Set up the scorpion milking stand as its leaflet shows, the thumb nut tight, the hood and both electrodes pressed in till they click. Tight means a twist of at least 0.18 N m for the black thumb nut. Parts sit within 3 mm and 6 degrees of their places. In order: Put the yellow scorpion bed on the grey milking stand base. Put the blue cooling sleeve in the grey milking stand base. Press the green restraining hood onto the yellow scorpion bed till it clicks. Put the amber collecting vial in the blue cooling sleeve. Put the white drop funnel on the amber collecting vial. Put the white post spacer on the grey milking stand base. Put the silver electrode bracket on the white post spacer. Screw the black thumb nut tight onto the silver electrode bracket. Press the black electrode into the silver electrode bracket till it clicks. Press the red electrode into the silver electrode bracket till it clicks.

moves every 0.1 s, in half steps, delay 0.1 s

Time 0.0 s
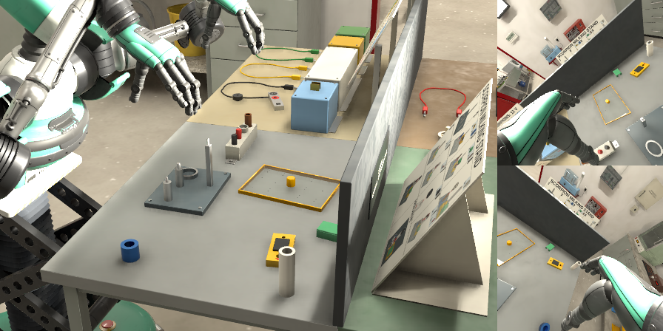C527 R460607527500600500594500465096t515488623i521606624m504606625r487607622l472604602e399612481 L487610610500600500406500535096t515512623i521394624m504394625r487393622l472396602e467617683

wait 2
Li501500500r500511501l500502501
Li502500500m501500500r500542494l502524507
Li502500500m502500500r502563467l506554496
Lr503549448l507560468
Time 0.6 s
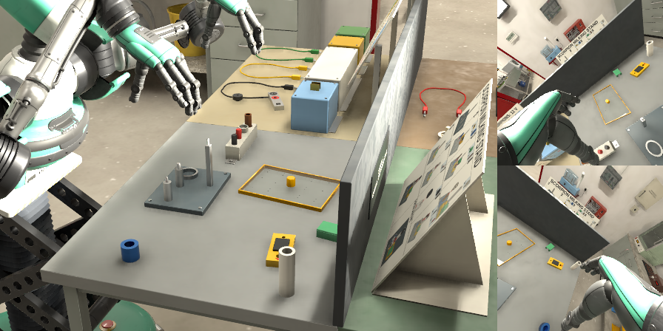C527 R460607527500600500594500465096t515488623i521606624m504606625r487607622l472604602e399612481 L487610610500600500406500535096t515512623i523395624m505394625r487425619l473413608e467617683

Ll505536455
Ll501509466
Lr500500496l500499485
Lr500499495
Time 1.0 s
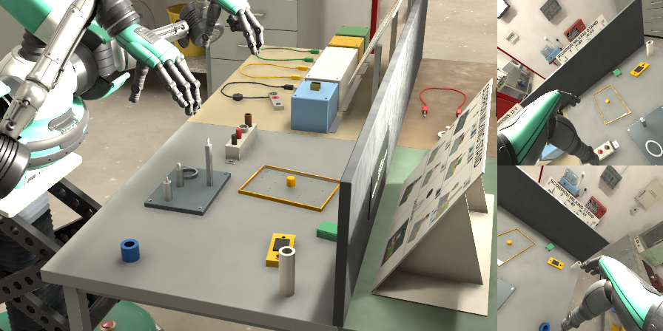C527 R460607527500600500594500465096t515488623i521606624m504606625r487607622l472604602e399612481 L487610610500600500406500535096t515512623i523394624m506394625r490461571l479462563e467617683

Ll500500497
Ri501500500r500489501l500498501 Lr500500498
Ri502500500m501500500r500458494l502476507 Lr500500499
Rm502500500r502437467l506446496
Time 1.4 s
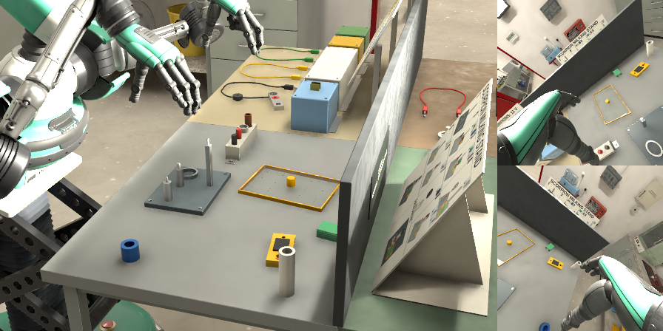C527 R460607527500600500594500465096t515488623i522605624m504606625r487598623l472602604e399612481 L487610610500600500406500535096t515512623i523394624m506394625r490460566l478461559e467617683

Rr503452448l507440467
Ri501500500l505464455
Rr501497481l501491466
Rr500500496l500501485
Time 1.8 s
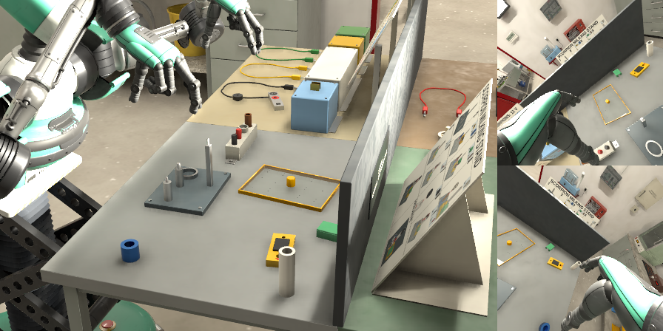C527 R460607527500600500594500465096t515488623i523605624m506606625r490540572l479537569e399612481 L487610610500600500406500535096t515512623i523394624m506394625r490460566l478461559e467617683

Rr500500498l500501496 Li500502501
R512514499r500501496l500501498e494500496 L516498495496494502500t500494501i500509501m500506500e498494502
R530536498500496500500e483500491 L543494489490486505500t500489501i500514501m500512500e494484506
R550560494500494500500r500500498e479502490 L573492481483476509500t500488501i501512500m500512500e494474502
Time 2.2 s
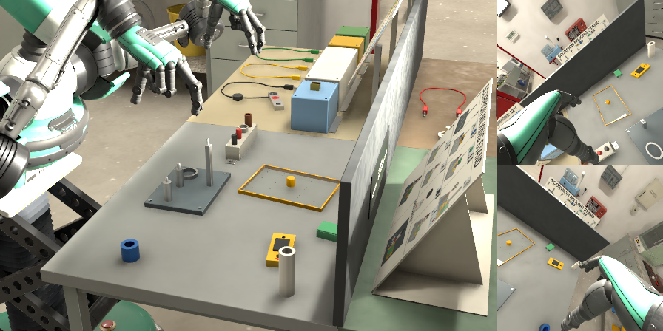C527 R463611527500600500594500465096t515488623i524605624m506606625r490540567l478539560e398612481 L491609609498600497405499531089t515506624i523405626m506400625r490460566l478461559e467616684

R562576491500494500500e489516491 L596492475477470512500t500488500i501510500m500512500e496472496
R568586491500494500500 L610490472473466512500t500489500i500504500m500511500e506480479
R570590491500494500500 L618488471471462510500t500494500i500504500m500505500e517492463
R572588493500492498500 L620486471469460508500t500499500i500500499m501500500e521496454
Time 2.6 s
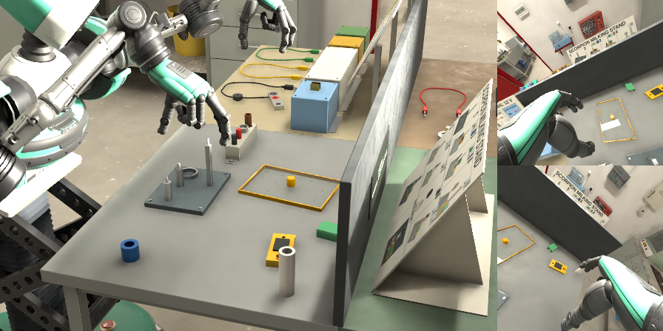C527 R474625526499600500595501469096t515488623i524605624m506606625r490540566l478539560e397615480 L508608604493598482401495513065t515493624i524413626m506413625r490460566l478461559e467612682

R572590493500492498500 L620486471468460506500t500491500i500505500m500503500r500500499l501499499e520496450
R572588493502492498500 L618484471468460504500t500498500i500502500m500502500r500499500l501500500e518490447
R572590493502494498500 L616486471468460500500t500492499i500505500m500505499r500500499
R572590493500494498500 L614488469468460498500t500503500i500499500m500501500r500500501l500500501
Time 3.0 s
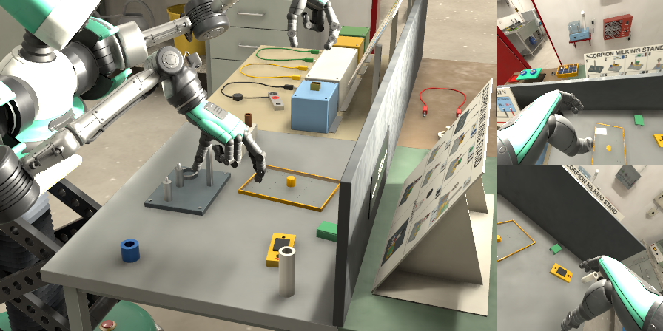C527 R490644524499600500597501475096t515488623i524605624m506606625r490540566l478539560e402624482 L536604597497590457402489484056t515487624i524417625m506416625r490460566l479461559e472610669

R572594493500494498500 L614492467468460498500m500499500
R572592493500492498500 L612490466468460496500
R572590491500492498500 L608488468469462494500m500499500
R560582492500494498500 L592486471473468492500
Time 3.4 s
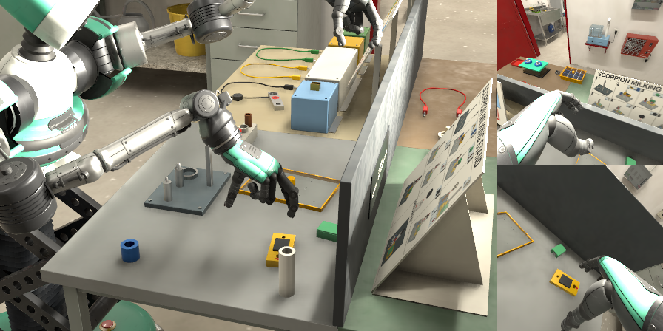C527 R503661523499600500598501479096t515488623i524605624m506606625r490540566l478539560e406629485 L556602591509580441408484464060t515490624i524416625m506415625r490460566l479461560e474608658

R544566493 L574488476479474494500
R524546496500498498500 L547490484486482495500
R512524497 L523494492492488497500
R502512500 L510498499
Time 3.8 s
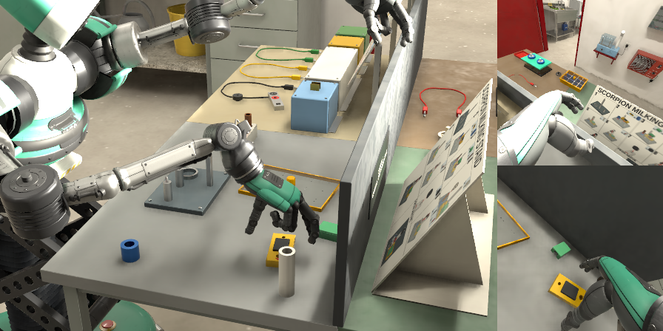C527 R511673521499600500598501482096t515488623i524605624m506606625r490540566l478539560e411634488 L570600587521572434414482453060t515491624i524416625m506415625r490460566l479461560e473604644

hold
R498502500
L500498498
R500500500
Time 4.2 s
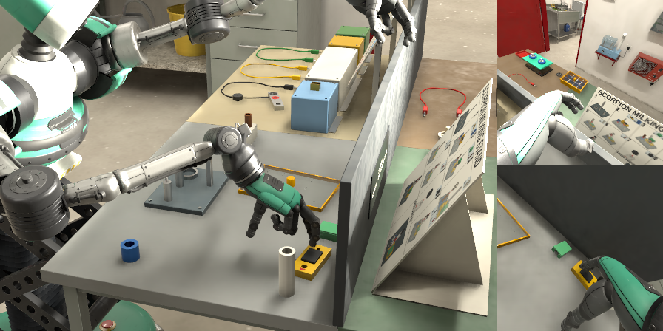C527 R511674521500600500598500482096t515488623i524605624m506606625r490540566l478539560e411635488 L571600587522571434414482452060t515491624i524416625m506415625r490460566l479461560e473604643

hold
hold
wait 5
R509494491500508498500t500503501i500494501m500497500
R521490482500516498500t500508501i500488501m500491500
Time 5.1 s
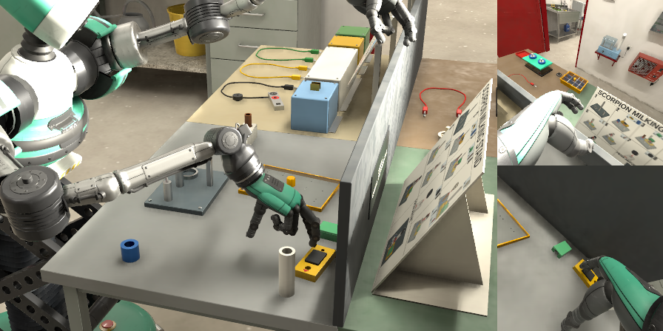C527 R511674521500600500598500482096t515488623i524605624m506606625r490540566l478539560e411635488 L571600587522571434414482452060t515491624i524416625m506415625r490460566l479461560e473604643

R532488476500522500500t500512501i500486500m500488500
R540492473500526500500t500512500i500489500m500488500
R544496469500530500500t500511500i500495500m500488500
R542502469498530500500t500506500i500494500m500490500
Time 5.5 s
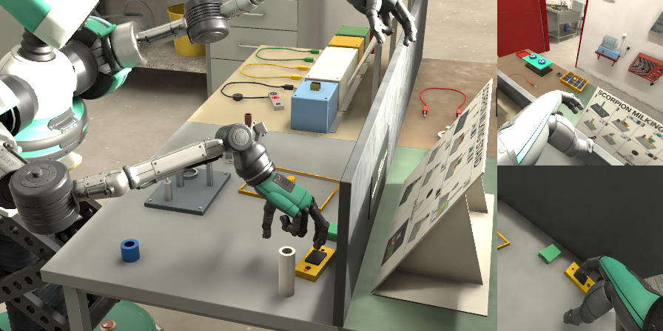C527 R517672517500600500595500468077t515500624i524590625m506594625r490540566l478539560e415634492 L571600587523571434414482451060t515491624i524416625m506415625r490460566l479461560e473604643

R534504473498524498500t500507500m500495500 L498498500
R523506482498518498500t500505500i500498500
R513506489500510498500t500516499i500494500m500494499r500500498l501500498
R508504493500506500500t500501500i500499500m500499500r500500499l501500500
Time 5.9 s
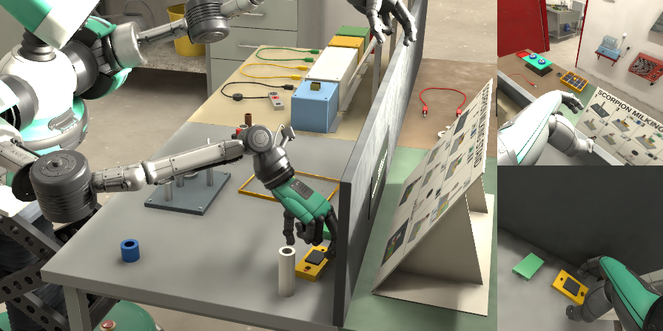C527 R525673511500600500587500451059t515510624i524584625m506585625r490540566l478539560e421633499 L571600587523571434414482451060t515491624i524416625m506415625r490460566l479461560e473604643

R504502496r500500501
R502500498r500500501
hold
R500500500
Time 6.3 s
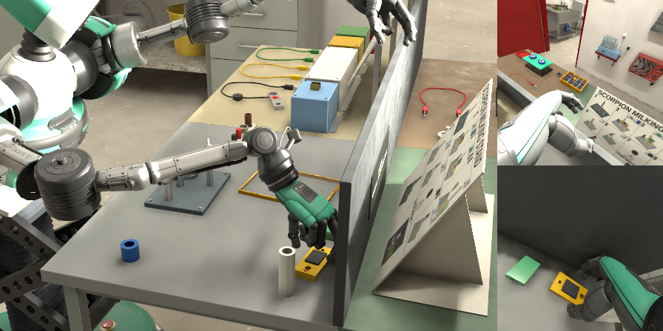C527 R525674510500600500586500450058t515511624i524583625m506584625r490540566l479539560e422633499 L571600587522571434414482452060t515491624i524416625m506415625r490460566l479461560e473604643

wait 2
R500512502
R500526502500500498500
R500534502
R500530500
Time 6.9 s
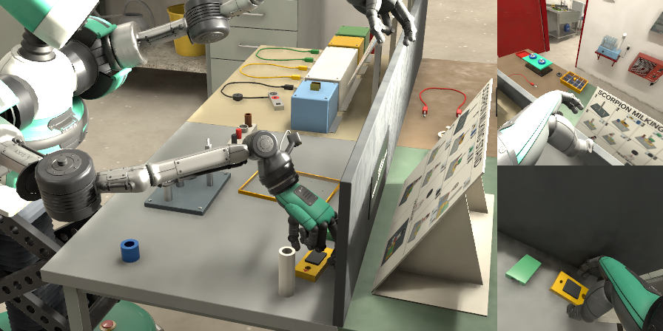C527 R526676511500600500587500450058t515510624i524583625m506584625r490540566l479539560e422634499 L571599587522571434414482452060t515491624i524416625m506415625r490460566l479461560e473604643

R500518500
hold
hold
hold
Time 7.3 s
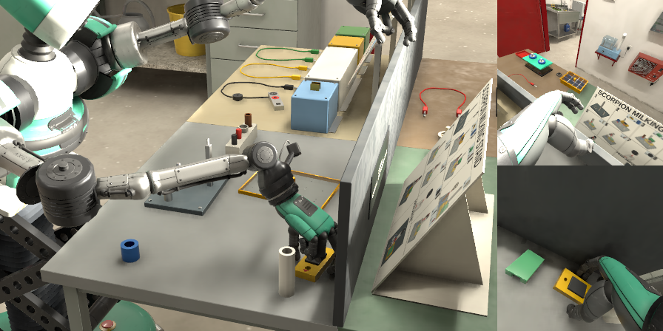C527 R526681511501600500586499450058t515510624i524583625m506584625r490540566l479539560e421636499 L571599587522571434414482452060t515491624i524416625m506415625r490460566l479461560e473604643

hold
Rt500504500i500497500m501497500
Rt500509500i500491500m501492500
Rt500512500i500488500m500488500
Rt500509499i500496500m500496499r500500499l500500499
Rt502522495i499491498m499491497r500500497l500500497
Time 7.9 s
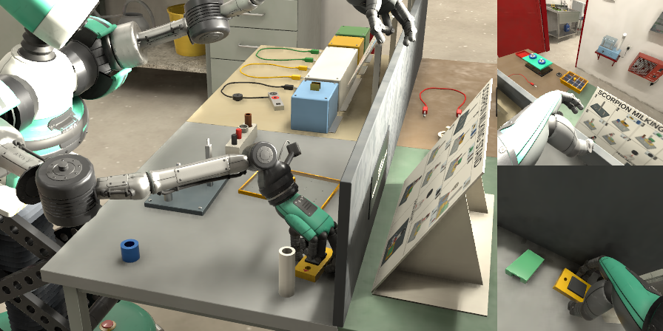C527 R526681511501600500586499450043t515518624i524575625m507576625r490540566l479539560e421636499 L571600587522571434414482452060t515491624i524416625m506415625r490460566l479461560e473604643

Rt503535489i498484496m499485495
R500496500t503536487i498481495m499482494r500500497l501500497 L496500502500502500500
R498478500t503537487i498479495m500480494r500500497 L475510514506514500500
R492456505500502500500t503536487m500481494r500500497l500500498 L448520530512530501500
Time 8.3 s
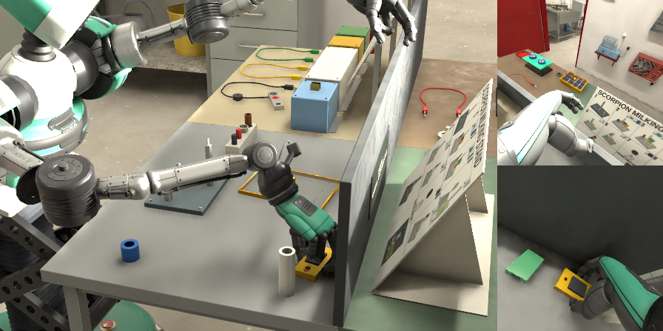C527 R526681510501600500586499450038t515522624i523575625m506575625r490540563l479539557e421636499 L570600587522571434414482452060t515491624i524416625m506415625r490460566l479461560e473604643

R469444520500522500500t503534488i498481495m500482494r500500497l500500498 L421530546518546501500
R441442538500546500500t503530491i499485497m499486496r500500497l500500498 L406534553522556500500
R416442552500564500500t503526493i499487498m499488497l500501498 L398540556526564500500e487542601
R402440559500572500500t502523494i499489498m499489497r500501498l500501498 L398542556528570500500e482534588
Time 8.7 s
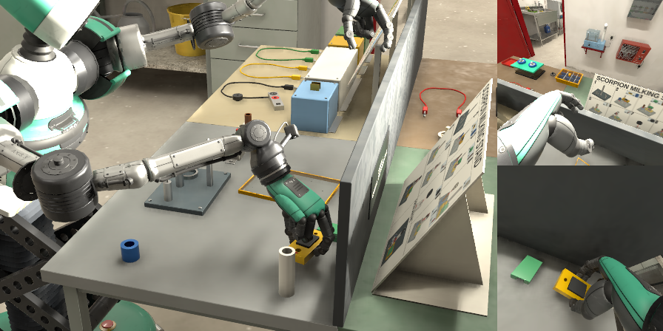C527 R518670515501600500575499433038t515521624i524574625m506574625r491540559l479540554e420631497 L554606596502580440403487479060t515491624i524416625m506415625r490460566l479461560e474615666

R402450561500576502500t502519495i499490498m500490497l500501498e515466517 L402546553528572496500e480532582
R408464563500576504500t501517496m500491497r499501499e522450526 L408552551527574492500
R418478562500576504500t501516497m500491498r499501499l500501499e525430536 L414554551525574488500
R424488562498576504500t502519496e521402547 L415552550523574486500
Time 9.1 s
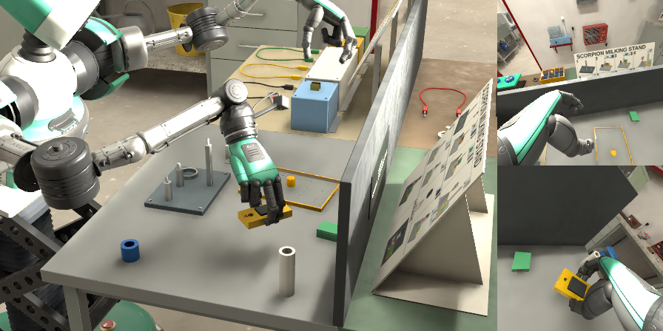C527 R501662526502600500538499407039t515521624i524574625m506574625r490541557l478541552e422625499 L536615605483589458402491519060t515491624i524416625m506415625r490460566l479461560e470620678

R426492560498578504500t502523494i499489497m500490497r500501499e516390555 L417550548521572484500
R428492557498578502500t502524494m500489497r500502499e511396561 L421548546521572480500
R432494557500578502500i499488498e511422561 L431548543516572479500
R436496557500578502500t502526493e508444560 L441546538514572477500
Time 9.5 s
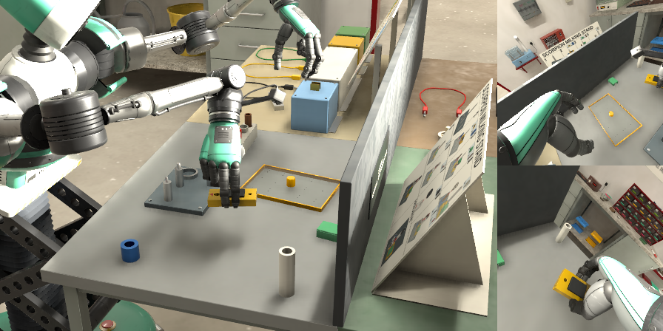C527 R486660538501600498486499401039t515520624i524574625m507574625r490542556l478542551e425606509 L520626616480596482422495563060t515491624i524416625m506415625r490460566l479461560e463626691

R438500557502578504500i499487498m499488497e508464548 L451548536510572475500
R440500559502578502500e507476538 L458546533508568475500
R442502560502578502500t502524493i498488497m499489496e508492525 L468540528505556480500
R446498558500576502500t502523494 L475526520503540486500
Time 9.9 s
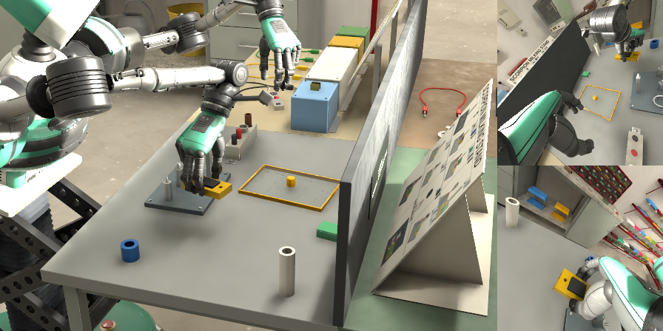C527 R474660550500600499438499422039t515520624i524574625m506574625r490543556l478542551e427597519 L510636624492600498460499592060t515491624i524416625m506415625r490460566l479461560e455629700

R450498556500576502500m500490497 L485516513501524492500
R456496555502578502500m500490497 L490510507502514496500
R458496559502578502500t502525494m500489497 L496504504
R461494563502578502500 L498502502500502500500
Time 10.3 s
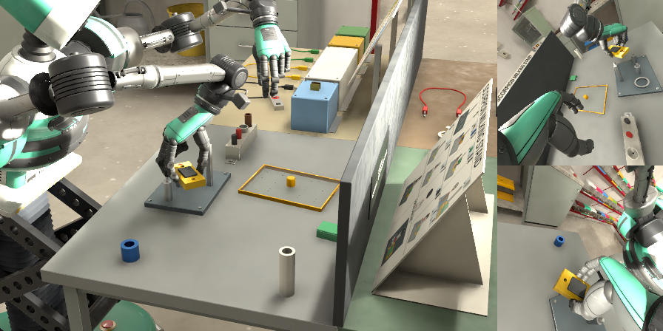C527 R464660561499600498407499464039t515520624i523574625m506574625r490543556l478542551e427597520 L506640627500600500480500598060t515491624i524416625m506415625r490460566l479461560e452629703

R467494563502576502500e491490489 L500500502
R474496556502572502500e485486483
R481506542502556500500
R488514525502536500500
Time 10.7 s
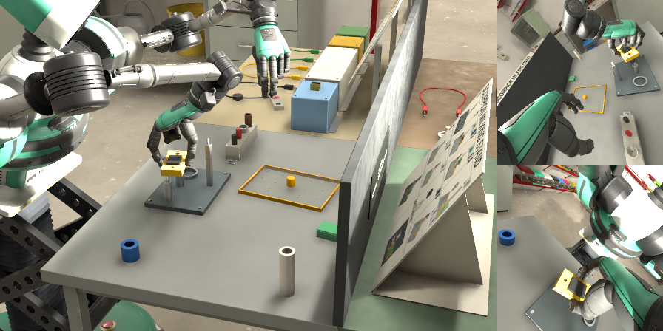C527 R456659574498600499402498520039t515520624i523574625m506574625r490543556l478542551e425595517 L506640627500600500481500598060t515491624i524416625m506415625r490460566l479461560e451630704

R493514513502518500500
R496510504t502524494
R498506500
R500502500
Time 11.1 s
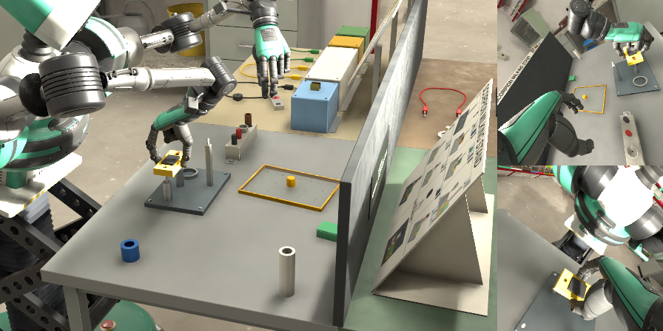C527 R455662577498600500405498531039t515520624i523574625m506574625r490543556l478542551e425596516 L506640627500600500481500598060t515491624i524416625m506415625r490460566l479461560e451630704

hold
hold
hold
R500504504500502500500
R502508506500504500500
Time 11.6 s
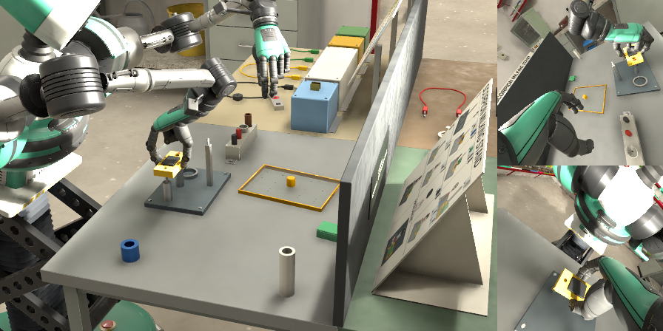C527 R455662577498600500405498531039t515520624i523574625m506574625r490543556l478542551e425596515 L506640627500600500481500598060t515491624i524416625m506415625r490460566l479461560e451630704

R502510504
R500508500
R500508500
R500508500
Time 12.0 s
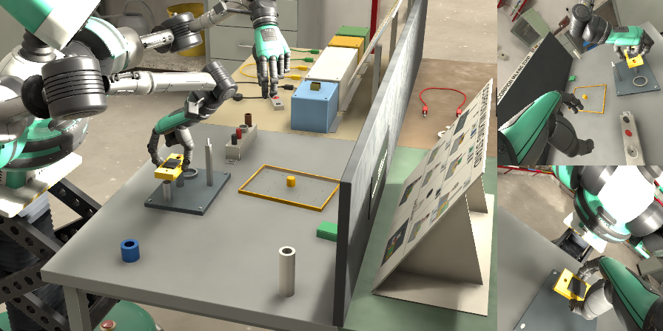C527 R455664577498600500405498532039t515520624i523574625m506574625r490543556l478542551e425597516 L506640627500600500481500598060t515491624i524416625m506415625r490460566l479461560e452630704

R500510500
R500512500
R500510500
R500506502
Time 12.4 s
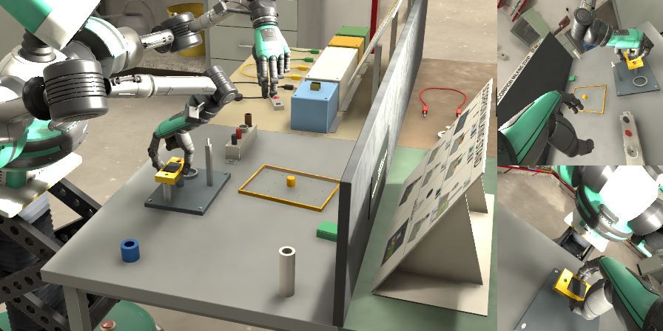C527 R455667577498600500405498532039t515520624i523574625m506574625r490543556l478542551e426598516 L506640627500600500481500598060t515491624i524416625m506415625r490460566l479461560e451630704

R498504502
hold
R500502500
hold
hold
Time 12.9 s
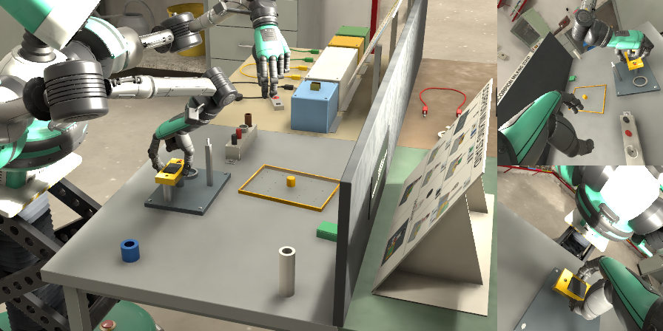C527 R455667577498600500405498532040t515519624i524574625m506575625r490543556l478542551e426598516 L506640627500600500480500598060t515491624i524416625m506415625r490460566l479461560e451630704

Rt501512498i500494499m500495499
Rt500499500i500499500m500499500
Ri500501500m500501500
Rt500499500i500502500m500501500
Rt500499500i500502500m500502500
Rt500498500i500502500m500503500
Rt500491500i500508500m500509500r500498503l500499503
Rt500492500i500506500m500506500r500497504
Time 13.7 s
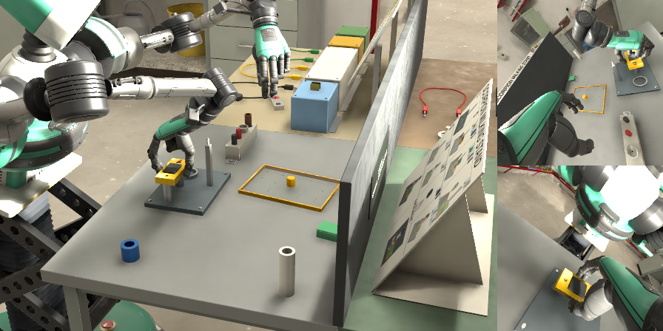C527 R456667577498600500405498532045t515517624i523577625m506577625r490543556l478542551e426599516 L506640627500600500480500598060t515491624i524416625m506415625r490460566l479461560e451630704

Rt500495500i500504500r500498506l501498506
hold
R498484498l500500503
R496456496r500500502l500500502
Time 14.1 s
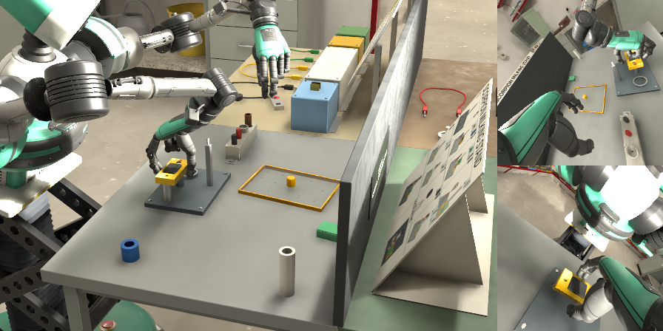C527 R456667577498600500405498532058t515510624i524583625m506583625r490540562l479539557e426599516 L506640627500600500480500598060t515491624i524416625m506415625r490460566l479461560e451630704

R490444475500506500500r500500502
R481458439500518500500r500500502
R475480408500528500500r500500502l501500501
R472492394500532500500e425488413
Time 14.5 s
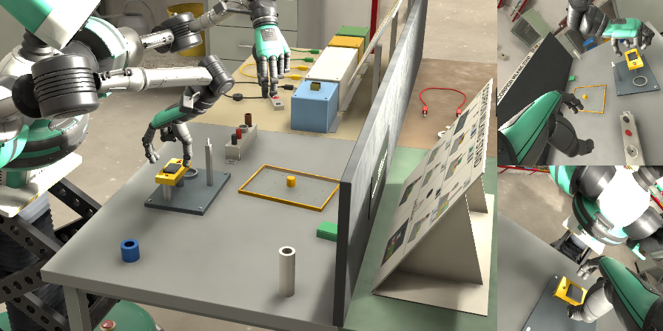C527 R453659570499600500408499540058t515510624i524583625m506583625r490540565l478539559e418594505 L506640628500600500480500598060t515491624i524416625m506415625r490460566l479461560e451630704

R472496392500532500500
R472496392498530500500
R472502390498528500500
R472512390498528500500
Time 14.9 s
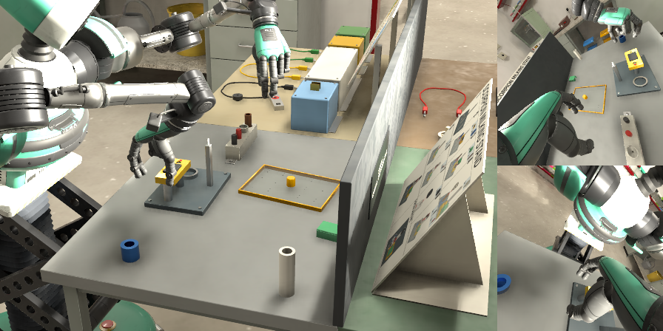C527 R448658550499600501418499557058t515510624i524583625m506583625r490540566l479539560e405594493 L506640627500600500480500598060t515491624i524416625m506415625r490460566l479461560e451629704

R472524394498530500500e420524446
R473536400498528500500
R476540416498524500500e437544459
R479540437498518500500e454542469
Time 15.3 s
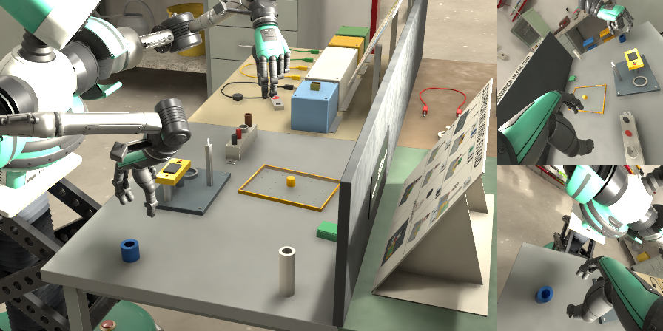C527 R442663526500600500432500573058t515510624i524583625m506583625r490540566l479539560e386602479 L506640627500600500481500598060t515491624i524416625m506415625r490460566l479461560e451630704

R487532463500510500500e475526484
R495520484e492510495
R500508496e504506500
R500504502
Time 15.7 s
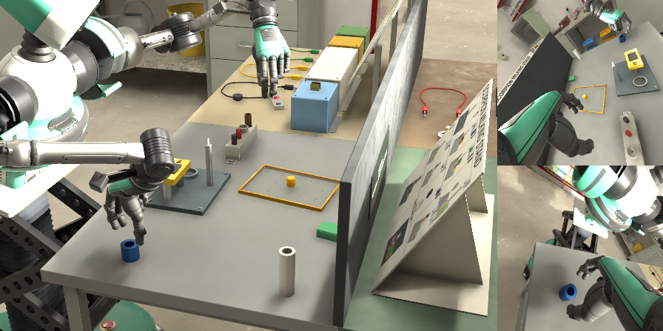C527 R440669520500600501437500578058t515510624i524583625m506583625r490540566l479539560e382605477 L506640627500600500480500598060t515491624i524416625m506415625r490460566l479461560e451629704

hold
R500500500
hold
hold
hold
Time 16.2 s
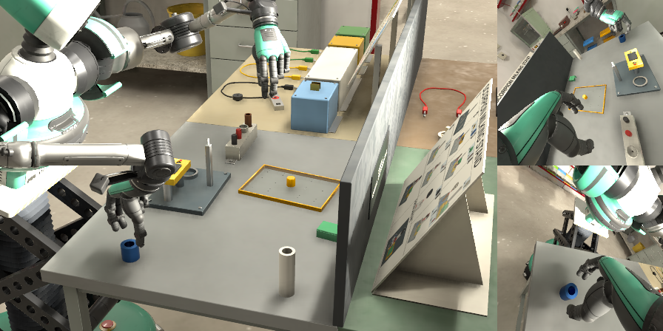C527 R440670520500600500437500578058t515510624i524583625m506583625r490540566l479539560e382606477 L506640627500600500481500598060t515491624i524416625m506415625r490460566l479461560e452630704

R500510498
R498518496
R498524496498502500500
R498524498e502516496
R500524500e500520494
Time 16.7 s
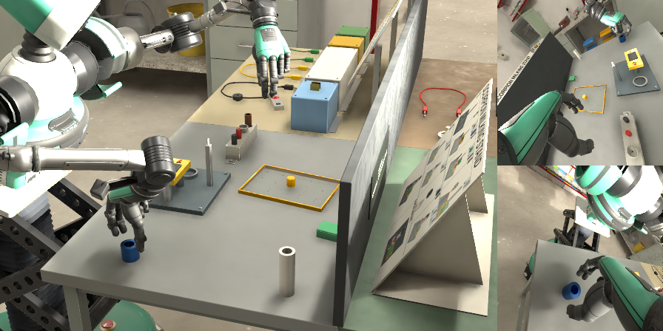C527 R440673519500600499437500578058t515510624i524583625m506583625r490540566l479539560e383608476 L506640627500600500481500598060t515491624i524416625m506415625r490460566l479461560e451630704

R500522500e500520494
R500514500
hold
hold
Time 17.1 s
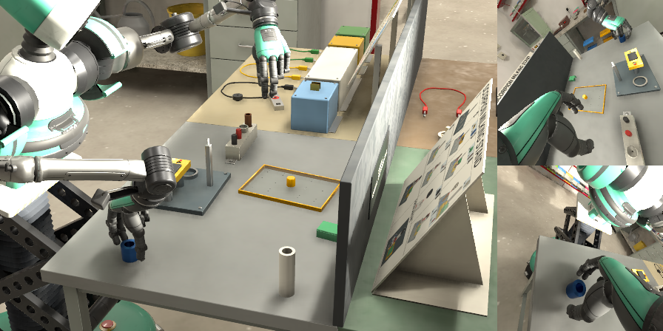C527 R440677519500600500438500578058t515510624i524583625m506583625r490540566l479539560e383610476 L506640627500600500481500598060t515491624i524416625m506415625r490460566l479461560e451630704

hold
Rt500506500i500494500m500494500
Rt500511500i500489500m500489500
Rt500512500i500488500m500488500
Rt500511500i500489500m500488500
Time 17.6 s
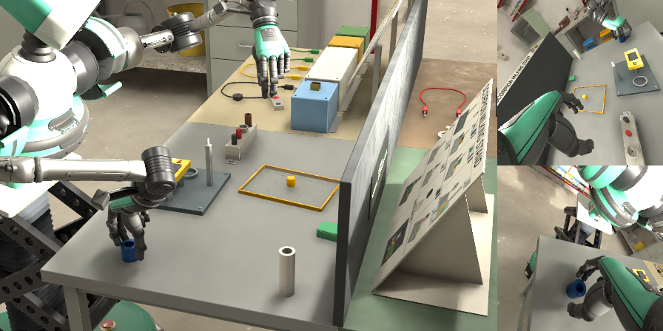C527 R440677519500600499438500578047t515515625i524577625m506577625r490540566l479539560e383610476 L506640627500600500480500598060t515491624i524416625m506415625r490460566l479461560e451630704

Rt500509500i500495500m500495500
Rt500503500i500496500m500496500
Rt501506498i500497499m500496498
Rt502519494i499490497m499489496r500500497l500500498
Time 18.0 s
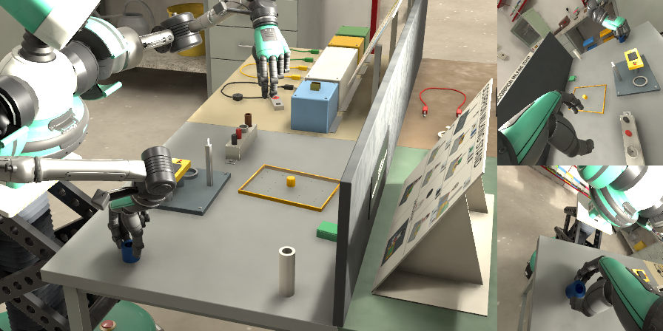C527 R440677519500600499438500578029t515524625i524568626m506568626r490540566l479539560e383610476 L506640627500600500480500598060t515491624i524416625m506415625r490460566l479461560e451630704

R498488500t503530489i498486495m499485494
R498468500t503527491i498487496m499487495r500500497l500500497
R503448516t502527491i498486496m500486495r500500497
R511438539t502526491r500500497l501501498
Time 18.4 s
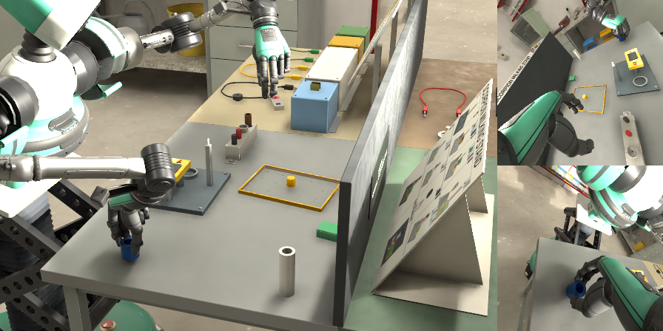C527 R440673519500600499438500578025t515526624i524566625m505566625r490540563l479539557e382609476 L506640627500600500481500598060t515491624i524416625m506415625r490460566l479461560e452630704

R517432565t502524492i498487496m500488495r500500497l501501498
R520432581t502521494i498489497m500489496r500500497l500501498
R525438592t502519495i498490498m500490497l500500498e553458534
R529448598502500502500t501517495i499491498m500491497r500501498l500500498e559460540
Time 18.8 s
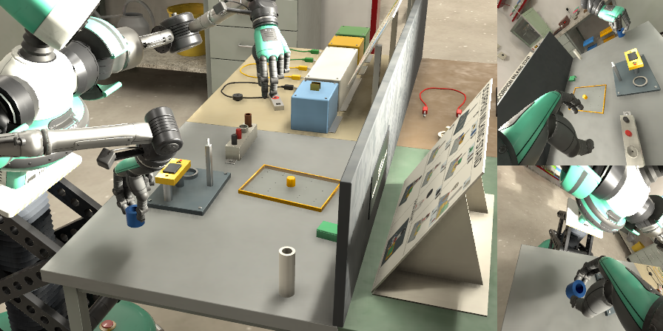C527 R443661530500600499437501578026t515526624i524566625m506566625r490540559l479540554e387604479 L506640627500600500480500598060t515491624i524416625m506415625r490460566l479461560e452630704

R530466602t501515496i499492498m500492497r500501498l500501498e563468543
R530486606t501513497i499493498m500493497e566476547
R530498610t501512497r500501499l500501499
R530502610l500501499
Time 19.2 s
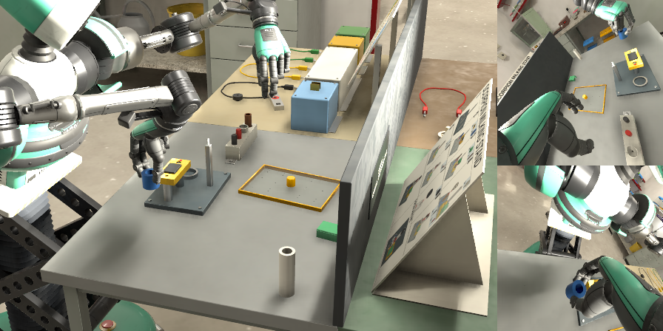C527 R449654553499600499437500578026t515525624i524566625m506566625r490541557l478541552e404596490 L506640627500600500481500598060t515491624i524416625m506415625r490460566l479461560e451629704

R530502610t501514497r499501499
R530502610t501516496i499493498r499501499
R532502612502498498500t502518496i499492498m500492498r500502499
R532504612
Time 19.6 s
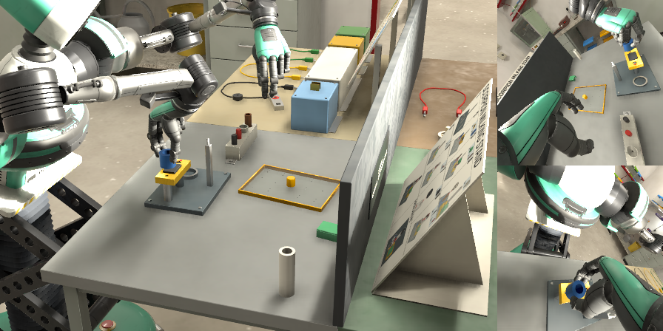C527 R455654576499600499437500578026t515525624i524566625m506566625r490542556l478542551e417595504 L506640627500600500481500598060t515491624i524416625m506415625r490460566l479461560e452629704

R529520600m500492497e554506578
R524548576t501515496
R518568547t501513497i498493498m499493497
R509570519t501512497i498494498
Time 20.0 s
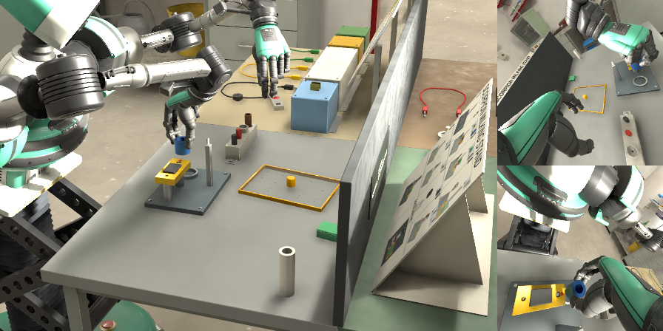C527 R460660594499600500436500577026t515525624i524566625m507566625r490543556l478542551e427599517 L506640627500600500481500598060t515491624i524416625m506415625r490460566l479461560e451629704

R504552504t501511497m500494498
R500530500t501512497
Rt501515496i499493498m500493497
R498504500t502519495i499492498m500492497
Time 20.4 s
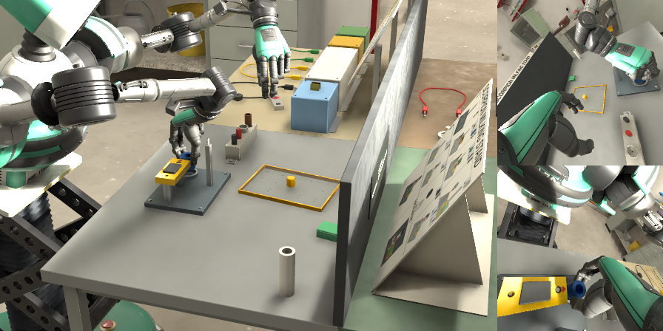C527 R461669596499600500437499577027t515524624i523566625m506566625r490543556l478542551e428602518 L506640627500600500481500598060t515491624i524416625m506415625r490460566l479461560e451629704

Ri499491498m500491497
R500502500t502520495
Rt502519495
hold
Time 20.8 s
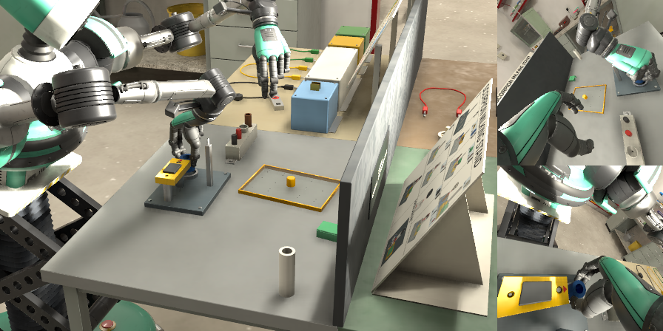C527 R461670596499600500437500577026t515525624i524566625m506566625r490543556l478542551e428602518 L506640627500600500480500598060t515491624i524416625m506415625r490460566l479461560e451629704

Rt501516496m500491497
Rt501515496i499492498m500492497
hold
Rt501514497i499493498
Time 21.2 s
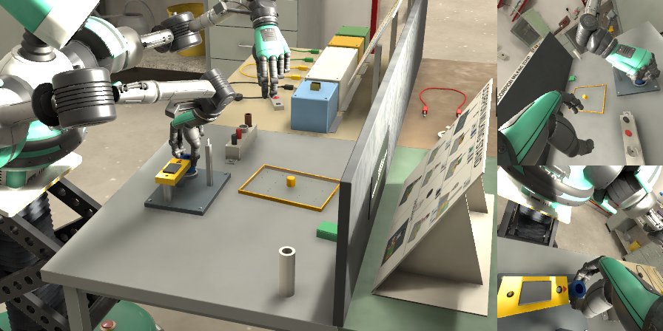C527 R461670596499600500437500577026t515525624i524566625m507566625r490543556l478542551e428602518 L506640627500600500480500598060t515491624i524416625m506415625r490460566l479461560e451629704

R500502502500502502500m499493498
R500506504t501513497
R500510502
R500508502
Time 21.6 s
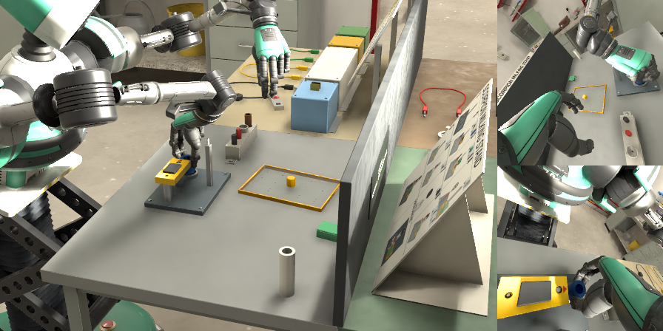C527 R461671596498600500437499578026t515525624i524566625m506566626r490543556l478542551e429603518 L506640627500600500480500598060t515491624i524416625m506415625r490460566l479461560e451629704

R500506500
R500506500
R500510500t501513497i498494498
R498512500
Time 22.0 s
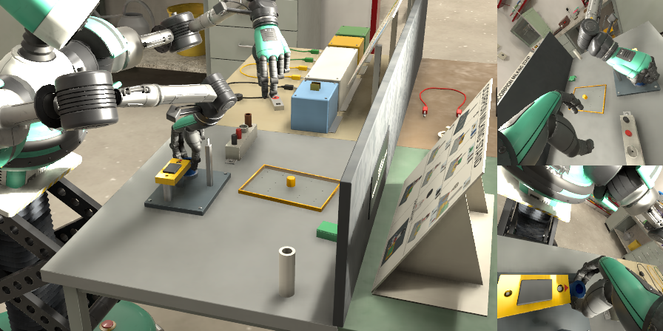C527 R462673596499600500437499578026t515525624i524566625m506566626r490543556l478542551e429603518 L506640627500600500481500598060t515491624i524416625m506415625r490460566l479461560e451629704

hold
Rt502514496i499493498
R500500500t502515496i499492498m500493497
Rt501516496m500492497
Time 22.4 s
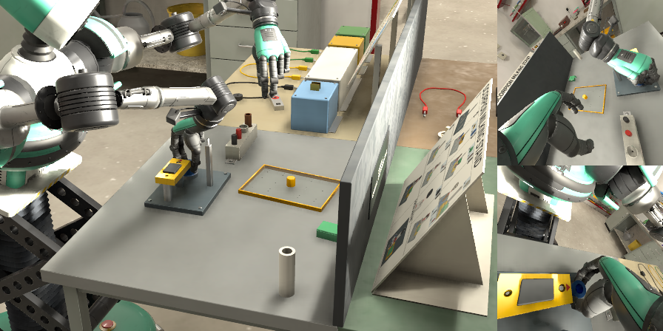C527 R461674596499600500437499578026t515525624i523566625m506566626r490543556l478542551e429604518 L506640627500600500481500598060t515491624i524416625m506415625r490460566l479461560e451629704

Rt501518496i499491498
Rt500509498i499495499m500496499
Rt500499500i499500500m500500501
Ri500501500m500501500
Rt500499500i500502500m500502500
Rt500498500i500502500m500502500
Rt500497500i500503500m500503500
Rt500492500i500508500m500509500r500498504l501498502
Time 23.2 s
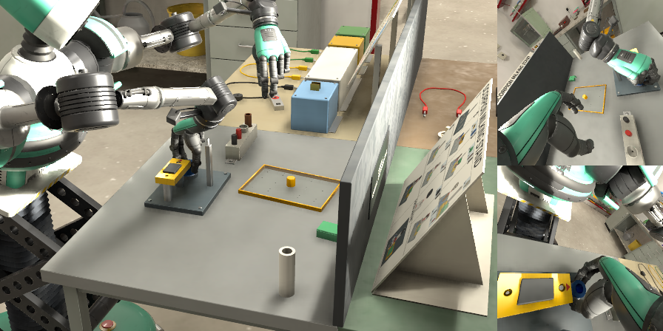C527 R462674596499600500437499578032t515522624i523569625m506569626r490543556l478542551e429604518 L506640627500600500480500598060t515491624i524416625m506415625r490460566l479461560e451629704

Rt500491500i500510500m500511499l500499503
Rt500494500i500508500r500498507l501498505
Rr500500504l500499504
Rr500500503
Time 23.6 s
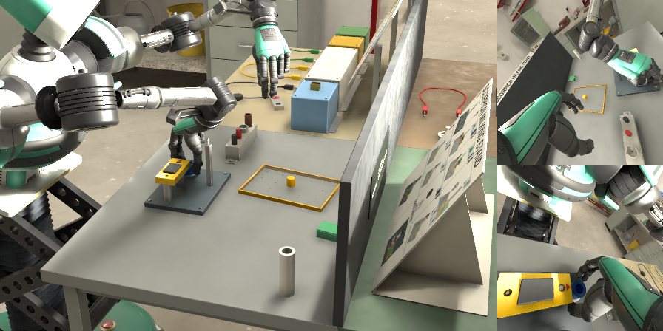C527 R462674596499600500437499578051t515514624i523579625m506580625r490541562l479540556e429604518 L506640627500600500480500598060t515491624i524416625m506415625r490460566l479461560e451629704

Rm501500500r500500502l500500502
R500484500
R500456500r500500502l500500502
R500422502
R502396502r500499501
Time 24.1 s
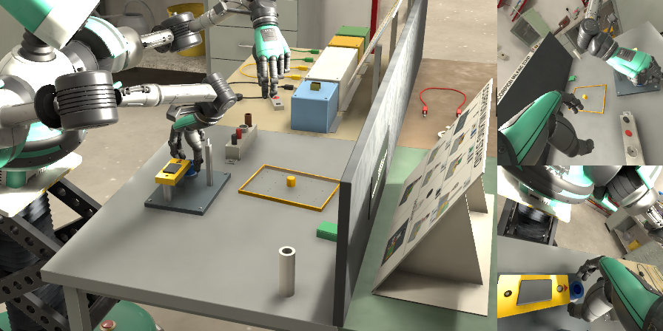C527 R462669596499600500437499578052t515513624i523580625m507580625r490541565l478540559e428601518 L506640627500600500481500598060t515491624i524416625m506415625r490460566l479461560e451629704

R517390489500506500500r500499501l501499501
R542400465502518496500
R566430441503532492500e474474474
R583464426505540490500e478488468
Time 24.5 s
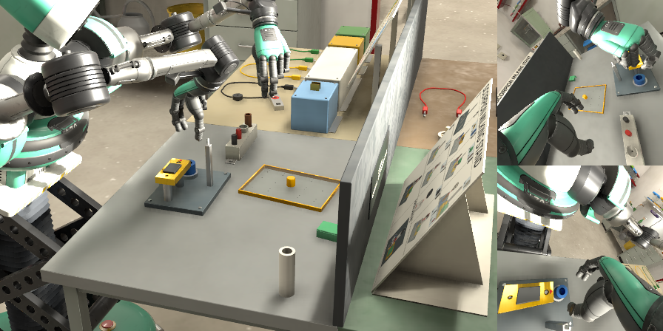C527 R465650594500600501441499581052t515513624i523580625m507580625r490540566l479539560e425595517 L506640628500600500480500598060t515491624i524416625m506415625r490460566l479461560e451629704

R594492419505544490500
R598502417503546488500
R600504418503546486500
R600504418503546486500
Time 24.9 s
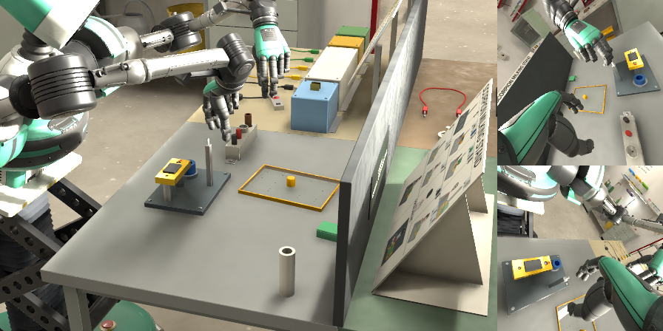C527 R486646576509600503471500596052t515513624i523580625m507580625r490540566l479539560e421596510 L506640627500600500480500598060t515491624i524416625m506415625r490460566l479461560e451629704

R602504418503546486500
R600504418501546486500
R598508420499546484500
R598518421497546484500
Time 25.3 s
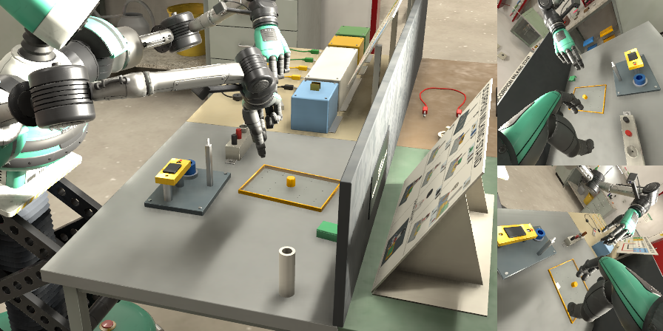C527 R505646562517598501499499600052t515513624i523580625m507580625r490540566l479539560e422598509 L506640627500600500480500598060t515491624i524416625m506415625r490460566l479461560e451629704

R593536423497544486500
R583556430495540488500
R572574439495534488500
R562584445495530488500
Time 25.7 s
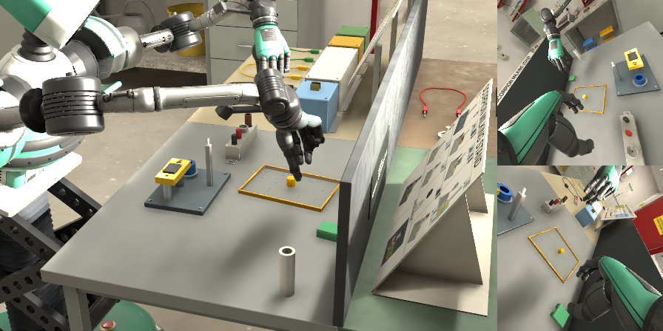C527 R524653546525597493529499596052t515513624i523580625m507580625r490540566l479539560e426604511 L506640627500600500480500598060t515491624i524416625m506415625r490460566l479461560e451629704

R551582458495524490500
R538570471496518494500
R523550486498510496500
R512528495
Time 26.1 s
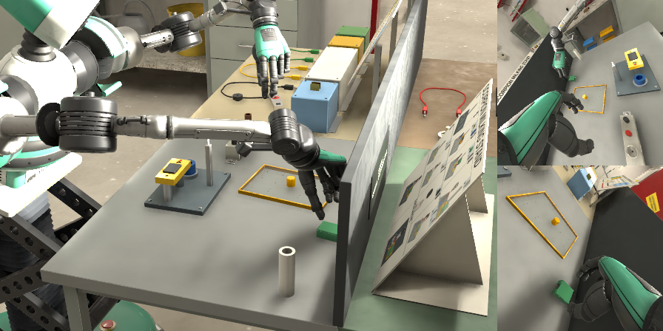C527 R534668536528595486545500589052t515513624i523580625m507580625r490540566l479539560e430614514 L506640627500600500480500598060t515491624i524416625m506415625r490460566l479461560e451629704

R504510500
R500504502
hold
hold
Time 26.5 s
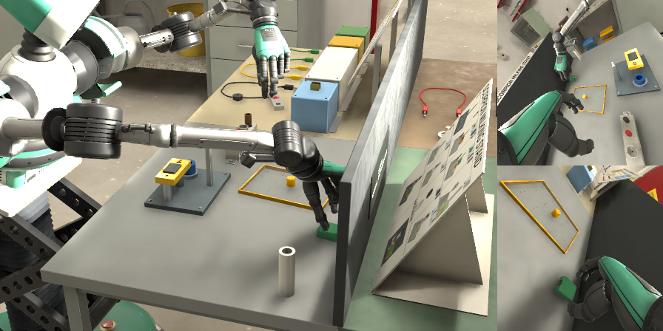C527 R536672536529595485547500588052t515513624i523580625m507580625r490540566l479539560e431616515 L506640627500600500481500598060t515491624i524416625m506415625r490460566l479461560e451629704

R500500500
hold
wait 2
R500508500
R500516502
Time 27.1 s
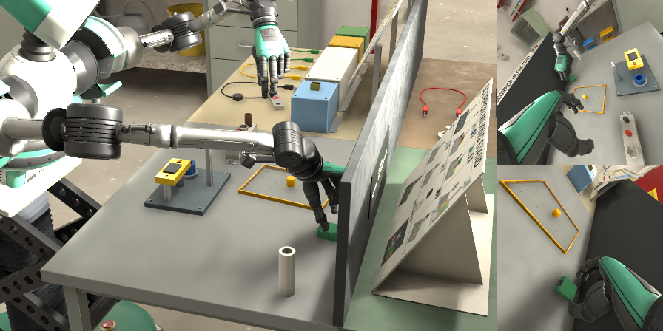C527 R536673536529595485547500588052t515513624i523580625m507580625r490540566l479539560e431616515 L506640627500600500481500598060t515491624i524416625m506415625r490460566l479461560e451629704

R500522502
R500522500
R500522500
R500520500
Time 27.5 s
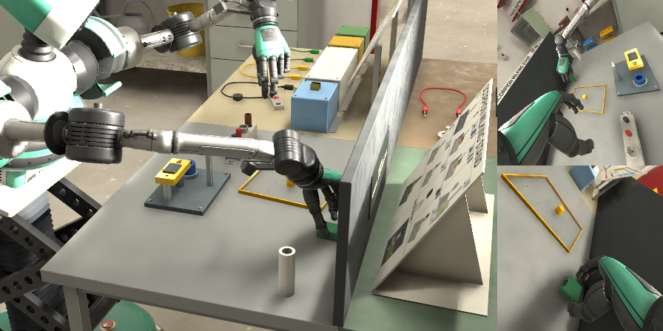C527 R536677536528595485547500588052t515513624i523580625m507580625r490540566l479539560e431619516 L506640627500600500480500598060t515491624i524416625m506415625r490460566l479461560e451629704

R500512500
hold
R500500500
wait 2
Rt500506500i500494500m500495500
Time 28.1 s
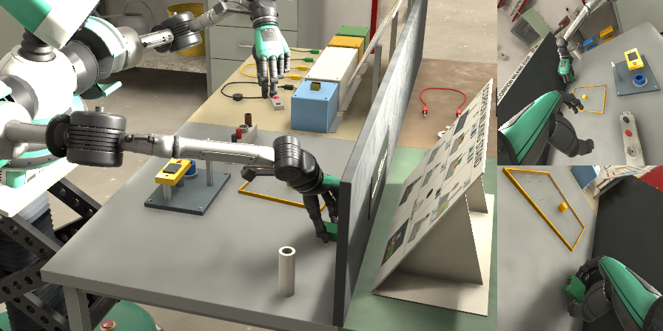C527 R536679536529595485547500588052t515513624i523580625m507580625r490540566l479539560e432620516 L506640627500600500480500598060t515491624i524416625m506415625r490460566l479461560e451629704

Rt500511500i500489500m500489500
Rt500512500i500488500m500488500
Rt500504500i500498500m500499500
Rt501516496i499493498m499494498r500500498l500501498
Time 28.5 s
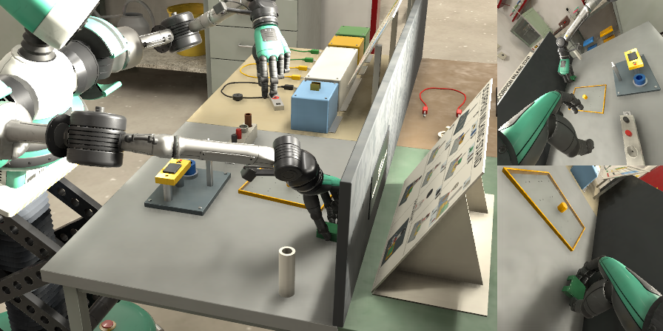C527 R536679536529595485547500588033t515522625i524570626m507570625r490540566l479539560e432620516 L506640627500600500480500598060t515491624i524416625m506415625r490460566l479461560e451629704

Rt503530490i499486496m499488495r500500497l500500497
Rt504536485i498481494m499482493l501500497
Rt504534486i498481494r500500497l501500497
R498488500t504535486i497478493m499481493r500500497
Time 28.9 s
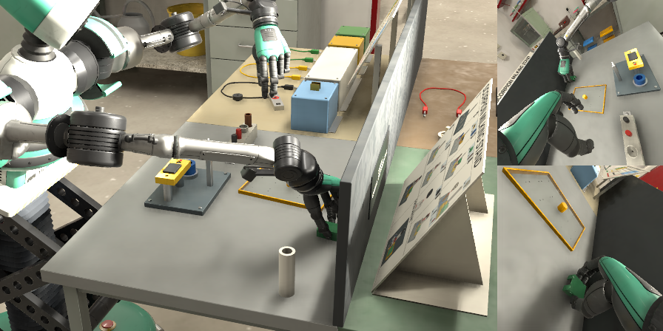C527 R536679536529595485547500588029t515526624i524570625m506570625r491540563l479539556e432620516 L506640627500600500480500598060t515491624i524416625m506415625r490460566l479461560e451629704

R496468500t504534486i498479493l500500498
R479448508500490498500t503532488i498480494m500483494r499500497l500500498e486456477
R449438522500472500500t503529490i499484496m500485495l500500498
R422438536500454500500t502525491i498486496m500487495r500501497l500501498
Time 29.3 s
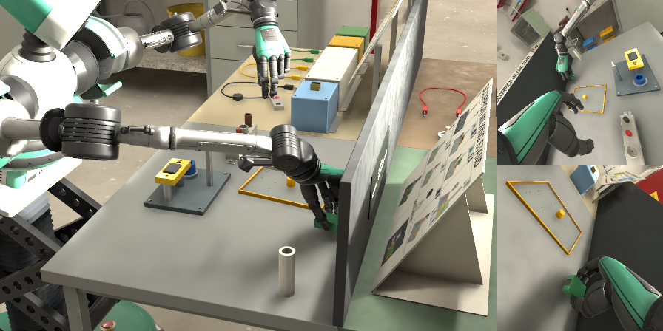C527 R534673537530594486543500590029t515526624i524569625m507570625r490540560l479539554e430616514 L506640627500600500481500598060t515491624i524416625m506415625r490460566l479461560e451629704

R405440545500442500500t502522493i498487496m499489496l500501498
R394454552500434500500t502519495i499488497m499490497
R388470554500428502500t502520494i499488497r499501499l500501499
R384484557500424504500t502522494i499487497m500489497
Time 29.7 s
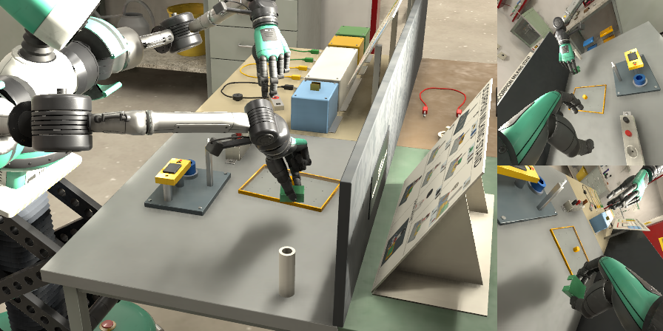C527 R515662547534594498504500600030t515525624i524569625m506570625r490541557l479540552e422607503 L506640627500600500481500598060t515491624i524416625m506415625r490460566l479461560e452630704

R382492559500424504500t502523493m500489496r500501499l500501499
R380494559502424502500t502526492i498486496m499488496r500502499e485496483
R382496557502426502500m499488496
R384494557500426502500t503525492
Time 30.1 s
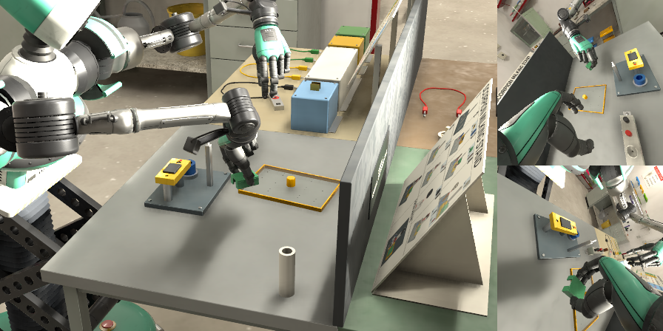C527 R488660560529594517448501586030t514525624i523569625m506569625r490543556l478542551e416605497 L506640627500600500481500598060t515491624i524416625m506415625r490460566l479461560e451629704

R386494559500426504500
R388488558500426504500
R390484558500428504500
R405486549500440502500e509488515
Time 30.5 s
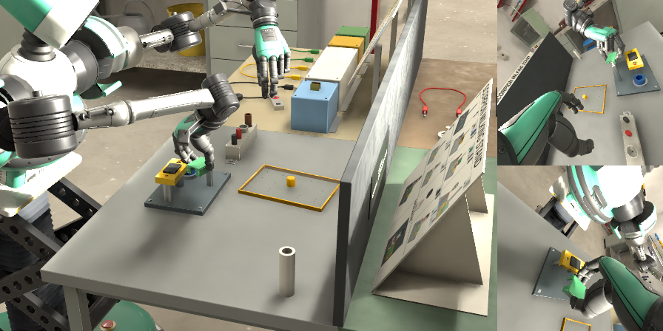C527 R468659570518595527417500555030t515525624i523569625m506569625r490543556l478542551e416605497 L506640627500600500481500598060t515491624i524416625m506415625r490460566l479461560e451629704

R430500533500456502500e509488515
R459510519500474502500e509498511
R483512509
R496506502
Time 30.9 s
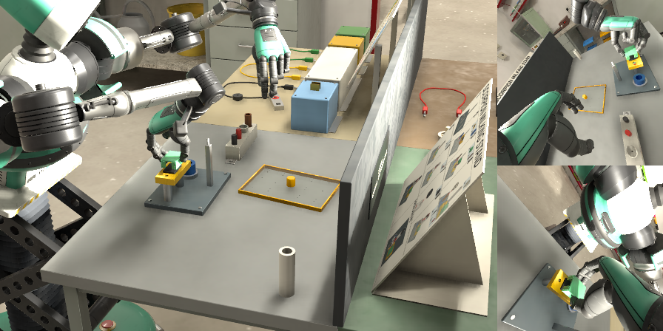C527 R455659577510595531405500531030t515525624i523569625m506569625r490543556l478542551e418603499 L506640627500600500481500598060t515491624i524416625m506415625r490460566l479461560e452630704

R498506500
hold
hold
hold
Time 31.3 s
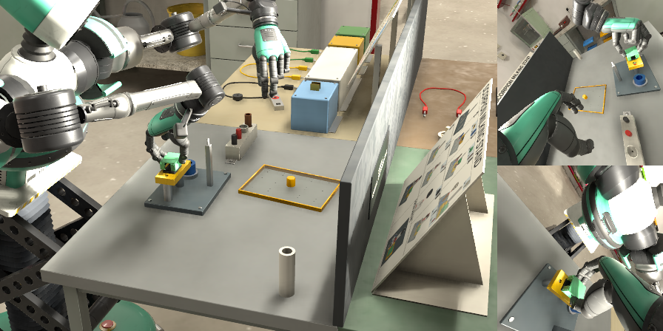C527 R455660577509595531405499531030t515525624i523569625m506569625r490543556l478542551e418604500 L506640627500600500481500598060t515491624i524416625m506415625r490460566l479461560e451629704

hold
R500500500
R498502498500498500500
R498506498
R498506498
R500508500
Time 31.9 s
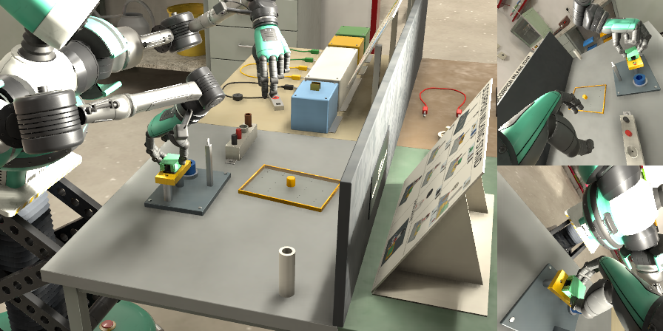C527 R455661576509595531405499530030t515525624i523569625m506569625r490543556l478542551e418604499 L506640627500600500480500598060t515491624i524416625m506415625r490460566l479461560e451629704

R500508500
R500510500
R498512500
hold
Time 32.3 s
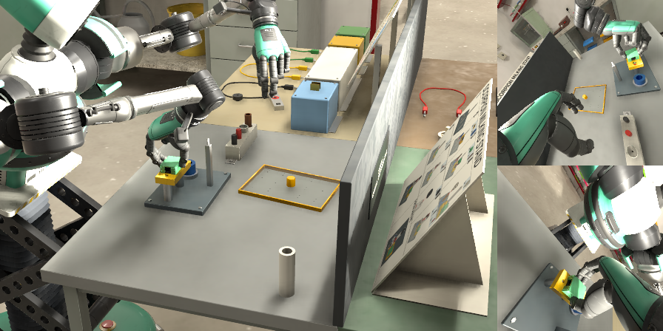C527 R455662576509595531405499530029t515524624i523569625m506569625r490543556l478542551e418605499 L506640627500600500480500598060t515491624i524416625m506415625r490460566l479461560e451629704

hold
R500502500t503528491
R500498500
hold
R500498500
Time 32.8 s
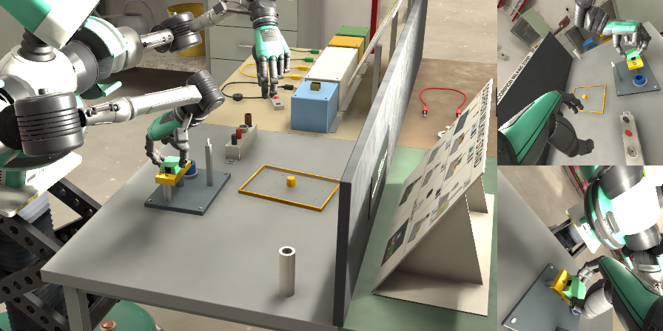C527 R455662576509595531405499530029t514524624i523568625m506569625r490543556l478542551e418605499 L506640627500600500480500598060t515491624i524416625m506415625r490460566l479461560e451629704

hold
hold
Rt501514497i499493499m500494498 Lt500495500i500505500m500505500
Rt500499500i500499500m500499500
Ri500501500m500501500 Lt500495500i500505500m500505500
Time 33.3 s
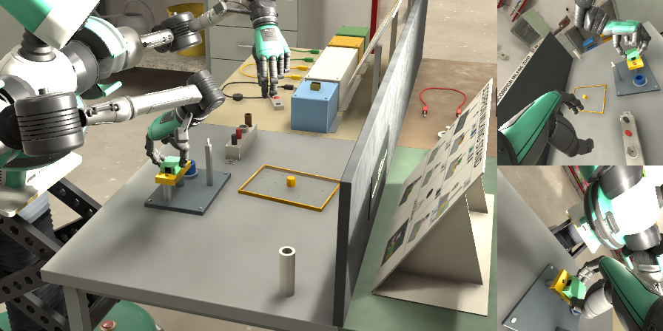C527 R455662576509595531405499530030t514524624i523569625m506569625r490543556l478542551e418605499 L506640627500600500481500598055t515488624i524418625m506418625r490460566l479461560e451629704

Rt500499500i500501500m500501500 Lt500496500i500505500m500505500
Rt500499500i500502500m500502500 Lt500496500
Rt500498500i500503500m500503500 Li500502500m500501500
Rt500492500i500509500m500508500r500499504l500499503 Lt501487498i499507499m500506499r500500498l500500498
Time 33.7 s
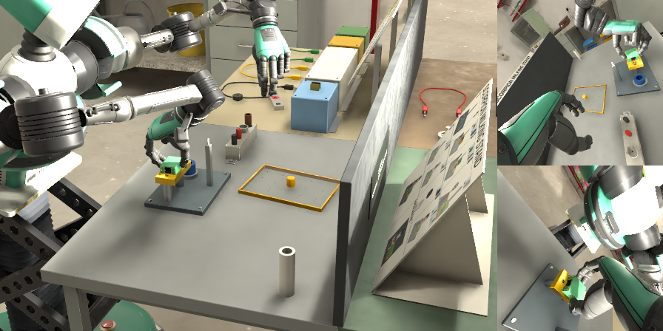C527 R455662576509595531405499530035t515521624i523571625m506571625r490543556l478542551e418605499 L506640627500600500481500598045t515483624i524424625m506424625r490460566l479461560e451629704

Ri500507500 Lt500498500i500502500m500501500r500500499l500500499
Rm500505500r500498506l501498506 Lt499502500i500499500l500500501
Rr500499505l500499503 Lr500500501l500500501
Rt501500500r500501503l500500503
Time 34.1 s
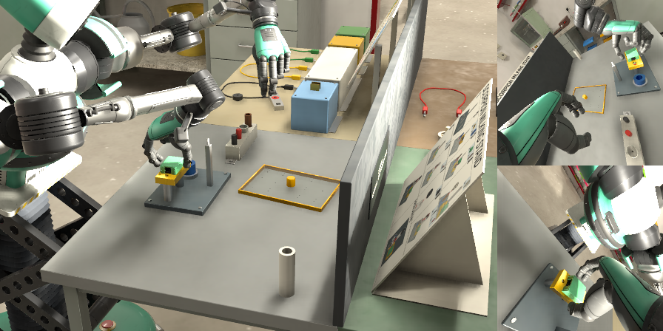C527 R455662576509595531405499530050t514514624i523579626m506579625r490541562l478540556e418605499 L506640627500600500481500598040t515480624i524426625m506425625r490460565l479461559e451629704

Rr500500502l500500502 Lt500501500
R500486496500504500500r500500502 L497500508500496500500
R501462488500508502500i501501500r500499502l501500501 L490500521500488500500
R505448462494524502500l501500501 L479516544500474500500
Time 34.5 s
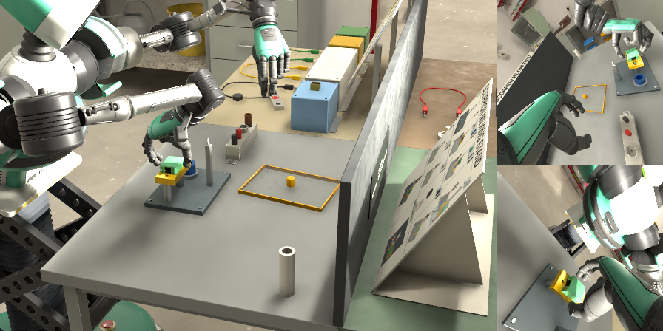C527 R455660576510595531405499532050t515514624i523579626m506579625r490541565l478540558e418605499 L506640628500600500479500598042t515482624i524425625m506425625r490460566l478461560e451629704

R511454427488546505500r500499501 L469542564500462500500
R517464398485564509500l500499501 L464562577500454500500
R520466386485570511500 L464570579500452500500
R521466382485570513500e431482461 L469566568500458500500e386448531
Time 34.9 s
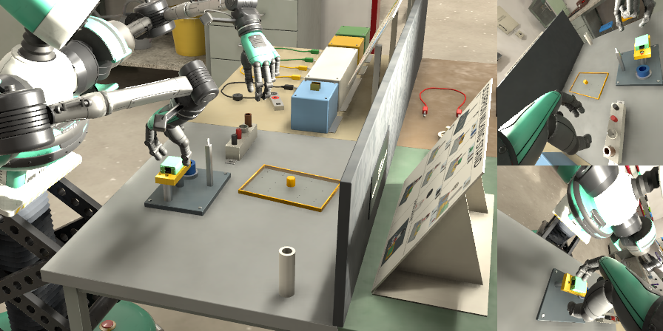C527 R458652560513597519421499561050t515514624i524579626m506579625r490540566l479539559e408601492 L500649641500600500453500588042t515482624i524425625m506425625r490460566l478461560e433622715

R521464380485572515500e436482469 L478554552500470500500
R521464382487572519500e444488474 L486538529500482500500
R522462388491570519500e452492479 L495522512
R519468402493560517500 L500510502
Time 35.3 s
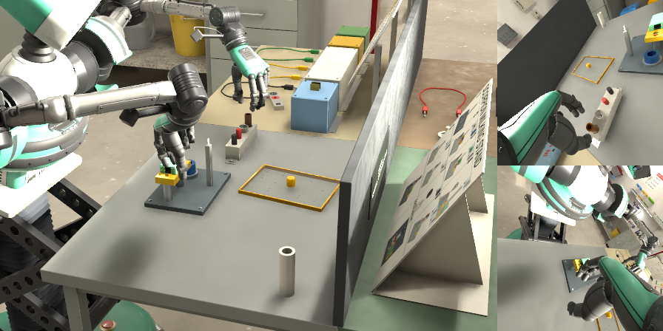C527 R462644536508600505461499592050t515514624i524579626m506579625r490540566l479539559e395598484 L496659650500600500437500578042t515482624i524425625m506425625r490460566l478461560e415614720

R514478423495548512500 L502506500
R510486447495534508500
R506494471496518504500
R503496488498506502500 L500500502
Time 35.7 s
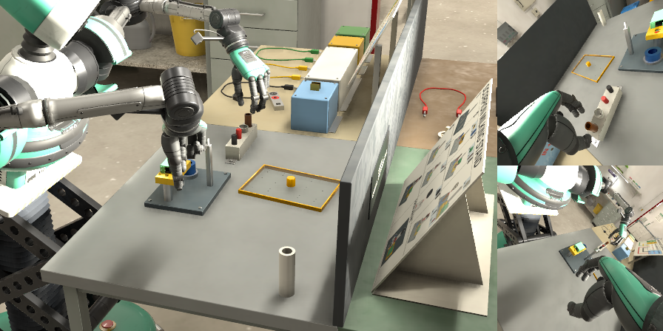C527 R465640521501600500492500600050t515514624i524579626m506579625r490540566l479539559e389598482 L496661650500600500437500578042t515482624i524425625m506425625r490460566l478461560e415614720

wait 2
R500500502500500500500
hold
R500498500
hold
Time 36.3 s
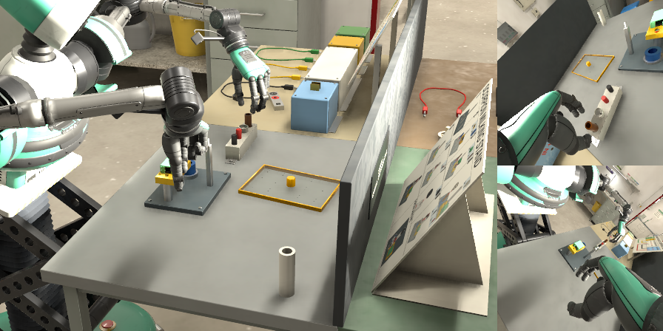C527 R465640520500600500492500600050t515514624i524579626m506579625r490540566l479539559e390598482 L496661651500600500437500578042t515482624i524425625m506425625r490460566l478461560e415614720

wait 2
L498508498
L496518496
L498526496500498502500
L500526498
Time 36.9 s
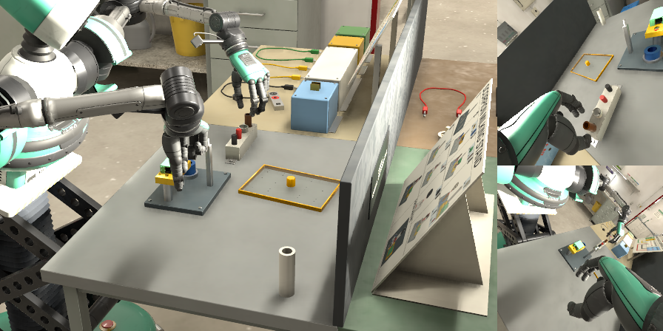C527 R465640520500600500492500600050t515514624i524579626m506579625r490540566l478539559e390597482 L496663650500600500437500578042t515482624i524425625m506425625r490460566l478461560e415613720

L500526500500500500500
L496522502
L496514500
hold
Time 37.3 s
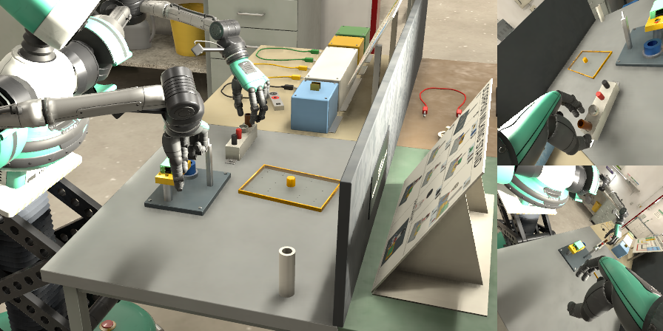C527 R465640520500600500492500600050t515514624i524579626m506579625r490540566l479539559e390598482 L496668650500600500437500578042t515482624i524425625m506425625r490460566l478461560e415613719

L500500500
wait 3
Lt500497500i500502500m500502500
Lt500492500i500508500m500508500
Lt500488500i500511500m500512500
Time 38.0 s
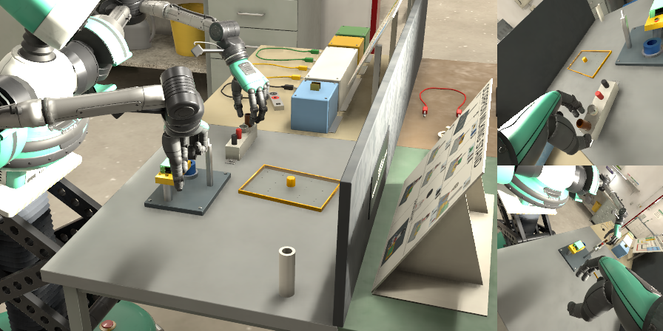C527 R465640520500600500492500600050t515514624i524579626m506579625r490540566l479539559e390597482 L496668650500600500437500578039t515480624i524426625m506426625r490460566l478461560e415613719

Lt500489500i500512500m500512500
Lt500490500m500507500
Lt501492498i499504499m500504499r500500499l500500499
Lt500501500i500502500m500502500r499500500l501500500
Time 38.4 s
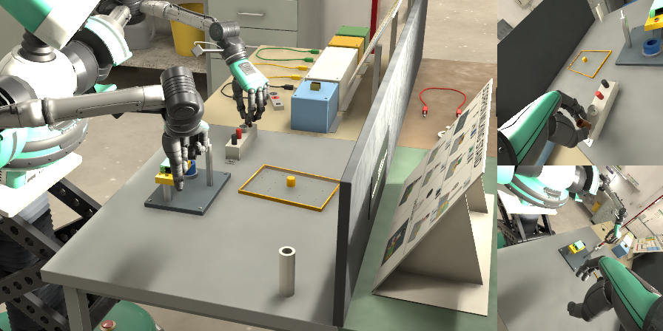C527 R465640520500600500492500600050t515514624i524579626m506579625r490540566l479539559e390597482 L496668650500600500437500578012t515466624i523440625m506439625r490460566l478461559e415613719

Lt500494498i500504499m500505498
Lt502479492i499511496m499511495r500499498l500500498
Lt504466484i497516493m499516492r500500497l500500497
L500496500t503470486i497514494m499514493l501500497
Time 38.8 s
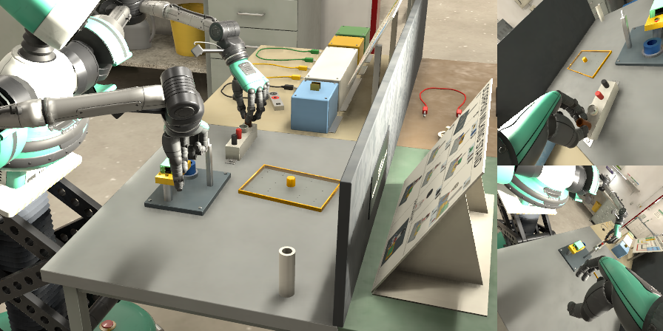C527 R465640520500600500492500600050t515514624i524579626m506579625r490540566l478539559e390597482 L496668650500600500437500578009t516465623i524442624m506440625r490459564l479461558e415613719

L500478500t502479492i498510496m500511495r500500497l501499497
L498458498500502500500t501482493m500510496r500500497
L491448485500518500500t501483494i499509497m501509496l500500498
L480450469500536500500t501484494i498508497r500499497l500500498
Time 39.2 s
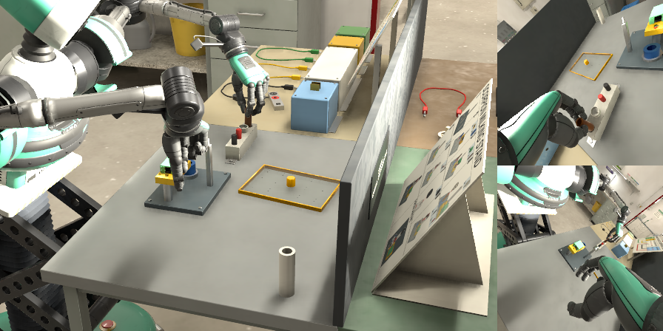C527 R465640520500600500492500600050t515514624i524579626m506579625r490540566l479539559e390597482 L495663650500600500438500578008t516464623i524442624m505440625r490460561l479460555e415613719

L473458454498556500500t501485494i498507497m500508496l500499498
L468468448498568500500t501483494i498508497m500509496r500499497l500499498
L466476444498576500500t501481493i499509497l500499498
L466482444498576500500t501478491i498511496m500511495r500499498
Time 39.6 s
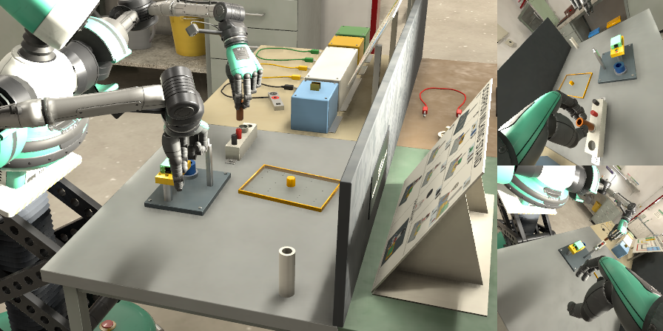C527 R465640520500600500492500600050t515514624i524579626m506579625r490540566l479539559e390597482 L490655641500600500474500596009t516465623i523441624m506440625r490459558l478459552e421617719

L464486443498576500500l500499499
L461490439498576500500t501479491r500499499
L459494435498576502500t501486495i499507497m499508496r500499499
L459496435498576502500t501487496i499506498
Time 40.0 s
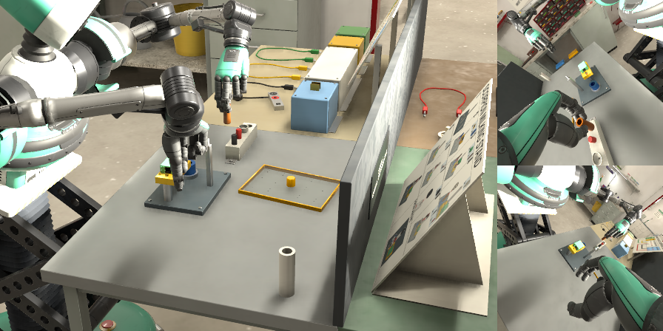C527 R465640520500600500492500600050t515514624i524579626m506579625r490540566l479539559e390597482 L481653627500600498533502594009t515465623i523442624m507440625r490458556l478458551e442627711

R500500500 L461498439498576502500e587536433
L461500439498576502500t501485495i499507498
L461502439500574502500
L461506439500574502500t501486495m500507497
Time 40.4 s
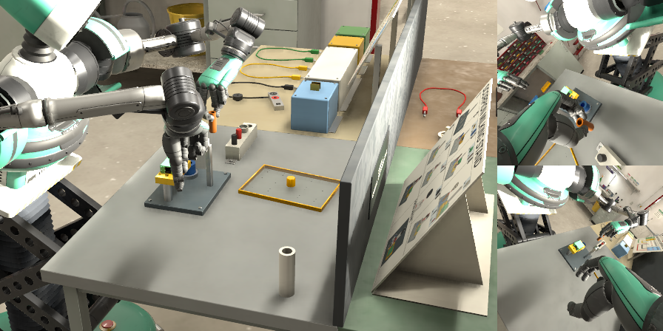C527 R465640520500600500492500600050t515514624i524579626m506579625r490540566l479539559e390598482 L473653614497600498576503564009t515465624i524442625m506440625r490457556l478458551e459634696

L461510439500574500500t501484494i498508497m500508496
L464514441500576502500t501482493m500509496e555518400
L463514441500574502500t501480492i498510496m499511495e547502402
L466514444500568502500e538480413
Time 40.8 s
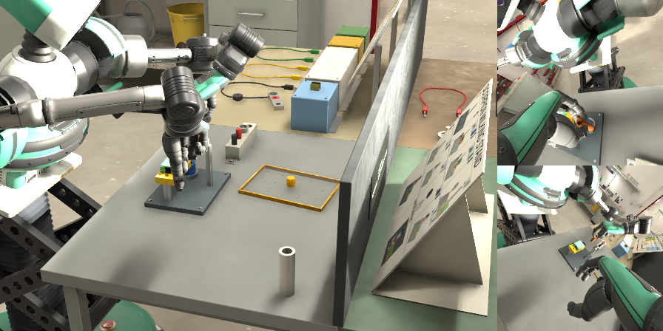C527 R465640520500600500492500600050t515514624i524579626m506579625r490540566l479539559e390598482 L467655604496600500597504523009t515465623i524442625m506440625r490457556l478458551e468638681

L473520458498552500500e525476438
L482522473498534500500t502480492e513478465
L491522489e505486488
L496512496500504500500t501487496i498506498m501508497e502488498
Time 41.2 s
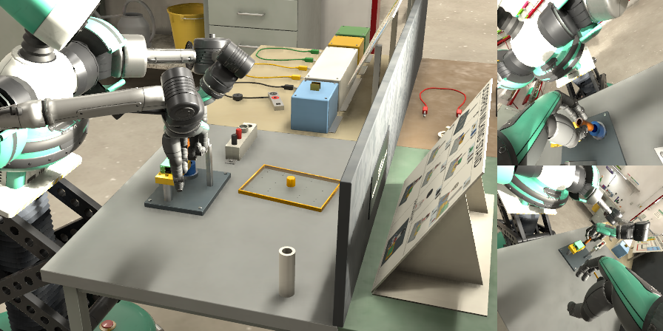C527 R465640520500600500492500600050t515514624i524579626m506579625r490540566l479539559e390598482 L462659596495600501599505490008t515464623i524442624m505440625r490457556l478458551e474634668

L500506500t501488496e500492502
hold
L500500500m500507497
L500500500
hold
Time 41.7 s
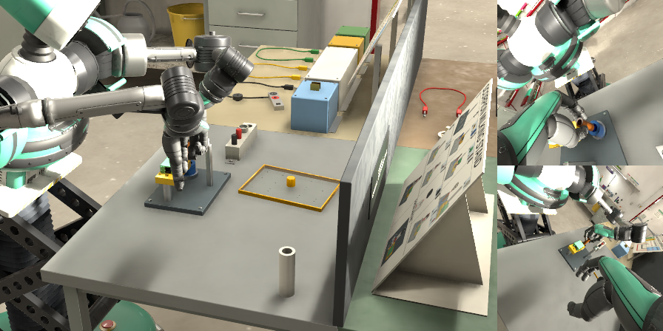C527 R465640520500600500492500600050t515514624i524579626m506579625r490540566l479539559e390598482 L462660596495600501599505490009t515465624i523442625m506440625r490457556l478458551e474633667

hold
L498504502500500498500
L498508506
L498510506500500498500
L500508502
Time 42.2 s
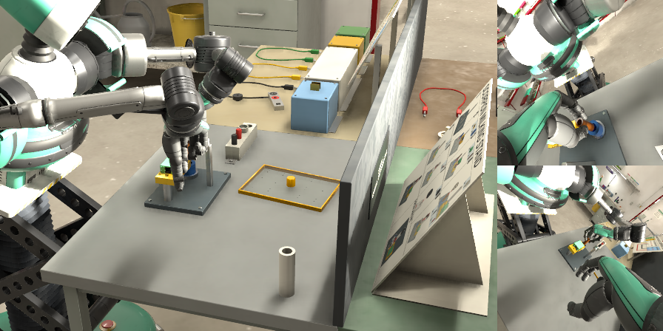C527 R465640520500600500492500600050t515514624i524579626m506579625r490540566l479539559e390598482 L462661596496600501599504490009t515465624i523442625m506440625r490457556l478458551e474633668

L500506500
L500508500
L500516500
L500524500
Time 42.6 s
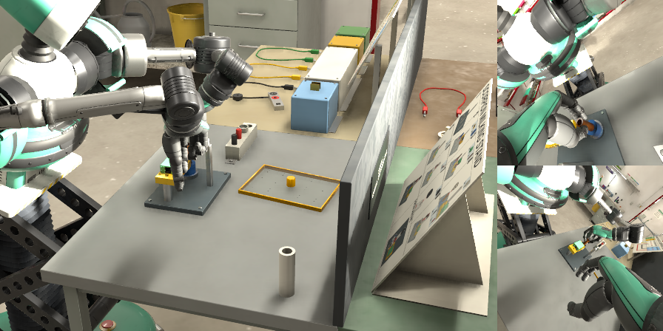C527 R465640520500600500492500600050t515514624i524579626m506579625r490540566l479539559e390598482 L462663596496600501599504490009t515465624i523442625m506440625r490457556l478458551e474634668

L500524500
L500520502
L500514502
hold
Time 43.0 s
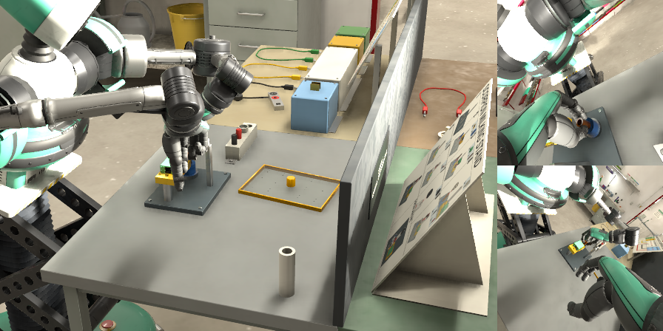C527 R465640520500600500492500600050t515514624i524579626m506579625r490540566l479539559e390598482 L462668596496600501599504490009t515465624i523442625m506440625r490457556l478458551e473636669

L498502500
hold
hold
Lt501486495i499507497m499508496
Lt502483494i499508497m499509496
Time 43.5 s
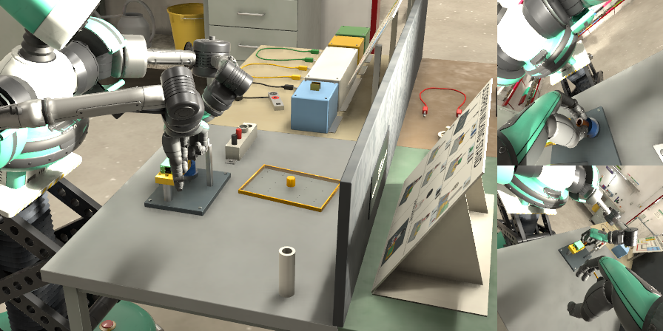C527 R465640520500600500492500600050t515514624i524579626m506579625r490540566l479539559e390598482 L462669597497600501599503490009t515465624i523442625m506440625r490457556l478458551e473636669

Lt501491497i499504498m500505498
Lt500501500i499500500m501500500
Li500499500m501499500
Lt500501500i500498500m500498500
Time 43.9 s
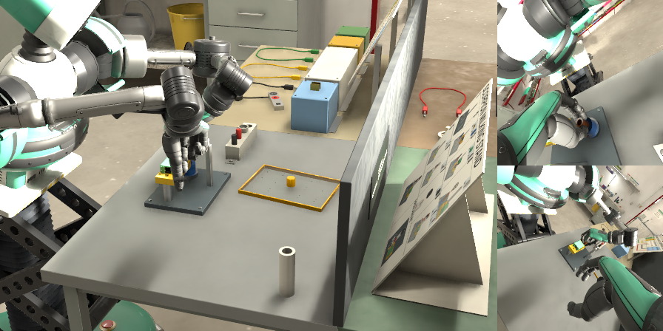C527 R465640520500600500492500600050t515514624i524579626m506579625r490540566l479539559e390598482 L462669596497600501599504490010t515466624i523441624m506440625r490457556l478458551e473636669

Lt500501500i500498500m500497500
Lt500502500i500497500m500497500
Lt500509500i500491500m500492500r500500503l500501503
Lt500514501i500486501m500487501r500501503
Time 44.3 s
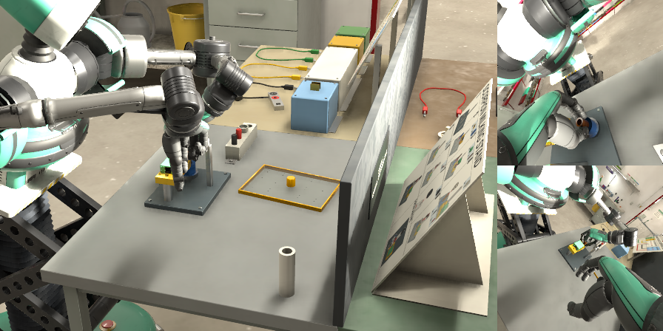C527 R465640520500600500492500600050t515514624i524579626m506579625r490540566l479539559e390598482 L462669597497600501599504490015t515468624i523439625m506437625r490457556l478458551e473636669

Lt500513501i500487501m500488501r500502507l501502506
Lt500508500m500493500r500501504l501501503
Lr500500504l500500503
Lr500500502l500500502
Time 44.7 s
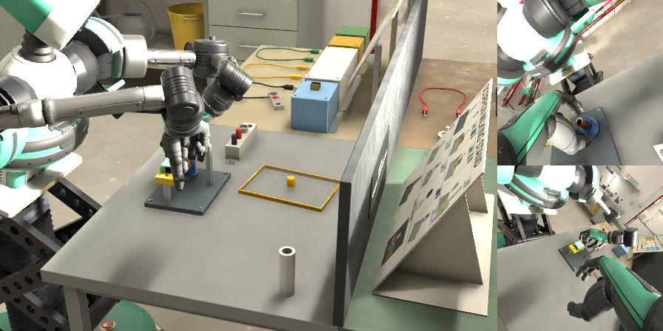C527 R465640520500600500492500600050t515514624i524579626m506579625r490540566l479539559e390598482 L462669597497600501599504490044t515482625i524424626m506423626r490459562l478460556e473636669

Lt500501500r500500502
Lr500500502
L502486504l500500501
L509462513500496498500r500501501
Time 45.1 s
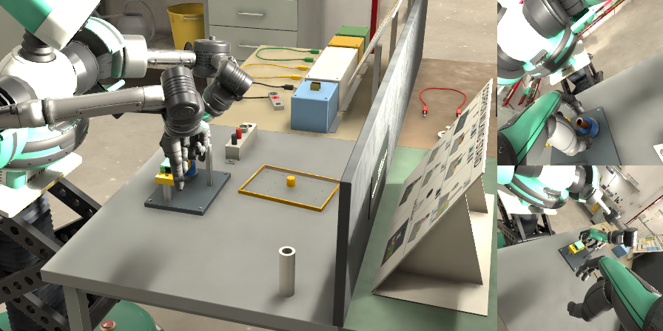C527 R465640520500600500492500600050t515514624i524579626m506579625r490540566l479539559e390598482 L462669597497600501599504490046t515484624i524423626m506423625r490459565l478460558e473636669

L523456534500488498500r500501501
L543474563500478498500l501501501e479480564
L559492586500470500500e466486583
L565496595500468498500e458488585
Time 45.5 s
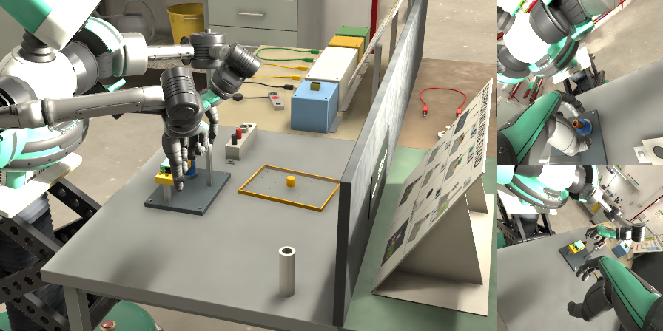C527 R465640520500600500492500600050t515514624i524579626m506579625r490540566l479539559e390598482 L468662605498600500600502501046t515484624i524423626m506423625r490460566l479461559e471633676

L565496597500470498500e456490577
L566498599500470498500
L567500597502468498500
L569500593502468498500
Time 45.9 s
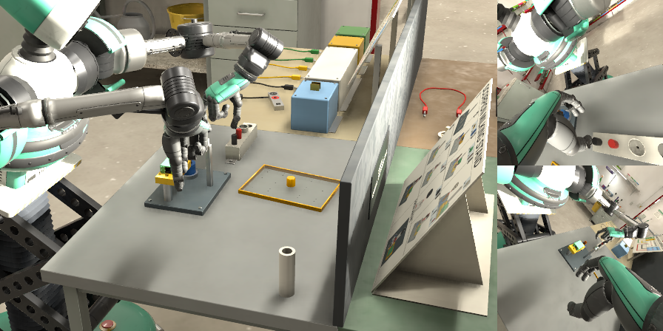C527 R465640520500600500492500600050t515514624i524579626m506579625r490540566l479539559e390598482 L482662625499600499597502522046t515484624i524423626m506423625r490460566l479461560e463631692

L560506582502472498500
L543512561502480498500
L525516536502488498500
L511512515
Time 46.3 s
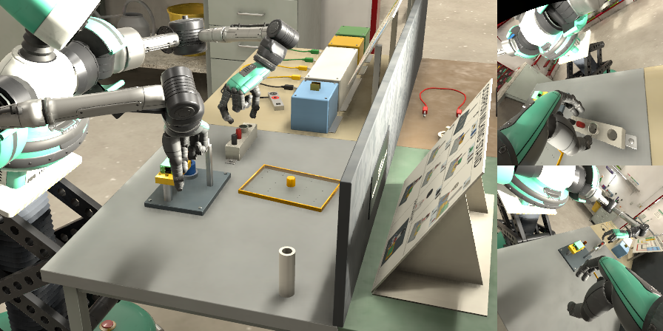C527 R465640520500600500492500600050t515514624i524579626m506579625r490540566l479539559e390598482 L492664640500600499592501539046t515484624i524423626m506423625r490460566l479461560e456631699

L502508502
hold
L500502498500500500500
L500500500
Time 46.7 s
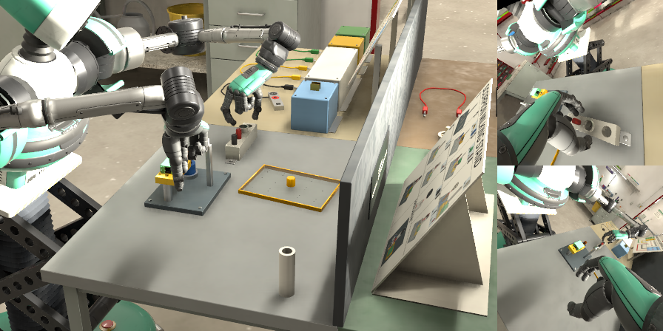C527 R465640520500600500492500600050t515514624i524579626m506579625r490540566l479539559e390598482 L493665641500600500591500540046t515484624i524423626m506423625r490460566l479461560e456631700

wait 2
L498512500
L498524500502498500500
L498532500
L500528500
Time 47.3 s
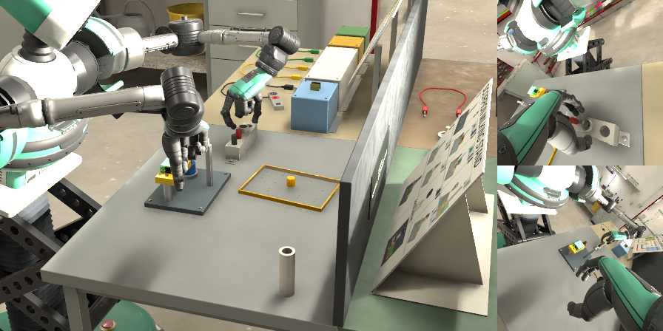C527 R465640520500600500492500600050t515514624i524579626m506579625r490540566l479539559e390598482 L493668641500600500591500541046t515484624i524423626m506423625r490460566l479461560e455631700

L500518500
hold
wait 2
Lt500494500i500506500m500505500
Lt500489500i500511500m500511500
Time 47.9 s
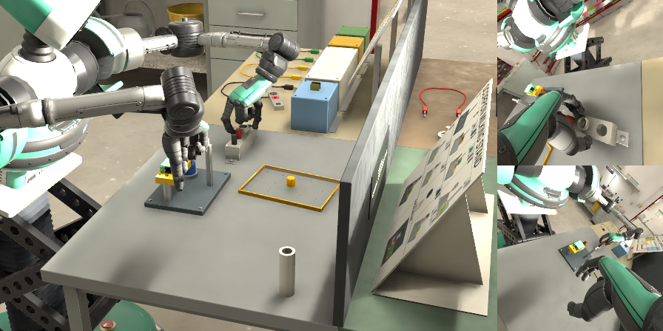C527 R465640520500600500492500600050t515514624i524579626m506579625r490540566l479539559e390598482 L493672641500600500591500541046t515484624i524423626m506423625r490460566l479461560e455632700

Lt500488500i500513500m500512500
Lt500490500i500506500m500511500
Lt500497500i500505500m500505500
Lm500503500
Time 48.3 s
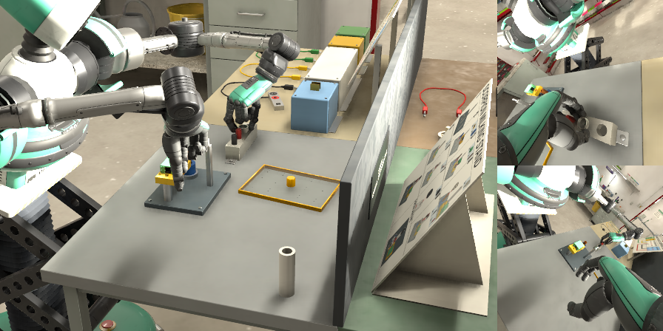C527 R465640520500600500492500600050t515514624i524579626m506579625r490540566l479539559e390598482 L493672641500600500591500541021t515471624i524436626m506436625r490460566l479461560e455632700

L500488500t501488497i499508498m500505498r500500499l500500499
L498468502t503475491i498512496m499511495r500500497l500500497
L489448491500502500500t503473489i498513495m499511494l501500497e504482498
L474438470498506500500t502479492i498511496m499509496r500500497
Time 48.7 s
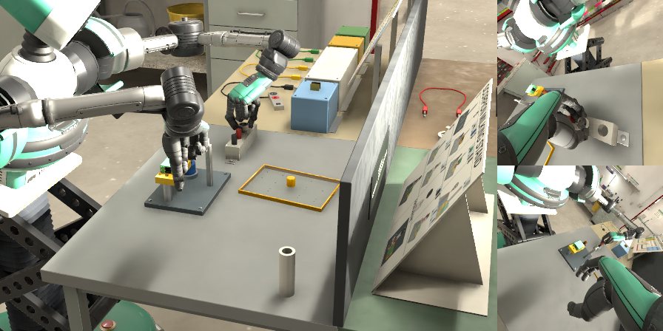C527 R465640520500600500492500600050t515514624i524579626m506579625r490540566l479539559e390598482 L493669641500600500591500541016t515469624i524438626m506439625r490460565l479461558e455632700

L460432445500510500500t502481494i498512496m500510496r500500497l501499497
L451432429500512502500t501483495m500509497
L444442418500514502500t501485495i499511497m500508497r500500497l500500498
L441462410498514504500t501487496i499509498m500506498r500500497l500500498
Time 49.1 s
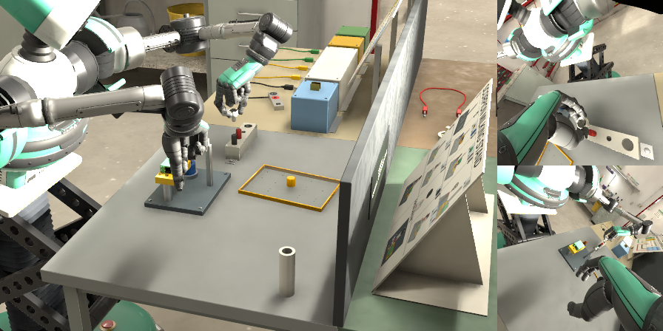C527 R465640520500600500492500600050t515514624i524579626m506579625r490540566l479539559e390598482 L486656632500600500593500536015t515469624i524438625m506439625r491460561l479460555e459629697

L437484404498514504500t501489497i499507498m500505498l500500498e536498449
L433498403498516502500t500491498i498506498m500504499r499499498l500499498e536498445
L431508403498516502500t500493498i499505498m500503499e536502439
L431518409498516502500t500494498i499504499m500502499l500499499e533510437
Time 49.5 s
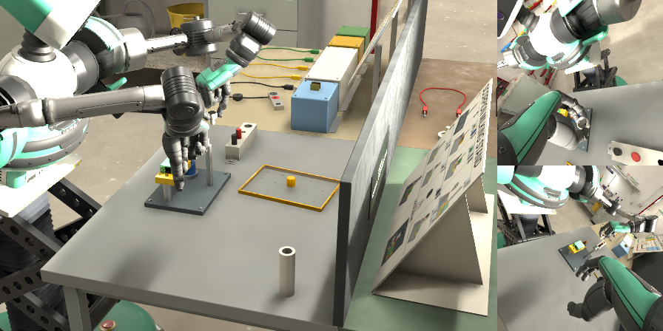C527 R465640520500600500492500600050t515514624i524579626m506579625r490540566l479539559e390598482 L472651611498600500597501524016t515470624i524438626m506439625r490460558l479460552e468629683

L442526422498512502500t501494499i499503499r500498500l500499500e526512444
L458532445498510502500t501493498i499504499
L478528468t501490497i499505498m500504498r500498499
L491520487i499506498
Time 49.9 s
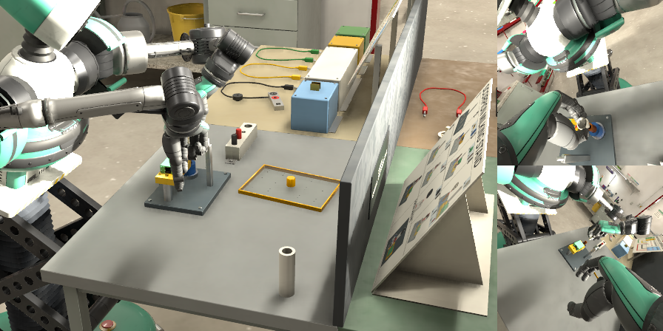C527 R465640520500600500492500600050t515514624i524579626m506579625r490540566l479539559e390598482 L462656597497600500599503516017t515470624i524438626m506439625r490458558l478459552e472630675

L498510496t501489497l500500499
Lt501486496i499508498m500506498
L500500502t502484496m500507498r500500499
Li498509497
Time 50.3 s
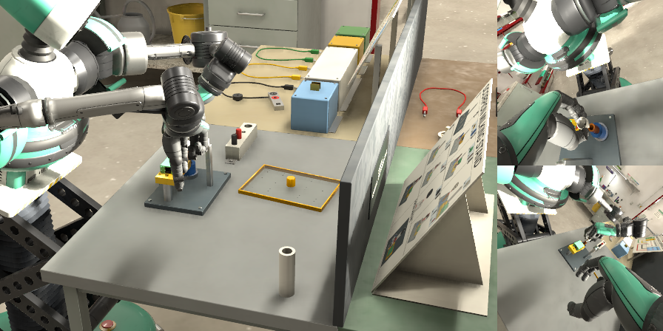C527 R465640520500600500492500600050t515514624i524579626m506579625r490540566l479539559e390598482 L461658595497600500599503516016t515469624i524438626m506439625r490457557l478459551e472632674

Lt501486496
Lt501489497i498508498m500505498l500499500
Lt501491497i499506498m500504498
Lt500493498i499505499m500503499
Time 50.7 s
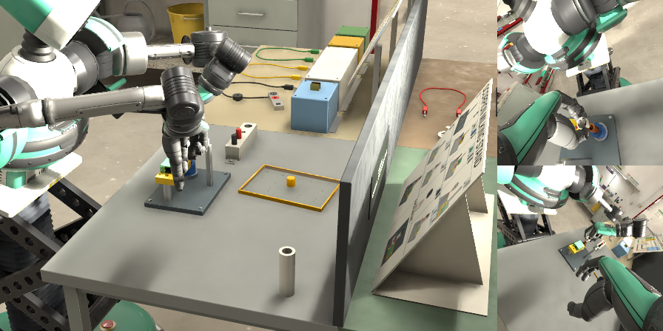C527 R465640520500600500492500600050t515514624i524579626m506579625r490540566l479539559e390598482 L461658596497600499599503516016t515469624i524438626m507439625r490457556l478458551e472632674

Lt500494499i499504499m500502499
Lt500493498r500500501l501501501
L502502504
L504506506502502498500t501493498
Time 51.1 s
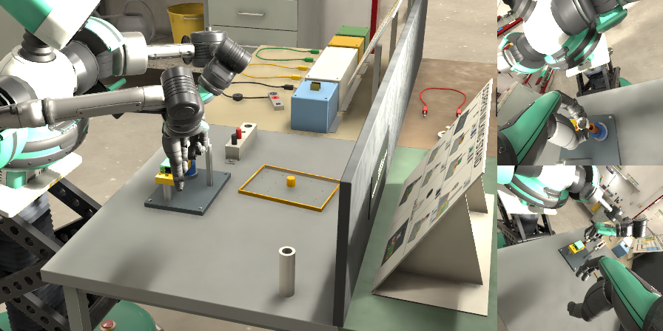C527 R465640520500600500492500600050t515514624i524579626m506579625r490540566l479539559e390598482 L461658596497600499599503516017t515470624i523438626m507439625r490457556l478458551e472632674

L504508504t501493498
L500508500t501490498i499506498m500504499
L498508500r500500499
L498508500t501489497m499504498l500499499
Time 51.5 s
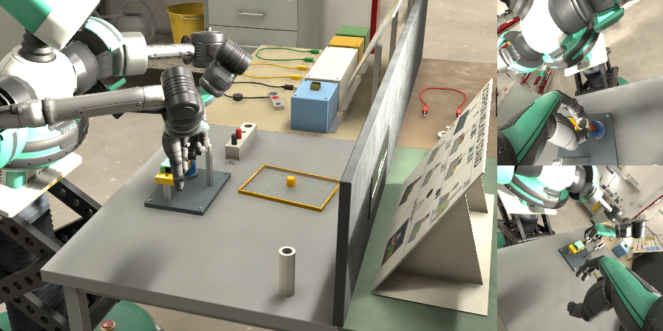C527 R465640520500600500492500600050t515514624i524579626m506579625r490540566l479539559e390598482 L462660596498600500599502515017t515470624i523438626m507439625r490457557l478459552e472632674

L500512502t501491497
L500516500t501492498i499505499m500503499
L500514502
L500508500t501489498i499507498m500504499
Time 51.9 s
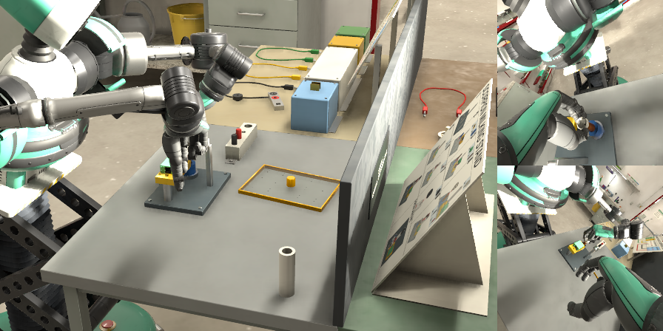C527 R465640520500600500492500600050t515514624i524579626m506579625r490540566l478539559e390598482 L462663596498600500599502515016t515470624i523438626m506439625r490457556l478458551e472633675

L500504500
L500502500t501491498i499506498
Lt500494498i499504498m500502499
Lt500496499i500503499r500500501l501501501
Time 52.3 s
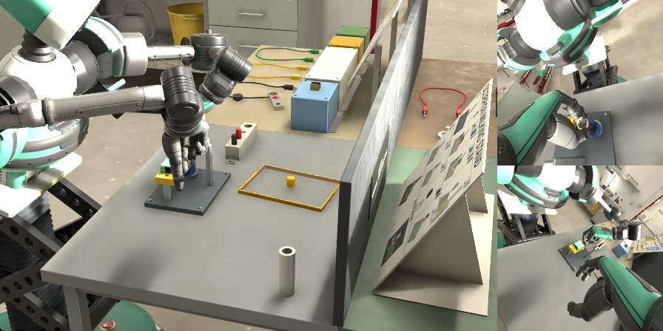C527 R465640520500600500492500600050t515514624i524579626m506579625r490540566l479539559e390598482 L462664596498600500599502515016t515470625i524438626m506439625r490457556l478458551e472634675

Lt500497499m500501499r500501502l501501502
Lt500498500i500502500r500500501l500500501
Lt500499500i499500500m500500501r500500499l500499499
Lt500501500i499499500m500499500
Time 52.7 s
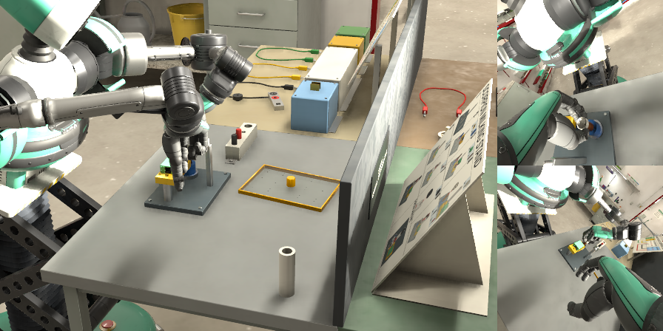C527 R465640520500600500492500600050t515514624i524579626m506579625r490540566l478539559e390598482 L462664596498600500599502515018t515471625i524438626m506438625r490458557l478458552e472634675

Lt500501500i500498500m500498500l500500499
Lt500502500i500498500m500498500
Lt500503500i500497500m500497500
Lt500508500i500492500m500491500r500501502l500500502
Lt501512500i500487500m500486500r500502506l500501503
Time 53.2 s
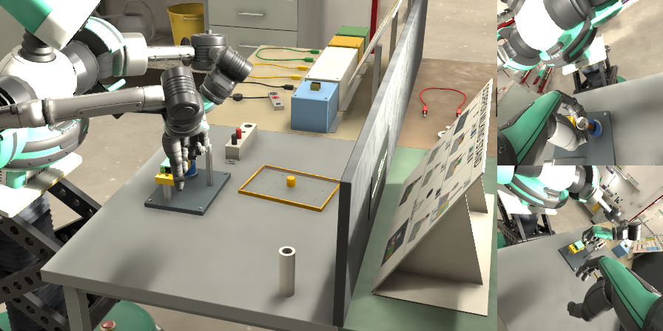C527 R465640520500600500492500600050t515514624i524579626m506579625r490540566l479539559e390598482 L462664596498600500599502515025t514474625i524434626m506435625r490458556l478458551e472634675

Lt501510500i500488500m500487500l501502506
Lm500493500l501501503
Lr500500502
Lr500500502l500500502
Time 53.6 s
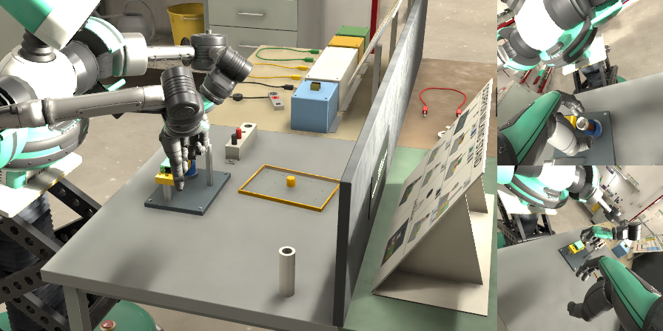C527 R465640520500600500492500600050t515514624i524579626m506579625r490540566l479539559e390598482 L462664596498600500599502515050t515485625i524421626m506421625r490460564l478460557e472634675

hold
Lr500500502
R508496495500506500500 L504486504500494500500r500500502l500500501
R521490486500516500500 L511464509500486498500l500500501
R544494471500530500500 L528452520500468498500
R569510457500546500500 L551458534500448498500l501501501e474476558
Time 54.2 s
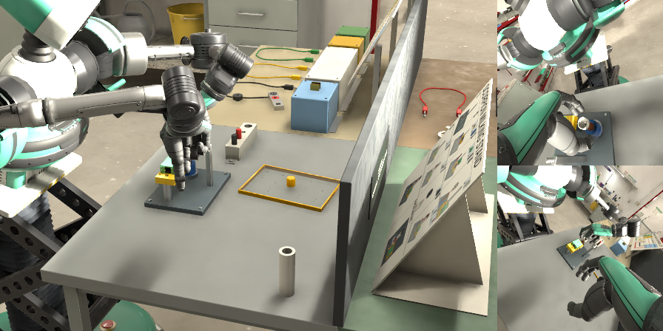C527 R467639519500600500497500600050t515514624i524579626m506579625r490540566l479539559e390597482 L463661597498600500598502519050t515486625i524421626m506421625r490460566l478460558e471633676

R590526445500558500500 L570466545500430500500e463478573
R600532440498562500500 L576470553500422500500e455480575
R604534436498562498500 L578470552500422500500e453484570
R604534436498562498500 L576466553500422498500
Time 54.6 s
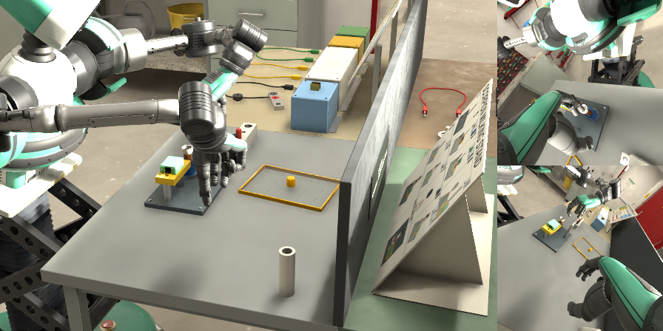C527 R483643509499600501533500594050t515514624i524579626m506579625r490540566l479539559e397599485 L475653605499600500581501559050t515486625i524421626m506421625r490460566l479461559e465629689

R602534438498562498500 L574464553502422498500
R598534441498562498500 L574464555502420498500
R584532448498554496500 L574466553500422498500
R559530461498540496500 L572466549500424498500
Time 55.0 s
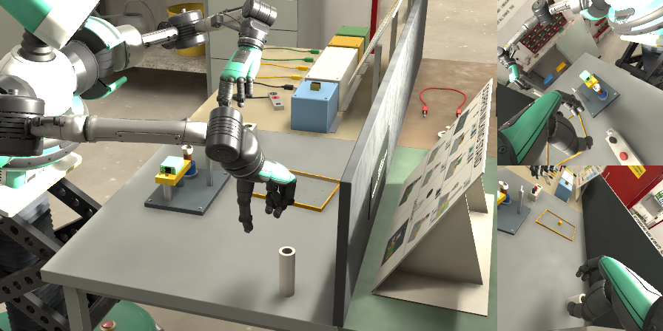C527 R504650496499600500569501572050t515514624i524579626m506579625r490540566l479539559e408603491 L490647616499600500537500593050t515486625i524421626m506421625r490460566l479461559e456626700

R534526477498522498500 L563470543500432500500
R515516491500510498500 L551476534502446500500
R506510498 L534486524502464498500
L519492513502482498500
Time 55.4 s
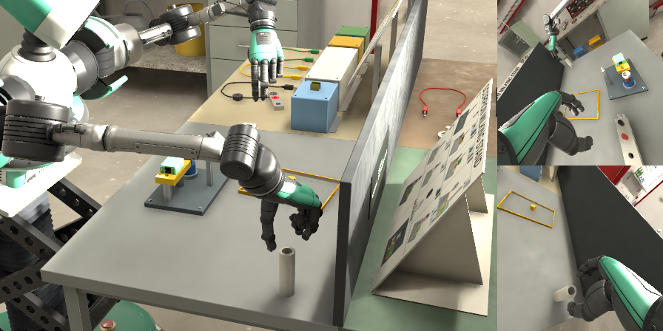C527 R512656491500600500582500558050t515514624i524579626m506579625r490540566l479539559e414607494 L504640626499600500487500599050t515486625i524421626m506421625r490460566l479461559e450624705

L506496506500492498500
R498500502 L502498502
hold
hold
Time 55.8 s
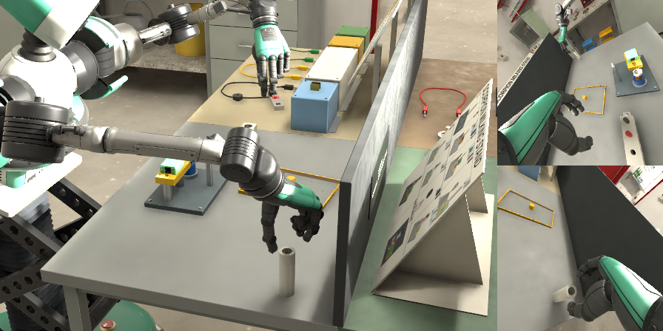C527 R513656491500600500582500558050t515514624i524579626m506579625r490540566l479539559e414607494 L506640627500600500481500598050t515486625i524421626m506421625r490460566l479461559e450624705

L500500500
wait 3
R498510500
R496522500
R496530500498500500500
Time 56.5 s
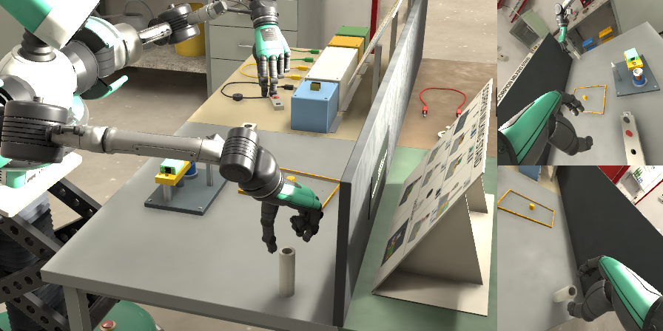C527 R512657491500600500582500558050t515514624i524579626m506579625r490540566l479539559e413607493 L506640627500600500482500598050t515486625i524421626m506421625r490460566l479461559e450624705

R496530500
R498530500
R498528500
R500518498
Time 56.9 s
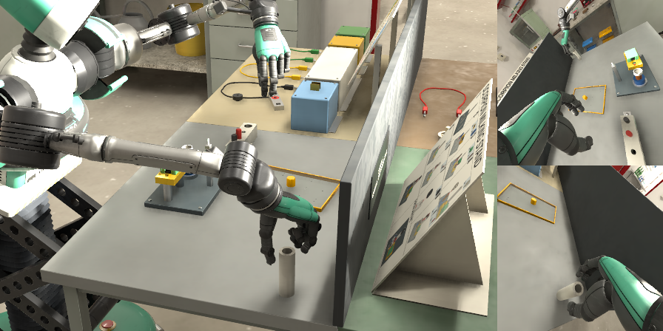C527 R512663491500600499582500558050t515514624i524579626m506579625r490540566l479539559e412608492 L506640627500600500482500598050t515486625i524421626m506421625r490460566l479461559e450624705

hold
R500500500
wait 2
Rt500506500i500494500m500494500
Rt500511500i500489500m500489500
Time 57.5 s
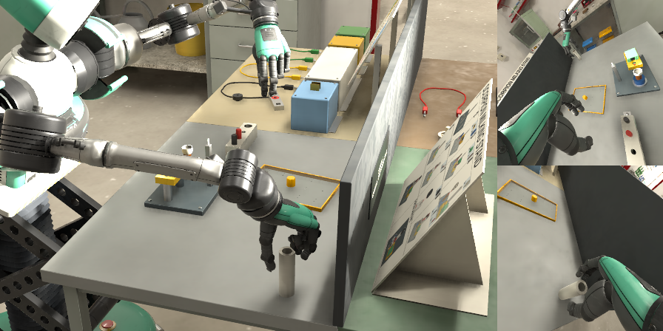C527 R512665491500600499582500558050t515514624i524579626m506579625r490540566l479539559e413609492 L506640627500600500482500598050t515486625i524421626m506421625r490460566l479461559e450624705

Rt500512500i500487500m500488500
Rt500511500m500490500
Rt500503500i499494500m500495500
Rt500499500i499499500m500499500
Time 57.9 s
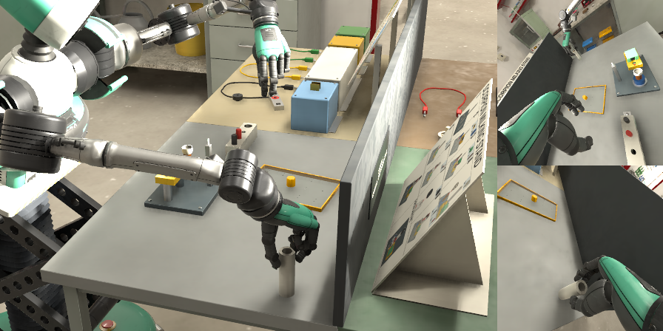C527 R512665491500600499582500558025t515527624i524566626m506566625r490540566l479539559e413609492 L506640627500600500482500598050t515486625i524421626m506421625r490460566l479461559e450624705

Rt501511497i499493498m500494498r500500498l500501499
Rt502525491i499488496m499489495r500500497l501500497
R500488500t503530489i498486495m499487494r500500497l501501497
R498470502t503527490r500500497
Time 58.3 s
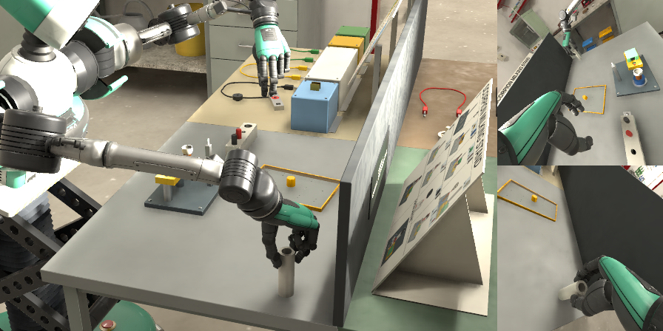C527 R512665491500600499582500558020t515529624i524564625m506564625r490540564l479539557e413609492 L506640627500600500482500598050t515486625i524421626m506421625r490460566l479461559e450624705

R493452517500496500500i497485496m500487495r500500497l501500498e492470505
R483446543500490500500t503524492i498486496r500500497l500500498
R471446568500484500500t502522493i498487496m500489496r500500497l500500498
R464448585500480500500t502519494i499489496m500490496r500500497l500500498
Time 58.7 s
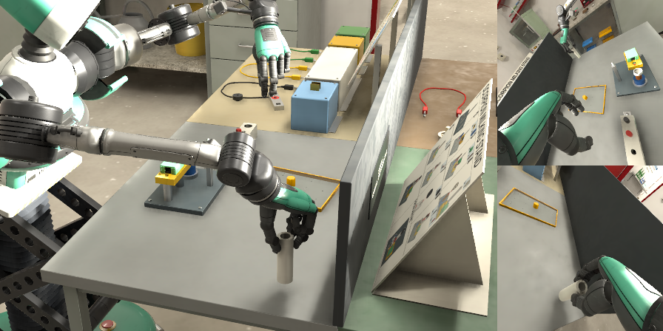C527 R511658495500600499580500560020t515529624i524564626m506564625r490540561l479540555e411604492 L506640627500600500482500598050t515486625i524421626m506421625r490460566l479461559e450624705

R461454593502478500500t502516495i499491497m500492497l500501498
R461462599502478500500t502514496i499493497m500493497r500501498l500501498
R461468601502476502500t502512497i498493498m500494498
R460472605500476502500i498494498l500501499
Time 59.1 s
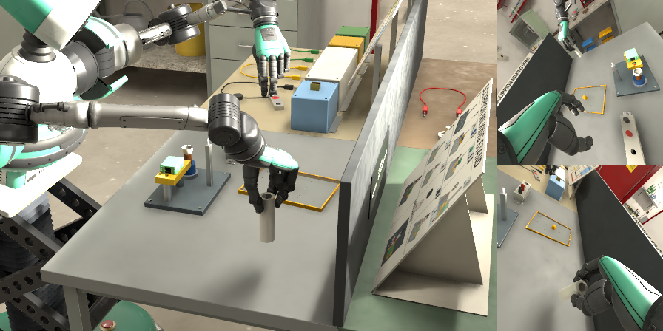C527 R502648515501600500569500572020t515529624i525564625m506564625r490540558l479541552e404595491 L506640627500600500482500598050t515486625i524421626m506421625r490460566l479461559e450624705

R458476605500476500500t502514496i498493498m500493497r499501499l500501499
R458476603502476500500t502515496i499492498
R460474603502476500500t502516496r500501499
R460472603502476502500t502517495i499491498m500492497r500502499e501474520
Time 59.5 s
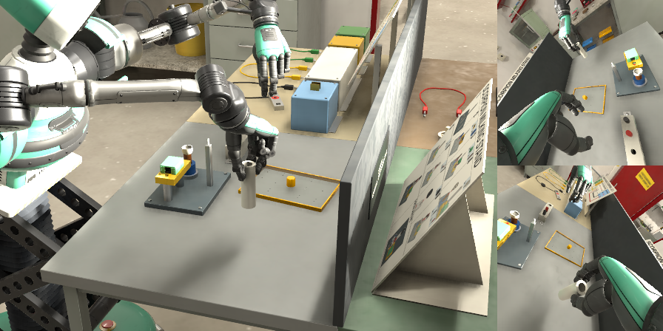C527 R494643536501600500556500583021t515528624i524564625m506564625r490541557l478542551e402591493 L506640627500600500482500598050t515486625i524421626m506421625r490460566l479461559e450624705

R460468603500476500500
R459466601500476500500t502516495
R459466601502478500500t502515496i498492497m500493497
R459466599502478502500t502514496
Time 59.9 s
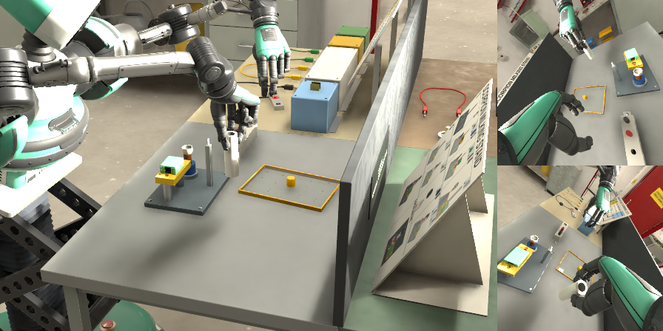C527 R486637557501600499541500591020t515529624i525563626m506564625r490543556l478542551e403585498 L506640627500600500482500598050t515486625i524421626m506421625r490460566l479461559e450624705

R457466597502478500500t502513497i498493498m500494498 L500500500
R457468597500478500500t502514496
R462478587502480500500t503515496i498492498m500493498
R473492564502486500500
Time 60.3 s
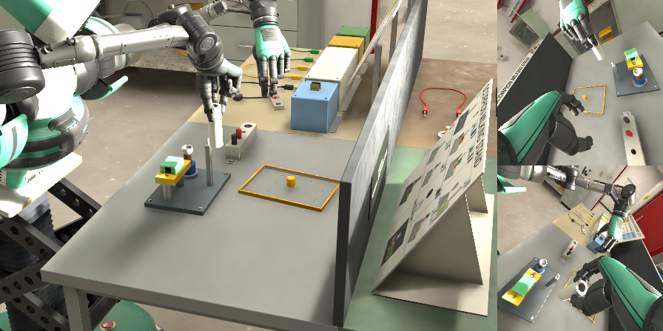C527 R478631575501600500529500596021t515528624i524564626m506564625r490543556l478542551e405582503 L506640627500600500482500598050t515486625i524421626m506421625r490460566l479461559e450624705

R485506535502492500500
R493510515t501513496
R500508502
Rt501512497i499493498m500494498
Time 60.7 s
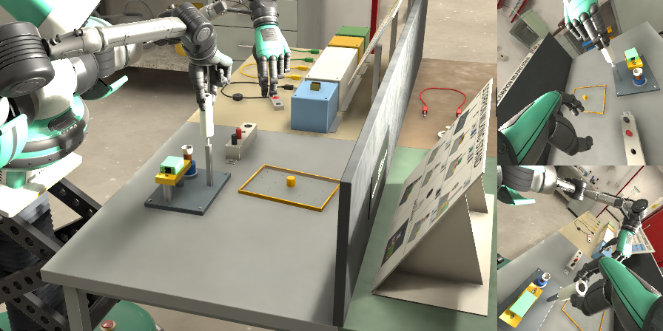C527 R474631584501600501522499598021t515528624i524564626m506564625r490543556l478542551e407581506 L506640627500600500482500598050t515486625i524421626m506421625r490460566l479461559e450624705

Rt502513497
R500500500t502514496m500494497
hold
hold
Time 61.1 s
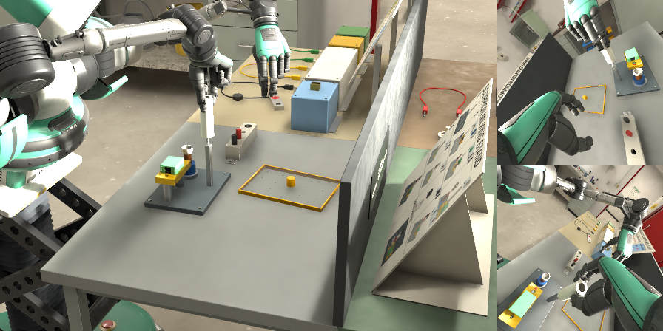C527 R474632584501600501522499598021t515528624i524564626m506564625r490543556l478542551e407581506 L506640627500600500482500598050t515486625i524421626m506421625r490460566l479461559e450624705

R498504500
R498510502t501515496i499492497m500493497
R500516502
R500522502t502516495
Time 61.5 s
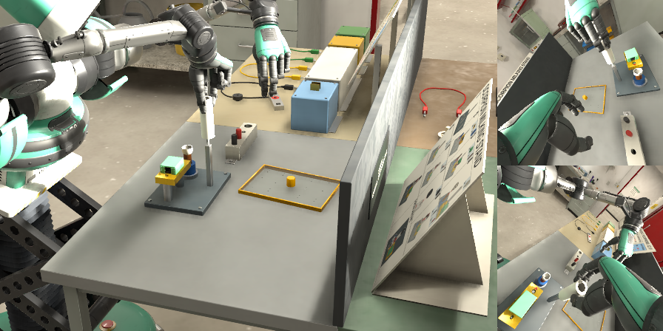C527 R474633584501600501522499598021t515528624i524564625m506564625r490543556l478542551e408582506 L506640627500600500482500598050t515486625i524421626m506421625r490460566l479461559e450624705

R500520500t502517495i498491498m499492497
R498516500t502518495m499491497
R498510500t502519494i498490497
R498508500t502518495
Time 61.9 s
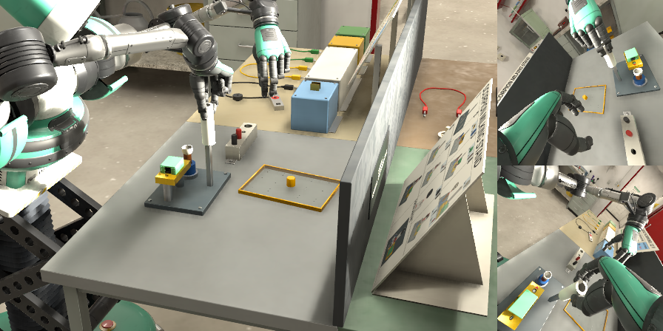C527 R474637584501600501522499598020t515529624i524564626m506564625r490543556l478542551e408583505 L506640627500600500482500598050t515486625i524421626m506421625r490460566l479461559e450624705

R500506500t502516495i498491497m500492497
R500510500t502515496i498492497m500493497
R498526502t502514496
R496544502
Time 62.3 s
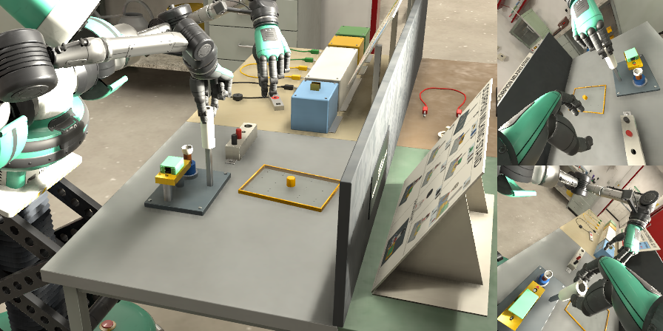C527 R474639584501600501522499598020t515528624i524563625m506564625r490543556l478542551e409584505 L506640627500600500482500598050t515486625i524421626m506421625r490460566l479461559e450624705

R496552500t502515496i499492498
R498550500t502517495
R500548500i499491497
R500548500500498500500
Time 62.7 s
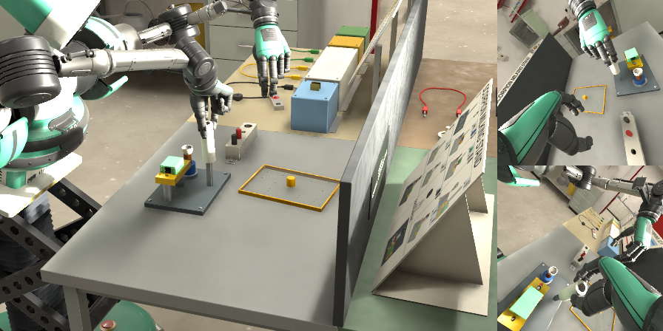C527 R474648584501600501522499598020t515528624i524564625m506563625r490543556l478542551e410586504 L506640627500600500482500598050t515486625i524421626m506421625r490460566l479461559e450624705

R500546498
R500542498
R500538498
R500532500
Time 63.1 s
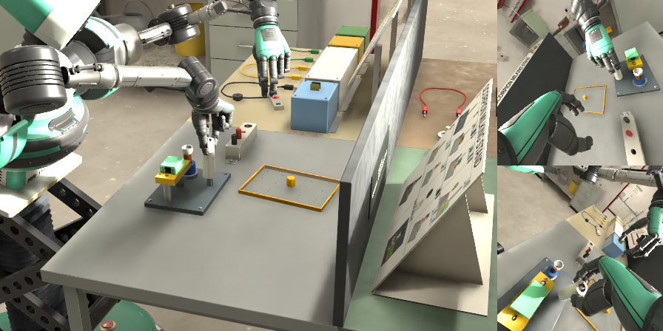C527 R474658584500600501521499598020t515528624i524563625m506563625r490543556l478542551e413590503 L506640627500600500482500598050t515486625i524421626m506421625r490460566l479461559e450624705

R500522500
R500512500
hold
Rt502514496i498493498
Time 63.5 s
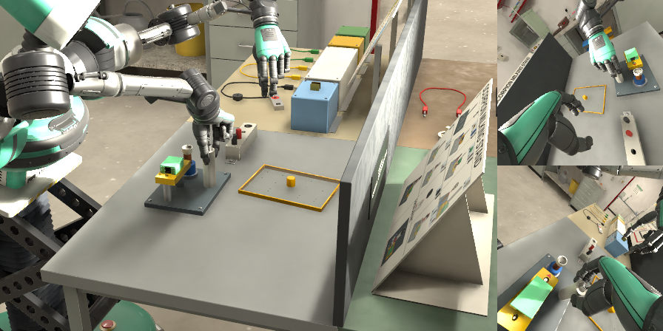C527 R474662584501600501521499598020t515528624i524563625m506563625r490543556l478542551e414591503 L506640627500600500482500598050t515486625i524421626m506421625r490460566l479461559e450624705

Rt503516495i498492498
Rt503517495
Rt503518495i499491497m500492497
Rt501509498i499495499m500496499
Rt499500500i499500500m500499500
Rt500499500i500501500m500501500
Rt500499500i500502500m500502500
Rt500498500i500502500m500502500
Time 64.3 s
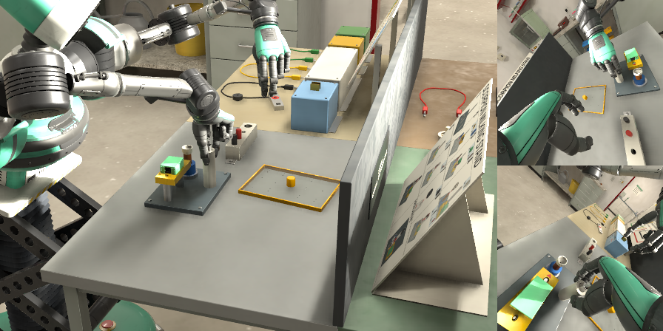C527 R474662584501600501521499598023t515527624i524565626m506565625r490543556l478542551e414591503 L506640627500600500482500598050t515486625i524421626m506421625r490460566l479461559e450624705

Rt500498500i500503500m500503500
Rt500492500i500508500m500509500r500499504l500499503
Rt500489500i500512500m500512500
Rr500498506l501498506
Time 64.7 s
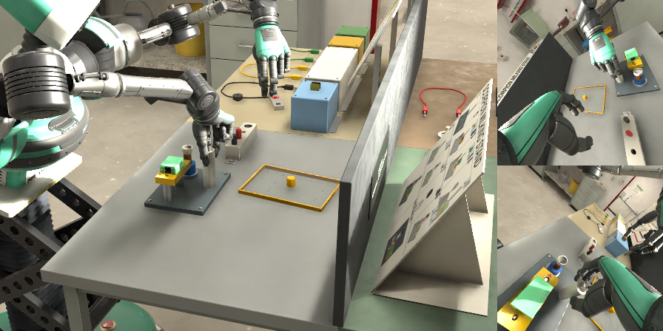C527 R474663584501600501521499598031t515523624i524569626m506570625r490543557l478541552e414591503 L506640627500600500482500598050t515486625i524421626m506421625r490460566l479461559e450624705

Rr500500504
Ri500502500r500501503l500500503
Rm501501500r500500502l500500502
hold
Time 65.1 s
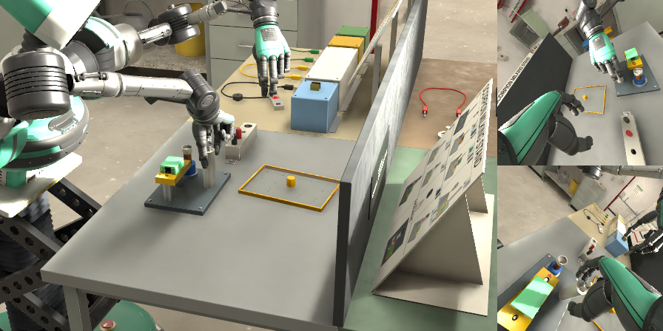C527 R474663584501600501521499598049t515515624i524579626m506579625r490542563l479540557e414591503 L506640627500600500482500598050t515486625i524421626m506421625r490460566l479461559e450624705

Rr500499501
R498484500r500499501l500500501 L501498512500494500500
R498456500r500499501 L504494532500482500500
R498428494r500499501 L507504562500468500500
R497410484r500500501 L509526594500452500500
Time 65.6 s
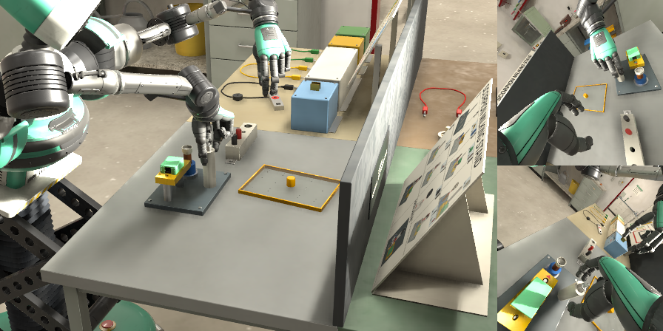C527 R474657584501600501521499598050t515514624i524579626m507579625r490540565l478539559e412589503 L507639631500600500474500597050t515486625i524421626m506421625r490460566l479461559e446624708

R495418460500498500500 L510544614500442500500
R489444427500490502500e461498465 L513548621500436500500
R487474401500486502500 L513548619500434500500e408498537
R488492389500484502500 L515546619502434500500
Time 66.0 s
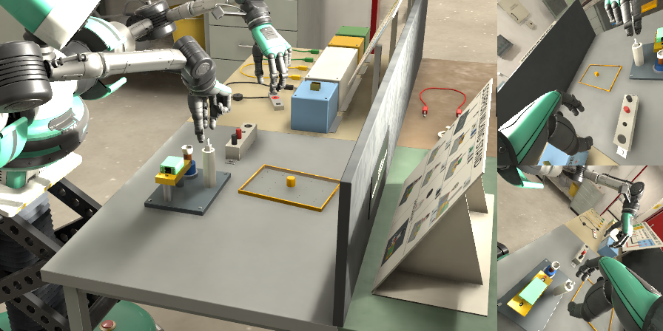C527 R473644576501600501519499598050t515514624i524579626m507579625r490540566l478539559e406587499 L509647651500600500442500582050t515486625i524421626m506421625r490460566l479461559e431623716

R488498389498484502500 L515542623502434500500
R486502391498484502500 L513536627502432500500
R482502393498486500500 L512536629500432500500
R480502391498486500500 L511540626500434500500e454494505
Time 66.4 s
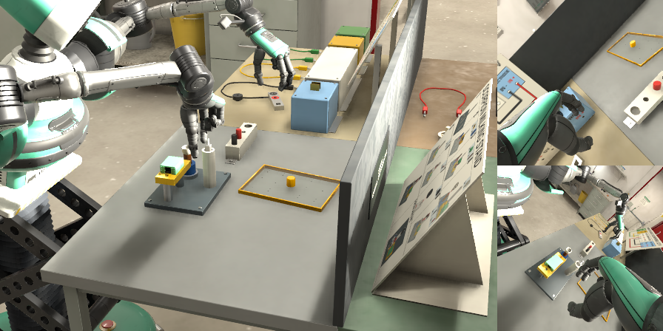C527 R470643554500600501508499600050t515514624i524579626m507579625r490540566l478539559e399592490 L512655676500600500412500547050t515486625i524421626m506421625r490460566l479461559e415622720

R482496389498486502500 L513550619502436500500e470496502
R486492391498486502500 L516558611502440500500e482496501
R487488405498486502500 L515562593502450500500e492496501
R488488423498488502500 L509554568502464500500
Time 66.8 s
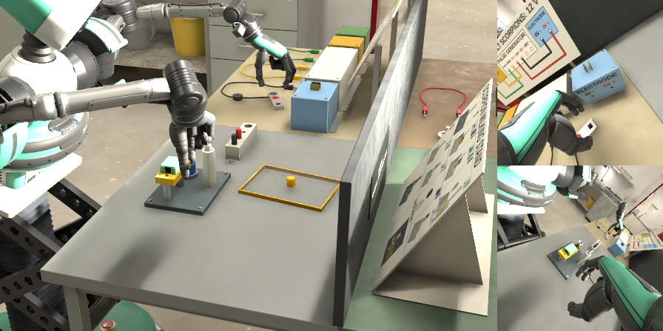C527 R467642532500600501499499600050t515514624i524579626m507579625r490540566l478539559e392597483 L514665700499600500400499504050t515486625i524421626m506421625r490460566l479461559e408621721

R490492447 L505540540502478500500
R496496470498496500500 L503522516
R499498488 L502510502
R500498496 L500504500
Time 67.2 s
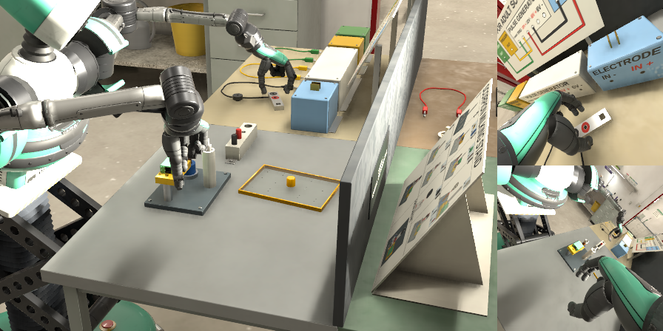C527 R465640520500600500493500600050t515514624i524579626m507579625r490540566l478539559e390599482 L516674710500600500401500485050t515486625i524421626m506421625r490460566l479461559e408621721

hold
R500500500
hold
hold
L502512498
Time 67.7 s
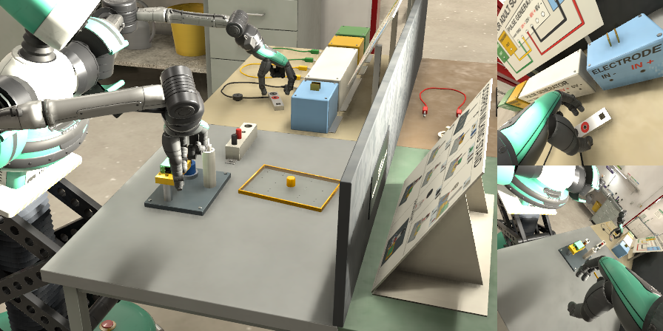C527 R465640520500600500492500600050t515514624i524579626m507579625r490540566l478539559e390598482 L516674710500600500401500486050t515486625i524421626m506421625r490460566l479461559e408621721

L502524498500502498500
L502534500
L500530502
L498520502
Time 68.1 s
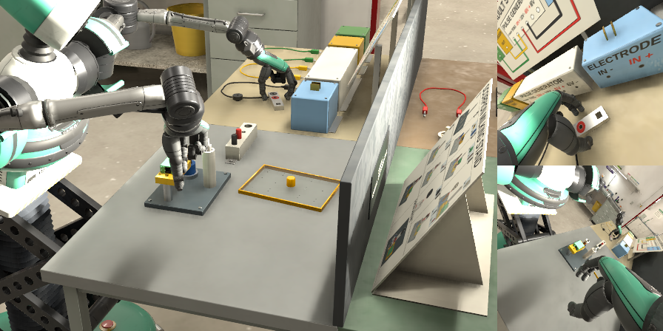C527 R465640520500600500492500600050t515514624i524579626m507579625r490540566l478539559e390598482 L516679710500600500401500487050t515486625i524421626m506421625r490460566l479461559e409621721

hold
R500498498
hold
hold
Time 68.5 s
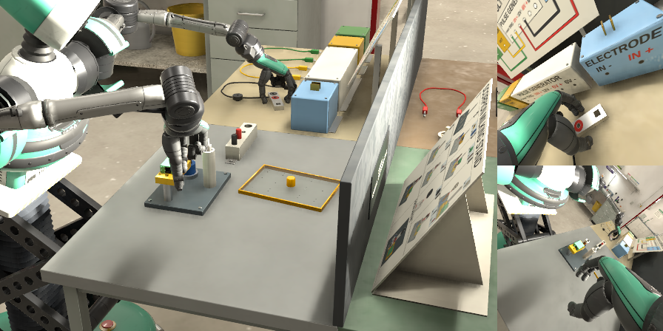C527 R465640520500600500493500600050t515514624i524579626m507579625r490540566l478539559e390598482 L516681710500600500401500486050t515485625i524421626m506421625r490460566l479461559e409621721

Lt499501500
Lt499497500i500503500m500503500
Lt499492500i500509500m500509500
L500498500t500488500i500513500m500512500
L500480500t500488500i500513500m500512500
L502462494500498500500t500493500i500507500m500505500
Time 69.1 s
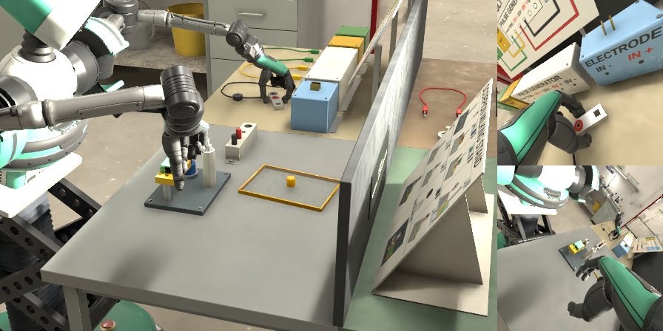C527 R465640520500600500492500600050t515514624i524579626m507579625r490540566l478539559e390598482 L516681710500600500401500486035t515479625i524429626m506429625r490460566l479461559e409620721

L500446470500492500500t500500499i500503499
L500444440500484500500t501492497i499506498m500505498r500500499l500500499
L496446416500480500500t501491497r500500498l500500498
L493452404500476500500t500500501i500499500m501500500r499500500l500500501e532508498
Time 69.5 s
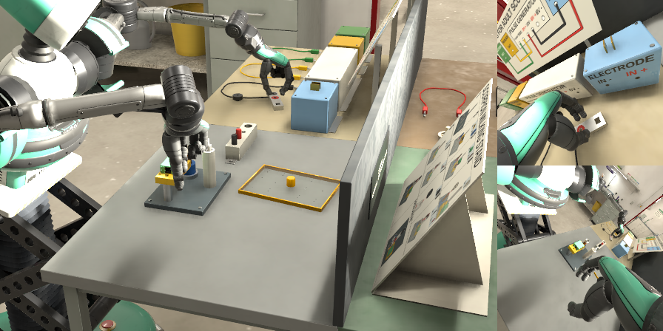C527 R465640520500600500492500600050t515514624i524579626m507579625r490540566l478539559e390598482 L516672704500600500402500481020t515471624i523438625m506436625r490460566l479461559e409620721

L484462399500474500500t500494499i500503499m500503499r499500500l500499500e542510495
L476468395500472500500t499504502i501497501m500499501r500500501l500500501e550510492
L468478392500472500500t500497499i500501500m500502500e555510490
L468484390500472500500t500503501i500497501m500498501
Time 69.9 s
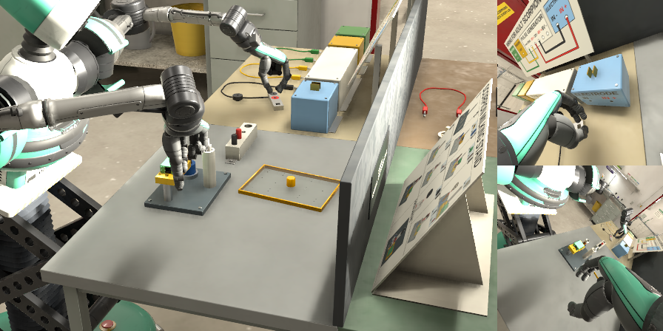C527 R465640520500600500492500600050t515514624i524579626m507579625r490540566l478539559e390598482 L513663684501600500407501464011t515466623i523440624m506439624r490460565l479461559e417621720

R500500500 L466490390500472502500t500502501
L464492392500472502500
L462490393500472502500
L462486397498472502500
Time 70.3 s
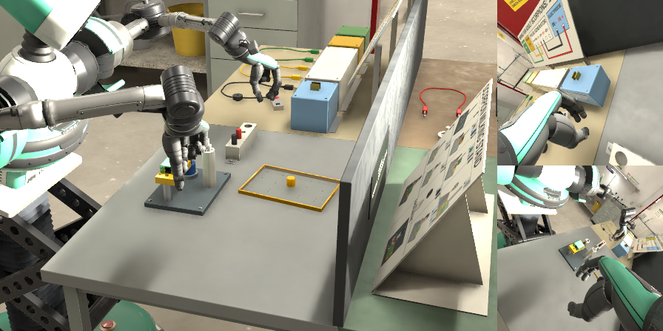C527 R465640520500600500492500600050t515514624i524579626m507579625r490540566l478539559e390598482 L506661662501600501416501446016t515469624i523438625m506438625r490460566l479461559e432624716

L468488416500478502500
L473490438500486502500e559492458
L478494451500490502500e540466469
L479490455498490502500e532444470
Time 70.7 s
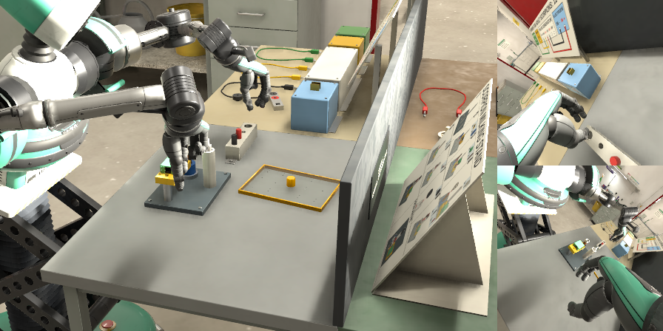C527 R465640520500600500492500600050t515514624i524579626m507579625r490540566l478539559e390598482 L500659645501600501425501434017t515469625i523438625m506437625r490460566l479461559e449627706

Re498500500 L474488446500486502500e535432459
Re500500500 L465480428500482502500e544410439
L455476413500476500500e546400416
L451474405500474500500e543404401
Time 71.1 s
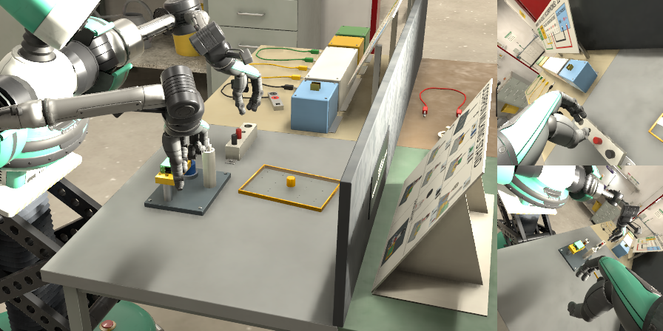C527 R465640520500600500492500600050t515514624i524579626m507579625r490540566l478539559e390598482 L495656634501600500432501427017t515469625i523438625m506437625r490460566l479461559e457613697

L449474402500474502500e538418389
L446472398500474502500e523414382
L442474398498474502500e503410377
L441476402498476502500e481408381
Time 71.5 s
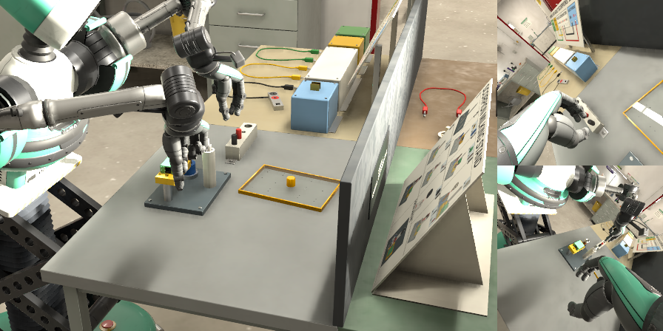C527 R465640520500600500492500600050t515514624i524579626m507579625r490540566l478539559e390598482 L485651615501600501447502415017t515469625i523438625m506437625r490460566l479461559e464595676

L437476406498478502500e465416386
L433478411498478502500e464436394
L436484421498480502500e463452406
L451498439498486502500e471470428
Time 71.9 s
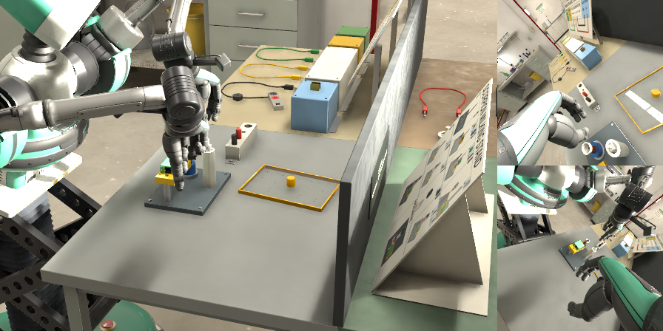C527 R465640520500600500492500600050t515514624i524579626m507579625r490540566l478539559e390599482 L472646596501600502462502407017t515469625i523438625m506437625r490460566l479461559e458578652

L469510460498492502500
L485512483
L496508494
hold
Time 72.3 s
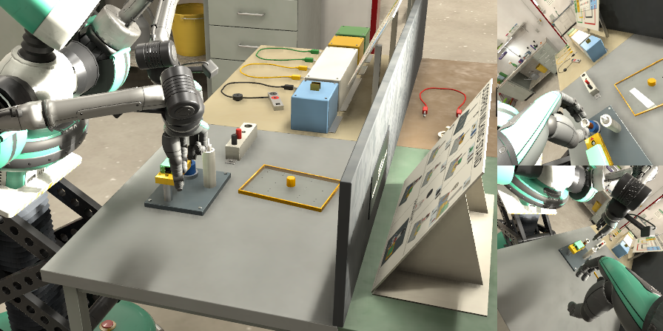C527 R465640520500600500492500600050t515514624i524579626m507579625r490540566l478539559e390599482 L465647587501600502469502405017t515469625i523438625m506437625r490460566l479461559e455574641

hold
hold
hold
hold
L510500525500506500500t500504500i500496500m500496500
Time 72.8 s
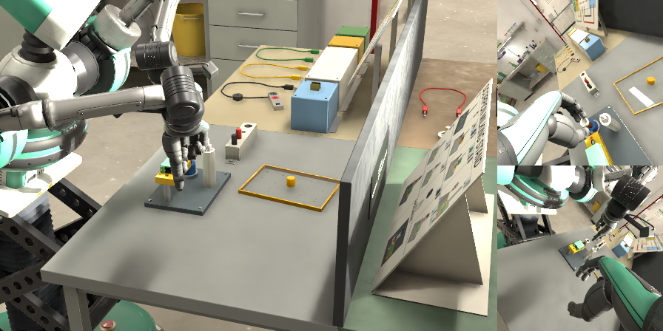C527 R465640520500600500492500600050t515514624i524579626m507579625r490540566l478539559e390599482 L465647587500600501469501405017t515469625i523438625m506437625r490460566l479461559e455574641

L520502551500512500500t500510500i500490500m500490500
L532508578498520500500t500514500i500485500m500485500
L537514592500524500500t500512500i500488500m500488500e501510600
L541518599500526500500e496516611
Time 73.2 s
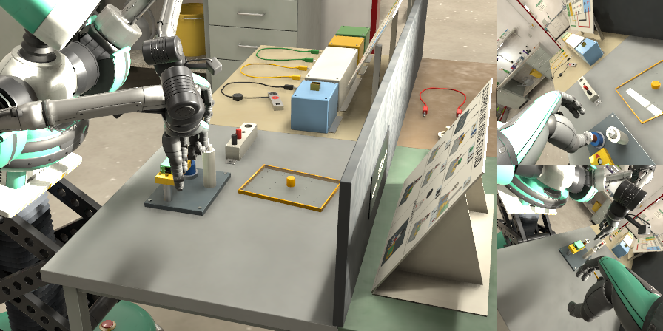C527 R465640520500600500493500600050t515514624i524579626m507579625r490540566l478539559e390599482 L470649598500600500460500409041t515481625i523425625m506425625r490460566l479461559e456575651

L542518601500526500500e499538620
L544518601500528498500e501564628
L544522601502528498500e500590630
L544522601502528500500e488604629
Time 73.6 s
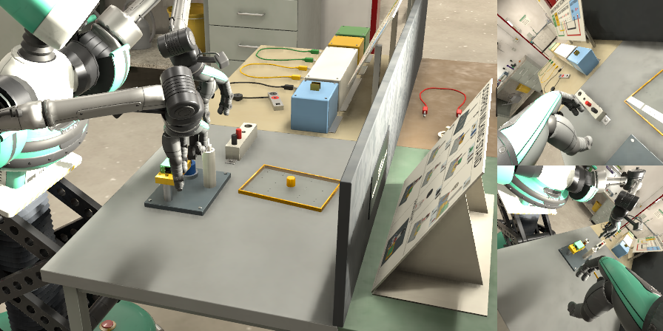C527 R465640520500600500493500600050t515514624i524579626m507579625r490540566l478539559e390599482 L479653621500600500441500419049t515485625i523421625m506421625r490460566l479461559e456587682

L542522601502526500500e473620624
L542520603500526498500e450626616
L542522605500526498500e432632605
L544518605502526498500e416620588
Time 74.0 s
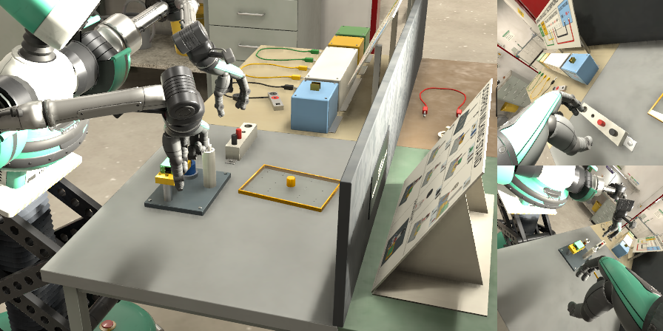C527 R465640520500600500493500600050t515514624i524579626m507579625r490540566l478539559e390599482 L487657638500600499428499430049t515485625i523421625m506421625r490460566l479461559e450606701

L544516605502526498500e409608567
L544512605502528498500e406596551
L542512605502528498500e406586535
L540514607502526498500e411574523
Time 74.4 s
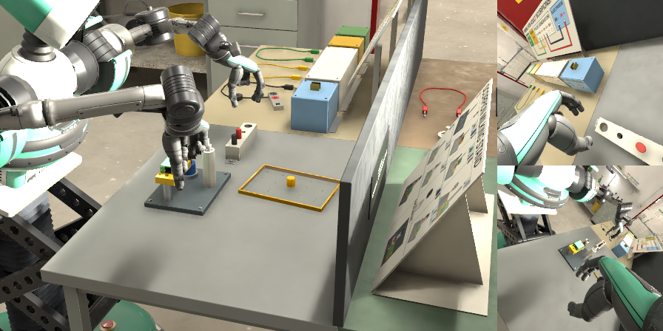C527 R465640520500600500493500600050t515514624i524579626m507579625r490540566l478539559e390598482 L496660659500600499416499445049t515485625i523421625m506421625r490460566l479461559e432628716

L542512605500526498500e423562512
L542512605500528498500e434546505
L542516605502528500500e448538502
L542520603502528500500e462532499
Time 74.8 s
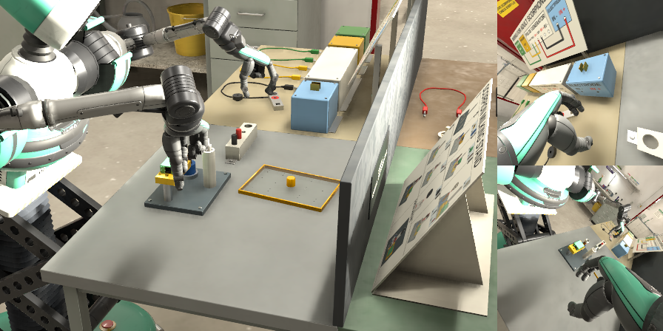C527 R465640520500600500492500600050t515514624i524579626m507579625r490540566l478539559e390598482 L504663680500600499408499462049t515485625i523421625m506421625r490460566l479461559e417641719

L544522603500526498500
L542530601500526498500
L537534596500524498500
L530536574500518498500e496506498
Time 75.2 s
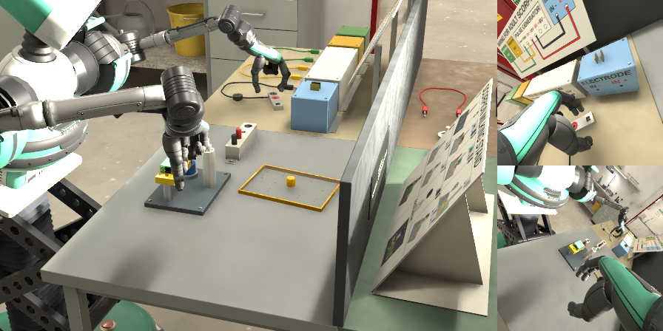C527 R465640520500600500492500600050t515514624i524579626m507579625r490540566l478539559e390599482 L513669702499600499402499482049t515485625i523421625m506421625r490460566l479461559e410645719

L522532553500512498500e500508498
L512522527
L505514512
hold
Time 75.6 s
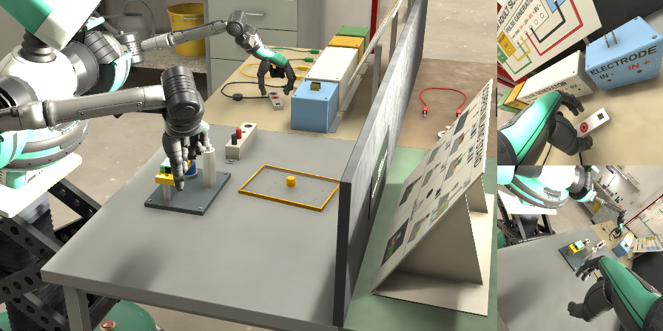C527 R465640520500600500492500600050t515514624i524579626m507579625r490540566l478539559e390599482 L516674709500600499401499487049t515485625i523421625m506421625r490460566l479461559e410646719

hold
hold
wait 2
L500510500502500500500
L498522502
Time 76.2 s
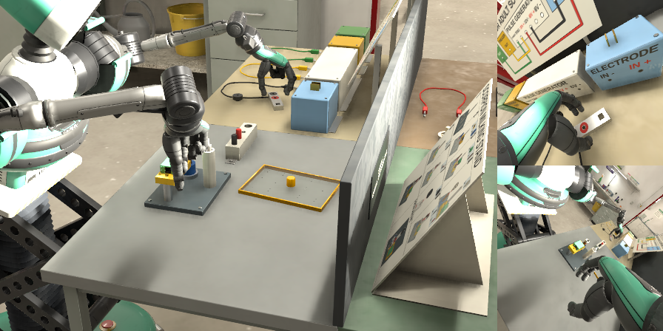C527 R465640520500600500492500600050t515514624i524579626m507579625r490540566l478539559e390599482 L516675709500600500401500487049t515485625i523421625m506421625r490460566l479461559e410646719

L498528504
L498526502
L500518500
hold
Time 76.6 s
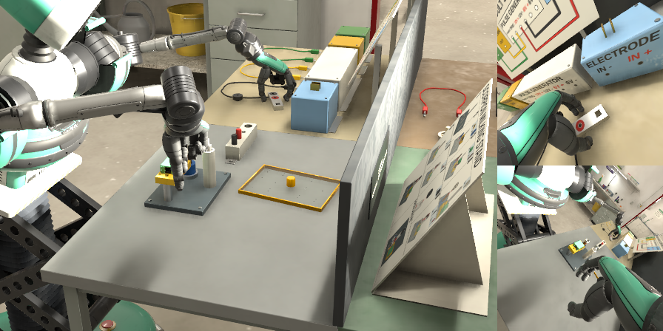C527 R465640520500600500492500600050t515514624i524579626m507579625r490540566l478539559e390599482 L516680710500600500401500487049t515485625i523421625m506421625r490460566l479461559e409646719

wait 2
Lt500493500i500505500m500505500
Lt500488500i500511500m500511500
Lt500487500i500512500m500512500
Lt500493500
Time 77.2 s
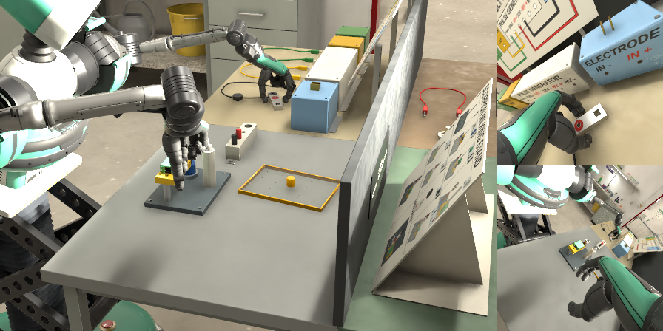C527 R465640520500600500492500600050t515514624i524579626m507579625r490540566l478539559e390599482 L516680710500600500401500487033t515477625i523429625m506429625r490460566l479461559e409646719

Lt501490498i500505499m500504499r500500499l500500499
Lt502477492i499510497m500509496r500500497l500500498
Lt504465484i498517494m499516493l501500497
Lt504465484i498518494m499517493r500500497
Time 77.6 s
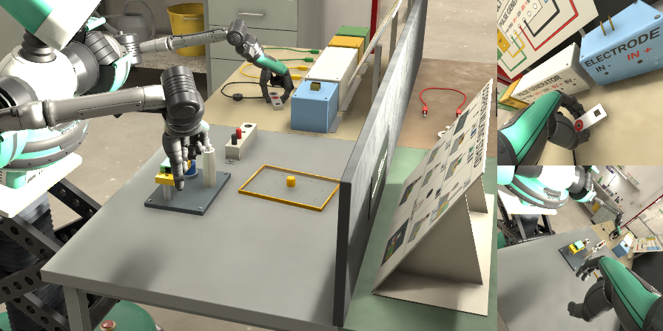C527 R465640520500600500492500600050t515514624i524579626m507579625r490540566l478539559e390599482 L516680710500600500401500487023t515471624i524433625m507433625r490460564l478461558e409646719

L500490500t504465484i497520493m499519492r500500497l501499497
L500478500r500500497
L500460500t504467486i498519494m499518493r500500497l500500498e508500499
L498446500t503469487i499518494m499516493r500499497l500500498e510498499
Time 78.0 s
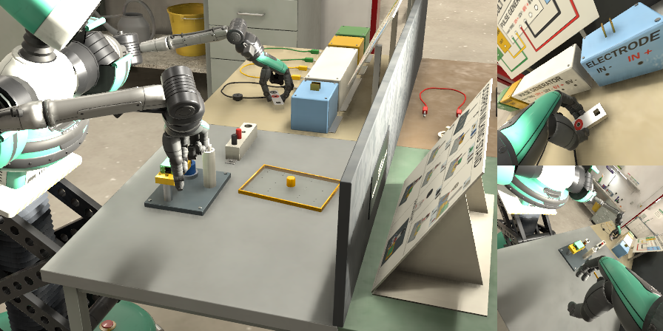C527 R465640520500600500492500600050t515514624i524579626m507579625r490540566l478539559e390599482 L516679710500600500401500487022t515470624i523433625m507433625r490460561l479460555e409646719

L498442500t503471488i499517495m499515494l500499498e510492501
L498446498t503474490i498515496m499514495r500499498l500499498e512490501
L498464498t502475491i498514496m499513495r499499498
L502476500t502477492i498513496m499512495l500499499
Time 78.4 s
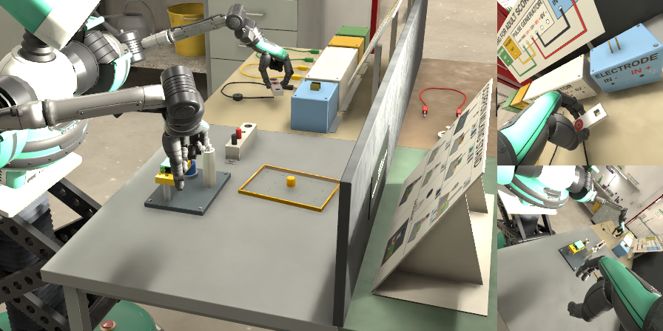C527 R465640520500600500492500600050t515514624i524579626m507579625r490540566l478539559e390599482 L515669710500600500401500487022t515470624i524433625m506433625r491459558l479459552e411645719

L502490502t502479492i498512496r499499499
Lt502480493m500511496r500498499
Lt502479493
Lt502474491i499513496m500512495
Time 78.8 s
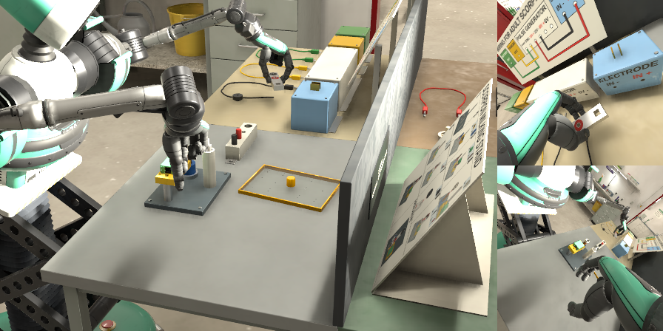C527 R465640520500600500492500600050t515514624i524579626m507579625r490540566l478539559e390598482 L516665710500600500401500487023t515471624i523434625m506434625r490458556l478458551e412644719

L500498500t503473490i498514496m499513495
hold
hold
L500494470500492500500
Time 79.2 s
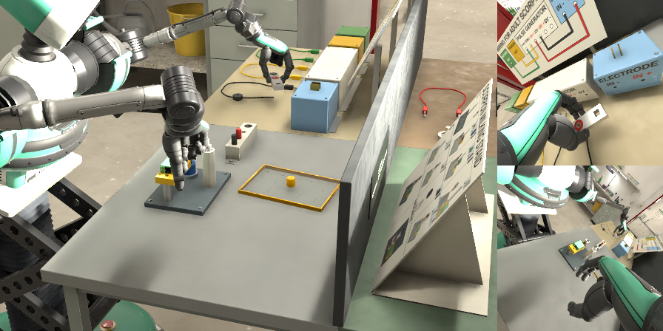C527 R465640520500600500492500600050t515514624i524579626m507579625r490540566l478539559e390598482 L516665710500600500401500487022t515471624i523434625m506434625r490457556l478458551e412644719

L499488438500484500500
L495482408502478500500e524484500
L490480398502476500500e532480500
L482478393500472498500e538476497
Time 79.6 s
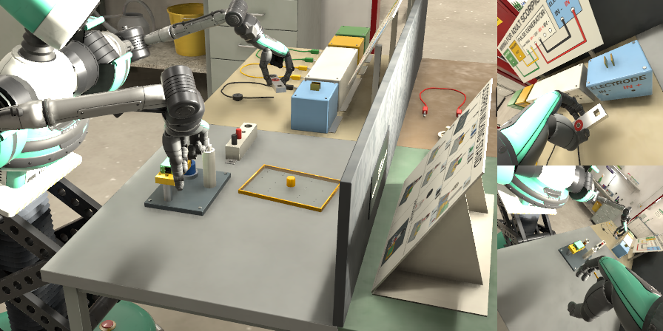C527 R465640520500600500492500600050t515514624i524579626m507579625r490540566l478539559e390598482 L515663697500600501403500476022t515471624i523434625m506434625r490457556l478458551e416641719

L476478393500470500500
L468476394500470500500t502474491m500512495
L464480392500472500500
L462482393498472500500
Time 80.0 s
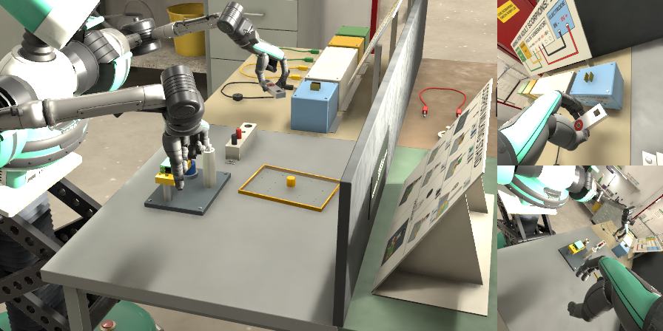C527 R465640520500600500492500600050t515514624i524579626m507579625r490540566l478539559e390598482 L511659678501600501409501459022t515471624i523434625m506434625r490457556l478458551e423635718

L464484394498472502500
L462484397500472502500
L462482395500472502500
L460480395500472500500e582420438
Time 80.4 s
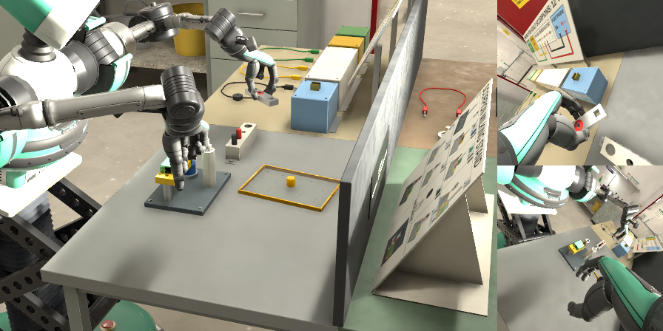C527 R465640520500600500492500600050t515514624i524579626m507579625r490540566l478539559e390598482 L504656657501600501419501442022t515471624i523434625m506434625r490457556l478458551e438623713

L460480397498474500500e577420424
L456480399500474500500e572424412
L454482397498474502500e563422401
L450482395498474502500e548412392
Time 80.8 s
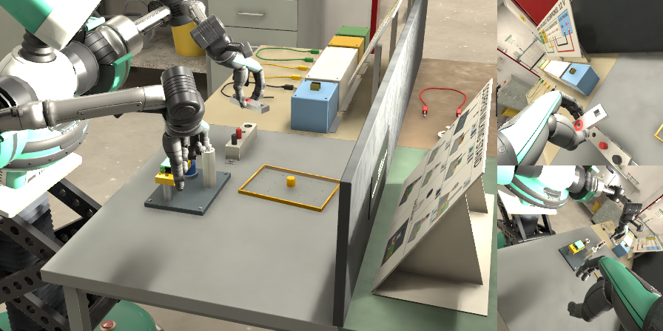C527 R465640520500600500492500600050t515514624i524579626m507579625r490540566l478539559e390599482 L496653636502600502431502428022t515471624i523434625m506434625r490457556l478458551e454608699

L450480397498472502500e532408385
L446478400498472502500e515410381
L442478400498472502500e501416380
L441478402498474502500e491430382
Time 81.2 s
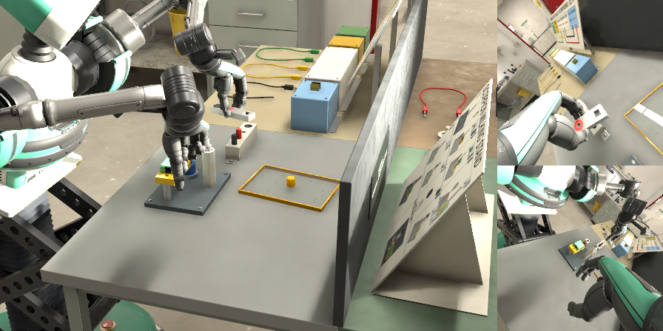C527 R465640520500600500492500600050t515514624i524579626m507579625r490540566l478539559e390598482 L484649613501600502448502415022t515471624i523434625m506434625r490457556l478458551e461586670

L439478404498476502500e479438385
L435482411498478502500t503475491i499513496e472450394
L434484417498478500500e475464404
L445498436498482502500e485484427
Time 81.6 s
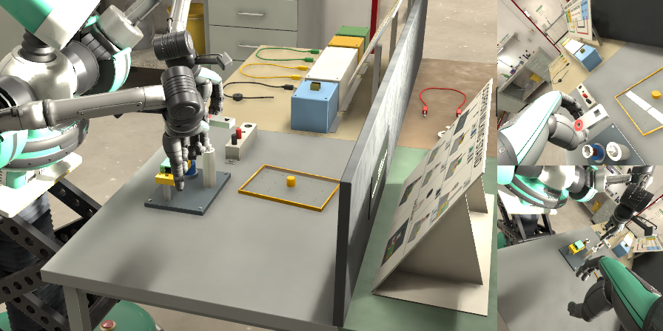C527 R465640520500600500492500600050t515514624i524579626m507579625r490540566l478539559e390599482 L472646595501600503463503407022t515471624i523434625m506434625r490457556l478458551e457576648

L463508455498488502500e486488447
L480514477e486490471
L493508490e485488487
L498504498e492494499
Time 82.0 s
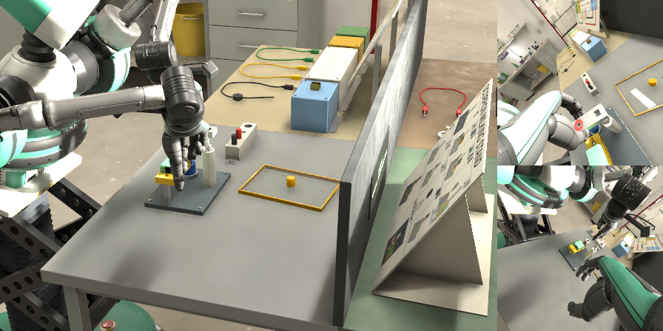C527 R465640520500600500492500600050t515514624i524579626m507579625r490540566l478539559e390598482 L465647587501600503470503405022t515471624i523434625m506434625r490457556l478458551e454574640

hold
L498500500498500500500
hold
hold
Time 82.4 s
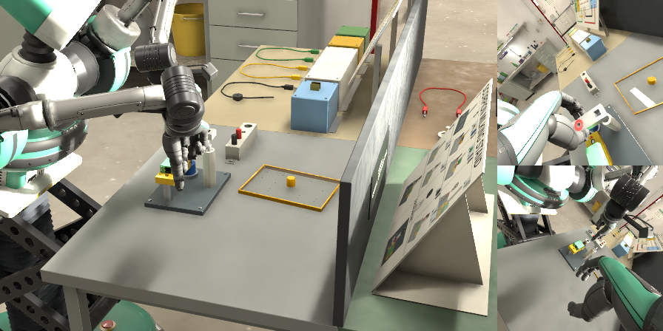C527 R465640520500600500492500600050t515514624i524579626m507579625r490540566l478539559e390599482 L465648587500600502470502405022t515471624i523434625m506434625r490457556l478458551e453573640

L500498500
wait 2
L500500502
L502502502
L500510502
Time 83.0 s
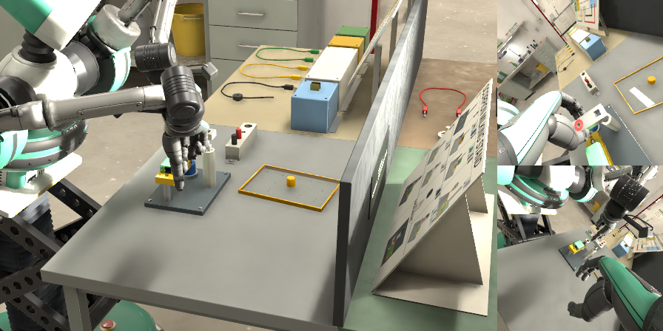C527 R465640520500600500492500600050t515514624i524579626m507579625r490540566l478539559e390599482 L465648587501600502470502405022t515471624i523434625m506434625r490457556l478458551e453573640

L498518500
L498518500
L500514500
L500510502
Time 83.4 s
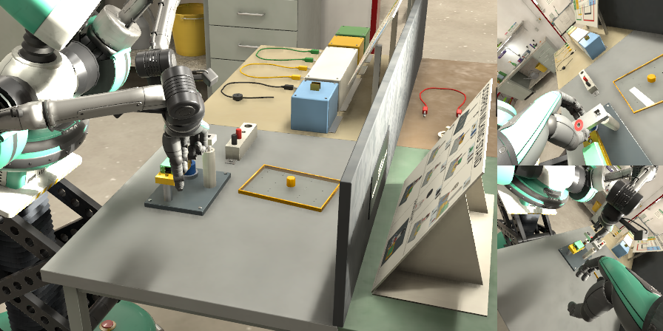C527 R465640520500600500492500600050t515514624i524579626m507579625r490540566l478539559e390599482 L465651587501600502470502405022t515471624i523434625m506434625r490457556l478458551e454574640

L500508502
L500506500
L500506500
L498508500
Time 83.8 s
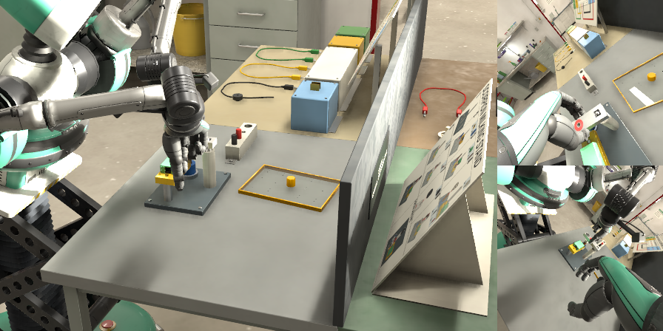C527 R465640520500600500492500600050t515514624i524579626m507579625r490540566l478539559e390599482 L465653587500600502470502405022t515471624i523434625m506434625r490457556l478458551e455575639

L500510500
L500512500
L502510500
hold
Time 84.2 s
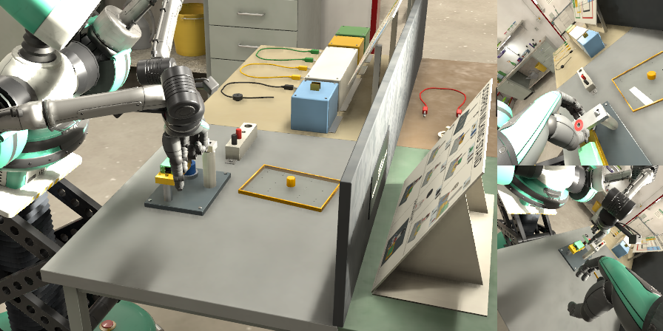C527 R465640520500600500492500600050t515514624i524579626m507579625r490540566l478539559e390599482 L465656587501600502470502405022t515471624i523434625m506434625r490457556l478458551e456576638

hold
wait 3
Lt502487497i499507498m500506498
Lt499500500i500501500m500501500
L500500500t500501500i500499500m500499500
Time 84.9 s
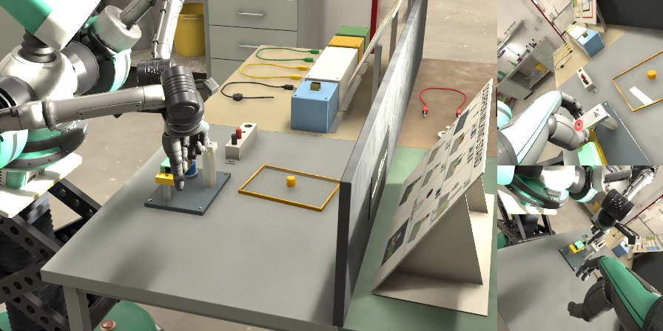C527 R465640520500600500492500600050t515514624i524579626m507579625r490540566l478539559e390599482 L465656587501600502470502405024t514473624i523434625m506433625r490457556l478458551e456576638

Lt500501500i500498500m500498500
Lt500501500i500498500m500498500
Lt500502500i500497500m500497500
Lt501509500i500492500m500492500r500502504l500501501
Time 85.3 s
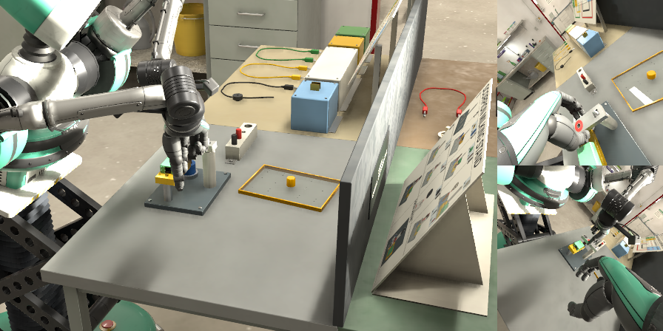C527 R465640520500600500492500600050t515514624i524579626m507579625r490540566l478539559e390599482 L465656587501600502470502405029t514474624i523431625m506431625r490457556l478458551e456576638

Lt501513500i500488500m500488500l501502505
Lt501510500i500492500m500492500r500502507l500501504
Lt500505500i500496500l500501503
Lr500500503l500500502
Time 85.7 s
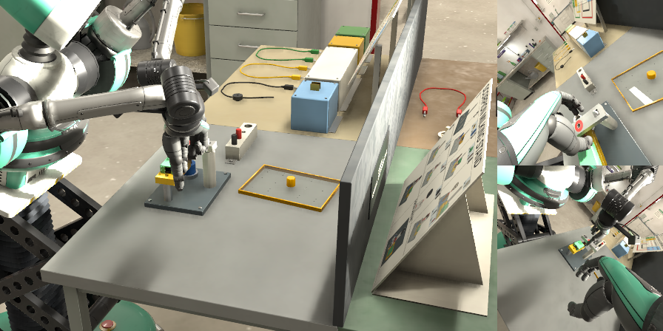C527 R465640520500600500492500600050t515514624i524579626m507579625r490540566l478539559e390599482 L465656587501600502470502405051t515486625i523420626m506420625r490459562l478460555e456576638

Lr500500502
L502486506r500500502l500500502
L507462514498504500500r500500502
L521454537498512500500l500500502
L539472569500522500500l501500501e494490585
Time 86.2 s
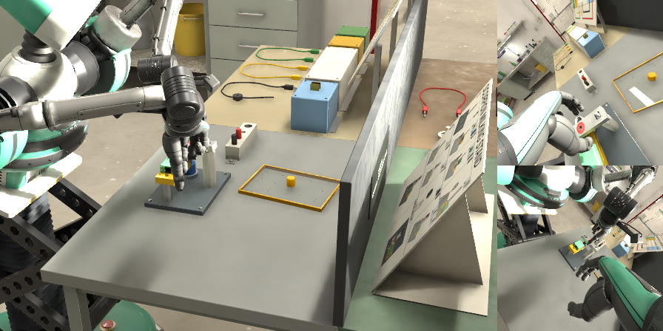C527 R465640520500600500492500600050t515514624i524579626m507579625r490540566l478539559e390599482 L466653588500600501469501405052t515487625i523420626m506420625r490460565l478460558e455575641

L553494594500528500500l501500501e498502606
L560500604500532500500e499518620
L560500604500532500500e506546632
L560500606502532500500e506572638
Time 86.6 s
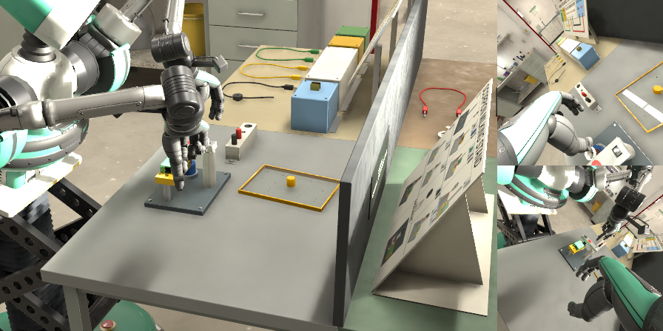C527 R465640520500600500492500600050t515514624i524579626m507579625r490540566l478539559e390598482 L475649604500600500452500412052t515487625i523420626m506420625r490459566l479460559e455575661

L560502604502532498500e502596638
L560500602502532498500e488602629
L558500600500532498500e473610620
L556500602500532498500e458618609
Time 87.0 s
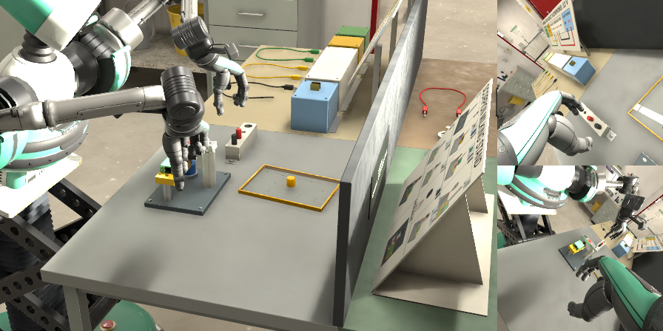C527 R465640520500600500493500600050t515514624i524579626m507579625r490540566l478539559e390599482 L487649625500600500434500425052t515487625i523420626m506420625r490459566l479460559e454593689

L550502607502532498500e443618596
L544502611502532498500
L538500611502534498500
L531498616502534498500
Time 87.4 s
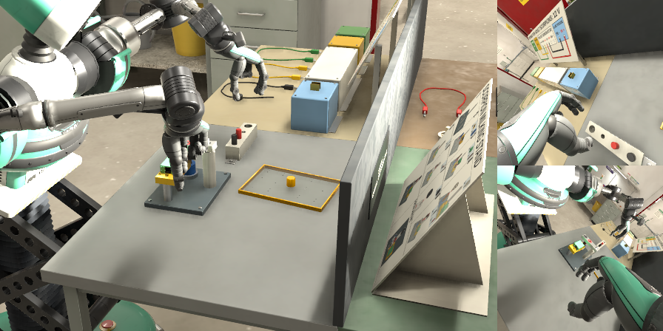C527 R465640520500600500493500600050t515514624i524579626m507579625r490540566l478539559e390599482 L497650646500600500419500442052t515487625i523420626m506420625r490459566l479460559e443615709

L521500619502536500500e403592545
L509502620500536500500e396580534
L501502620500538498500e397566522
L497502621502538498500e412562509
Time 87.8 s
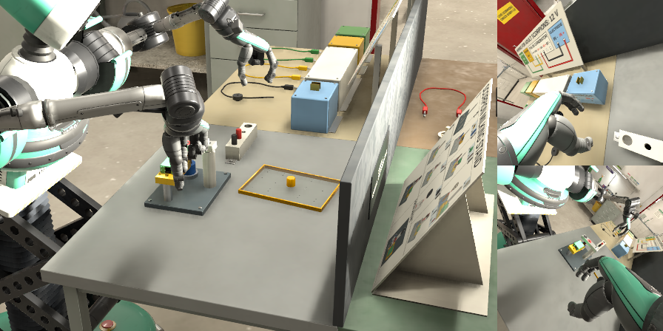C527 R465640520500600500492500600050t515514624i524579626m507579625r490540566l478539559e390598482 L502650669500600499407499464052t515487625i523420626m506420625r490459566l479460559e424634718

L495508617502536500500
L488520611502536500500
L475540602500534500500
L465554593500530500500e431552485
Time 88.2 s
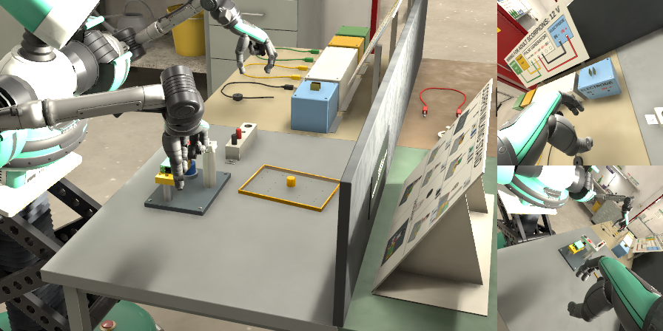C527 R465640520500600500492500600050t515514624i524579626m507579625r490540566l478539559e390598482 L500653696500600500400500492052t515487625i523420626m506420625r490459566l479460559e404647719

L458566581500524500500e434554479
L455572574502522500500
L460568559502520500500
L471558544502514500500
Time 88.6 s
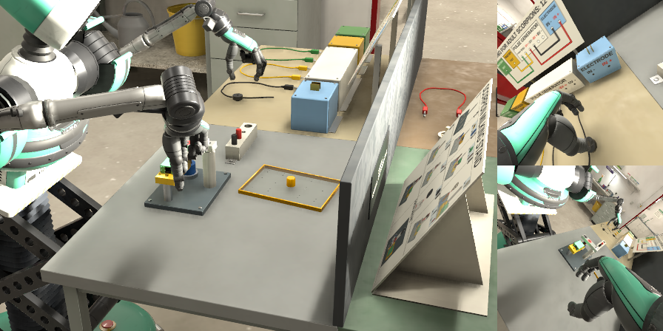C527 R465640520500600500492500600050t515514624i524579626m507579625r490540566l478539559e390598482 L493664710500600500400500508052t515487625i523420626m506420625r490459566l479460559e395655715

L482542525500508500500
L493524511500504500500e489512493
L498510502e500508496
L500502498
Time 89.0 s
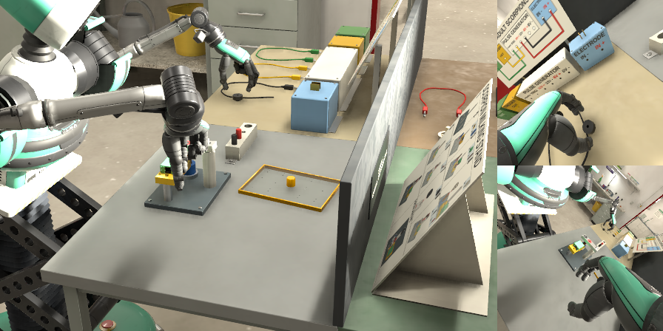C527 R465640520500600500492500600050t515514624i524579626m507579625r490540566l478539559e390598482 L489674716500600500401500515052t515487625i523420626m506420625r490459566l479460559e389658713

hold
L498500500
hold
hold
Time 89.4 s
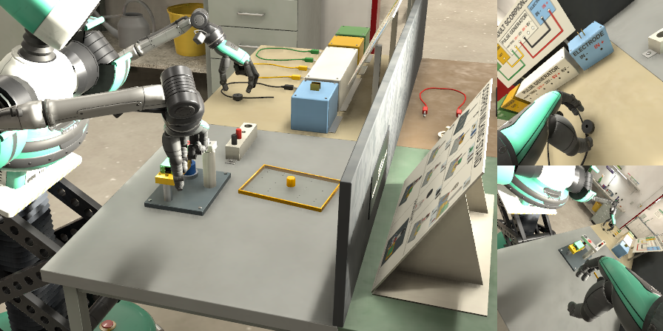C527 R465640520500600500492500600050t515514624i524579626m507579625r490540566l478539559e390598482 L488674716500600500401500515052t515487625i523420626m506420625r490459566l479460559e389658712

hold
L502512502
L502524502
L500532502
L498530500
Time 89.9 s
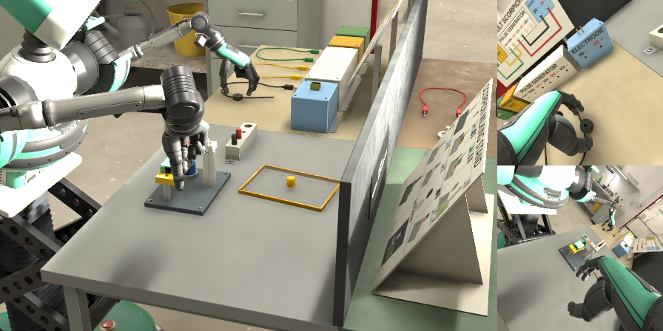C527 R465640520500600500492500600050t515514624i524579626m507579625r490540566l478539559e390598482 L489677716500600500401500515052t515487625i523420626m506420625r490459566l479460559e388659712

L498520500
hold
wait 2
Lt500494500i500506500m500506500
Lt500488500i500511500m500511500
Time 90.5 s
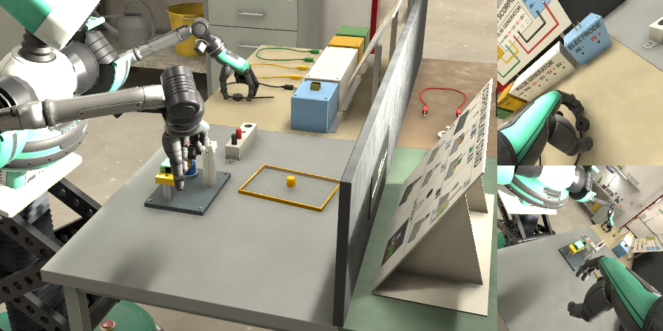C527 R465640520500600500492500600050t515514624i524579626m507579625r490540566l478539559e390598482 L489681716500600500401500515052t515487625i523420626m506420625r490459566l479460559e387659712

Lt500488500i500512500m500512500
Lt500489500i500511500m500511500
Lt500496500i500506500m500505500
Lt500500499i500501500m500501500
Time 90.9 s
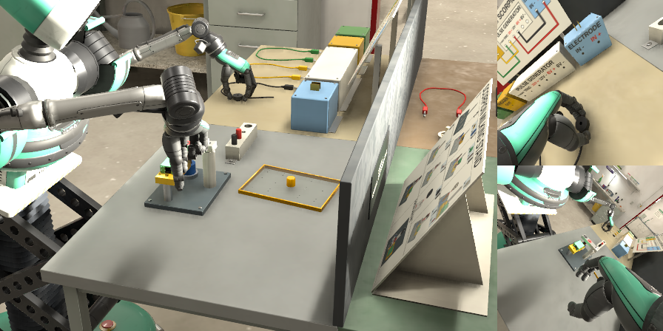C527 R465640520500600500492500600050t515514624i524579626m507579625r490540566l478539559e390598482 L489681716500600500401500515026t515474625i523433626m506433626r490459566l479460559e387659712

Lt501486496i499506498m499506497r500500499l500500499
Lt503473491i499512496m499512495r500500497l500500497
L500488500t503469488i498515494m499515493e506504500
L500468500t502478493i498511497m500511496r500500497l501500498e510500503
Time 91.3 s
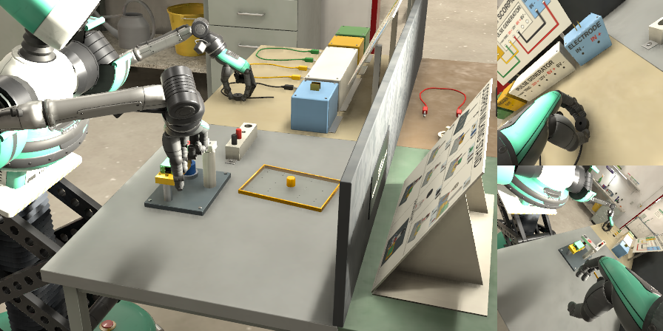C527 R465640520500600500492500600050t515514624i524579626m507579625r490540566l478539559e390599482 L489681716500600500401500515022t515472624i524436625m506434625r490459564l479460557e387659711

L503446486500496500500t501481494i498509497m500510496r500500497l501499498e517490509
L509432463500490500500t501482494l501499498e523482514
L516422443500486500500t501483495i499508498m500509497r500500497l500500498e531476518
L517420431500482500500t502481494i499509497m500510496l500500498e542472519
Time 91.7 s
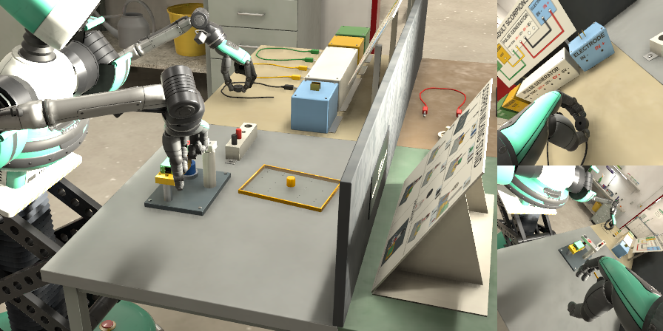C527 R465640520500600500492500600050t515514624i524579626m507579625r490540566l478539559e390599482 L490669712500600500401500511022t515472624i523436625m506434625r490460561l479460555e391657714

L516422419500480500500t502480493r500499497l500500498e548470519
L511436409500476500500t502478492i498511496m500511495l500499498e549466518
L507452399500474500500t502478493i498510497r500499498e551464516
L504470389498470500500t502477492i498511497m500512495l500499499e557460514
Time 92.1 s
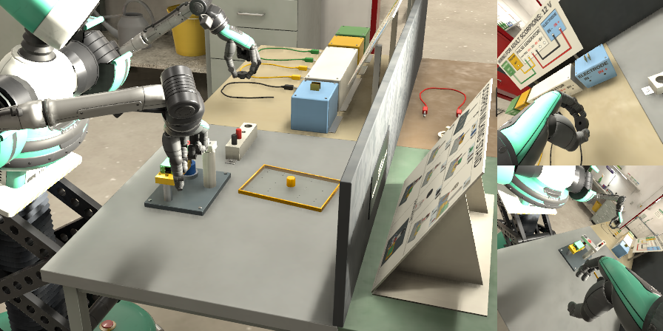C527 R465640520500600500492500600050t515514624i524579626m507579625r490540566l478539559e390598482 L493656698501600500400501498022t515472624i524436625m506434625r490459558l479459552e398652717

L503478383498470500500t502475491i498512496m499513495r499499499l500499499e567452513
L499486382498468500500e581442508
L497492382500468500500t502476492m500512495r500499499e592430501
L495496382500468500500i499511496r500499499e604422490
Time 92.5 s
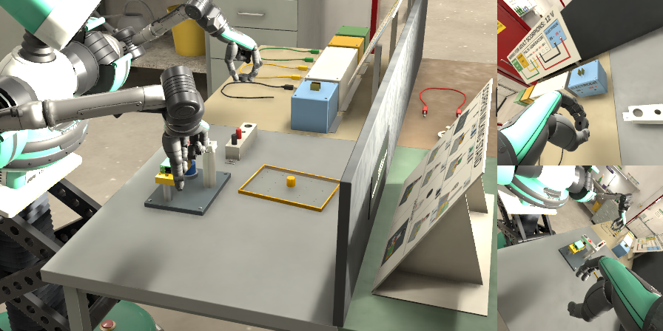C527 R465640520500600500492500600050t515514624i524579626m507579625r490540566l478539559e390599482 L493651672501600500403501474021t515472624i523436625m505435625r490458556l478458551e417639719

L493498382498470500500e614414475
L491496382498470500500t502477493i499510497
L489494380498470502500
L485490381500468500500t502478492m499511495
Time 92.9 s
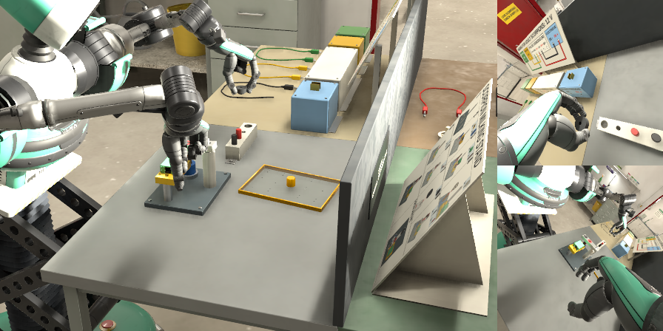C527 R465640520500600500492500600050t515514624i524579626m507579625r490540566l478539559e390599482 L492651651501600500410501457022t515472624i524436625m507435625r490457556l478458551e434625715

L479490381500470500500t501479493m499511496e607402396
L475490382498470500500i498509497e584396387
L475490384498470500500i498510497e561388373
L475490386498468500500e542396365
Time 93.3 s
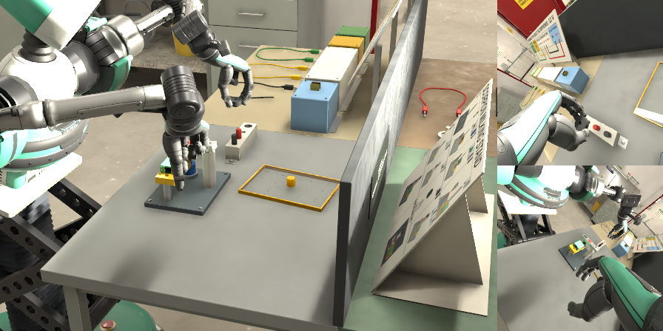C527 R465640520500600500492500600050t515514624i524579626m507579625r490540566l478539559e390598482 L488649624500600500423501436022t515472624i524436625m506434625r490457556l478458551e459600689

L474488388500470500500e524406362
L472486390500470500500e510424363
L466484392498472500500e494434368
L456482397498474500500e485448375
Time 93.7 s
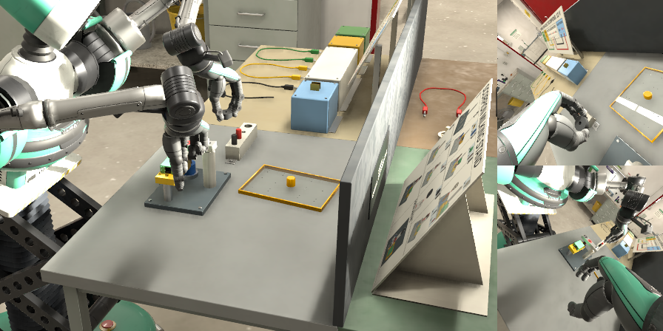C527 R465640520500600500492500600050t515514624i524579626m507579625r490540566l478539559e390599482 L482647602501600501438501421022t515472624i524436625m506434625r490457556l478458551e461583661

L455486411498478500500e480462395
L465500434498484500500e478474419
L481510461498490500500e482484451
L493510484
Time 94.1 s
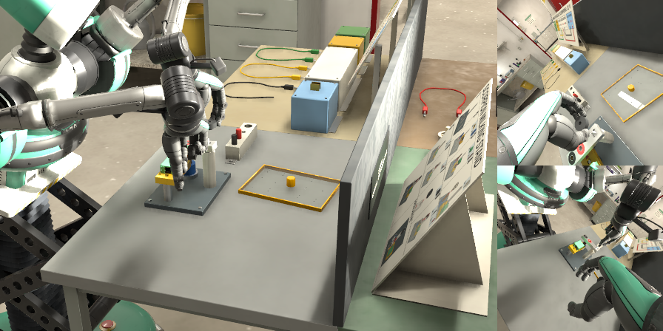C527 R465640520500600500492500600050t515514624i524579626m507579625r490540566l478539559e390599482 L475645586501600501450501414022t515472624i524436625m506434625r490457556l478458551e458577645

Lt502482495i498509498m500510496
L500502502t502486496i499507498m500509497
hold
Li499507498m500508497
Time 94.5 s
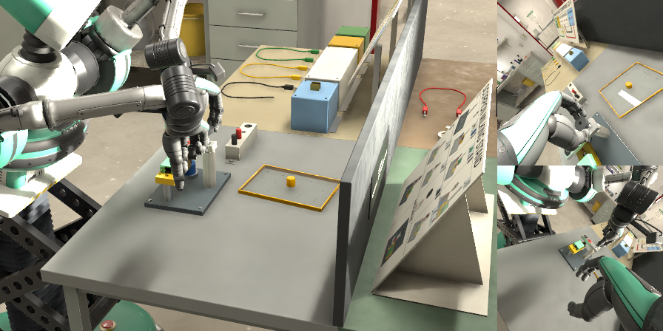C527 R465640520500600500492500600050t515514624i524579626m507579625r490540566l478539559e390599482 L474647584501600500451501413022t515472624i524436625m506434625r490457556l478458551e457577642

L500500500t501486496
hold
hold
Lt501484496m500509497
hold
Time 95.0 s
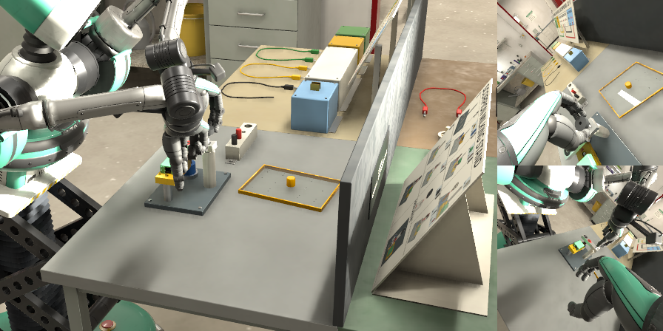C527 R465640520500600500492500600050t515514624i524579626m507579625r490540566l478539559e390599482 L474647584501600500451501413022t515472624i524436625m506434625r490457556l478458551e457577642

hold
L500502498502500500500
L500506498502500498500
L502508498
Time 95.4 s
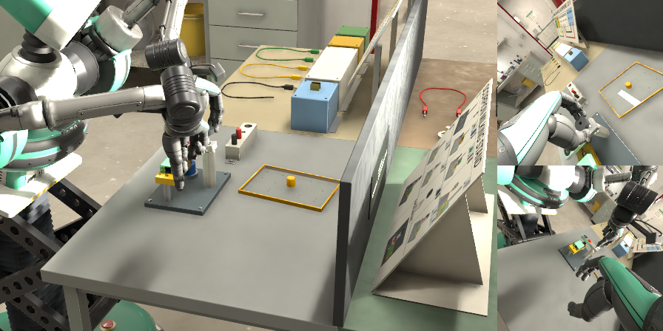C527 R465640520500600500492500600050t515514624i524579626m507579625r490540566l478539559e390599482 L474647584501600501451501413022t515472624i524436625m507434625r490457556l478458551e457577642

L500506500t501485496m499508497
L500504500
L500506500
L500508500
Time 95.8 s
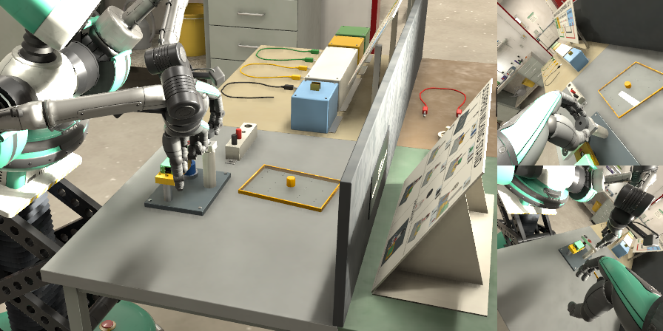C527 R465640520500600500492500600050t515514624i524579626m507579625r490540566l478539559e390599482 L475649584502600501451502413022t515472624i524436625m506434625r490457556l478458551e458577641

L500508500
L500508502
L498508502
L498508500
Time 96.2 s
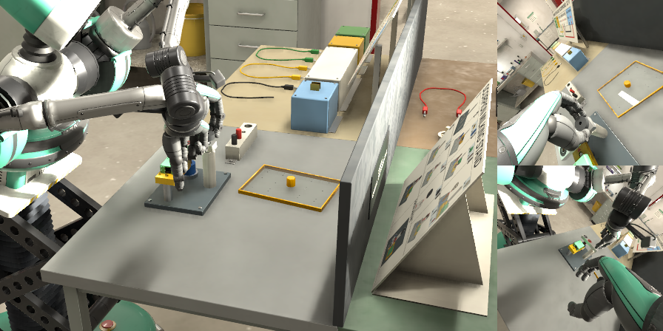C527 R465640520500600500492500600050t515514624i524579626m507579625r490540566l478539559e390599482 L475650584502600501451502413022t515472624i524436625m506434625r490457556l478458551e458578641

L500506500500508500500
L500502500500544500500
L500500500500582500500t501484495m500509496e498492554
L498500500500608500500t501482494i498509497m500510496
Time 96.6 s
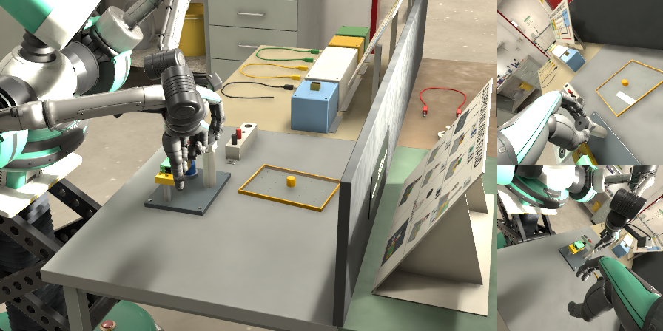C527 R465640520500600500492500600050t515514624i524579626m507579625r490540566l478539559e390599482 L475651584502600501442502419022t515472624i524436625m506435625r490457556l478458551e459578643

L498500500500616500500t501479493i498510497m500511495e516526601
L498500500500616500500t501477492i498511496m500512495
L500500500498616500500t501476491i498512496
L498500502498616500500t501475491m500513495
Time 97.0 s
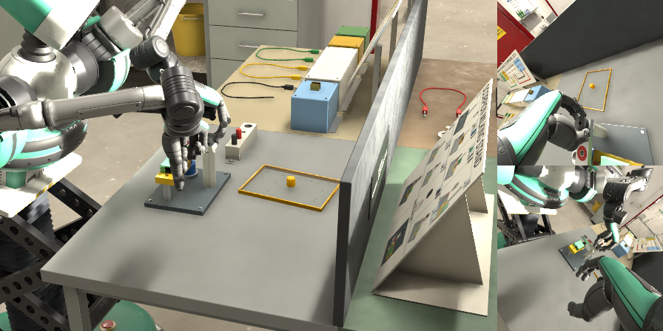C527 R465640520500600500493500600050t515514624i524579626m507579625r490540566l478539559e390599482 L475652584501600500402501482021t516472624i523436625m506435624r490457556l478458551e461582661

L498500502498616500500t501474491e491572621
L500500502498614500500
L500500500498612500500t500476492e482566584
L500502500498606500500
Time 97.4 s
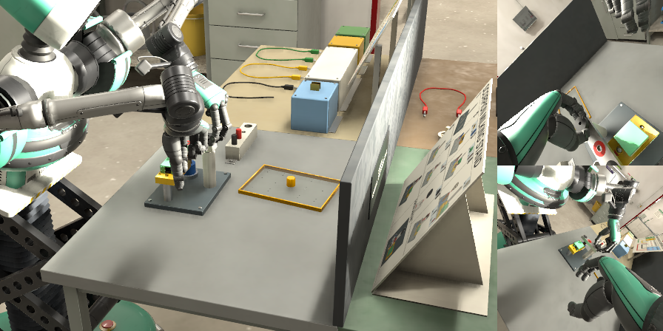C527 R465640520500600500492500600050t515514624i524579626m507579625r490540566l478539559e390598482 L474651584501600499419501559021t516472624i523436625m506435625r490457556l478458551e459595684

L500502500498600500500t500478492i499510497m500511495
L500500500498598502500t500479493i499509497
L502502500498602502500m501510496e529562490
Re498494502 L502502500498606504500
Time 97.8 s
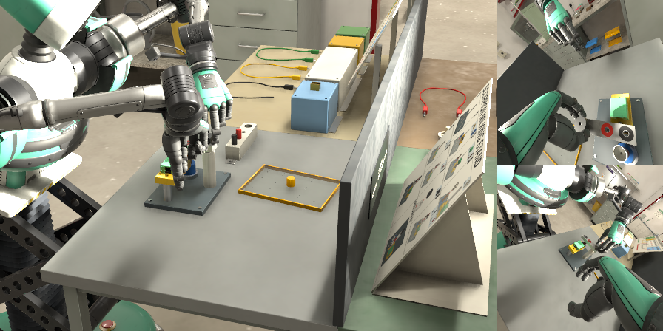C527 R465640520500600500492500600050t515514624i524579626m507579625r490540566l478539559e390599482 L474652584500600499478501598021t515472624i524437625m505435624r490457556l478458551e459606692

L500502500500612504500t499479493m500510496
L500500498500616502500
L500502498500618502500t500478493
L502500498500618504500e545512400
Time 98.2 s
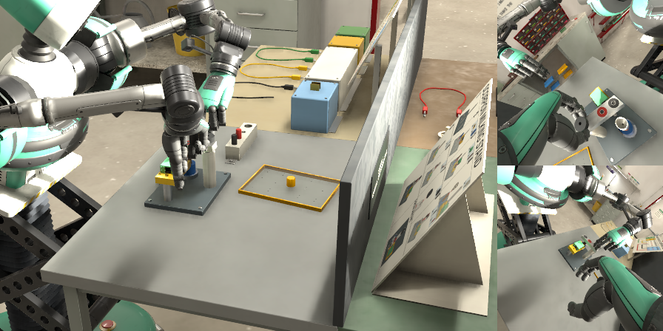C527 R465640520500600500492500600050t515514624i524579626m507579625r490540566l478539559e390598482 L474652584499600499551501586021t515472624i524437625m506435624r490457556l478458551e467613683

L502500498500618504500t500477492
L500500498500618502500e528494392
L500502496502618502500e518488392
L498500496502614502500t499476492i498510497m500512495
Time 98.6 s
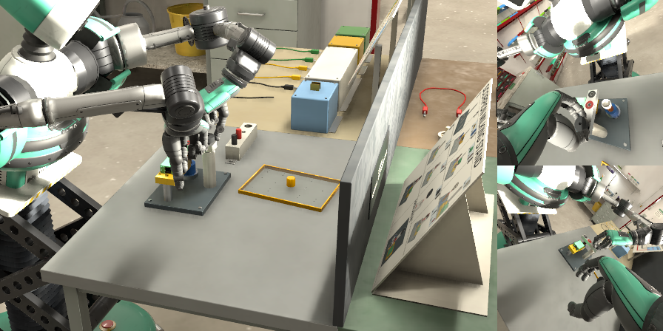C527 R465640520500600500492500600050t515514624i524579626m507579625r490540566l478539559e390598482 L474652585498600499598502521021t516472624i524437625m506435624r490457556l478458551e474615664

L498500496502606502500e500472416
L498502496502584500500e488442441
L496500498502548500500
L496500498t499477492
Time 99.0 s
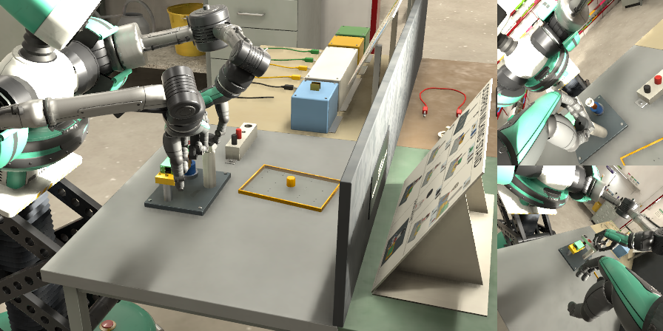C527 R465640520500600500492500600050t515514624i524579626m507579625r490540566l478539559e390598482 L475652584499600501586502448021t516472624i524437625m507435624r490457556l478458551e474607646

Lm499511496
L496500498502500500500
Lt499480494i499508498m500509497
L496500496502492500500t499492498i499503499m500504499e498494500
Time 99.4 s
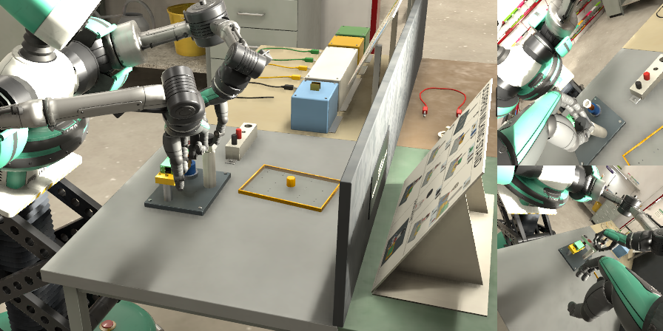C527 R465640520500600500492500600050t515514624i524579626m507579625r490540566l478539559e390598482 L475652585499600501584502446021t515472624i523437625m506435624r490457556l478458551e474607646

L498500496502480500500t500501500i500499500m501500500e499496508
L498500496500448500500t500501500m500499500
L498500498500414500500t500501500i500499500m500499500e498502560
L498496500500392500500t500502500i500498500m500498500e492494583
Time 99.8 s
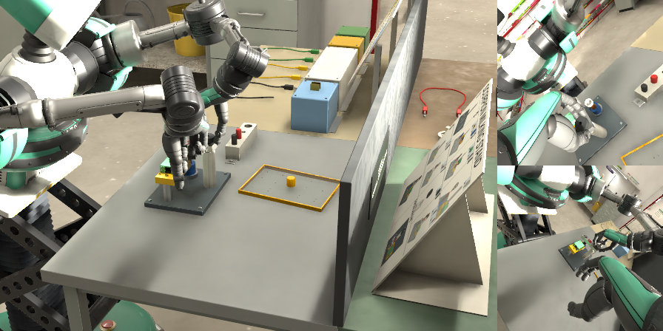C527 R465640520500600500493500600050t515514624i524579626m507579625r490540566l478539559e390598482 L474652584499600502591502460025t515474624i524435625m507433625r490457556l478458551e474606648

L498494500500386500500t500504500i500496500m500496500r500500501
Re498500500 L498494500498384500500t500506500i499492500m500493500r500501502l500501501e477494602
L500494500498384498500i500493500m500495500r500502506l501502505
L500494500500384498500i500496500r500501504l500502504e459486599
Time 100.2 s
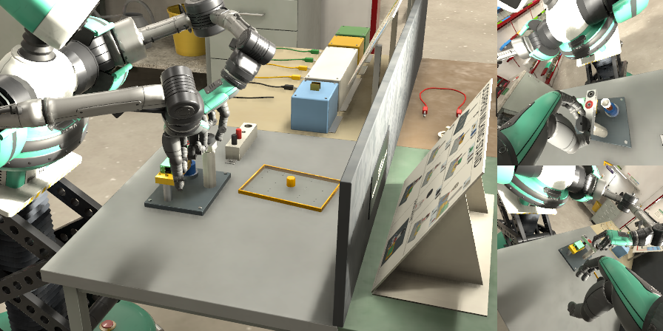C527 R465640520500600500493500600050t515514624i524579626m507579625r490540566l478539559e390598482 L474651584499600501594500534034t515478624i524430625m507429625r490458557l478458551e472605666

L498496500500386500500l501502505
L498496500500386500500r500500502l500501504e450478580
L498498500498386500500l501500504
L498498500498392500500r500500502l500500502e449462548
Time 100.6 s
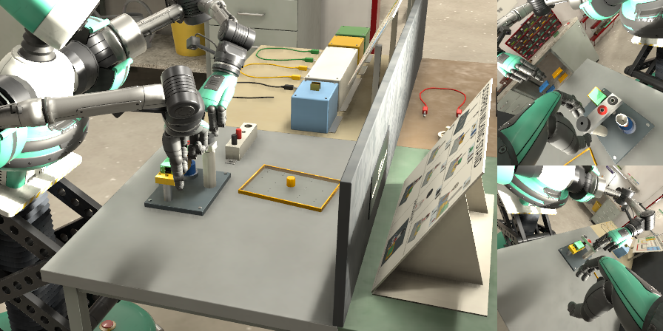C527 R465640520500600500492500600050t515514624i524579626m507579625r490540566l478539559e390597482 L475651584500600501541499591040t515481624i524426625m507426625r490459562l479461557e463602684

L498498500498400500500r500500502
L498498500500406500500r500500502e471462510
L498498500502408500500r500500502e492482497
L498500500502408498500e511494483
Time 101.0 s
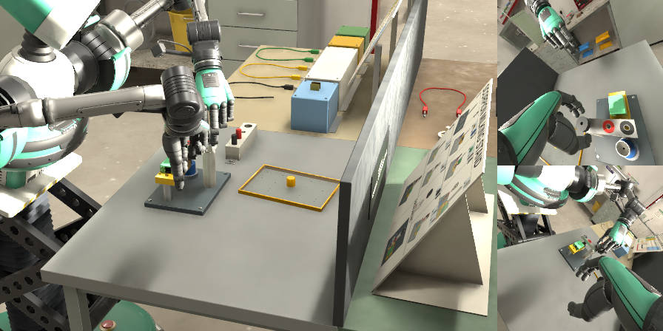C527 R465640520500600500492500600050t515514624i524579626m507579625r490540566l478539559e390597482 L474651584499600500465500594040t515481624i524426625m507426625r490459565l478461559e455595690

L500500500502402498500r500501501e527498462
L502498498502392498500
L502500498502386498500
L502498496502384498500
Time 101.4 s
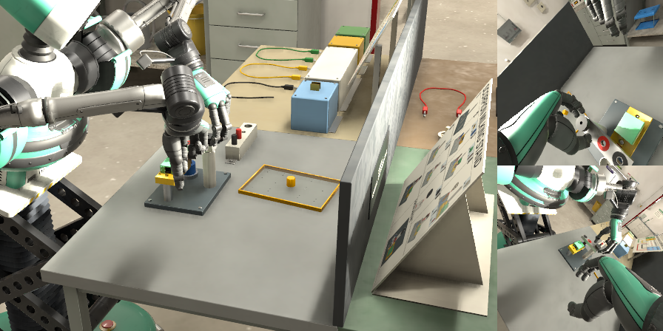C527 R465640520500600500492500600050t515514624i524579626m507579625r490540566l478539559e390598482 L474651584498600500418499557040t515481624i524426625m507426625r490460566l478461559e458593684

L500498498502384498500
L500498500502384500500e503454381
L500498502502384500500
L500498502504386500500e488470393
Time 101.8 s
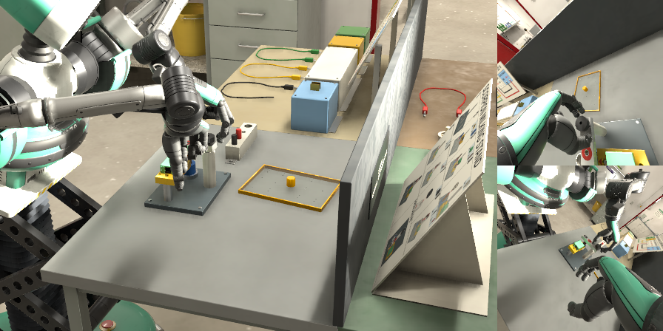C527 R465640520500600500492500600050t515514624i524579626m507579625r490540566l478539559e390597482 L474651584499600499402499482040t515481624i524426625m507426625r490460566l478461559e461582662

L498500500504392500500
L500498500504402500500e490492425
L500498500502436500500
L500498500502472500500
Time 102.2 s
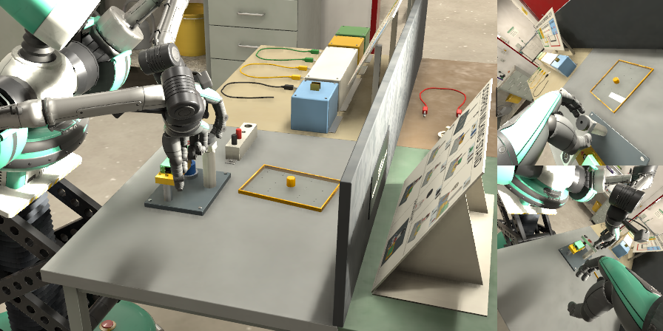C527 R465640520500600500492500600050t515514624i524579626m507579625r490540566l478539559e390598482 L474651584500600500446500416040t515481624i524426625m507426625r490460566l478461559e459579642

hold
hold
hold
Lt500496500i500504500m499504500
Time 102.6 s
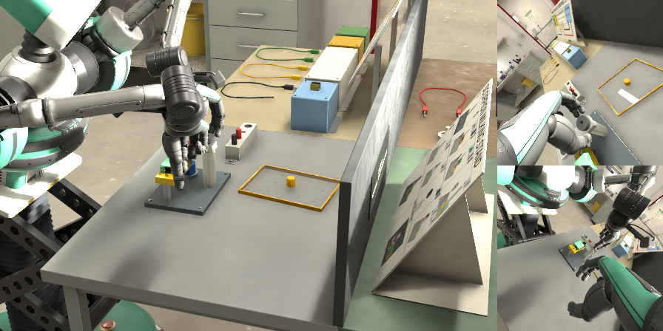C527 R465640520500600500492500600050t515514624i524579626m507579625r490540566l478539559e390598482 L474651584500600500451500413040t515481624i524426625m507426625r490460566l478461559e459579642

Lt500490500i500509500m499509500
Lt500497500i500501500m500501500
Lt501486497i499506499m500506498r500500498l501500499
Lt502474491i498513496m500513495r500500497l501500497
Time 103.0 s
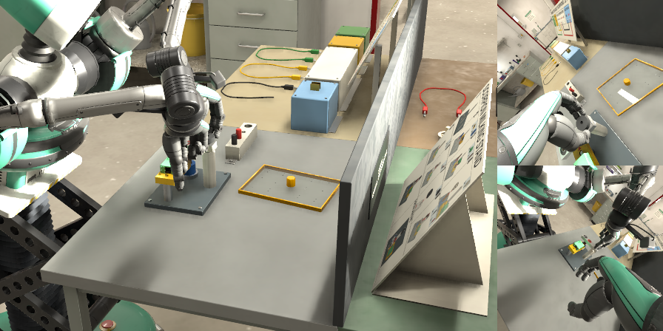C527 R465640520500600500492500600050t515514624i524579626m507579625r490540566l478539559e390598482 L474651584500600500451500413029t515474624i524431625m506431625r490460566l478461559e459579642

Lt504464485i498519494m499518493r500500497
L500500502500516500500r500500497l501500497
L498500502500554500500i498517494m499517493r500500497
L500500502500592500500r500500497l501499498
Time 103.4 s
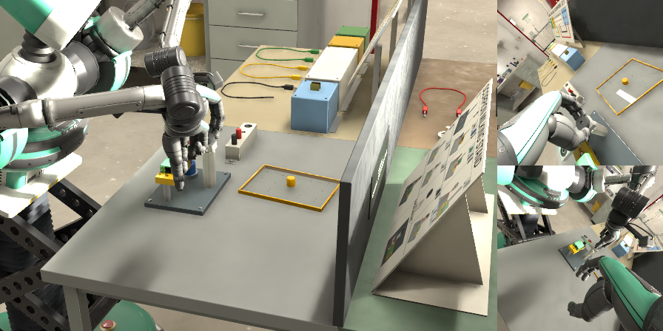C527 R465640520500600500492500600050t515514624i524579626m507579625r490540566l478539559e390598482 L474651584500600500438500421021t516470623i524434625m505434624r490460561l479461555e459579644

L500500502498610500500i498517495r500500497l500500498e500502586
L500498502498616500500t503468486i498516495m500515494l500500498
L500498500500616500500t502469487i498515496r500499498l500499498e516548613
L502500500500616500500t502471488i497514496m501513495
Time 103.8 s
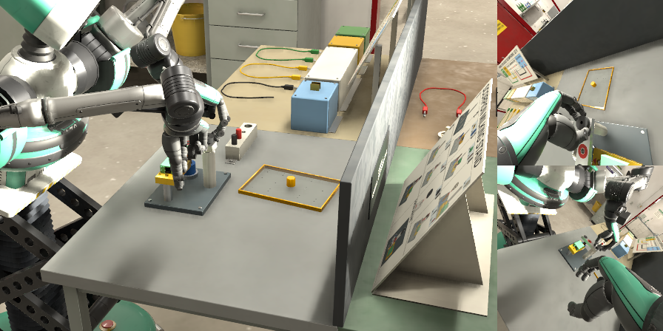C527 R465640520500600500492500600050t515514624i524579626m507579625r490540566l478539559e390598482 L474651584499600500402499479021t516470624i524434625m505434624r490460559l479461553e459580658

L502500500498616500500t502473489i497513496r500499498l500499499
L500498500498616500500t503474490i498512496m500512495r499499499l500499499e488568609
L500500500498614500500i499511497m500512496r499499499
L500500500498610500500t503475491l500499499
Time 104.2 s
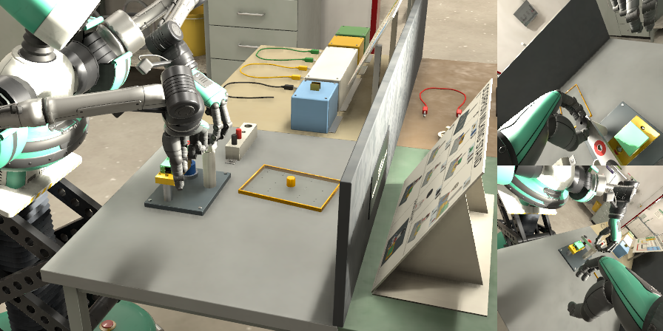C527 R465640520500600500492500600050t515514624i524579626m507579625r490540566l478539559e390598482 L474651584499600501417499556022t515471624i523435625m506434624r490459557l479459551e461594681

L502500498498606500500t503476491i498510497m500511496r500499499
L502500498500604500500t503477492r500498499
L502500496500604500500t503477492i498509497e520552499
L502500496500608502500t502478492i499509497m500510496
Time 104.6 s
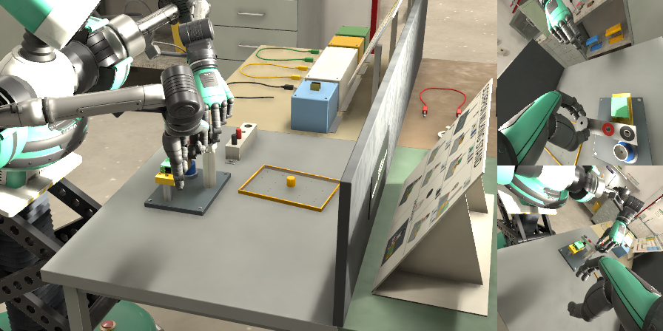C527 R465640520500600500492500600050t515514624i524579626m507579625r490540566l478539559e390597482 L474651584501600501485499599022t516472624i523435625m506435624r490457556l478458551e460608691

L500500498498612502500m500509496
L500500496498616502500t500477492m500508497
L498500496500618502500t500475491i499510497m500510496
L498500496500618502500t500473490i498511497
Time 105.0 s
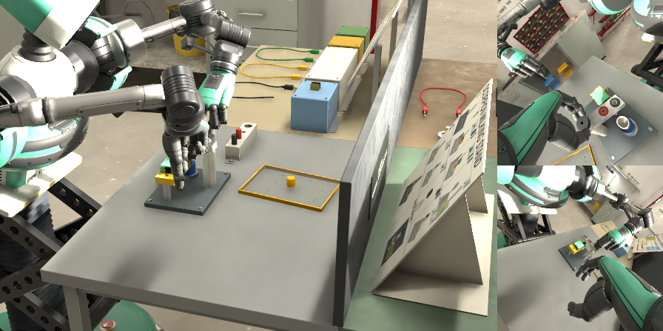C527 R465640520500600500492500600050t515514624i524579626m507579625r490540566l478539559e390597482 L475651584501600500551500586022t517472624i524435625m506435624r490457556l478458551e466614684

L498500496502618502500e540508397
L498500498502620502500e532494391
L498500498502620500500e522488394
L498500498502618500500t500475490
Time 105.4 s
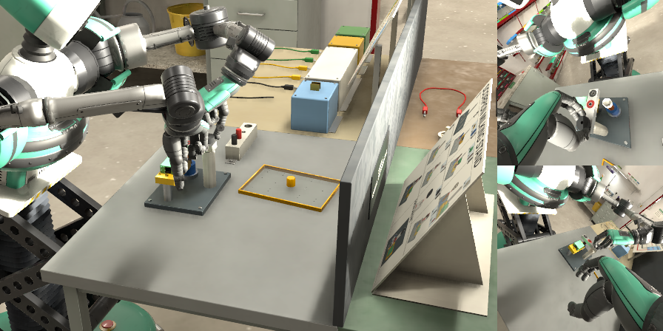C527 R465640520500600500492500600050t515514624i524579626m507579625r490540566l478539559e390597482 L475651584500600499598500522022t516471624i523434625m506434624r490457556l478458551e474616666

L496500498502610500500e505482411
L496500498504600500500e492446424
L498498500504568500500e486438453
hold
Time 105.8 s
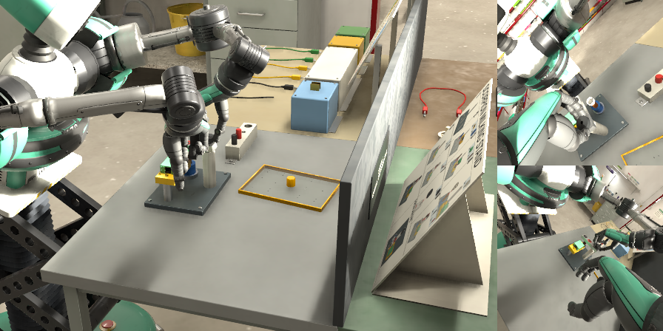C527 R465640520500600500492500600050t515514624i524579626m507579625r490540566l478539559e390597482 L475651584499600499586500449022t516470623i523434625m506434624r490457556l478458551e475608647

hold
hold
L496500500502492498500t500485496i499507498m500507498
L496500500500476498500t500497500i500501500m500501500
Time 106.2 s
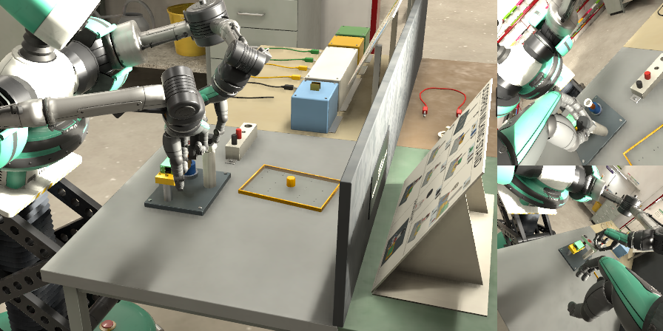C527 R465640520500600500492500600050t515514624i524579626m507579625r490540566l478539559e390597482 L475651584499600500585501447022t516471623i523434625m506434625r490457556l478458551e474607646

L496500500500442500500t500501500i500499500m500499500e499500540
L498500500500410500500t501501500i500498500m500498500
L498500502502390500500t501501499i500498500m500497500e492498583
L498500502500386500500t501501499i500497500m500497500
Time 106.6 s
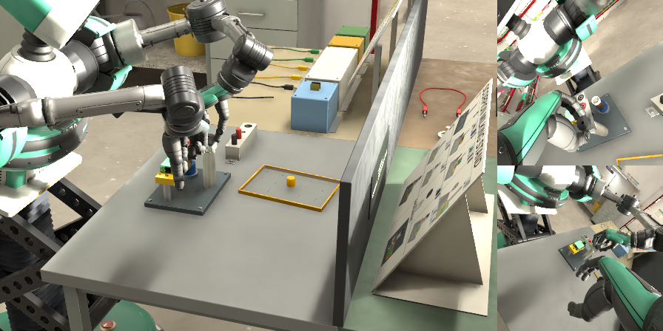C527 R465640520500600500492500600050t515514624i524579626m507579625r490540566l478539559e390597482 L474651584500600500599500489027t515474624i524432625m506433625r490457556l478458551e474607653

L498498502500384500500t501507500i500493500m500493500r500502502l500501502e475492602
Re498504498 L500498502498384500500t500508500i500495500m500495500r500503504l500501503
L500496502498384500500t500506501i500497500r500502507l501503504e457488601
L498500502498386500500t499502500i500499500m500499500l501501505
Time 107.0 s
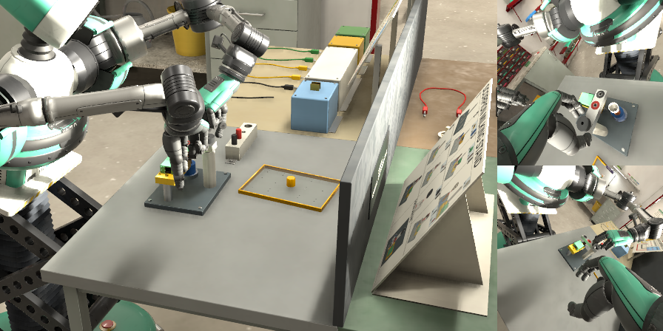C527 R465640520500600500493500600050t515514624i524579626m507579625r490540566l478539559e390598482 L474651584500600501570499571041t516482624i524426625m506426625r490460560l478460554e468605677

L500496500500386500500r500501503e450478578
L498498500500386500500t500499500r500500502l500500503
L498498500498390500500r500500502e453462542
L496498500498398498500r500500502l500500502
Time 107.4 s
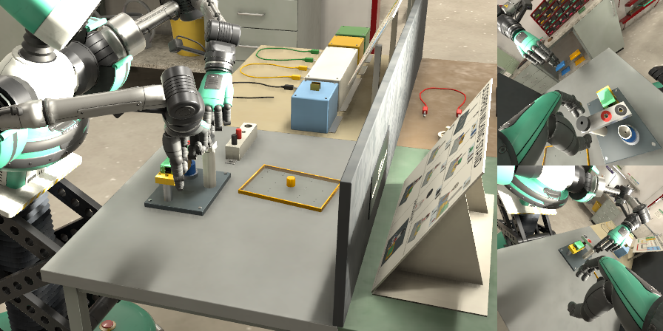C527 R465640520500600500493500600050t515514624i524579626m507579625r490540566l478539559e390598482 L475651584499600501509499600041t515482624i524425625m506426625r490460564l479461558e461602687

L498498500500402498500e475462508
L498498500500406498500r500500501e495482492
L500500500500404498500e518500475
L500500500500398498500e527486452
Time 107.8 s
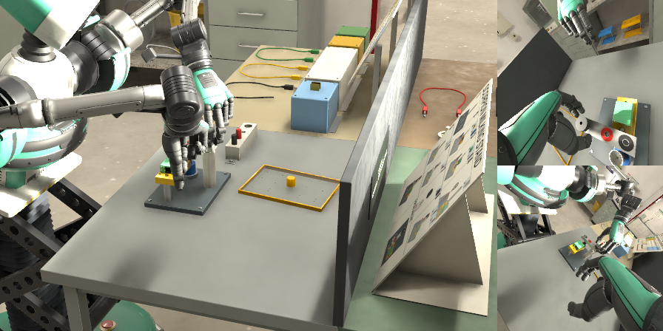C527 R465640520500600500492500600050t515514624i524579626m507579625r490540566l478539559e390598482 L474651584499600500445499584041t515481624i524425625m506426625r490460566l478460559e455596690

L500498498502390498500
L500496498502386498500
L500498498502384498500e508432385
L502498498502384498500
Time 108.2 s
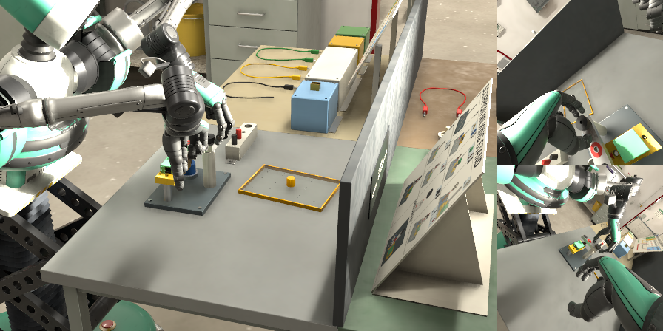C527 R465640520500600500492500600050t515514624i524579626m507579625r490540566l478539559e390598482 L474651584499600499401499514041t515481624i524425625m506426625r490460566l478460559e460586671

L502498500502384498500e497454380
L500498500502384500500
L500498502504388500500e488474399
L500498500504396500500
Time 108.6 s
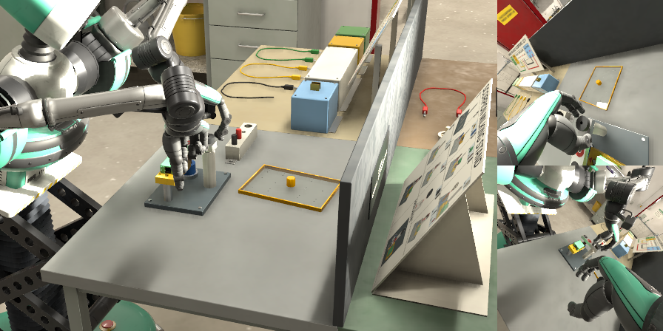C527 R465640520500600500492500600050t515514624i524579626m507579625r490540566l478539559e390598482 L474651584499600499416498447041t515481624i524425625m506426625r490460566l478460559e460580655

L500496500504414498500
L500498500502450500500
hold
L500500502500498500500
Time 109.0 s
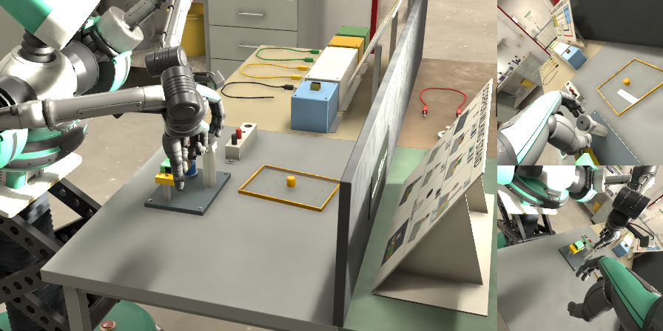C527 R465640520500600500492500600050t515514624i524579626m507579625r490540566l478539559e390598482 L474651584500600500451500413041t515481624i524425625m506426625r490460566l478460559e459579642

hold
L498500500i500501500
Lt500494500i500506500m500506500
Lt500489500i500511500m500511500
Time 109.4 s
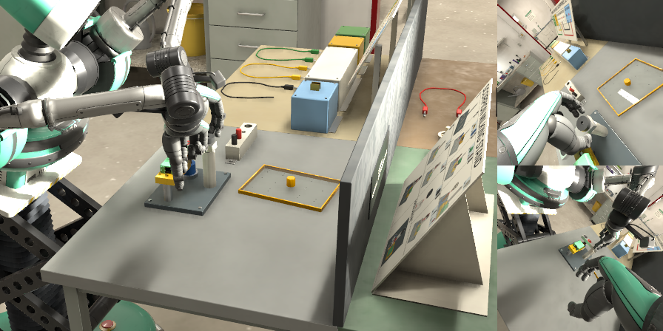C527 R465640520500600500492500600050t515514624i524579626m507579625r490540566l478539559e390598482 L474651584500600500451500413040t515481624i524426625m506426625r490460566l478460559e459579642

Lt500495500i500504500m500504500
Lt500489498i499505499m500504499r500500499l500500499
Lt502477493i498511497m500510496r500500497l500500497
Lt504465485i498518494m499516493l501500497
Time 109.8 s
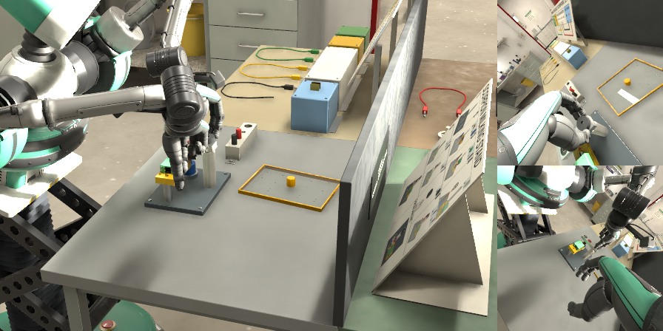C527 R465640520500600500492500600050t515514624i524579626m507579625r490540566l478539559e390598482 L474651584500600500451500413024t515472624i523433625m506433625r490460565l478460559e459579642

L500498500500530500500r500500497e495492516
L500498500500572500500t503465485i497520493m499517493r500500497l501499498
L500498502498604500500t503467485i497520493m500517493l500500498
L500498502498614500500t503468486i498519493m500516493r500500497l500500498e501508592
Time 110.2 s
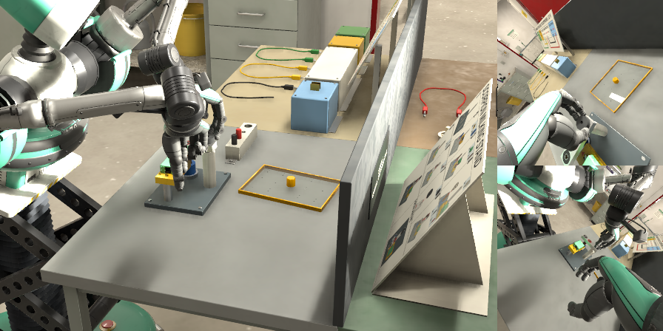C527 R465640520500600500492500600050t515514624i524579626m507579625r490540566l478539559e390598482 L474651584500600500420500440021t515470624i523435625m505435624r490460561l479460555e459579650

L500498500500616500500t503471488i498517495m501514495l500500498e510530606
L500498500500616500500t503473489i498515495m500513495r500499497l500499498
L500498500498616500500t503475491i497513496m500512496l500499498
L500498500498616500500t503478492i498512496m500511496r500499498l500499498
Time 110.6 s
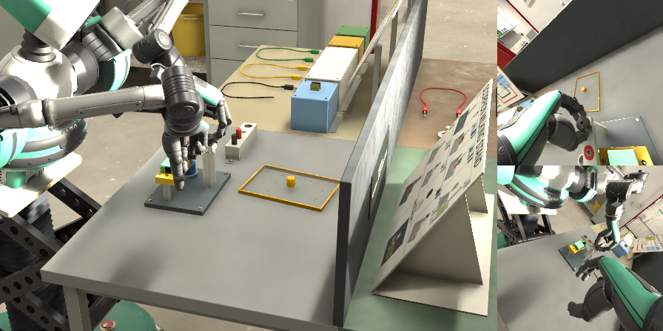C527 R465640520500600500492500600050t515514624i524579626m507579625r490540566l478539559e390598482 L474651584499600500400499507021t514471624i524435625m505435625r490460558l479459553e461584666

L500500500500614500500t503480494i498510497m501509497r500499499
L500500500500612500500t503481494l500499499e486568583
L500500498498610500500m500508497r499499499
L498500498498606500500t503481494i498509497r499499499
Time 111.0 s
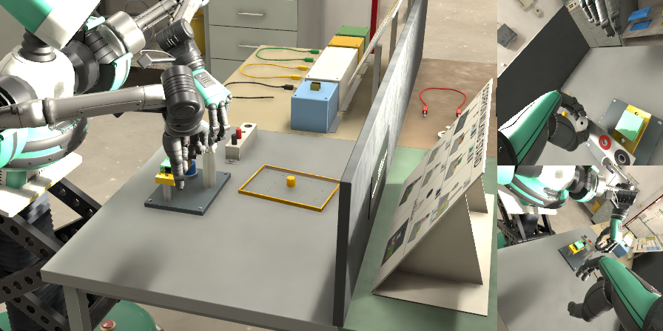C527 R465640520500600500492500600050t515514624i524579626m507579625r490540566l478539559e390598482 L474651584499600501435499576022t514472624i524435625m506435625r490459557l478458551e460598686

L500500498498604500500r500499499
L500500498500606500500t504479493i499510497m500509496e527560492
L500500498500610500500t504476492i499511497m500510496r500499500
L500500498500614502500
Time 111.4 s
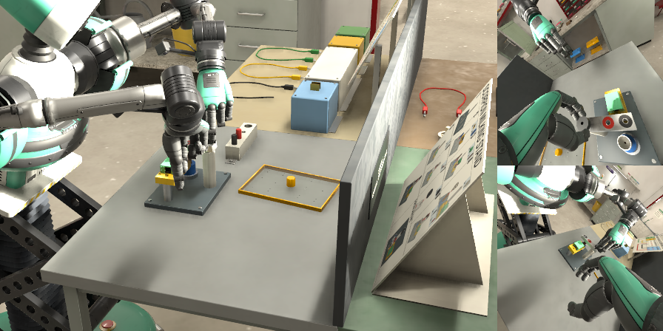C527 R465640520500600500493500600050t515514624i524579626m507579625r490540566l478539559e390598482 L475651584500600501502499600022t516472624i524435625m506436624r490458556l478458551e461609690

L498500498498618502500t502475491
L498500498498618502500t501476492m500509497e544516419
L498500498500618500500
L498500498502618500500t501477492e536500395
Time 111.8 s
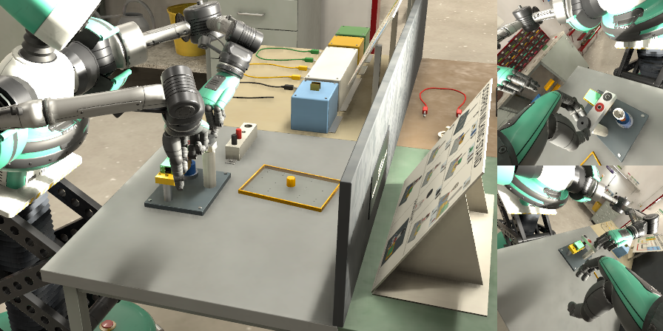C527 R465640520500600500492500600050t515514624i524579626m507579625r490540566l478539559e390598482 L475651584499600499573501568022t517472624i524435625m506436625r490457556l478458551e470616679

L496500498502620500500t500478493m500508497e528492392
L498500500502620498500t500479493i498511497
L498500500502616498500t500480494i498510497m500507497e511488403
L498500500502608498500e500466418
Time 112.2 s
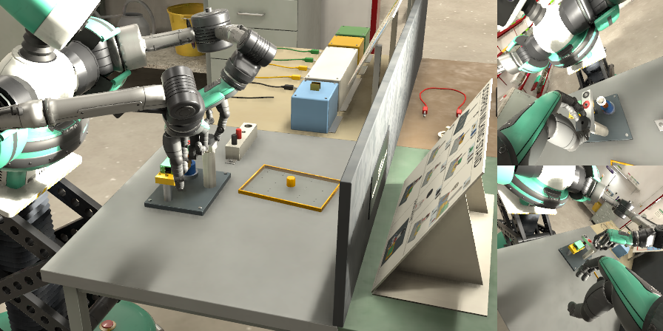C527 R465640520500600500492500600050t515514624i524579626m507579625r490540566l478539559e390598482 L475651584499600498600500494022t516472624i524435625m506435625r490457556l478458551e475615659

L498500500504588498500t500481494e489438435
L500498500504552498500
L500498502
Lt500479493i498511497m500508497e498492496
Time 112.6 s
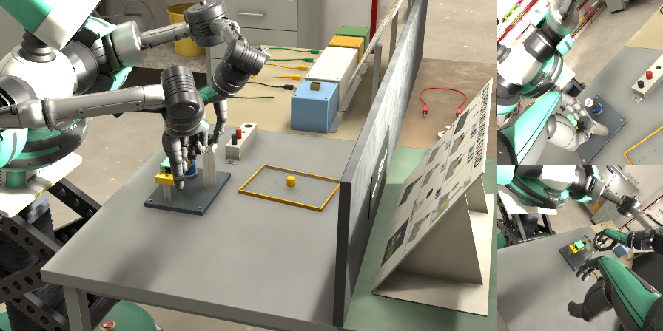C527 R465640520500600500492500600050t515514624i524579626m507579625r490540566l478539559e390598482 L474651584499600499584500446022t516472624i524435625m506435625r490457556l478458551e474607647

hold
hold
L498500500502492500500t501481494
L498500500500476500500t500491498i499505499m500504499
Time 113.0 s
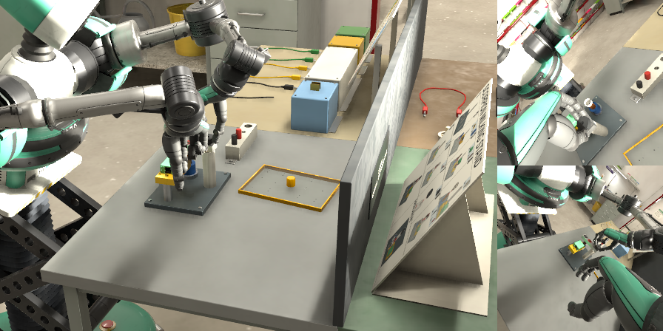C527 R465640520500600500493500600050t515514624i524579626m507579625r490540566l478539559e390598482 L475651584500600500584500446022t515471624i524435625m506435625r490457556l478458551e474606646

L498502500500442500500t500501500i500499500m500499500e499500540
L498500500500408498500i500499500m500499500
L498500500500390500500t501501500i500498500m500498500e492498585
L500500502500386500500t501501500i500498500m500497500
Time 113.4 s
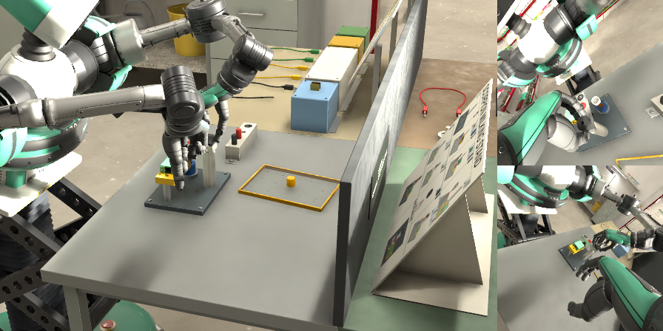C527 R465640520500600500492500600050t515514624i524579626m507579625r490540566l478539559e390598482 L474651583500600500600500500026t514474624i524433626m507433625r490457556l478458551e474606657

L500500502500386500500t501503500i500496500m500496500e478494602
L500496502500386500500t501507500i500493500m500493500r500502503l501502502
L498496502498386500500t500506500r500503504l500501503e459488597
L498498502498386500500r500502506l501502505
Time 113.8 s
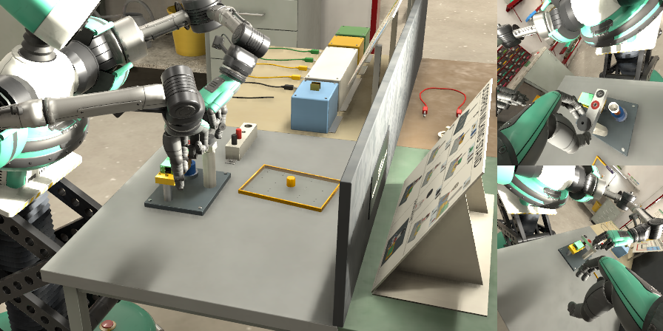C527 R465640520500600500492500600050t515514624i524579626m507579625r490540566l478539559e390598482 L475651584500600501577499564037t515479624i524427626m507427625r490459558l478459552e470606672

L500498500498386498500i499499500l500501503e450482580
L500498500500386498500
L498498500500392498500r500500502l500500502e453462544
L498498500498398498500r500500502
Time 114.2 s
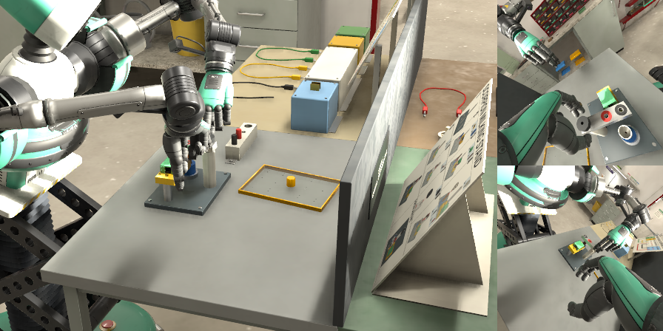C527 R465640520500600500493500600050t515514624i524579626m507579625r490540566l478539559e390598482 L475651584499600501509499600041t515481624i523425626m507425625r490460563l478460556e461602687

L498498500498402498500r500500502e475464508
L498500500500406498500r500500502l500500502e495480492
L500500500502406498500e516494475
L500500500502398498500e526484450
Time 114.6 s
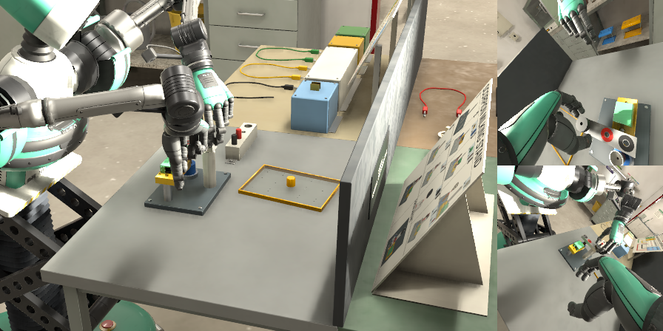C527 R465640520500600500492500600050t515514624i524579626m507579625r490540566l478539559e390598482 L474651584499600500445499584041t515481624i523425626m507425625r490460565l478460559e456596690

L500498500502388498500l501500501
L500496498502386498500
L500498498502386498500e510434385
L502498498502386498500
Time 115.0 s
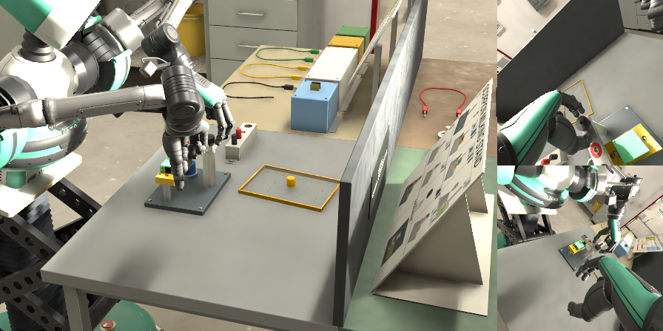C527 R465640520500600500492500600050t515514624i524579626m507579625r490540566l478539559e390598482 L474651584498600499403498523041t515481624i523425626m507425625r490460566l479461560e460589677

L502498500504384498500e499454380
L500500500504384498500e494468386
L500500500504388498500e486474397
L500500500504396500500
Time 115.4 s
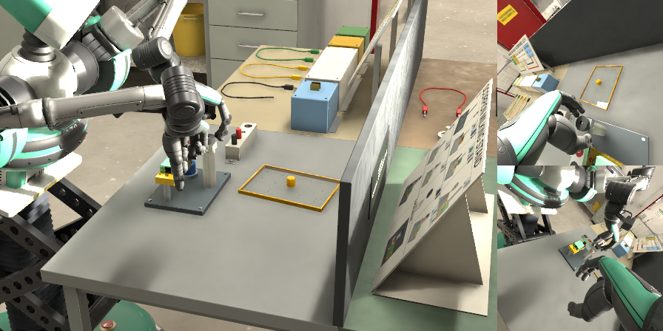C527 R465640520500600500492500600050t515514624i524579626m507579625r490540566l478539559e390598482 L474651584499600499416499446041t515481624i523425626m507425625r490460566l479460560e460580654

L500496500502414500500
L498498502502450500500
hold
hold
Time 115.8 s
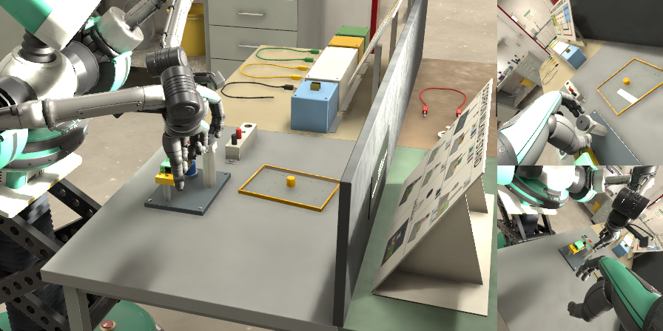C527 R465640520500600500492500600050t515514624i524579626m507579625r490540566l478539559e390598482 L474651584500600500451500413041t515481624i523425626m507425625r490460566l479460560e460579642

L500500500
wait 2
Lt500496500i500505500m500503500
Lt500491500i500510500m500509500
Lt500498500i500501500m500501500
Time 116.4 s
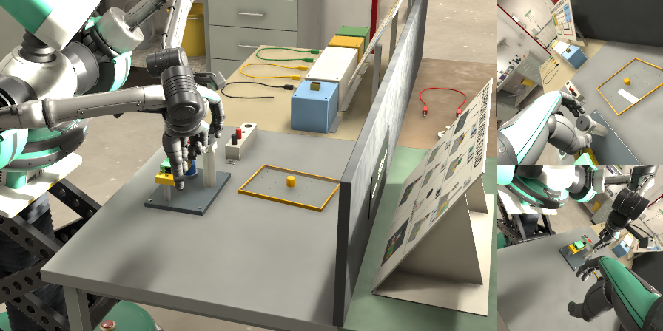C527 R465640520500600500492500600050t515514624i524579626m507579625r490540566l478539559e390598482 L474651584500600500451500413039t515481624i523427626m507426625r490460566l479460560e460579642

Lt501487497i500506498m499505498r500500499l500500499
Lt502474492i499513496m499512496r500500497l500500497
Lt504464485i498520494m499518493
L500498502500512500500r500500497l501500497
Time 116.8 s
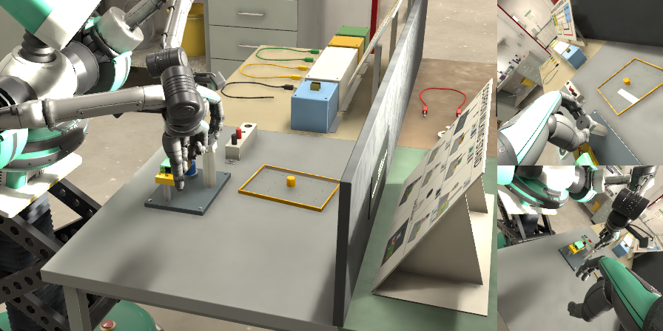C527 R465640520500600500492500600050t515514624i524579626m507579625r490540566l478539559e390598482 L474651584500600500451500413023t516471623i524433625m506433624r490460565l479460558e460579642

L500498502500550500500t503467485i497518494m500515494r500500497e496492530
L500498502500590500500t502474491i498514496m500511497r500500497l501499498
L500498502498610500500t502476491i498513496m500510497r500500497l500500498e498500582
L500500502498614500500t503474490i498514496m500511496l500500498
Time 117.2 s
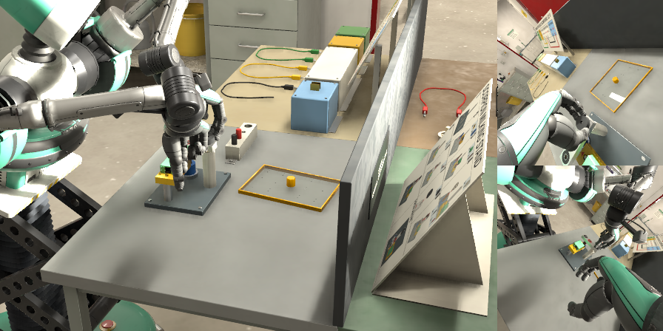C527 R465640520500600500492500600050t515514624i524579626m507579625r490540566l478539559e390598482 L474651584499600500426500433021t515470623i524434625m506434624r490460561l479460555e459579647

L500500500500616500500t503473489m500512495r500499497l500500498e516546613
L500500500500616500500t503473490l500499498
L502500500498616500500t503475491i497513496m500511496
L500500500498616500500t503476491m500510496r499499499l500499499e490570613
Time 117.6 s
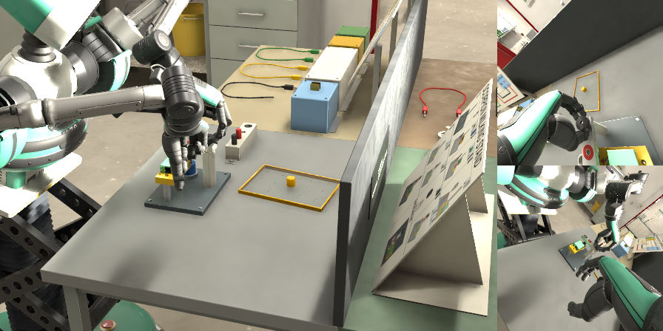C527 R465640520500600500492500600050t515514624i524579626m507579625r490540566l478539559e390598482 L474651584499600501400499507021t515470623i524435625m506434624r490459558l479460552e461586669

L500500500498614500500t503477492i498512497l500499499
L500500498498612500500i499511496m500509497r500499499
L500500498498608500500t503478492r500498499
L500500498498604500500t503478493m500508497
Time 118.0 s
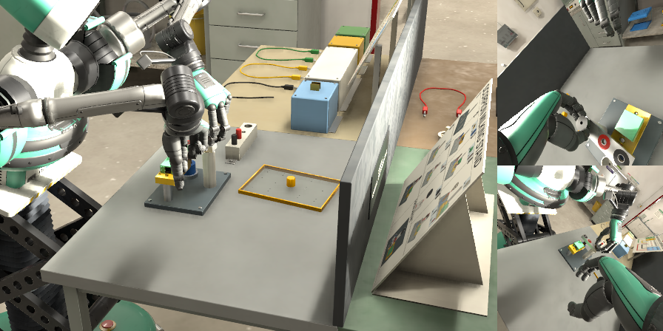C527 R465640520500600500492500600050t515514624i524579626m507579625r490540566l478539559e390598482 L474651584500600501442499582022t515471624i524435625m505435624r490458556l478458551e459603690

L500500498500604500500t503477492i498510497e514548505
Re502502500 L500498498500608500500t503475491i498511497m500509497e531552480
L500500498500612502500
L500500496500616502500i498512496m501509496
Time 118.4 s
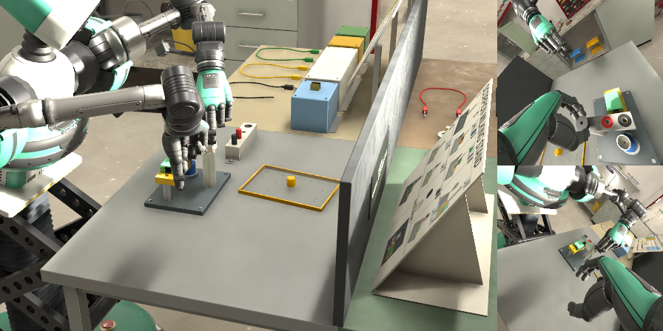C527 R465640520500600500492500600050t515514624i524579626m507579625r490540566l478539559e390598482 L474651584500600501512499599022t516471624i524435625m505435624r490457556l478458551e464613688

L498498496500618502500
L496498496500618502500t501475491e543508411
L496498496500618502500
L496498496500620500500e532500395
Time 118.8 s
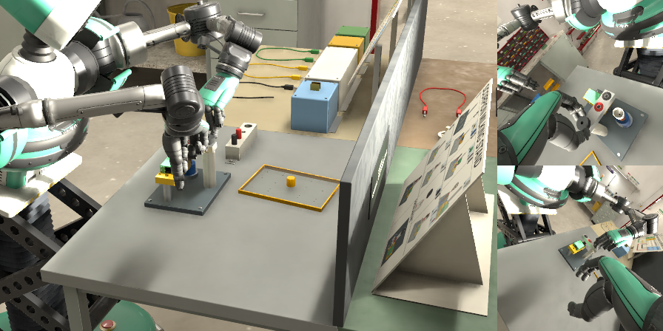C527 R465640520500600500492500600050t515514624i524579626m507579625r490540566l478539559e390598482 L475651584500600500579500561022t516471624i524435625m506435624r490457556l478458551e472616672

L496500498502620500500e524492392
L496500498502618500500
L496498498504612500500e507484405
L496498498504602500500t501474490e494454424
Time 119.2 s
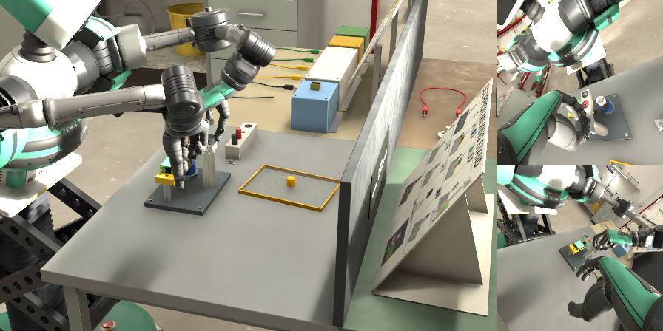C527 R465640520500600500492500600050t515514624i524579626m507579625r490540566l478539559e390598482 L475651584500600499600500494022t516471624i524435625m506435624r490457556l478458551e476615657

L496498498504572500500e488442449
L498498500
Lt501473490i498514496m499510497
L496498500502502498500
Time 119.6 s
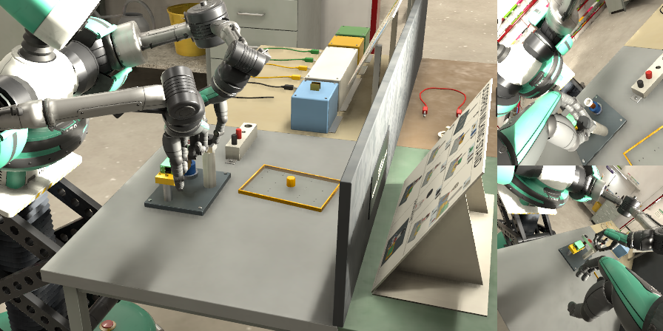C527 R465640520500600500492500600050t515514624i524579626m507579625r490540566l478539559e390598482 L475651584499600499585500447021t517471624i524434625m506435624r490457556l478458551e475608647

L496498500m500510496
Lt501475491i498513496
L496500500502498500500t500483495i498509498m500506498
L496500500502490500500t500496499i499502500m499502500
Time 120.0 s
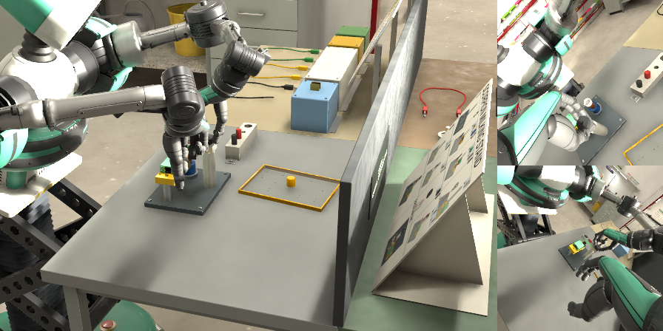C527 R465640520500600500492500600050t515514624i524579626m507579625r490540566l478539559e390598482 L475651584500600499584500446021t516471624i524434625m506435624r490457556l478458551e475607646

L498500500502470500500t500501500i500499500m499499500e499498516
L498500500502434500500i500498500m500498500
L498500500502404500500t500501500i500498500m500498500e495496569
L498500502500390500500t501502500i500498500m500497500
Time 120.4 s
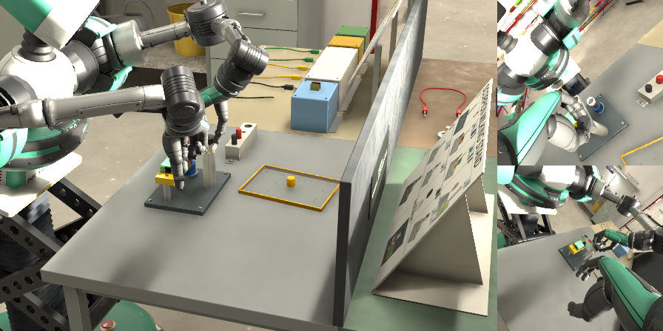C527 R465640520500600500492500600050t515514624i524579626m507579625r490540566l478539559e390598482 L474651583500600500597500475026t516474624i524432625m506433624r490457556l478458551e474607654

L498498504500386500500t501507500i500494500m500493500r500501502l500501501e483494598
L498498504500384500500t500508500i500494500r500500504l500500503
L498498502500384500500t499505500m501496501r500501503l500501503e465494601
L500498502500386500500m501498501r500502506l501502506
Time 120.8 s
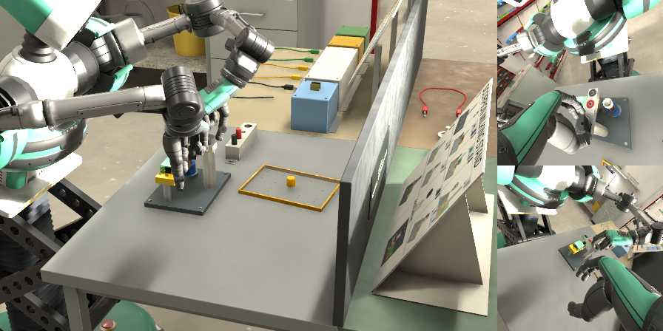C527 R465640520500600500493500600050t515514624i524579626m507579625r490540566l478539559e390598482 L474652584500600500586500551040t516481624i524426625m506427624r490458559l478459553e470607673

L500498502500386500500e452480586
L500500502500386500500r500499503
L498498500500386500500r500500502l500500502
L498498500500392500500r500500502e457466541
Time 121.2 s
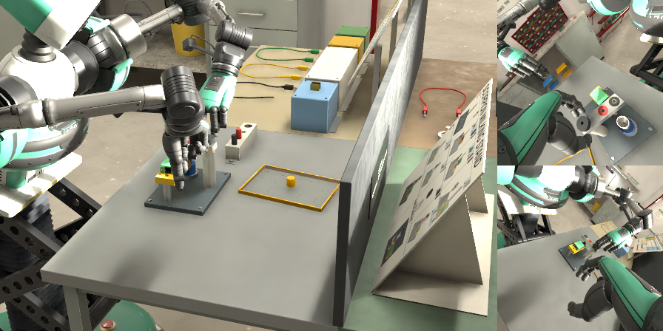C527 R465640520500600500492500600050t515514624i524579626m507579625r490540566l478539559e390598482 L475652584499600501524499597041t515482624i524426625m506425625r490459564l479461558e461603688

L498496500500398498500
L498498500500404498500r500501501e478466506
L498500500500406498500e501488490
L500500500502404498500e516486469
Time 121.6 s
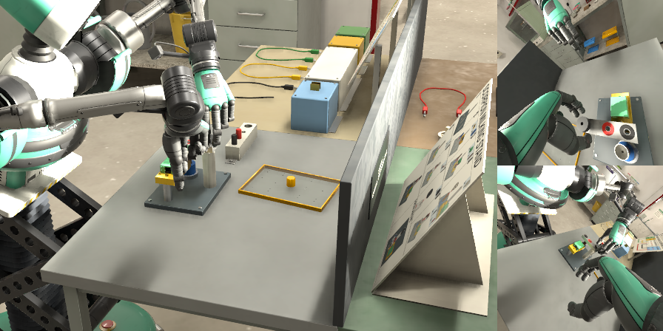C527 R465640520500600500492500600050t515514624i524579626m507579625r490540566l478539559e390598482 L474651584499600500464499593041t515482624i524426625m506425625r490459566l478461559e456597690

L500498500502396498500
L500498498502388498500e524452418
L500496498502384498500
L500498498502384498500
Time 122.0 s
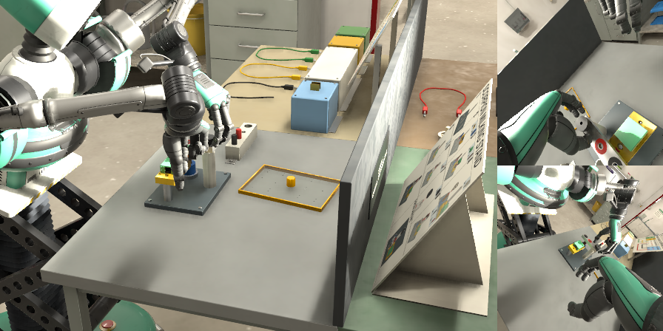C527 R465640520500600500492500600050t515514624i524579626m507579625r490540566l478539559e390598482 L474651584498600500412499547041t515482624i524426625m506425625r490460566l478461559e459592681

L502498500504384498500e507448379
L500500500504384498500
L500498500504384498500e490464388
L498500500504390498500
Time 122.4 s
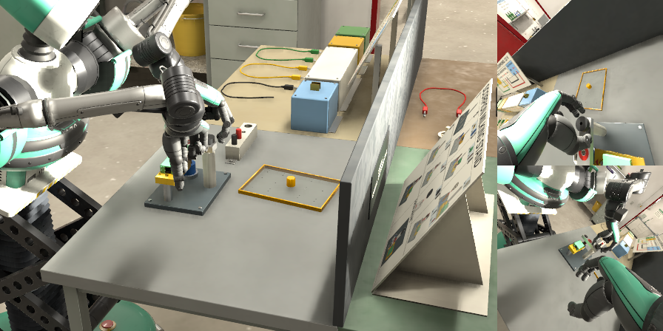C527 R465640520500600500492500600050t515514624i524579626m507579625r490540566l478539559e390598482 L474651584499600499405498470041t515482624i524426625m506425625r490460566l478461559e462583659

L500496502504398498500e490488423
L498498502502420500500
L500498502502458500500
hold
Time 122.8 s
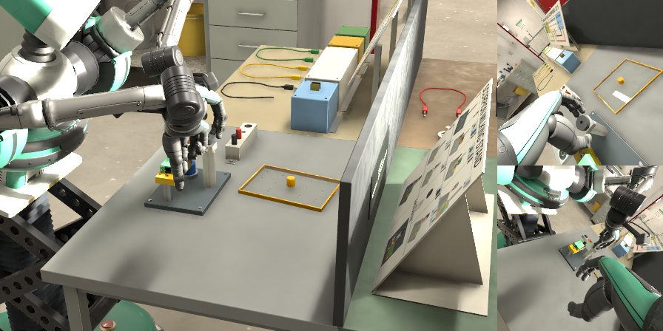C527 R465640520500600500492500600050t515514624i524579626m507579625r490540566l478539559e390598482 L474651584500600500450500414041t515482624i524426625m506425625r490460566l478461559e460580642

L500498500
L498498500500500500500
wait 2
L500500500t500498500i499503500m500502500
Lt500492500i499508500m500508500
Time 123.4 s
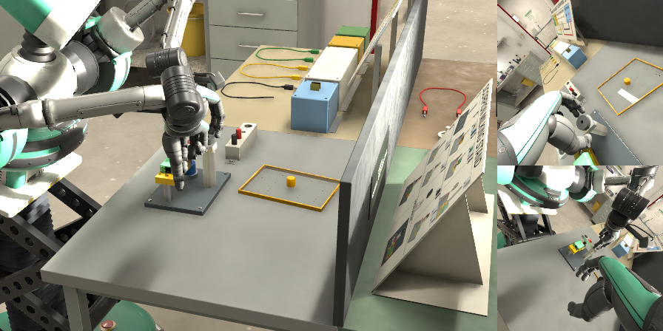C527 R465640520500600500492500600050t515514624i524579626m507579625r490540566l478539559e390598482 L474651584500600500451500413041t515482624i524426625m506425625r490460566l478461559e460580642

Lt500488500i500511500m500511500
Lt500492499i500504499m500504499r500500499
Lt501482495i499509497m499508496r500500498l501500498
Lt503471488i498515494m499514493r500500497
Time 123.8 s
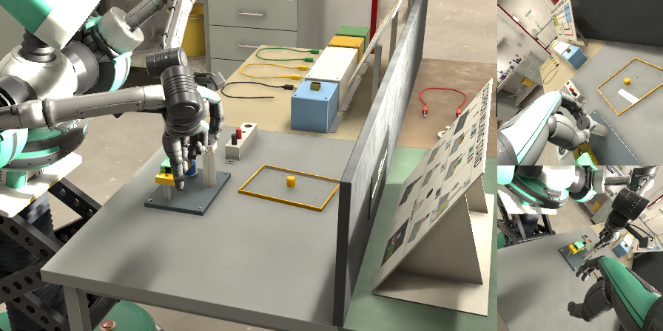C527 R465640520500600500492500600050t515514624i524579626m507579625r490540566l478539559e390598482 L474651584500600500451500413025t515473624i524433626m507433626r490460566l478461559e460580642

L500498500500504500500t503470488i498516495m499515494r500500497l501500497
L500498500500538500500t502477492i498514496m500512496r500500497
L500498502500580500500t502478492r500500497l501500498e498494550
L500498502498606500500t502478492r500500497l500500498
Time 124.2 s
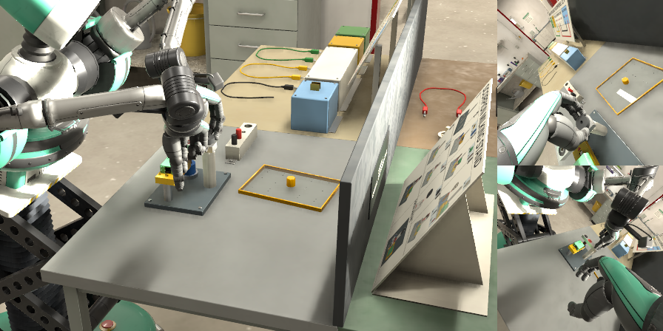C527 R465640520500600500492500600050t515514624i524579626m507579625r490540566l478539559e390598482 L474651584499600500443500418021t515470623i524434625m505434624r490460562l479461556e461580643

L500500500498614500500t502476491i498514496m500512495r500500497l500500498
L500498500498616500500t503474490m500513495r500499497l500500498e500522606
L500498500500616500500t503472489i498515495m500514495l500499498
L500498500500616500500t503473490i498514496m500513495l500499498
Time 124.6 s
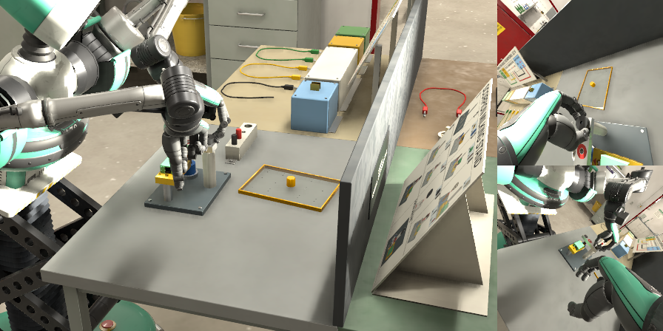C527 R465640520500600500492500600050t515514624i524579626m507579625r490540566l478539559e390598482 L474651584499600500400499490021t515471624i524435625m506434625r490460558l479461553e461584667

L500498500498616500500t503475490i497513496m500512495r499499499e492568615
L500498500498614500500t503477492i497512497m500511496l500499499
L500498500498612500500t503479493i498510497m500510497r500499499
L500498498498608500500t503480493m500509497r500499499l500499499e490560559
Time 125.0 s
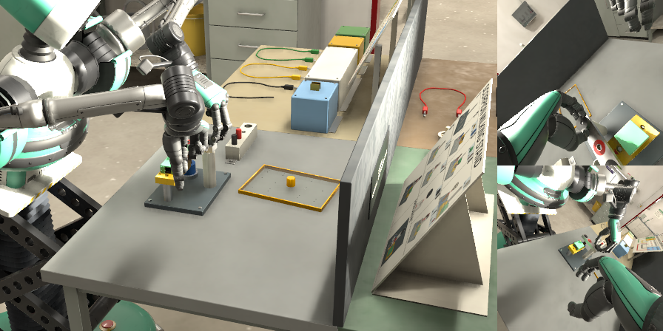C527 R465640520500600500492500600050t515514624i524579626m507579625r490540566l478539559e390598482 L474651584499600501418499557021t514471624i523435625m506434625r490459557l478459552e459594683

L500500498498606500500t503481494i499510497r500499499
L498498498498604500500t503482494i499509497m500508497r500498499
L498498498498604500500i499508497e529560490
L498500498500608500500
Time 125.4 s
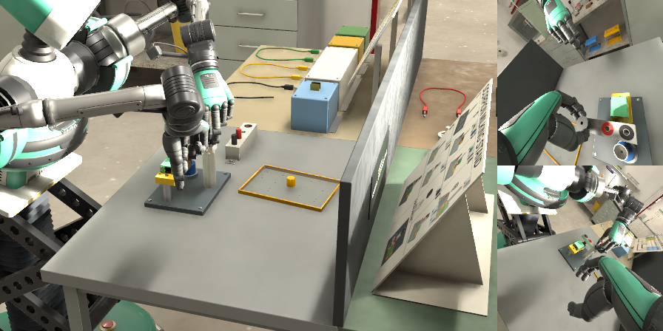C527 R465640520500600500492500600050t515514624i524579626m507579625r490540566l478539559e390598482 L474651584499600501478499597022t515472624i524435625m506435625r490458556l478458551e459605691

L498498498500612500500t503479493i498509497
L498498498500616500500t502476492i498511497m499509496
L498498498500618500500t502474490i498512496m499510495e546514414
L498498498500620502500
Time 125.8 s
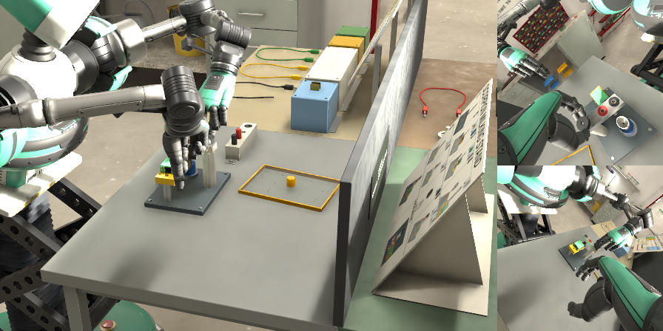C527 R465640520500600500492500600050t515514624i524579626m507579625r490540566l478539559e390598482 L475651584500600500559500581022t516472624i524435625m506435625r490457556l478458551e469614678

L498498498500618500500t502474490m500510496e536502397
L496498498500618500500t502474490i498513496e526492396
L496498500502618500500t501474490
L496498500504616500500e511490401
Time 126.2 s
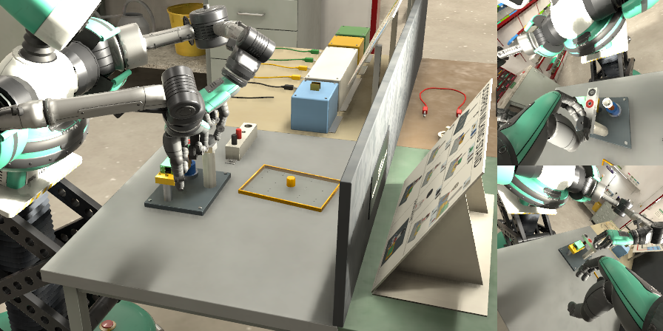C527 R465640520500600500492500600050t515514624i524579626m507579625r490540566l478539559e390598482 L475651584500600498597501522021t517471623i524435625m506435624r490457556l478458551e474615664

L496498498504608498500t501476491e502474414
L496498500502586498500t500477492i498512497m500509497e490444443
L496498500502548498500
Lt500478492m500508497
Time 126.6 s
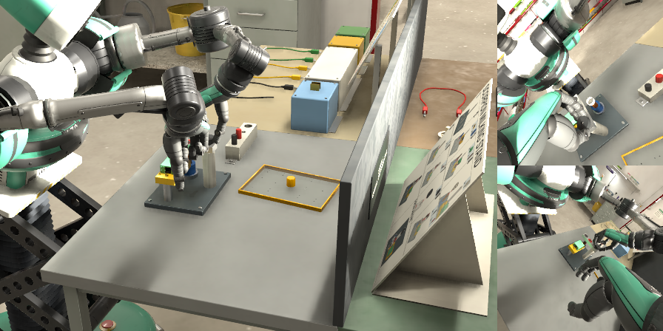C527 R465640520500600500492500600050t515514624i524579626m507579625r490540566l478539559e390598482 L475651584499600499588501453021t517471624i524435625m506435624r490457556l478458551e475610648

Lt499479493i498511496m500507497
Lt499480493
Lt499483495i498509497m500506498
L498498500502494498500t500493498i499504499m500503499
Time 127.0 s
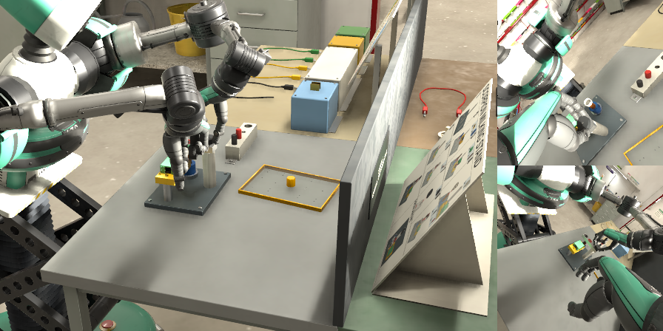C527 R465640520500600500492500600050t515514624i524579626m507579625r490540566l478539559e390598482 L475651584499600499584501446022t516471624i524435625m506435625r490457556l478458551e475607647

L498500500502482498500t501500500i500500501m500499500
L498500500502450498500t500501500i500499500e498494530
L498500502504414498500t500501500i500498500m500498500
L500500502502392500500t500501500i500498500e492498583
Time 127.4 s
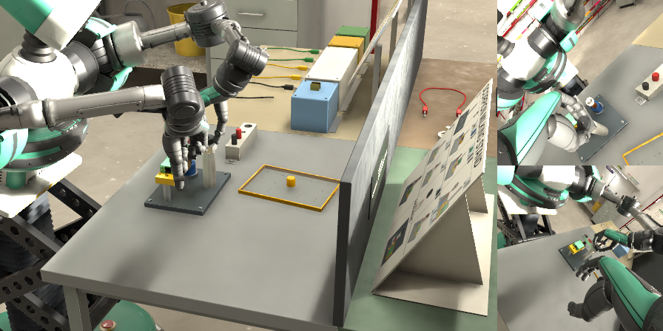C527 R465640520500600500492500600050t515514624i524579626m507579625r490540566l478539559e390598482 L474651584499600499592500460025t516474624i524433626m506434625r490457556l478458551e474607649

L500502504500386500500t501504500i500496500m500495500
L500500504500386500500t500508500i500493500m500493500r500501502l500501501e478494602
L498498502500386500500t499506500r500502506l501502505
L500498500500386500500r500502504l500501504e461492599
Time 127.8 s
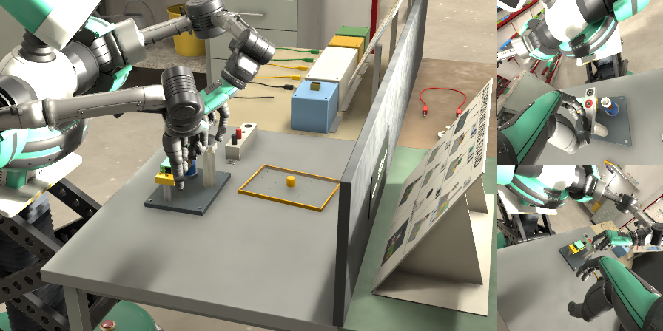C527 R465640520500600500492500600050t515514624i524579626m507579625r490540566l478539559e390598482 L474652584500600500594500534035t516478624i524428626m506429625r490457556l478459551e472607666

L500498502500384500500r500502506l500501503
L500500502500384500500r500501505l501502503e450480582
L498500502500386498500
L496498500500392498500m501499500l501501502
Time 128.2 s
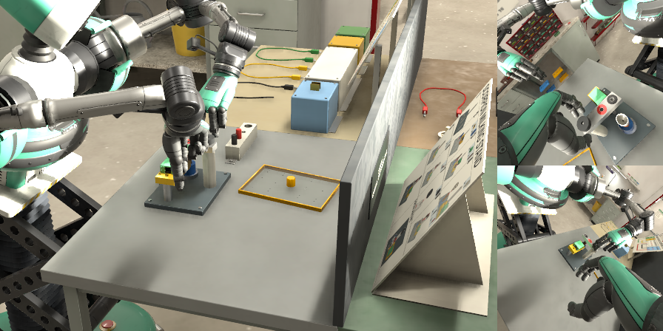C527 R465640520500600500492500600050t515514624i524579626m507579625r490540566l478539559e390598482 L475652584499600501541500591041t515482624i524425626m506426625r490460564l478461556e464605684

L496498500500396498500r500500501e460458529
L498498500500402498500l500499501e473460510
L498500502500406498500e492478495
L498502500502406498500l500499501e512492479
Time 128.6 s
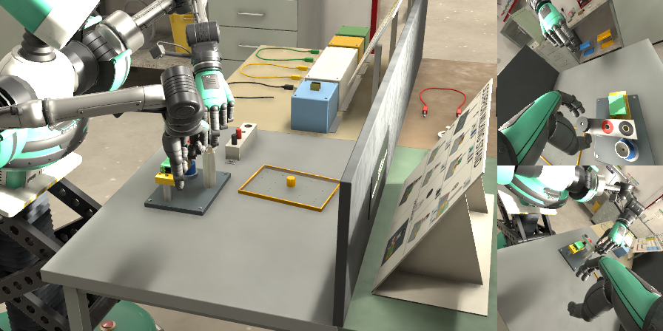C527 R465640520500600500492500600050t515514624i524579626m507579625r490540566l478539559e390598482 L474651584499600500470499595042t515482624i524425626m507425625r490460566l479462558e456597691

L500500500502398498500
L502498498502390498500l500500501e523456426
L502496498502386496500
L502498500502384498500
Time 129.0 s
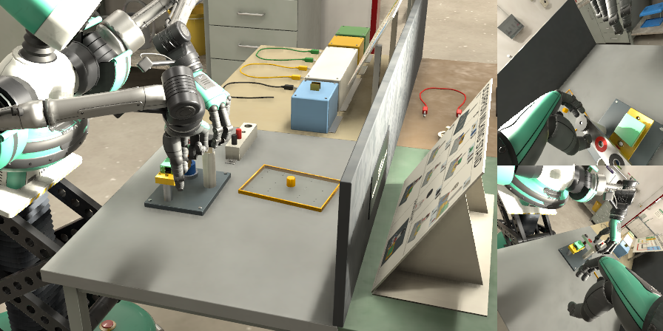C527 R465640520500600500492500600050t515514624i524579626m507579625r490540566l478539559e390598482 L474652584498600500416498554042t515482624i524425626m507425625r490460566l479461559e459593683

L502498500502384498500
L502498500504386498500
L500498500504386498500e495464384
L500498500504386498500e488470395
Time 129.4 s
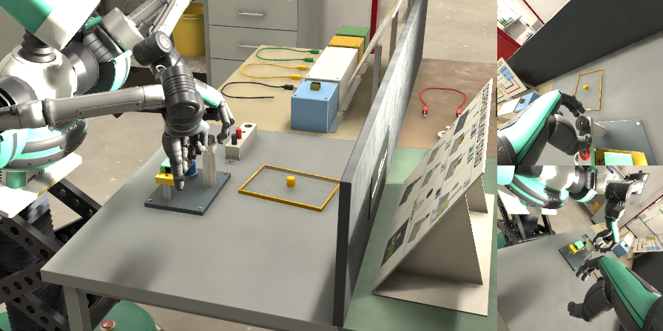C527 R465640520500600500492500600050t515514624i524579626m507579625r490540566l478539559e390598482 L474652584498600499403498478042t515482624i524425626m507425625r490460566l479461560e462584661

L500496500504394498500
L500498500504408498500
L500500502502444500500
L500500502502478500500
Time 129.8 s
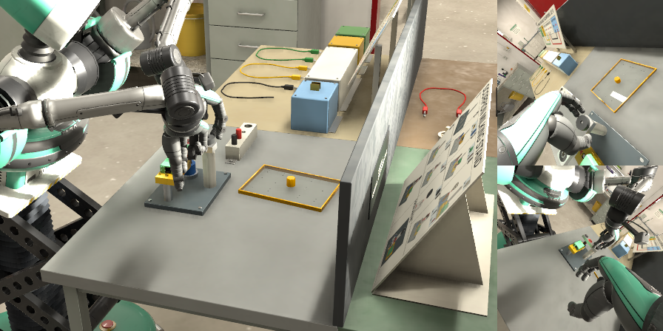C527 R465640520500600500492500600050t515514624i524579626m507579625r490540566l478539559e390598482 L474651584499600500442499418042t515482624i524425626m507425625r490460566l479461560e461581644

hold
hold
hold
L500498500500500500500t500495500i500506500m500505500
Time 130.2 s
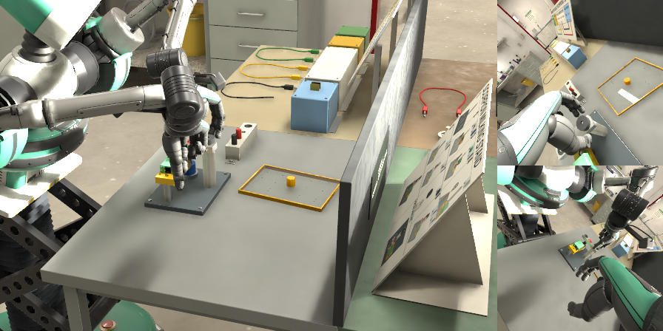C527 R465640520500600500492500600050t515514624i524579626m507579625r490540566l478539559e390598482 L474651584499600500451500413042t515482624i524425626m507425625r490460566l479461560e461581642

Lt500489500i500512500m500511500
L500498500t500492501i500505500m500508501
Lt500491499i499505499m499504499r500500499l500500499
Lt502480494i498510497m499508496r500500497l500500498
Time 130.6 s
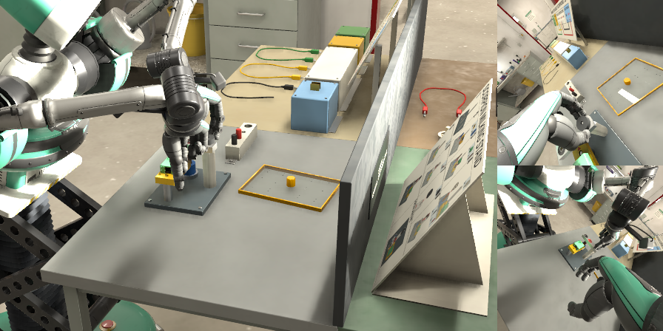C527 R465640520500600500492500600050t515514624i524579626m507579625r490540566l478539559e390598482 L474651584499600500451500413025t515473625i524433626m507433626r490460566l479461559e461581642

Lt503468486i498517494m499515493l501500497
L500500500500524500500t503471488i498515495m500514494r500500497e495492512
L500500502500564500500t502478492i498514496m500513496r500500497l501499497
L500498502498598500500r500500497
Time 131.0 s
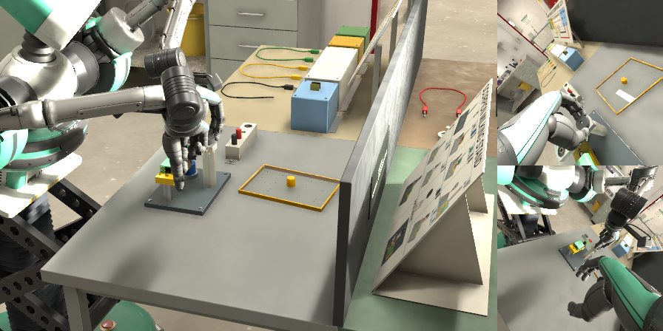C527 R465640520500600500492500600050t515514624i524579626m507579625r490540566l478539559e390598482 L474652584499600501442500419021t515470624i524434625m506434624r490460562l479461557e461581643

L500498502498614500500r500500497l500500498e501506590
L500498500498618500500t502476491r500500497l500500498
L500498500500618500500e498530612
L500500500500618500500t502476492m500511496r499499498l500499498
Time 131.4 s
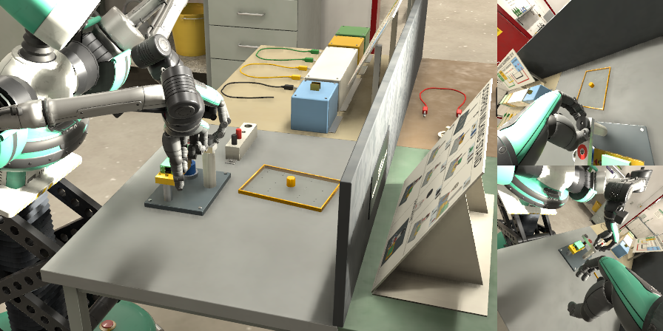C527 R465640520500600500492500600050t515514624i524579626m507579625r490540566l478539559e390598482 L474651584499600500401499484021t515471624i524435625m506434625r491460559l479460553e461582659

L500500500498618500500t502478493i498511497m500510496e493562619
L500500500498616500500t502479493i498510497m500509496
L500500500498614500500t503480494i498509498m500508497r500499499l500499499
L500500500498612500500t502482494i499508497
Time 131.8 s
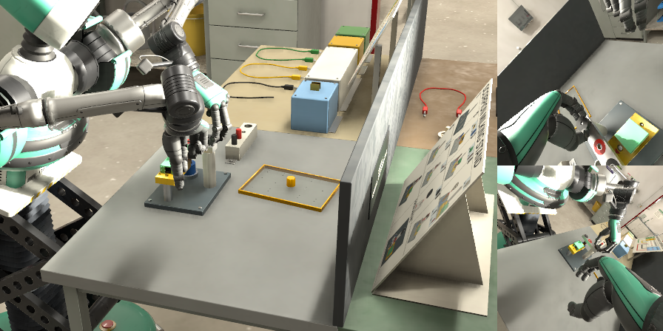C527 R465640520500600500492500600050t515514624i524579626m507579625r490540566l478539559e390598482 L474651584499600501420499561022t515472624i524436625m506435625r490459557l479459552e460593682

L500500498498608500500r500498499l500499499e495552538
L500500498498604500500t502482495m500507498e507548516
L498500498500606500500t502478493i498510497m500509497e528562494
L498500500500612500500t502474491i498512497m499510496
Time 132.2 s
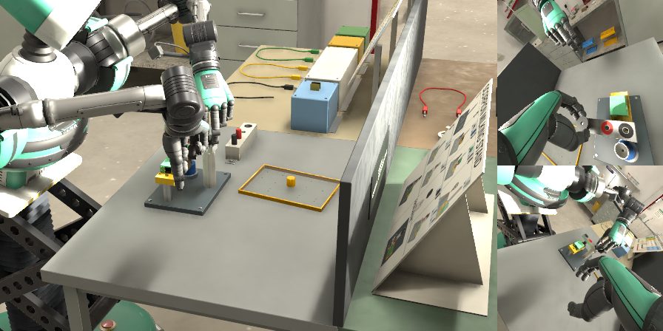C527 R465640520500600500493500600050t515514624i524579626m507579625r490540566l478539559e390598482 L474651584500600500482499598022t516472624i524436625m506435625r490457556l478458551e459605691

L498500500500616500500
L498500498500618502500t499475491
L496500496500620502500t498476492i498513496e546514416
L496500498500622502500t496478492m501508497
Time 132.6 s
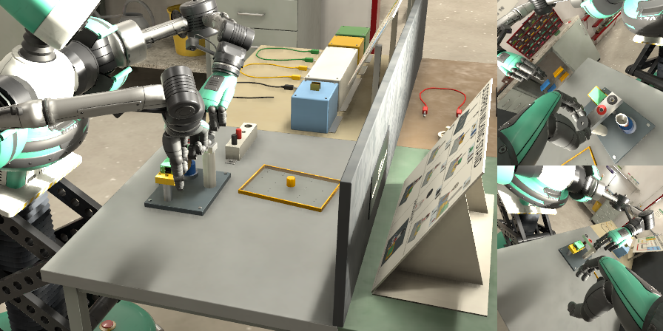C527 R465640520500600500492500600050t515514624i524579626m507579625r490540566l478539559e390598482 L475651584500600500566500575021t520471624i524435625m505436624r490457556l478458551e469615679

L498500498500622500500t494478493i499511497m501506498e536504397
L498500498500620500500t491480493i499510497e528492392
L498500498502612500500t490481494m501505498
L496500502502598500500t489482494m501503499e510490417
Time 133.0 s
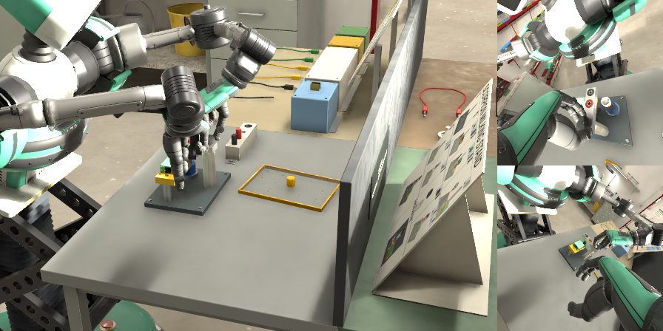C527 R465640520500600500492500600050t515514624i524579626m507579625r490540566l478539559e390598482 L475651583499600499599501514021t522471624i524434626m505437624r490457556l478458551e474615664

L496500502502562500500t488483494i499511497
Lt487483494m501502499
L498500500i499509497m501504498
hold
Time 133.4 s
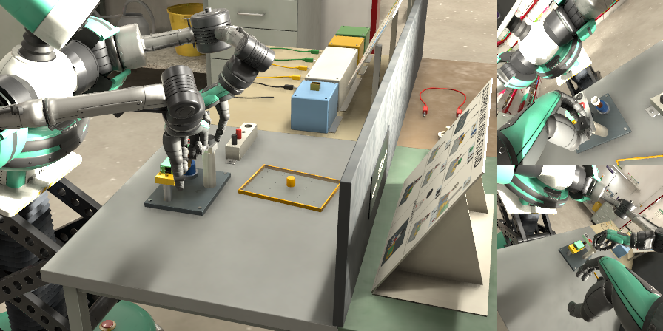C527 R465640520500600500492500600050t515514624i524579626m507579625r490540566l478539559e390598482 L475651584498600499598501479021t521471624i524435625m506435625r490457556l478458551e476614653

Lt488482493i498509497m500506498
L498498498502514498500t488479492i498510497m500508497
L496498498502534498500t488477491i498511496
L496498498502548498500t490475490i498513496m500510496e497482466
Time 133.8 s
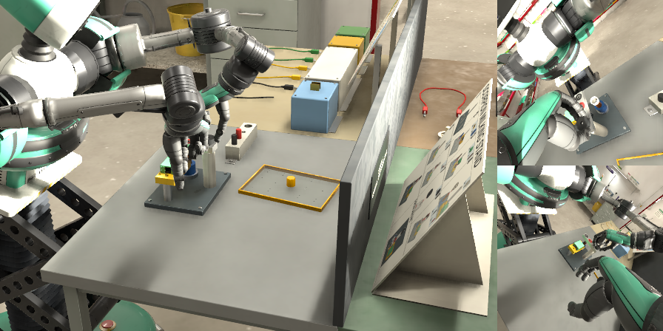C527 R465640520500600500493500600050t515514624i524579626m507579625r490540566l478539559e390598482 L475651584499600499595501470021t514471624i524435625m506436624r490457556l478458551e476614651

L498500500502552498500t495475491m500509497e492460469
L498498504502540496500t501477492i498514496m501507498e490456479
Lt506483494i498515495
L504498506502506498500t508487497i498514496m500503499
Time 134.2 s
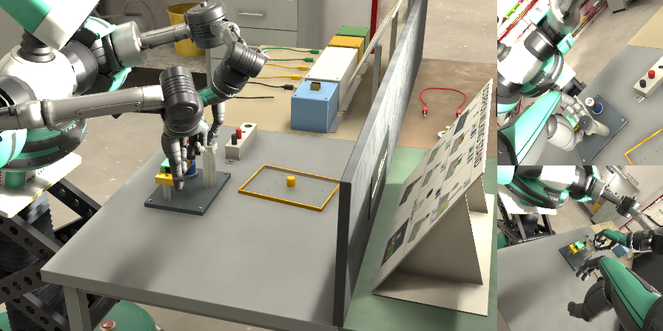C527 R465640519500600500493500600050t515514624i524579626m507579625r490540566l478539559e390598482 L474652583499600499585500447014t505466622i524435625m506439624r490457556l478458551e475608646

Lt508489497i499510497m500501499
Lt508491498m500499500
Lt506494499i499507498
L505500508502494498500t502498500i499503500
L505500508502480498500t499500500i499500500
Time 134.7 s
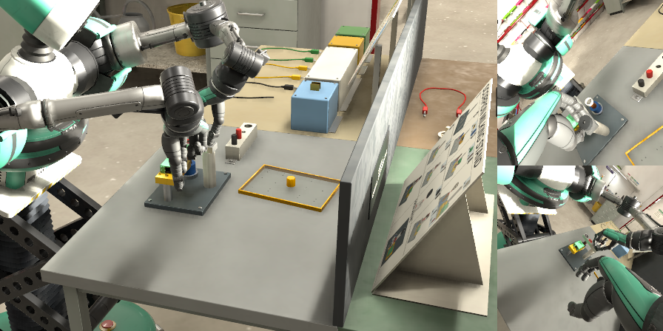C527 R465640520500600500493500600050t515514624i524579626m507579625r490540566l478539559e390598482 L474651583499600500584501446017t506467622i524434625m506438624r490457556l478458551e475608646

L502500506502446498500t500501500i500499500m500499500e499496536
L502500506502414498500t501501500i500498500
L502500506500396500500t502502500i500497500m500498500e494500581
L502500504500392500500t504506500i500495499m500494500r500501501l500501501
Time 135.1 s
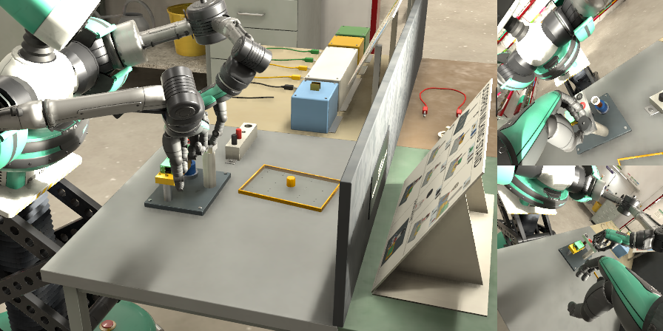C527 R465640520500600500492500600050t515514624i524579626m507579625r490540566l478539559e390598482 L474652583500600500599500485021t504470622i524432626m506436624r490457556l478458551e474607652

L500498504500392500500t508511501i500493499m500488500r500503503e481494592
L500498502502394500500t511512502i500495500r500502506l501502505
Re500500500 L500498502500400500500t507507502m500495501r500500505l501501504e468490589
L498500502500412500500t503501501r500500503
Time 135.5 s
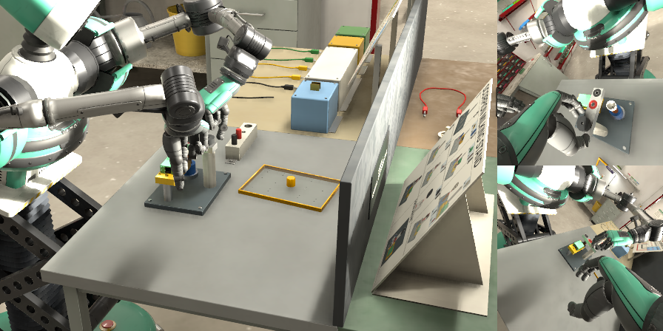C527 R465640520500600500492500600050t515514624i524579626m507579625r490540566l478539559e390598482 L474651584500600501584500555042t514481624i524425625m506425625r490460561l478460554e471607670

L498498502498444500500r500500502l501501503
Lt500499500r500500502
L500498500500496500500r500500502l500501502
Lr500500502l500500502
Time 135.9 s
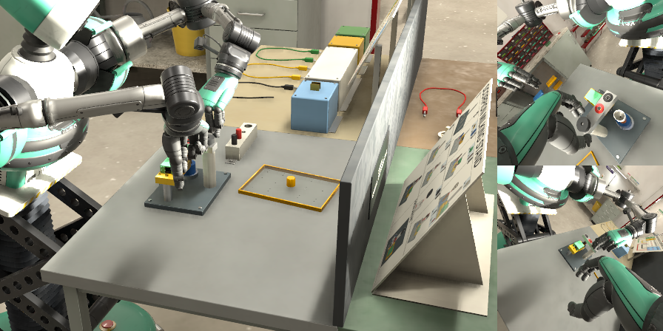C527 R465640520500600500492500600050t515514624i524579626m507579625r490540566l478539559e390598482 L474651584500600500561500579041t515481624i524425625m506425625r490460564l479461558e467606680

Lr500500502
Lt500494500i500506500m500506500
Lt500489500i500511500m500511500
Lt500495499i500502499m500503499
Lt501483496i499508498m500508497r500500498l500499498
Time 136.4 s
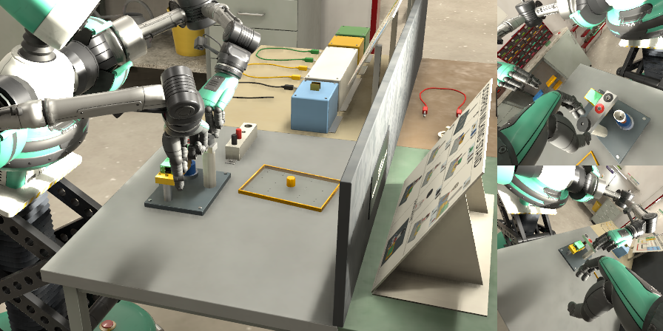C527 R465640520500600500492500600050t515514624i524579626m507579625r490540566l478539559e390598482 L474651584499600500561500579027t515475625i524433625m506433625r490460566l479461559e467606680

Lt503471490i498513496m499512495r500500497l501500497
Lt504464485i498517495m499516494r500500497l501500497
Lt504465484r500500497l501500497
Lt505464484i498517495m500515494r500500497
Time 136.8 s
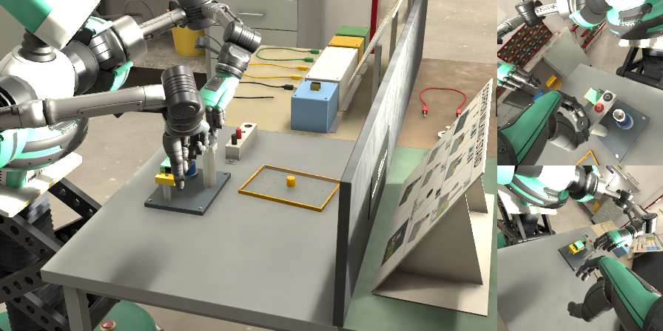C527 R465640520500600500492500600050t515514624i524579626m507579625r490540566l478539559e390598482 L475651584500600500561500579021t515471624i524435624m506435624r490460563l479461556e467606680

L498500498500514500500r500500497l500500498
L498500496500538500500t504467486i497516495r500500497l500500498e514498469
L498500496500558500500t503470488i497514495m500513495l500499498
L496500498500562500500t500473490i498512496m500510496r500499497l500499498
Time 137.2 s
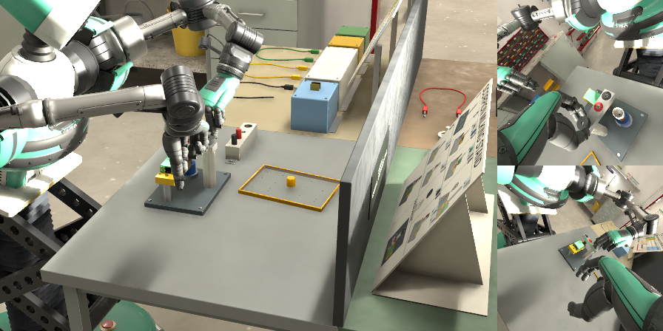C527 R465640520500600500492500600050t515514624i524579626m507579625r490540566l478539559e390598482 L475651584500600500570500572021t517471624i524435625m506436624r490460560l479461554e468606677

L496500500500548500500t497476491i499511496m500507497
L494500502500526500500t494478492i499511497m500506498l500499499
L494500502t491479493i499511497m501504498r499499499
Lt490479493l500499499
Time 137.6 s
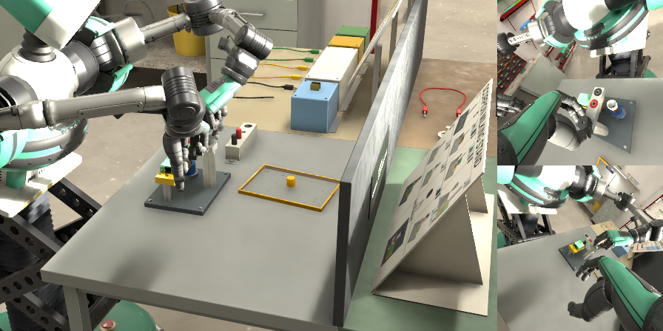C527 R465640520500600500492500600050t515514624i524579626m507579625r490540566l478539559e390598482 L475651583500600500588500547020t523471624i523434625m505438624r490459557l479460552e471607670

Lt489479493r499499499
L494500502502506500500
L496500502502524500500t489478492m501505498r500499499
L496500502500544500500t489476491m501506497e511500461
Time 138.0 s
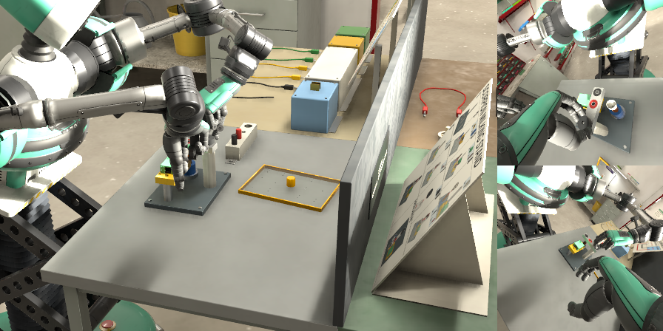C527 R465640520500600500492500600050t515514624i524579626m507579625r490540566l478539559e390598482 L475651584500600500589500545021t521471624i523434625m506437624r490458556l478459551e471607670

L496500500500552502500
L498500498500548500500t489475490i499511496m500510496
L498500496500532500500t488476490
Lt487476490i499510497
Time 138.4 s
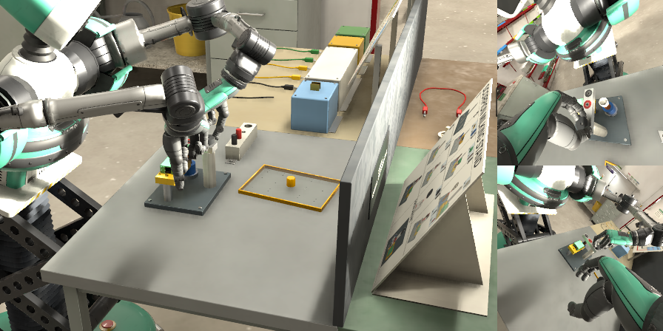C527 R465640520500600500492500600050t515514624i524579626m507579625r490540566l478539559e390598482 L475651584500600500599500516020t522470624i524435625m506435624r490457556l478459551e473608663

Lt489474489i498511496
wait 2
Lt496486496i499506499m500505498
Lt501500500i501500500m500501500
Lt500501500i500499500m500499500
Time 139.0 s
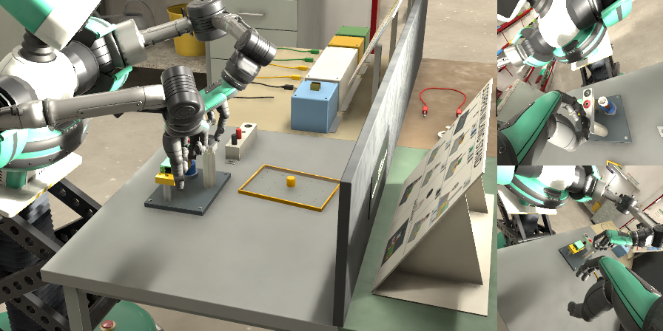C527 R465640520500600500492500600050t515514624i524579626m507579625r490540566l478539559e390598482 L475651584500600500599500513022t516472624i524434625m506435624r490457556l478459551e473608661

Lt499501500i500498500m500498500
Lt498501499i500498500m500497500
Lt498501499i500497500m500497500
Lt498508500i500492501m500492501r500500503l500501503
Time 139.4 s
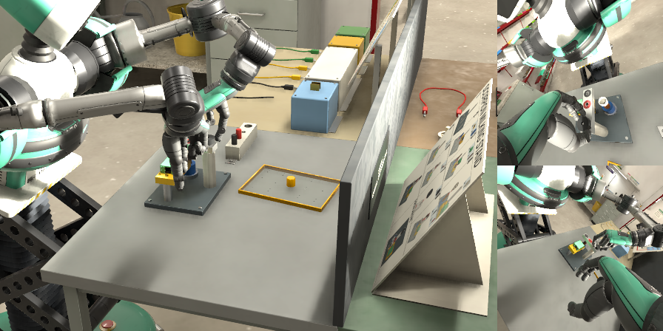C527 R465640520500600500492500600050t515514624i524579626m507579625r490540566l478539559e390598482 L474652584500600500599500513028t517475624i524432625m506433624r490457556l478459551e473608661

Lt498509501r500501503
Lt499506501m501494501r500502507l501502506
Lt500501500r500501504l500501504
Lt500499500r500500504l500500502
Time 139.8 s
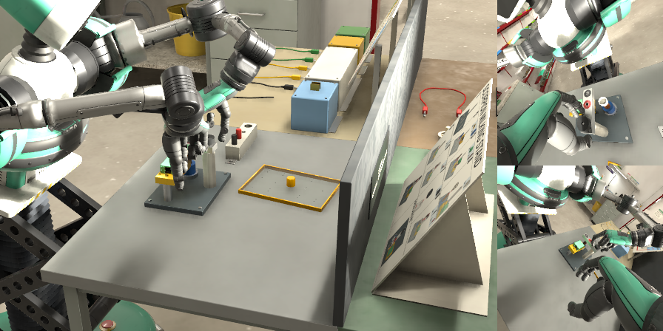C527 R465640520500600500492500600050t515514624i524579626m507579625r490540566l478539559e390598482 L474652584500600500599500512043t515483625i524425626m506425625r490459561l478461556e474608661

Lr500500502l500500502
L502488506r500500502e496490504
L505466514500498500500r500500502e494482506
L511460535500492500500l501500501e488484533
L521476567500486500500r500501501l501500501e484498561
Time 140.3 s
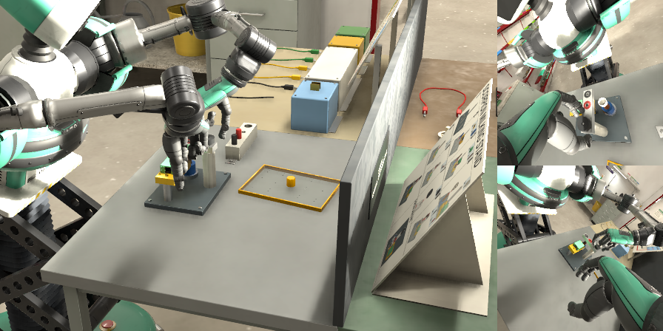C527 R465640520500600500492500600050t515514624i524579626m507579625r490540566l478539559e390598482 L475649585500600500599500513043t515482625i524425626m507424625r490459565l478461558e473606662

L529492592500480500500r500501501e478508584
L532500604502478500500e471516590
L532508602502480500500e468520585
L533522596500482500500e467524575
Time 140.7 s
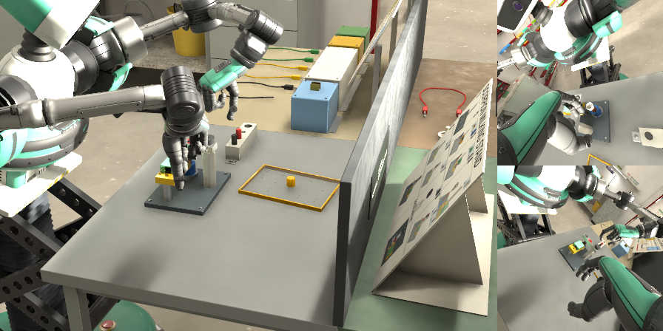C527 R465640520500600500492500600050t515514624i524579626m507579625r490540566l478539559e390598482 L480646601500600500597500525043t515482625i524425626m507424625r490460566l479461559e468607677

L530538586500484500500
L526556576502484502500
L518562559502488502500
L513556541502492500500
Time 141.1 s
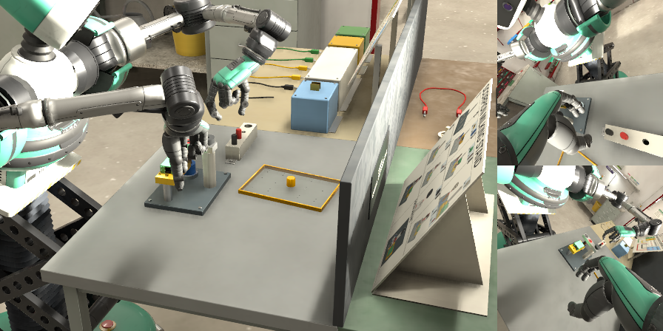C527 R465640520500600500493500600050t515514624i524579626m507579625r490540566l478539559e390598482 L486653619500600500593500537043t515482625i524425626m507424625r490460566l479461559e462613690

L506540522500496498500
L503524508
L500510500
L500504498
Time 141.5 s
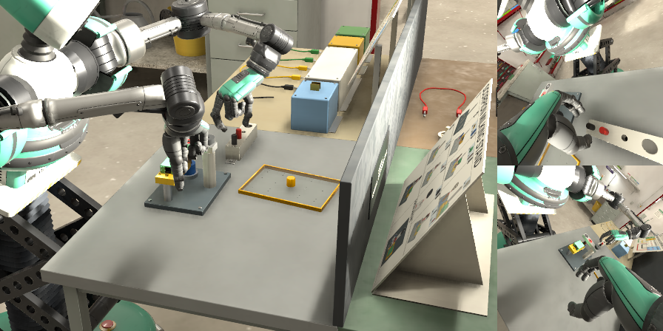C527 R465640520500600500493500600050t515514624i524579626m507579625r490540566l478539559e390598482 L488662625500600500591500540043t515482625i524425626m507424625r490460566l479461559e460617694

hold
hold
L498500500
hold
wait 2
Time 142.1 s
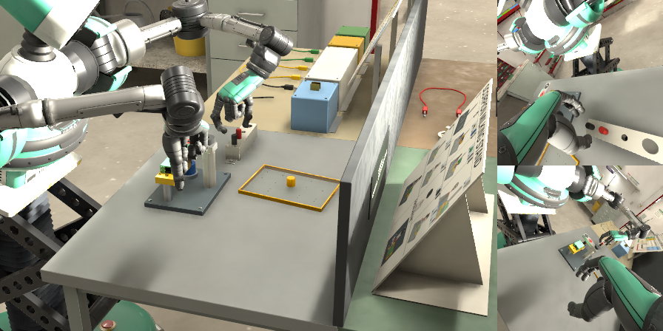C527 R465640520500600500492500600050t515514624i524579626m507579625r490540566l478539559e390598482 L488663624500600500592500540043t515482625i524425626m507424625r490460566l479461559e460617694

L500510498
L498520498502498500500
L498524498
L498522498e500498500
L498524498
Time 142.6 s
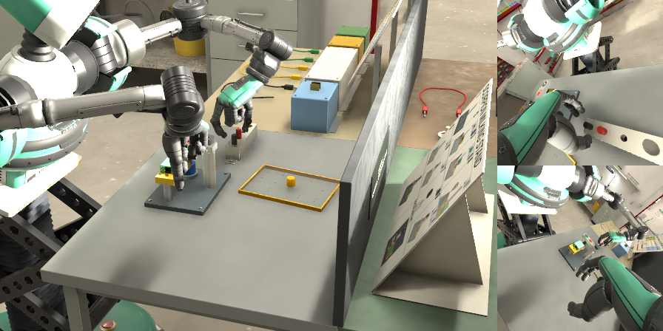C527 R465640520500600500492500600050t515514624i524579626m507579625r490540566l478539559e390598482 L487666624500600501591500541043t515482625i524425626m507424625r490460566l479461559e460618694

L500522500
L500514500
hold
hold
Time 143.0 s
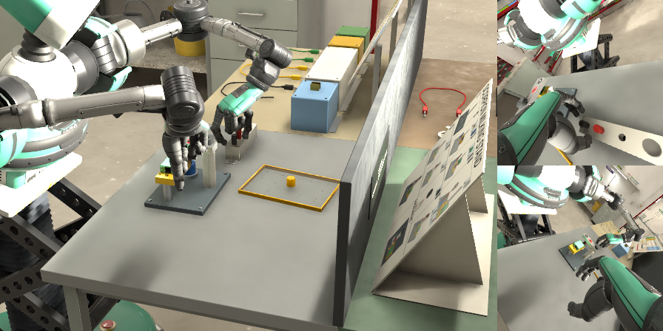C527 R465640520500600500492500600050t515514624i524579626m507579625r490540566l478539559e390598482 L487670624500600501591500541043t515482625i524425626m507424625r490460566l479461559e460618694

hold
Lt500494500i500507500m500506500
Lt500488500i500512500m500511500
Lt500488500i500514500m500512500
Lt500488500i500512500m500512500
Lt500491500m500506500
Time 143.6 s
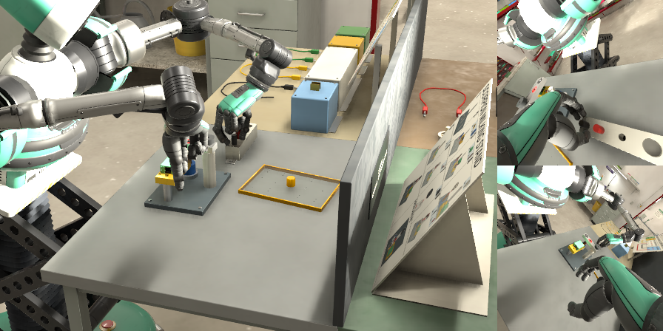C527 R465640520500600500492500600050t515514624i524579626m507579625r490540566l478539559e390598482 L487670624500600501591500541022t515472625i524436626m507434626r490460566l479461559e460618694

Lt500496500m500506500
Lt500497499i499504499m499503499
Lt501487495i498509497m499506497r500499498l500500498
L500488500t502480491i497511495m499508495r500500497
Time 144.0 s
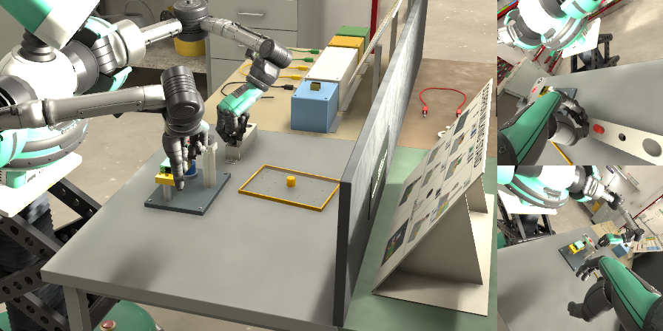C527 R465640520500600500492500600050t515514624i524579626m507579625r490540566l478539559e390598482 L487670624500600501591500541009t515466625i524442626m506443625r490460566l479461559e460618694

L498468500t502484494i498510496m500506497r500500497l501500497
L496440496500498500500i498511496m500506498r500500497
L489416487498496502500t503482493i497513495m500508496r500500497l501499498
L467412466498486502500m500508496r500500497l500500498
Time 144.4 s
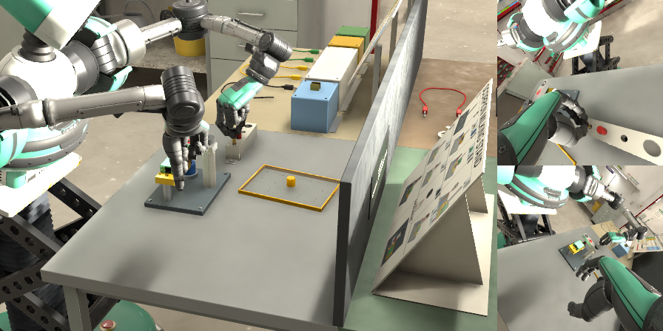C527 R465640520500600500492500600050t515514624i524579626m507579625r490540566l478539559e390598482 L487664624500600501591500541005t515463623i524443626m506444624r490460562l479461556e460617694

L439426436498472502500t503483494i497512496m500507497r500500497l500500498e494474502
L416440416498462504500i498512496l500500498e492474503
L409446408498458504500t502484495r500499497l500499498e494472496
L409450408496458504500t502486495i498510496m499505497l500499498e498476494
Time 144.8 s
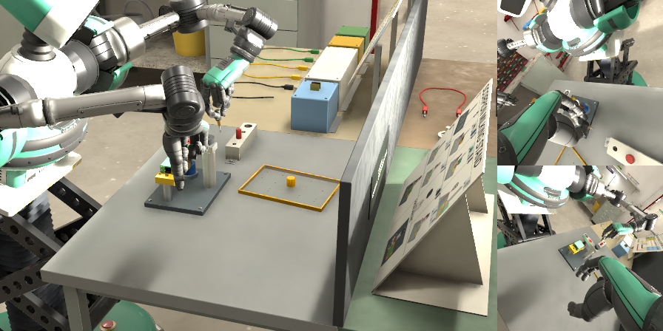C527 R465640520500600500492500600050t515514624i524579626m507579625r490540566l478539559e390597482 L477649612499600500583501556004t515463624i524444626m506444624r490460559l479460553e459612694

L413452412496458504500t502488496i498508497m499504498e499474490
L426460425494464504500t502490497i498507497m500503499r500499499l500499499e499472488
L442482444496474502500t502491497
L463502467496484502500t502492498r499499499
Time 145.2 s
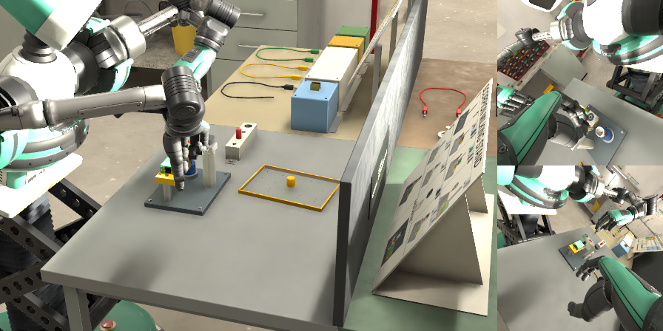C527 R465640520500600500492500600050t515514624i524579626m507579625r490540566l478539559e390598482 L458639594497600497563504578005t515464624i525444626m506444625r490459557l478459551e459605691

L485510485m500503499r499499499
L500508496i498507498
L502504500m500502499r500499500
L500502500t501492498i498506498
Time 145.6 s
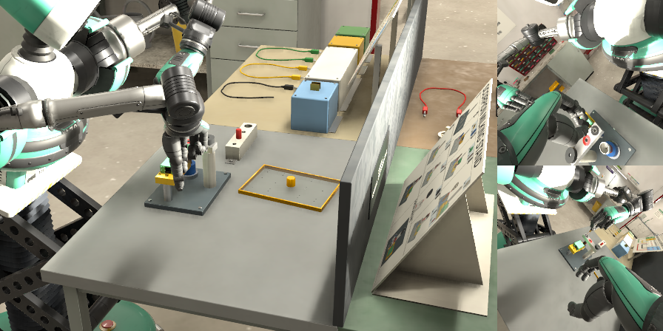C527 R465640520500600500492500600050t515514624i524579626m507579625r490540566l478539559e390598482 L455640591496600496559505581005t515464624i525444626m506444625r490458556l478458551e459605691

Lt501493498m500501499
Lt501494498
Lt501495498i499505498r500500501l500500501
Lm500501500
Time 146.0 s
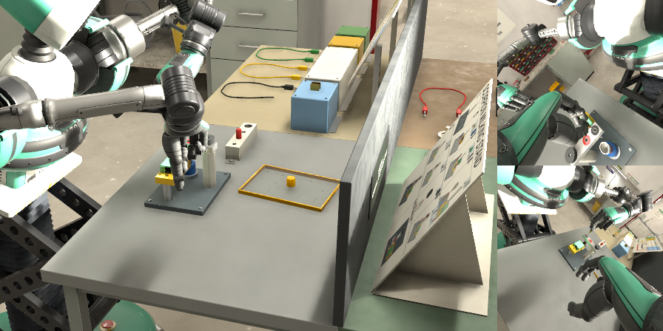C527 R465640520500600500492500600050t515514624i524579626m507579625r490540566l478539559e390598482 L455641590496600496559506581006t515465624i524444626m506444625r490457556l478458551e459606691

Lt501492498i498506498
Lt502488496i498508497m500503498
L500500500t502487496i498509497m499504498r500500499l501500499
L502504502500500502500
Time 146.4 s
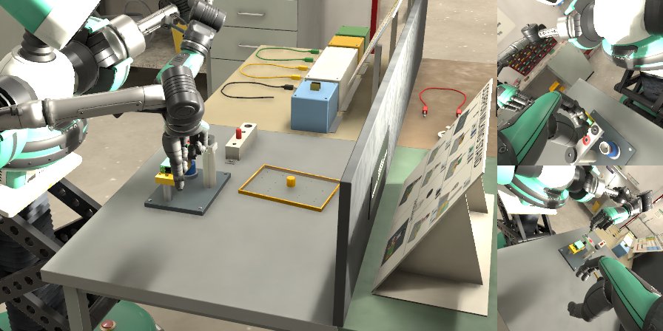C527 R465640520500600500492500600050t515514624i524579626m507579625r490540566l478539559e390598482 L455641590496600496559506581006t515464624i524444626m506444625r490457557l478458552e459606691

L504508502498498504500
L504516502
L500522500t502489497r500499499
L500524500
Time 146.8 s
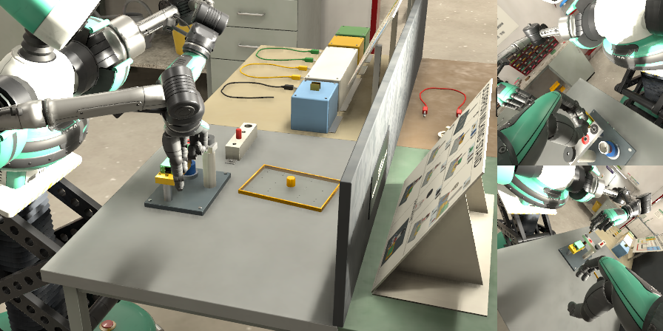C527 R465640520500600500492500600050t515514624i524579626m507579625r490540566l478539559e390598482 L456642591494600495558507581005t515464624i525444626m505444624r490457556l478458551e459607692

L500520500t502490497i497508497m501503499
L500514500t502491497m501502499
L500510500t502492497i498507497
L500508502t502493498m500501500
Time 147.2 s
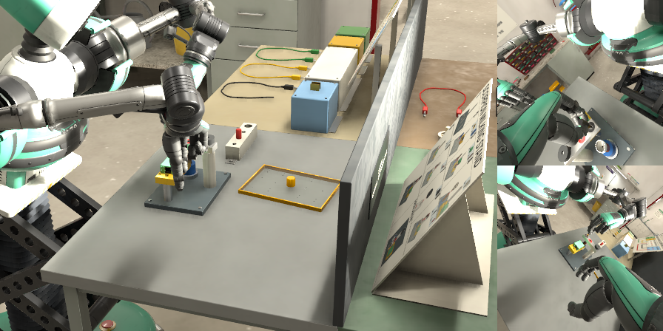C527 R465640520500600500492500600050t515514624i524579626m507579625r490540566l478539559e390598482 L456647591494600495558507581005t515464624i524444626m506444624r490457556l478458551e460609692

L500508500
L498516498t502489497i498508497m500503499
L496524496
L498522498
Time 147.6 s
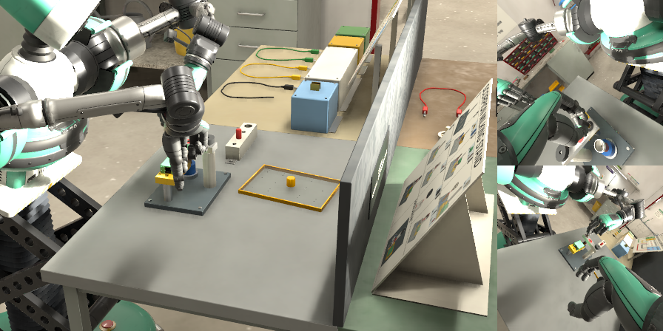C527 R465640520500600500492500600050t515514624i524579626m507579625r490540566l478539559e390598482 L456650590494600495558507581005t515464624i524444625m506444625r490457556l478458551e460610692

L500512500t502490497
L500508500
Lt502491498i498507498m500501500
L500502500
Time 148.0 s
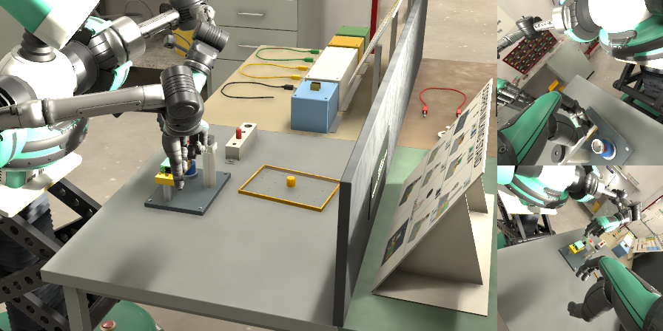C527 R465640520500600500492500600050t515514624i524579626m507579625r490540566l478539559e390598482 L456651590495600495558507581005t515464624i524444625m506445624r490457556l478458551e460610692

L500498502
Lt502492498
Lt502495498i498506498m500501500
Lt501497499i498505498m499500500r500501501l500500501
Lt501498499i499504498m500499500r500501503l500501502
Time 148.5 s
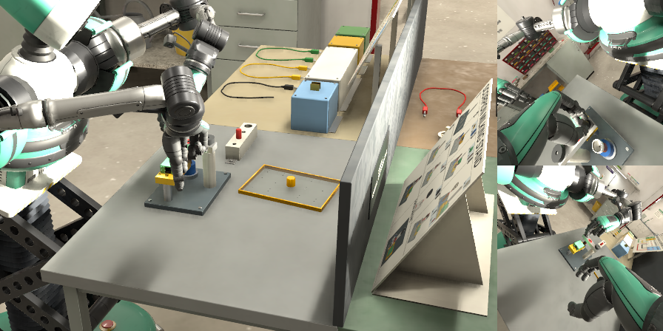C527 R465640520500600500492500600050t515514624i524579626m507579625r490540566l478539559e390598482 L456651590494600495558507581006t515465624i524444626m506444625r490457556l478458551e460610692

L500500500r500501503l500501503
Lt501498500i499502500r500500501l500500501
Lt500499500i500500501m500501500r500500498l500499499
Lt500501500i500499500m499500500
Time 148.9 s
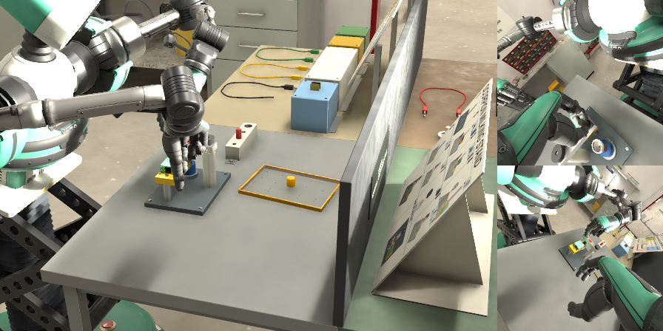C527 R465640520500600500492500600050t515514624i524579626m507579625r490540566l478539559e390598482 L456651590494600495558507581007t515465624i524443626m506443625r490458559l478459553e460610692

Lt500502500i500499500m500499500
Lt500502500i499498500m500498500r500499499l500500499
Lt500503500i499497500m500497500
Lt500508500i500488499m500491500r500501502l500500501
Lt500513500i500486499m500486500r500504504l501502505
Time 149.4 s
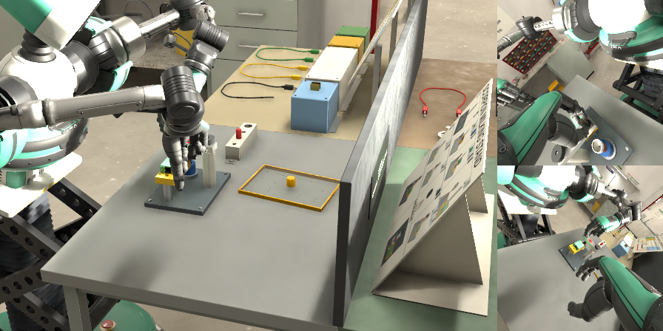C527 R465640520500600500492500600050t515514624i524579626m507579625r490540566l478539559e390598482 L456651590494600495558507581012t515468624i524441626m506441625r490457556l478458551e460610692

Lt500510500r500502506l501501503
Ll501502504
Lr500500503l501502503
Lr500500502
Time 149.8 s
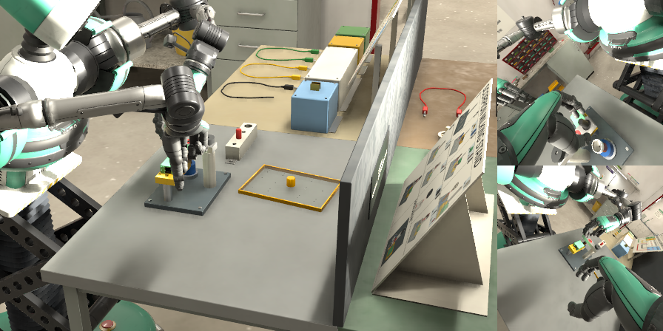C527 R465640520500600500492500600050t515514624i524579626m507579625r490540566l478539559e390598482 L456651590494600495558507581037t515479624i524427625m506427625r490460562l479460556e460610692

L502486504r500500502l500500502e496490500
L507462508r500500502e492484505
L522452526
L544466553502500498500l500500501
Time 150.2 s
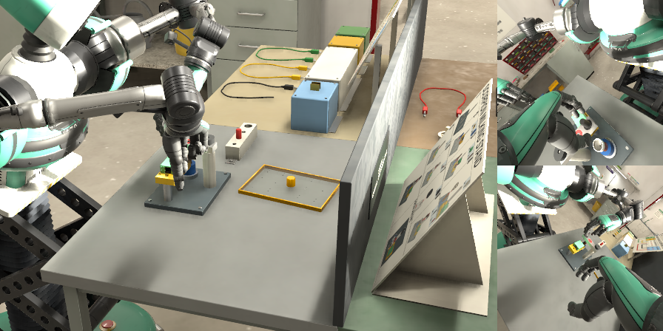C527 R465640520500600500492500600050t515514624i524579626m507579625r490540566l478539559e390598482 L457648591494600495558507581038t514480624i524427625m506427625r491460565l479461559e459609693

L564482575504500496500
L568494585
L570498585504500498500e474516530
L570500583506500496500e478510524
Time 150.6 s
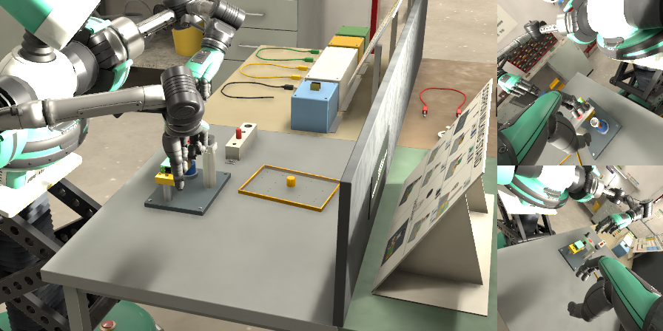C527 R465640520500600500492500600050t515514624i524579626m507579625r490540566l478539559e390598482 L469643606496600496558506581038t514480624i524427625m506427625r491460566l479461560e453613701

L568512579
L562538576506502496500
L557560572
L551570564504500498500
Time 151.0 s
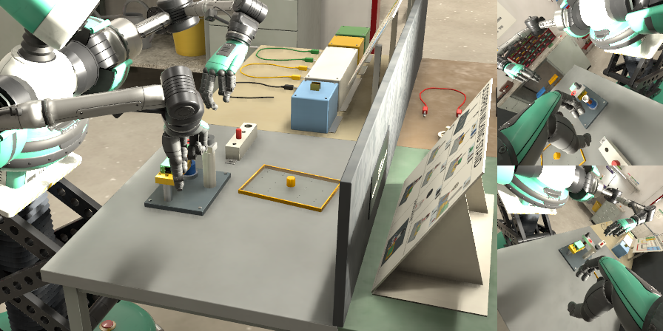C527 R465640520500600500493500600050t515514624i524579626m507579625r490540566l478539559e390598482 L481646620498600498558503581038t514480624i524427625m506427625r491460566l479461560e450616704

L540568553504500498500
L527560538
L516542521502500498500
L507524508
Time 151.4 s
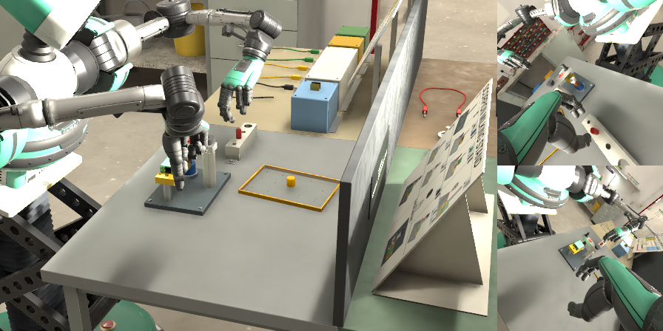C527 R465640520500600500492500600050t515514624i524579626m507579625r490540566l478539559e390598482 L489660632499600500559500581038t514480624i524427625m506427625r491460566l479461560e448620706

L502510500
hold
hold
hold
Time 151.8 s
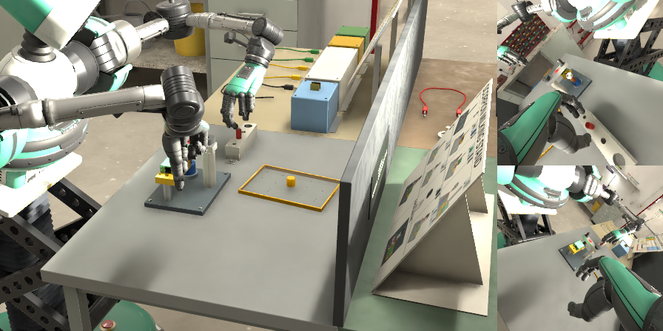C527 R465640520500600500492500600050t515514624i524579626m507579625r490540566l478539559e390598482 L490663632500600500558500581038t514480624i524427625m506427625r491460566l479461560e448621706

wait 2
L498510500
L496520500500502498500
L496526500
L498524500
L500524500
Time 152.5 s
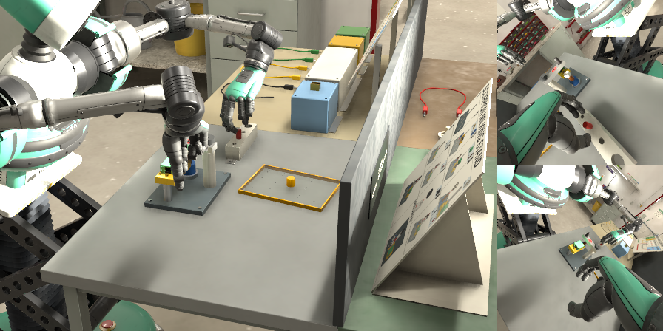C527 R465640520500600500492500600050t515514624i524579626m507579625r490540566l478539559e390598482 L490666632501600500559499581038t514480624i524427625m506427625r491460566l479461560e447622707

L500524500
hold
hold
hold
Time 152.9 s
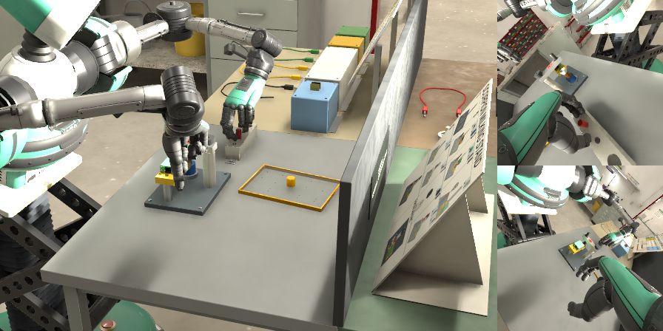C527 R465640520500600500492500600050t515514624i524579626m507579625r490540566l478539559e390598482 L490671632501600500559499581038t514480624i524427625m506427625r491460566l479461560e447622707

L500500500t501497500i500503500m500503500
Lt501491500i500509500m500508500
Lt500488500i500512500m500512500
Lt500488500i500513500m500512500
Lt500490500i500506500m500505500
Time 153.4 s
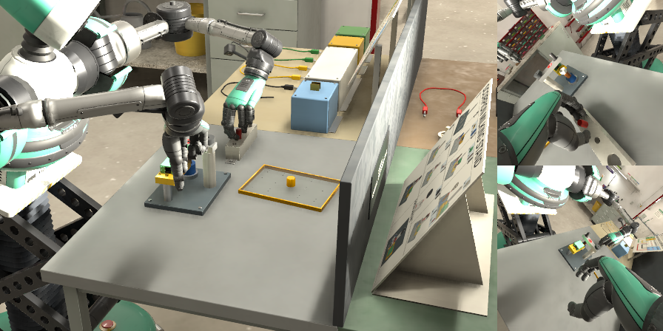C527 R465640520500600500492500600050t515514624i524579626m507579625r490540566l478539559e390598482 L490671632501600500559499581023t515472625i524435626m506435625r491460566l479461560e447622707

Lt500496500i500505500m500505500
Lt500496499i499504499m500503499
Lt501485494i498509497m500508496r499499498l500499498
L498496500t503476489i498512495m499511494r500500497l501500497
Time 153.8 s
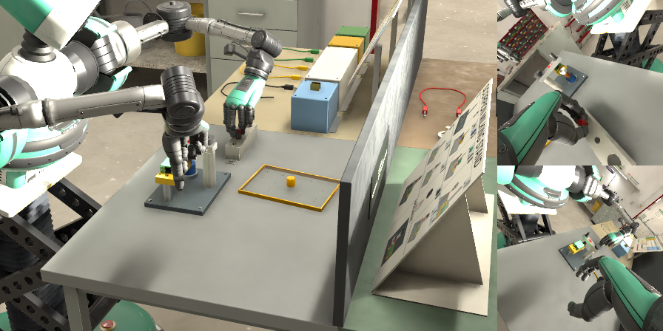C527 R465640520500600500492500600050t515514624i524579626m507579625r490540566l478539559e390598482 L490671632501600500559499581008t515465625i524443626m506442626r491460566l479461560e447622707

L500484500t502481492i498510496m500509496r500500497l501499497
L500466500m500510496r500500497l501499497
L498442498t502484494r500500497e504482500
L493426490r500500497l500500498
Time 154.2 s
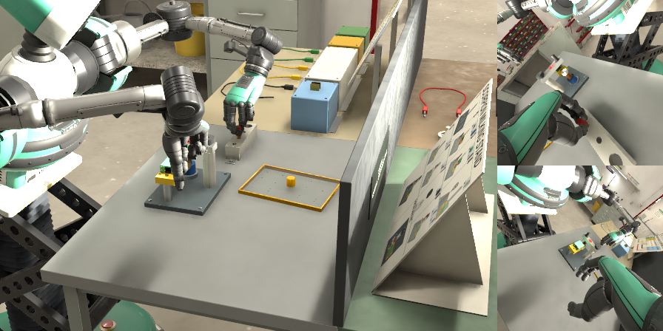C527 R465640520500600500492500600050t515514624i524579626m507579625r490540566l478539559e390598482 L490668632501600500559499581004t515462623i524444625m506442625r490460562l479460556e447622707

L480424467498500502500t501485495i498509497m499509496r500500497l500500498
L466438444t501486495l500500498
L454452427498500502500t501486495i499508497m500508496r500499498l500499498
L450462419t501487496i499507498m500507497l500499498
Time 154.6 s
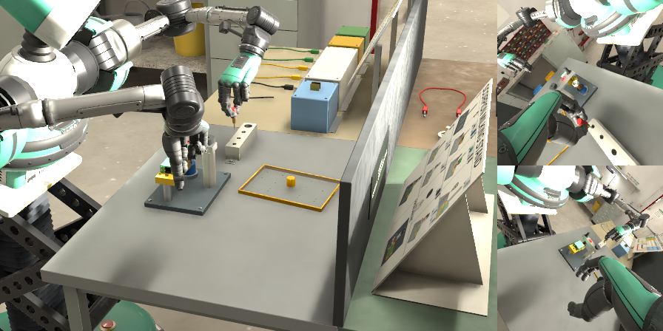C527 R465640520500600500492500600050t515514624i524579626m507579625r490540566l478539559e390598482 L486654626500600499559500581004t515463624i524444625m506443625r490460558l479460553e449618705

L448466416498500502500t501488496e524474472
L448464416496500502500t501489496i498506498m500506497r499499499l500499499e526468468
L448466416t501490497i498505498e526468466
L448468416496498502500t501492497i499504498m500505497r500499499e527468460
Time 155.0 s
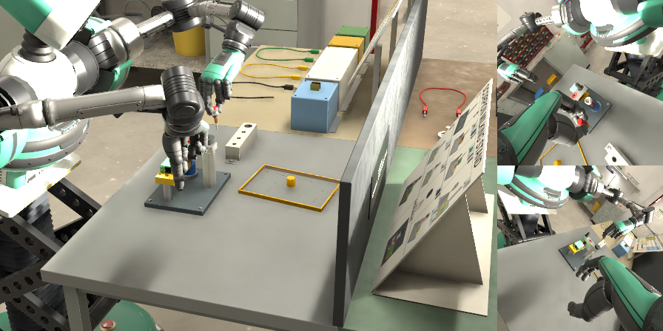C527 R465640520500600500492500600050t515514624i524579626m507579625r490540566l478539559e390598482 L476646610499600499559501581005t515463624i524444626m506443625r490459557l478459551e454613699

L450470417496498502500m499505498r500498499
L452472421496500502500
L463484439t501488496i498506498m500506497
L475498460t501485495i498507497m500508496
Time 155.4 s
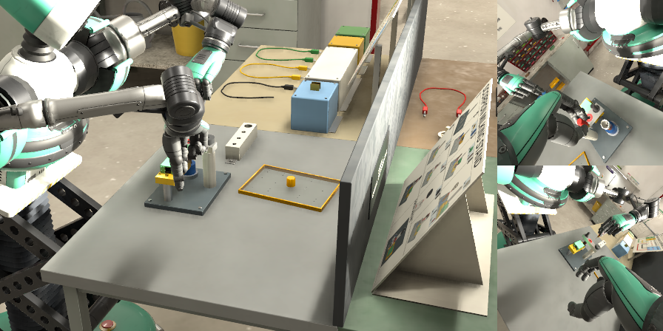C527 R465640520500600500492500600050t515514624i524579626m507579625r490540566l478539559e390598482 L466640593498600497559503581005t515463624i524444625m506443625r490457556l478458551e460606690

L489508483t501484494i498508497
L498510494
L502506500
L502502502498500500500
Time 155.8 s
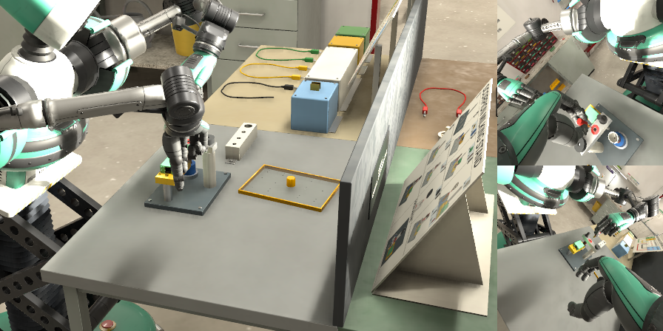C527 R465640520500600500492500600050t515514624i524579626m507579625r490540566l478539559e390598482 L463641587498600497559504581004t515463623i524444625m506443625r490457556l478458551e462606687

L500500502
hold
hold
L500504504498500502500t501486495
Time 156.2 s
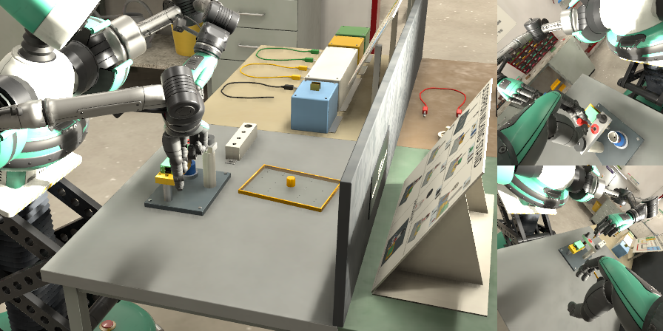C527 R465640520500600500492500600050t515514624i524579626m507579625r490540566l478539559e390598482 L463641588498600496559505581004t515463623i524444625m506443625r490457556l478458551e462606687

L502508506496498504500
L502516504e495504510
L500522502500500502500
L498522500
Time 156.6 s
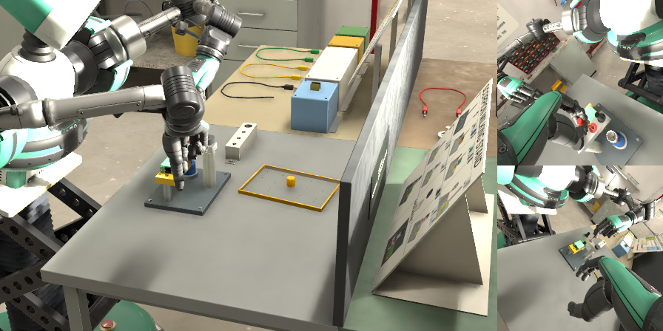C527 R465640520500600500492500600050t515514624i524579626m507579625r490540566l478539559e390598482 L464644588496600494558507581004t515463623i524444625m506443625r490457556l478458551e462607689

L498520500
L498514500
L498508502
L498504500
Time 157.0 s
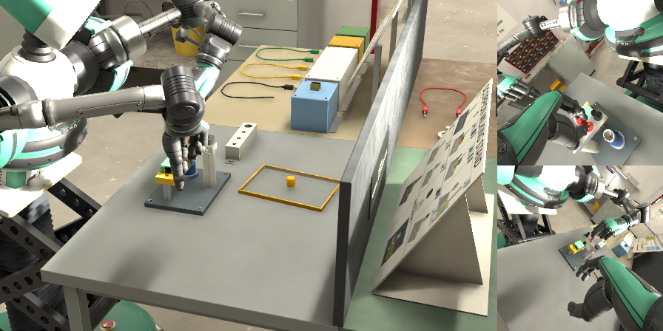C527 R465640520500600500492500600050t515514624i524579626m507579625r490540566l478539559e390598482 L463647588495600495558507581004t515463623i524444625m506443625r490457556l478458551e462608689

L500508500
L500516500
L500524502
L498522502
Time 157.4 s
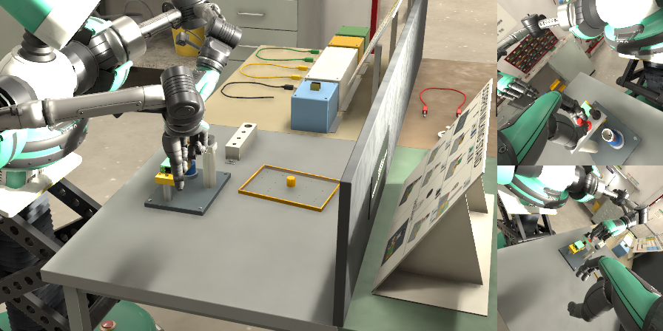C527 R465640520500600500492500600050t515514624i524579626m507579625r490540566l478539559e390598482 L463650588495600495558507581004t515463623i524444625m506443625r490457556l478458551e462609689

L498512500
L498504500
hold
L498500502
L498496502
hold
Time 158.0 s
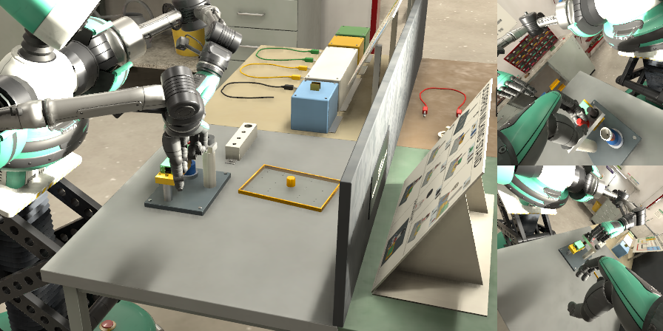C527 R465640520500600500492500600050t515514624i524579626m507579625r490540566l478539559e390598482 L463652588495600495558507581004t515463623i524444625m506443625r490457556l478458551e462610689

L498496502
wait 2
Lt500493498i499504499m500505498
Lt500499500i500501500m500501500
Lt500501500i500499500m500499500
Lt500501500i500498500m500498500
Lt500502499i500498499m500498499
Lt500503500i500498500m500498500
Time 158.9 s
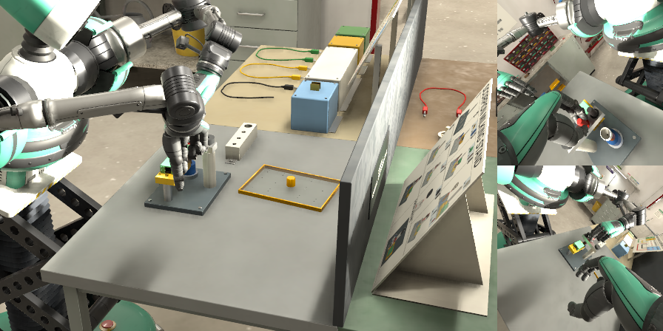C527 R465640520500600500492500600050t515514624i524579626m507579625r490540566l478539559e390598482 L463651589495600495558507581008t515465624i524442626m506441626r490457556l478458551e462610689

Lt500509501i500490500m500492500r500502504l501502502
L500498500t500514501i500485500m500484499r500501503l501502503
Lt500517500i499483500m501483499r500502506l500502506
Lt500511500m501490500r500501505
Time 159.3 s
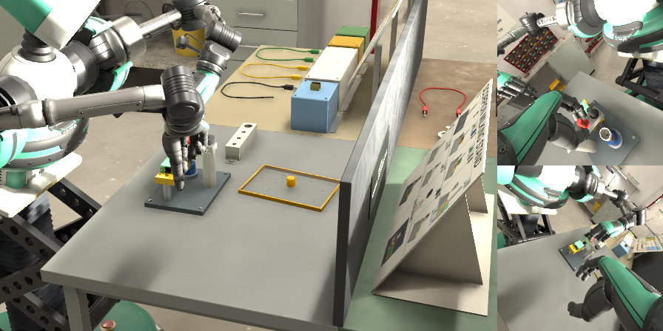C527 R465640520500600500492500600050t515514624i524579626m507579625r490540566l478539559e390598482 L463651589495600495558507581026t515473624i524433625m506431625r490458559l479460553e462610690

Lt500506500r500500504l500501503
Lr500500502l501500502
Lr500500502
Ll500500502
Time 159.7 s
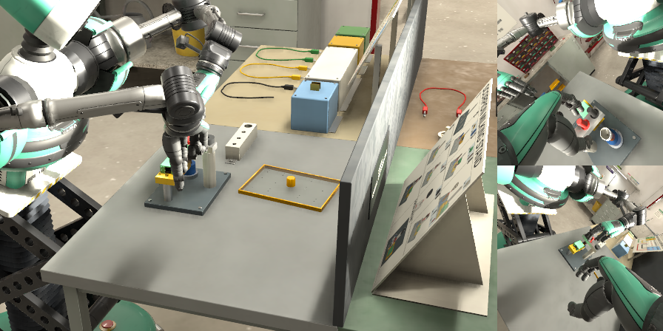C527 R465640520500600500492500600050t515514624i524579626m507579625r490540566l478539559e390598482 L463651589495600495558507581048t515485624i523422625m507421625r490459564l479461558e462610689

L500486502r500500502
L504462506r500501501l500500501
L521446518e490484507
L547446539502500498500e489486509
L566450555504500498500e487494515
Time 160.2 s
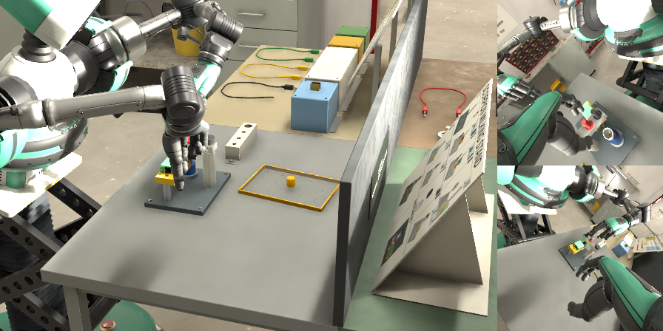C527 R465640520500600500492500600050t515514624i524579626m507579625r490540566l478539559e390598482 L465645590495600495558507581049t515485624i523422625m507421625r490460566l478461560e461608690

L573452563504500498500e489496513
L573452565504500498500
L573450563504500496500
L571452563506500496500
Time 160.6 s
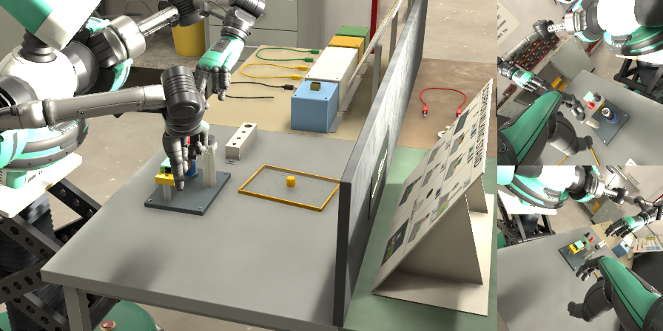C527 R465640520500600500492500600050t515514624i524579626m507579625r490540566l478539559e390598482 L479635602497600496558505581049t515485624i523422625m507421625r490460566l479461560e459607692

L569454563
L556472552506500498500
L537500533
L519518517e498500502
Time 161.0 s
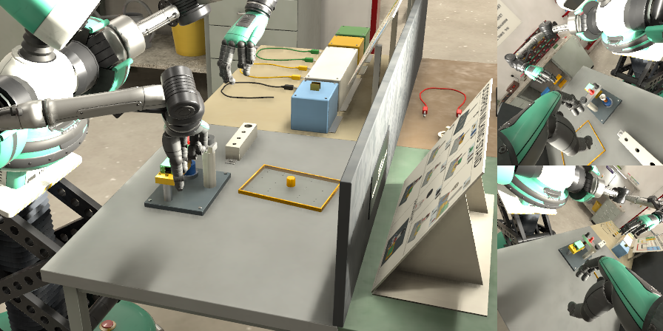C527 R465640520500600500492500600050t515514624i524579626m507579625r490540566l478539559e390598482 L492627614499600498558502581049t515485624i523422625m507421625r490460566l479461560e459606692

L506518506
L500510500
hold
L500502500
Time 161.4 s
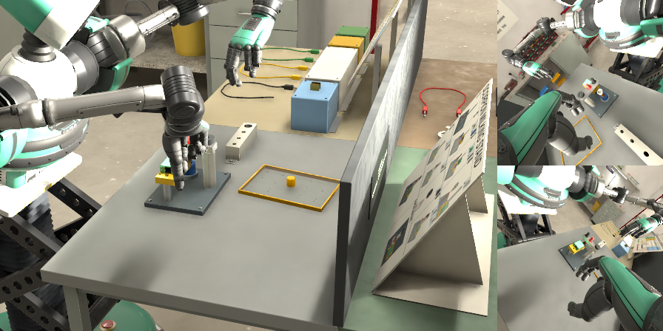C527 R465640520500600500492500600050t515514624i524579626m507579625r490540566l478539559e390598482 L494630616499600500558500581049t515485624i523422625m507421625r490460566l479461560e459607692

hold
hold
hold
hold
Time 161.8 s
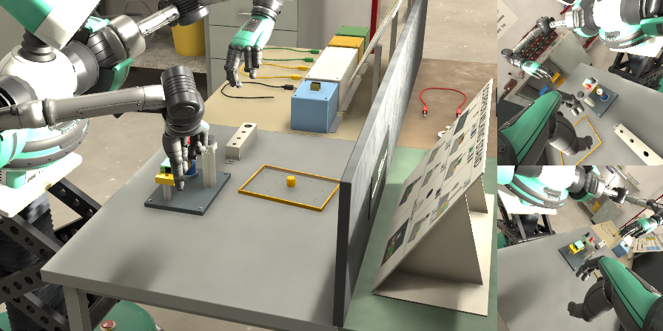C527 R465640520500600500492500600050t515514624i524579626m507579625r490540566l478539559e390598482 L494630616499600500558500581049t515485624i523422625m507421625r490460566l479461560e459607692

hold
hold
hold
hold
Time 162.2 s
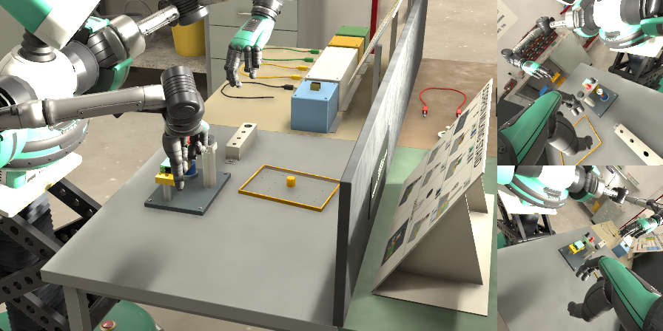C527 R465640520500600500492500600050t515514624i524579626m507579625r490540566l478539559e390598482 L494630616499600500558500581049t515485624i523422625m507421625r490460566l479461560e459607692

done
